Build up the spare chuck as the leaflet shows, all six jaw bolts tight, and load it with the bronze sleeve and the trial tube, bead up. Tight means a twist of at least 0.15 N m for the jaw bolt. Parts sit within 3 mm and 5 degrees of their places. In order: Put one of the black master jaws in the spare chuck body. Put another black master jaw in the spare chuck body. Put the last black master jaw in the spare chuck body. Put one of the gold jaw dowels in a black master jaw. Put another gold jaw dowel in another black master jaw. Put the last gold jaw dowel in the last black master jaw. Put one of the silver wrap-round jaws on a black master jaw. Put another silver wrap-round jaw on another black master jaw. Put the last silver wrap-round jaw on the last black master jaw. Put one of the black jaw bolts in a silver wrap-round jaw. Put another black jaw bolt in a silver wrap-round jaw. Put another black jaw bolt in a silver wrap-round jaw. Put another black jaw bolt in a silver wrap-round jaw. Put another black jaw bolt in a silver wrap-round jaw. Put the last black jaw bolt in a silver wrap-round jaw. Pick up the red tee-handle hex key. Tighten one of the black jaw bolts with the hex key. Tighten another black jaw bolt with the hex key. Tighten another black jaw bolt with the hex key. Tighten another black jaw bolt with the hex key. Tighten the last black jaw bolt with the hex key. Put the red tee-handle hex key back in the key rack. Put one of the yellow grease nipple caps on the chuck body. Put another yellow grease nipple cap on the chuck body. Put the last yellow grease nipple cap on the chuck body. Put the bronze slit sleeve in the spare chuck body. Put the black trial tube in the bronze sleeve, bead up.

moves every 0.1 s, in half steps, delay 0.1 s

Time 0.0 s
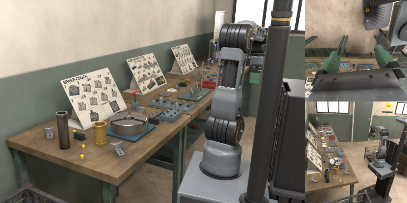C518 R615578559501600500467500406094e568524488

hold
B500500497
B500500491
B500500481
B500500471
B500500462
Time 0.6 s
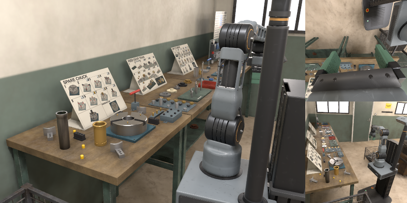C518 R618578557501600500463500407094e568524488

R501500498 B500500454
B500500448
B500500441
B500500435
B500500429
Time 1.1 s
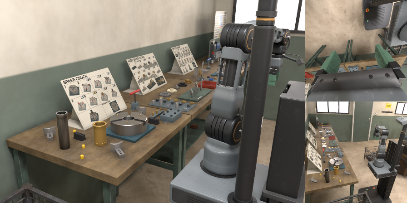C518 R633578547500600500446500416094e571524490

B500500426
B500500422
B500500420
B500500419
B500500419
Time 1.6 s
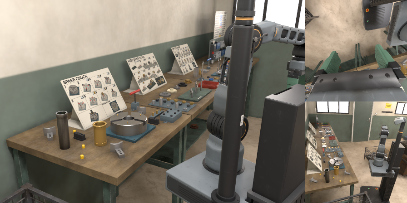C518 R652578528500600500424500435094e575524491

B500500422
B500500424
B500500428
B500500432
B500500437
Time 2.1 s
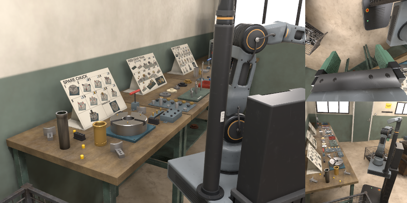C518 R664578503500600500407500462094e580524491

B500500444
B500500452
B500500460
B500500469
B500500477
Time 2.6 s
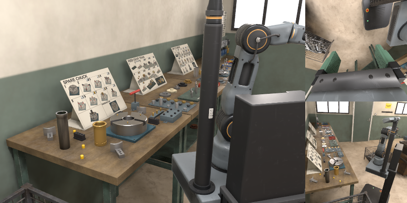C518 R667578488500600500402500478094e583524491

B500500486
R500500503 B500500494
B502500492
B506500481
R500500500 B511500468
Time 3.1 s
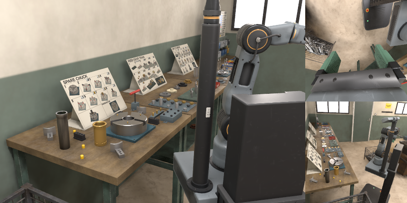C518 R668579484500600500401500484094e583524491

B514499456
R500500500 B517499445
B520499437
B522499432
R500500500 B523498428
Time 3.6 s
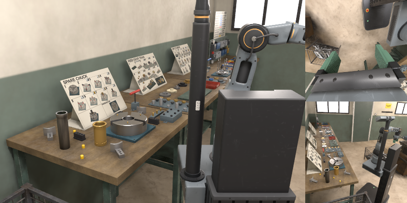C518 R666579474500600499400500506094e586524500

B523498425
B523498427
B523498431
B521499435
B518499443
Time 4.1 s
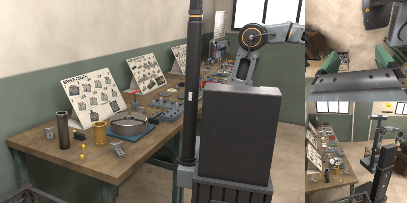C518 R662579463500600500405500531094e590524508

B516499451
B513499461
R502500501 B509499473
R500500500 B504500486
R500500500 B501500498
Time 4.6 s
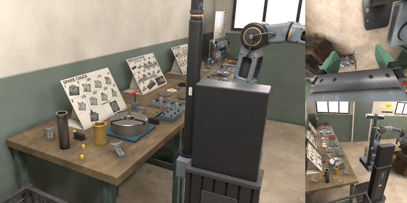C518 R659579458500600500411500545094e595524513

B502500507
B504500514
B506500521
R502500501 B507500527
B509500534
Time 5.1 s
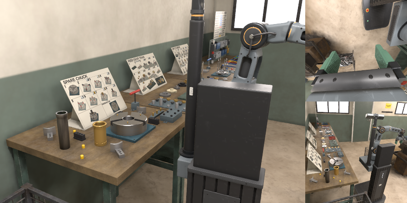C518 R662579463500600500409500541094e595524515

B512500541
B514500547
B515500552
B516501558
B518501563
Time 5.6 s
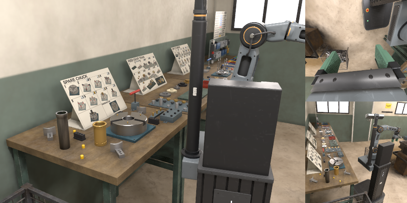C518 R670579484500600500403500525094e596524523

B520501568
R500498503 B521501572
B522501576
B523502579
B523502582
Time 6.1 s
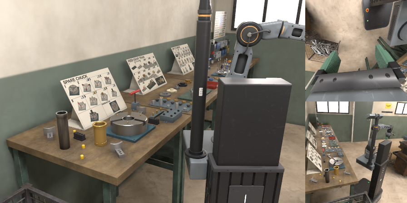C518 R676578519500600499400500499094e594524537

B524502584
B524502584
R499500502 B524502584
B525502584
B525502585
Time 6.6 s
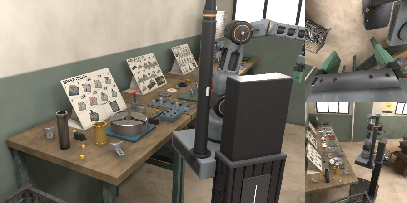C518 R672578560500600499405500467094e588524551

B524502584
B524502582
B523502579
B522502577
B521502572
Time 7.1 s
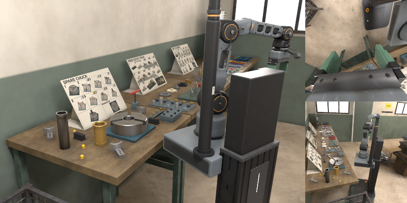C518 R654578598500600499420500440094e577524564

B521502568
B520502564
R500500500 B518502559
B516502553
B514501548
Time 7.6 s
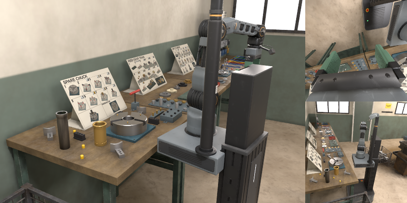C518 R630578625500600500439500420094e564524572

B512501542
B511501537
R501500498 B509501531
B507501524
B505501518
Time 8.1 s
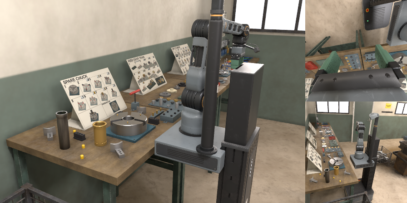C518 R617578635501600500450500413094e558524574

R501500498 B503501512
hold
hold
hold
hold
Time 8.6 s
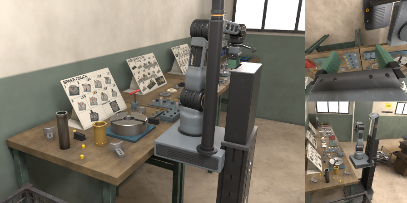C518 R614578637500600500452500412094e556524575

R482500500500500500460 B500500500
R459502498500500500460
R425510495500500500460
R395520493
R382528492
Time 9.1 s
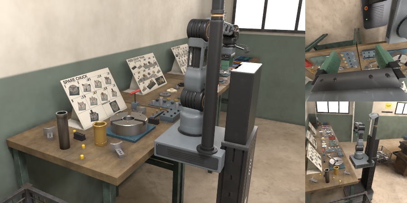C518 R602580636501600500452500412090e552523570

R376536492499500502460
R376542492500502503464
R378546491
R379550492
R379554495
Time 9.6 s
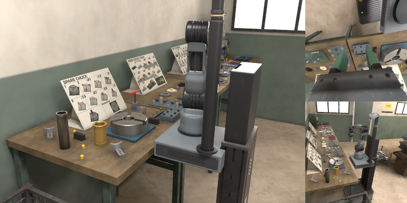C518 R564593634501600500452500413040e548525553

R382556495
R382562492
R385566492
R391570494
R395578495499502502500
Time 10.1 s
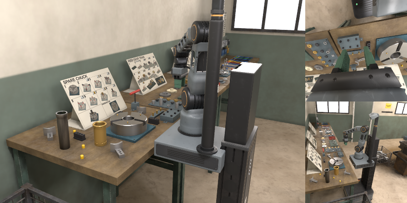C518 R536608632501600500452501412040e553525555

R399586494
R408594496
R420600497
R439600497
R456596499
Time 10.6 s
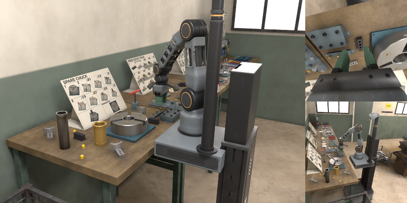C518 R511633630501600499451500413040e545524577

R476570500
R490542499502502501500
R497520500
hold
hold
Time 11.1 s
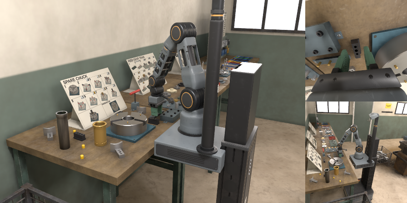C518 R507647630500600500450500413040e535528590

hold
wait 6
R495510503
R488524508
R484538512502498501500
R484544512
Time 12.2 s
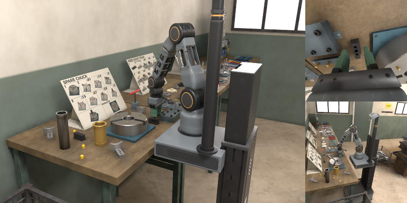C518 R506649631500600500450500413040e533529592

R491532508
R495516503
R499506502
hold
hold
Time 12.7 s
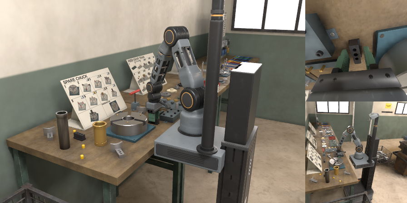C518 R503657633500600501451500413040e528533598

R500500500500500500460
hold
hold
hold
hold
hold
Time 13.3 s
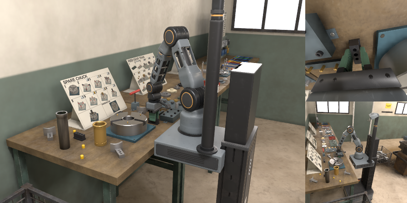C518 R503657633500600501451500413020e528533598

hold
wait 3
R500488500
R500472497
R499442492
R499414486
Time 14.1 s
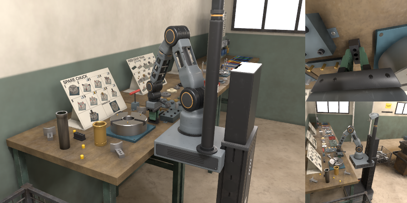C518 R503653632500600500451500413020e532530593

R498396472
R497390458
R496394444
R494396434
R494404422497500500500
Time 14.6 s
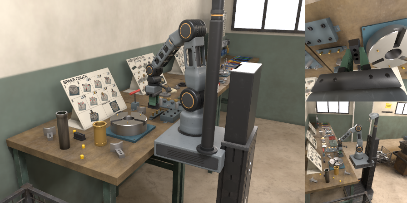C518 R502627624500600501451501413020e546524573

R494412413
R494422407
R492430403
R494446407
R495462418
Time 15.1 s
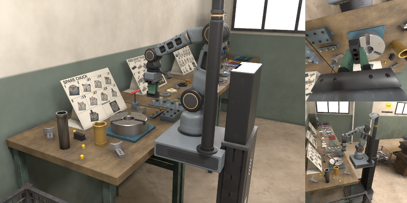C518 R501604600500600501451501413020e569526557

R496480444
R497492470
R498498487498500499500
hold
hold
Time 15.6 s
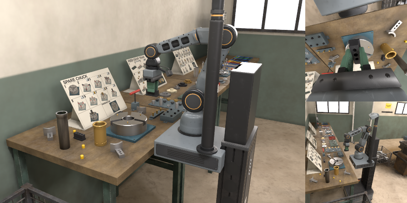C518 R500600587500600500451500413020e577529559

hold
R500502500
R500510500e500514500
R500524500e501528498
R500536500e500538500
R500546500e497540500
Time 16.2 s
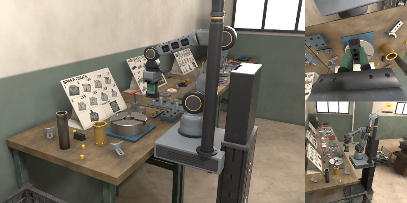C518 R500603587500600500451500413020e577532559

R500550500e497540500
R500542500e500540500
R500536500e501540498
R500536500e501540498
R500538500e501540498
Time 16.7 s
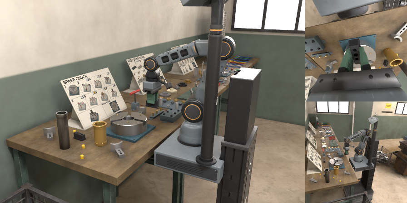C518 R500616587500600500451500413020e577545559

R500536500e501540498
R500538500e501540498
R500538500e501540498
R500536500e501540498
R500536500e501540498
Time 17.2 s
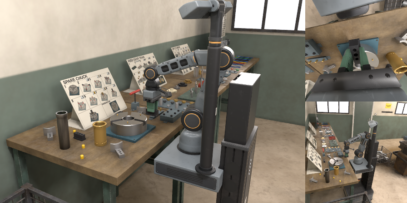C518 R500627587500600500451500413020e577554559

R500530500e503542497
R500518500e504534498
hold
hold
hold
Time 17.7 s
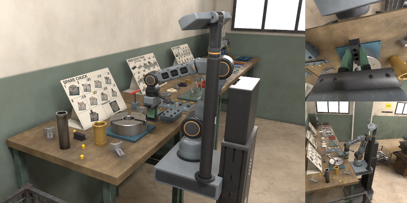C518 R500633587500600500451500413020e577563559

hold
hold
R500508500
R500518500
R500522500
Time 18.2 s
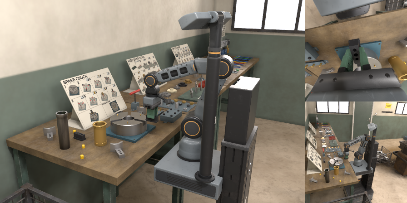C518 R500635587500600500451500413020e577562559

R502520501
hold
R500502500
hold
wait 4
R497504503
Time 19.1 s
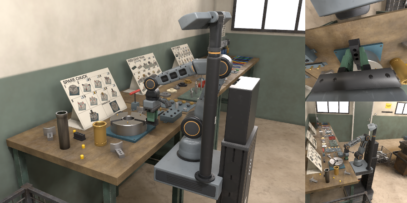C518 R500638587500600500451500413020e576562560

R496508505
R493514508
R491518511502502501500
R488514511
R486506509501500498500
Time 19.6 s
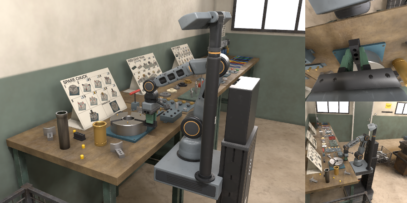C518 R498642589500600501450500413020e572561560

R478500513
R467500519
R458498524
R452498527
R456498525
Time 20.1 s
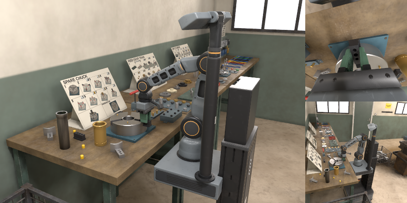C518 R488643594501600501450501413020e559558565

R467498519
R479498511
R489498506
hold
hold
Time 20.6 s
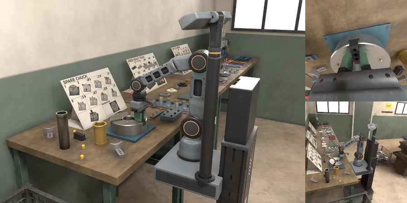C518 R483643597501600501450501413020e554557567

R499500502500500500515
R499500502500500500512
hold
hold
hold
hold
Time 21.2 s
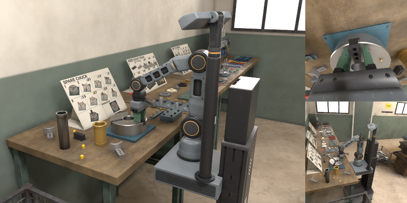C518 R483643597501600501450501413032e554557567

hold
hold
R498488499500498500500
R496474499500492500508
R480460496500474500500
R458452493500452500500
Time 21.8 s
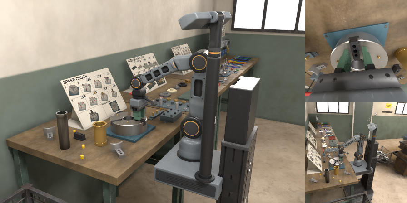C518 R482639597501600501455501411032e555557567

R431460487500426500500
R411474483499406502500
R398486480499398502500
R397496478499398502500
R397502478500396500500
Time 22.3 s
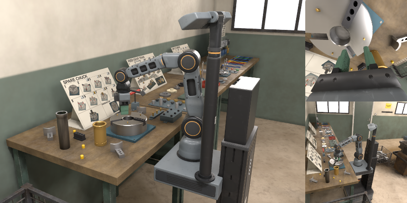C518 R460630593500600501533501405040e542558571

R395506480500396500500
R395510480499398502500
R395514480499396502500
R398518480500396503500
R398524480500396503500
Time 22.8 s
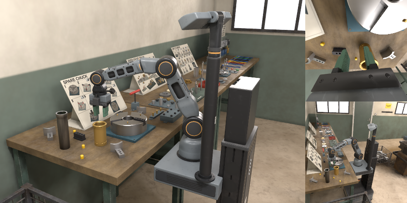C518 R429633586500600500599500485040e511568574

R402530481499398502500
R408538483499398502500
R424544486500402503500
R441546488500410503500
R464536492499434502500
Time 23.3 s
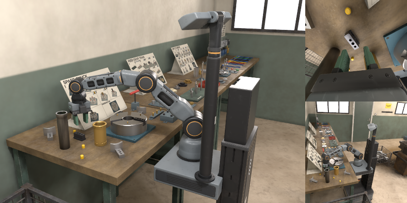C518 R408642582500600500575500566040e493583574

R483524498499460502500
R496510502500480503500
hold
hold
hold
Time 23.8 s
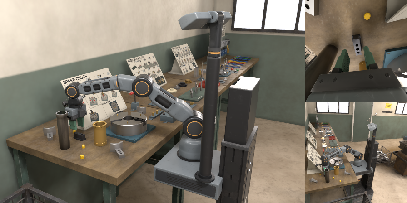C518 R404647581500600500554500584040e488588573

hold
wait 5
R503512500
R507526498
R511540496
R511544496497502500500
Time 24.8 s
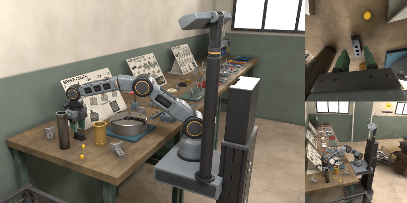C518 R405651581500600500555500584040e489588573

R507534498
R503518500500500500500
R500508500
hold
hold
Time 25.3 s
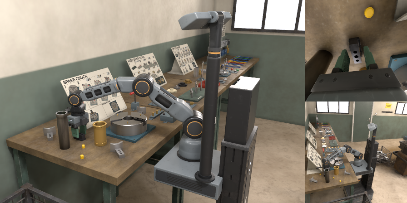C518 R406657581500600499555501583040e489588573

R500498500500500500460
hold
hold
hold
hold
hold
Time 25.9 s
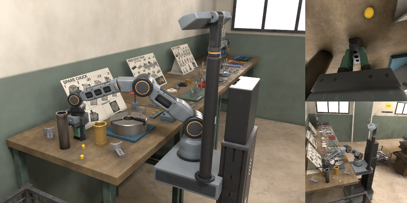C518 R406657581500600499555501583020e489588573

hold
hold
R502490501500504500500
R504478501500514500500
R511458502500536500500
R520444504500562500500
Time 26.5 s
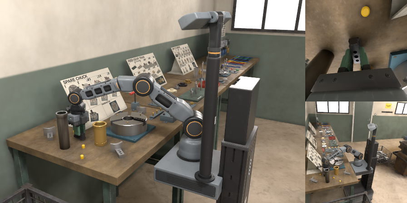C518 R407654581500600499562501578020e489587573

R536438508500584500500
R550444512500598500500
R562452514501606498500
R566462516500606497500
R569472515500606497500
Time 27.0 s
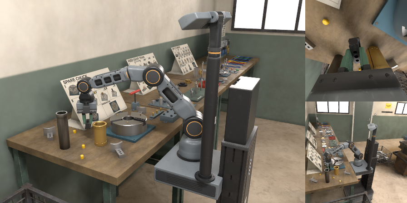C518 R419640584499600500600501503020e501575574

R568480517500604497500
R562490514498602499500
R549498511500592500500
R532502506501570498500
R516502503500544497500
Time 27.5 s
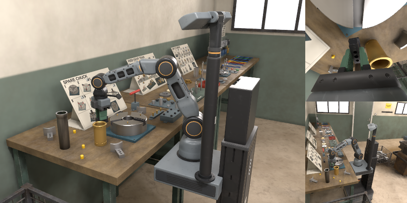C518 R435637587499600500562501422020e516565574

R506500502498520499500
R502500501500506500500
hold
hold
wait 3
R502504501
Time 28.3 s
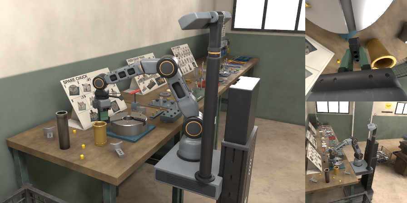C518 R437638588500600500551500414020e517565574

R504510501
R506516502
R507518504
R509516505
R512508508502500501500
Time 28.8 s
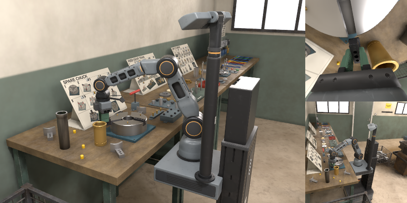C518 R438641588500600500551500414020e517565574

R522502514
R531498519
R543496524
R547498528
R544498525
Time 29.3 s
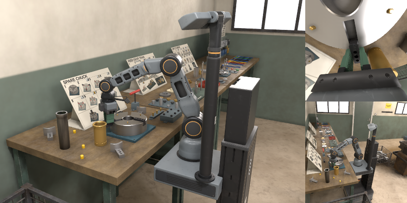C518 R446643593499600501551501414020e525562575

R534498519
R521498513
R510498506
hold
hold
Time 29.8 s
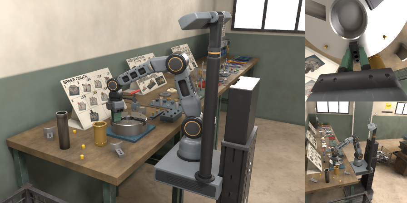C518 R452643597499600501551501414020e528561575

R503500503500500500515
R502500501500500500512
hold
hold
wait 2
R500500500
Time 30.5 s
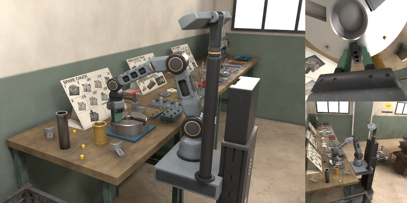C518 R453643597499600501551501414032e528561575

hold
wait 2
R500490500500502500500
R500478503500506500508
R500466518500524500500
R497464537498546499500
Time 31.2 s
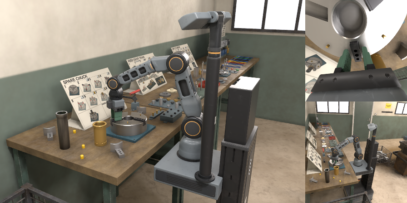C518 R453640598499600501549501413032e529560574

R494474559498570499500
R492488576498590499500
R493498584500598500500
R493504584501598498500
R493508584501598498500
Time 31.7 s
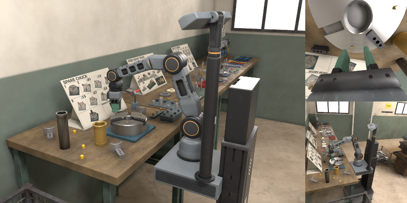C518 R451635617500600500472500404040e524563582

R493512584500598500500
R494514583500598500500
R492518581500600500500
R491524580502600501500
R493528574502598501500
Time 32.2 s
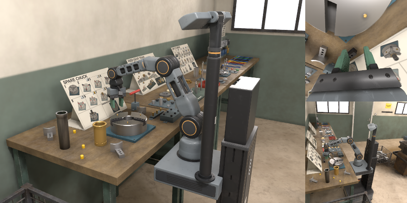C518 R449639640500600499405500468040e515570593

R494532561500594500500
R494532546500586500500
R496524526501564498500
R501514511503540500500
R500508503502518501500
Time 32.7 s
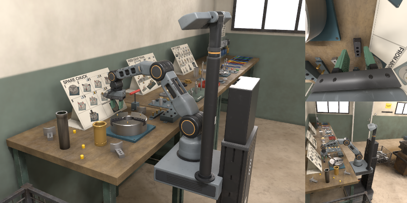C518 R448646653501600500409501541040e511576600

hold
R500500500
hold
hold
R502510507
R505524512
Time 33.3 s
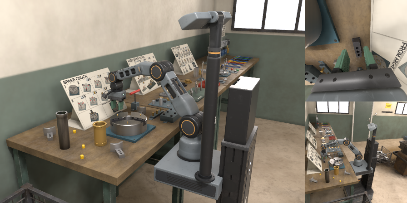C518 R448647653500600500411500545040e511576600

R505538518500498500500
R507542519
R505534515
R502518507
hold
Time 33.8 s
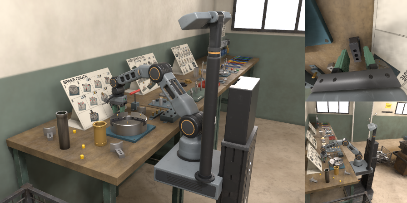C518 R449656657500600500411500545040e510579604

R500502500
R500500500502500501460
hold
hold
hold
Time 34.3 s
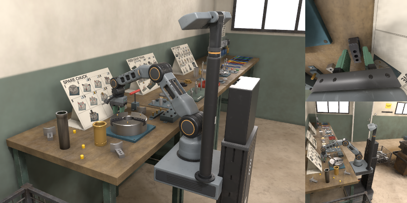C518 R449656657499600501411499545031e510579604

hold
hold
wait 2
R501492498500498500500
R503478497500496500500
R512454489500488500500
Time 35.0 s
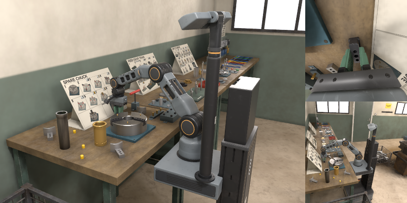C518 R449656657500600501410499544020e510578603

R526434480500476500500
R544426465500466500500
R558432452500460500500
R562452451498460499500
R557472454498464499500
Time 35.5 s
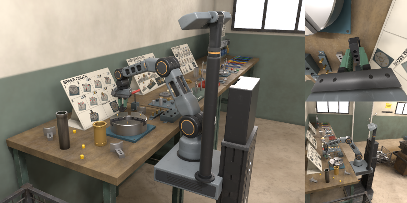C518 R458641650499600501402499521020e520568595

R538488469498474499500
R520498483500484500500
R508502494500492500500
hold
hold
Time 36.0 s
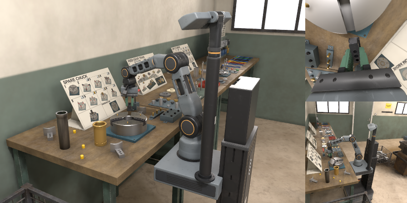C518 R467637642500600500400500499020e528563588

hold
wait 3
R501502498
R503508497
R501516496
R502520491
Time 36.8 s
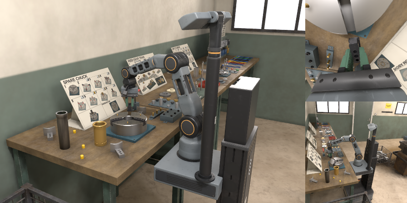C518 R468639642499600500400499499020e528563588

R502516489
R502508486
R501502474
R500498463
R501498450
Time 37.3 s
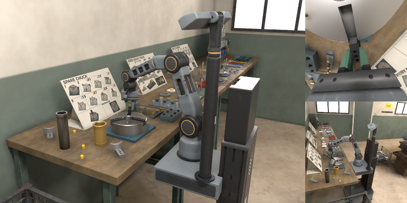C518 R468642638499600500400499499020e529562586

R501498445
R501498450
R500498463
R501498477
R501498490
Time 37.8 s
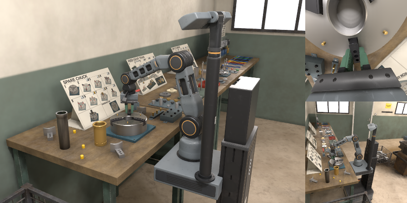C518 R468642625499600501400499499020e533560580

R501498496
hold
hold
R501500498501500498515
R501500498501500498512
hold
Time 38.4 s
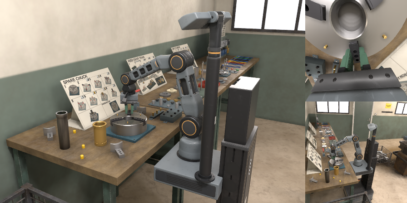C518 R468642624500600501400500499020e533560580

hold
hold
hold
hold
hold
R502490501
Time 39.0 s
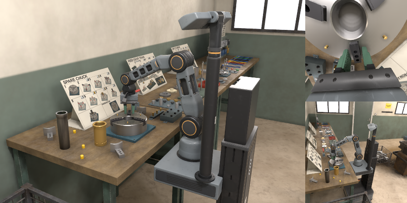C518 R468642624500600501400500499032e533560580

R503476503498500499494
R514456515500506500500
R529444531500512500500
R550448552499516502500
R565462568500520500500
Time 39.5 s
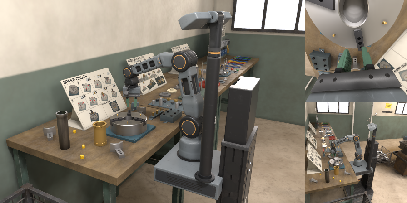C518 R475631630499600500400499507026e538559578

R575478579500524500500
R581492584498524499500
R581510584500524497500
R579526583501524498500
R573544575501524498500
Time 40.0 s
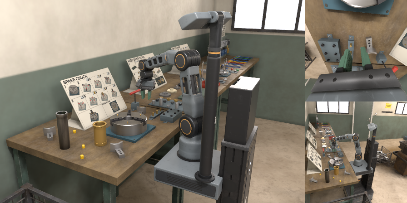C518 R494630650500600500404500527026e541559582

R562562565501524498500
R546572548501524498500
R530572532501522498500
R517554517501514498500
R508532507500508500500
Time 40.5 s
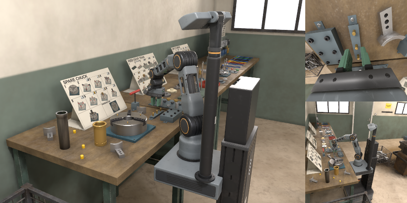C518 R507647664500600500412500548026e539562594

R502512501
R500504500500502500500
hold
hold
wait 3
R503508505
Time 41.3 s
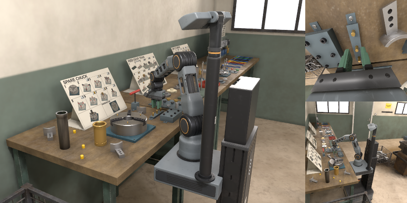C518 R508649665500600500413500549026e539563595

R506518511
R508526515503500500500
R505530515
R505524510
R502514504
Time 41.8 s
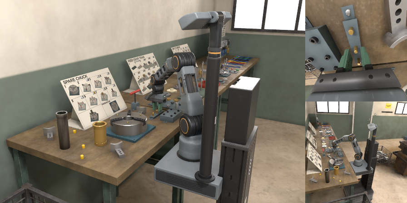C518 R509655668500600501413500549026e538564598

hold
hold
R500500500500500500474
hold
hold
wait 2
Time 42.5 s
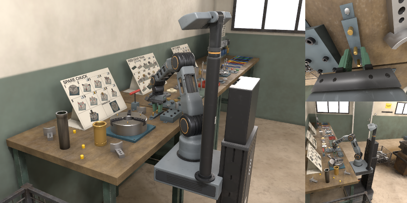C518 R509656668500600501413500549024e538565599

hold
hold
hold
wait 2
R500490500
R500478500
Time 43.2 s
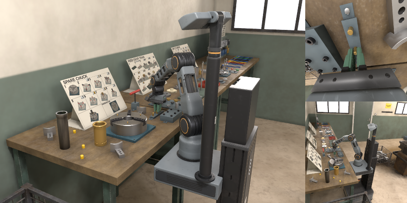C518 R509656668500600501413500549008e538565599

R497456497500496500500
R491434492500494500500
R476422476500488500500
R458422457498480499500
R441434440498476499500
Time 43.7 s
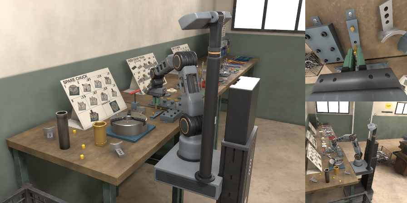C518 R507642665500600501411500545008e539562593

R429450427497474500500
R421466420499474502500
R417478416500474500500
R415490415500474500500
R415498418497474500500
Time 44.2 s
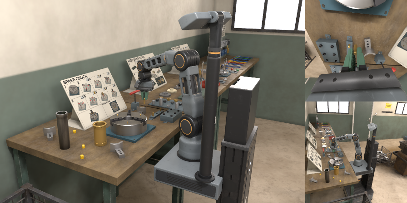C518 R487629646501600501402500522008e539559582

R426506427497476500500
R438514437499478502500
R459514459499484502500
R479512479500490500500
R491506492
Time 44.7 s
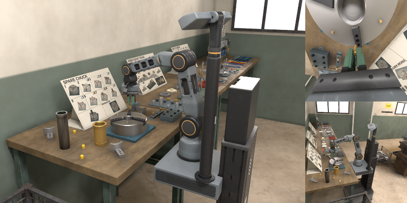C518 R469631628501600501400501501008e535559579

hold
hold
hold
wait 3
R499506502
R499510502
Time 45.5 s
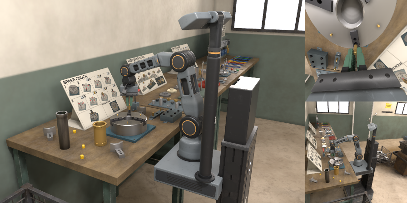C518 R468632627501600501400501499008e535560579

R500516500
R500522500
R500528500
R500530500
R500522500
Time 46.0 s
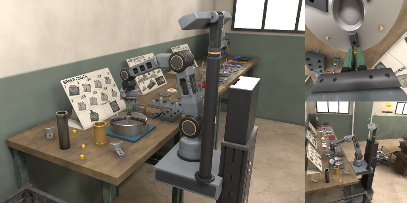C518 R468638627501600501400501499008e533560580

R498514499
hold
R500502500
hold
hold
R500502500500500500514
R500502500500500500511
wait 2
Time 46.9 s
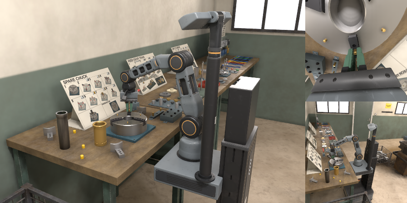C518 R468640627500600501400500499008e533560581

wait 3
R500500500
hold
hold
R500488500
R505474504500502500506
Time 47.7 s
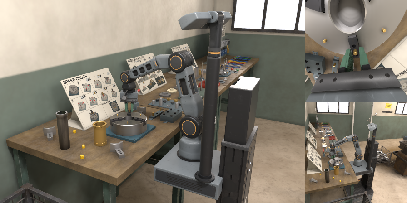C518 R468639626501600501400501499019e533560580

R518458519500506500500
R536450537500510500500
R556460560500516500500
R572478579498522499500
R581494590500524500500
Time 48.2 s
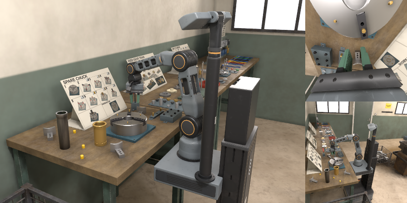C518 R480629639500600500401500512025e538559581

R584508590500524500500
R584518590500524500500
R582528591501524498500
R581540587501522498500
R576550580501522498500
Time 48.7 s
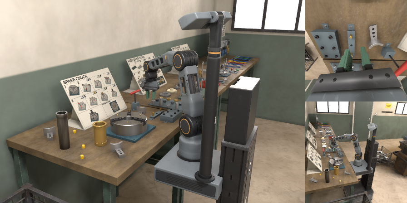C518 R501634661500600500405500532025e539561588

R563558568501524498500
R546560551502522501500
R527548529502514501500
R512530513501508498500
R502514504
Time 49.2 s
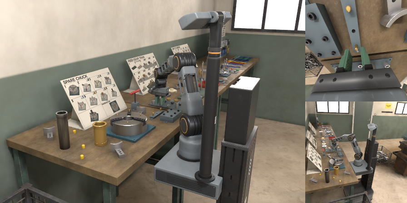C518 R514647675500600500412500548025e539565601

hold
R500502500
hold
hold
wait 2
R503508505500502500500
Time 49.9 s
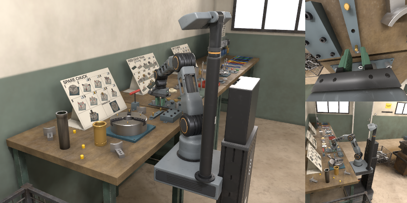C518 R514649676500600500413500549025e539565602

R506518511
R508530512
R508534512
R505524510
R502514504
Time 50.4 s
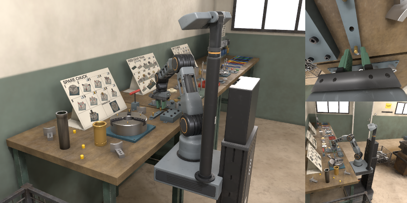C518 R516655678500600500413500550025e538567605

hold
hold
R500500500500500500474
hold
hold
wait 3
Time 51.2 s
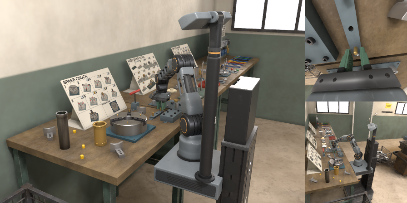C518 R516656679500600500413500550013e538568606

hold
hold
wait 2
R500490500
R500476500
R498452496500494500500
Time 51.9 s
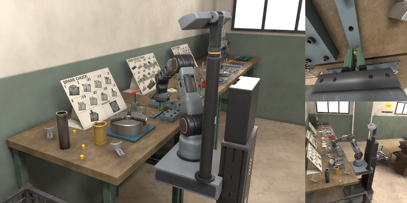C518 R516655679500600500413500550008e538568606

R495430488500484500500
R487420467500470500500
R477418445500458500500
R468430421498450499500
R461448402497446500500
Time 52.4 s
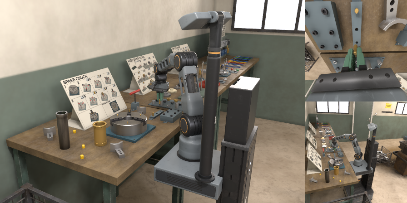C518 R513637672500600501405500530008e541562595

R456464392497444500500
R455474388500444500500
R453484387499444502500
R454492385497444500500
R453498384497444500500
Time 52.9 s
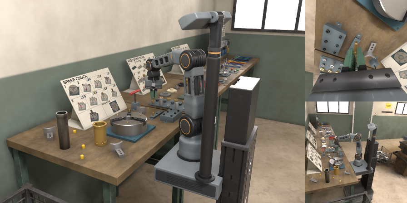C518 R500627640500600501404500473008e549557571

R453502384497444500500
R453508384498444499500
R455512388498444499500
R458518399497446500500
R465520416499452502500
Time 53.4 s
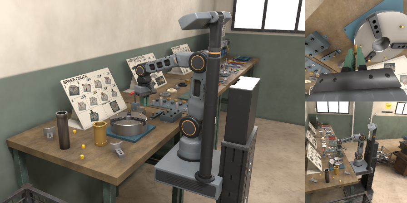C518 R488628611501600501428501431008e556557565

R477518445499464502500
R488514468497476500500
R495508488
hold
hold
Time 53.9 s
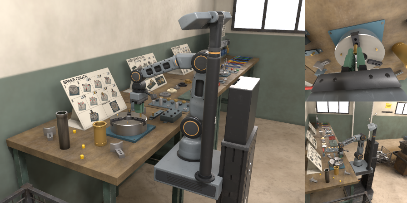C518 R483632598501600500451500413008e557557566

hold
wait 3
R498504499
R498508499503500500500
R497516500
R497522500
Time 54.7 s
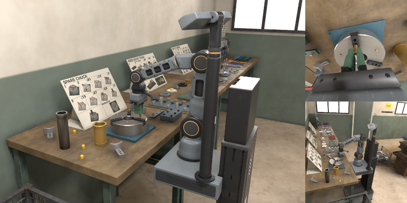C518 R482634598501600501451501413008e556557566

R499526502502500501500
R500528500
R499522502
R499512502
R499506502
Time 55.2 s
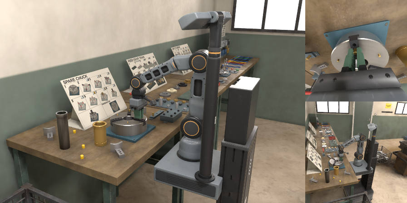C518 R482640598500600502451501413008e554557567

hold
hold
R499502502500500500514
R499502502500500500511
hold
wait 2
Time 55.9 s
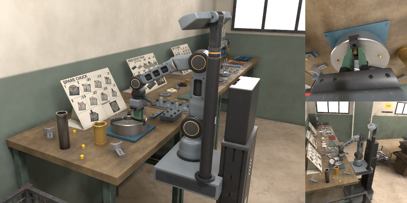C518 R482640598500600501451501413019e554557567

hold
R500498500
hold
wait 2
R500490500
R502476504500500500506
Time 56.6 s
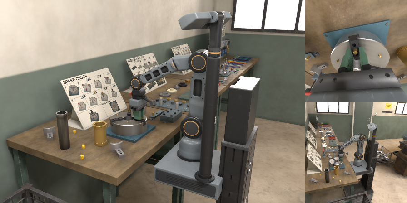C518 R482640598500600502451501413019e554557567

R507460519
R515452540
R526460568
R536476590
R539494604
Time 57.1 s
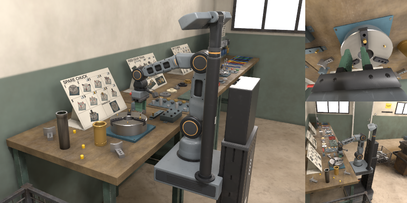C518 R485630607500600501451501413025e556557565

R540508609500500500500
R540520609
R539530607
R539542604
R536552595
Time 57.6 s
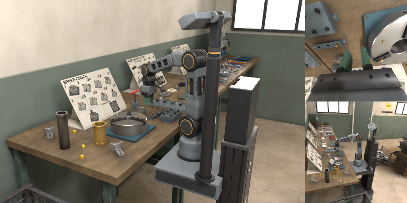C518 R497634639500600500451500413025e545558576

R529560576
R521562555
R512546532
R505528512500500500500
R500512503
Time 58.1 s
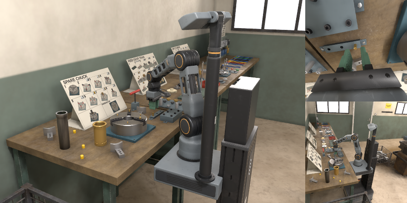C518 R504647654500600500451500413025e540560587

R499504502
hold
R500502500
hold
hold
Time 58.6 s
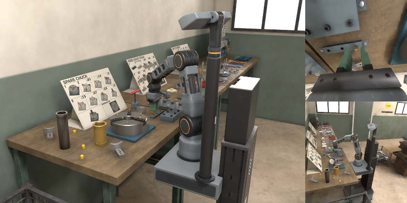C518 R504649655500600500451500413025e540560588

hold
R495508503
R489518506
R486528509
R486534509
R492526506
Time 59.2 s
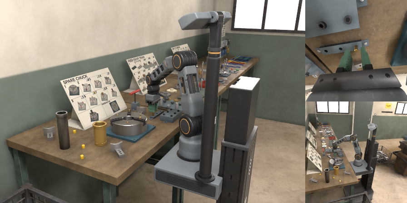C518 R501653656500600500451500413025e537562592

R496514502
hold
R500502500
R502500501501500498474
hold
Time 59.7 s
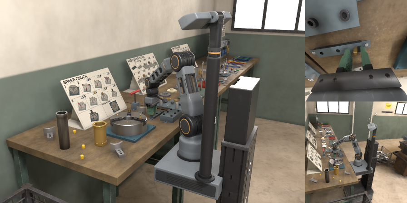C518 R500656657500600500451500413025e536563593

hold
hold
hold
hold
R500500500
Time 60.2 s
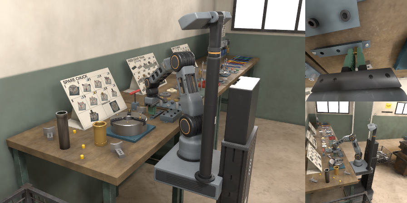C518 R501656656501600501451501413008e536563593

hold
hold
R500490500
R498474499
R495448496500494500500
R491424489500486500500
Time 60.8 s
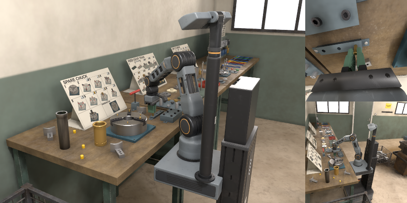C518 R500652656501600501451501413008e537562592

R474412469499476502500
R458414447499466502500
R441430427500460500500
R428448413500458500500
R420466406498458499500
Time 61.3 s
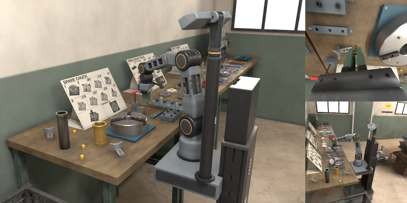C518 R487630640500600501482502402008e542558578

R419478402497458500500
R417490398499458502500
R417498398499458502500
R416504399497456500500
R419510402498456499500
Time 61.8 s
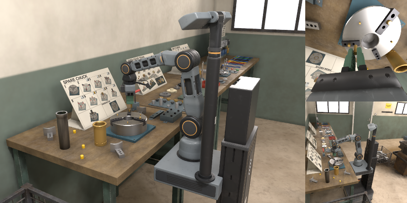C518 R467626616500600501518501402008e540558575

R426518411500460500500
R437522423499464502500
R456522448499472502500
R476516473499482502500
R491508489
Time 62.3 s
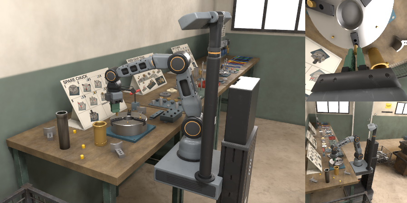C518 R450631596500600501550501413008e530560574

hold
R500502500500498500500
hold
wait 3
R500502500
R499506502502502501500
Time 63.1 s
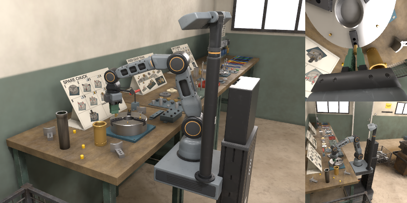C518 R450632595500600501552501414008e529560574

R499512502
R499516502
R500520503503500500500
R500522503
R500524500
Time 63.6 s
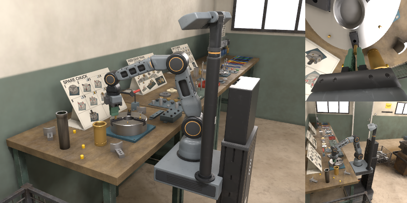C518 R450635596500600502551502414008e529560574

R500524500
R500516500
R502508501
hold
hold
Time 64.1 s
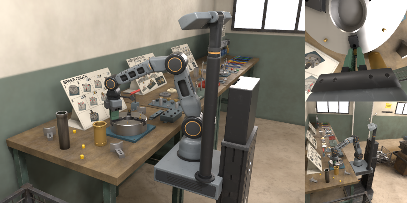C518 R450640596499600502551503414008e527561574

R500502500500500500514
R500502500500500500511
hold
hold
hold
hold
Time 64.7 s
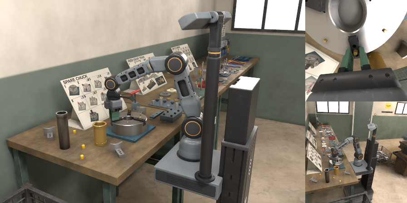C518 R450641596499600502551502414019e527561574

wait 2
R500486500500502500500
R503470497500506500526
R505448483500518500500
R509432463500534500500
R515438431498554499500
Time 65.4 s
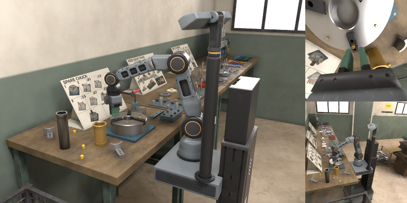C518 R451630592500600503538503407020e532560572

R522456405498568499500
R524478388498574499500
R526500379497576500500
R528520381497576500500
R528534383497576500500
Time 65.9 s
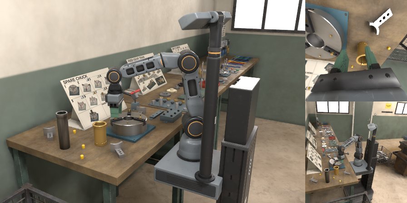C518 R457625565500600502477502403045e539558568

R525552389497576500500
R522568399498576499500
R516578424498574499500
R511578448499568502500
R507560471499550502500
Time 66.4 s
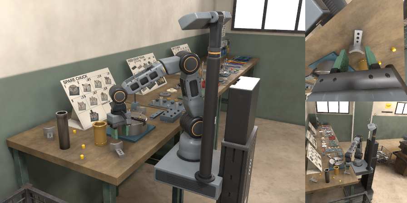C518 R463641539501600501419501441045e537558564

R503536487499530502500
R501516496497514500500
hold
R500502500
hold
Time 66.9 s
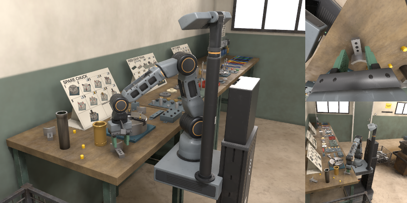C518 R463648537500600500409500459045e534559562

hold
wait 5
R496506507
R491514516502500501500
R490530520
R490544520
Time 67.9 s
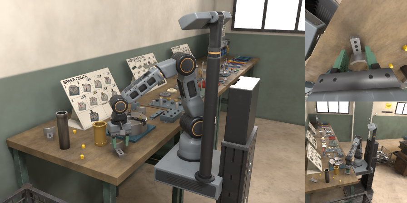C518 R462652539500600500409500458045e532560562

R494548513
R496544505
R500530500
R500516500
hold
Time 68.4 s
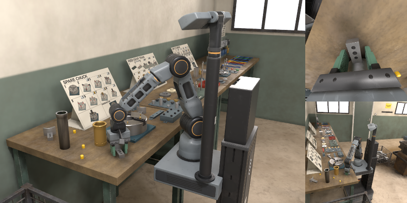C518 R461661541500600500409500458045e527561561

hold
R500500500500502500468
hold
hold
hold
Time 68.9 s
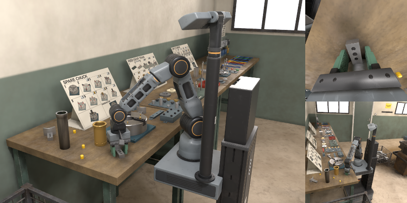C518 R461662541500600500409500459042e526561561

hold
hold
hold
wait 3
R499490502500502500500
R499476504500508500500
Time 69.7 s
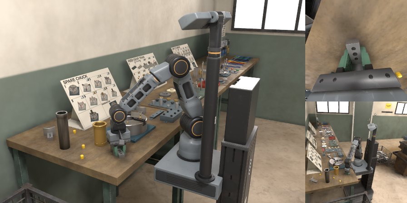C518 R461661541500600500409500460026e527561561

R498448517500524500500
R497426534500542500500
R492420557500560500500
R488424577502572501500
R486436594503576500500
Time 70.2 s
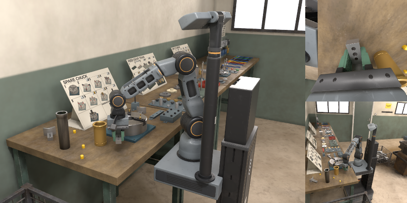C518 R460646551500600500400500497026e534559565

R485446604501578498500
R485458612500580500500
R486468610503578500500
R487482600503574500500
R487492584501568498500
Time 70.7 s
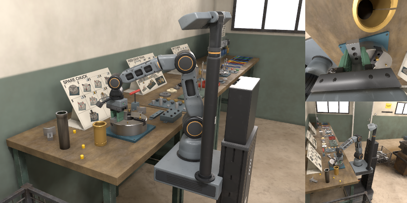C518 R455634582500600500429500570026e536559570

R492500557501550498500
R496502531503530500500
R499502510502514501500
hold
R500498500
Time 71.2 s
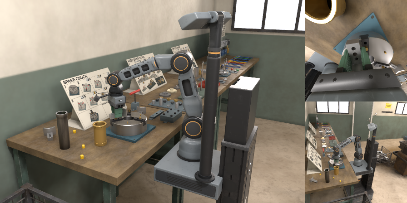C518 R454634590500600501450500586026e533559572

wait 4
R501498508
R500500518
R501504530
R501506538
R501508530
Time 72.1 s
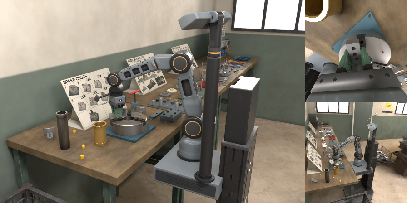C518 R454635595500600500449500586026e532560574

R501512517
R502514507501500498500
R502516504
R502522504
R500524503
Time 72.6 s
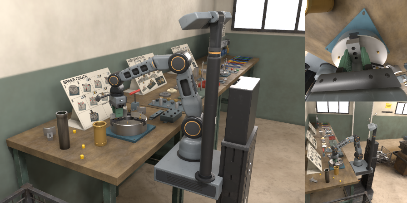C518 R454637598499600501449499586026e531560574

hold
hold
R500520503
R502516501
R502506501
R501498498
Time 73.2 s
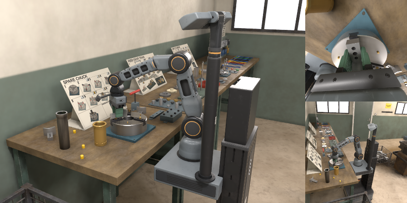C518 R454637598500600501449499586026e531560574

R499490492
R500484482
R501484472
R501490466
R500494473
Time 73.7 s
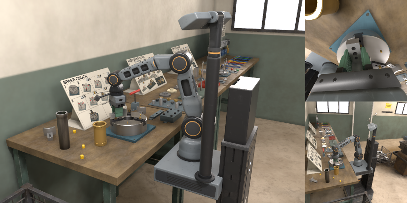C518 R454635594501600501449499586026e532560573

R500496484
R501496493
hold
hold
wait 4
R501498508
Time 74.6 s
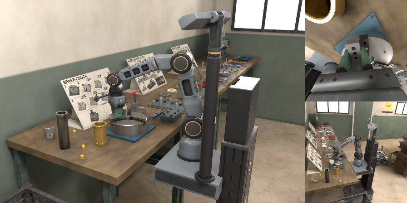C518 R454634590501600501449500586026e533559572

R501500517500500497500
R501502530501500496500
R500504537502502494500
R502508528
R501512517501500498500
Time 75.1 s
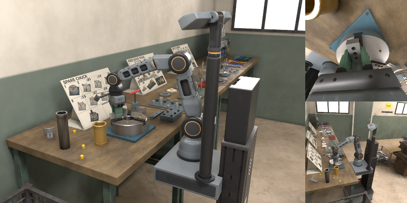C518 R454635596503600501450501587026e531560574

R502512507
R500514503
R500512500
R500508500
hold
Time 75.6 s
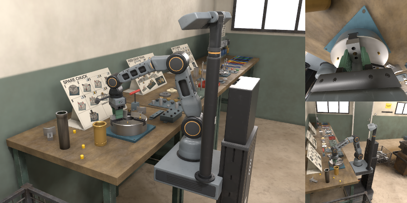C518 R454639598504600502450500586026e529560575

hold
R500502500500500500514
R500502500500500500511
hold
hold
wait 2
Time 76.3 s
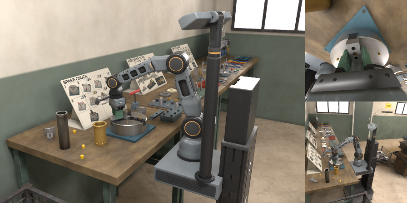C518 R454640598504600502450500586034e529560575

hold
hold
R500488500
R500472500
R500448500
R502428501500500500509
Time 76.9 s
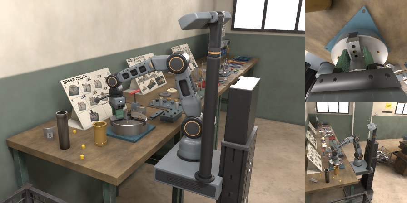C518 R454635598504600502450500587037e530560574

R503414508500496500500
R508414521500492500500
R520440550500484500500
R532470579500476500500
R540500599499470502500
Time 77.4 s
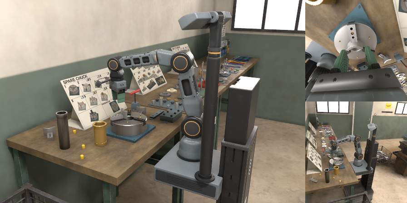C518 R457616604503600502444500583046e534559574

R544520608499466502500
R545534612500466500500
R544542611500466500500
R545548609499464502500
R545554606500464503500
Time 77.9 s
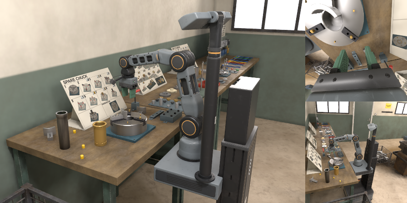C518 R470623636502600501419501559046e533561583

R542564601502466501500
R538572590500466500500
R530578572500466500500
R520578553500468500500
R512558529500478500500
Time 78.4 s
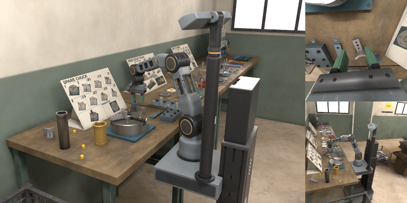C518 R479639658500600500406500533046e530565594

R505534512500486500500
R503516503
hold
hold
hold
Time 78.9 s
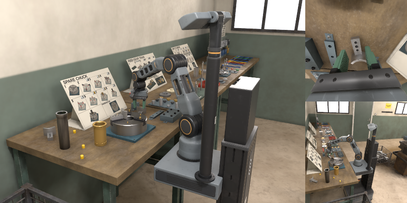C518 R481648662500600500402500521046e528567599

hold
R501506508
R502516515
R503532518502498501500
R503544518
R501550511
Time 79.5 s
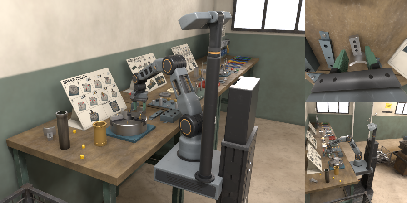C518 R482653665500600500402500520046e527568601

R500544506
R500528500
R501514498
R500506500
R500502500
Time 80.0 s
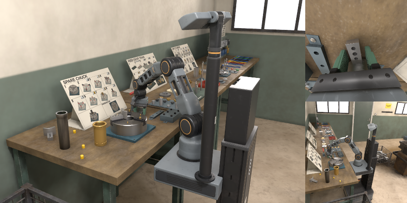C518 R482662666500600501402500520046e524571605

hold
R500500500500500500468
hold
hold
hold
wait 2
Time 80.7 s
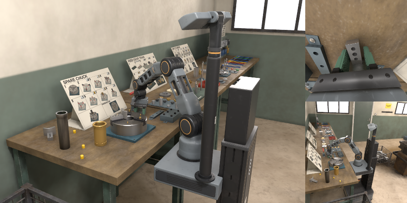C518 R482662666500600501402500520034e524571605

hold
hold
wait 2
R501488498500498500500
R500476494500494500500
R502450480500484500500
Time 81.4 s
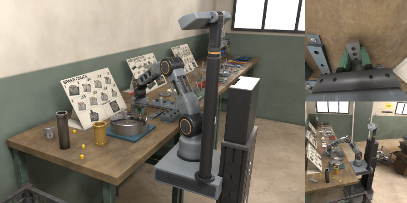C518 R482661666500600500402500519026e525571605

R503430463500470500500
R507424437500458500500
R510430416500448500500
R511440400500444500500
R510450392500444500500
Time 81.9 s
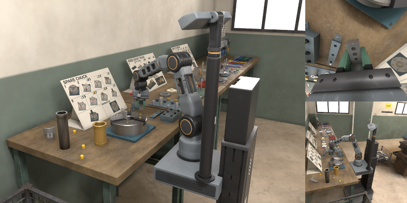C518 R484643650500600501402500482026e532563591

R510458389498444499500
R512464386498444499500
R514472384500444500500
R512480386500444500500
R510488397498446499500
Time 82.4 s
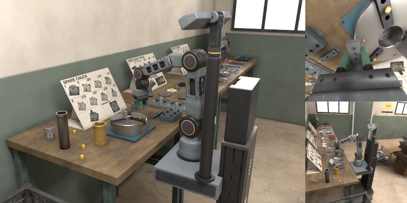C518 R487634619500600501425501434026e548557570

R509496414497452500500
R505502443497466500500
R502502470500480500500
R501502490500490500500
R501498496
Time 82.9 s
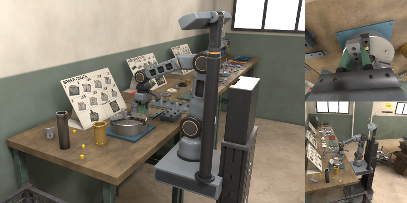C518 R488634603500600500450501413026e559558564

hold
hold
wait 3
R493500496
R484502491
R475504486
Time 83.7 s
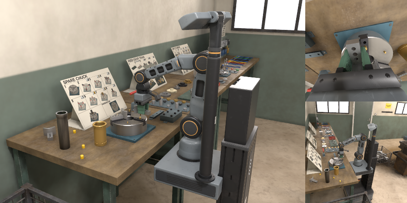C518 R487634602500600500450500413026e559558564

R469508481
R475512483
R485512492
R494514498
R498516499
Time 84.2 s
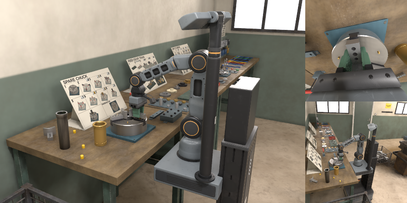C518 R481638598500600500450500413026e554557567

R500512500
R500506500
hold
R500500500
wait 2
R500502500500500500515
R500502500500500500511
hold
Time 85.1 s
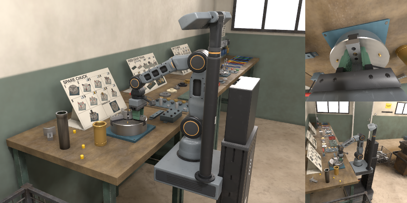C518 R481640598500600500450500413026e553557567

hold
hold
hold
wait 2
R500488500
R500472500
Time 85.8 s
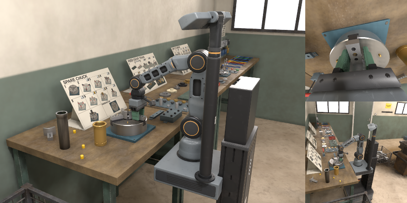C518 R481640598500600500450500413037e553557567

R500452500
R500440500
R500448500
R500464500
R500484500
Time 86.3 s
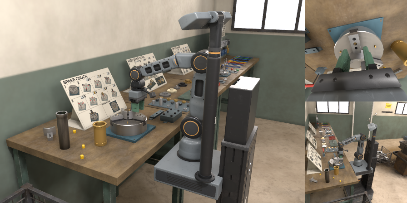C518 R481628598500600500450500413037e557557566

hold
hold
R500500500
R500490500e500490500
R500472500e500474500
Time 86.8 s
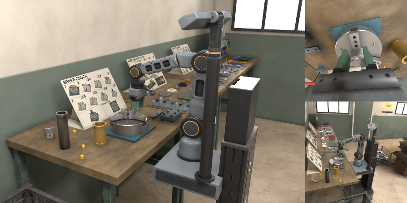C518 R481626598500600500450500413037e557557566

R502460501e501462498
R502456501e500460500
R500460500e500460500
R500474500e499468502
hold
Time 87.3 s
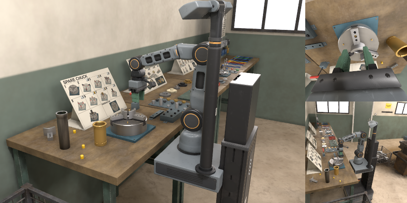C518 R481615598500600500450500413037e557547565

hold
hold
hold
hold
R480498498498510499507
R459494496497524495500
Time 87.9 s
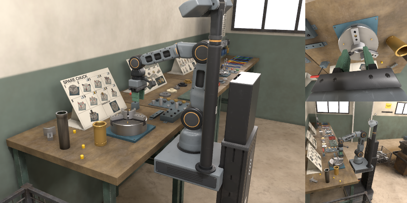C518 R481615598500600500449500414037e556546566

R425496495491544489500
R396500491486564488500
R378508491484572488500
R372514488482576490500
R370518487481578491500
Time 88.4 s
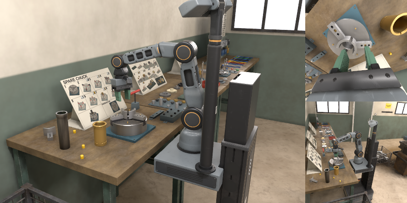C518 R459615596507599489416500445044e534548574

R367520487478576494500
R366522489479576500500
R366524489479578503500
R366526489478578507500
R363528492478578510500
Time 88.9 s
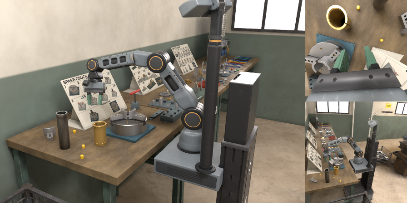C518 R419621593493594467403501523044e500566584

R362532493481580513500
R365536493484580515500
R369540494484578518500
R371546498487578521500
R384554502490576520500
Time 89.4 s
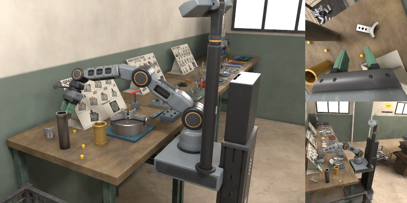C518 R386630591461586468438500578044e487582584

R405554502493572520500
R439540503497554519500
R466522502499534513500
R486510504
R496502502500504503500
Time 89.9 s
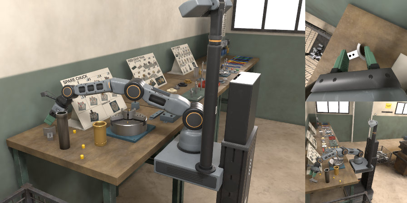C518 R364642591437577492488501599044e479595580

R500500500502502501500
R500498500
hold
hold
hold
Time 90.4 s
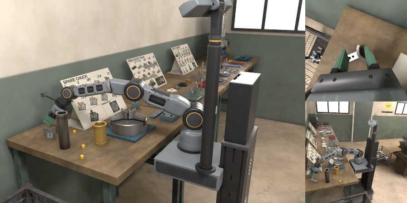C518 R364643591436577494491500600044e479595579

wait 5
R500508503
R502518504
R499532504
R496542505
R492542503
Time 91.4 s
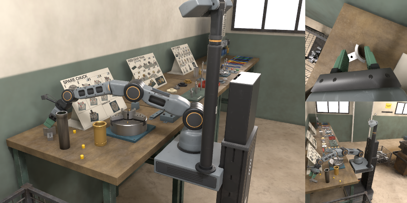C518 R364648592436577494491500600044e478596580

R489532501
R492520501
R496512499
hold
hold
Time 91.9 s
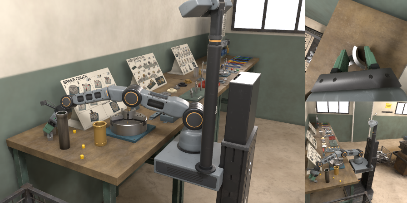C518 R362654592436577494491500600044e476603580

R500500500500500500460
R500500500500500500460
R500500500500500500460
hold
R500500500500500500460
R500500500500500500467
hold
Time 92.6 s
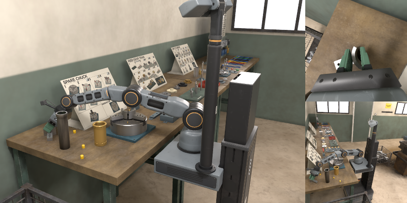C518 R361654592436577494491500600020e476603580

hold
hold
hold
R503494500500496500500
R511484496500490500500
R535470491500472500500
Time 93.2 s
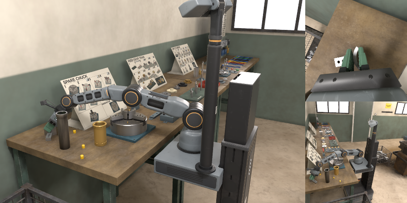C518 R363654591436577492487499599016e477601580

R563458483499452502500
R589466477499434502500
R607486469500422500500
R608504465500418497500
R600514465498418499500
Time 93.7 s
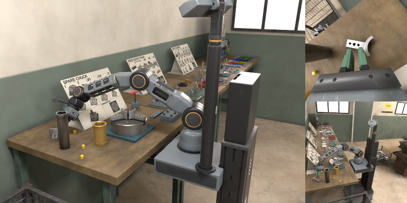C518 R384648585449577461438499579010e486583584

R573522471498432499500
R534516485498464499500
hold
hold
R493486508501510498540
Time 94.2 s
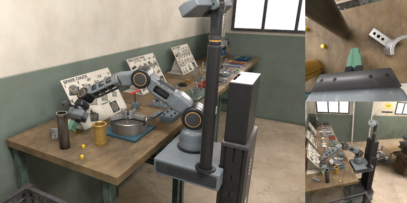C518 R396651581468576444413500550000e488581586

R482472514504524498540
R455462521507544495540
R427460526508562491540
R412474524509570489537
R413492517509568489500
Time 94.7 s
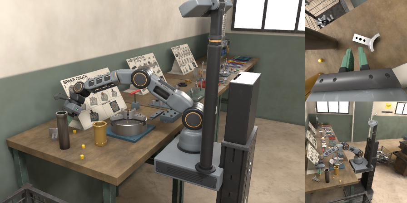C518 R384642586454581463438500578021e487581584

R435504510507554492500
R465510504504534495500
R487504502501516498500
R496502502
hold
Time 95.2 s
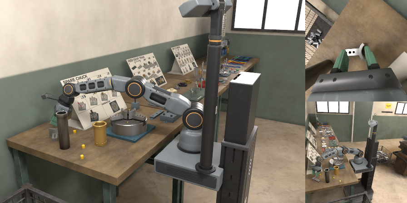C518 R372643588449585484468499595044e480592580

hold
hold
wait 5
R500508503501504498500
R501518508501506498500
R498532511498506499500
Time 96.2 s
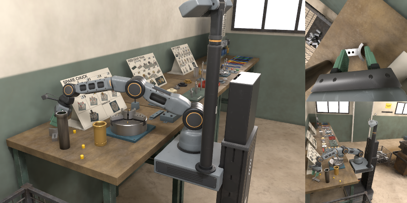C518 R372645588449585486471499596044e480592580

R494540513498508499500
R492542509500506500500
R492536503500504500500
R494522500
R496510499
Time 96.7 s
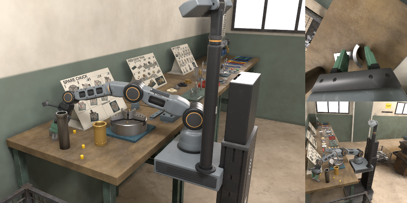C518 R370654590449585487475500597044e478598581

hold
hold
R500500500500500500460
R500500500500500500460
R500500500500500500460
R500500500500500500460
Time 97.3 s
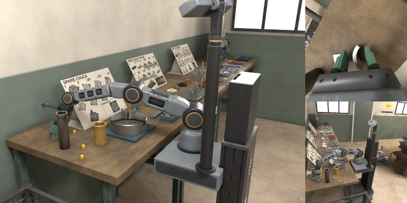C518 R370655590449585487475499597036e477599581

hold
hold
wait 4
R502500501500500500526
hold
hold
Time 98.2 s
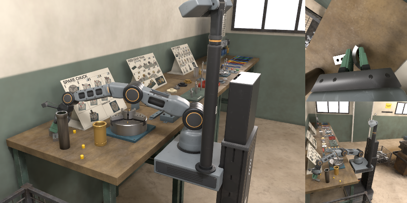C518 R370655590449585487475499597018e478599581

hold
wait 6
R500500500500500500460
R500500500500500500460
R500500500500500500460
hold
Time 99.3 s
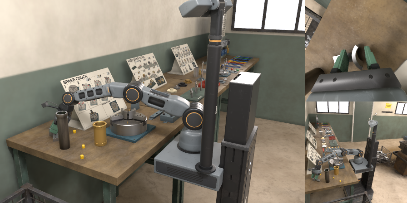C518 R370655590449585487475499597044e478599581

hold
R500498500500500500460
hold
hold
R500500500
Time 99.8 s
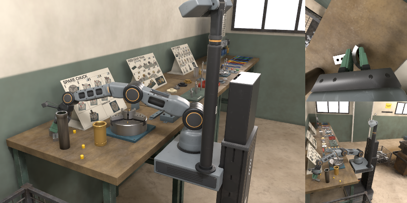C518 R370655590449585487475499597018e478599581

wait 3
R502494501
R507484501
R528470498
R555462498
R583468496499500502500
R602482493
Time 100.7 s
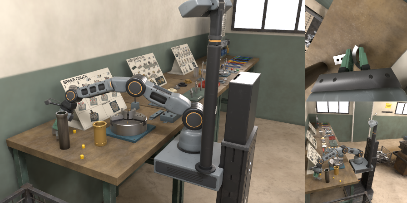C518 R376650590449585488475499597018e483587580

R606496492
R594510492
R568522493
R541524496
R518522497
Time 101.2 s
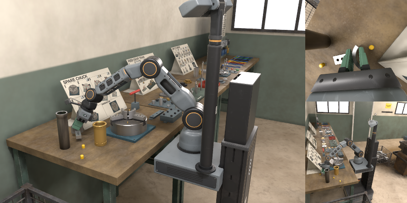C518 R401651588448585487475499597018e499566579

R506516500
R500510500
R500504500
hold
hold
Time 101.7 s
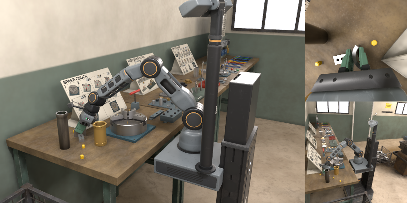C518 R403655588449585487475499597018e499567579

R500504500500500500526
hold
hold
hold
hold
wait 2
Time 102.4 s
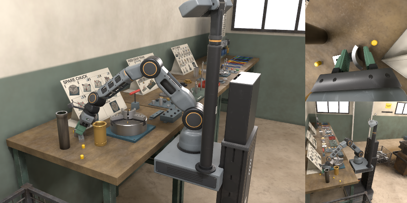C518 R403655588449585487475500597043e498567579

hold
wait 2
R504488501
R509476502500498500503
R517458502503490497503
R527448500504476493503
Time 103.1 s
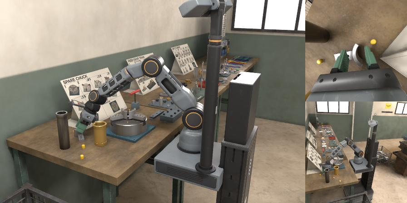C518 R405652588449585487473499596044e500565579

R537450495508450485503
R542458489511428478500
R544468480520412475500
R541476472524406476500
R522484466527402481500
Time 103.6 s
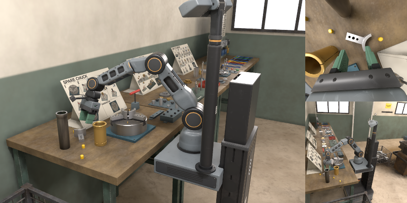C518 R416639584481595476417498556047e503563578

R498492466530402487500
R477500472532406491500
R465512480530414497500
R467530489521434500500
R477542493514456502500
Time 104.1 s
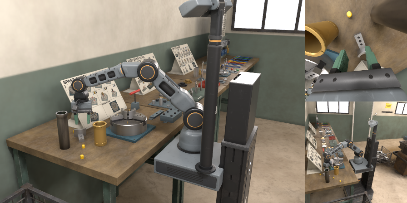C518 R411641577501600497403500477047e493572572

R489540498509478502500
R496528499
R500514500500500500500
hold
hold
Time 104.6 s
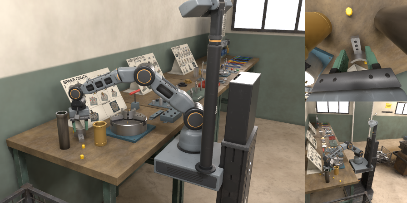C518 R409648577500600501405500468047e491574571

R500500500
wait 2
R499508507
R497518513
R494534516
R494546516
R495550512
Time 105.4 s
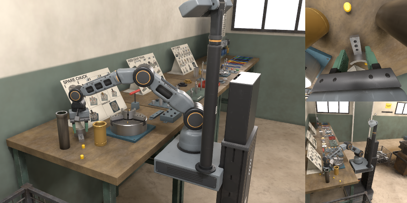C518 R409652579500600500405500468047e489576572

R498544506
R500530500
R500516500
hold
hold
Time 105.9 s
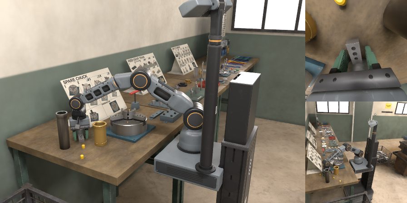C518 R408662581500600500405500468047e486580573

R500500500500500500467
hold
hold
hold
hold
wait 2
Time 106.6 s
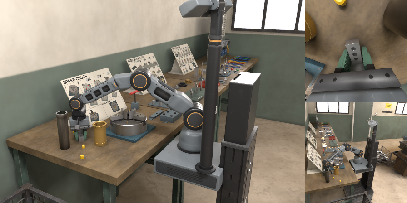C518 R408662581500600500405500468027e486580573

hold
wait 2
R500488503500496500500
R501474508500488500500
R502450525500464500500
R503432548502438501500
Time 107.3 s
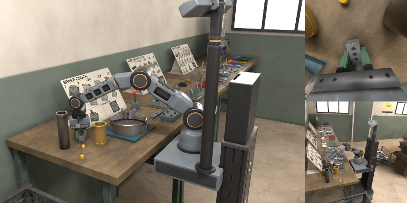C518 R408660582501600500407501464026e487579574

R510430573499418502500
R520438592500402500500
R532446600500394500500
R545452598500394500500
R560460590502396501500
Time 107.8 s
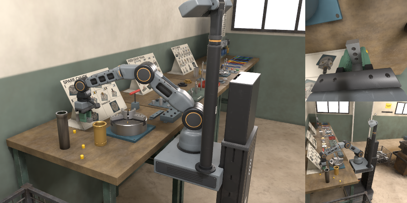C518 R412643602500600500462500407026e492574582

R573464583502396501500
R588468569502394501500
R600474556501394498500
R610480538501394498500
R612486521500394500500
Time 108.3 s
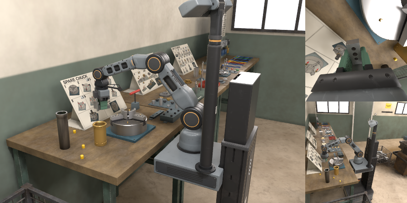C518 R434634623500600500558500418026e508562588

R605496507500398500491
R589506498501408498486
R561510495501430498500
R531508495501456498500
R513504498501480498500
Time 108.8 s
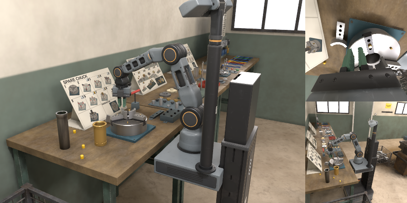C518 R459633626499600500600501492014e526552584

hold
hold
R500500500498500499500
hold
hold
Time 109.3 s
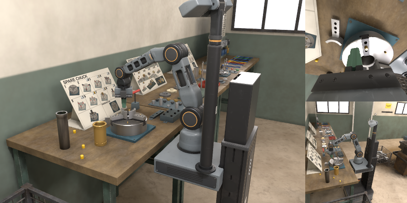C518 R461634626500600500600500501000e527551583

R489500509500506500540
R473504522500514500540
R450518539500524500540
R434534551500534500540
R436550548498540499536
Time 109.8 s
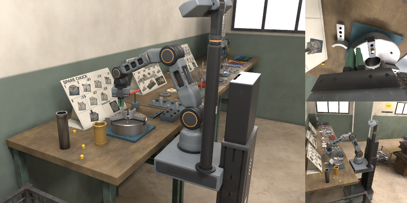C518 R453636632501600500599499487013e517557590

R450558539499538502500
R470548525500530503500
R487528512502518501500
R496512505500508500500
hold
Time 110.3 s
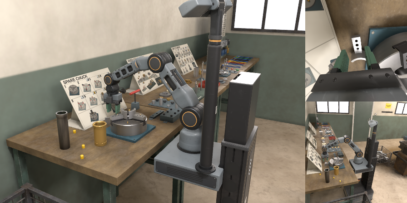C518 R443647639500600499593499462044e508565596

R500500500
hold
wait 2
R498506493
R495516488
R492534485501502498500
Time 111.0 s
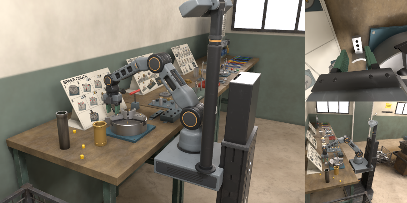C518 R443648639500600499592499461044e508565596

R492546485
R495550490
R500544497
R500530500
R500514500
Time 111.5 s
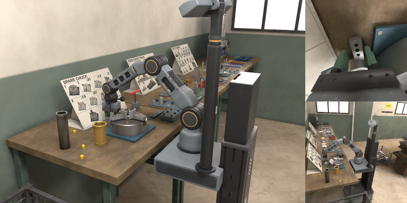C518 R442660636501600500592499461044e504568597

hold
hold
R500500500500500500470
hold
hold
hold
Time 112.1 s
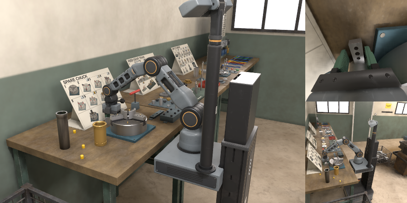C518 R442662636501600500592499461035e503569597

hold
hold
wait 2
R500490500
R500476500
R500444500
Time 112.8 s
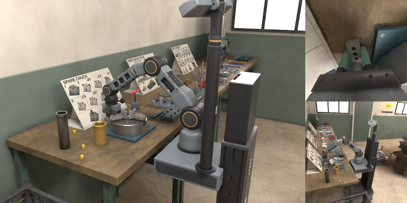C518 R442661636501600500592499461026e503569597

R502414501502498501500
R507390504500492500500
R516380506500486500500
R536388510500480500500
R557402508500474500500
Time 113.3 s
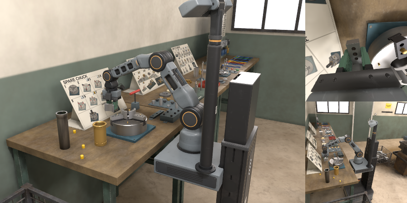C518 R443638636501600500594499466026e511561593

R569438486499472502500
R568480462500472500500
R549522447500472500500
R528548447500474500500
R512546465500482500500
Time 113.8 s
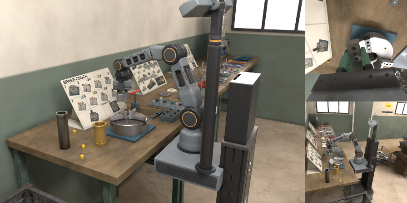C518 R460628629500600501600500494026e527551583

R505528483498488499500
R502512494
hold
hold
hold
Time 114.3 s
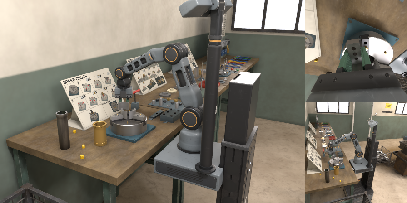C518 R461634626500600501600500501026e527551583

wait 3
R507498495
R515500492499500502500
R526502486
R531506482500502500500
R526508486
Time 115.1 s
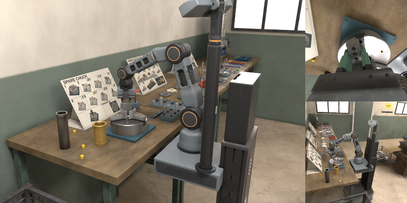C518 R465635623500600500600500501026e529550582

R515512492
R505514497
R503516497
R501512498
R500506500
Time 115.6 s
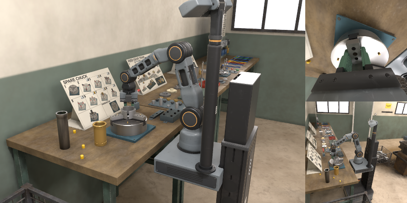C518 R468639621500600500600500500026e531549581

R500502500
hold
hold
R500502500500500500515
R500502500500500500511
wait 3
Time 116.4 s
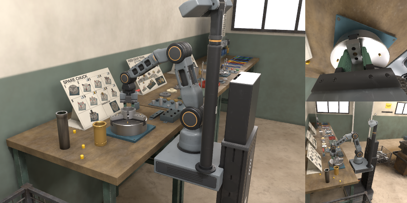C518 R468640621500600500600500500037e530550581

hold
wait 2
R500486500
R500470500
R500444500
R502424501500500500490
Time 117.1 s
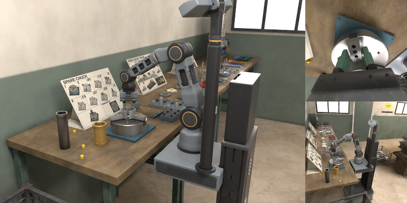C518 R468636621500600500600500500037e533549579

R510412504500502500500
R525414511500506500500
R553442528500512500500
R582480543500518500500
R600512553498524499500
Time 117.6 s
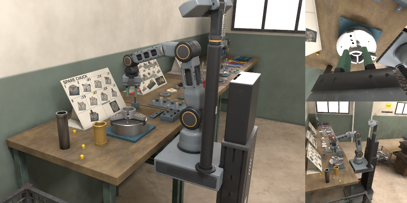C518 R474616625499600501600501495028e541547575

R606532556498526499500
R607548557500526500500
R606558556501526498500
R598568552501526498500
R589578547501526498500
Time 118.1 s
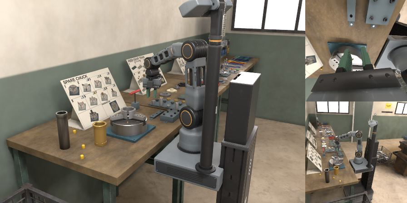C518 R505627641499600500595501470027e547546574

R572582536501524498500
R551580526500522497500
R529562515500518497500
R513538506501510498500
R504518501
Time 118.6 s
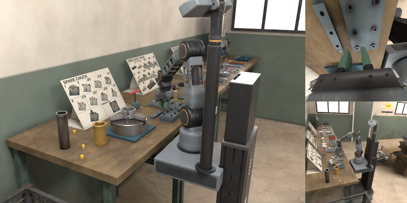C518 R519645648500600499588500452027e545548583

R502506501
R502502501500502500500
hold
R500500500500500500500
hold
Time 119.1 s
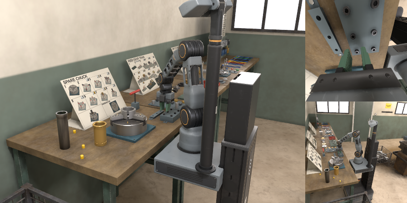C518 R520647648500600500587500450027e544548584

hold
R497508497
R497516495
R495524493
R495528493501498498500
R497522495
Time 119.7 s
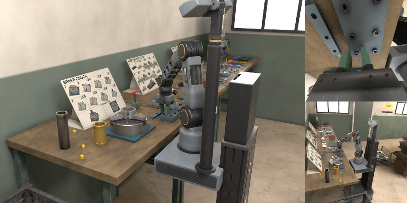C518 R519652647500600500587500451027e543548586

R500510497
R500504500
hold
hold
R500500500500500500473
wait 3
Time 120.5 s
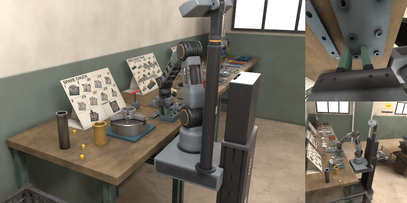C518 R519654647500600500587500451027e543549587

hold
hold
hold
hold
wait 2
R500490500
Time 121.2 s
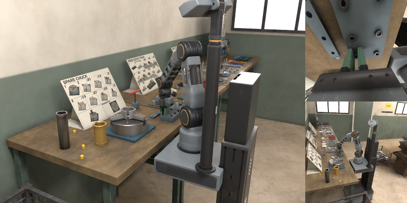C518 R519654647500600500587500451012e543549587

R500478500
R500458500
R500440500
R498422499
R494412495499498502500
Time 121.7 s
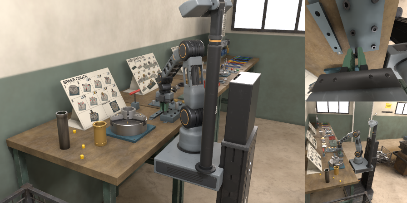C518 R519645647500600501587500451012e545547581

R475412486499492502500
R452424476500484500500
R425446464498478499500
R406468455498474499500
R396484451499472502500
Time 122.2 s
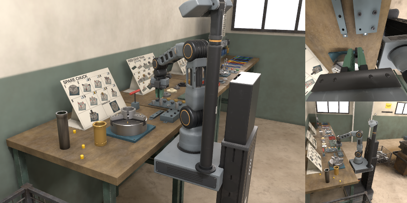C518 R509624642500600501592500461011e549546572

R393494449499472502500
R392500447499472502500
R395506450499472502500
R405512454499472502500
R422518461499476502500
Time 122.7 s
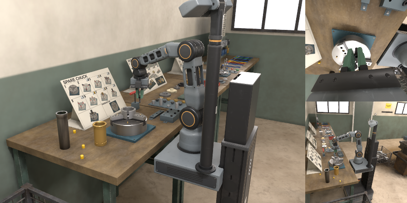C518 R480622628501600500599499486011e542547576

R449516476499482502500
R472512489502488501500
R490508496
R497504497
hold
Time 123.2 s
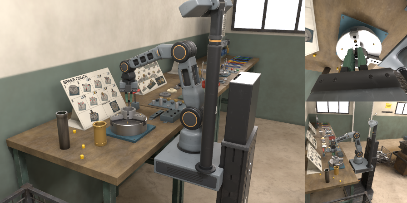C518 R468625622500600501600500501011e535548578

hold
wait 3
R502504501
R502510501
R500514503
R500518500
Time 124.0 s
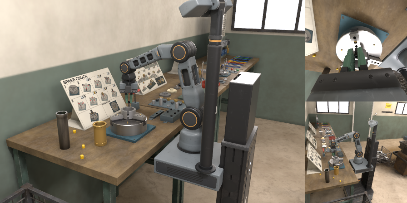C518 R468627622500600501600500501011e535548578

R500524500
R500526500
R500526500
R501526498
R501518498
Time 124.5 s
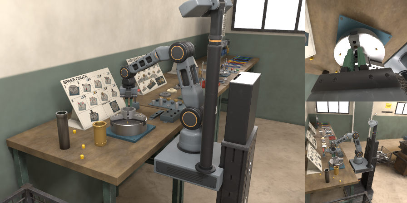C518 R468634622500600501600500501011e533549580

R500508500
hold
hold
R500500500498500499514
R500500500498500499507
hold
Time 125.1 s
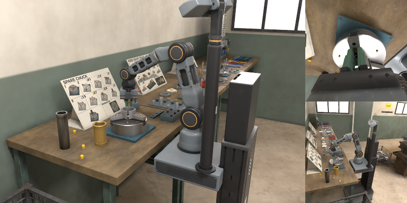C518 R468635622501600500600499501011e532549580

hold
hold
hold
hold
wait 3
R500486500500502500500
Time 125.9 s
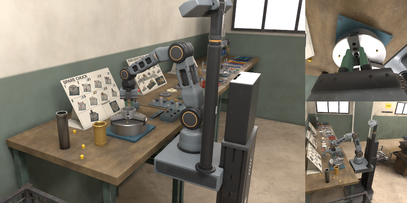C518 R468635622501600500600499501018e532549580

R505470504500504500508
R519450514500508500500
R540436530500514500500
R567444548500522500500
R588462564500528500500
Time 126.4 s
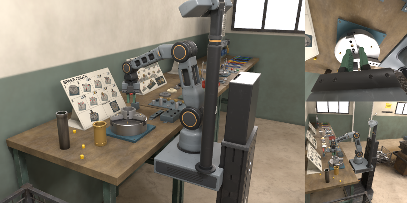C518 R474623627500600500600500492026e540547577

R598482573500530500500
R601498576500530500500
R604512578500530500500
R606522577501528498500
R601532576501528498500
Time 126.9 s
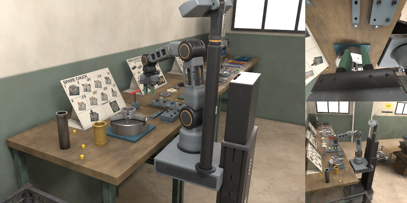C518 R499620645499600500594501467026e545547577

R598540573501530498500
R594556569501530498500
R585568564501530498500
R567578551500528497500
R549578538501526498500
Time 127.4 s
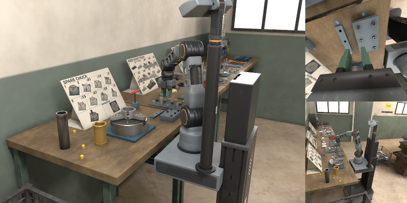C518 R527635665499600500580500440026e545550592

R530560521501520498500
R513538509501512498500
R503518503
hold
R500502500
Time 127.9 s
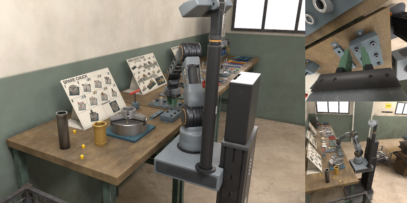C518 R532646669500600500572500430026e545552598

hold
hold
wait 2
R497508497500502500500
R494518495
R492528493
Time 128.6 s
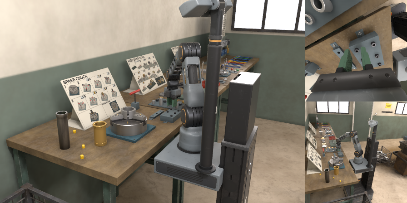C518 R532648669500600500571500430026e545552598

R494532495
R497524497
R500512497
R500504497
hold
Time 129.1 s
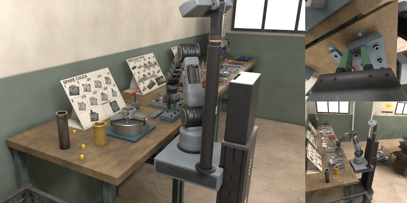C518 R531654667500600500571500430026e544553601

R499500502498500499473
hold
R500500500
hold
hold
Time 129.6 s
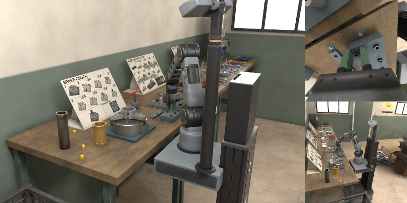C518 R531654668501600500571499430014e544553601

hold
hold
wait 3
R500492500
R500478500
R500456500
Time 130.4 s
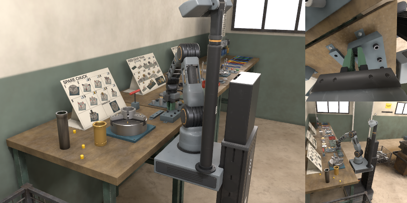C518 R531652668501600500571499430012e544553600

R500436500
R497418497
R491408495500496500500
R470414482500488500500
R448428468499480502500
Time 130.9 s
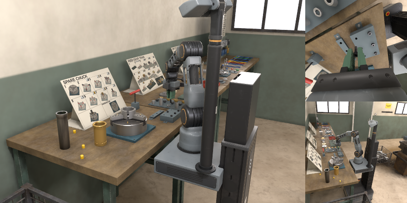C518 R529632667501600500573500432012e546550591

R423450454499474502500
R405472441500468500500
R397486436500466500500
R397492436499466502500
R397496436499466502500
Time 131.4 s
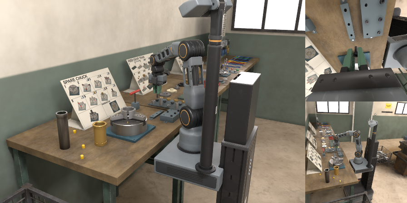C518 R506622652501600501589499454012e544547581

R395500434499464502500
R397504436499464502500
R398508437499466502500
R408514444499468502500
R422516453499470502500
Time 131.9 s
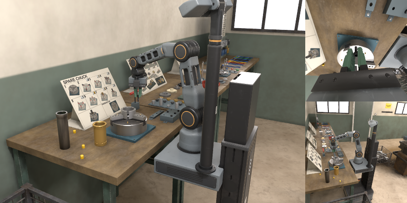C518 R475623633501600500599499489012e537548580

R450516469499478502500
R472512483500486500500
R490506494
R496502499
hold
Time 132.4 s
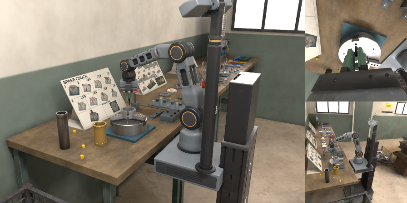C518 R468625628501600500600499500012e533549581

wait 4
R500504500
R500510500
R501516498500498500500
R501520498
R501524498
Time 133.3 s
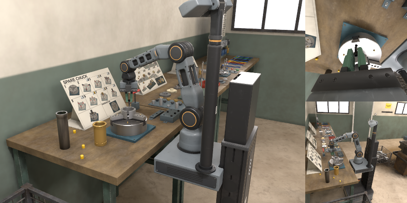C518 R468627628501600500600499501012e532549581

R500526500
R500526500
R500524500
R500516500
R500508500
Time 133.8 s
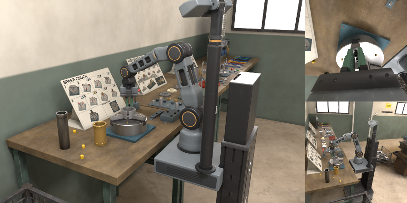C518 R468634628501600500600499501012e531550583

hold
hold
R501502498500500500515
R501502498500500500507
hold
hold
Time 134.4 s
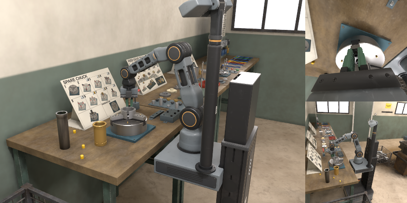C518 R468635628501600500600499501016e530550583

hold
hold
hold
hold
R500486500500502500500
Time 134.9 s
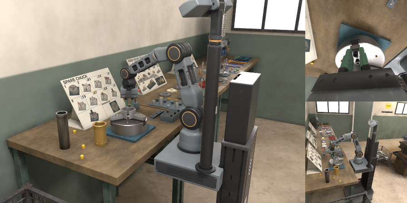C518 R468635628501600500600499501019e530550583

R503468503500508500508
R523448510500526500500
R548434521500548500500
R579444532500568500500
R602462542500582500500
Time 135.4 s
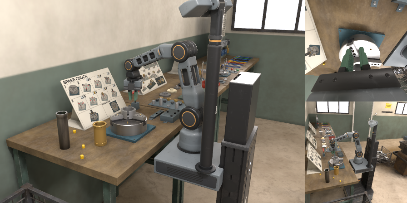C518 R479622632500600500594500467025e539547578

R615482548498586499500
R621498550498588499500
R621512550501590498500
R619520549501590498500
R619530549500590497500
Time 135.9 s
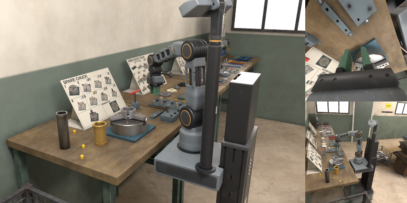C518 R508621644500600500545500411027e547546574

R617542549500588497500
R611556547500588497500
R601566543501588498500
R582576534501586498500
R561580524500580497500
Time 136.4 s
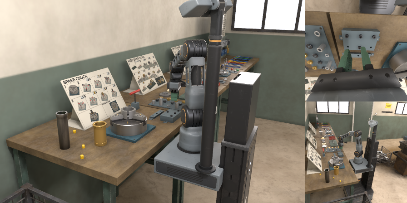C518 R539637657499600500456499410027e549547583

R535562515500560497500
R515538508501538498500
R504518501501518498500
hold
R500502500
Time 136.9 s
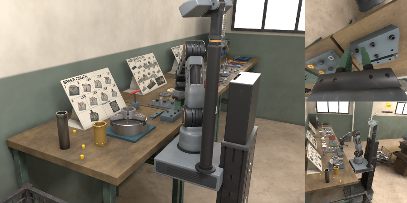C518 R544647659500600500429500429027e549549590

hold
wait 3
R499508502
R496518505
R493528505
R493530505500498500500
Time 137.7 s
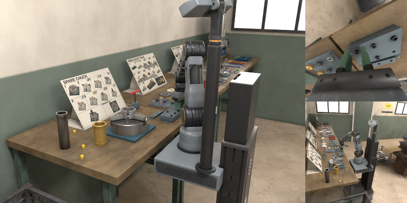C518 R543650660501600500430500429027e548550592

R496522505
R499512502
R500504500
R500502500
R499500502500500500473
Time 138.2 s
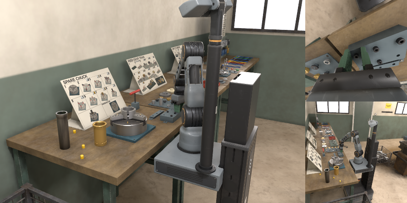C518 R542654660501600500430500428027e548551595

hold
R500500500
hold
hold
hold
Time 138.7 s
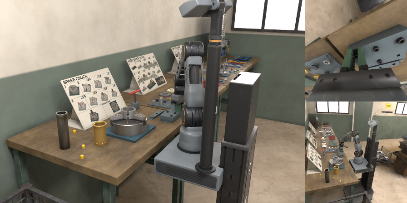C518 R542654661501600500430500428012e548551595

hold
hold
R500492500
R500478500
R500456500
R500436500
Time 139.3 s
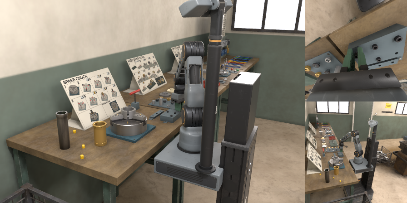C518 R542650661501600500430500428012e548550594

R497420497
R494410492
R477414475499496502500
R458428457499494502500
R436452436500492500500
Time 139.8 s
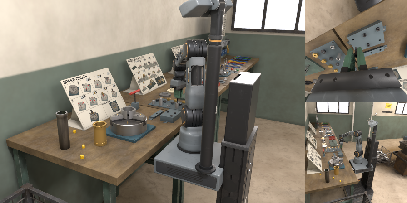C518 R539628657500600500431500427011e549547581

R424472420500490500500
R416484413499490502500
R416492413499490502500
R415496412497490500500
R413498411497490500500
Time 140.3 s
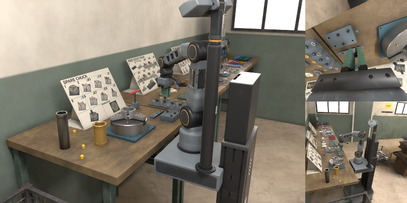C518 R518622635501600501438501421011e553546563

R415500412499490502500
R416502413499490502500
R415506412499490502500
R416510413499490502500
R424512423499492502500
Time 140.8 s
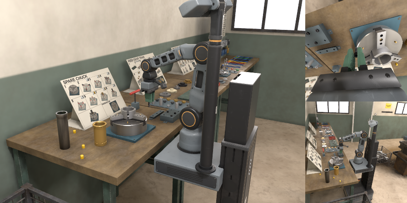C518 R494622611501600501446501416011e559547562

R436514436497492500500
R458514457497494500500
R477512477499496502500
R491506489
R497504497
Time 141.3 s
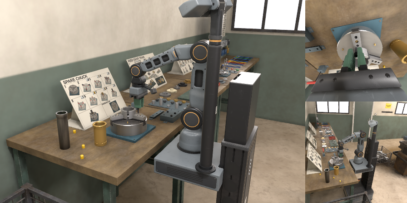C518 R482625598500600500451500413011e555546566

hold
hold
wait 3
R498504499
R497508500502500501500
R496512502504500501500
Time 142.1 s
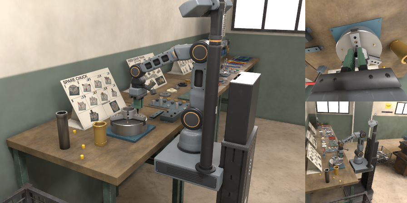C518 R482626598500600500451500413011e555546567

R496518502
R497522500
R499526502
R500526500
R500524500
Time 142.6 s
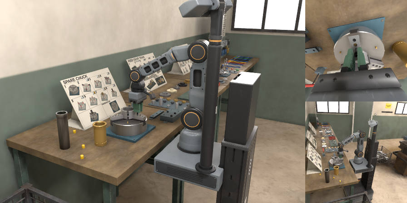C518 R481632598500600502451502413011e552546568

R499516502
R499508502502500501500
hold
hold
R497506503500500500515
R497506503500500500508
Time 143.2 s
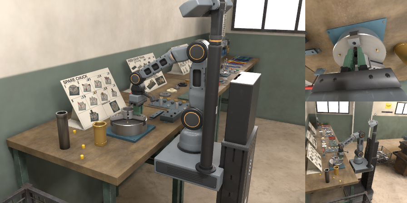C518 R481634598500600502451502413010e551546568

hold
hold
hold
R500498500
hold
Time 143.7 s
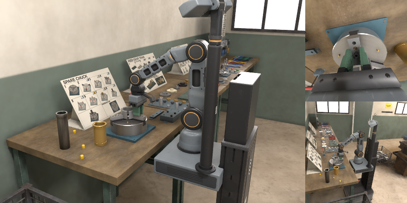C518 R481635598500600502451502413018e551546568

hold
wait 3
R500486500500502500500
R505470504500504500508
R519450514500512500500
R536436529500524500500
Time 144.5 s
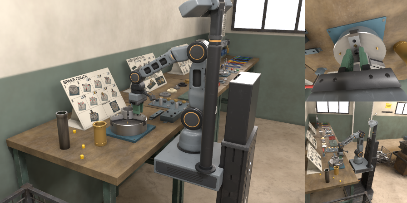C518 R481632599500600502449502414018e552546568

R561444548500536500500
R581464566498542499500
R594488575498546499500
R597508577500546500500
R596526576500546500500
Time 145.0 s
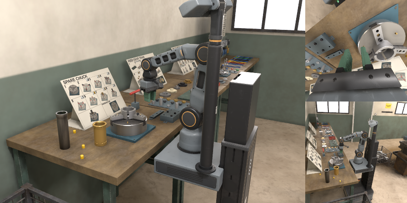C518 R502620615500600501421501439026e561547558

R593542576498548499500
R584560571500546497500
R576574565501546498500
R561582548501544498500
R543582533501542498500
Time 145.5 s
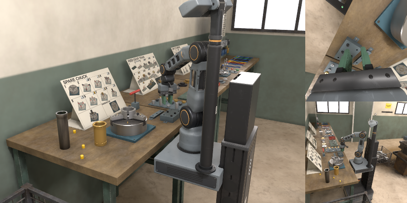C518 R523633633500600500403500474026e553546562

R524562518500530500500
R511538509500520500500
R503518503
hold
hold
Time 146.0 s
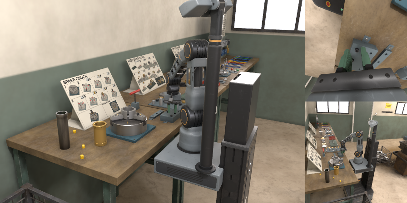C518 R530647638500600500400500498026e549546573

hold
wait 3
R500510503
R499520507501502498500
R499526510
R499530510
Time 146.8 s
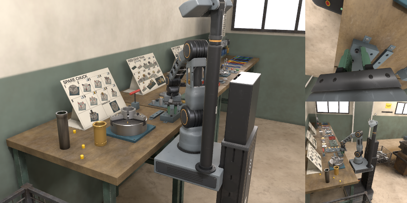C518 R529649638500600500400500499026e549546575

R500524506
R500512503
R500504500
hold
hold
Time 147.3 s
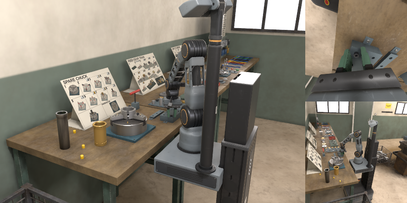C518 R529654640500600500400500499026e547547579

R500500500500500500473
hold
hold
hold
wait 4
R500492500
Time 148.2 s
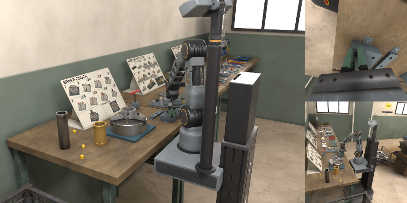C518 R529654640500600500400500499011e547547579

R500478500
R500456500
R498436499
R497416497498498499500
R494406492498494499500
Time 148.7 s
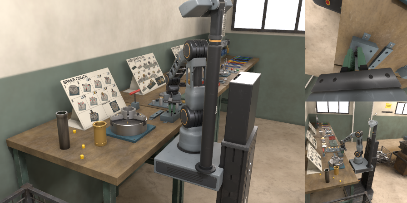C518 R529642639501600501400501499011e550546570

R476412473500482500500
R456426453500468500500
R436450433499456502500
R422472419497448500500
R416488410497444500500
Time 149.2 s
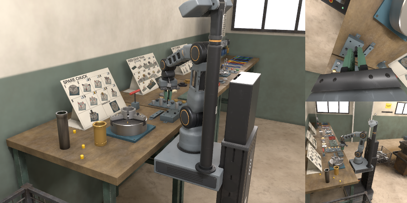C518 R518623628501600501404501472011e558547556

R415494406499444502500
R416500408499444502500
R416506410497444500500
R425512421497448500500
R437516432499452502500
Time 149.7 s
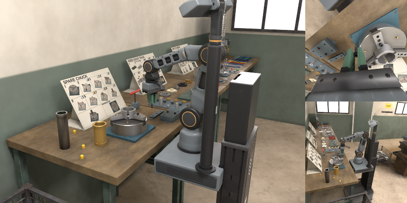C518 R497622605501600501427502431011e564548559

R457516455499464502500
R476514476497476500500
R489508491499488502500
hold
hold
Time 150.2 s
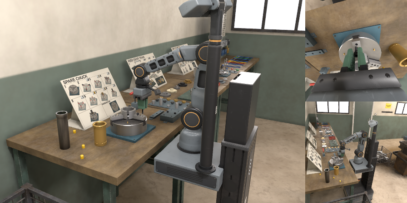C518 R487625595500600501450501413011e561547564

hold
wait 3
R500504500498500499500
R500510500
R500516500
R500520500498500499500
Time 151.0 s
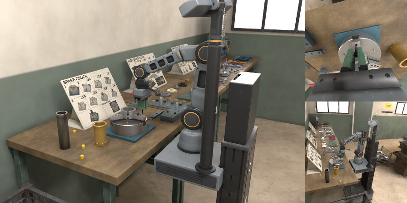C518 R487626595501600500450500413011e560547564

R499522502
R499526502
R500526500
R500524500
R500518500
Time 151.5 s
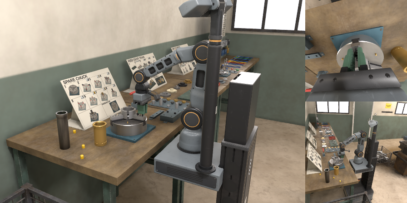C518 R487633595501600499450500413011e557546566

R500510500
hold
hold
R499502502500500500515
R499502502500500500507
hold
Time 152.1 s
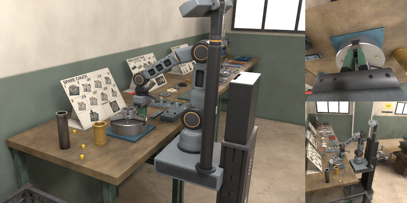C518 R487635595502600499450500413011e556546566

hold
hold
hold
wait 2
R502486501
R506470505500506500508
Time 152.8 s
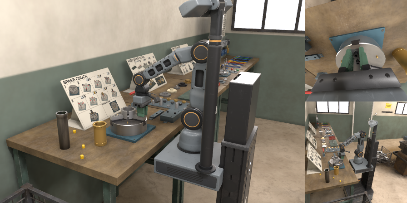C518 R487635595501600499450500413018e556546566

R521454524500524500500
R537446546500542500500
R560456571500562500500
R578474590501576498500
R584492598501580498500
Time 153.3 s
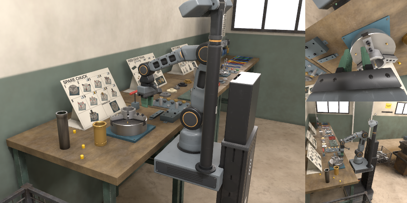C518 R495624605501600499426500432026e562547561

R586506602503582500500
R587520601503582500500
R584532598501580498500
R580548594503580497500
R575562587503582497500
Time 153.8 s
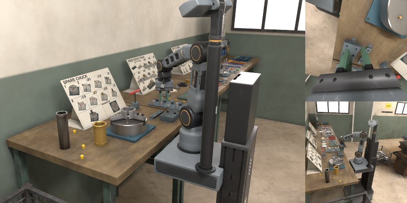C518 R519626631499600499400499502026e554546561

R561574570503578497500
R544580550501572498500
R526562528501556498500
R511540512501536498500
R503520503501516498500
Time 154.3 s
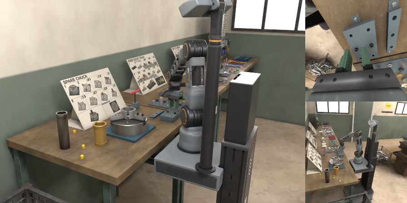C518 R533644648500600499424500565026e548547579

R500506500501504498500
R500500500
hold
hold
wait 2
R503510503
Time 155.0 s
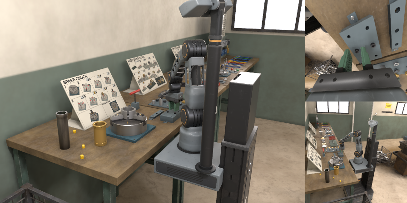C518 R533647648501600500429500570026e548547581

R506520505
R506526508
R505530507
R505524504
R503512503
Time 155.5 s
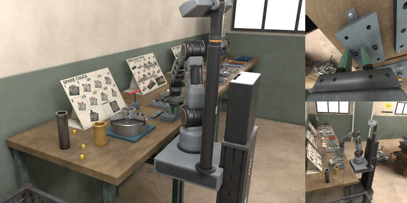C518 R535653650501600500429501570026e547548587

R500504500
hold
hold
R500500500500500500474
hold
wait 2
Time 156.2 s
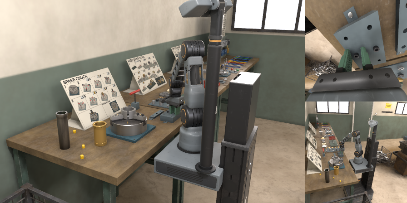C518 R535654650501600500429500570024e547548587

hold
hold
hold
hold
R500490500
R500476500
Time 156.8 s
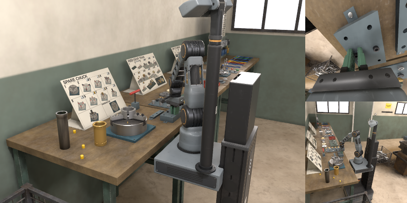C518 R535654650501600500429500570012e547548587

R500452500
R498430499
R497410497
R490400494500502500500
R470402482499504502500
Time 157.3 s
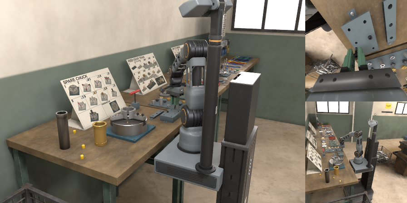C518 R534635650501600501429500570012e549546577

R447410467499506502500
R423430451498508499500
R407450439498508499500
R396464433499510502500
R393472430499510502500
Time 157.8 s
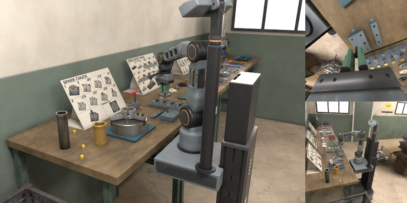C518 R516616638501600501434500575012e553546564

R392480429499510502500
R391486431499510502500
R391490431499510502500
R391494431499510502500
R391498431499510502500
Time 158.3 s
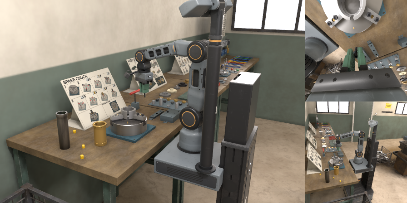C518 R486611619501600501441500581012e553546567

R389504429499510502500
R392516432499508502500
R401532437499508502500
R426550451499508502500
R453564469499506502500
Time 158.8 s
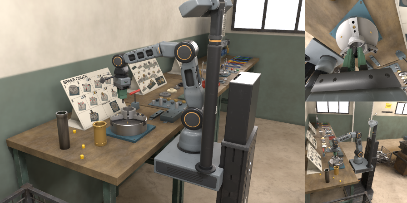C518 R459615601501600501448500585012e538547573

R476556485
R491538495
R500518500
hold
hold
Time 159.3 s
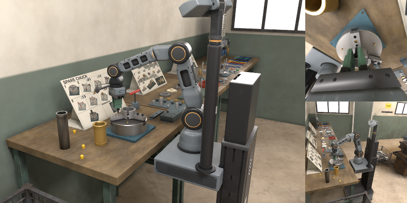C518 R454625598500600500450500586012e531549574

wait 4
R500504500
R499510502
R499516502499500502500
R500518503
R500522503
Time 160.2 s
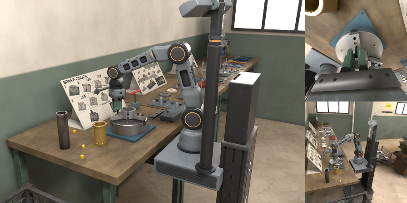C518 R454628598500600500450500586012e530549575

R500526500
R500528500
R502524501
R502516501
R500508500
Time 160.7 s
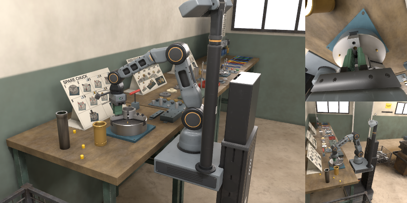C518 R454635598500600500450500586012e528550575

hold
hold
R499502502498500499514
R499502502498500499507
hold
hold
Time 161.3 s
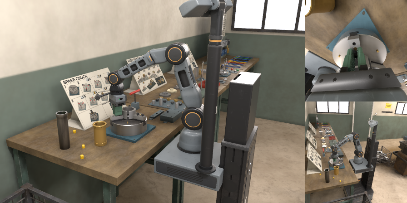C518 R454635598500600499450501586012e527550575

hold
hold
hold
hold
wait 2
R502486501
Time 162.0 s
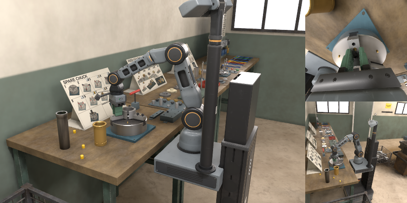C518 R454635598501600499450501586019e527550575

R505472504500502500508
R519452514500510500500
R536438529500518500500
R559442551500526500500
R577458567500532500500
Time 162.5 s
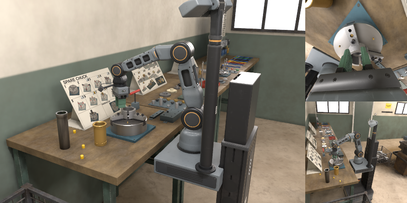C518 R462622605500600499461501592027e537547574

R589478578501534498500
R594492580501534498500
R594504580501534498500
R595512583501536498500
R595518583501534498500
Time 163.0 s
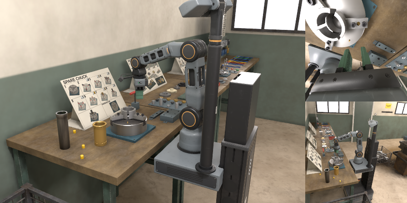C518 R485620625499600499490501599027e546546572

R593524582501534498500
R592534581501536498500
R589544578501534498500
R584554574501534498500
R579566567503534497500
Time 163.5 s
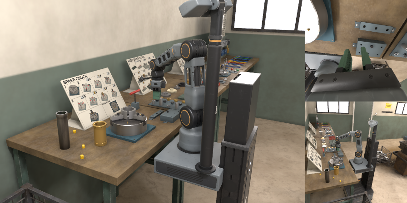C518 R512630648499600499526501597027e546547578

R563574553503534497500
R545572540501530498500
R527556524501522498500
R511536509501514498500
R502516501
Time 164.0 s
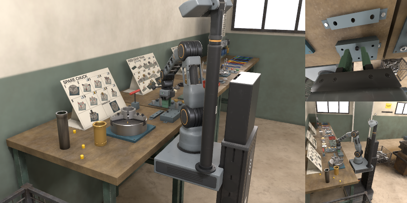C518 R523645657500600500547500588027e544549589

R500506503500502500500
hold
hold
hold
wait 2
R503508497
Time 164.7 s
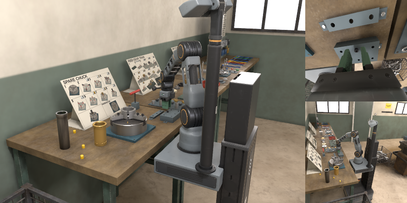C518 R523647658501600500549500587027e543550591

R507518495
R508528494
R507530495
R505522497
R503512500
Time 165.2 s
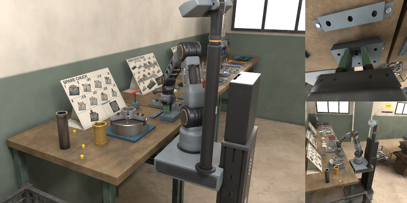C518 R525653657501600500549500587027e543550592

hold
R500502500
R500500500502500501473
hold
hold
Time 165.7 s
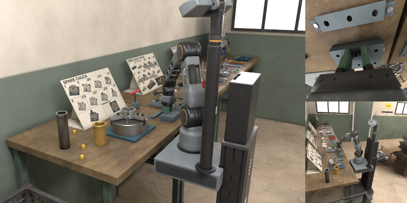C518 R525654657500600501549499587027e543550593

hold
hold
hold
hold
hold
R500490500
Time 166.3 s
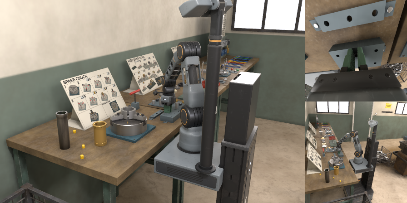C518 R525654657500600501549499587011e543550593

R500476500
R500454500
R498434499
R497412497
R494400495498496499500
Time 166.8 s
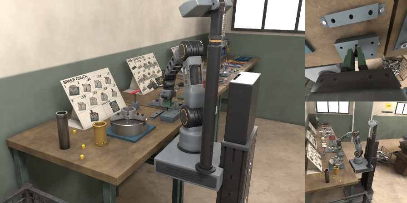C518 R525642656500600501549499587011e545549587

R479398482498486499500
R458406466500478500500
R436426449500472500500
R416444435497468500500
R407464427497466500500
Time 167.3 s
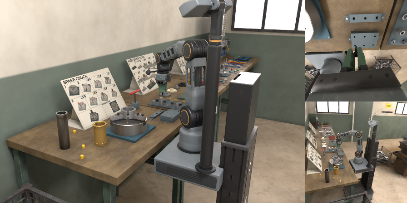C518 R511616646501600501530499596011e549546572

R404476421499466502500
R403484420499466502500
R400490420499466502500
R400496420499466502500
R400502420497466500500
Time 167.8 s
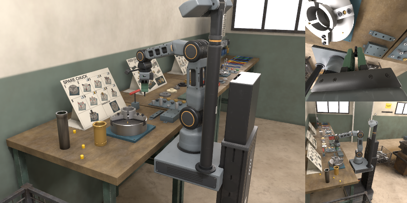C518 R484612624500600501498499600011e548546570

R400508420497466500500
R401516421499466502500
R403524423499466502500
R404532424499466502500
R418544436499468502500
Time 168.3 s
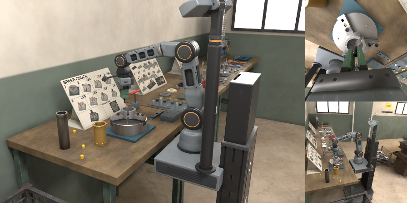C518 R460615605501600501469500595011e539547573

R437550447499470502500
R460542467499476502500
R481528486499486502500
R494514495499494502500
hold
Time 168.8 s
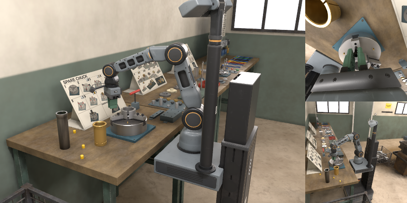C518 R448625595500600500450500587011e527550574

hold
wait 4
R500504500500498500500
R502510501
R502516501500498500500
R502520501502498501500
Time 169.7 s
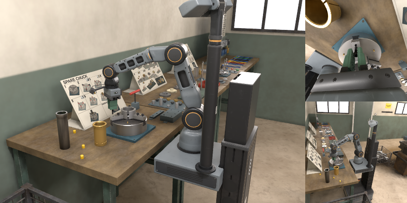C518 R448626595500600500449500586011e526550574

R500522500
R501526498
R500526500
R500524500
R502516501
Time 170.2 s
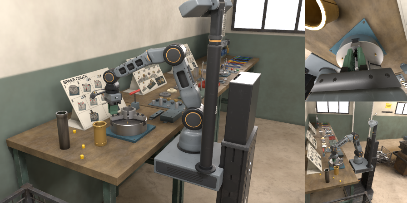C518 R449633595499600500448499586011e525551575

R502508501
hold
R502502501
hold
hold
R502502501500500500515
R502502501500500500507
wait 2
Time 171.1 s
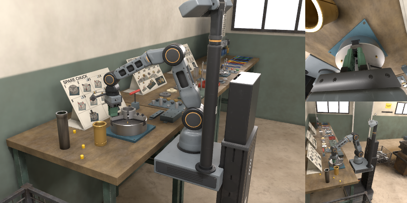C518 R449635595499600500448499586011e524551575

hold
hold
hold
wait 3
R500486500500498500500
R500472506500490500518
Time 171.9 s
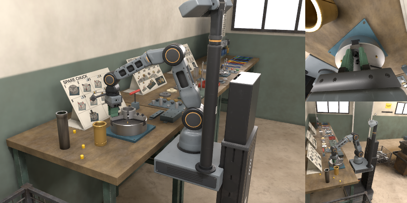C518 R449634595499600500448499585018e525551575

R506456527500470500500
R513448552500446500500
R521454579500420500500
R526468600500402500500
R527478609500394500500
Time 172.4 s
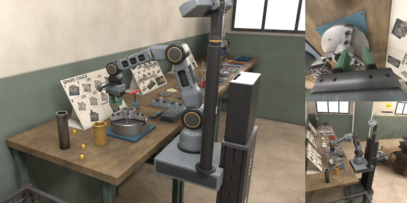C518 R453623612499600499409499541036e528550578

R529486613500392500500
R529492616503392500500
R529494616503392500500
R530496614503394500500
R529500616502392501500
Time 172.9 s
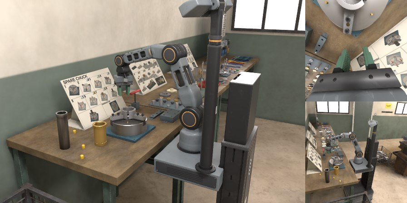C518 R461620643500600499417499444036e525554590

R527502617502392501500
R527504617503392500500
R529506616503392500500
R529510616503392500500
R529514616503392500500
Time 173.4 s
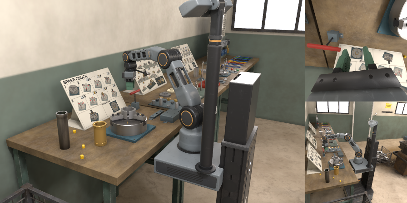C518 R469621675500600499506499400036e520564608

R526520610502394501500
R523526601502396501500
R520530584502404501500
R512526553503428500500
R504518525503456500500
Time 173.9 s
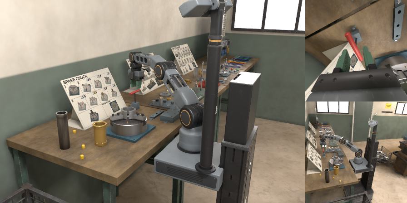C518 R475626698500600499578500438036e517581624

R501508508502478501500
R499504504
hold
hold
hold
hold
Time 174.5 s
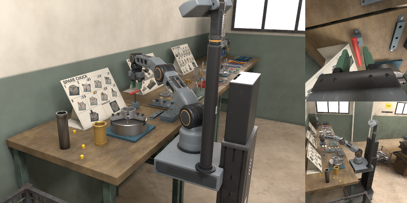C518 R475628700500600500586500450036e517585627

hold
R498508496
R497518492500498500500
R495532490
R494544492
R497548495
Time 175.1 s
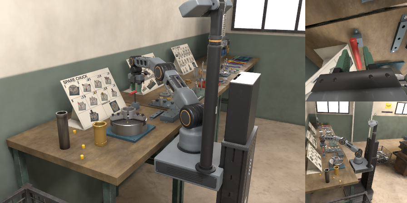C518 R474633699500600500587500450036e517583626

R498542499
R500526500
R500514500
hold
hold
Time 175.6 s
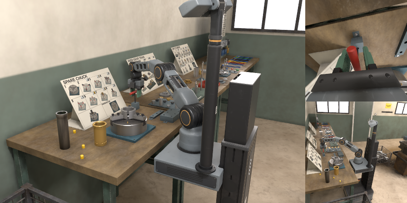C518 R474642698500600500587500450036e517583625

R500500500500500500464
hold
hold
hold
hold
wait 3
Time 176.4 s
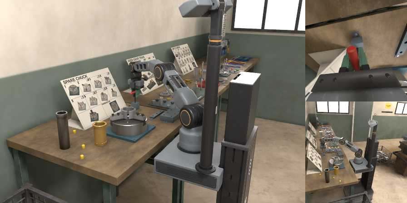C518 R474641698500600500587500450015e517583625

hold
hold
R500490500
R500478500
R500456500
R498436499500498500500
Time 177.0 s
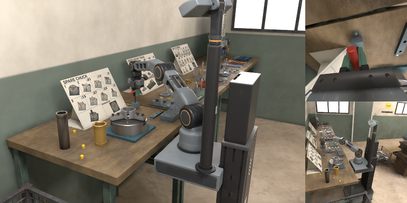C518 R474639698500600500587500450015e517583625

R500420494500494500500
R499410489500490500500
R497402473500482500500
R496402454498476499500
R493412430498472499500
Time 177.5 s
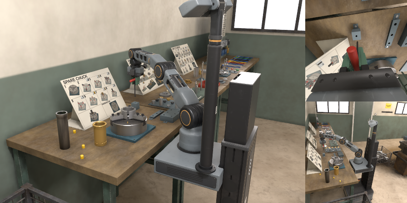C518 R474617696499600500591501458015e517580623

R491430410500472500500
R489448394500470500500
R488464386500470500500
R487482382500470500500
R487494379498470499500
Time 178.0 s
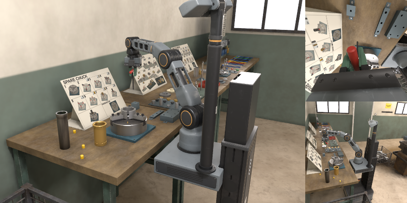C518 R471599667500600501599500487015e525557598

R487508382497472500500
R487520385497472500500
R489530400500472500500
R491536420500474500500
R493532451497482500500
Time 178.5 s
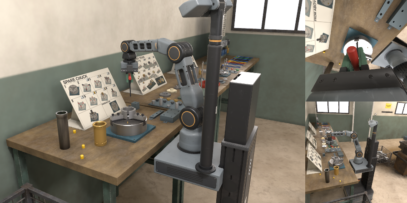C518 R468604637500600501599500515015e533549582

R497520479497488500500
R498510493
hold
R500500500
hold
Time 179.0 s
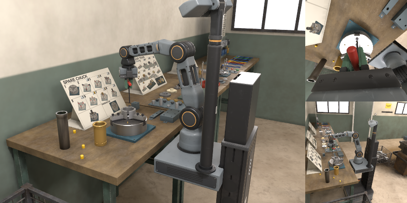C518 R467608632500600500597500522015e534549581

hold
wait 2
R502502501500512500500
R503508500502526501500
R506512500500544503500
R507514501500556503500
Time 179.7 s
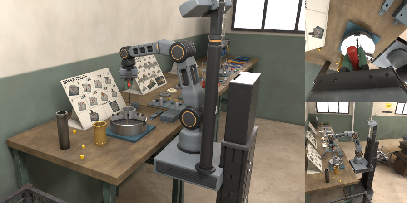C518 R468609632499600500600501503015e535549580

R506514502500548503500
R506510500500532503500
R503506500502516501500
R502506501
R500508500
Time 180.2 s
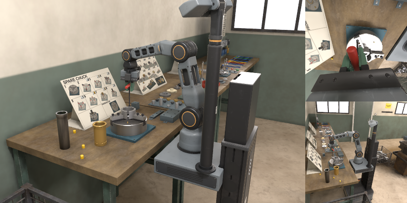C518 R469612632497600501597503476015e536548580

R501508498500508500500
R504506498500550500500
R510502495498592499500
R509502492500612500500
R508502491498616499500
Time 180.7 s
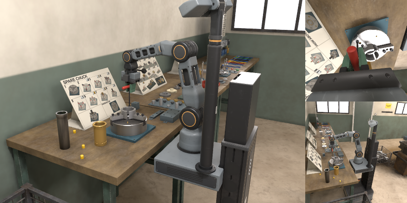C518 R470613631498600502575503434015e537548579

R506502490498616499500
R504502490498616499500
R501502487498616499500
R498502487498618499500
R495502490500616500500
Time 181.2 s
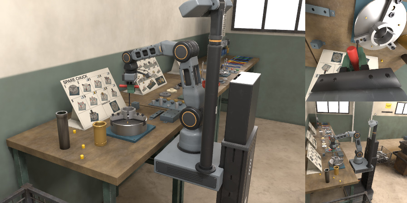C518 R471613628501600503474503403015e538548578

R492502491500618500500
R491502492499618502500
R488502495499616502500
R489502498500616500500
R486502501500616500500
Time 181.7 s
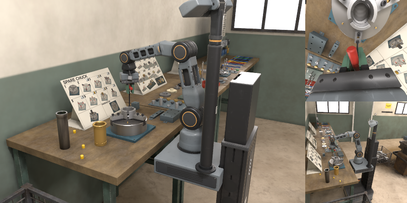C518 R469613626503600500402503481015e536548578

R486502504500616500500
R489502506500618500500
R489502509502618501500
R491502511502616501500
R494502513501616498500
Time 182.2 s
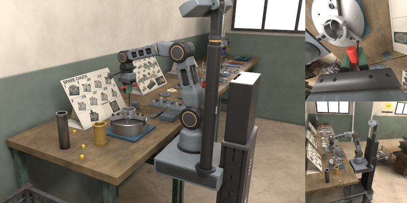C518 R466613627502600497440503580015e533549580

R497502513501616498500
R501502514501618498500
R502500513500604500500
R500492506501544498500
R500482497503474500500
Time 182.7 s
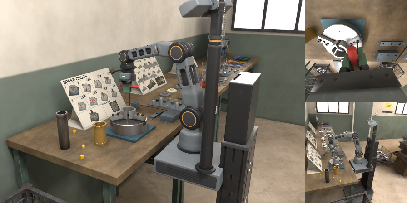C518 R465613630498600497535504594015e533549581

R499478492502424501500
R502482489500396500500
R502486489500386500500
R505488488500384500500
R508492491500382500500
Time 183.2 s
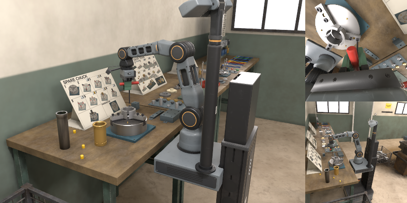C518 R465609627501600498454503589015e534549580

R509498492500384500500
R511500496500386500500
R513500498500384500500
R513500501500384500500
R511500502500384500500
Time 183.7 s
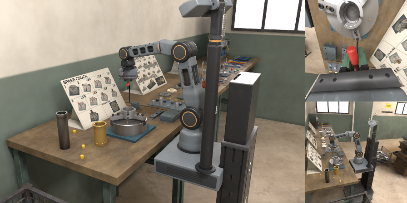C518 R468608626503600500400503498015e536548578

R510500506500384500500
R509500508500382500500
R508498509500382500500
R506498511500384500500
R502500513502384501500
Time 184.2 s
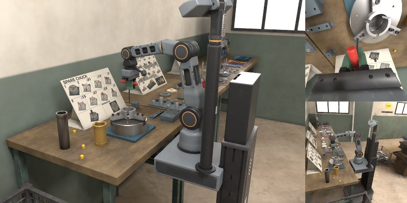C518 R471608628502600502458503409015e538548577

R499500513502384501500
R498500511500386500500
R495500512500384500500
R492500509502382501500
R489500506502384501500
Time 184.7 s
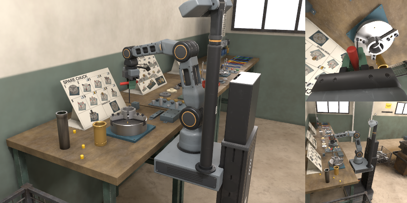C518 R470608631499600502563503422015e538548578

R489498504500384500500
R489500504500386500500
R490500502502402501500
R493500499502426501500
R496498499500456500500
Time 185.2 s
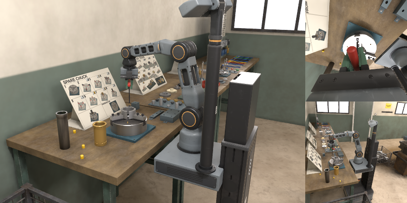C518 R467608632497600500598503517015e535548580

hold
R500500500500496500500
hold
hold
hold
R500510500500498500500
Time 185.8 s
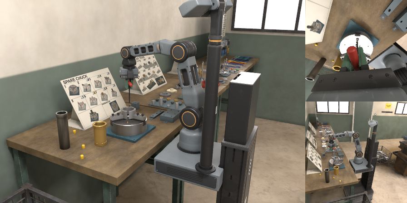C518 R467608632497600500597503525015e535548580

R498518499498494499500
R498518499
R500514500
R500512500
R500512500502508501500
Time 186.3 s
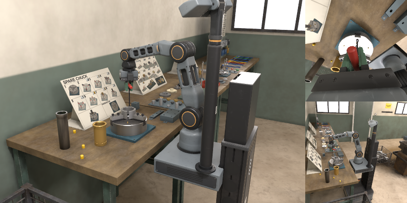C518 R467612631498600499596502528015e534549581

R506508500500546500500
R511502499500588500500
R513502498497604500500
R511502496498608499500
R511502494498610499500
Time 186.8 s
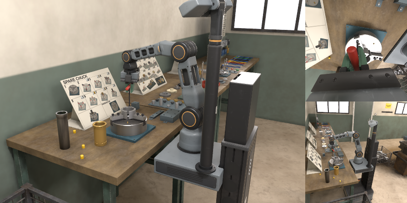C518 R469613631497600502593504463015e536548579

R509502492498610499500
R506502490498608499500
R505502488498608499500
R502502489497608500500
R501502490497608500500
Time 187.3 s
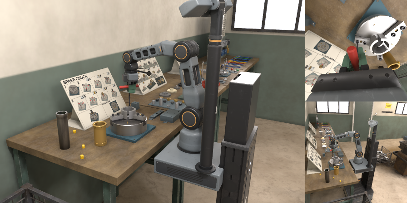C518 R471613629499600504525504403015e538548578

R496502489497610500500
R495502488498610499500
R492502491498608499500
R491502492497608500500
R491502495499610502500
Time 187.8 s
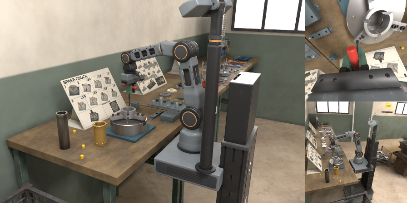C518 R470614626503600503429504429015e537548577

R490502496500610500500
R489502498500610500500
R489502501498608499500
R489502504500610500500
R489502506500610500500
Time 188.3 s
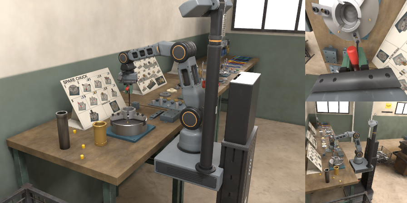C518 R467614625503600499403503526015e535548579

R491502508500608500500
R494502510500608500500
R495502512500610500500
R498502511500608500500
R499502513500610500500
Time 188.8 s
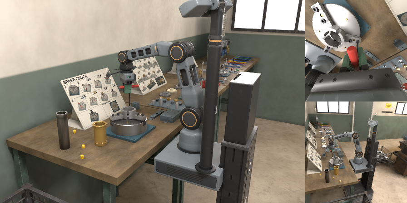C518 R465614628500600497484503599015e533549581

R502500510500598500500
R502492504500540500500
R500482497501472498500
R499478492501424498500
R501484487500396500500
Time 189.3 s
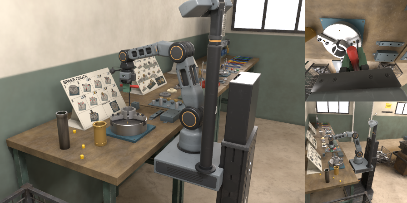C518 R465612629499600498525503597015e533549581

R502486489500386500500
R506486490500386500500
R508492491500384500500
R509498492500384500500
R511500496500384500500
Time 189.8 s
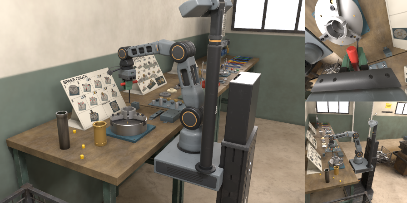C518 R466608626502600498428503569015e535548579

R513500498500382500500
R513500501500384500500
R510500504500384500500
R510500506500384500500
R509500508500384500500
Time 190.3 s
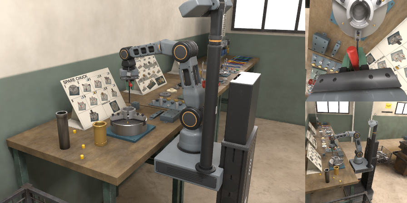C518 R469609626503600501406503465015e537548578

R508498509500382500500
R506498511500384500500
R504500511502384501500
R499500513502384501500
R497500513500382500500
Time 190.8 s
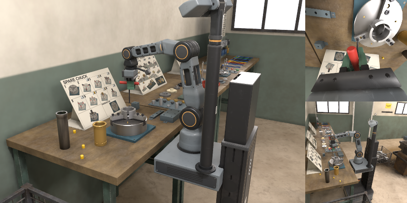C518 R471608628500600503490503401015e539547577

R495500512500382500500
R492500509502382501500
R489498506502382501500
R489500504500384500500
R489500504500388500500
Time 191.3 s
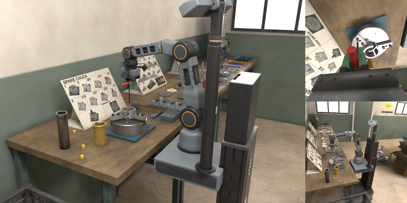C518 R469608631498600502585503448015e537548579

R490500502502404501500
R493500499502426501500
R496500499500456500500
R498500499500482500500
hold
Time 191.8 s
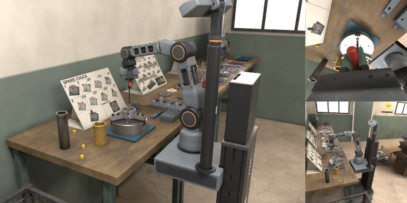C518 R467609631497600500597503523015e535548580

R500498500
hold
hold
R500510500499498502500
R500520500499496502500
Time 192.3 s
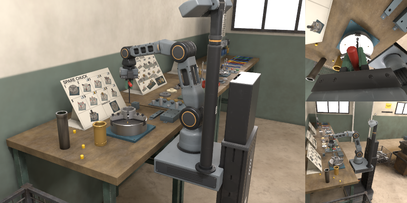C518 R467608631497600500597503525015e535548580

R500518500
R500514500500498500500
R500512500
R501512498500508500500
R506506500498546499500
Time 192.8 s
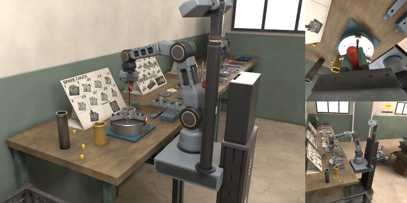C518 R467613631496600499596504528015e535549580

R510502501498588499500
R513502498498606499500
R512502495498608499500
R511502494498606499500
R509502492498610499500
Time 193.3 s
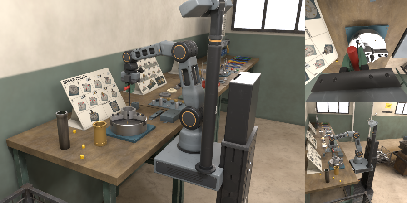C518 R469614631497600502588504453015e537548579

R506502490498610499500
R505502488498610499500
R502502489498610499500
R499502489497608500500
R498502490497608500500
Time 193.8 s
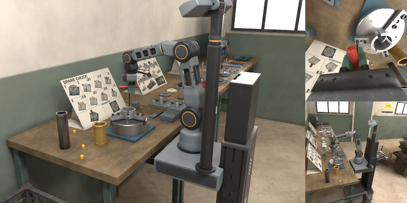C518 R471614629500600504503504400015e538547577

R496502489497608500500
R494502489498608499500
R491502492498610499500
R490502494497610500500
R490502496497610500500
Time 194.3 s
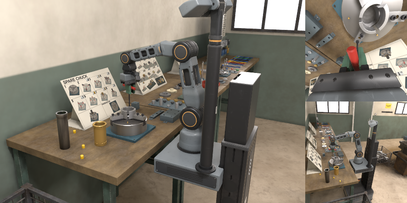C518 R470614626503600502416504446015e537548578

R489502498498610499500
R489502501498608499500
R489502504500608500500
R490502505500608500500
R491502508500610500500
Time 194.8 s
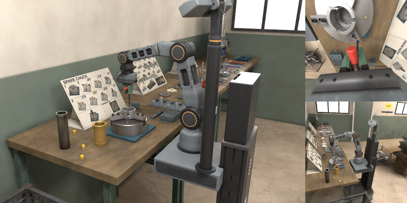C518 R466614626503600498416503555015e534549580

R492502509500610500500
R496502510500608500500
R498502511500608500500
R499502513498610499500
R501500511498598499500
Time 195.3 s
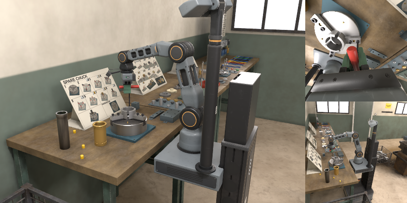C518 R465614628500600497495503600015e533549581

R502492504500540500500
R501482496500474500500
R501478490500424500500
R499484489500396500500
R502486489502386501500
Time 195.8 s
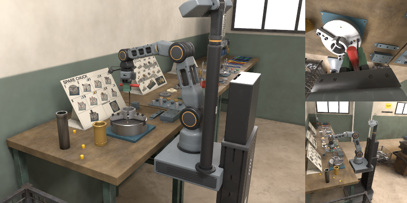C518 R465611628500600496507504600015e533549581

R506488490502384501500
R509492492500384500500
R508496494500384500500
R510500495500386500500
R513500498500384500500
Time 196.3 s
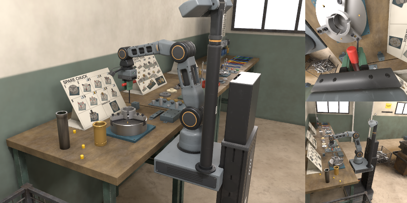C518 R467609626503600498414503552015e535548579

R513500501500384500500
R513500503500382500500
R512500505500384500500
R509500508500384500500
R506498511502384501500
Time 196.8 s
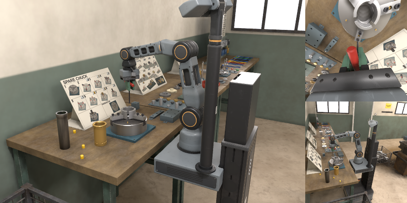C518 R470609626503600502416503446015e537548577

R505498512502384501500
R504500511500384500500
R499500510500384500500
R495500512500382500500
R495500512502382501500
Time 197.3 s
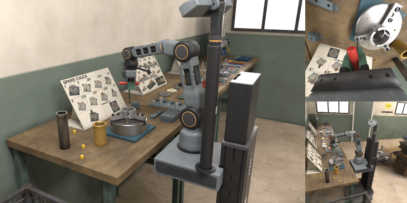C518 R471609629499600503523503403015e538548577

R494500510502382501500
R491498508502384501500
R488500505500384500500
R487500502500386500500
R490500499500402500500
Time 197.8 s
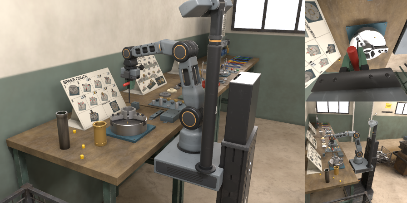C518 R468609631497600501597503477015e536548580

R493500499502424501500
R496500499502456501500
R498498499500484500500
R500498500
hold
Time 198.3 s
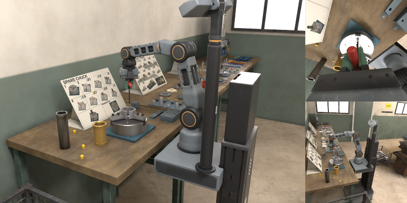C518 R467609631497600500597503525015e535548580

hold
R500500500
R500502500
R499510502499498502500
R500518503499496502500
R500518503
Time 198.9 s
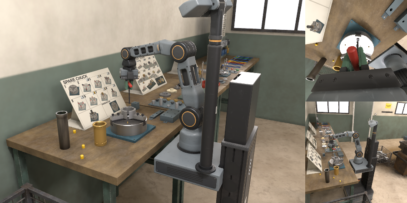C518 R467611632496600499596504526015e535549580

R500514500
R500512500
R500512500500506500500
R506508500500546500500
R510502501500588500500
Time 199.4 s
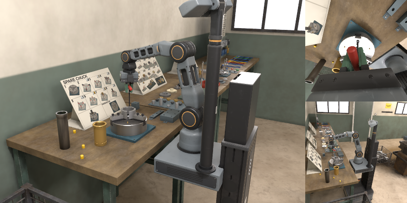C518 R467614632496600499599504511015e535548580

R513500501500604500500
R513502498498608499500
R511502494498610499500
R509502492500610497500
R506502490498610499500
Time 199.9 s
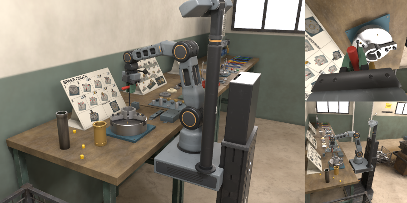C518 R470614631497600504561505421015e538548578

R505502491498610499500
R502502489497608500500
R499502489497608500500
R496502489498610499500
R495502490498610499500
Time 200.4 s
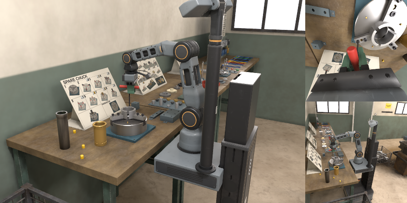C518 R471614628502600504463505407015e538548577

R492502491499610502500
R491502492499608502500
R490502494500608500500
R488502495500608500500
R487502499499608502500
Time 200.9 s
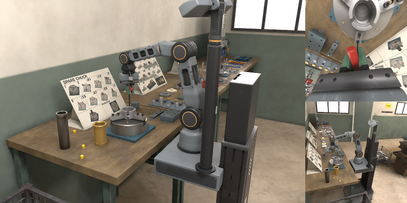C518 R469614626505600501403505475015e536548578

R487502502499610502500
R488502505500610500500
R489502506500610500500
R491502508502610501500
R494502510502608501500
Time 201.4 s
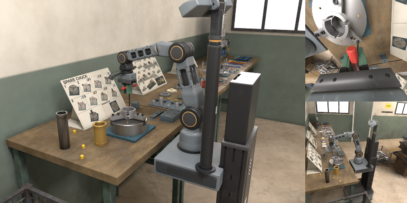C518 R466614626503600497438504578015e533549580

R494502513500608500500
R497502513500610500500
R499502513501610498500
R502500513501596498500
R500492506501538498500
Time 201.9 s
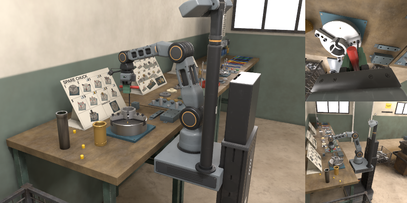C518 R465614629499600496526504597015e533549581

R500482497500474500500
R499478492500424500500
R502482489502396501500
R503486487502386501500
R505488488500384500500
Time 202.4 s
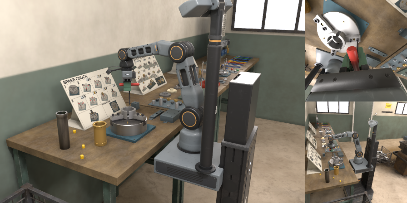C518 R465610627501600497465503594015e533549580

R507494492500384500500
R511498494500384500500
R512498495500384500500
R511500496500384500500
R511500499500384500500
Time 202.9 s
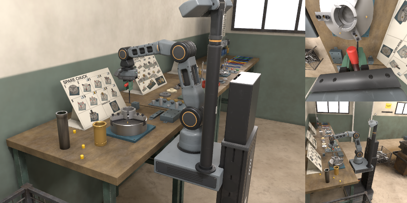C518 R468609626504600499402504521015e535548579

R513500503500384500500
R512500508500384500500
R509500508500384500500
R508498509502382501500
R505498512502382501500
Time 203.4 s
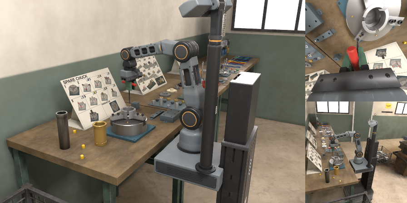C518 R471609627502600503438504422015e538548577

R502500513500384500500
R499500513500384500500
R496500510502384501500
R494500510502384501500
R491500511500384500500
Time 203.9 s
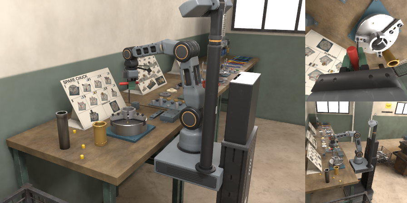C518 R470609630498600503553504415015e538548578

R491500508500382500500
R490500505502382501500
R489500504502388501500
R489500501502404501500
R491498498500424500500
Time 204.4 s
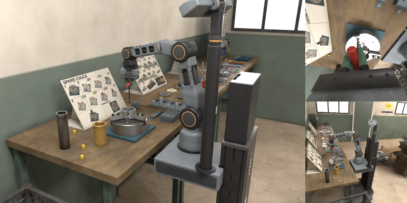C518 R467609632496600500600504504015e536548580

R497498497500456500500
R500500500500484500500
R500500500
hold
hold
hold
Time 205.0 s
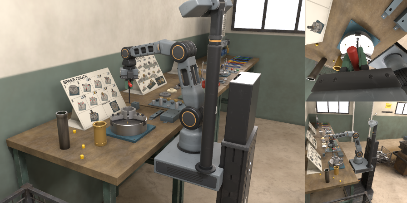C518 R467609632496600499597504524015e535548580

R500510500500496500500
R500518500
R500518500500498500500
R500514500
R498512499
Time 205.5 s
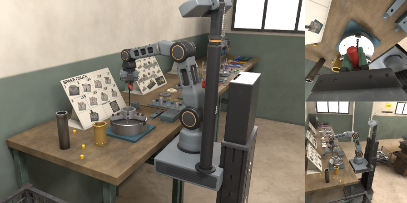C518 R467612632496600499596504526015e535549580

R500512500500508500500
R504508501500548500500
R510502501498590499500
R513502498498608499500
R512502495498612499500
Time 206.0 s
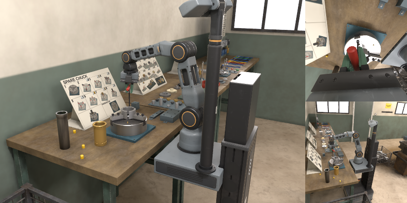C518 R468614632496600501598504480015e535548580

R511502494498612499500
R509502492498614499500
R506502490498614499500
R505502488500614500500
R502502489499612502500
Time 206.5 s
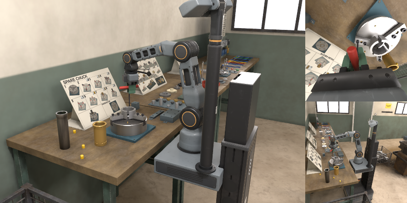C518 R471614629499600505518505402015e538548577

R501502487497612500500
R496502489497612500500
R494502489498614499500
R492502491497614500500
R491502492499612502500
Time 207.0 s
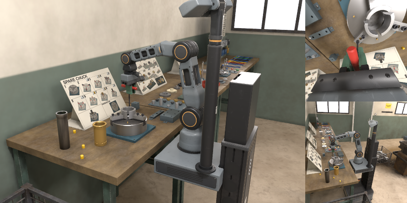C518 R470614626503600503429505430015e537548577

R488502495500612500500
R487502497498614499500
R487502499499612502500
R487502502499614502500
R488502505500612500500
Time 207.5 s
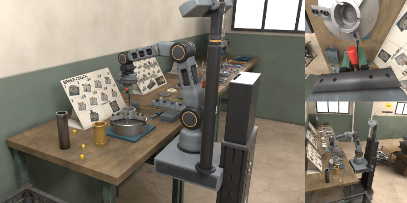C518 R467614625504600499405504530015e534548579

R489502506500612500500
R492502509500612500500
R495500512499612502500
R497502513500614500500
R498502511500606500500
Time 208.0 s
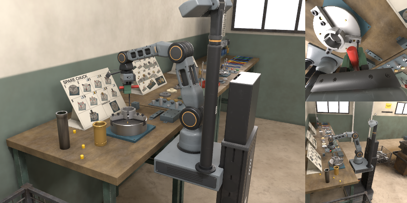C518 R465614628501600496481504598015e532549581

R501502508500566500500
hold
R502502501500506500500
hold
R500500500500498500500
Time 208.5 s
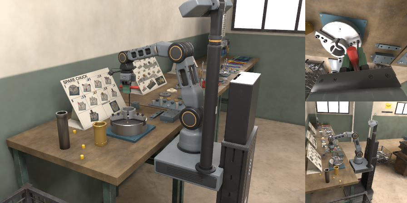C518 R465614629499600496520504598015e532549582

R500490497500478500500
R500482497500458500500
R500482497500456500500
R500492500500460500500
R500496500500442500500
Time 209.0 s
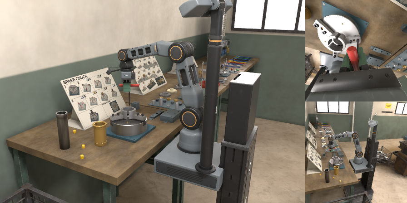C518 R465612628500600496493504600015e532549581

R501494498502418501500
R501492498502404501500
R503492500500398500500
R503494500500396500500
R501494498500396500500
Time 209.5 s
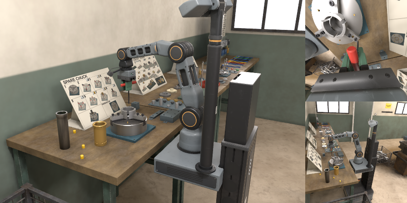C518 R465610628503600498421504561015e532549581

R503494497500396500500
R503494497500396500500
R503494497500396500500
R501494496500396500500
R501496496500396500500
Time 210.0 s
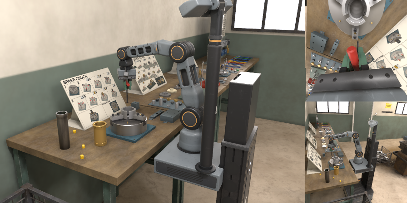C518 R466608628504600501406504466015e533549580

R503498497500396500500
R503498497502394501500
R501496496502396501500
R501498496500396500500
R500500497500396500500
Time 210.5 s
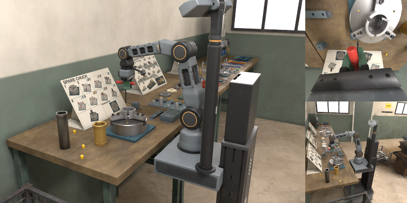C518 R466608626501600504477504403015e536548578

R501498498500396500500
R503498497500396500500
R502500494500394500500
R501500496500394500500
R501498496500396500500
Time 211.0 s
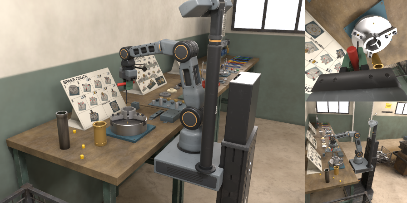C518 R467608625497600503577504436015e538548577

R501500496499396502500
R501502496499400502500
R501500498502408501500
R501500498502434501500
R501500498500458500500
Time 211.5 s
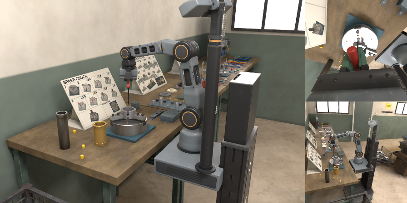C518 R467608624496600500599504512015e538547577

R500500500500478500500
hold
hold
hold
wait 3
R500504500500506500500
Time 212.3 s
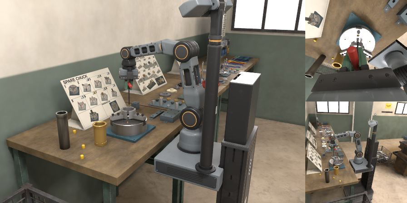C518 R467608624496600499597504526015e538547577

R501506498500512500500
R503512500500520500500
R503514500500524500500
R503512500500522500500
R500508500500514500500
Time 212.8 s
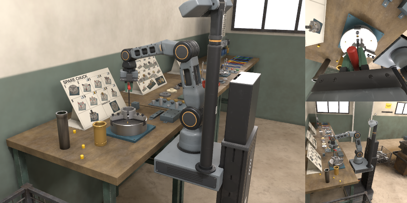C518 R467611624496600500599504510015e538547577

R500508500500506500500
R500508500
R501508498
R501508498500508500500
R507504498498548499500
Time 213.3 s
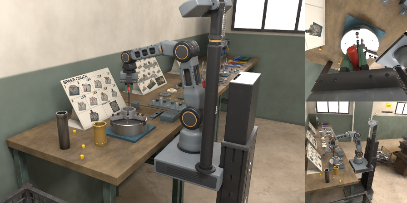C518 R467613624495600500600505505015e538547577

R511502496497590500500
R512502495498610499500
R511502494498612499500
R508502491498610499500
R508502488498610499500
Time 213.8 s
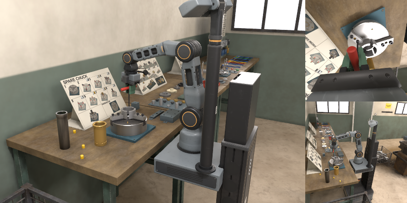C518 R470613623497600504566505425015e541547575

R505502488498612499500
R503502487497614500500
R501502487497612500500
R498502487498612499500
R496502489498612499500
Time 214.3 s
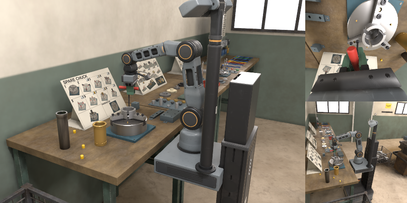C518 R471613620501600505457505410015e541547574

R495502490498612499500
R491502492498610499500
R490502494498612499500
R490502496497614500500
R490502499497612500500
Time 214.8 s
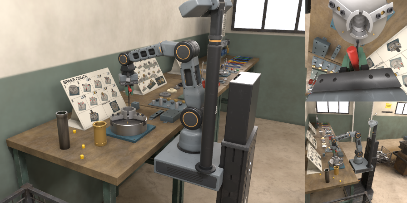C518 R468613618504600502401505485015e539547575

R489502501497612500500
R489502504498612499500
R489502506498612499500
R492502509500612500500
R494502510500612500500
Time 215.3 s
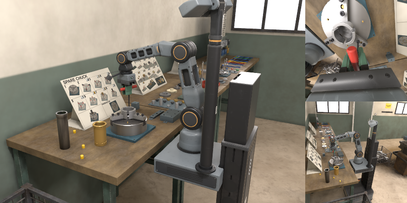C518 R465613619503600496448504585015e535548577

R497502513500612500500
R499502513500612500500
R501500511500600500500
R502492504500542497500
R501484496500474497500
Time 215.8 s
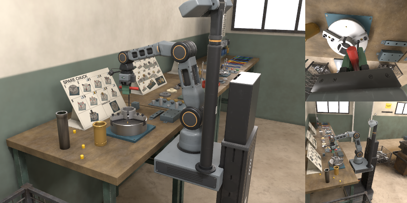C518 R465613622498600496530505595015e536548578

R501480490500424500500
R502482489500396500500
R504486490500386500500
R506488490499384502500
R509492492499384502500
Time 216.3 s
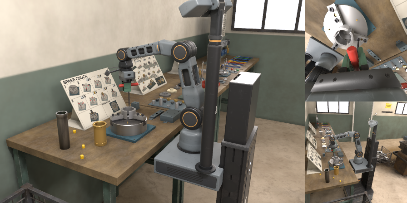C518 R466609619503600496441505580015e536548577

R511498494500384500500
R511500496500386500500
R513500498500384500500
R513500501502384501500
R512500505502384501500
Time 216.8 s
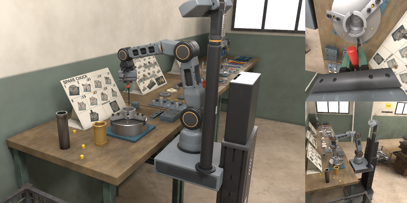C518 R469608618505600500400505492015e538547575

R509498508500384500500
R508500509500384500500
R508500509500384500500
R506498511500386500500
R501500514500382500500
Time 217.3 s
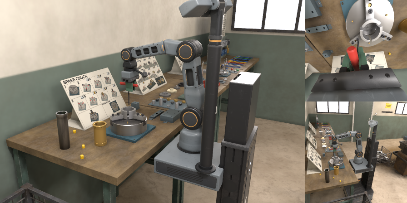C518 R471608620502600504462504407015e542547574

R498500514500384500500
R495500512502384501500
R494500510502382501500
R492500509500384500500
R489498506500384500500
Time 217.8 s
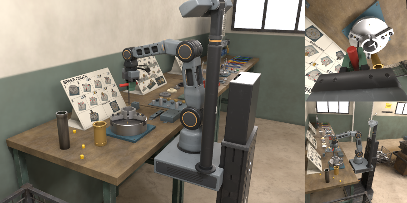C518 R470608623497600503567504426015e541547574

R489498504502384501500
R489500501502386501500
R489500501500404500500
R491500498500426500500
R496500499499456502500
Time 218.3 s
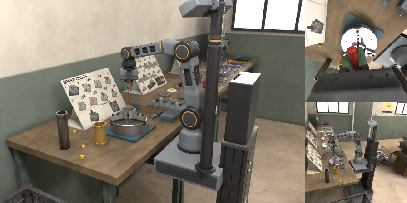C518 R467608624496600499597504523015e538547577

R498500499499482502500
R500500500500496500500
hold
hold
R500510503
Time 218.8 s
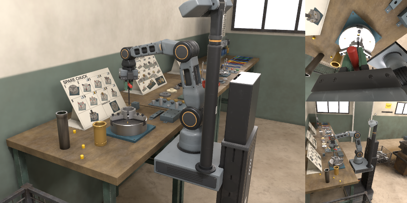C518 R467608624496600499595505530015e538547577

R500518503500502503500
R500518503
R502512501500500500500
R500512500
R500512500500508500500
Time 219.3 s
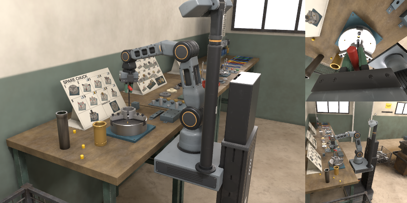C518 R467613624495600498595506530015e538548577

R507508501500546500500
R511502502500586500500
R513502501500606497500
R513502498500610497500
R512502495498608499500
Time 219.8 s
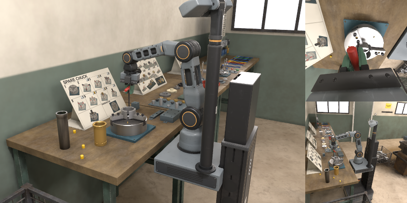C518 R469613624495600502593506465015e540547576

R511502494498608499500
R508502491498606499500
R506502490500608497500
R504502490498610499500
R502502489498610499500
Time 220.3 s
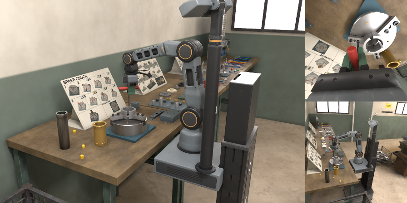C518 R471613622499600506507506400015e542547574

R499502489498608499500
R496502489498608499500
R494502489498608499500
R492502491498608499500
R490502494500610500500
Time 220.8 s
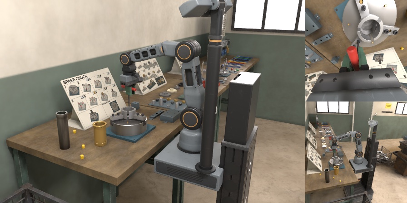C518 R470613619504600504424506435015e540547575

R488502495500610500500
R489502498499608502500
R489502501499608502500
R489502504500608500500
R488502505501610498500
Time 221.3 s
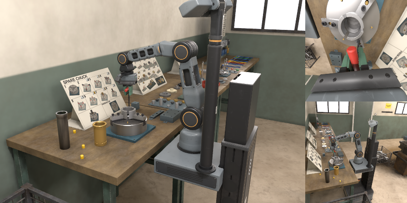C518 R467614618505600498406505533015e537548576

R489502509501608498500
R491502511500608500500
R495502512500608500500
R497502513501608498500
R499502513501608498500
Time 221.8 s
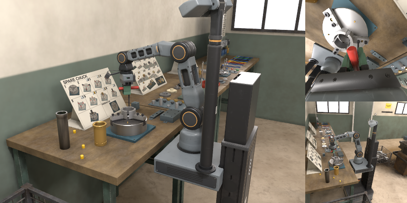C518 R465614620500600494481506598015e535548578

R502500513501596498500
R502492504501540498500
R500484497501474498500
R499478492500424500500
R502482489500396500500
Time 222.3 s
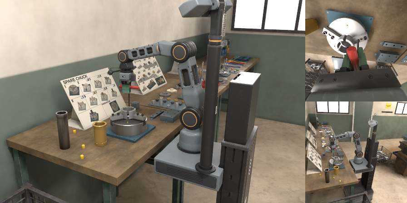C518 R465611621499600495513505599015e535548578

R505486488500384500500
R508488488500384500500
R508494491500384500500
R511498494500384500500
R511500496500384500500
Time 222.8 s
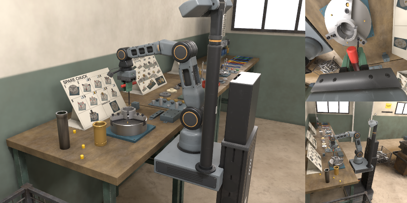C518 R467609618505600497418505557015e536548577

R513500498499384502500
R511500502500386500500
R513500506500384500500
R510498506500382500500
R509498508500382500500
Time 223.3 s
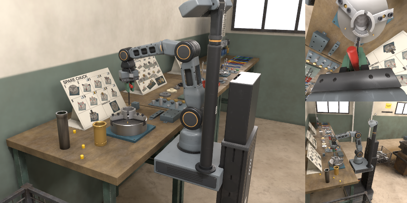C518 R470609619505600502413505451015e539547575

R506500511500384500500
R504500514502384501500
R501500514502384501500
R499500513500384500500
R495500512500384500500
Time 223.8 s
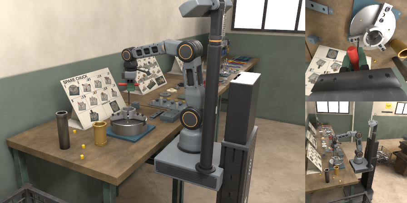C518 R471609622500600505505505400015e542547574

R494500510500382500500
R492498509502384501500
R489498506502386501500
R489500504500382500500
R487500502500386500500
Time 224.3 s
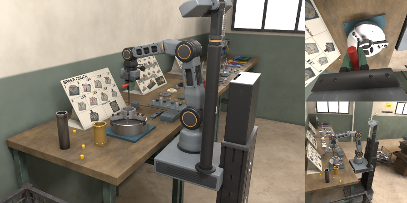C518 R469608624495600503592505461015e541547575

R490500499500404500500
R491498498499424502500
R496500499499456502500
R500500500500484500500
R500500500
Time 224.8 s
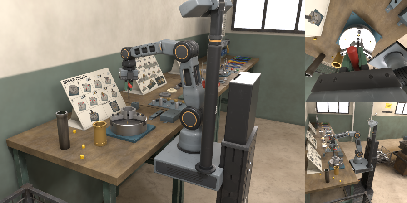C518 R467609624495600498596505529015e538547577

hold
R500500500500500500500
hold
R500500500
R499510502500496500500
R497518500
R497518500500498500500
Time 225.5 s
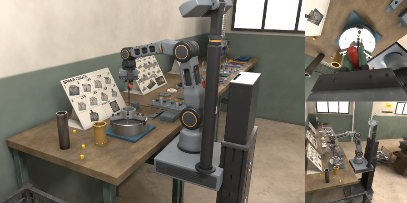C518 R466610624495600498595505531015e538548577

R500514500
R500512500
R502510501500506500500
R506508502500546500500
R511502502500588500500
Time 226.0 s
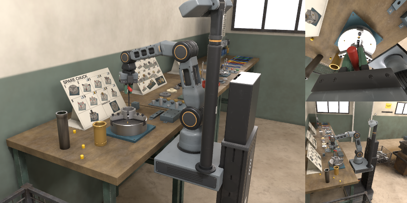C518 R466614624495600498595505530015e537548577

R513502501500606500500
R513502498500608500500
R511502494498608499500
R509502492498608499500
R508502491498608499500
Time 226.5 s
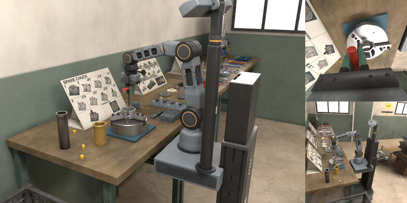C518 R470614624495600504579506439015e541547575

R506502490498608499500
R502502489498608499500
R501502487497610500500
R498502487497610500500
R495502488497608500500
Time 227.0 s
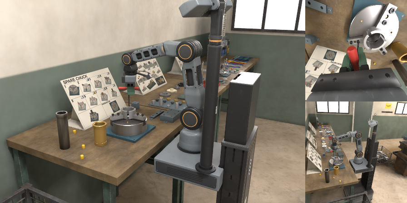C518 R471614621501600506477506403015e541547574

R494502489499608502500
R491502492499608502500
R488502492499608502500
R487502494500610500500
R486502498500608500500
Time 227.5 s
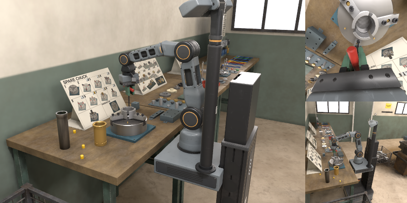C518 R469614618505600502408506461015e539547575

R486502501499610502500
R489502504500610503500
R489502506502608501500
R489502509500610500500
R491502511500610500500
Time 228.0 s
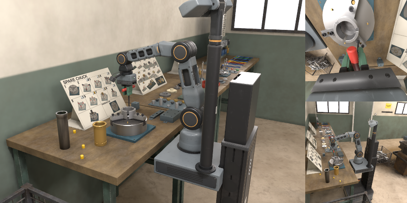C518 R466614618505600497420506560015e535548577

R494502510502608501500
R495502512502608501500
R498502514500608500500
R499500513500598500500
R499492504500540500500
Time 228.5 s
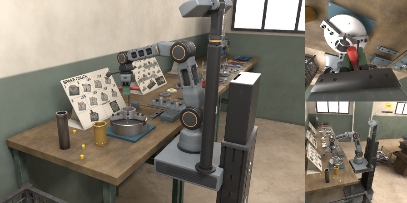C518 R465614622499600494520506598015e535548579

R498484496502474501500
R501478490502424501500
R502482489500396500500
R505486488500384500500
R506490490500384500500
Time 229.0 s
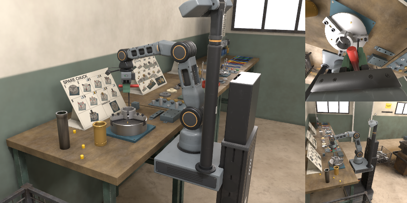C518 R465610620501600495482505598015e535548578

R509492492500386500500
R511498494500384500500
R512500495500384500500
R513500498500382500500
R511500502500382500500
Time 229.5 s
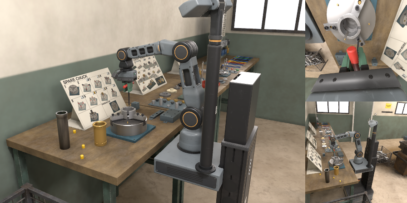C518 R467609618505600499404505527015e537548576

R512500505500382500500
R512498508500384500500
R511498509500386500500
R506500511500384500500
R504500511502384501500
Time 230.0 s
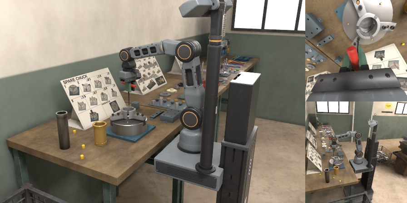C518 R471609619504600504434506425015e540547574

R501500514502382501500
R499500513500384500500
R495500512500384500500
R494500510500384500500
R492500509500382500500
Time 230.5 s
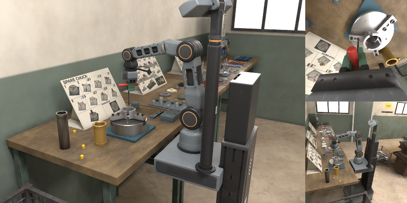C518 R470609623498600505538505407015e542547574

R488498508502382501500
R486498504502384501500
R489500501500388500500
R490500499500402500500
R493500499499426502500
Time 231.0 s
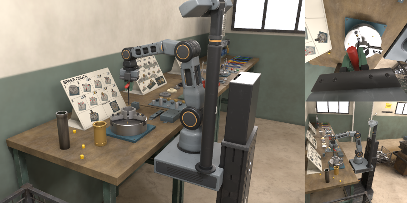C518 R468609624495600501600505493015e539547576

R496500499499456502500
R497500500500484500500
hold
hold
R502500501500500500500
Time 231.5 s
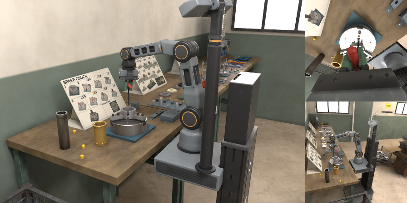C518 R466609624495600498596505529015e538548577

hold
R500500500500498500500
R501508498500496500500
R501518498500496500500
R500518500
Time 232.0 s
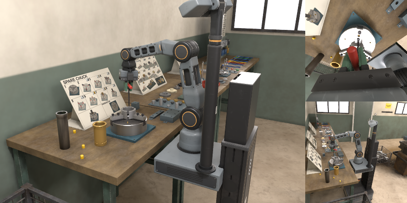C518 R467610624495600498595505531015e538548577

R500514500500498500500
R500512500
R503512500500508500500
R507508501500546500500
R511502502498588499500
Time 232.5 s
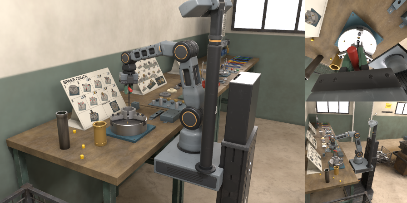C518 R467614624494600499597506525015e538548577

R513502501498606499500
R513502498500608497500
R512502495500610497500
R511502494498608499500
R508502491498610499500
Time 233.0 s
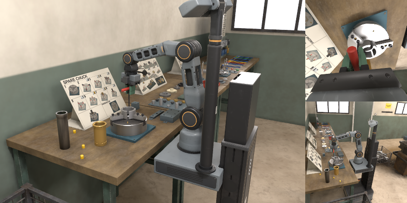C518 R470614623496600504565506424015e541547575

R506502490498608499500
R505502488498608499500
R502502489498610499500
R499502489498608499500
R496502489498610499500
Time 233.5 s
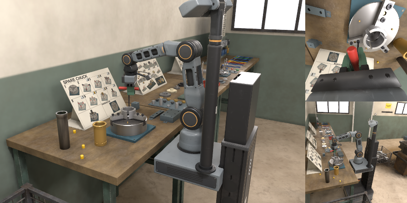C518 R471614621501600506478506403015e541547574

R494502489497610500500
R492502491497608500500
R491502492500608500500
R488502495500610500500
R489502498500608500500
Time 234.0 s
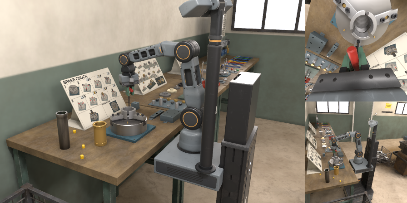C518 R469614618505600502402506480015e538547575

R487502499499610502500
R489502504500610500500
R489502506500610500500
R489502509500610500500
R491502511500608500500
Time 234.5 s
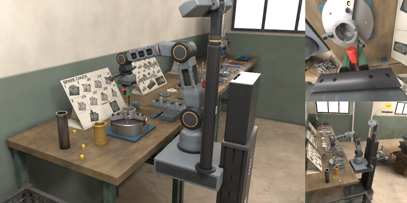C518 R466614619504600496434506575015e535548578

R494502513500608500500
R497502513501610498500
R499502513501610498500
R501500511501598498500
R502492504501540498500
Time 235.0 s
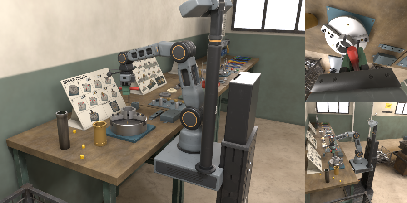C518 R465614621498600494520506598015e535548578

R500484497501474498500
R501478493500424500500
R502482489500396500500
R503486487500386500500
R508488488500384500500
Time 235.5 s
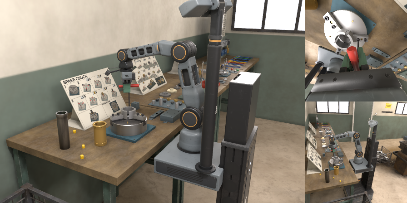C518 R465610620502600495471505595015e535548578

R509494492500384500500
R511498494500384500500
R511500496500384500500
R513500498499384502500
R514500502500382500500
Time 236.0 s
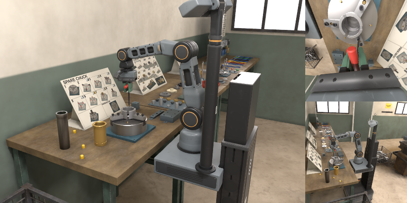C518 R468609618505600499401505516015e537547576

R512500505500384500500
R510498506500382500500
R509500511500384500500
R506500511500382500500
R504498511502384501500
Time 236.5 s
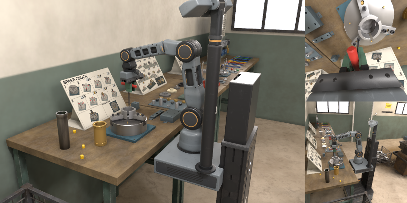C518 R471609620503600504442505418015e541547574

R502498513502384501500
R499500513500384500500
R494500513500384500500
R492500512500384500500
R492500509502382501500
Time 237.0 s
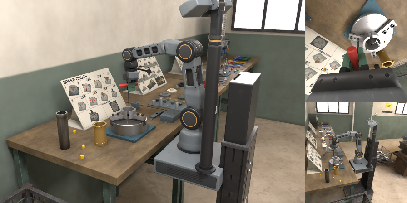C518 R470609623498600504547505412015e542547574

R491500508502382501500
R489498504500384500500
R487500502500386500500
R490500499500402500500
R491498498500426503500
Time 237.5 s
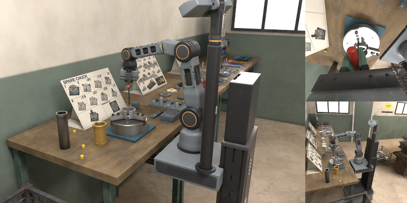C518 R468609624495600500600505502015e539547576

R494500498500456503500
R498500499500484500500
R500500500
hold
R500500500500498500500
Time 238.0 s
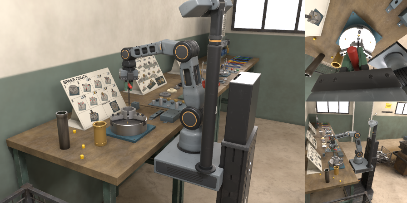C518 R467609624495600498596506529015e538547577

hold
hold
R500510500500498500500
R499520502500494500500
R499518502
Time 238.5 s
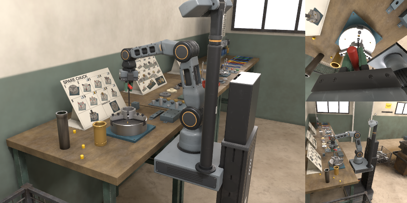C518 R466611624495600498595506532015e538548577

R500512500499498502500
R500512500
R502512501500508500500
R507506501500546500500
R511502502500586500500
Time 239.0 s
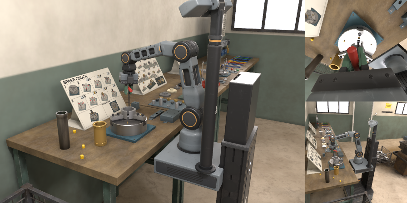C518 R467614624494600498596506526015e537548577

R513502501498604499500
R513502498500608497500
R512502495500608497500
R511502494498608499500
R509502492498608499500
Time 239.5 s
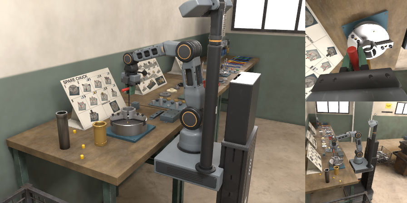C518 R470614624495600505567507426015e541547575

R506502490498608499500
R505502488498608499500
R502502489498608499500
R499502489497608500500
R498502487497608500500
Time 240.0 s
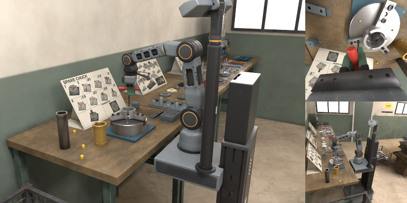C518 R471614621501600507480507402015e541547574

R494502489497608500500
R492502491498608499500
R491502492498606499500
R490502494499608502500
R487502497499608502500
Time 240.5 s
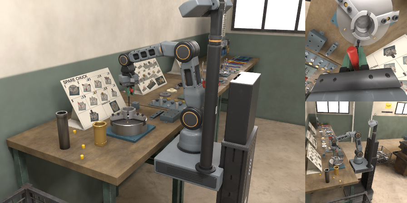C518 R469614618506600502406506467015e539547575

R487502499500608500500
R487502502500610500500
R488502505500608500500
R491502508500608500500
R491502511500608500500
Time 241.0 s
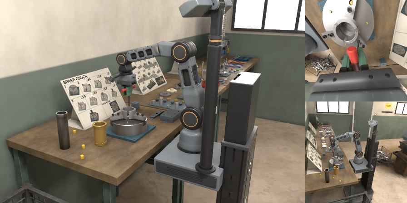C518 R466614618505600496424506564015e535548577

R492502512500608500500
R495502512500602500500
R499502507501562498500
R500502503501524498500
hold
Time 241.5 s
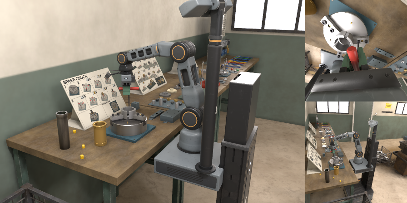C518 R465614620501600494491506599015e534548578

R502502501500502500500
hold
hold
R502502504500526500500
R502502507500544500500
R500502506500534500500
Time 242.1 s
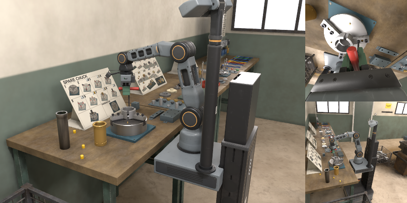C518 R465614621499600494507506600015e535548578

hold
hold
R501492498500480500500
R503482497500458500500
R500478497500454500500
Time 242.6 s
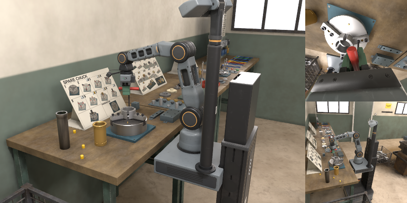C518 R465614621500600494501506600015e535548578

R498486499500456500500
R498490496500438500500
R497486492502416501500
R494484489502402501500
R492486488500396500500
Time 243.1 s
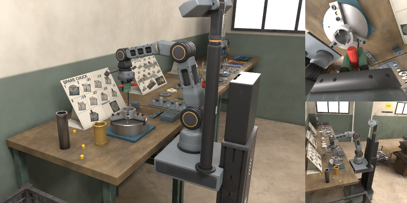C518 R464609619504600496434505575015e534548578

R492490488500392500500
R492492485500392500500
R490492484500392500500
R489494482500392500500
R489496482500392500500
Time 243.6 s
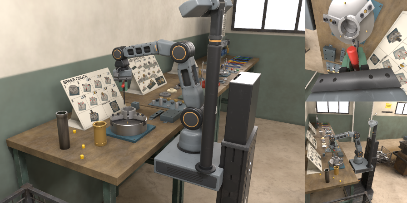C518 R462607615506600501401506492015e534548577

R490496484500394500500
R490496484500394500500
R489498482500392500500
R489500482499392502500
R489500482499392502500
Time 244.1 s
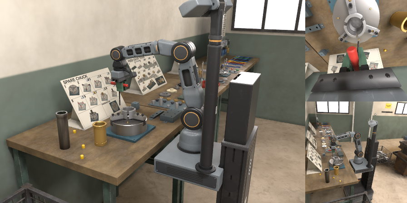C518 R459606610503600506455506411015e535548575

R489498482500392500500
R489500482502392501500
R489502482502394501500
R489500485500394500500
R489502485500392500500
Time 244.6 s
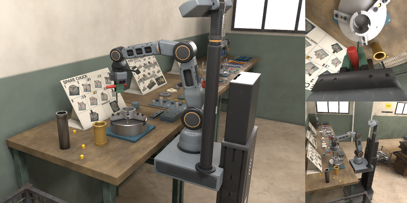C518 R456606605497600505554506416015e536547573

R492504485499392502500
R495504488500392500500
R494504489500392500500
R495504490500396500500
R498504493499404502500
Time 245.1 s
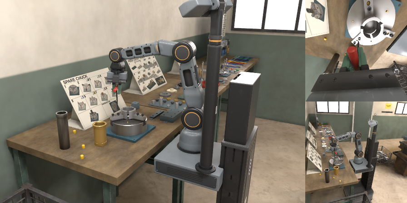C518 R453607602495600499599505513015e535548574

R498504496499430502500
R498502499500456500500
R500500500500478500500
R500500500
hold
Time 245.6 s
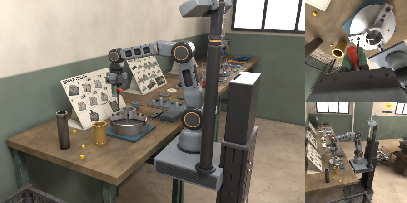C518 R453608601495600497587506549015e535548574

hold
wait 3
R500502500500492500500
R498506499502482501500
R497512497502472501500
R497514497500464500500
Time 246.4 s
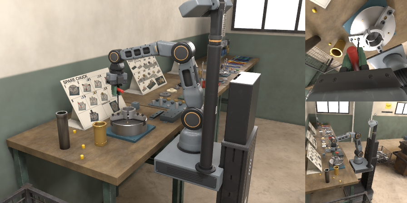C518 R453609601495600497580506560015e534548574

R496512499500468500500
R497510500499478502500
R500508500
R500506500500498500500
R500506500
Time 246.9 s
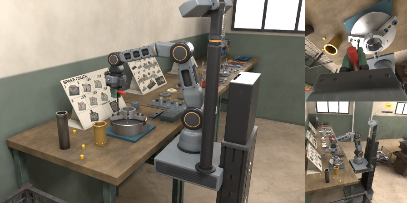C518 R452612601495600495568507573015e533548574

R502508501500508500500
R505506504500548500500
R509502508500590500500
R512502508498610499500
R513502503500616497500
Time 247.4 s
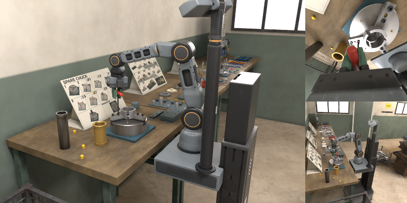C518 R454613602493600498594507534015e535548574

R513502501500614497500
R513502498500612497500
R512502495498614499500
R511502494498614499500
R509502492498614499500
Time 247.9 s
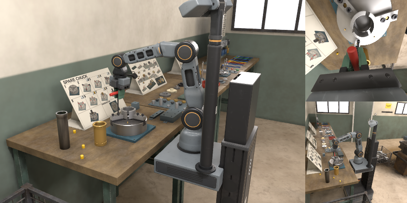C518 R457613601494600505573507432015e538547572

R506502490498614499500
R505502488498614499500
R502502489498614499500
R498502487498612499500
R496502486498614499500
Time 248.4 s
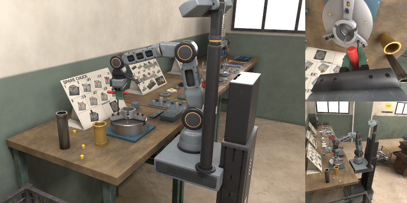C518 R458613598502600506464507407015e537547572

R494502489500614500500
R492502491499614502500
R490502494497614500500
R487502497498614499500
R486502498500614500500
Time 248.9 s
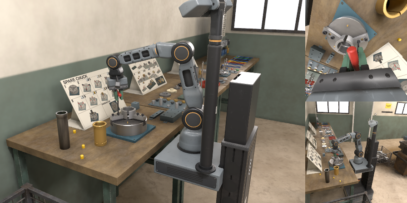C518 R456613596507600501401507489015e533548573

R486504501500614500500
R488502505500614500500
R488502508500614500500
R491502511502614501500
R492502512502614501500
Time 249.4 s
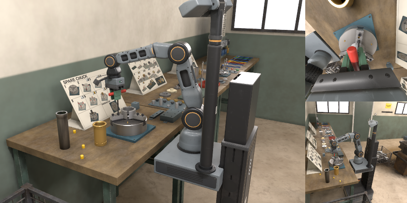C518 R453613596504600495436507576015e530549574

R494502513501614498500
R497502513501602498500
R500494506500542500500
R503484497500474500500
R504478493501426498500
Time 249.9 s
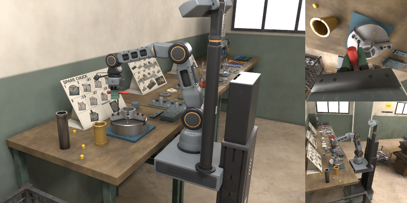C518 R452612598500600493495507600015e531549575

R504482490502396501500
R506486490500386500500
R511488491500384500500
R511494494499384502500
R511498496500384500500
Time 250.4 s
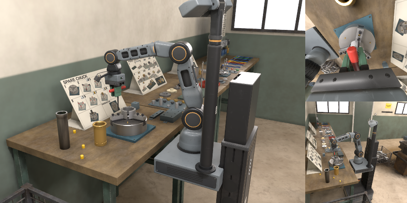C518 R454608596505600497416506554015e532549574

R513498501500384500500
R514498502500382500500
R513500506500384500500
R511500509500384500500
R508500509500382500500
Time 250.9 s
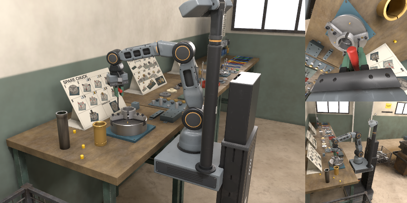C518 R457608596506600503414506449015e535548572

R506500511500382500500
R504500514500384500500
R501498514502384501500
R498498511502384501500
R495500512500384500500
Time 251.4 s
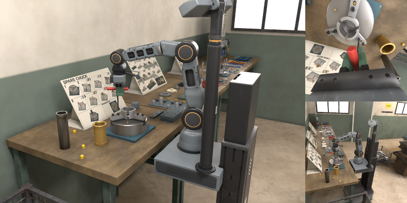C518 R458608600499600507509507401015e539547572

R492500512500382500500
R489500509500382500500
R489500504500384500500
R487500502500384500500
R487500502500382503500
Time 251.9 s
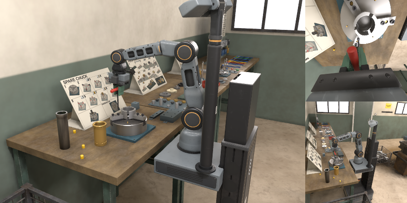C518 R455608602494600502597506475015e537547573

R487500499500386503500
R490500496500402500500
R493500496500426500500
R497498497500458500500
R500498500500484500500
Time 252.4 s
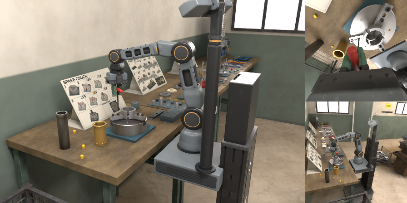C518 R453608601494600497587506549015e535548574

hold
R500500500
R500500500500500500500
hold
R500502500
R498510499500496500500
R497518497499492502500
R498518499499494502500
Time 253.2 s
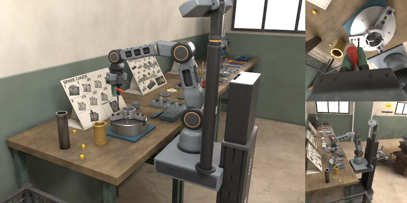C518 R453609601495600497584506554015e534548574

R500514500
R500512500
R502510501500506500500
R506506502500546500500
R512502505500588500500
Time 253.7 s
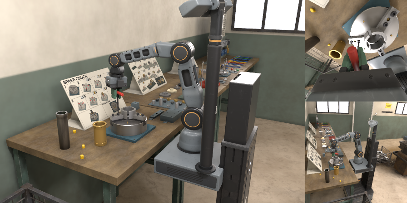C518 R453613601494600496584507554015e534548574

R513502503498606499500
R513502501500610497500
R513502498500610497500
R512502495498610499500
R511504494498608499500
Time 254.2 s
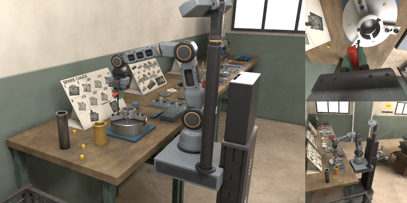C518 R456613602493600503593508463015e538547573

R509504492498610499500
R508504491498610499500
R505504488498610499500
R503504487498610499500
R501504487497610500500
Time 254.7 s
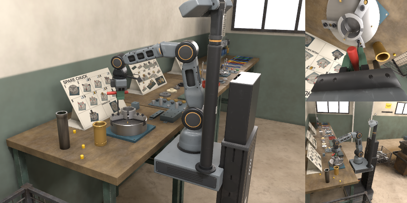C518 R458613599500600508503508400015e538547572

R498504487497608500500
R495502488497608500500
R492502491498610499500
R491502492497610500500
R490502494497610500500
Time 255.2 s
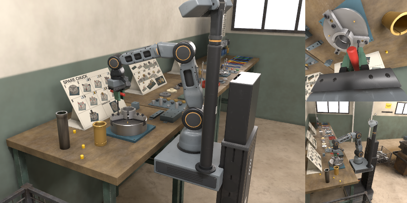C518 R457613596506600504415508447015e534548573

R488502495500608500500
R486502498498608499500
R486502501499610502500
R488502505499612502500
R489502506500610500500
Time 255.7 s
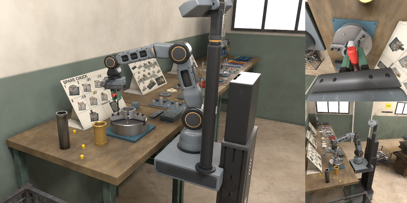C518 R454614595507600498407507537015e531549574

R491502508500610500500
R492502509500610500500
R495502512500608500500
R498502511500598500500
R499492504500540500500
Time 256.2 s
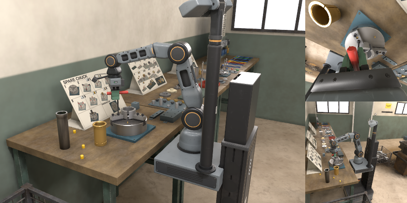C518 R452614598501600493486507599015e531549575

R500484497500472500500
R502478491500424500500
R506482490500396500500
R509486489500386500500
R509488492500384500500
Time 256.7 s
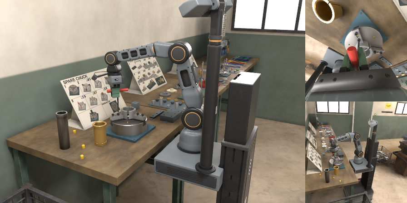C518 R452610597503600494458507590015e531549574

R510494495500384500500
R511498496500384500500
R514500499500384500500
R514500502500384500500
R513500506500384500500
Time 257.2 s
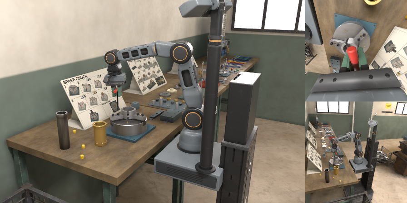C518 R455609595507600500400507501015e533548573

R509500508500386500500
R508500509500384500500
R508498512500384500500
R504500514500384500500
R501500514500384500500
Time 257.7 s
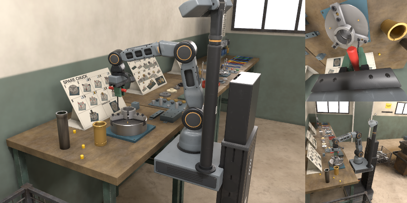C518 R458609598503600507465507407015e538547572

R497500513500384500500
R495498512500382500500
R492498509500384503500
R491500508500384503500
R489500506500384500500
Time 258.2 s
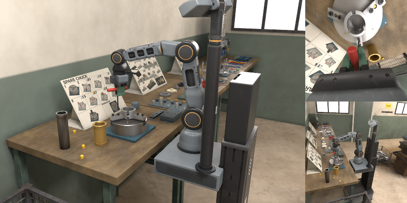C518 R457608601496600506560507420015e539547572

R488500505500384500500
R486500501502384501500
R486498498502386501500
R490500496500402500500
R493500496499426502500
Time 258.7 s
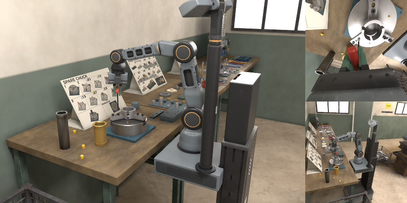C518 R453609602493600498596507526015e535548574

R497498497499456502500
R500500500500484500500
R500500500
R500500500500498500500
hold
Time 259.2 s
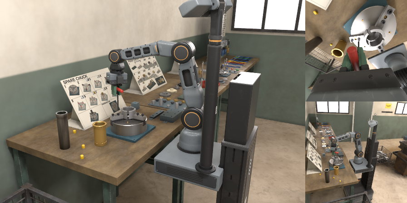C518 R453609601494600496585507552015e535548574

hold
R500510500500496500500
R500518497500492500500
R498518499
R500514500
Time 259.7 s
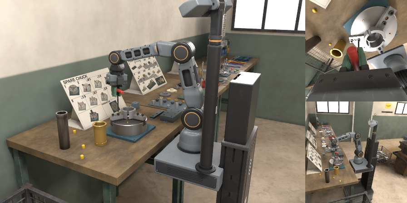C518 R453611601494600496583507555015e534548574

R502512501
R502512501500508500500
R506508502500546500500
R512502505498588499500
R513502503498606499500
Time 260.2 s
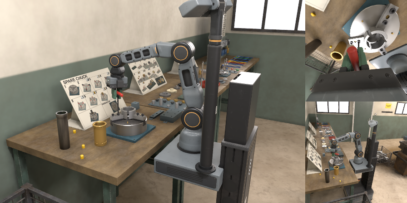C518 R453614601493600497590508542015e535548574

R513502501498608499500
R513502498500610497500
R512502495500610497500
R511502494498610499500
R509504492498608499500
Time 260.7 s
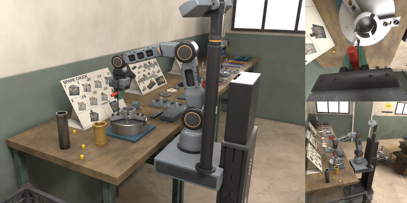C518 R456614601493600505582508444015e538547572

R508504491498608499500
R506504490498608499500
R503502487498610499500
R501502487498610499500
R498502487498608499500
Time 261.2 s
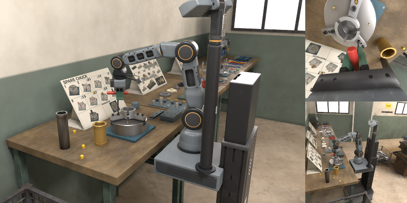C518 R458614599500600508493508401015e538547572

R496502489498610499500
R494502489497608500500
R492502491497610500500
R490502494498610499500
R488502495498608499500
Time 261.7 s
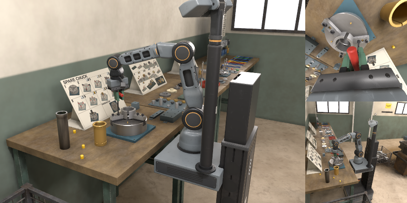C518 R457614596507600503406507466015e533548573

R487502499500610500500
R487502502500610500500
R488502505500610500500
R489502506500610500500
R492502509500610500500
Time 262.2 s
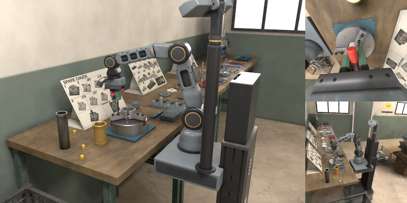C518 R453614596506600495424508565015e530549574

R494502510500608500500
R495502512500610500500
R498502511501598498500
R499494504501540498500
R503484497500474500500
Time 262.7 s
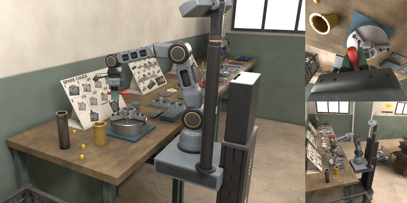C518 R452614598499600493504507600015e531549575

R504478493500424500500
R505482488500396500500
R506486490500384500500
R511488491500384500500
R512492495500384500500
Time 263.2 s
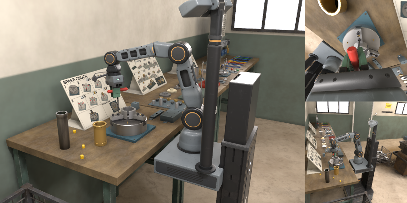C518 R453610596505600494439507579015e531549574

R513498498500386500500
R513500501500386500500
R514500502500384500500
R512500505500382500500
R509500508500384500500
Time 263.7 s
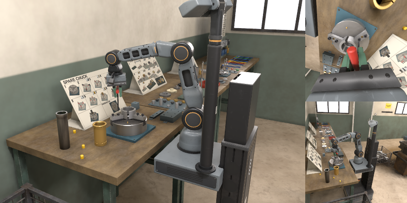C518 R456609596507600502402507480015e534548573

R509498511500384500500
R508498512500384500500
R502500513500384500500
R499500513500382500500
R498500514502384501500
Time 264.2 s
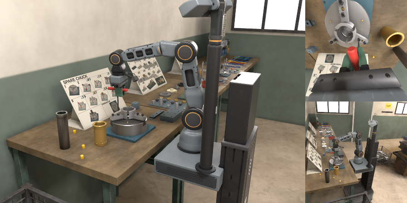C518 R458609599501600507486507401015e539547572

R497500513502384501500
R491498511500384500500
R489498509500384500500
R489500506500382500500
R487500502500382500500
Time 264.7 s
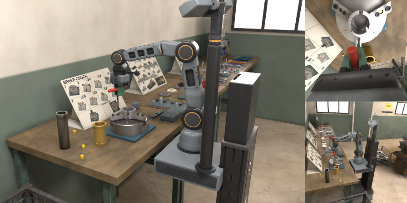C518 R457609602495600505575507434015e539547572

R486500501499384502500
R487500499499386502500
R490500496502404501500
R493500496502426501500
R495498496500456500500
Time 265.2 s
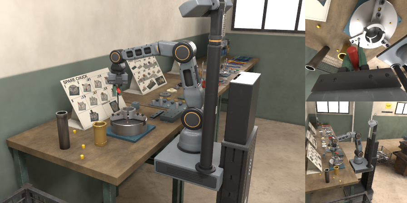C518 R453609602493600498594507533015e536548574

R498498499500482500500
hold
hold
R501510498499490502500
R500520497499482502500
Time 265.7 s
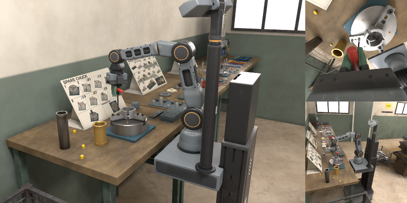C518 R453609601493600496585508553015e535548574

R498520499500488500500
R498514499500496500500
R500512500
R502510501500508500500
R506508502498548499500
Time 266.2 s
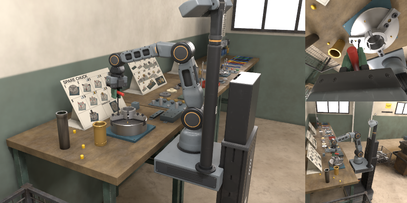C518 R453613601493600496581508559015e534548574

R512502505498588499500
R514504505498606499500
R514504502498610499500
R514504499500610497500
R514502496500612497500
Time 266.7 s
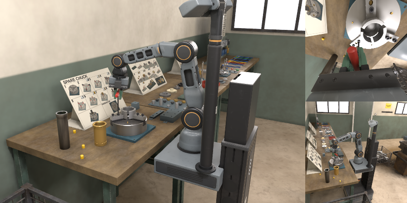C518 R455614602491600501599509487015e538547573

R511504494498610499500
R509504492498610499500
R508504491497610497500
R506502490497610497500
R503502487498610499500
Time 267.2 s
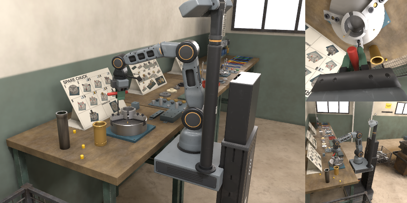C518 R458614600496600508536509407015e539547572

R502504486498612499500
R499502486498610499500
R496502489498610499500
R494502489498610499500
R492502491497610500500
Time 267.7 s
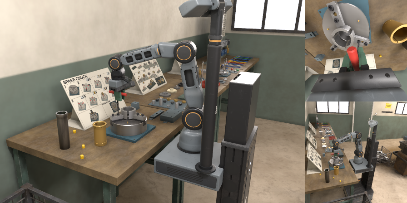C518 R458614597505600507437508423015e536547572

R490502494497610500500
R488502495498610499500
R489502498498610499500
R489502501500612500500
R489502504500612500500
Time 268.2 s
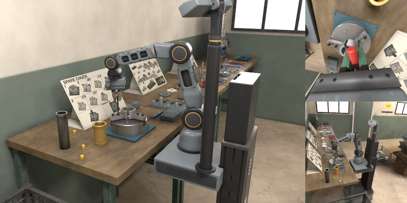C518 R455614595508600498404508527015e531549574

R489502506498610499500
R489502509498610499500
R492502512500610500500
R495502512500610500500
R498502511501600498500
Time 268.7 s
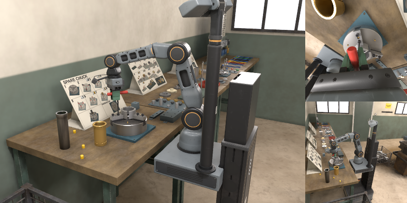C518 R452614597502600492476508597015e530549575

R499494504501542498500
R503484497501474498500
R505478491500424500500
R506482490500396500500
R506486490500384500500
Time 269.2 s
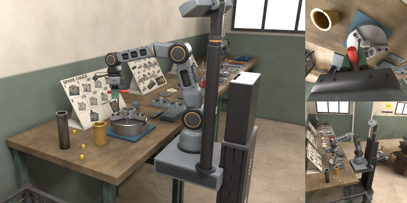C518 R452611597502600492479508598015e531549575

R509488489500382500500
R512492495500386500500
R513498498500386500500
R513500501499384502500
R513500503500384500500
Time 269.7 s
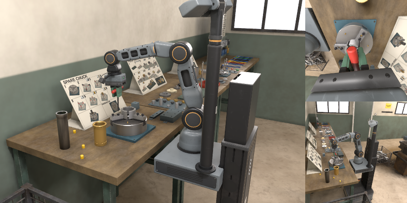C518 R455609595508600499401508514015e533548573

R513500506500382500500
R510500506500384500500
R509500511500384500500
R506498511500384500500
R502500513500382500500
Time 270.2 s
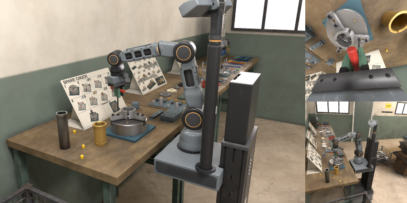C518 R458609597505600507444508417015e537547572

R501500514500384500500
R498500514502384501500
R494498513502384501500
R491498511500384500500
R489500509500384500500
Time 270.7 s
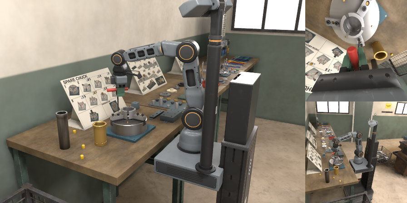C518 R458609601496600507549508413015e539547572

R489500506500382500500
R487498502500382500500
R486500501500384503500
R489500498499388502500
R490498496500402500500
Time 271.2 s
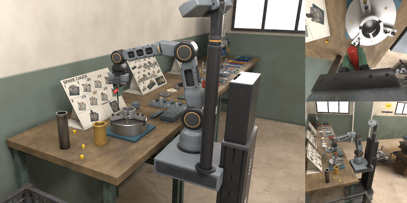C518 R454609602492600500600508496015e537547573

R493500496502424501500
R497500497500456500500
R498498499500484500500
R500500500
hold
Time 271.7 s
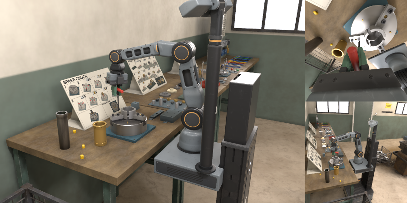C518 R453609601493600496585508551015e535548574

hold
hold
R497510500499496502500
R497518500499494502500
R499518502
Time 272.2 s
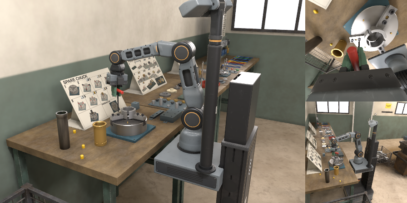C518 R453611601493600495584509554015e535548574

R500514500
R500512500
R502512501500508500500
R507508504500548500500
R512502505500592500500
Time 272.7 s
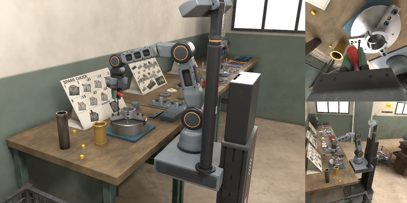C518 R453614601491600496591509540015e535548574

R514502505498614499500
R514504502498618499500
R514502499500616497500
R512502495500616497500
R512502492498616499500
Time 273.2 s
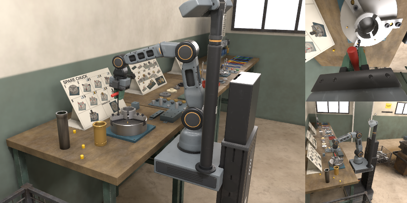C518 R456614602492600505584510446015e539547572

R511504491498616499500
R508502488498616499500
R505502488497616497500
R502502486498616499500
R499504486498616499500
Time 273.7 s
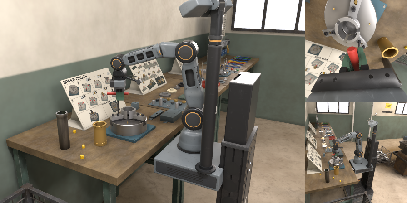C518 R458614599501600509489509401015e538547572

R496502486498616499500
R494502489497616500500
R492502491497614500500
R488502492500616500500
R487502494500616500500
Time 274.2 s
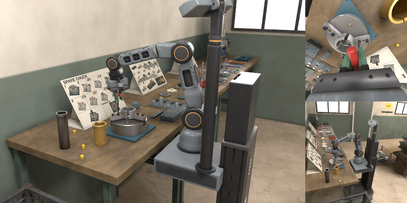C518 R457614596508600503406509466015e534548573

R486502498500616500500
R487502502499616502500
R488502505499608502500
R493502505500568500500
R497502503500524500500
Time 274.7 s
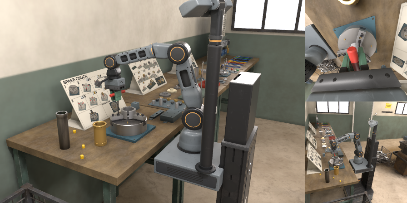C518 R454614595507600494422509562015e530549574

hold
hold
R503492500500480500500
R504484498500458500500
R503482500502454501500
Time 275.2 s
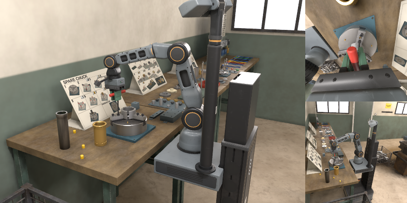C518 R454613595508600495418509557015e530549574

R500490500500458500500
R499492502500440500500
R497490503500416500500
R497490503500404500500
R495492503500398500500
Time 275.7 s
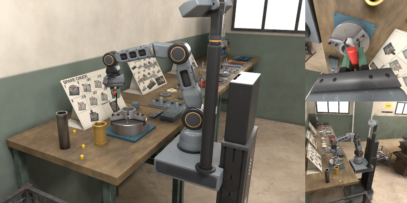C518 R454610596509600500400509499015e530549574

R493492505500396500500
R493492505500396500500
R492492503500396500500
R490494502500396503500
R489496504500394503500
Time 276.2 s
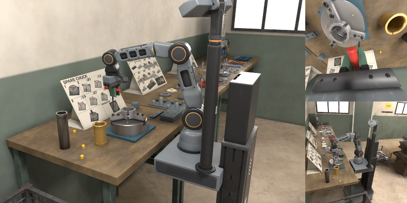C518 R451608597505600508447509416015e531549573

R492498503500394500500
R492498503500394500500
R490498502500396500500
R490498502502396501500
R492498501502394501500
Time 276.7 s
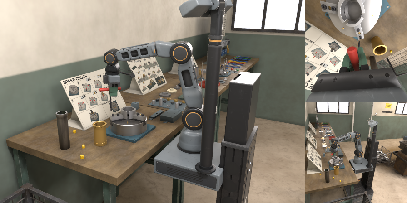C518 R449608597496600508543509410015e532548573

R494498500500394500500
R494500500500396500500
R492500501500394500500
R494500500500396500500
R496502499499400502500
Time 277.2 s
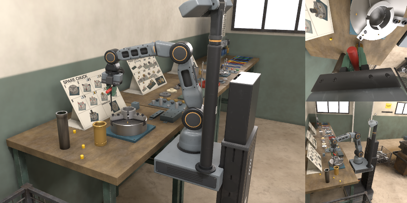C518 R447608598491600501599509489015e532548573

R496502499499408502500
R497502500502432501500
R500500500500456500500
R503500500500480500500
R500500500500494500500
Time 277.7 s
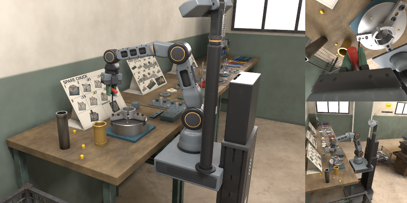C518 R446608597492600495585509551015e530549574

hold
hold
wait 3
R500502500500488500500
R498506499500472500500
R495510496500452500500
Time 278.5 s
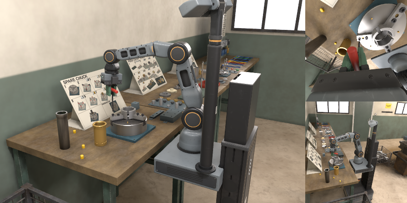C518 R446608597493600495583509555015e530549575

R494512495499438502500
R497512495499448502500
R500508497500464500500
R500506497500482500500
R500506500
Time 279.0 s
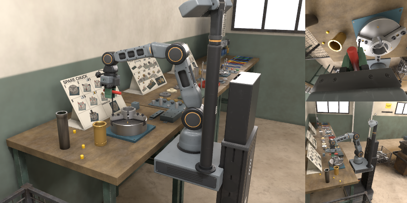C518 R445611596496600492549509586015e528550575

R500508500
R500508503500508500500
R503506505500546500500
R506502511500588500500
R509502511501606498500
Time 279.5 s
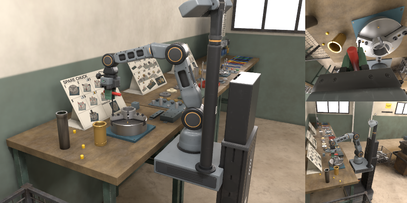C518 R445613597494600492561510578015e528550575

R511502509501608498500
R512502505501608498500
R513502503501610498500
R513502501500608497500
R513502498500608497500
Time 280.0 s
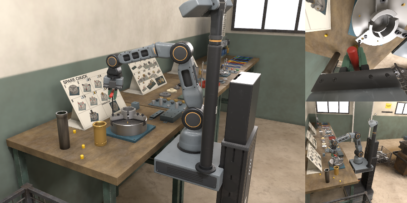C518 R448613598490599501599510487015e533548573

R512502495500610497500
R511502494498610499500
R509502492498610499500
R506502490498608499500
R503502487500608497500
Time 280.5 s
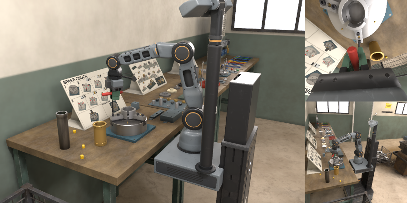C518 R451613597496600509538510408015e534548572

R501502487498610499500
R499502489500610500500
R496502489500610500500
R494502489500610500500
R489502491500610500500
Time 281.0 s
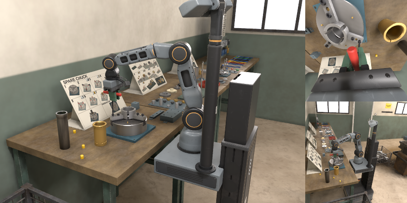C518 R451613593507600507432510428015e529549573

R490502494500610500500
R487502497499610502500
R487502499500608500500
R486502501502610501500
R486502504502610501500
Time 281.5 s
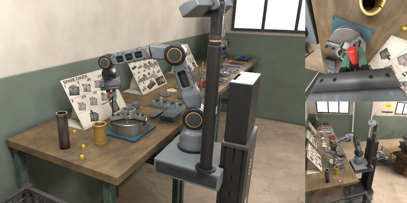C518 R448613592510599497403510523015e525551574

R488502508502608501500
R488502511501610498500
R491502511501610498500
R494502513500608500500
R497500513500596500500
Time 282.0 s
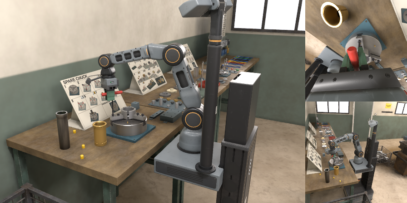C518 R446613593504600491462510592015e524551575

R498492506501540498500
R501482496503474500500
R504478490502424501500
R506482490500396500500
R508488491500384500500
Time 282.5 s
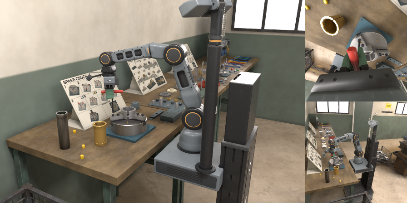C518 R446610593502600491474509596015e525550575

R512488492500384500500
R514492493500384500500
R513498498500384500500
R514500502500386500500
R513498503500384500500
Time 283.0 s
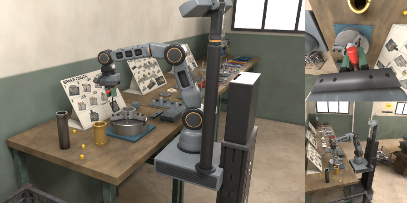C518 R449608592509600498402509520015e526550574

R512500508500384500500
R509500511500384500500
R508500512500384500500
R505498512500382500500
R502500513500384500500
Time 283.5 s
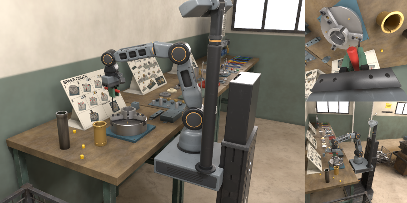C518 R452608594505600508448510415015e532548572

R499500513500384500500
R497500513500384500500
R494498513500382500500
R491498511502382501500
R489500506500384503500
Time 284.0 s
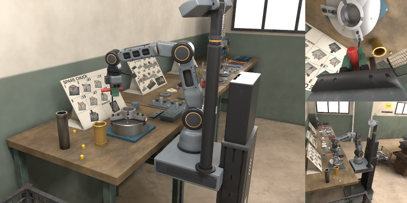C518 R451608598495600508554509416015e535548572

R488500505500384500500
R486500504500382500500
R487500499500384500500
R488500495502388501500
R490500496499402502500
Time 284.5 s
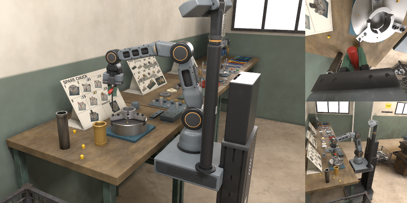C518 R447608598491600499599509511015e532548574

R493498496499426502500
R497500497500456500500
hold
R500498500500496500500
hold
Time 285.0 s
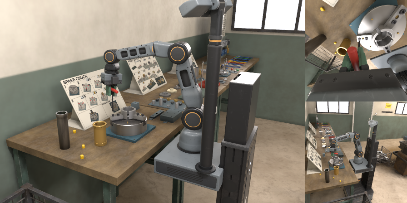C518 R446608597492600495583509555015e530549575

hold
hold
R498510499500496500500
R497520497500492500500
R498520499
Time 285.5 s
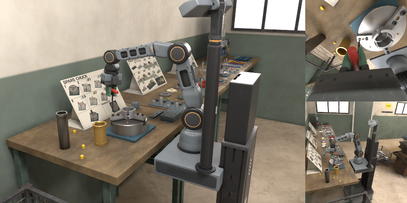C518 R446609597492600494581510557015e530549575

R500514500
R502512501
R502512501500508500500
R505508504500546500500
R510502506500588500500
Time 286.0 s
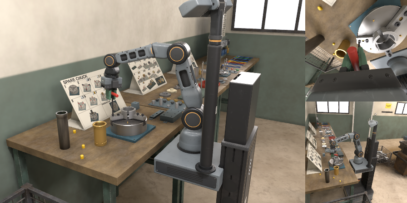C518 R446613597492600495585510553015e529549575

R512502505500606497500
R513502503500608497500
R513502501500610497500
R513502498498610499500
R512502495498610499500
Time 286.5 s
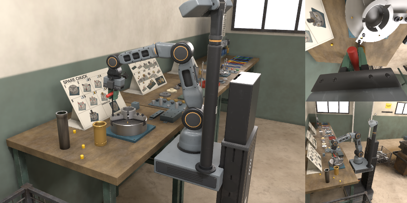C518 R449613598491600504590510456015e533548573

R511502491498608499500
R509502489498608499500
R505502488498608499500
R503502487498608499500
R501502487498610499500
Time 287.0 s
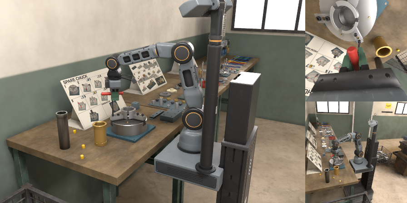C518 R452613596499600510508510401015e534548572

R498502487497610500500
R495502488497610500500
R492502488500610500500
R491502489500610500500
R490502494499608502500
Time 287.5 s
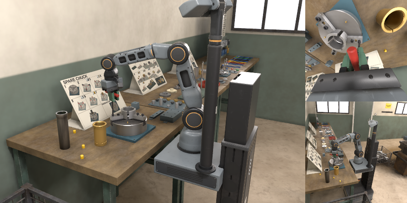C518 R451613592508599506417510444015e529549572

R487502497499608502500
R486502498500610500500
R486502501500610500500
R486502504499610502500
R486502507500610500500
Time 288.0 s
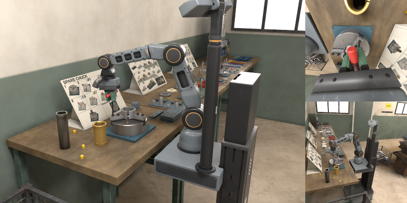C518 R448613592509600496411510544015e525551574

R489502509500608500500
R491502511502610501500
R494502513502610501500
R495500512501598498500
R498492506501540498500
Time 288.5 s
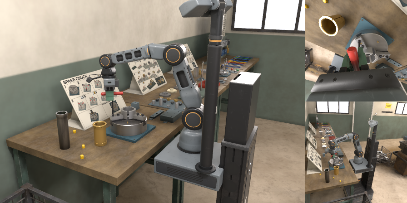C518 R445614594501600490491510599015e525551575

R501482496502474501500
R504478490502424501500
R506482490500396500500
R508488491500386500500
R512488492500384500500
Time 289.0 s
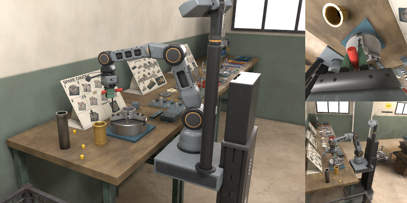C518 R446610593505600493445509583015e525551575

R514492493500384500500
R513498498500384500500
R513500503500384500500
R513500503500384500500
R513500506500384500500
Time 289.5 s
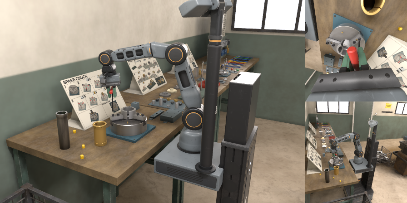C518 R450609592509600503403509476015e528549573

R511498509500384500500
R508500512500384500500
R505500512500384500500
R502500513500384500500
R501498514500382500500
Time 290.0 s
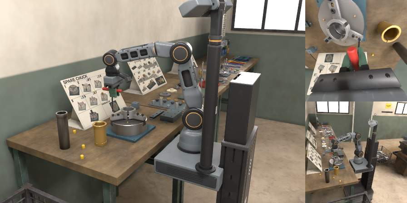C518 R452608595503600509468509406015e532548572

R497498513502384501500
R492500512502382501500
R491500511500382500500
R489500509500384500500
R488498505499382502500
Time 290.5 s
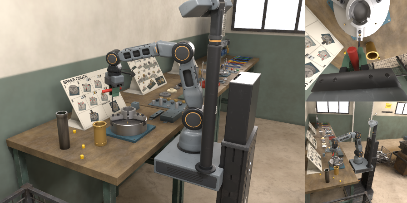C518 R450608598493600506578509439015e534548573

R487498502499384502500
R487500499502382501500
R487500497502386501500
R490500496500404500500
R493500496500426500500
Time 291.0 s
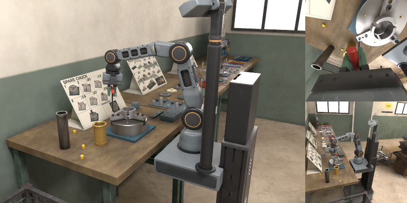C518 R447608598491600497595509530015e532548574

R495500496500456500500
R498498499500484500500
R500498500500496500500
hold
R500500500
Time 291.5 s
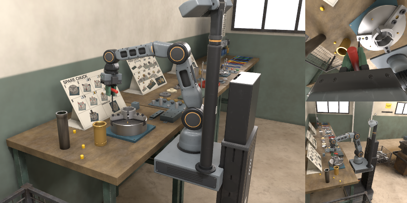C518 R446608597493600495583509555015e530549575

hold
R502502501
R500510500500498500500
R499518502
R499518502
R500514500
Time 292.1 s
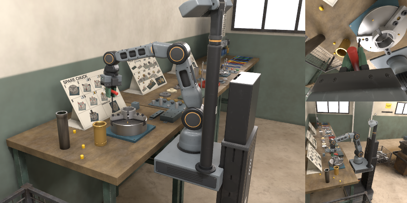C518 R446611597493600495582509556015e529549575

R500512500
R502512501500506500500
R506508505500546500500
R510502506500588500500
R513502506500604500500
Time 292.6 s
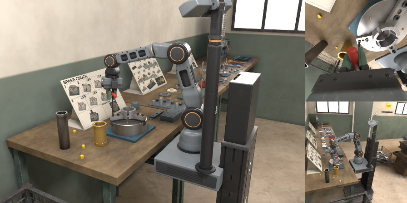C518 R447614598491600496593509534015e530549575

R513502503501606498500
R513502501500610497500
R513502498500610497500
R512502495500608497500
R511502491501608498500
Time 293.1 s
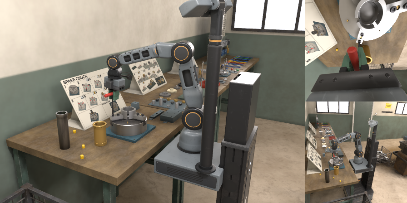C518 R450614598492600506578509438015e534548573

R509502489498610499500
R506502490498608499500
R502502489498610499500
R501502487498610499500
R498502487499610502500
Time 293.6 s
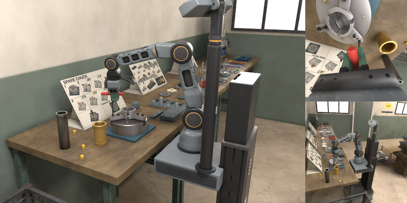C518 R452614595501600510485510402015e533548572

R495502488499610502500
R492502491500608500500
R489502491500608500500
R488502492499608502500
R487502497500610503500
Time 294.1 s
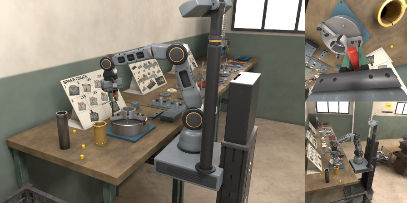C518 R450614592509600503404510473015e527550573

R486502498502610501500
R485502502500610500500
R486502507500608500500
R488502508502608501500
R489502509502610501500
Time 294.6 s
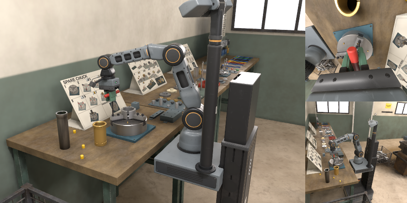C518 R447614592508600494422510561015e524551574

R492502512502608501500
R494502513501608498500
R494500513501598498500
R498492506500540500500
R503482497502472501500
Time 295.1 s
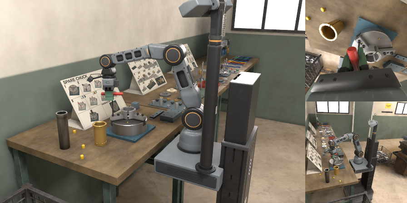C518 R445614594500600490501510600015e525551575

R505478491502424501500
R505482488500396500500
R508486491500386500500
R511488494500386500500
R512494495500386500500
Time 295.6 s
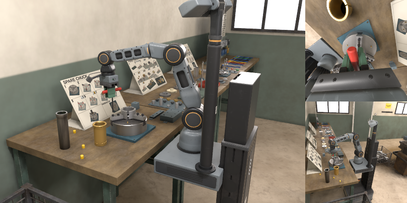C518 R447609592507600495421509560015e525550574

R514498496500384500500
R513500501500384500500
R513498503500384500500
R512500508500384500500
R511500509500384500500
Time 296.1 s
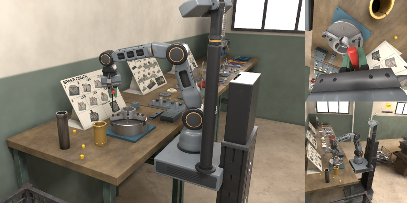C518 R450609592508600503407509466015e528549573

R509500511500384500500
R505498512500384500500
R502500515500384500500
R501500514500384500500
R497500513502384501500
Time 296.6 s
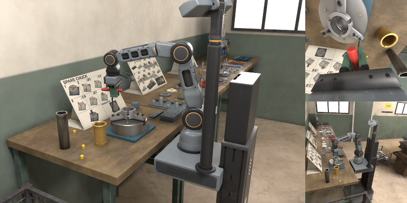C518 R452609596500600509501509400015e534548572

R492498512502384501500
R491500511500382500500
R491500508500384500500
R488500505499384502500
R486498504499382502500
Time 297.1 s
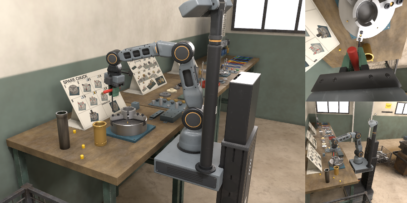C518 R450609598492600505584509447015e534548573

R486500501502382501500
R487500497502386501500
R490498494500404500500
R493498496500426500500
R497500497500456500500
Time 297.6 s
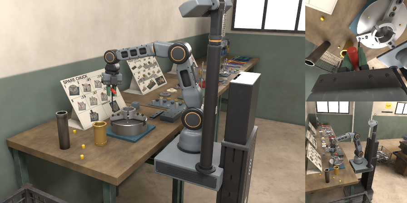C518 R446609598493600495587509549015e530549575

R498500499499484502500
hold
R500500500500500500500
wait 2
R502510501500496500500
R502518501
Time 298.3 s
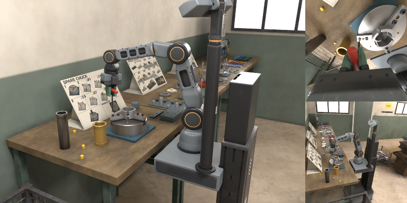C518 R446609597492600494583509555015e530549575

R500518500501498498500
R500514500
R500512500
R502512501500508500500
R506508505500546500500
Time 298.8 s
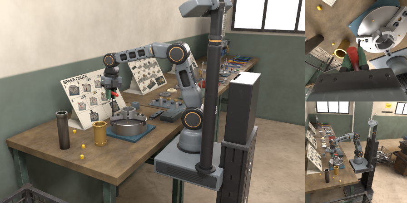C518 R446613597493600495582509557015e529549575

R512502508500588500500
R513502506501604498500
R513502503501608498500
R513502501501610498500
R513502498500608497500
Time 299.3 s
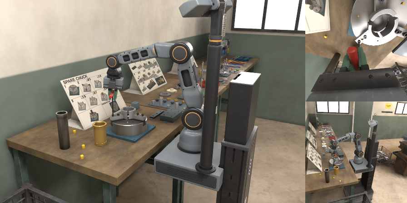C518 R449614598491600501598509484015e533548574

R512502495500608497500
R511502494500608497500
R508502491500608500500
R506502490498610499500
R503502487498610499500
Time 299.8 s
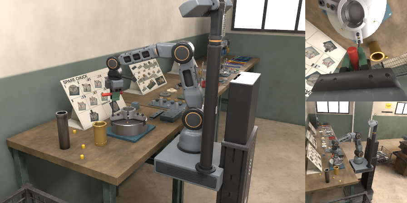C518 R452614597497600509527509404015e534548572

R501502487498608499500
R498502487500608500500
R495502488500610500500
R492502491500610500500
R491502492499608502500
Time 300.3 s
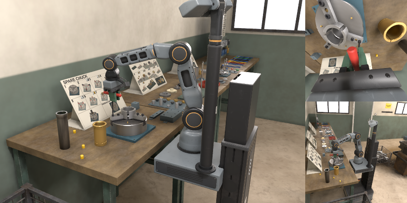C518 R451614593506600507430509429015e529549573

R488502495499610502500
R487502497500610500500
R486502498500608500500
R486502501502608501500
R488502505502610501500
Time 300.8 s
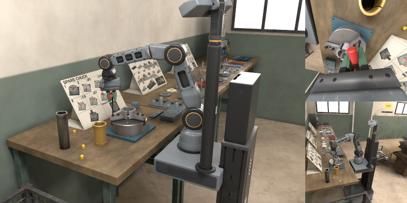C518 R448614591509600498403509524015e525550574

R488502508503610500500
R489502512501608498500
R491502513501610498500
R495502514501610498500
R497500513501598498500
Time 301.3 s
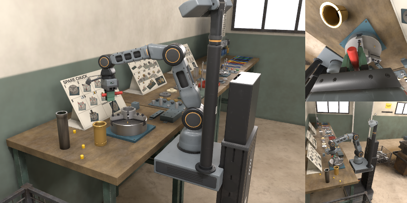C518 R445614593503600491472509596015e525551575

R500492506501540498500
R503482497500474500500
R505478491502424501500
R506482490500396500500
R506486490500386500500
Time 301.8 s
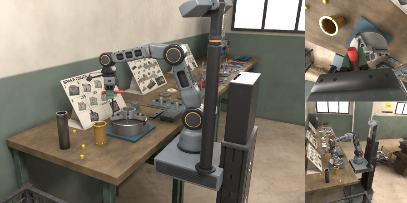C518 R446611593503600492464508593015e525551575

R509488492500384500500
R514492493500384500500
R514498496500384500500
R513500501500384500500
R513500503500384500500
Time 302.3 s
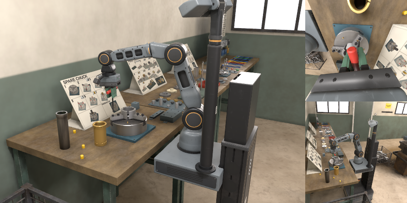C518 R449609592509600499402509520015e527550574

R512500508500384500500
R512500511500384500500
R508500512500384500500
R505498512500384500500
R502500513500384500500
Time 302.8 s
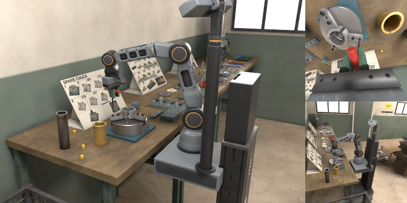C518 R452609594505600507439509421015e531548572

R501500514500384500500
R497498513500384500500
R494500513500384500500
R491500511502384501500
R491498508500384503500
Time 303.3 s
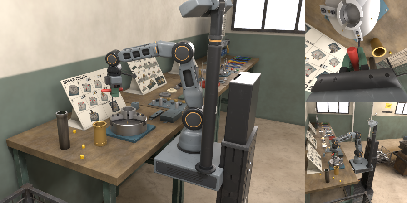C518 R451609597496600508544509411015e534548572

R488498505499384502500
R486500504500384500500
R486502501502384501500
R487500497502388501500
R491498495500402500500
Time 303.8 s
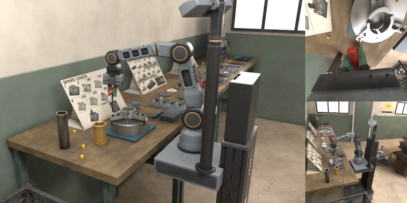C518 R448609599491600500600509500015e533548574

R493500496500424500500
R495500496500458500500
R498500499500484500500
R500498500500496500500
hold
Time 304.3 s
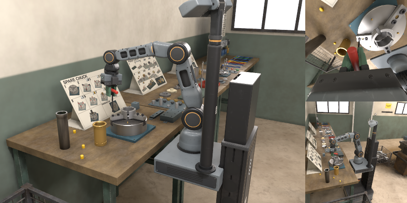C518 R446609597493600495583509555015e530549575

hold
R500500500
R500502500500498500500
R500510500500496500500
R498518499500496500500
R498518499
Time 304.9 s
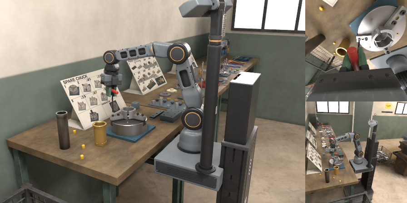C518 R446610598493600495582509557015e530549575

R500514500
R500512500
R502512501500508500500
R505508504500546500500
R510502506500588500500
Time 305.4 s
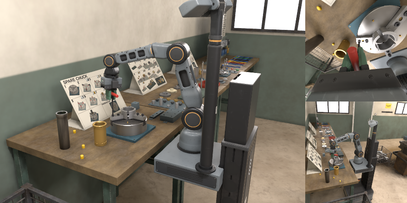C518 R446614597493600495583509555015e529549575

R513502506498608499500
R514502502500612497500
R514502499500610497500
R514502496500610497500
R512502495498610499500
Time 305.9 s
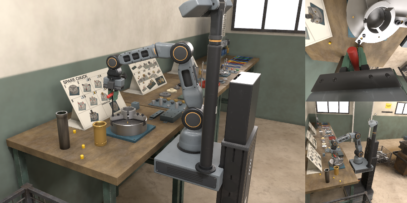C518 R449614598491600503593509463015e533548573

R511502491498610499500
R509502489498612499500
R505502488498612499500
R503502487498610499500
R501502487498610499500
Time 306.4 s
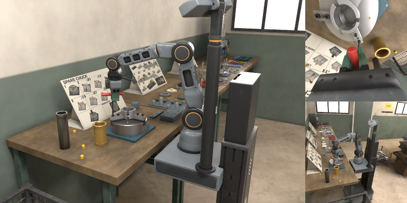C518 R452614596498600509513509401015e534548572

R498502487498610499500
R495502488497610500500
R491502489497612500500
R489502491498610499500
R487502494500612500500
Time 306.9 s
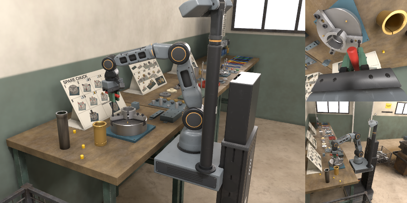C518 R451614593506600506421509440015e529549573

R487502497499612502500
R486502501499610502500
R487502502500602500500
R490502502502566501500
R496502502502524501500
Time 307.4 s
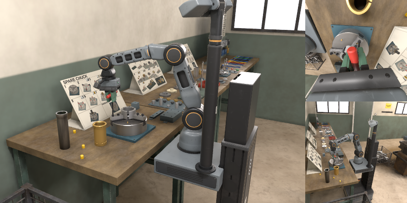C518 R448614591508600497410509542015e525551574

hold
hold
R502490501500478500500
R504480501500458500500
R507478498502456501500
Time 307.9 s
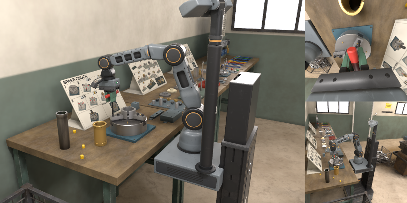C518 R448613592509600497407509535015e525550574

R508484497502458501500
R514484493500440500500
R522480490500418500500
R532480488500404500500
R537482488500396500500
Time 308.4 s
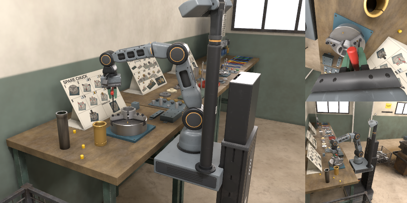C518 R451608590508600502401508485015e530549572

R539486492500396500500
R541490496498396499500
R541492502498398499500
R540494506500396500500
R539496510502396501500
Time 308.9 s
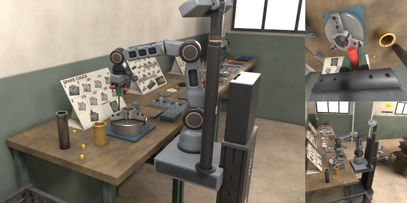C518 R463605589502600508469508405015e547546569

R538496515500396500500
R537498519500394500500
R533500523500396500500
R532502528500394500500
R527504529502394501500
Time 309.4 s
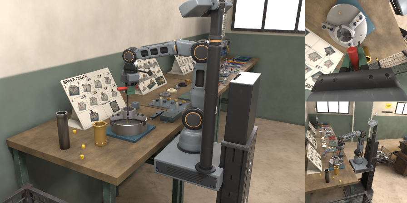C518 R472604593495600506554508417015e556546567

R523506528502396501500
R519508527501396498500
R511508523501400498500
R508510518500408500500
R506508511502432501500
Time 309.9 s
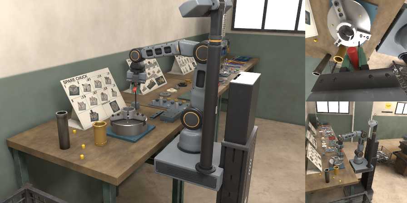C518 R478607601492600499599508509015e558546565

R503504505502458501500
R502502501500478500500
hold
hold
hold
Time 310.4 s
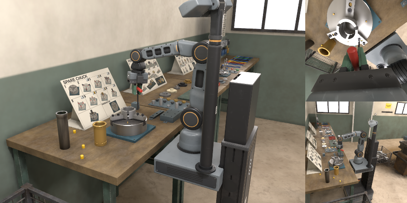C518 R479608602493600497593508536015e557546565

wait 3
R500502500500510500500
R502506501500524500500
R504512501500540500500
R504514501500550500500
R504512501500542500500
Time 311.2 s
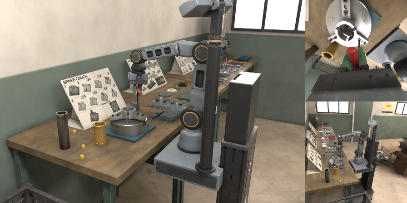C518 R479609602492600498598508519015e558546565

R503508500502528501500
R503506500502516501500
R500506500
R499508502
R500508500498506499500
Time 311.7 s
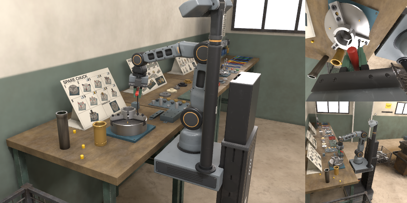C518 R480612602491600501599509495015e559547564

R506506500500546500500
R513502498500586500500
R514502496500604500500
R511502494498606499500
R509502492498606499500
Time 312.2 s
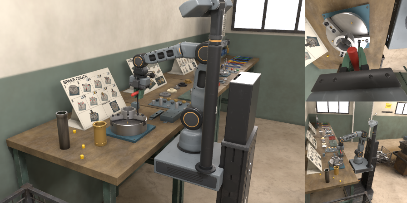C518 R482613602493600506576509436015e561547563

R509502489497606500500
R506502487499608502500
R503502487498608499500
R499502486497606500500
R498502487497606500500
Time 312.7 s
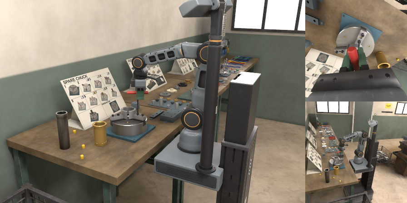C518 R484613599501600509485509402015e561547564

R495502488497608500500
R491502489498608499500
R489502491500606500500
R488502492499606502500
R488502495499606502500
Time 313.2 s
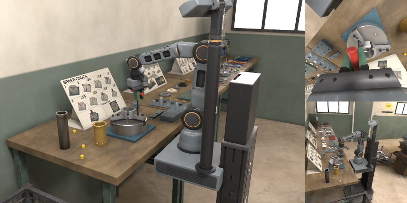C518 R483613596508600505412510453015e557546566

R486502498499608502500
R486502501500608500500
R486502504500606500500
R488502505502606501500
R488502508502608501500
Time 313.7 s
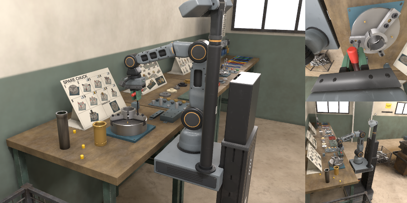C518 R479613595508600495419509558015e552546568

R491502511499608502500
R492502512499606502500
R495502512502606501500
R498500511500596500500
R498492506500540500500
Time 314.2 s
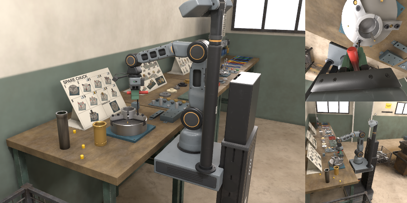C518 R477613598500600491507509599015e553546567

R500482497500474500500
R501478490502424501500
R505484488502396501500
R508486488500384500500
R509488489500382500500
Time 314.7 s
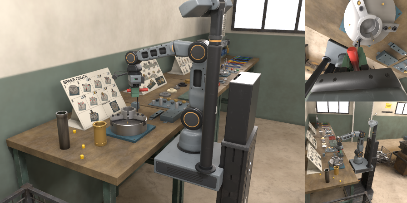C518 R478610597503600492469508595015e553546567

R512494492500384500500
R514498496500384500500
R514500499500384500500
R514500502500384500500
R513500503500384500500
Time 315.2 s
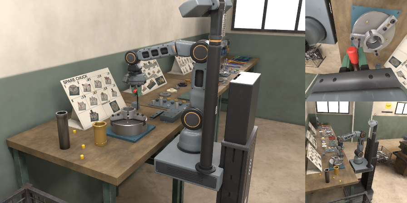C518 R481608595508600500400508502015e556546566

R510498506500384500500
R509500511500384500500
R508500512500384500500
R507500514502382501500
R502498513502384501500
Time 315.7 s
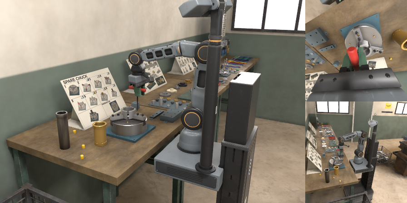C518 R484608597505600507444508417015e560547565

R498498514500384500500
R495500514500384500500
R492500512502382501500
R492500509502384501500
R488500508500384500500
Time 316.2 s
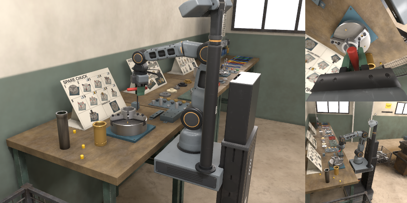C518 R483608601494600507559509420015e562547563

R486500507500384500500
R487500502502384501500
R487498499502386501500
R487498497500402500500
R491500498500426500500
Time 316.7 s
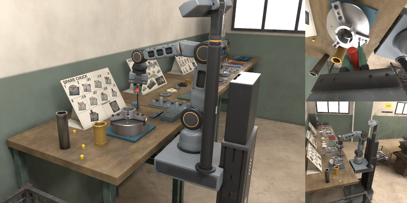C518 R480608602491600499599509506015e559547564

R497500497499458502500
R500500497500484500500
R500500500500496500500
hold
R500500500500500500500
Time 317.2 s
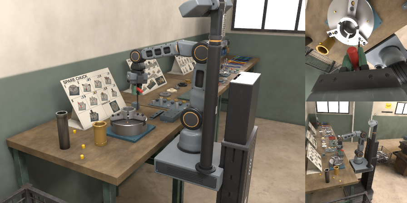C518 R479608601492600496590509542015e557546565

hold
hold
R502508501
R502518501500498500500
R500518500
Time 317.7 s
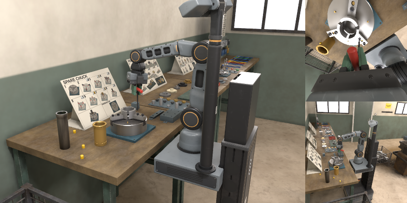C518 R479609601492600496590509542015e557546565

R500514500
R500512500
R500512503500508500500
R505508504500546500500
R512502505500588500500
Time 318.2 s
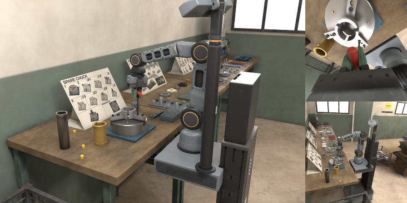C518 R479613602492600496591509540015e556546565

R514502502500606500500
R513502501501610498500
R513502498500608497500
R512502495498608499500
R511502494498610499500
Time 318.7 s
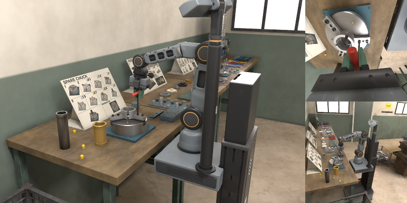C518 R482613602492600505586509450015e561547563

R509502489498610499500
R506502490498610499500
R503502487498608499500
R501502487498610499500
R499502486500610500500
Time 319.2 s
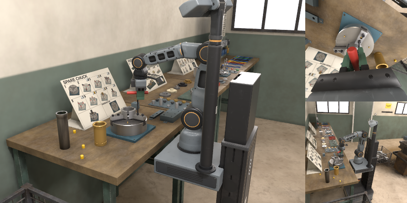C518 R484613599500600509500509400015e562547564

R495502488499608502500
R494502489499610502500
R489502491499610502500
R488502492500608500500
R486502495500608500500
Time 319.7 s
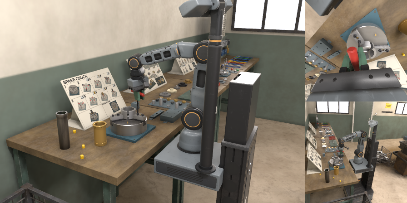C518 R483613596508600505413509451015e558546566

R486502498499610502500
R486502501499610502500
R486502504500608500500
R486502507502608501500
R489502509502610501500
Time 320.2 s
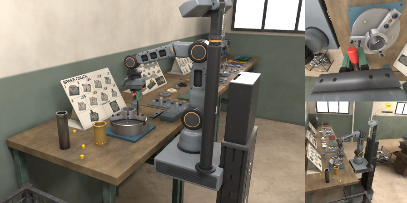C518 R479613595508600495419510558015e552546568

R489502512500610500500
R491502513500610500500
R495502514501610498500
R499500513502596501500
R500492506502540501500
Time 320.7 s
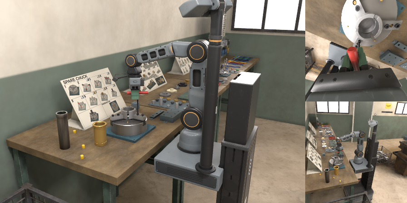C518 R477613598501600491500509600015e552546568

R500482497501474498500
R501478490501424498500
R503484487500396500500
R508486488500386500500
R509488489500384500500
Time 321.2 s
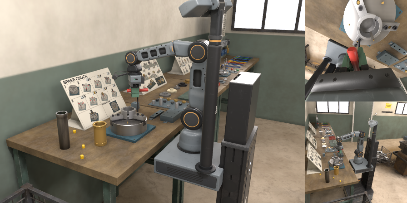C518 R478610597503600492471509595015e553546567

R512494492499384502500
R514498496499384502500
R514500499500384500500
R513500501501384498500
R513500503500384500500
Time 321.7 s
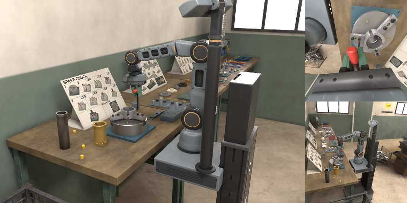C518 R481608595508600499402509515015e555546567

R512498508500384500500
R511500512500384500500
R508500512500384500500
R505500512500384500500
R502498513502384501500
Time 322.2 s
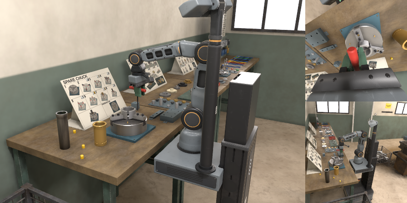C518 R484608598504600508453509412015e561547564

R498498514502384501500
R497500513500384500500
R492500512500382500500
R491500511500384500500
R488500508502384501500
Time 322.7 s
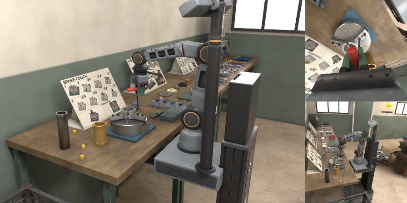C518 R483608601495600507558509419015e562547563

R488500505502384501500
R487498502500382500500
R486498501500386500500
R489500498500404500500
R493500496500424500500
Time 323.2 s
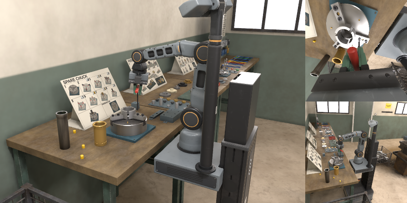C518 R480608602491600500600509504015e559547564

R494500498500456503500
R497500500499484502500
hold
hold
hold
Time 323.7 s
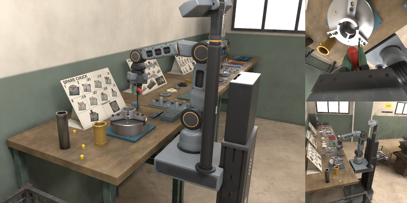C518 R479608602492600496591509540015e557546565

R501510498500496500500
R501518498500492500500
R501518498
R501514498
R500512500
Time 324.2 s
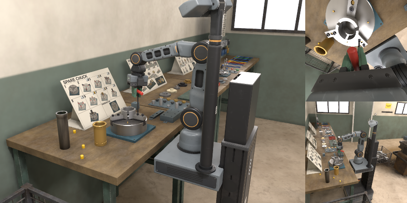C518 R479612601492600495590509543015e557546565

R499512502500508500500
R506508502501546498500
R512502505501588498500
R514502502498606499500
R513502501498608499500
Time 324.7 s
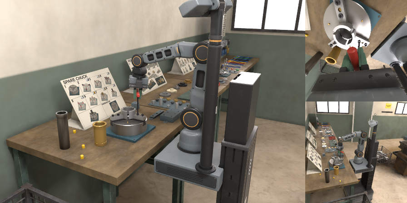C518 R480613602491600500600509499015e558546564

R514502496498608499500
R512502495498608499500
R512502492498608499500
R509502489498610499500
R508502488498610499500
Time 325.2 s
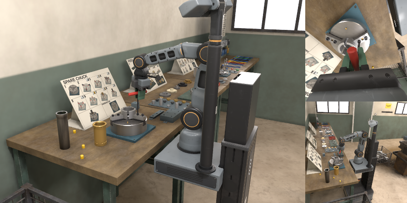C518 R484613601494600508550510414015e562547563

R503502487497608497500
R501502487497610497500
R499502486498610499500
R496502486500608500500
R494502489498610499500
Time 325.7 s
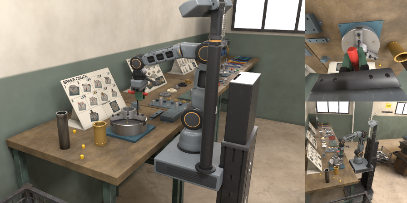C518 R484614597504600509450509414015e561547565

R491502492497608500500
R488502492499610502500
R488502495500610500500
R487502497500608500500
R486502501500610500500
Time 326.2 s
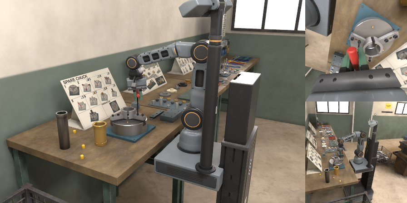C518 R481614595509600501400509500015e556546567

R486502504500610500500
R489502506500608500500
R489502509500608500500
R491502511500610500500
R494502513501612498500
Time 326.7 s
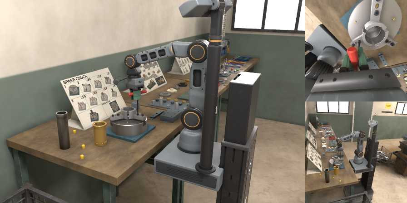C518 R478614596505600492450509586015e552546568

R497502513501610498500
R499500513500596500500
R500492506500540500500
R501482496501474498500
R501478490501424498500
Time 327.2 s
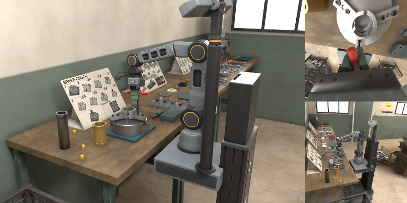C518 R477612598500600491509509599015e553546567

R503484487500396500500
R506486490500384500500
R511488491500384500500
R512494492500384500500
R512498495499384502500
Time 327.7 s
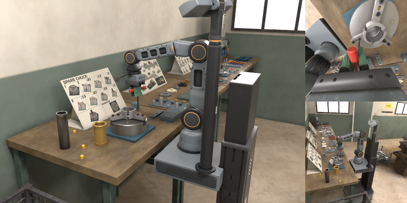C518 R479609596507600495425509565015e553546567

R515500498500382500500
R516500500500382500500
R513498503500384500500
R512500508500386500500
R509500511500382500500
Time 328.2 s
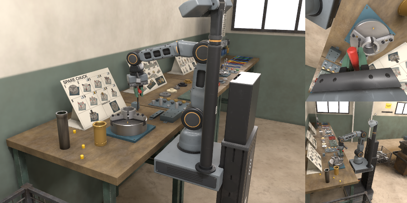C518 R483608596508600504408509461015e558546566

R508498512500384500500
R505500512500384500500
R502500515500382500500
R498500514502384501500
R497500513502382501500
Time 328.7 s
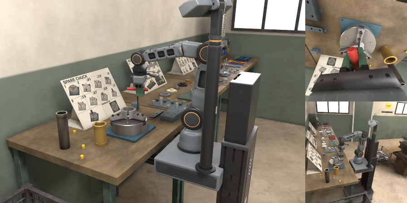C518 R484609600499600509506509401015e562547564

R492498512500384500500
R491498511500382500500
R488500508502384501500
R488500505502382501500
R486500504500382500500
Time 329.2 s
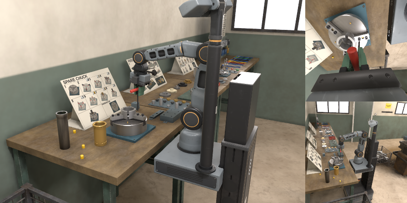C518 R482608602492600503592509462015e561547563

R486500501500386500500
R489498498499404502500
R493500496500426500500
R495500496500458500500
R498500499500484500500
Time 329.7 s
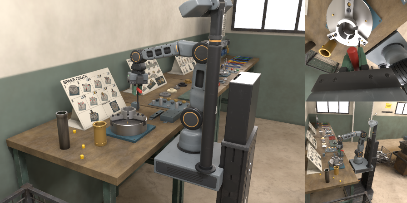C518 R479609602492600496592509538015e557546565

R500500500500496500500
R500500500500498500500
hold
hold
R499508502500498500500
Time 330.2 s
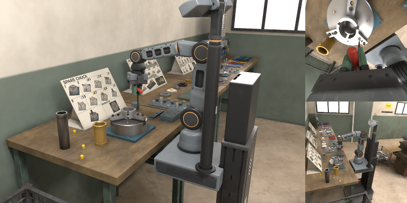C518 R479609601492600496591509540015e557546565

R499518502
R499520502
R502514501
R500512500
R500510500500506503500
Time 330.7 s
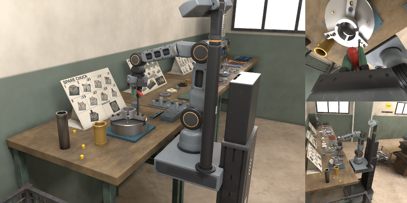C518 R479613602492600496591509541015e556546565

R506506502502546501500
R512502505500588500500
R513502503500604500500
R514502502498608499500
R513502498498610499500
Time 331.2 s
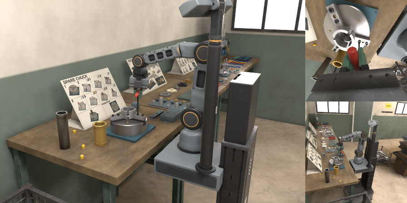C518 R481614602490600502597510478015e559547564

R512502495500608497500
R509502492498608499500
R509502489498610499500
R506502487498608499500
R503502487497608500500
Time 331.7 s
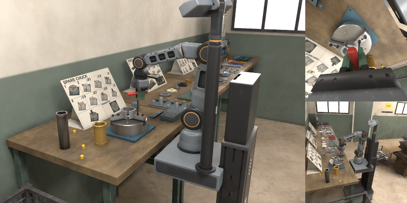C518 R484614600497600509530510405015e562547563

R501502487497610500500
R498502487497610500500
R495502488499610502500
R492502488500608500500
R489502491500608500500
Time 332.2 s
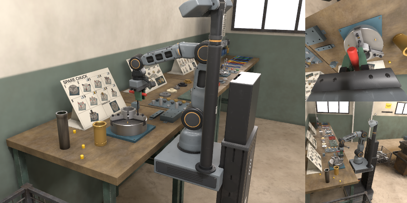C518 R484614596507600507425510434015e558546566

R488502492499608502500
R486502495500610503500
R486502498500608500500
R485502502500610500500
R486502504502610501500
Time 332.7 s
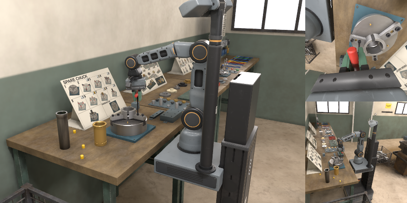C518 R481614595510599498403510521015e554546567

R486502507502610501500
R488502511502608501500
R489502512500610500500
R492502515500610500500
R495502514502608501500
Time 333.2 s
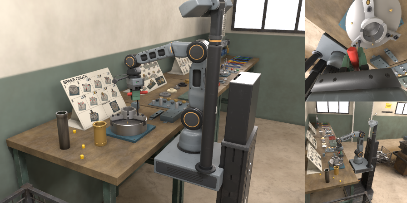C518 R477614597503600490479510597015e551546568

R497500513502598501500
R499492504502540501500
R500482497500474500500
R502478491502424501500
R503484487500396500500
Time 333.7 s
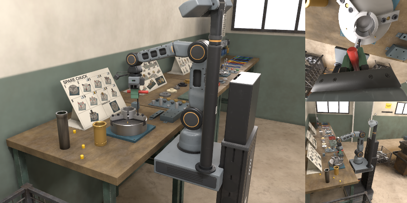C518 R478611598501600491492509599015e553546567

R506486487500386500500
R509488489500382500500
R514494493500382500500
R514498496500384500500
R514500499500386500500
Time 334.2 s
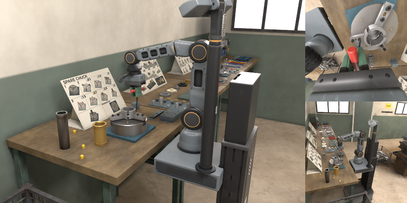C518 R480609595508600496412509547015e554546567

R516500500500384500500
R513500503500384500500
R510498506500382500500
R509498511500382500500
R508500512500384500500
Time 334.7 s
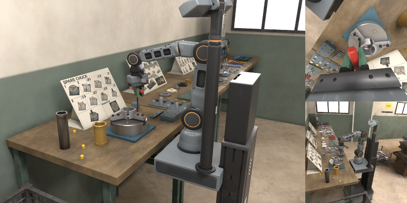C518 R483609596507600506419509442015e558546566

R507500514500384500500
R504500514500384500500
R498500514502384501500
R495500514502382501500
R492498512500384500500
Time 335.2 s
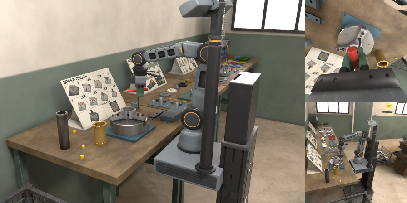C518 R484609600498600509516509402015e562547564

R491498511500384500500
R488500508502384501500
R488500505502384501500
R487500502500382500500
R486500501500386500500
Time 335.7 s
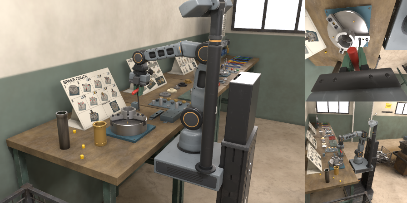C518 R481609602491600501598509483015e560547564

R489500498499404502500
R491500495500424500500
R494498498500456500500
R497498500500484500500
hold
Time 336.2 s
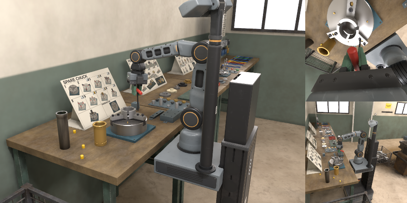C518 R479609602492600496592509539015e557546565

hold
R500510494490488502500
R498518493482478503500
R498516496489484501500
R498512499497494500500
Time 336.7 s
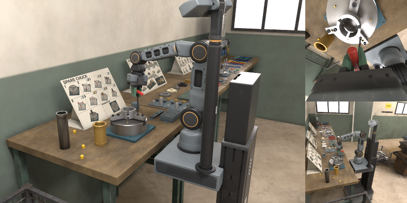C518 R478611601492599487587513547015e555546566

R501512498
R502512501500508500500
R505508504500548500500
R509506508498592499500
R513506506498612499500
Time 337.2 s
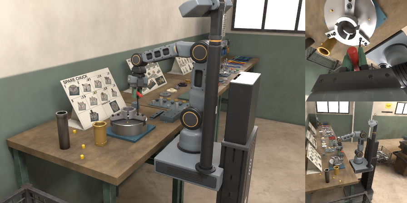C518 R479613601489599489596514526015e556546566

R513506503500616497500
R513506498500616497500
R514506496498616499500
R511506494498614499500
R509506492497616497500
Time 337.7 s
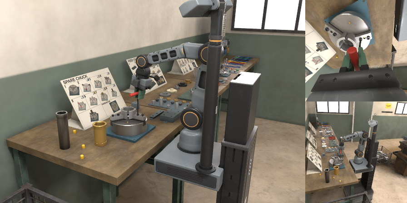C518 R483613601485599507559514420015e565548562

R506506490497616497500
R506506487498616499500
R502506486499616502500
R499506486497618500500
R495506488497616500500
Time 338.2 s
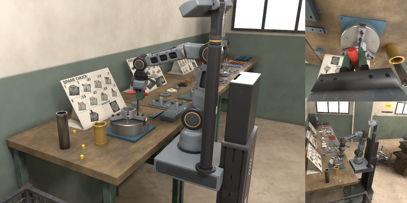C518 R484613598499599515456513411015e563547564

R494506489500616500500
R492506491500614500500
R490506494500614500500
R488506495500616500500
R487506497500616500500
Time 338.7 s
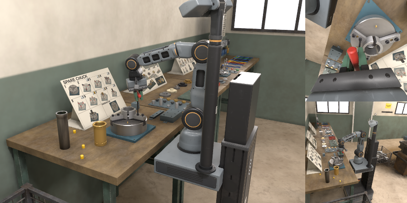C518 R482613596513599509402514488015e556546567

R486506501500616500500
R486506504500616500500
R489506506502616501500
R491506508502616501500
R492506509500616500500
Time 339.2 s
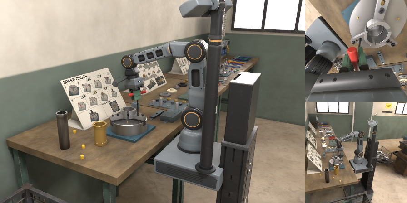C518 R479613596514599493444513582015e549546569

R494506510500608500500
R496506507500568500500
R497506503500526500500
hold
hold
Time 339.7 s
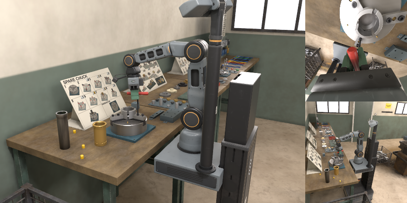C518 R478613598507599487501513599015e549546569

R500494500500482500500
R501486496500458500500
R501482496500454500500
R503488497500456500500
R502492494500436500500
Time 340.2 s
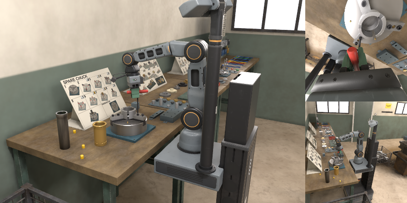C518 R478611597511599489474513596015e549546569

R504490490500412500500
R505490488500400500500
R505492488499394502500
R506494487499392502500
R508494485500390500500
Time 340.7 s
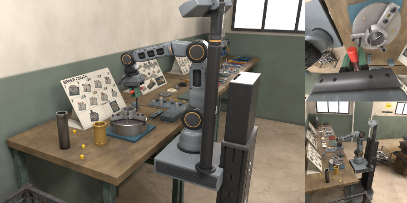C518 R479609594515599501409513540015e551546568

R508494485500390500500
R506494487500390500500
R508494491500392500500
R512496495499390502500
R513496501499390502500
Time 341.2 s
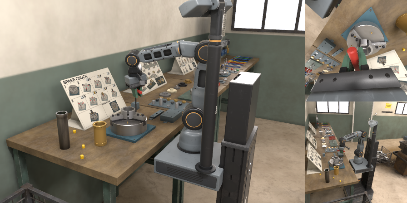C518 R482607591505599514427513433015e562547566

R512496508500390500500
R508498512502390501500
R505500512502392501500
R505500512500392500500
R504500514500390500500
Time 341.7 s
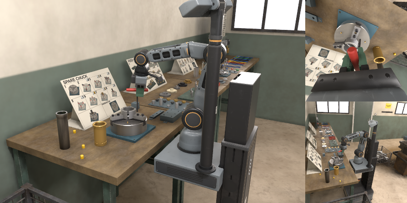C518 R484607593491599512511513402015e569548563

R502500513502388501500
R502500510502390501500
R503500508502390501500
R503502508500390500500
R503502508500394500500
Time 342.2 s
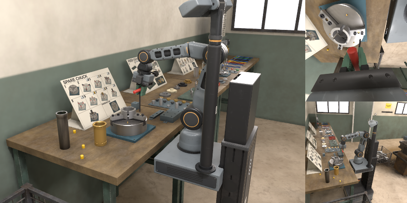C518 R485607596485599496595513471015e567548560

R502502507502402501500
R503500503502426501500
R502500501500452500500
R500500500500476500500
hold
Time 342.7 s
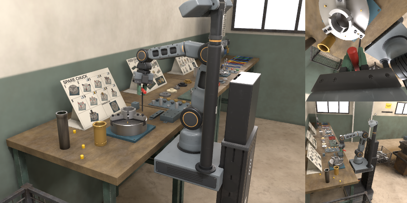C518 R485607597489599489595514529015e564547561

hold
R502500501500500500500
hold
R500500500
hold
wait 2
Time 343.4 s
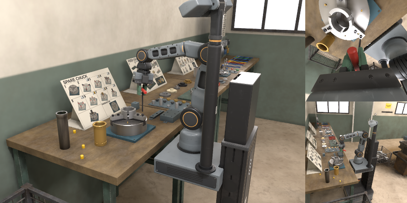C518 R485607597489599489595514530015e564547561

R502502501500508500500
R502506501500518500500
R503510503500528500500
R505512504500534500500
R504510501500532500500
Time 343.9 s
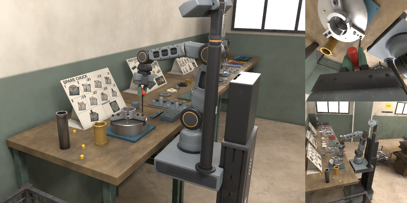C518 R486609598488599491598513514015e564548561

R503506500500522500500
R502506501501510498500
R500508503
R500508500500500500500
R500508500500508500500
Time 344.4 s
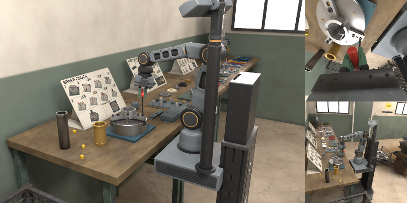C518 R486611598487599493599513500015e565548560

R506506502500548500500
R511502502500588500500
R514502499500606500500
R513502498498610499500
R511502494498610499500
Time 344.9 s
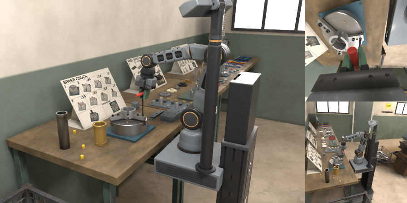C518 R489612598485599504571514431015e571549558

R509502492500610497500
R506502490498610499500
R505502488498612499500
R502502489498612499500
R499502489497610500500
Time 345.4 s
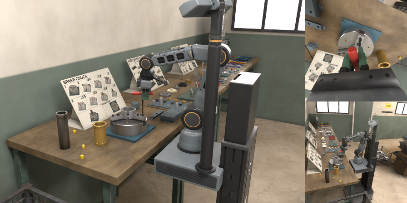C518 R491612595496599516475514404015e572549562

R496502489497610500500
R494502489499610502500
R491502489500610500500
R488502492499612502500
R488502495499610502500
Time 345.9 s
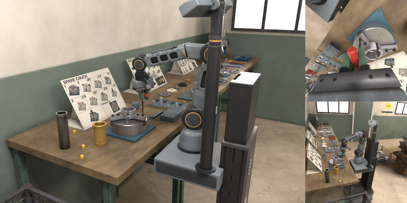C518 R489612592510599512408514464015e566548564

R487502497500610500500
R487502499500612500500
R487502502502612501500
R488502505502610501500
R488502508500608500500
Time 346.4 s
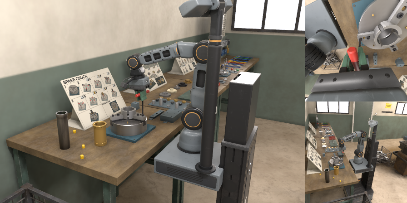C518 R486612592515599497423513563015e558546566

R491502511500610500500
R492502512502612501500
R494502513502612501500
R497500513500598500500
R499492504500540500500
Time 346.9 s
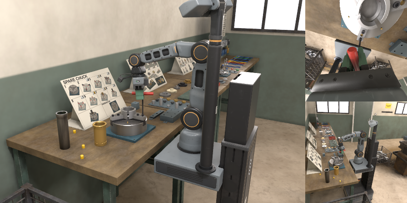C518 R484612595504599485523514596015e556546565

R501482496502474501500
R502478491502424501500
R505484491500396500500
R506488490500386500500
R508488491500382500500
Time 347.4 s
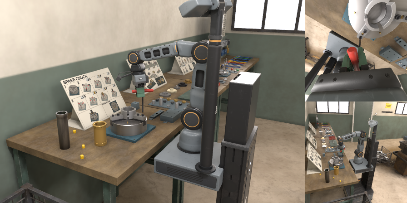C518 R485609593511599490467513593015e557546566

R511492494500382500500
R513498498500386500500
R513500501500386500500
R513500501500386500500
R512500505500384500500
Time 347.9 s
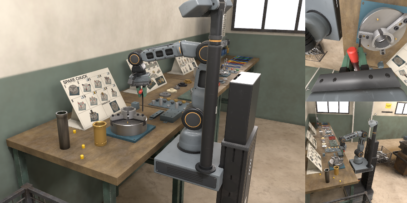C518 R488607592514599506402513511015e561547565

R510500506500384500500
R508500509500384500500
R506498511500382500500
R505498512500384500500
R502500513500386500500
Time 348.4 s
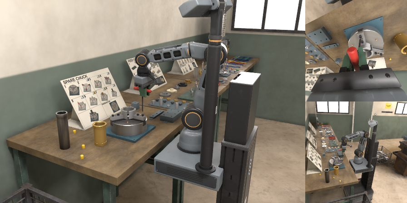C518 R490607594501599515447513416015e570549563

R498500511502384501500
R495500512502382501500
R494498510500382500500
R489500509500384500500
R489500506500384500500
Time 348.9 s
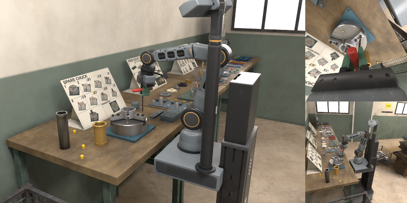C518 R489607597487599507552513415015e573550559

R489498504502384501500
R487498502502382501500
R487500499500386500500
R490500496500402500500
R493500496499426502500
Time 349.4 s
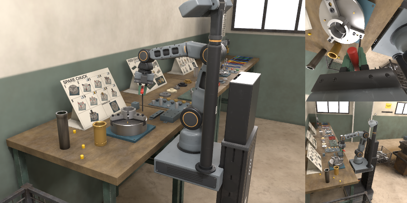C518 R486607598488599492599513506015e566548560

R497500497499456502500
R498500499500484500500
hold
hold
R502500501500500500500
hold
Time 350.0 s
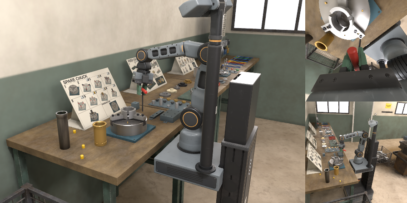C518 R485607597490599488593513533015e563547561

R500500500
R499510502
R500518503
R502518501
R500514500
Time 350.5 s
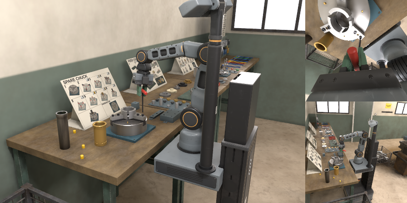C518 R485609598490599488593513533015e563547561

R500512500
R502512501500506500500
R505506504500546500500
R510502506501588498500
R512502505501604498500
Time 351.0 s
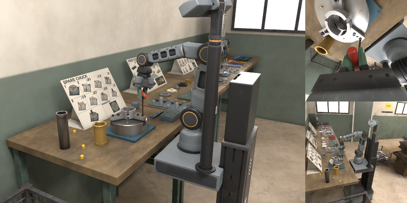C518 R486612598488599489597514519015e563547561

R511502502501606498500
R511502499501608498500
R513502498501610498500
R511502494498610499500
R509502492498608499500
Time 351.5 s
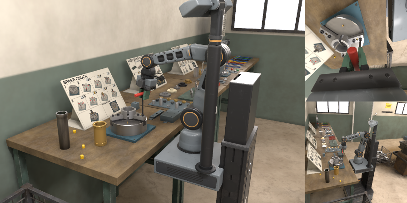C518 R489612598485599507559514420015e572550558

R506502490498608499500
R505502488498608499500
R501502487498608499500
R498502487497610500500
R496502489499610502500
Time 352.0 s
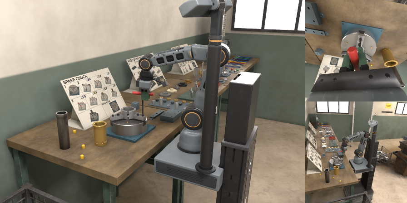C518 R491612595497599516471514405015e572549562

R492502491499608502500
R489502491499608502500
R487502494500610500500
R487502497502610501500
R487502499502610501500
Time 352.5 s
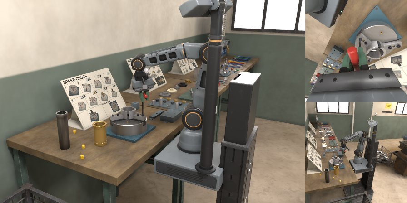C518 R489613592513599509402514488015e561547565

R487502502502608501500
R486502504500608500500
R488502508500610500500
R489502509502610501500
R491502511502608501500
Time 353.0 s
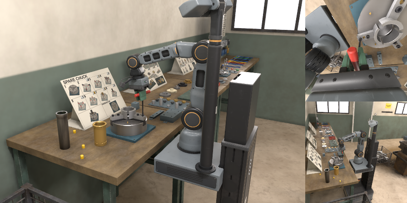C518 R485613593514599493440514579015e556546566

R492502512500608500500
R494502513500610500500
R496500510500598500500
R499492504502538501500
R500482497502474501500
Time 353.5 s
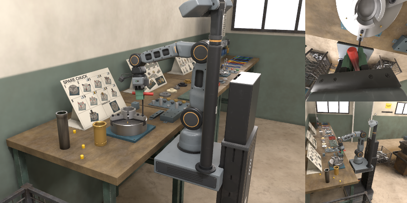C518 R484613595504599485525514596015e556546566

R502478491500424500500
R504484490500396500500
R506488490500384500500
R509488492500384500500
R511492494500384500500
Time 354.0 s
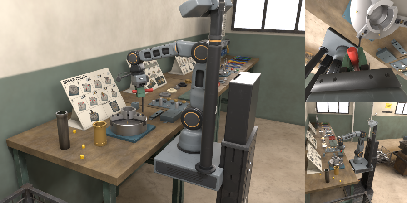C518 R485609593512599491457513589015e557546566

R512498495500386500500
R513500498500386500500
R513498503500384500500
R512500505500382500500
R510500506500384500500
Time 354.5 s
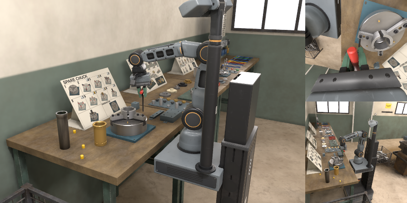C518 R489607593512599509401513490015e564547565

R508500509500384500500
R506500511500384500500
R505498512500384500500
R502498513500384500500
R498500511500384500500
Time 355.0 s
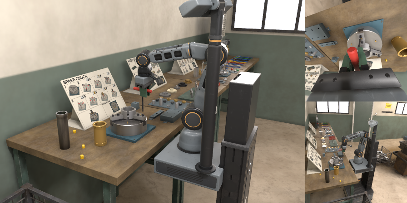C518 R490607595499599515455513411015e571549562

R495500512502384501500
R494498510502382501500
R492500509500384500500
R489500506500382500500
R486500504502384501500
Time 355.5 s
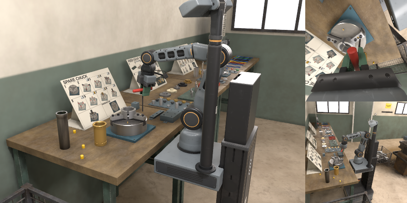C518 R489608598486599506560513421015e572550558

R487498502502384501500
R489500501500386500500
R489500498500402500500
R493500496502426501500
R497498497499456502500
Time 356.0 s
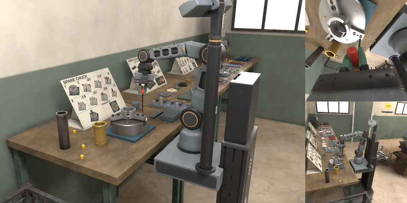C518 R486608598489599490597513519015e564547561

R498500499499482502500
R500500500500496500500
hold
hold
hold
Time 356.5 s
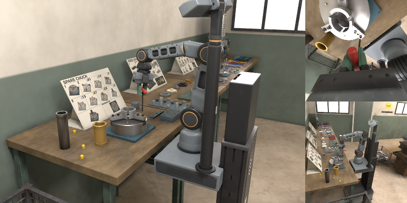C518 R485607598490599488594514532015e563547561

R501510498501496498500
R503520497500492497500
R501520498
R499514502
R500510500
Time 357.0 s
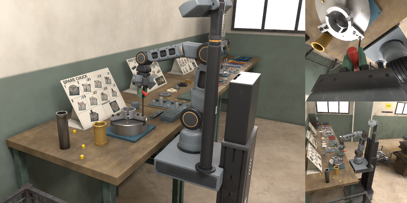C518 R486611597491599488593512536015e562547562

R502510501500508500500
R506508502500546500500
R510502506500586500500
R513502503501606498500
R513502501500610497500
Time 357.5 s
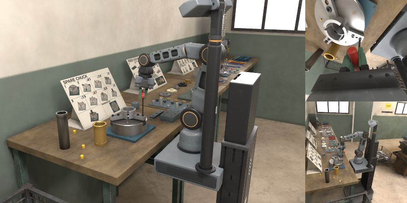C518 R487613598486599493599513492015e565548560

R513502498500608497500
R511502496500608497500
R511502494498608499500
R509502492498610499500
R508502491497610497500
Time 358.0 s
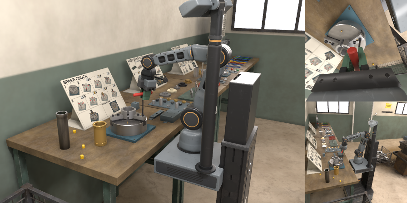C518 R490613597487599509543514411015e572550558

R505502488497610497500
R503502487498608499500
R501502487498608499500
R496502489498610499500
R494502489498610499500
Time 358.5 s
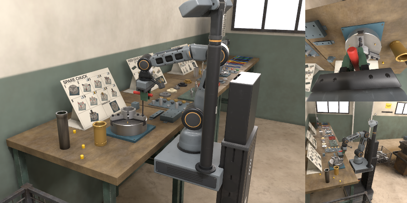C518 R491613594502599515436513424015e570548563

R492502491497610500500
R490502494499608502500
R488502495499610502500
R487502497500612500500
R486502501500610500500
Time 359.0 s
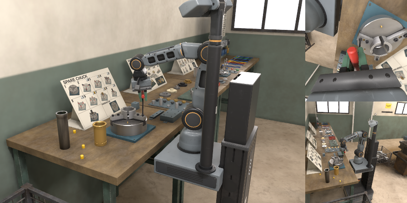C518 R488613592513599507401513507015e562547565

R486502504500608500500
R489502506502610501500
R489502509502610501500
R492502512500608500500
R494502513501610498500
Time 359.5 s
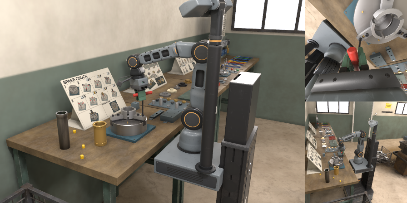C518 R485613593512599492456513589015e556546566

R497502513501610498500
R498500511501598498500
R500492506501540498500
R503482497500472500500
R502478491500424500500
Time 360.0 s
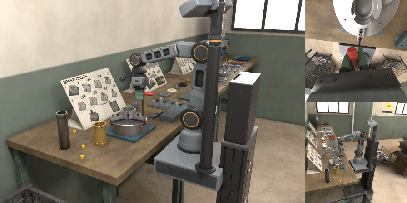C518 R484612595505599486522513597015e557546565

R504484490502396501500
R506488490500386500500
R509488489500386500500
R511492494499384502500
R511498496500384500500
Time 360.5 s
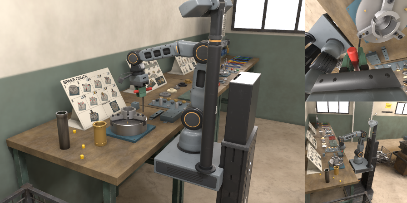C518 R487608592514599498423512562015e559546566

R511500499500384500500
R513500501500384500500
R512498505500382500500
R512500508500384500500
R508500509500384500500
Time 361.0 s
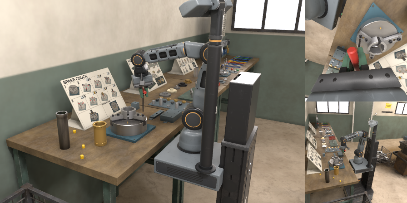C518 R489608593509599512406513468015e565547564

R506498511500382500500
R504500511500384500500
R502500513500384500500
R499500513500384500500
R495498512502382501500
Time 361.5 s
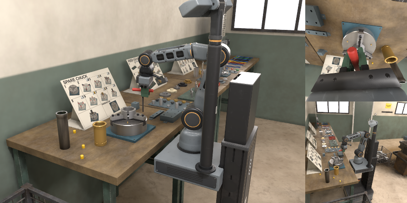C518 R491608596494599513487512402015e572549561

R494498510502382501500
R492500509500384500500
R489500506500384500500
R488500505500382500500
R487498502502382501500
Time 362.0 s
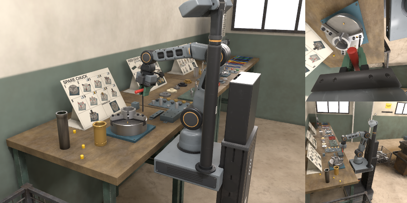C518 R488608598486599500583512446015e571549558

R487500499502388501500
R490500496500404500500
R493500496499426502500
R497500497499456502500
R500500500500482500500
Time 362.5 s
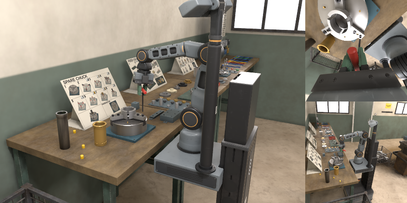C518 R486608598490599489595513529015e564547561

hold
hold
R500510500500496500500
R500518500500492500500
R500518500
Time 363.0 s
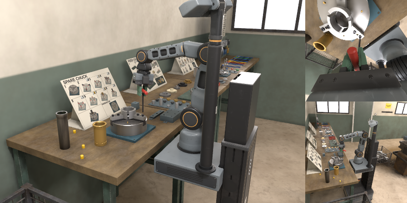C518 R486609598491599488593513535015e563547561

R500514500
R500512500
R500512500500508500500
R505508504501546498500
R510502506501586498500
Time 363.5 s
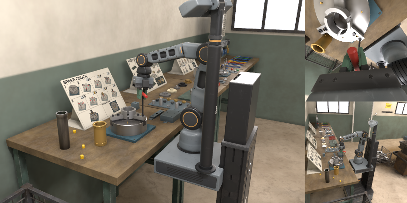C518 R486613598490599488595513530015e562547562

R514502505500606500500
R514502502500608497500
R511502499500610497500
R511502496500610497500
R511502494498610499500
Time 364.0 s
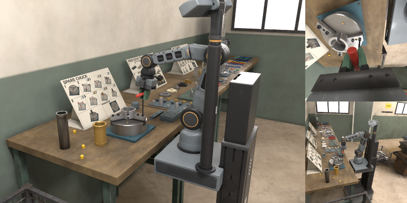C518 R489613598485599504568513428015e571549558

R509502492498608499500
R506502490500610497500
R505502488500610497500
R502502489498610499500
R499502489497610500500
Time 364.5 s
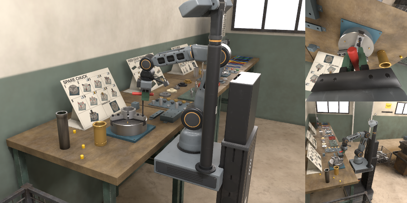C518 R491613595494599514483513402015e573550560

R496502489497610500500
R494502489500608500500
R491502492500610500500
R490502494500610500500
R487502497500610500500
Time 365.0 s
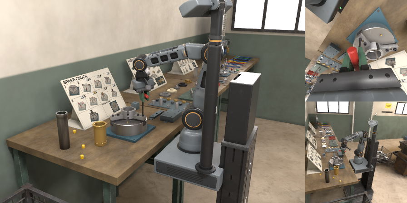C518 R489613592511599511404513476015e564547565

R487502499502610501500
R487502502502610501500
R488502505502610501500
R488502508501610498500
R489502509501608498500
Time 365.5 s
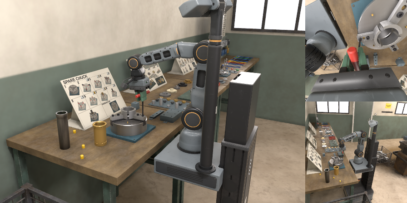C518 R486613592514599498424513564015e558546566

R492502512501608498500
R495502512503610500500
R497502513501610498500
R499500513500598500500
R500492506500540500500
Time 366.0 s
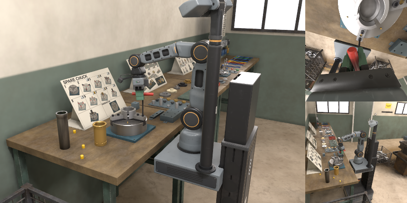C518 R484613595506599486517513598015e556546566

R501482496501472498500
R502478491501424498500
R504484490500396500500
R506488490500386500500
R508488491499384502500
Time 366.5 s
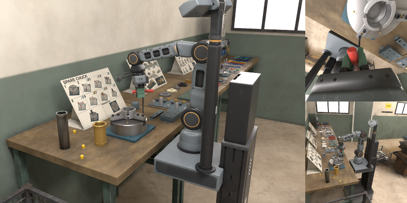C518 R485609593513599493457512589015e557546566

R511492494499384502500
R514498496500384500500
R511500499500386500500
R511500502500386500500
R512498505500386500500
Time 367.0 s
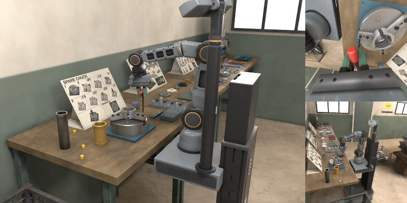C518 R488608592512599508401512501015e563547565

R512500505500384500500
R509500508500384500500
R506498511500384500500
R502498513500384500500
R501500511502384501500
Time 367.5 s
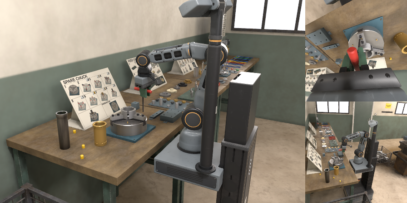C518 R491608595498599514456512411015e572549562

R499500513502384501500
R497500513500382500500
R494500510500384500500
R491500508500382500500
R489498506502382501500
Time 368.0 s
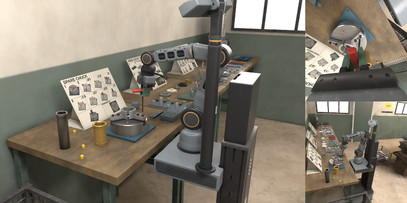C518 R490608598487599506551512415015e573550558

R488500505502384501500
R487500502502384501500
R489500498500386500500
R491498498500404500500
R493500499500424500500
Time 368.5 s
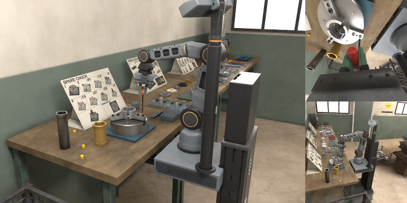C518 R486608598488599491599512506015e566548560

R496500499500456500500
R498500499500482500500
hold
hold
hold
R500510497500496500500
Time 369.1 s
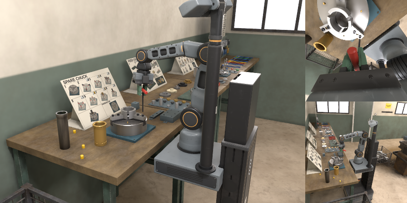C518 R486608598491599488594512533015e563547561

R498518496500492500500
R498518499
R500514500500498500500
R500512500
R500512500500508500500
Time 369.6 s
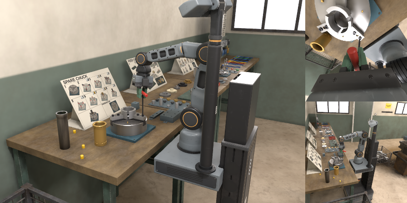C518 R486612597492599488592512537015e562547562

R505508504498548499500
R509502505498588499500
R513502503500606500500
R514502499500610500500
R513502498500610497500
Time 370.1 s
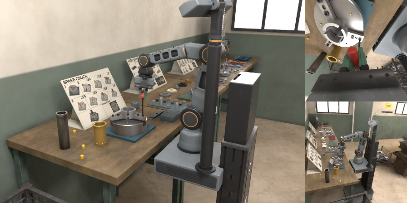C518 R488613598485599496595513472015e568549559

R511502496497610497500
R509502492497610497500
R509502489498610499500
R508502488498612499500
R505502488498612499500
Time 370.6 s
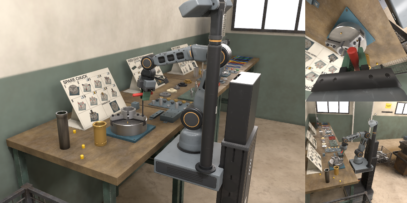C518 R490613597488599509533513406015e573550559

R501502487497610497500
R498502487497610500500
R496502489497608500500
R494502489497610500500
R491502489497612500500
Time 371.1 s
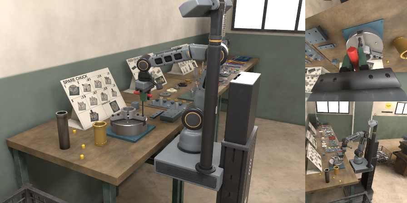C518 R490613594501599515435512425015e570548563

R489502491497610500500
R488502495497610500500
R487502497499610502500
R487502499500608500500
R487502502500610500500
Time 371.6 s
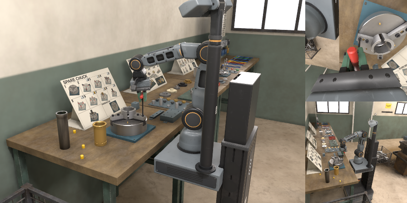C518 R487613592514599505405512530015e559546566

R488502505499612502500
R489502509499612502500
R491502511500610500500
R494502510500602500500
R496502507500566500500
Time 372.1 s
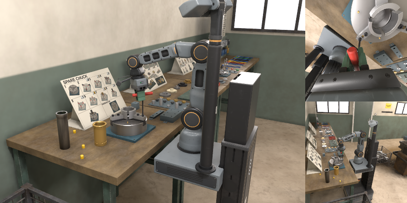C518 R485613593511599490478512597015e556546566

hold
hold
R499502502500504500500
hold
hold
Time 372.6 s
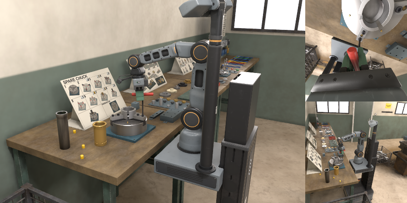C518 R484613594509599488497512599015e556546566

R500490500502478501500
R500482500502456501500
R501480511500454500500
R499486531500456500500
R496490563500438500500
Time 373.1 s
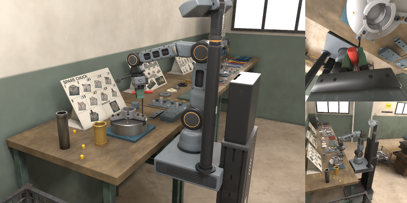C518 R485611595511599491473512595015e556546566

R492492588500414500500
R491496604500398500500
R490502608502392501500
R490504611502390501500
R490504611502392501500
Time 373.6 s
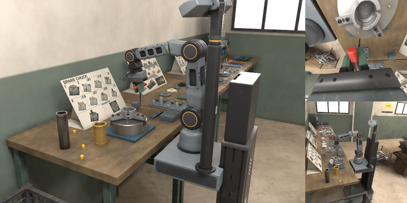C518 R482609618514599501411512545015e545546572

R490506611502390501500
R489508610503390503500
R487510609503392503500
R487512609503390500500
R486514607503390500500
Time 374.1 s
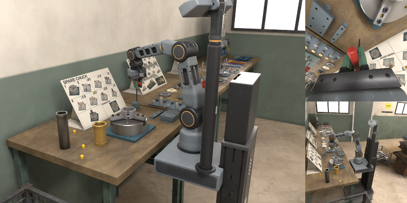C518 R479611651504599513423511438015e534550586

R486514607502392501500
R487516606500392503500
R488520604502392504500
R487524603503390503500
R487528600503390503500
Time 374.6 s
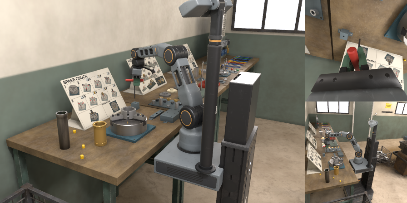C518 R476616677491599510504511401015e527558602

R489534586502394501500
R490538566502404501500
R493530542502428501500
R496520520502456501500
R498508506502478501500
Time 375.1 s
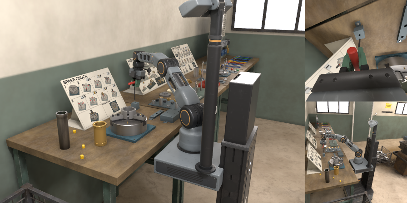C518 R473624698486599499581511442015e520577623

hold
R500500500500498500500
hold
hold
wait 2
R500504500
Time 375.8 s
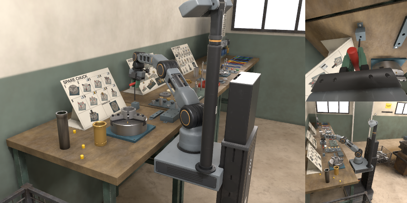C518 R473625699486599498586512451015e520579624

R503508500
R504514498
R504518498
R503518500
R503516500
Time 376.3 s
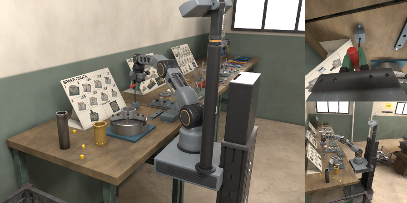C518 R474630698486599498586512451015e520578624

R500512500
R500508500
hold
R500500500
hold
hold
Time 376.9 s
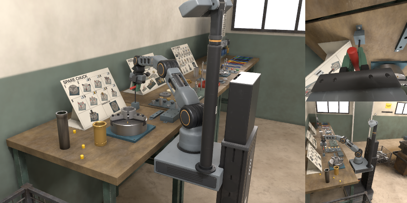C518 R474631698486599499586512451015e520578624

R500506500
R500514500
R500526500
R500532500
R500532500
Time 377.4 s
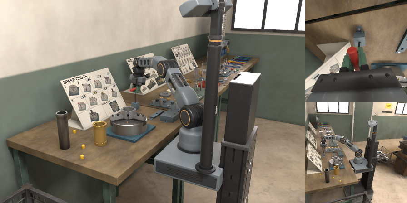C518 R474637698486599498586512451015e520579624

R500526500
R500516500
R500506500
R500502500
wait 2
R500502500500500500515
hold
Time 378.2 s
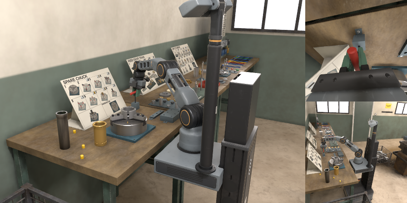C518 R474641698486599499586512451015e520579625

hold
hold
hold
hold
hold
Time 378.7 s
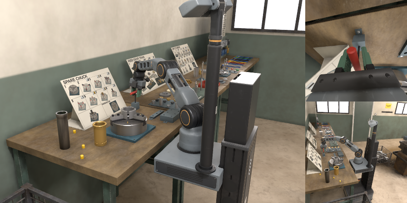C518 R474641698486599498586512451030e520579625

hold
hold
hold
hold
hold
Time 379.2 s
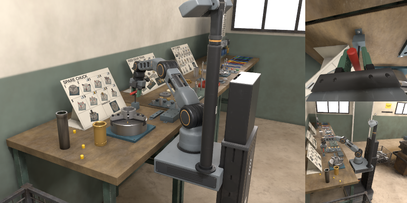C518 R474641698486599498586512451030e520579625

hold
R501488498
R503472500
R506448500
R506426500500502500503
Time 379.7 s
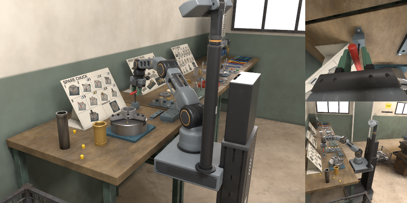C518 R474634698486599499586512451030e521578624

R501412493500504500500
R493412481501510498500
R473438455500524497500
R449464431500538497500
R433490412498546496500
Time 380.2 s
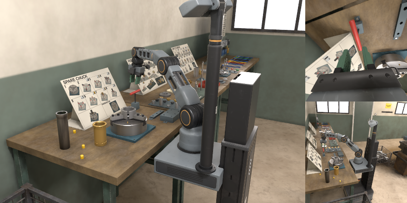C518 R469616689487599502576511436033e520570616

R427506404498550496500
R424514401498554496500
R424516401497554497500
R424518401497554497500
R426520403497554497500
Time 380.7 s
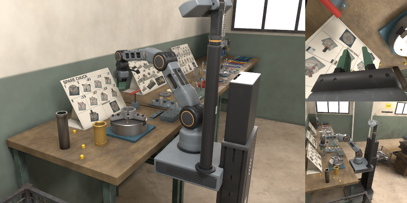C518 R450619665492599505541508409033e516564604

R426522403497552497500
R424524401497554497500
R426528403496554499500
R426530403496554499500
R426532406496554499500
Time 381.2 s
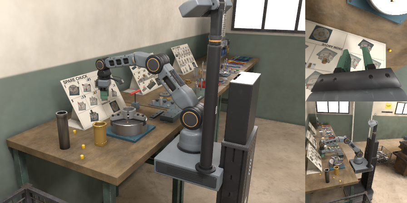C518 R429625637497600506491506401033e506565594

R426534406496554499500
R429538405496552499500
R427544404494554500500
R429552408494554500500
R434558415496552502500
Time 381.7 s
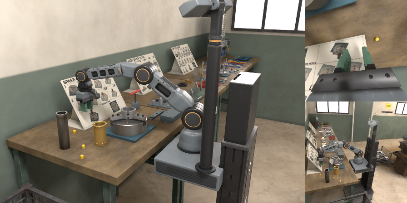C518 R407638608501600503439503421033e488580585

R446564431496550502500
R458566447496548502500
R474552469499536502500
R489532485499522502500
R495512496499510502500
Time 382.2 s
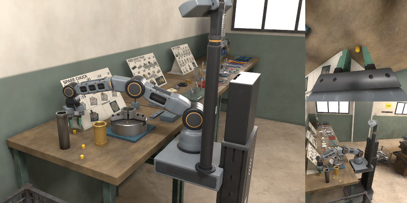C518 R397652596501600501415501447033e480592580

R499504502
hold
hold
hold
hold
R498510506
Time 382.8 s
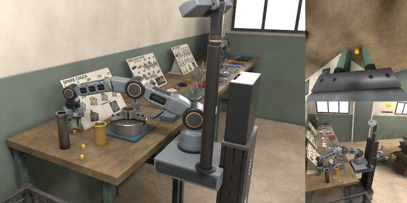C518 R397653596500600500414500449033e480593580

R494520513
R491534519
R493540517
R494530510
R497516503
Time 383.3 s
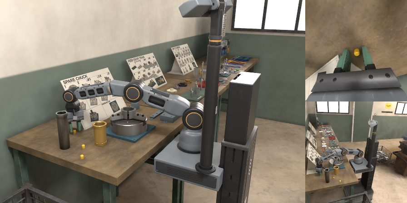C518 R396660599500600500414500450033e478598582

R500506500
R500502500
hold
R500500500500500500467
hold
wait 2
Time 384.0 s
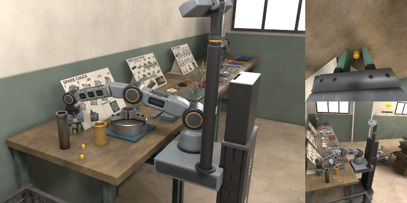C518 R395662599500600500414500449033e477600582

hold
hold
hold
hold
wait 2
R502488501500502500500
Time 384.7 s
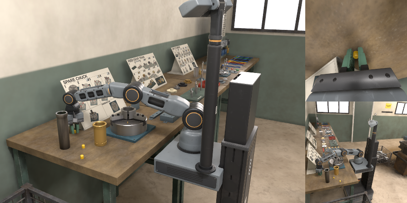C518 R395662599500600500414500449014e477600582

R506472502500504500500
R523448507500510500500
R548432513500516500500
R575426521500522500500
R597434526500526500500
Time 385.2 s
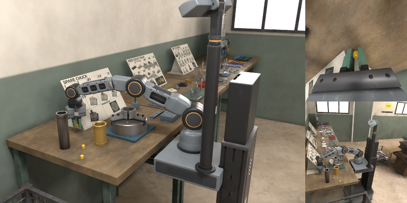C518 R401651601500600500410500456014e483588582

R610446530498526499500
R615458532500526497500
R618468535500528497500
R620476533501528498500
R610488530501526498500
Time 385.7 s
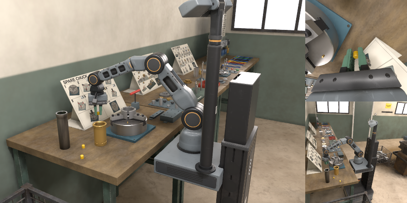C518 R434637610499600500402499482014e512558582

R592498525500524497500
R561504519500518497500
R533506511498512499500
R513504503
hold
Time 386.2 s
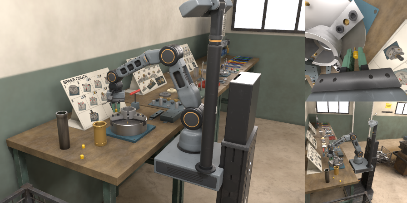C518 R452637615500600500400500499014e522553582

R500500500
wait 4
R500504500
R500510500
R500514500503500500500
R500516500
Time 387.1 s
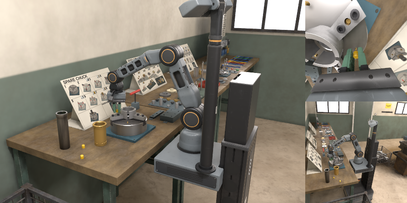C518 R452638615500600500400500499014e521553582

R500516500500498500500
R500516503
R502514501
R500512500
R500510500
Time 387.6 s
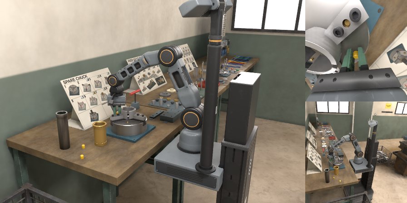C518 R452642615500600501400500498014e520554582

R500512500
hold
hold
R500504500
R500498500
R500496500
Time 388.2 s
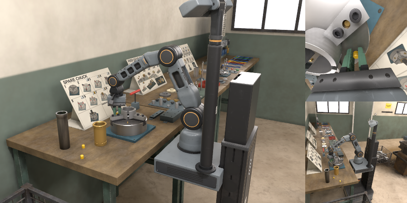C518 R452642615500600501400500498014e520554582

hold
hold
R500496500500500500515
R500496500500500500510
hold
hold
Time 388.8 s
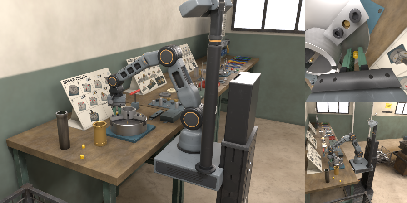C518 R452642615500600501400500498014e520554582

hold
hold
hold
hold
R500488500
R498474499502500501500
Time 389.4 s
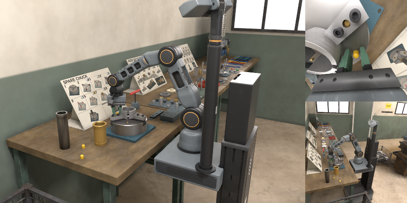C518 R452642615500600501400500498024e520554582

R494450489
R488432474506500500508
R475430449508500499500
R464436426510500501500
R454452409511500499500
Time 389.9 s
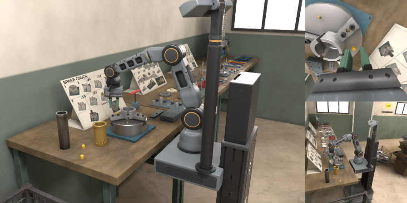C518 R448626607500600506400500499024e524551578

R450468400511502499500
R448484396511502499500
R446496394511500499500
R445510396511500499500
R445522399511500499500
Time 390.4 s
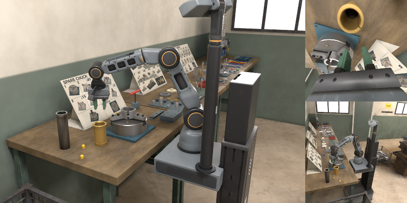C518 R433620578500598518400500499032e518553569

R446538404511500502500
R449556413511500502500
R456576432511500499500
R463590451510500501500
R473594473510500501500
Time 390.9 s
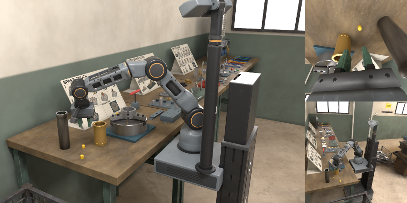C518 R420635555501596529400501500032e501564558

R484590491510500501500
R493564502507500501500
R498536506504500501500
R499514504
hold
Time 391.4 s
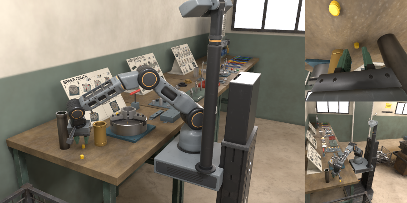C518 R417652553500593536400500500032e493573554

hold
R500500500
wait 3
R501508511
R500518521
R499530528
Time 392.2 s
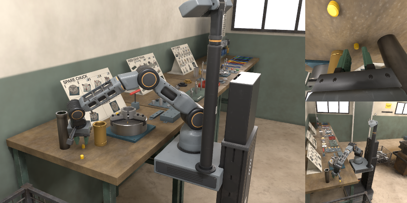C518 R416653554500593536400500500032e493574554

R497536527502500501500
R500528518
R501516508
hold
hold
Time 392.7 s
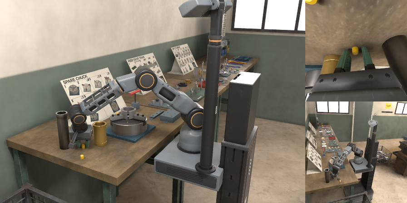C518 R416660560500593536400500500032e491575556

R500500500500500500468
hold
hold
hold
hold
hold
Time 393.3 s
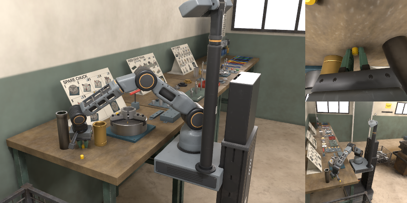C518 R416661560500593536400500500014e491575556

hold
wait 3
R500488500
R500472497
R502444491500498500500
R506418487
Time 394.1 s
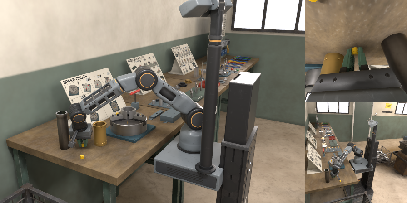C518 R416658559499593536400499500014e492574556

R518398489500496500500
R533396499501492498500
R556406518501490498500
R577422533500490497500
R590444549498488499500
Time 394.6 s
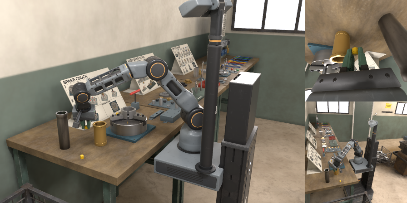C518 R424632559497593537400500494014e505562558

R597466559501488498500
R599484566501490498500
R601496570501490498500
R597514572501490498500
R588530569501490498500
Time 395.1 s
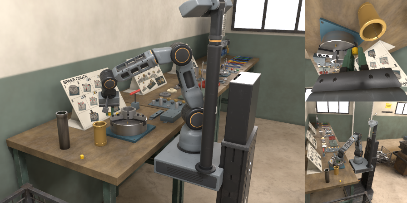C518 R450623575494593536401500483014e532548566

R572544561501490498500
R553552549500490500500
R530542532500492500500
R512526516
R503512505501498498500
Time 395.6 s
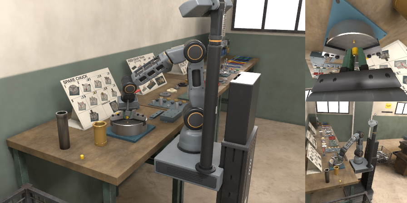C518 R467634590490593535404500474014e546546568

hold
hold
hold
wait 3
R499504502
R499510502499500502500
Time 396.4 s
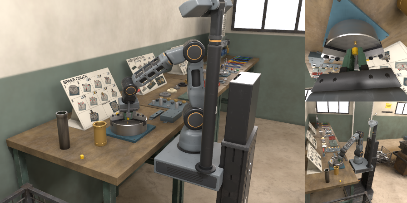C518 R468636590491593536404501473014e545546569

R497514500
R498516499499500502500
R498516499
R500516500
R500514500
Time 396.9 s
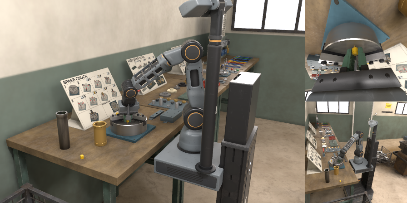C518 R467640590490593535404500473014e543546569

R500512500
R500510500
hold
R500510500
hold
hold
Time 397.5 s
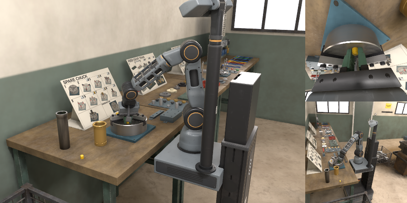C518 R467641590490593535404499473014e542546569

R500504500
R500498500
R500496500
hold
hold
R500496500500500500515
R500496500500500500510
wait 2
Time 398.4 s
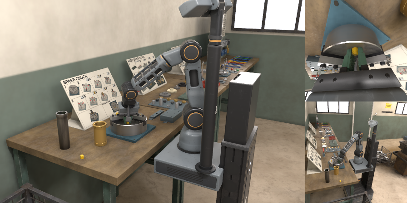C518 R467641590490593535404500473014e542546569

hold
hold
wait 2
R500488497
R499472492497500500508
R496452478496496499500
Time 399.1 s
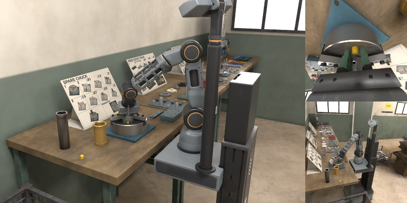C518 R467639590490593535404500473024e544546569

R486436461494492498500
R466438436491486498500
R446452416488482495500
R433474404487480494500
R424494399487480494500
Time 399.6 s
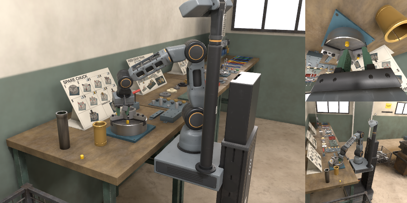C518 R460625576489595528407500464032e544546568

R420512397487480494500
R420524397485480492500
R423536403485480492500
R426548406487480494500
R431562412487478494500
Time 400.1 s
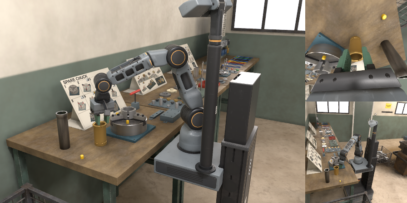C518 R437629546492599513416501445032e516555559

R437574423488478492500
R451584441488480492500
R466584457488482492500
R481562476491488495500
R492538491494492498500
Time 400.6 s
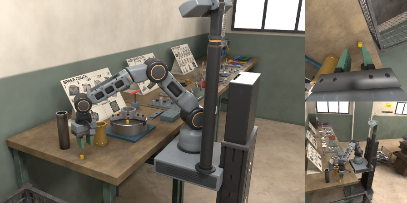C518 R424649529499600502428501431032e499568551

R498518499
R500506500
hold
hold
hold
R495510506
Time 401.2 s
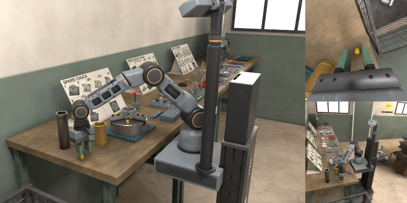C518 R423653528500600500430500429032e498569551

R489522512
R484536515
R485542514
R492532509
R497516503
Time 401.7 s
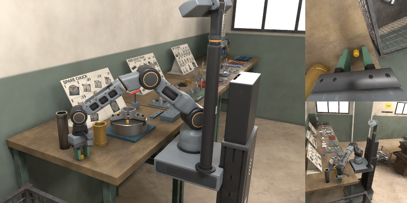C518 R420661532500600500430500429032e494573552

R502506501
hold
hold
R500500500500500500468
hold
hold
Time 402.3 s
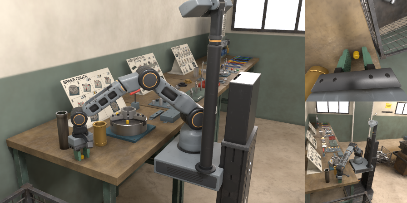C518 R420662532500600500430500429032e493573552

R500498500
hold
hold
R500500500
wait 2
R502488501
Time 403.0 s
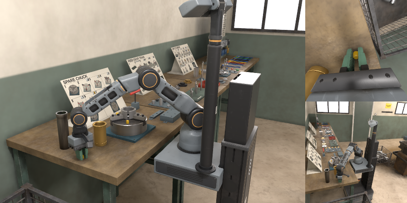C518 R420662532500600500430500429014e493573552

R506470502500504500500
R521442513500510500500
R536422526500514500500
R560416544501520498500
R576424559501524498500
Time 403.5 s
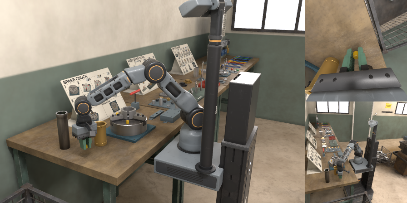C518 R428646537499600500422500437014e504562556

R585434572501524498500
R588444582501524498500
R588454588500526497500
R587460592500526497500
R583466597501524498500
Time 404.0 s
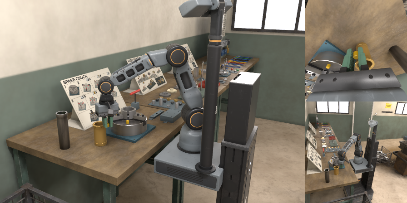C518 R452631560500600500410500457014e530549566

R580472603501524498500
R576476607501524498500
R571480610501524498500
R568484613501526498500
R563490616501526498500
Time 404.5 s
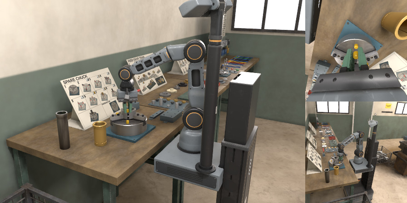C518 R470625586500600500403499477014e547546569

R556502618501524498500
R547516613501522498500
R534540588501518498500
R521558558503512500500
R510552531503506500500
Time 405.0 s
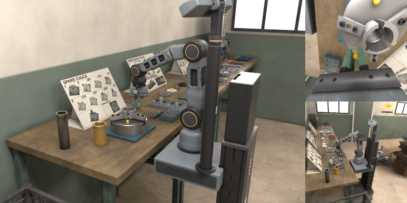C518 R483630613500600499400500497014e548546570

R504536511
R500518503
hold
R500500500
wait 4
R500506500
R500510500500502500500
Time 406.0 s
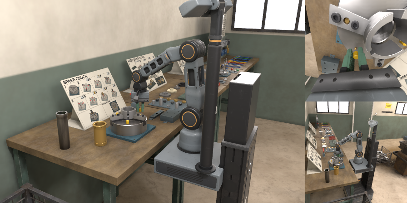C518 R484637615500600500400500498014e545546573

R501516498
R503520500499500502500
R503520500
R500516500
R500514500
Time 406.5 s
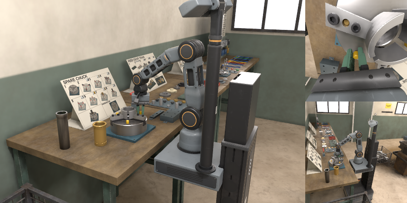C518 R484641615499600500400499499014e543547574

R500512500
R500510500
R500512500
hold
hold
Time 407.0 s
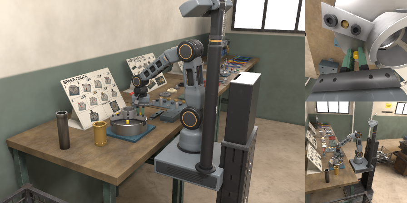C518 R484643615499600500400499499014e542547574

R500504500
R500498500
R500496500
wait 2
R500496500500500500515
R500496500500500500510
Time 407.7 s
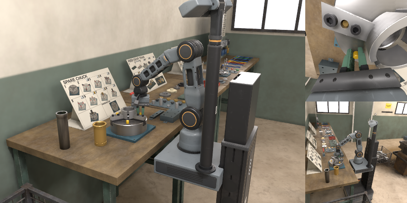C518 R484643615499600500400499499014e542547574

hold
hold
hold
hold
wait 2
R500488500
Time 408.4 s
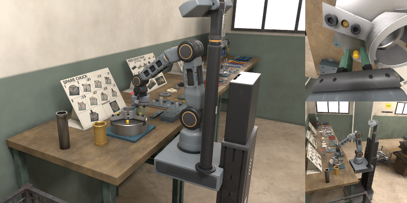C518 R484642615499600500400499499024e543547574

R500472500
R501444498
R500420494500496500500
R494410473500486500500
R485416450500474500540
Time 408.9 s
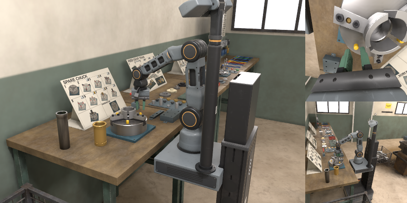C518 R484631615499600500400499498024e548546570

R474440421500460500540
R461464402500452500540
R446482394498448499540
R435494395498448499540
R424504401498448499540
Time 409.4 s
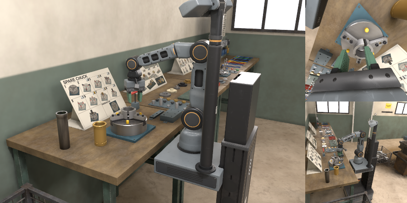C518 R473616590500600500410500457052e552546568

R415512409498446499533
R408524419499446502500
R405534430499448502500
R417544446499450502500
R431550461499452502500
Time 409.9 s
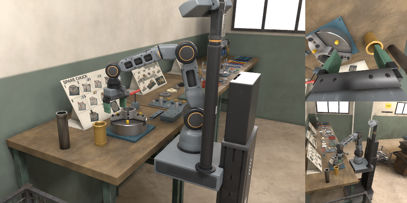C518 R452620570500600501437501422090e534548568

R456540477499464502500
R477528490499478502500
R493514496
R498506499500498500500
hold
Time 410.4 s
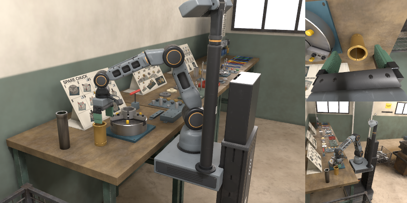C518 R442629564500600500461500408090e522551567

hold
hold
R490508505
R479520508500498500500
R473532513
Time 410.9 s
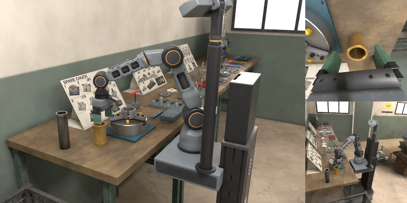C518 R439631565500600500462500408090e519553567

R473538513
R482532508
R492518503
R499506502
hold
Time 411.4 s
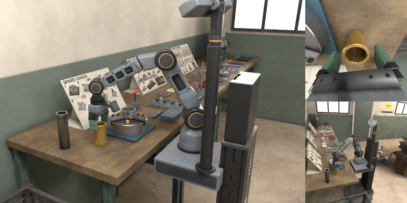C518 R435637567500600500462500407090e514555568

hold
R500500500500500500466
hold
hold
hold
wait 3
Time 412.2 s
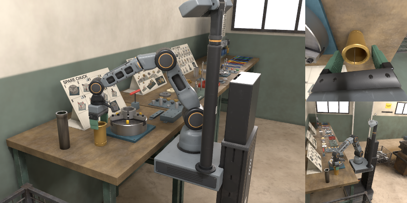C518 R435638567500600500462500407072e514555568

hold
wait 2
R500494500
R502486501500504500500
R503464503500522500500
R506440505500542500500
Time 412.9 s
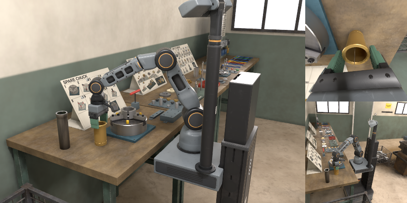C518 R435636567501600500459501409067e514555568

R511420512500566500500
R518416521499586502500
R528420532499596502500
R535428539500598500500
R538434544501600498500
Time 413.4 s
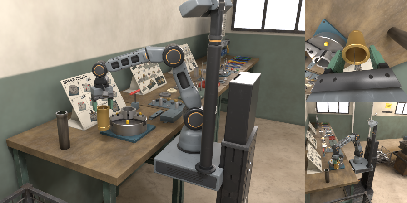C518 R440617573500600500408500460067e522551569

R543440551500600500500
R547448555500598500500
R550454558500598500500
R552462559500600500500
R552468562500600500500
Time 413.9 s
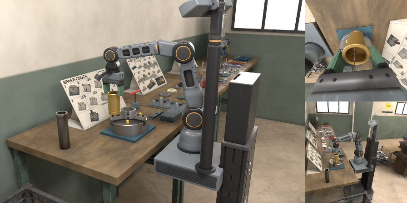C518 R454602589500600499420500560067e537547571

R554476563501600498500
R551486561501598498500
R544500552500594500500
R534510540500586500500
R520512523501560498500
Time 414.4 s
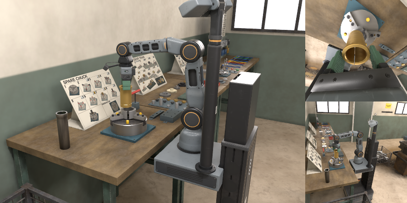C518 R467601604499600500499500600067e545546571

R509508511501536498500
R503502503500518500500
hold
hold
hold
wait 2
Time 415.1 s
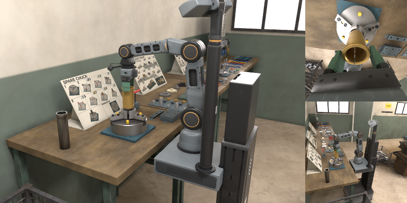C518 R468603606500600500516500599067e545546571

hold
R502498501
R500502503502500501500
R499506502
R500508500
R500510500500498500500
R502508501
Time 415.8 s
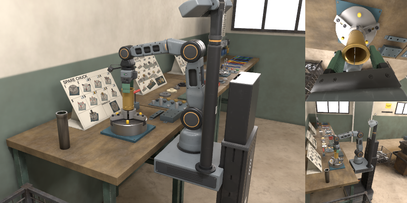C518 R468605606499600501516499599067e545546571

R502504501
R500502500
hold
hold
hold
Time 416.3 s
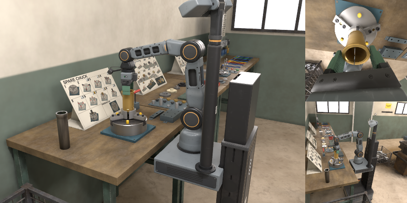C518 R468607606499600501516499599067e545546571

R500500500
R500510500
R500524500
R500534500
R502542501
R502546501
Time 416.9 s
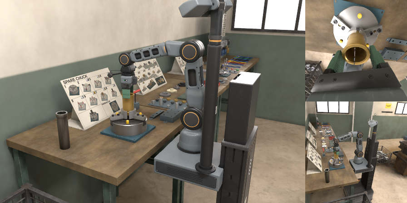C518 R468613606499600501516499599067e544546571

R502546501
R502544501
R500536500
R500528500
R500516500
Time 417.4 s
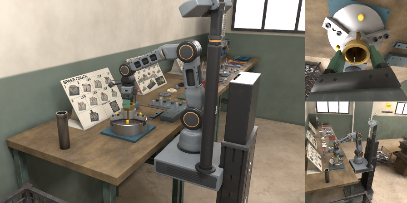C518 R468627606499600501516500599067e541547573

R502506501
hold
hold
R500498500501500498514
R500498500501500498512
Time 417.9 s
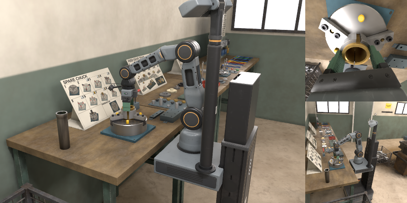C518 R468630606499600500515500599067e540547573

hold
hold
hold
hold
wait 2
R500488500
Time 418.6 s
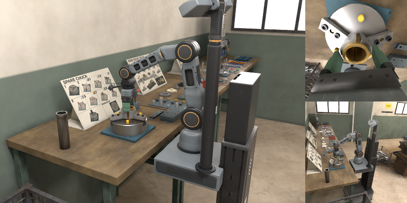C518 R468629606500600501515499599079e539547573

R498470499500494500496
R489442491500472500500
R476420479500448497500
R452418458501424493500
R430430441502404491500
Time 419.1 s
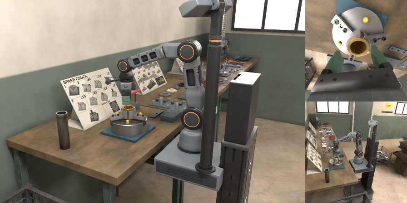C518 R465617604500600501494499600075e541547572

R412448431504394493500
R404466424504394493500
R400480420505394494500
R396490419505394497500
R394498418507392498500
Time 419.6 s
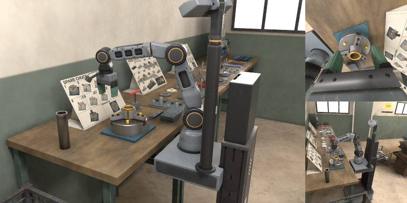C518 R442604585504600508415499552075e524551571

R394504420508394499500
R393512419509392502500
R394522420507392504500
R405532430506398505500
R418536442506406505500
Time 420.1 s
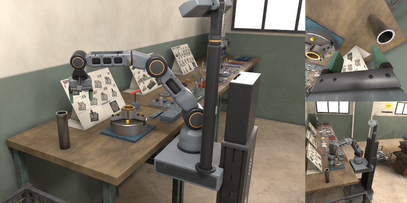C518 R413606563493599515411500455075e501564563

R445532462503428505500
R472524481502454504500
R488510495502478504500
R496504499
hold
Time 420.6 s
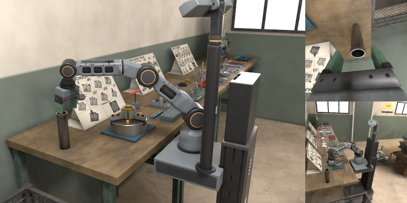C518 R400612554482598511450500413075e493572560

R500500500
hold
hold
R493504505
R484510512
R474524517
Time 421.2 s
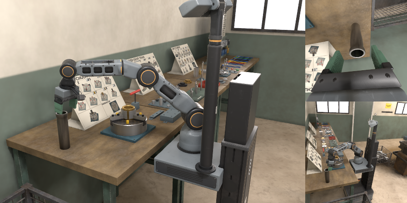C518 R400613554482598511450500413075e492573560

R470534519
R475538513
R485536508
R493526505500500500500
R497512503
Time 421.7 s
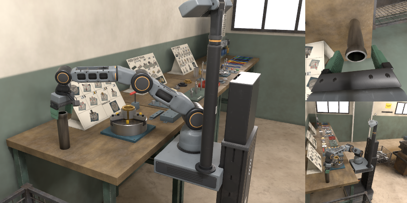C518 R393622558482598511450500413075e486580561

R500504500
hold
hold
R500500500500500500466
hold
hold
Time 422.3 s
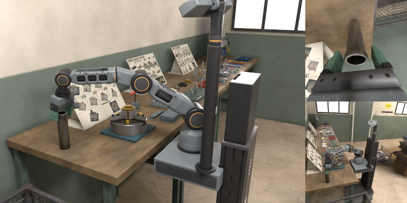C518 R393623558482598511450500413075e486580561

hold
hold
hold
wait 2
R502488501
R506474502500502500500
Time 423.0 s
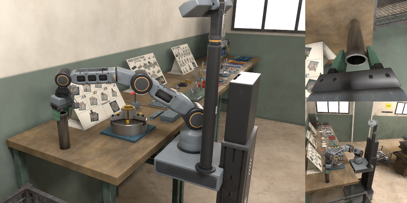C518 R393623558482598511450500413053e486580561

R517442507500506500500
R532416512500510500500
R551400524500512503500
R569404537500514503500
R584416547500518500500
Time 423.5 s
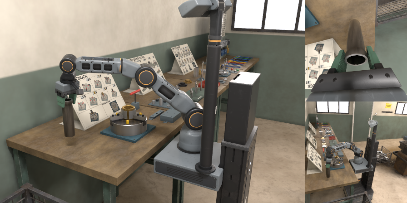C518 R401605562483598512443500418053e492573562

R589430554500518500500
R592440556500516500500
R598446562500516500500
R599454563501518498500
R598460565501518498500
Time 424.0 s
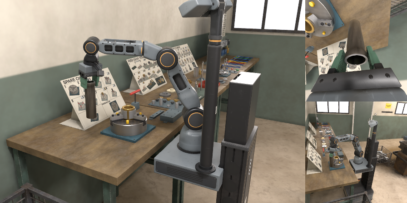C518 R429588580485598515429500429053e520552569

R599466566500516500500
R601470567500516500500
R599478569500518500500
R597486569503518500500
R586496562503516500500
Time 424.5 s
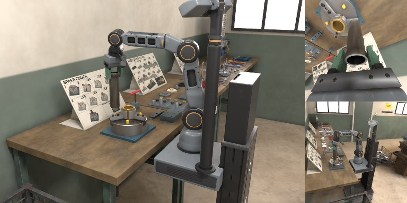C518 R454583596487598517420500441053e540547570

R570506551500514500500
R545510534500510500500
R521508518501506498500
R506504508
hold
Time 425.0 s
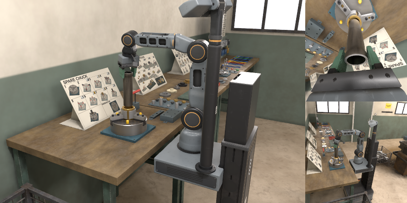C518 R467585607490598519414501449053e552546568

hold
hold
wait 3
R501498498
R501502498
R501506498497500500500
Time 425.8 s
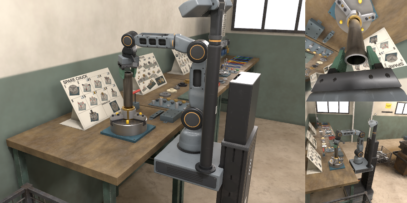C518 R467586607490598519414501449053e552546568

R500508500
R502508501
R502508501
R501504498
R501502498
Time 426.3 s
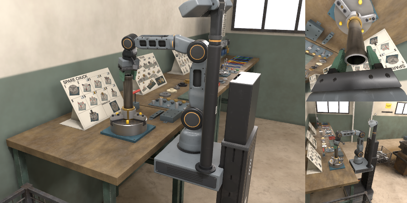C518 R467589607490598518414500449053e552546568

hold
hold
hold
R500502500
R500514500
R500532500
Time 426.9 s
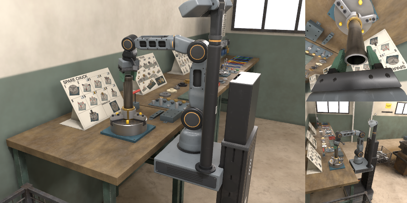C518 R467591607490598518414500449053e552546568

R501546498
R501554498
R500556500
R500556500
R500550500500502500500
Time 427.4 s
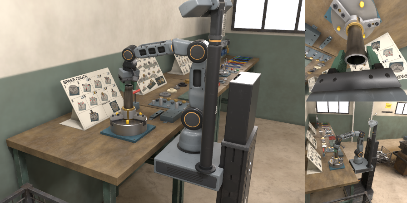C518 R467605607489598518414500448053e551546568

R501538498
R501526498
R501512498
R500502500
hold
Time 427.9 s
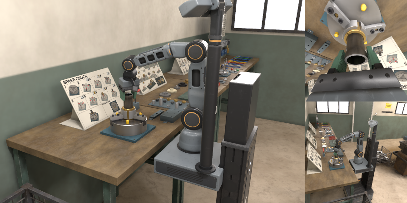C518 R467615607490598518414500449053e549546569

hold
R501502498500500500514
hold
hold
hold
hold
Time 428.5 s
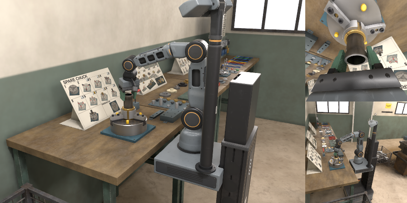C518 R467615607489598518414500449053e550546569

hold
hold
hold
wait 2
R500488500
R503472497
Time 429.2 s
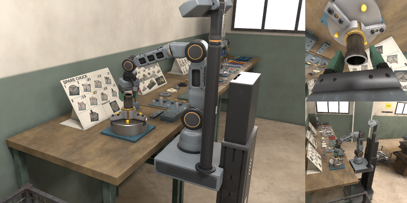C518 R467616607490598518414500449067e550546569

R506450490
R510434482
R517428472
R521432467
R517450472
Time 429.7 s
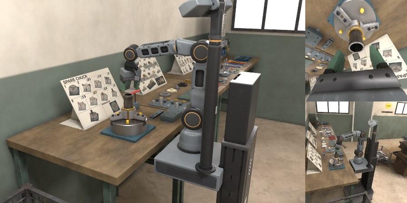C518 R470600602489598518414500449067e555546567

R512470481
R505486491
hold
hold
hold
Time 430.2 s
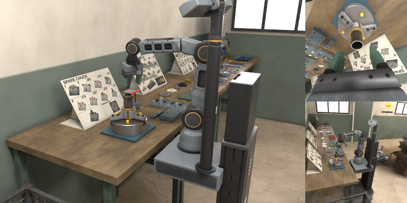C518 R472594598490598518414500449067e559546566

hold
hold
hold
hold
hold
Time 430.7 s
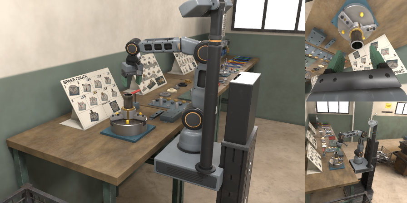C518 R472594598490598518414500449067e559546566

hold
hold
hold
hold
hold
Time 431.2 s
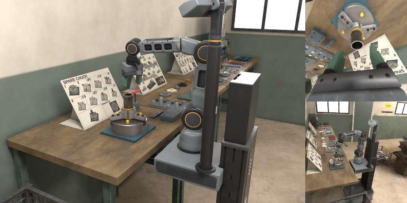C518 R472594598490598518414500449067e559546566

done
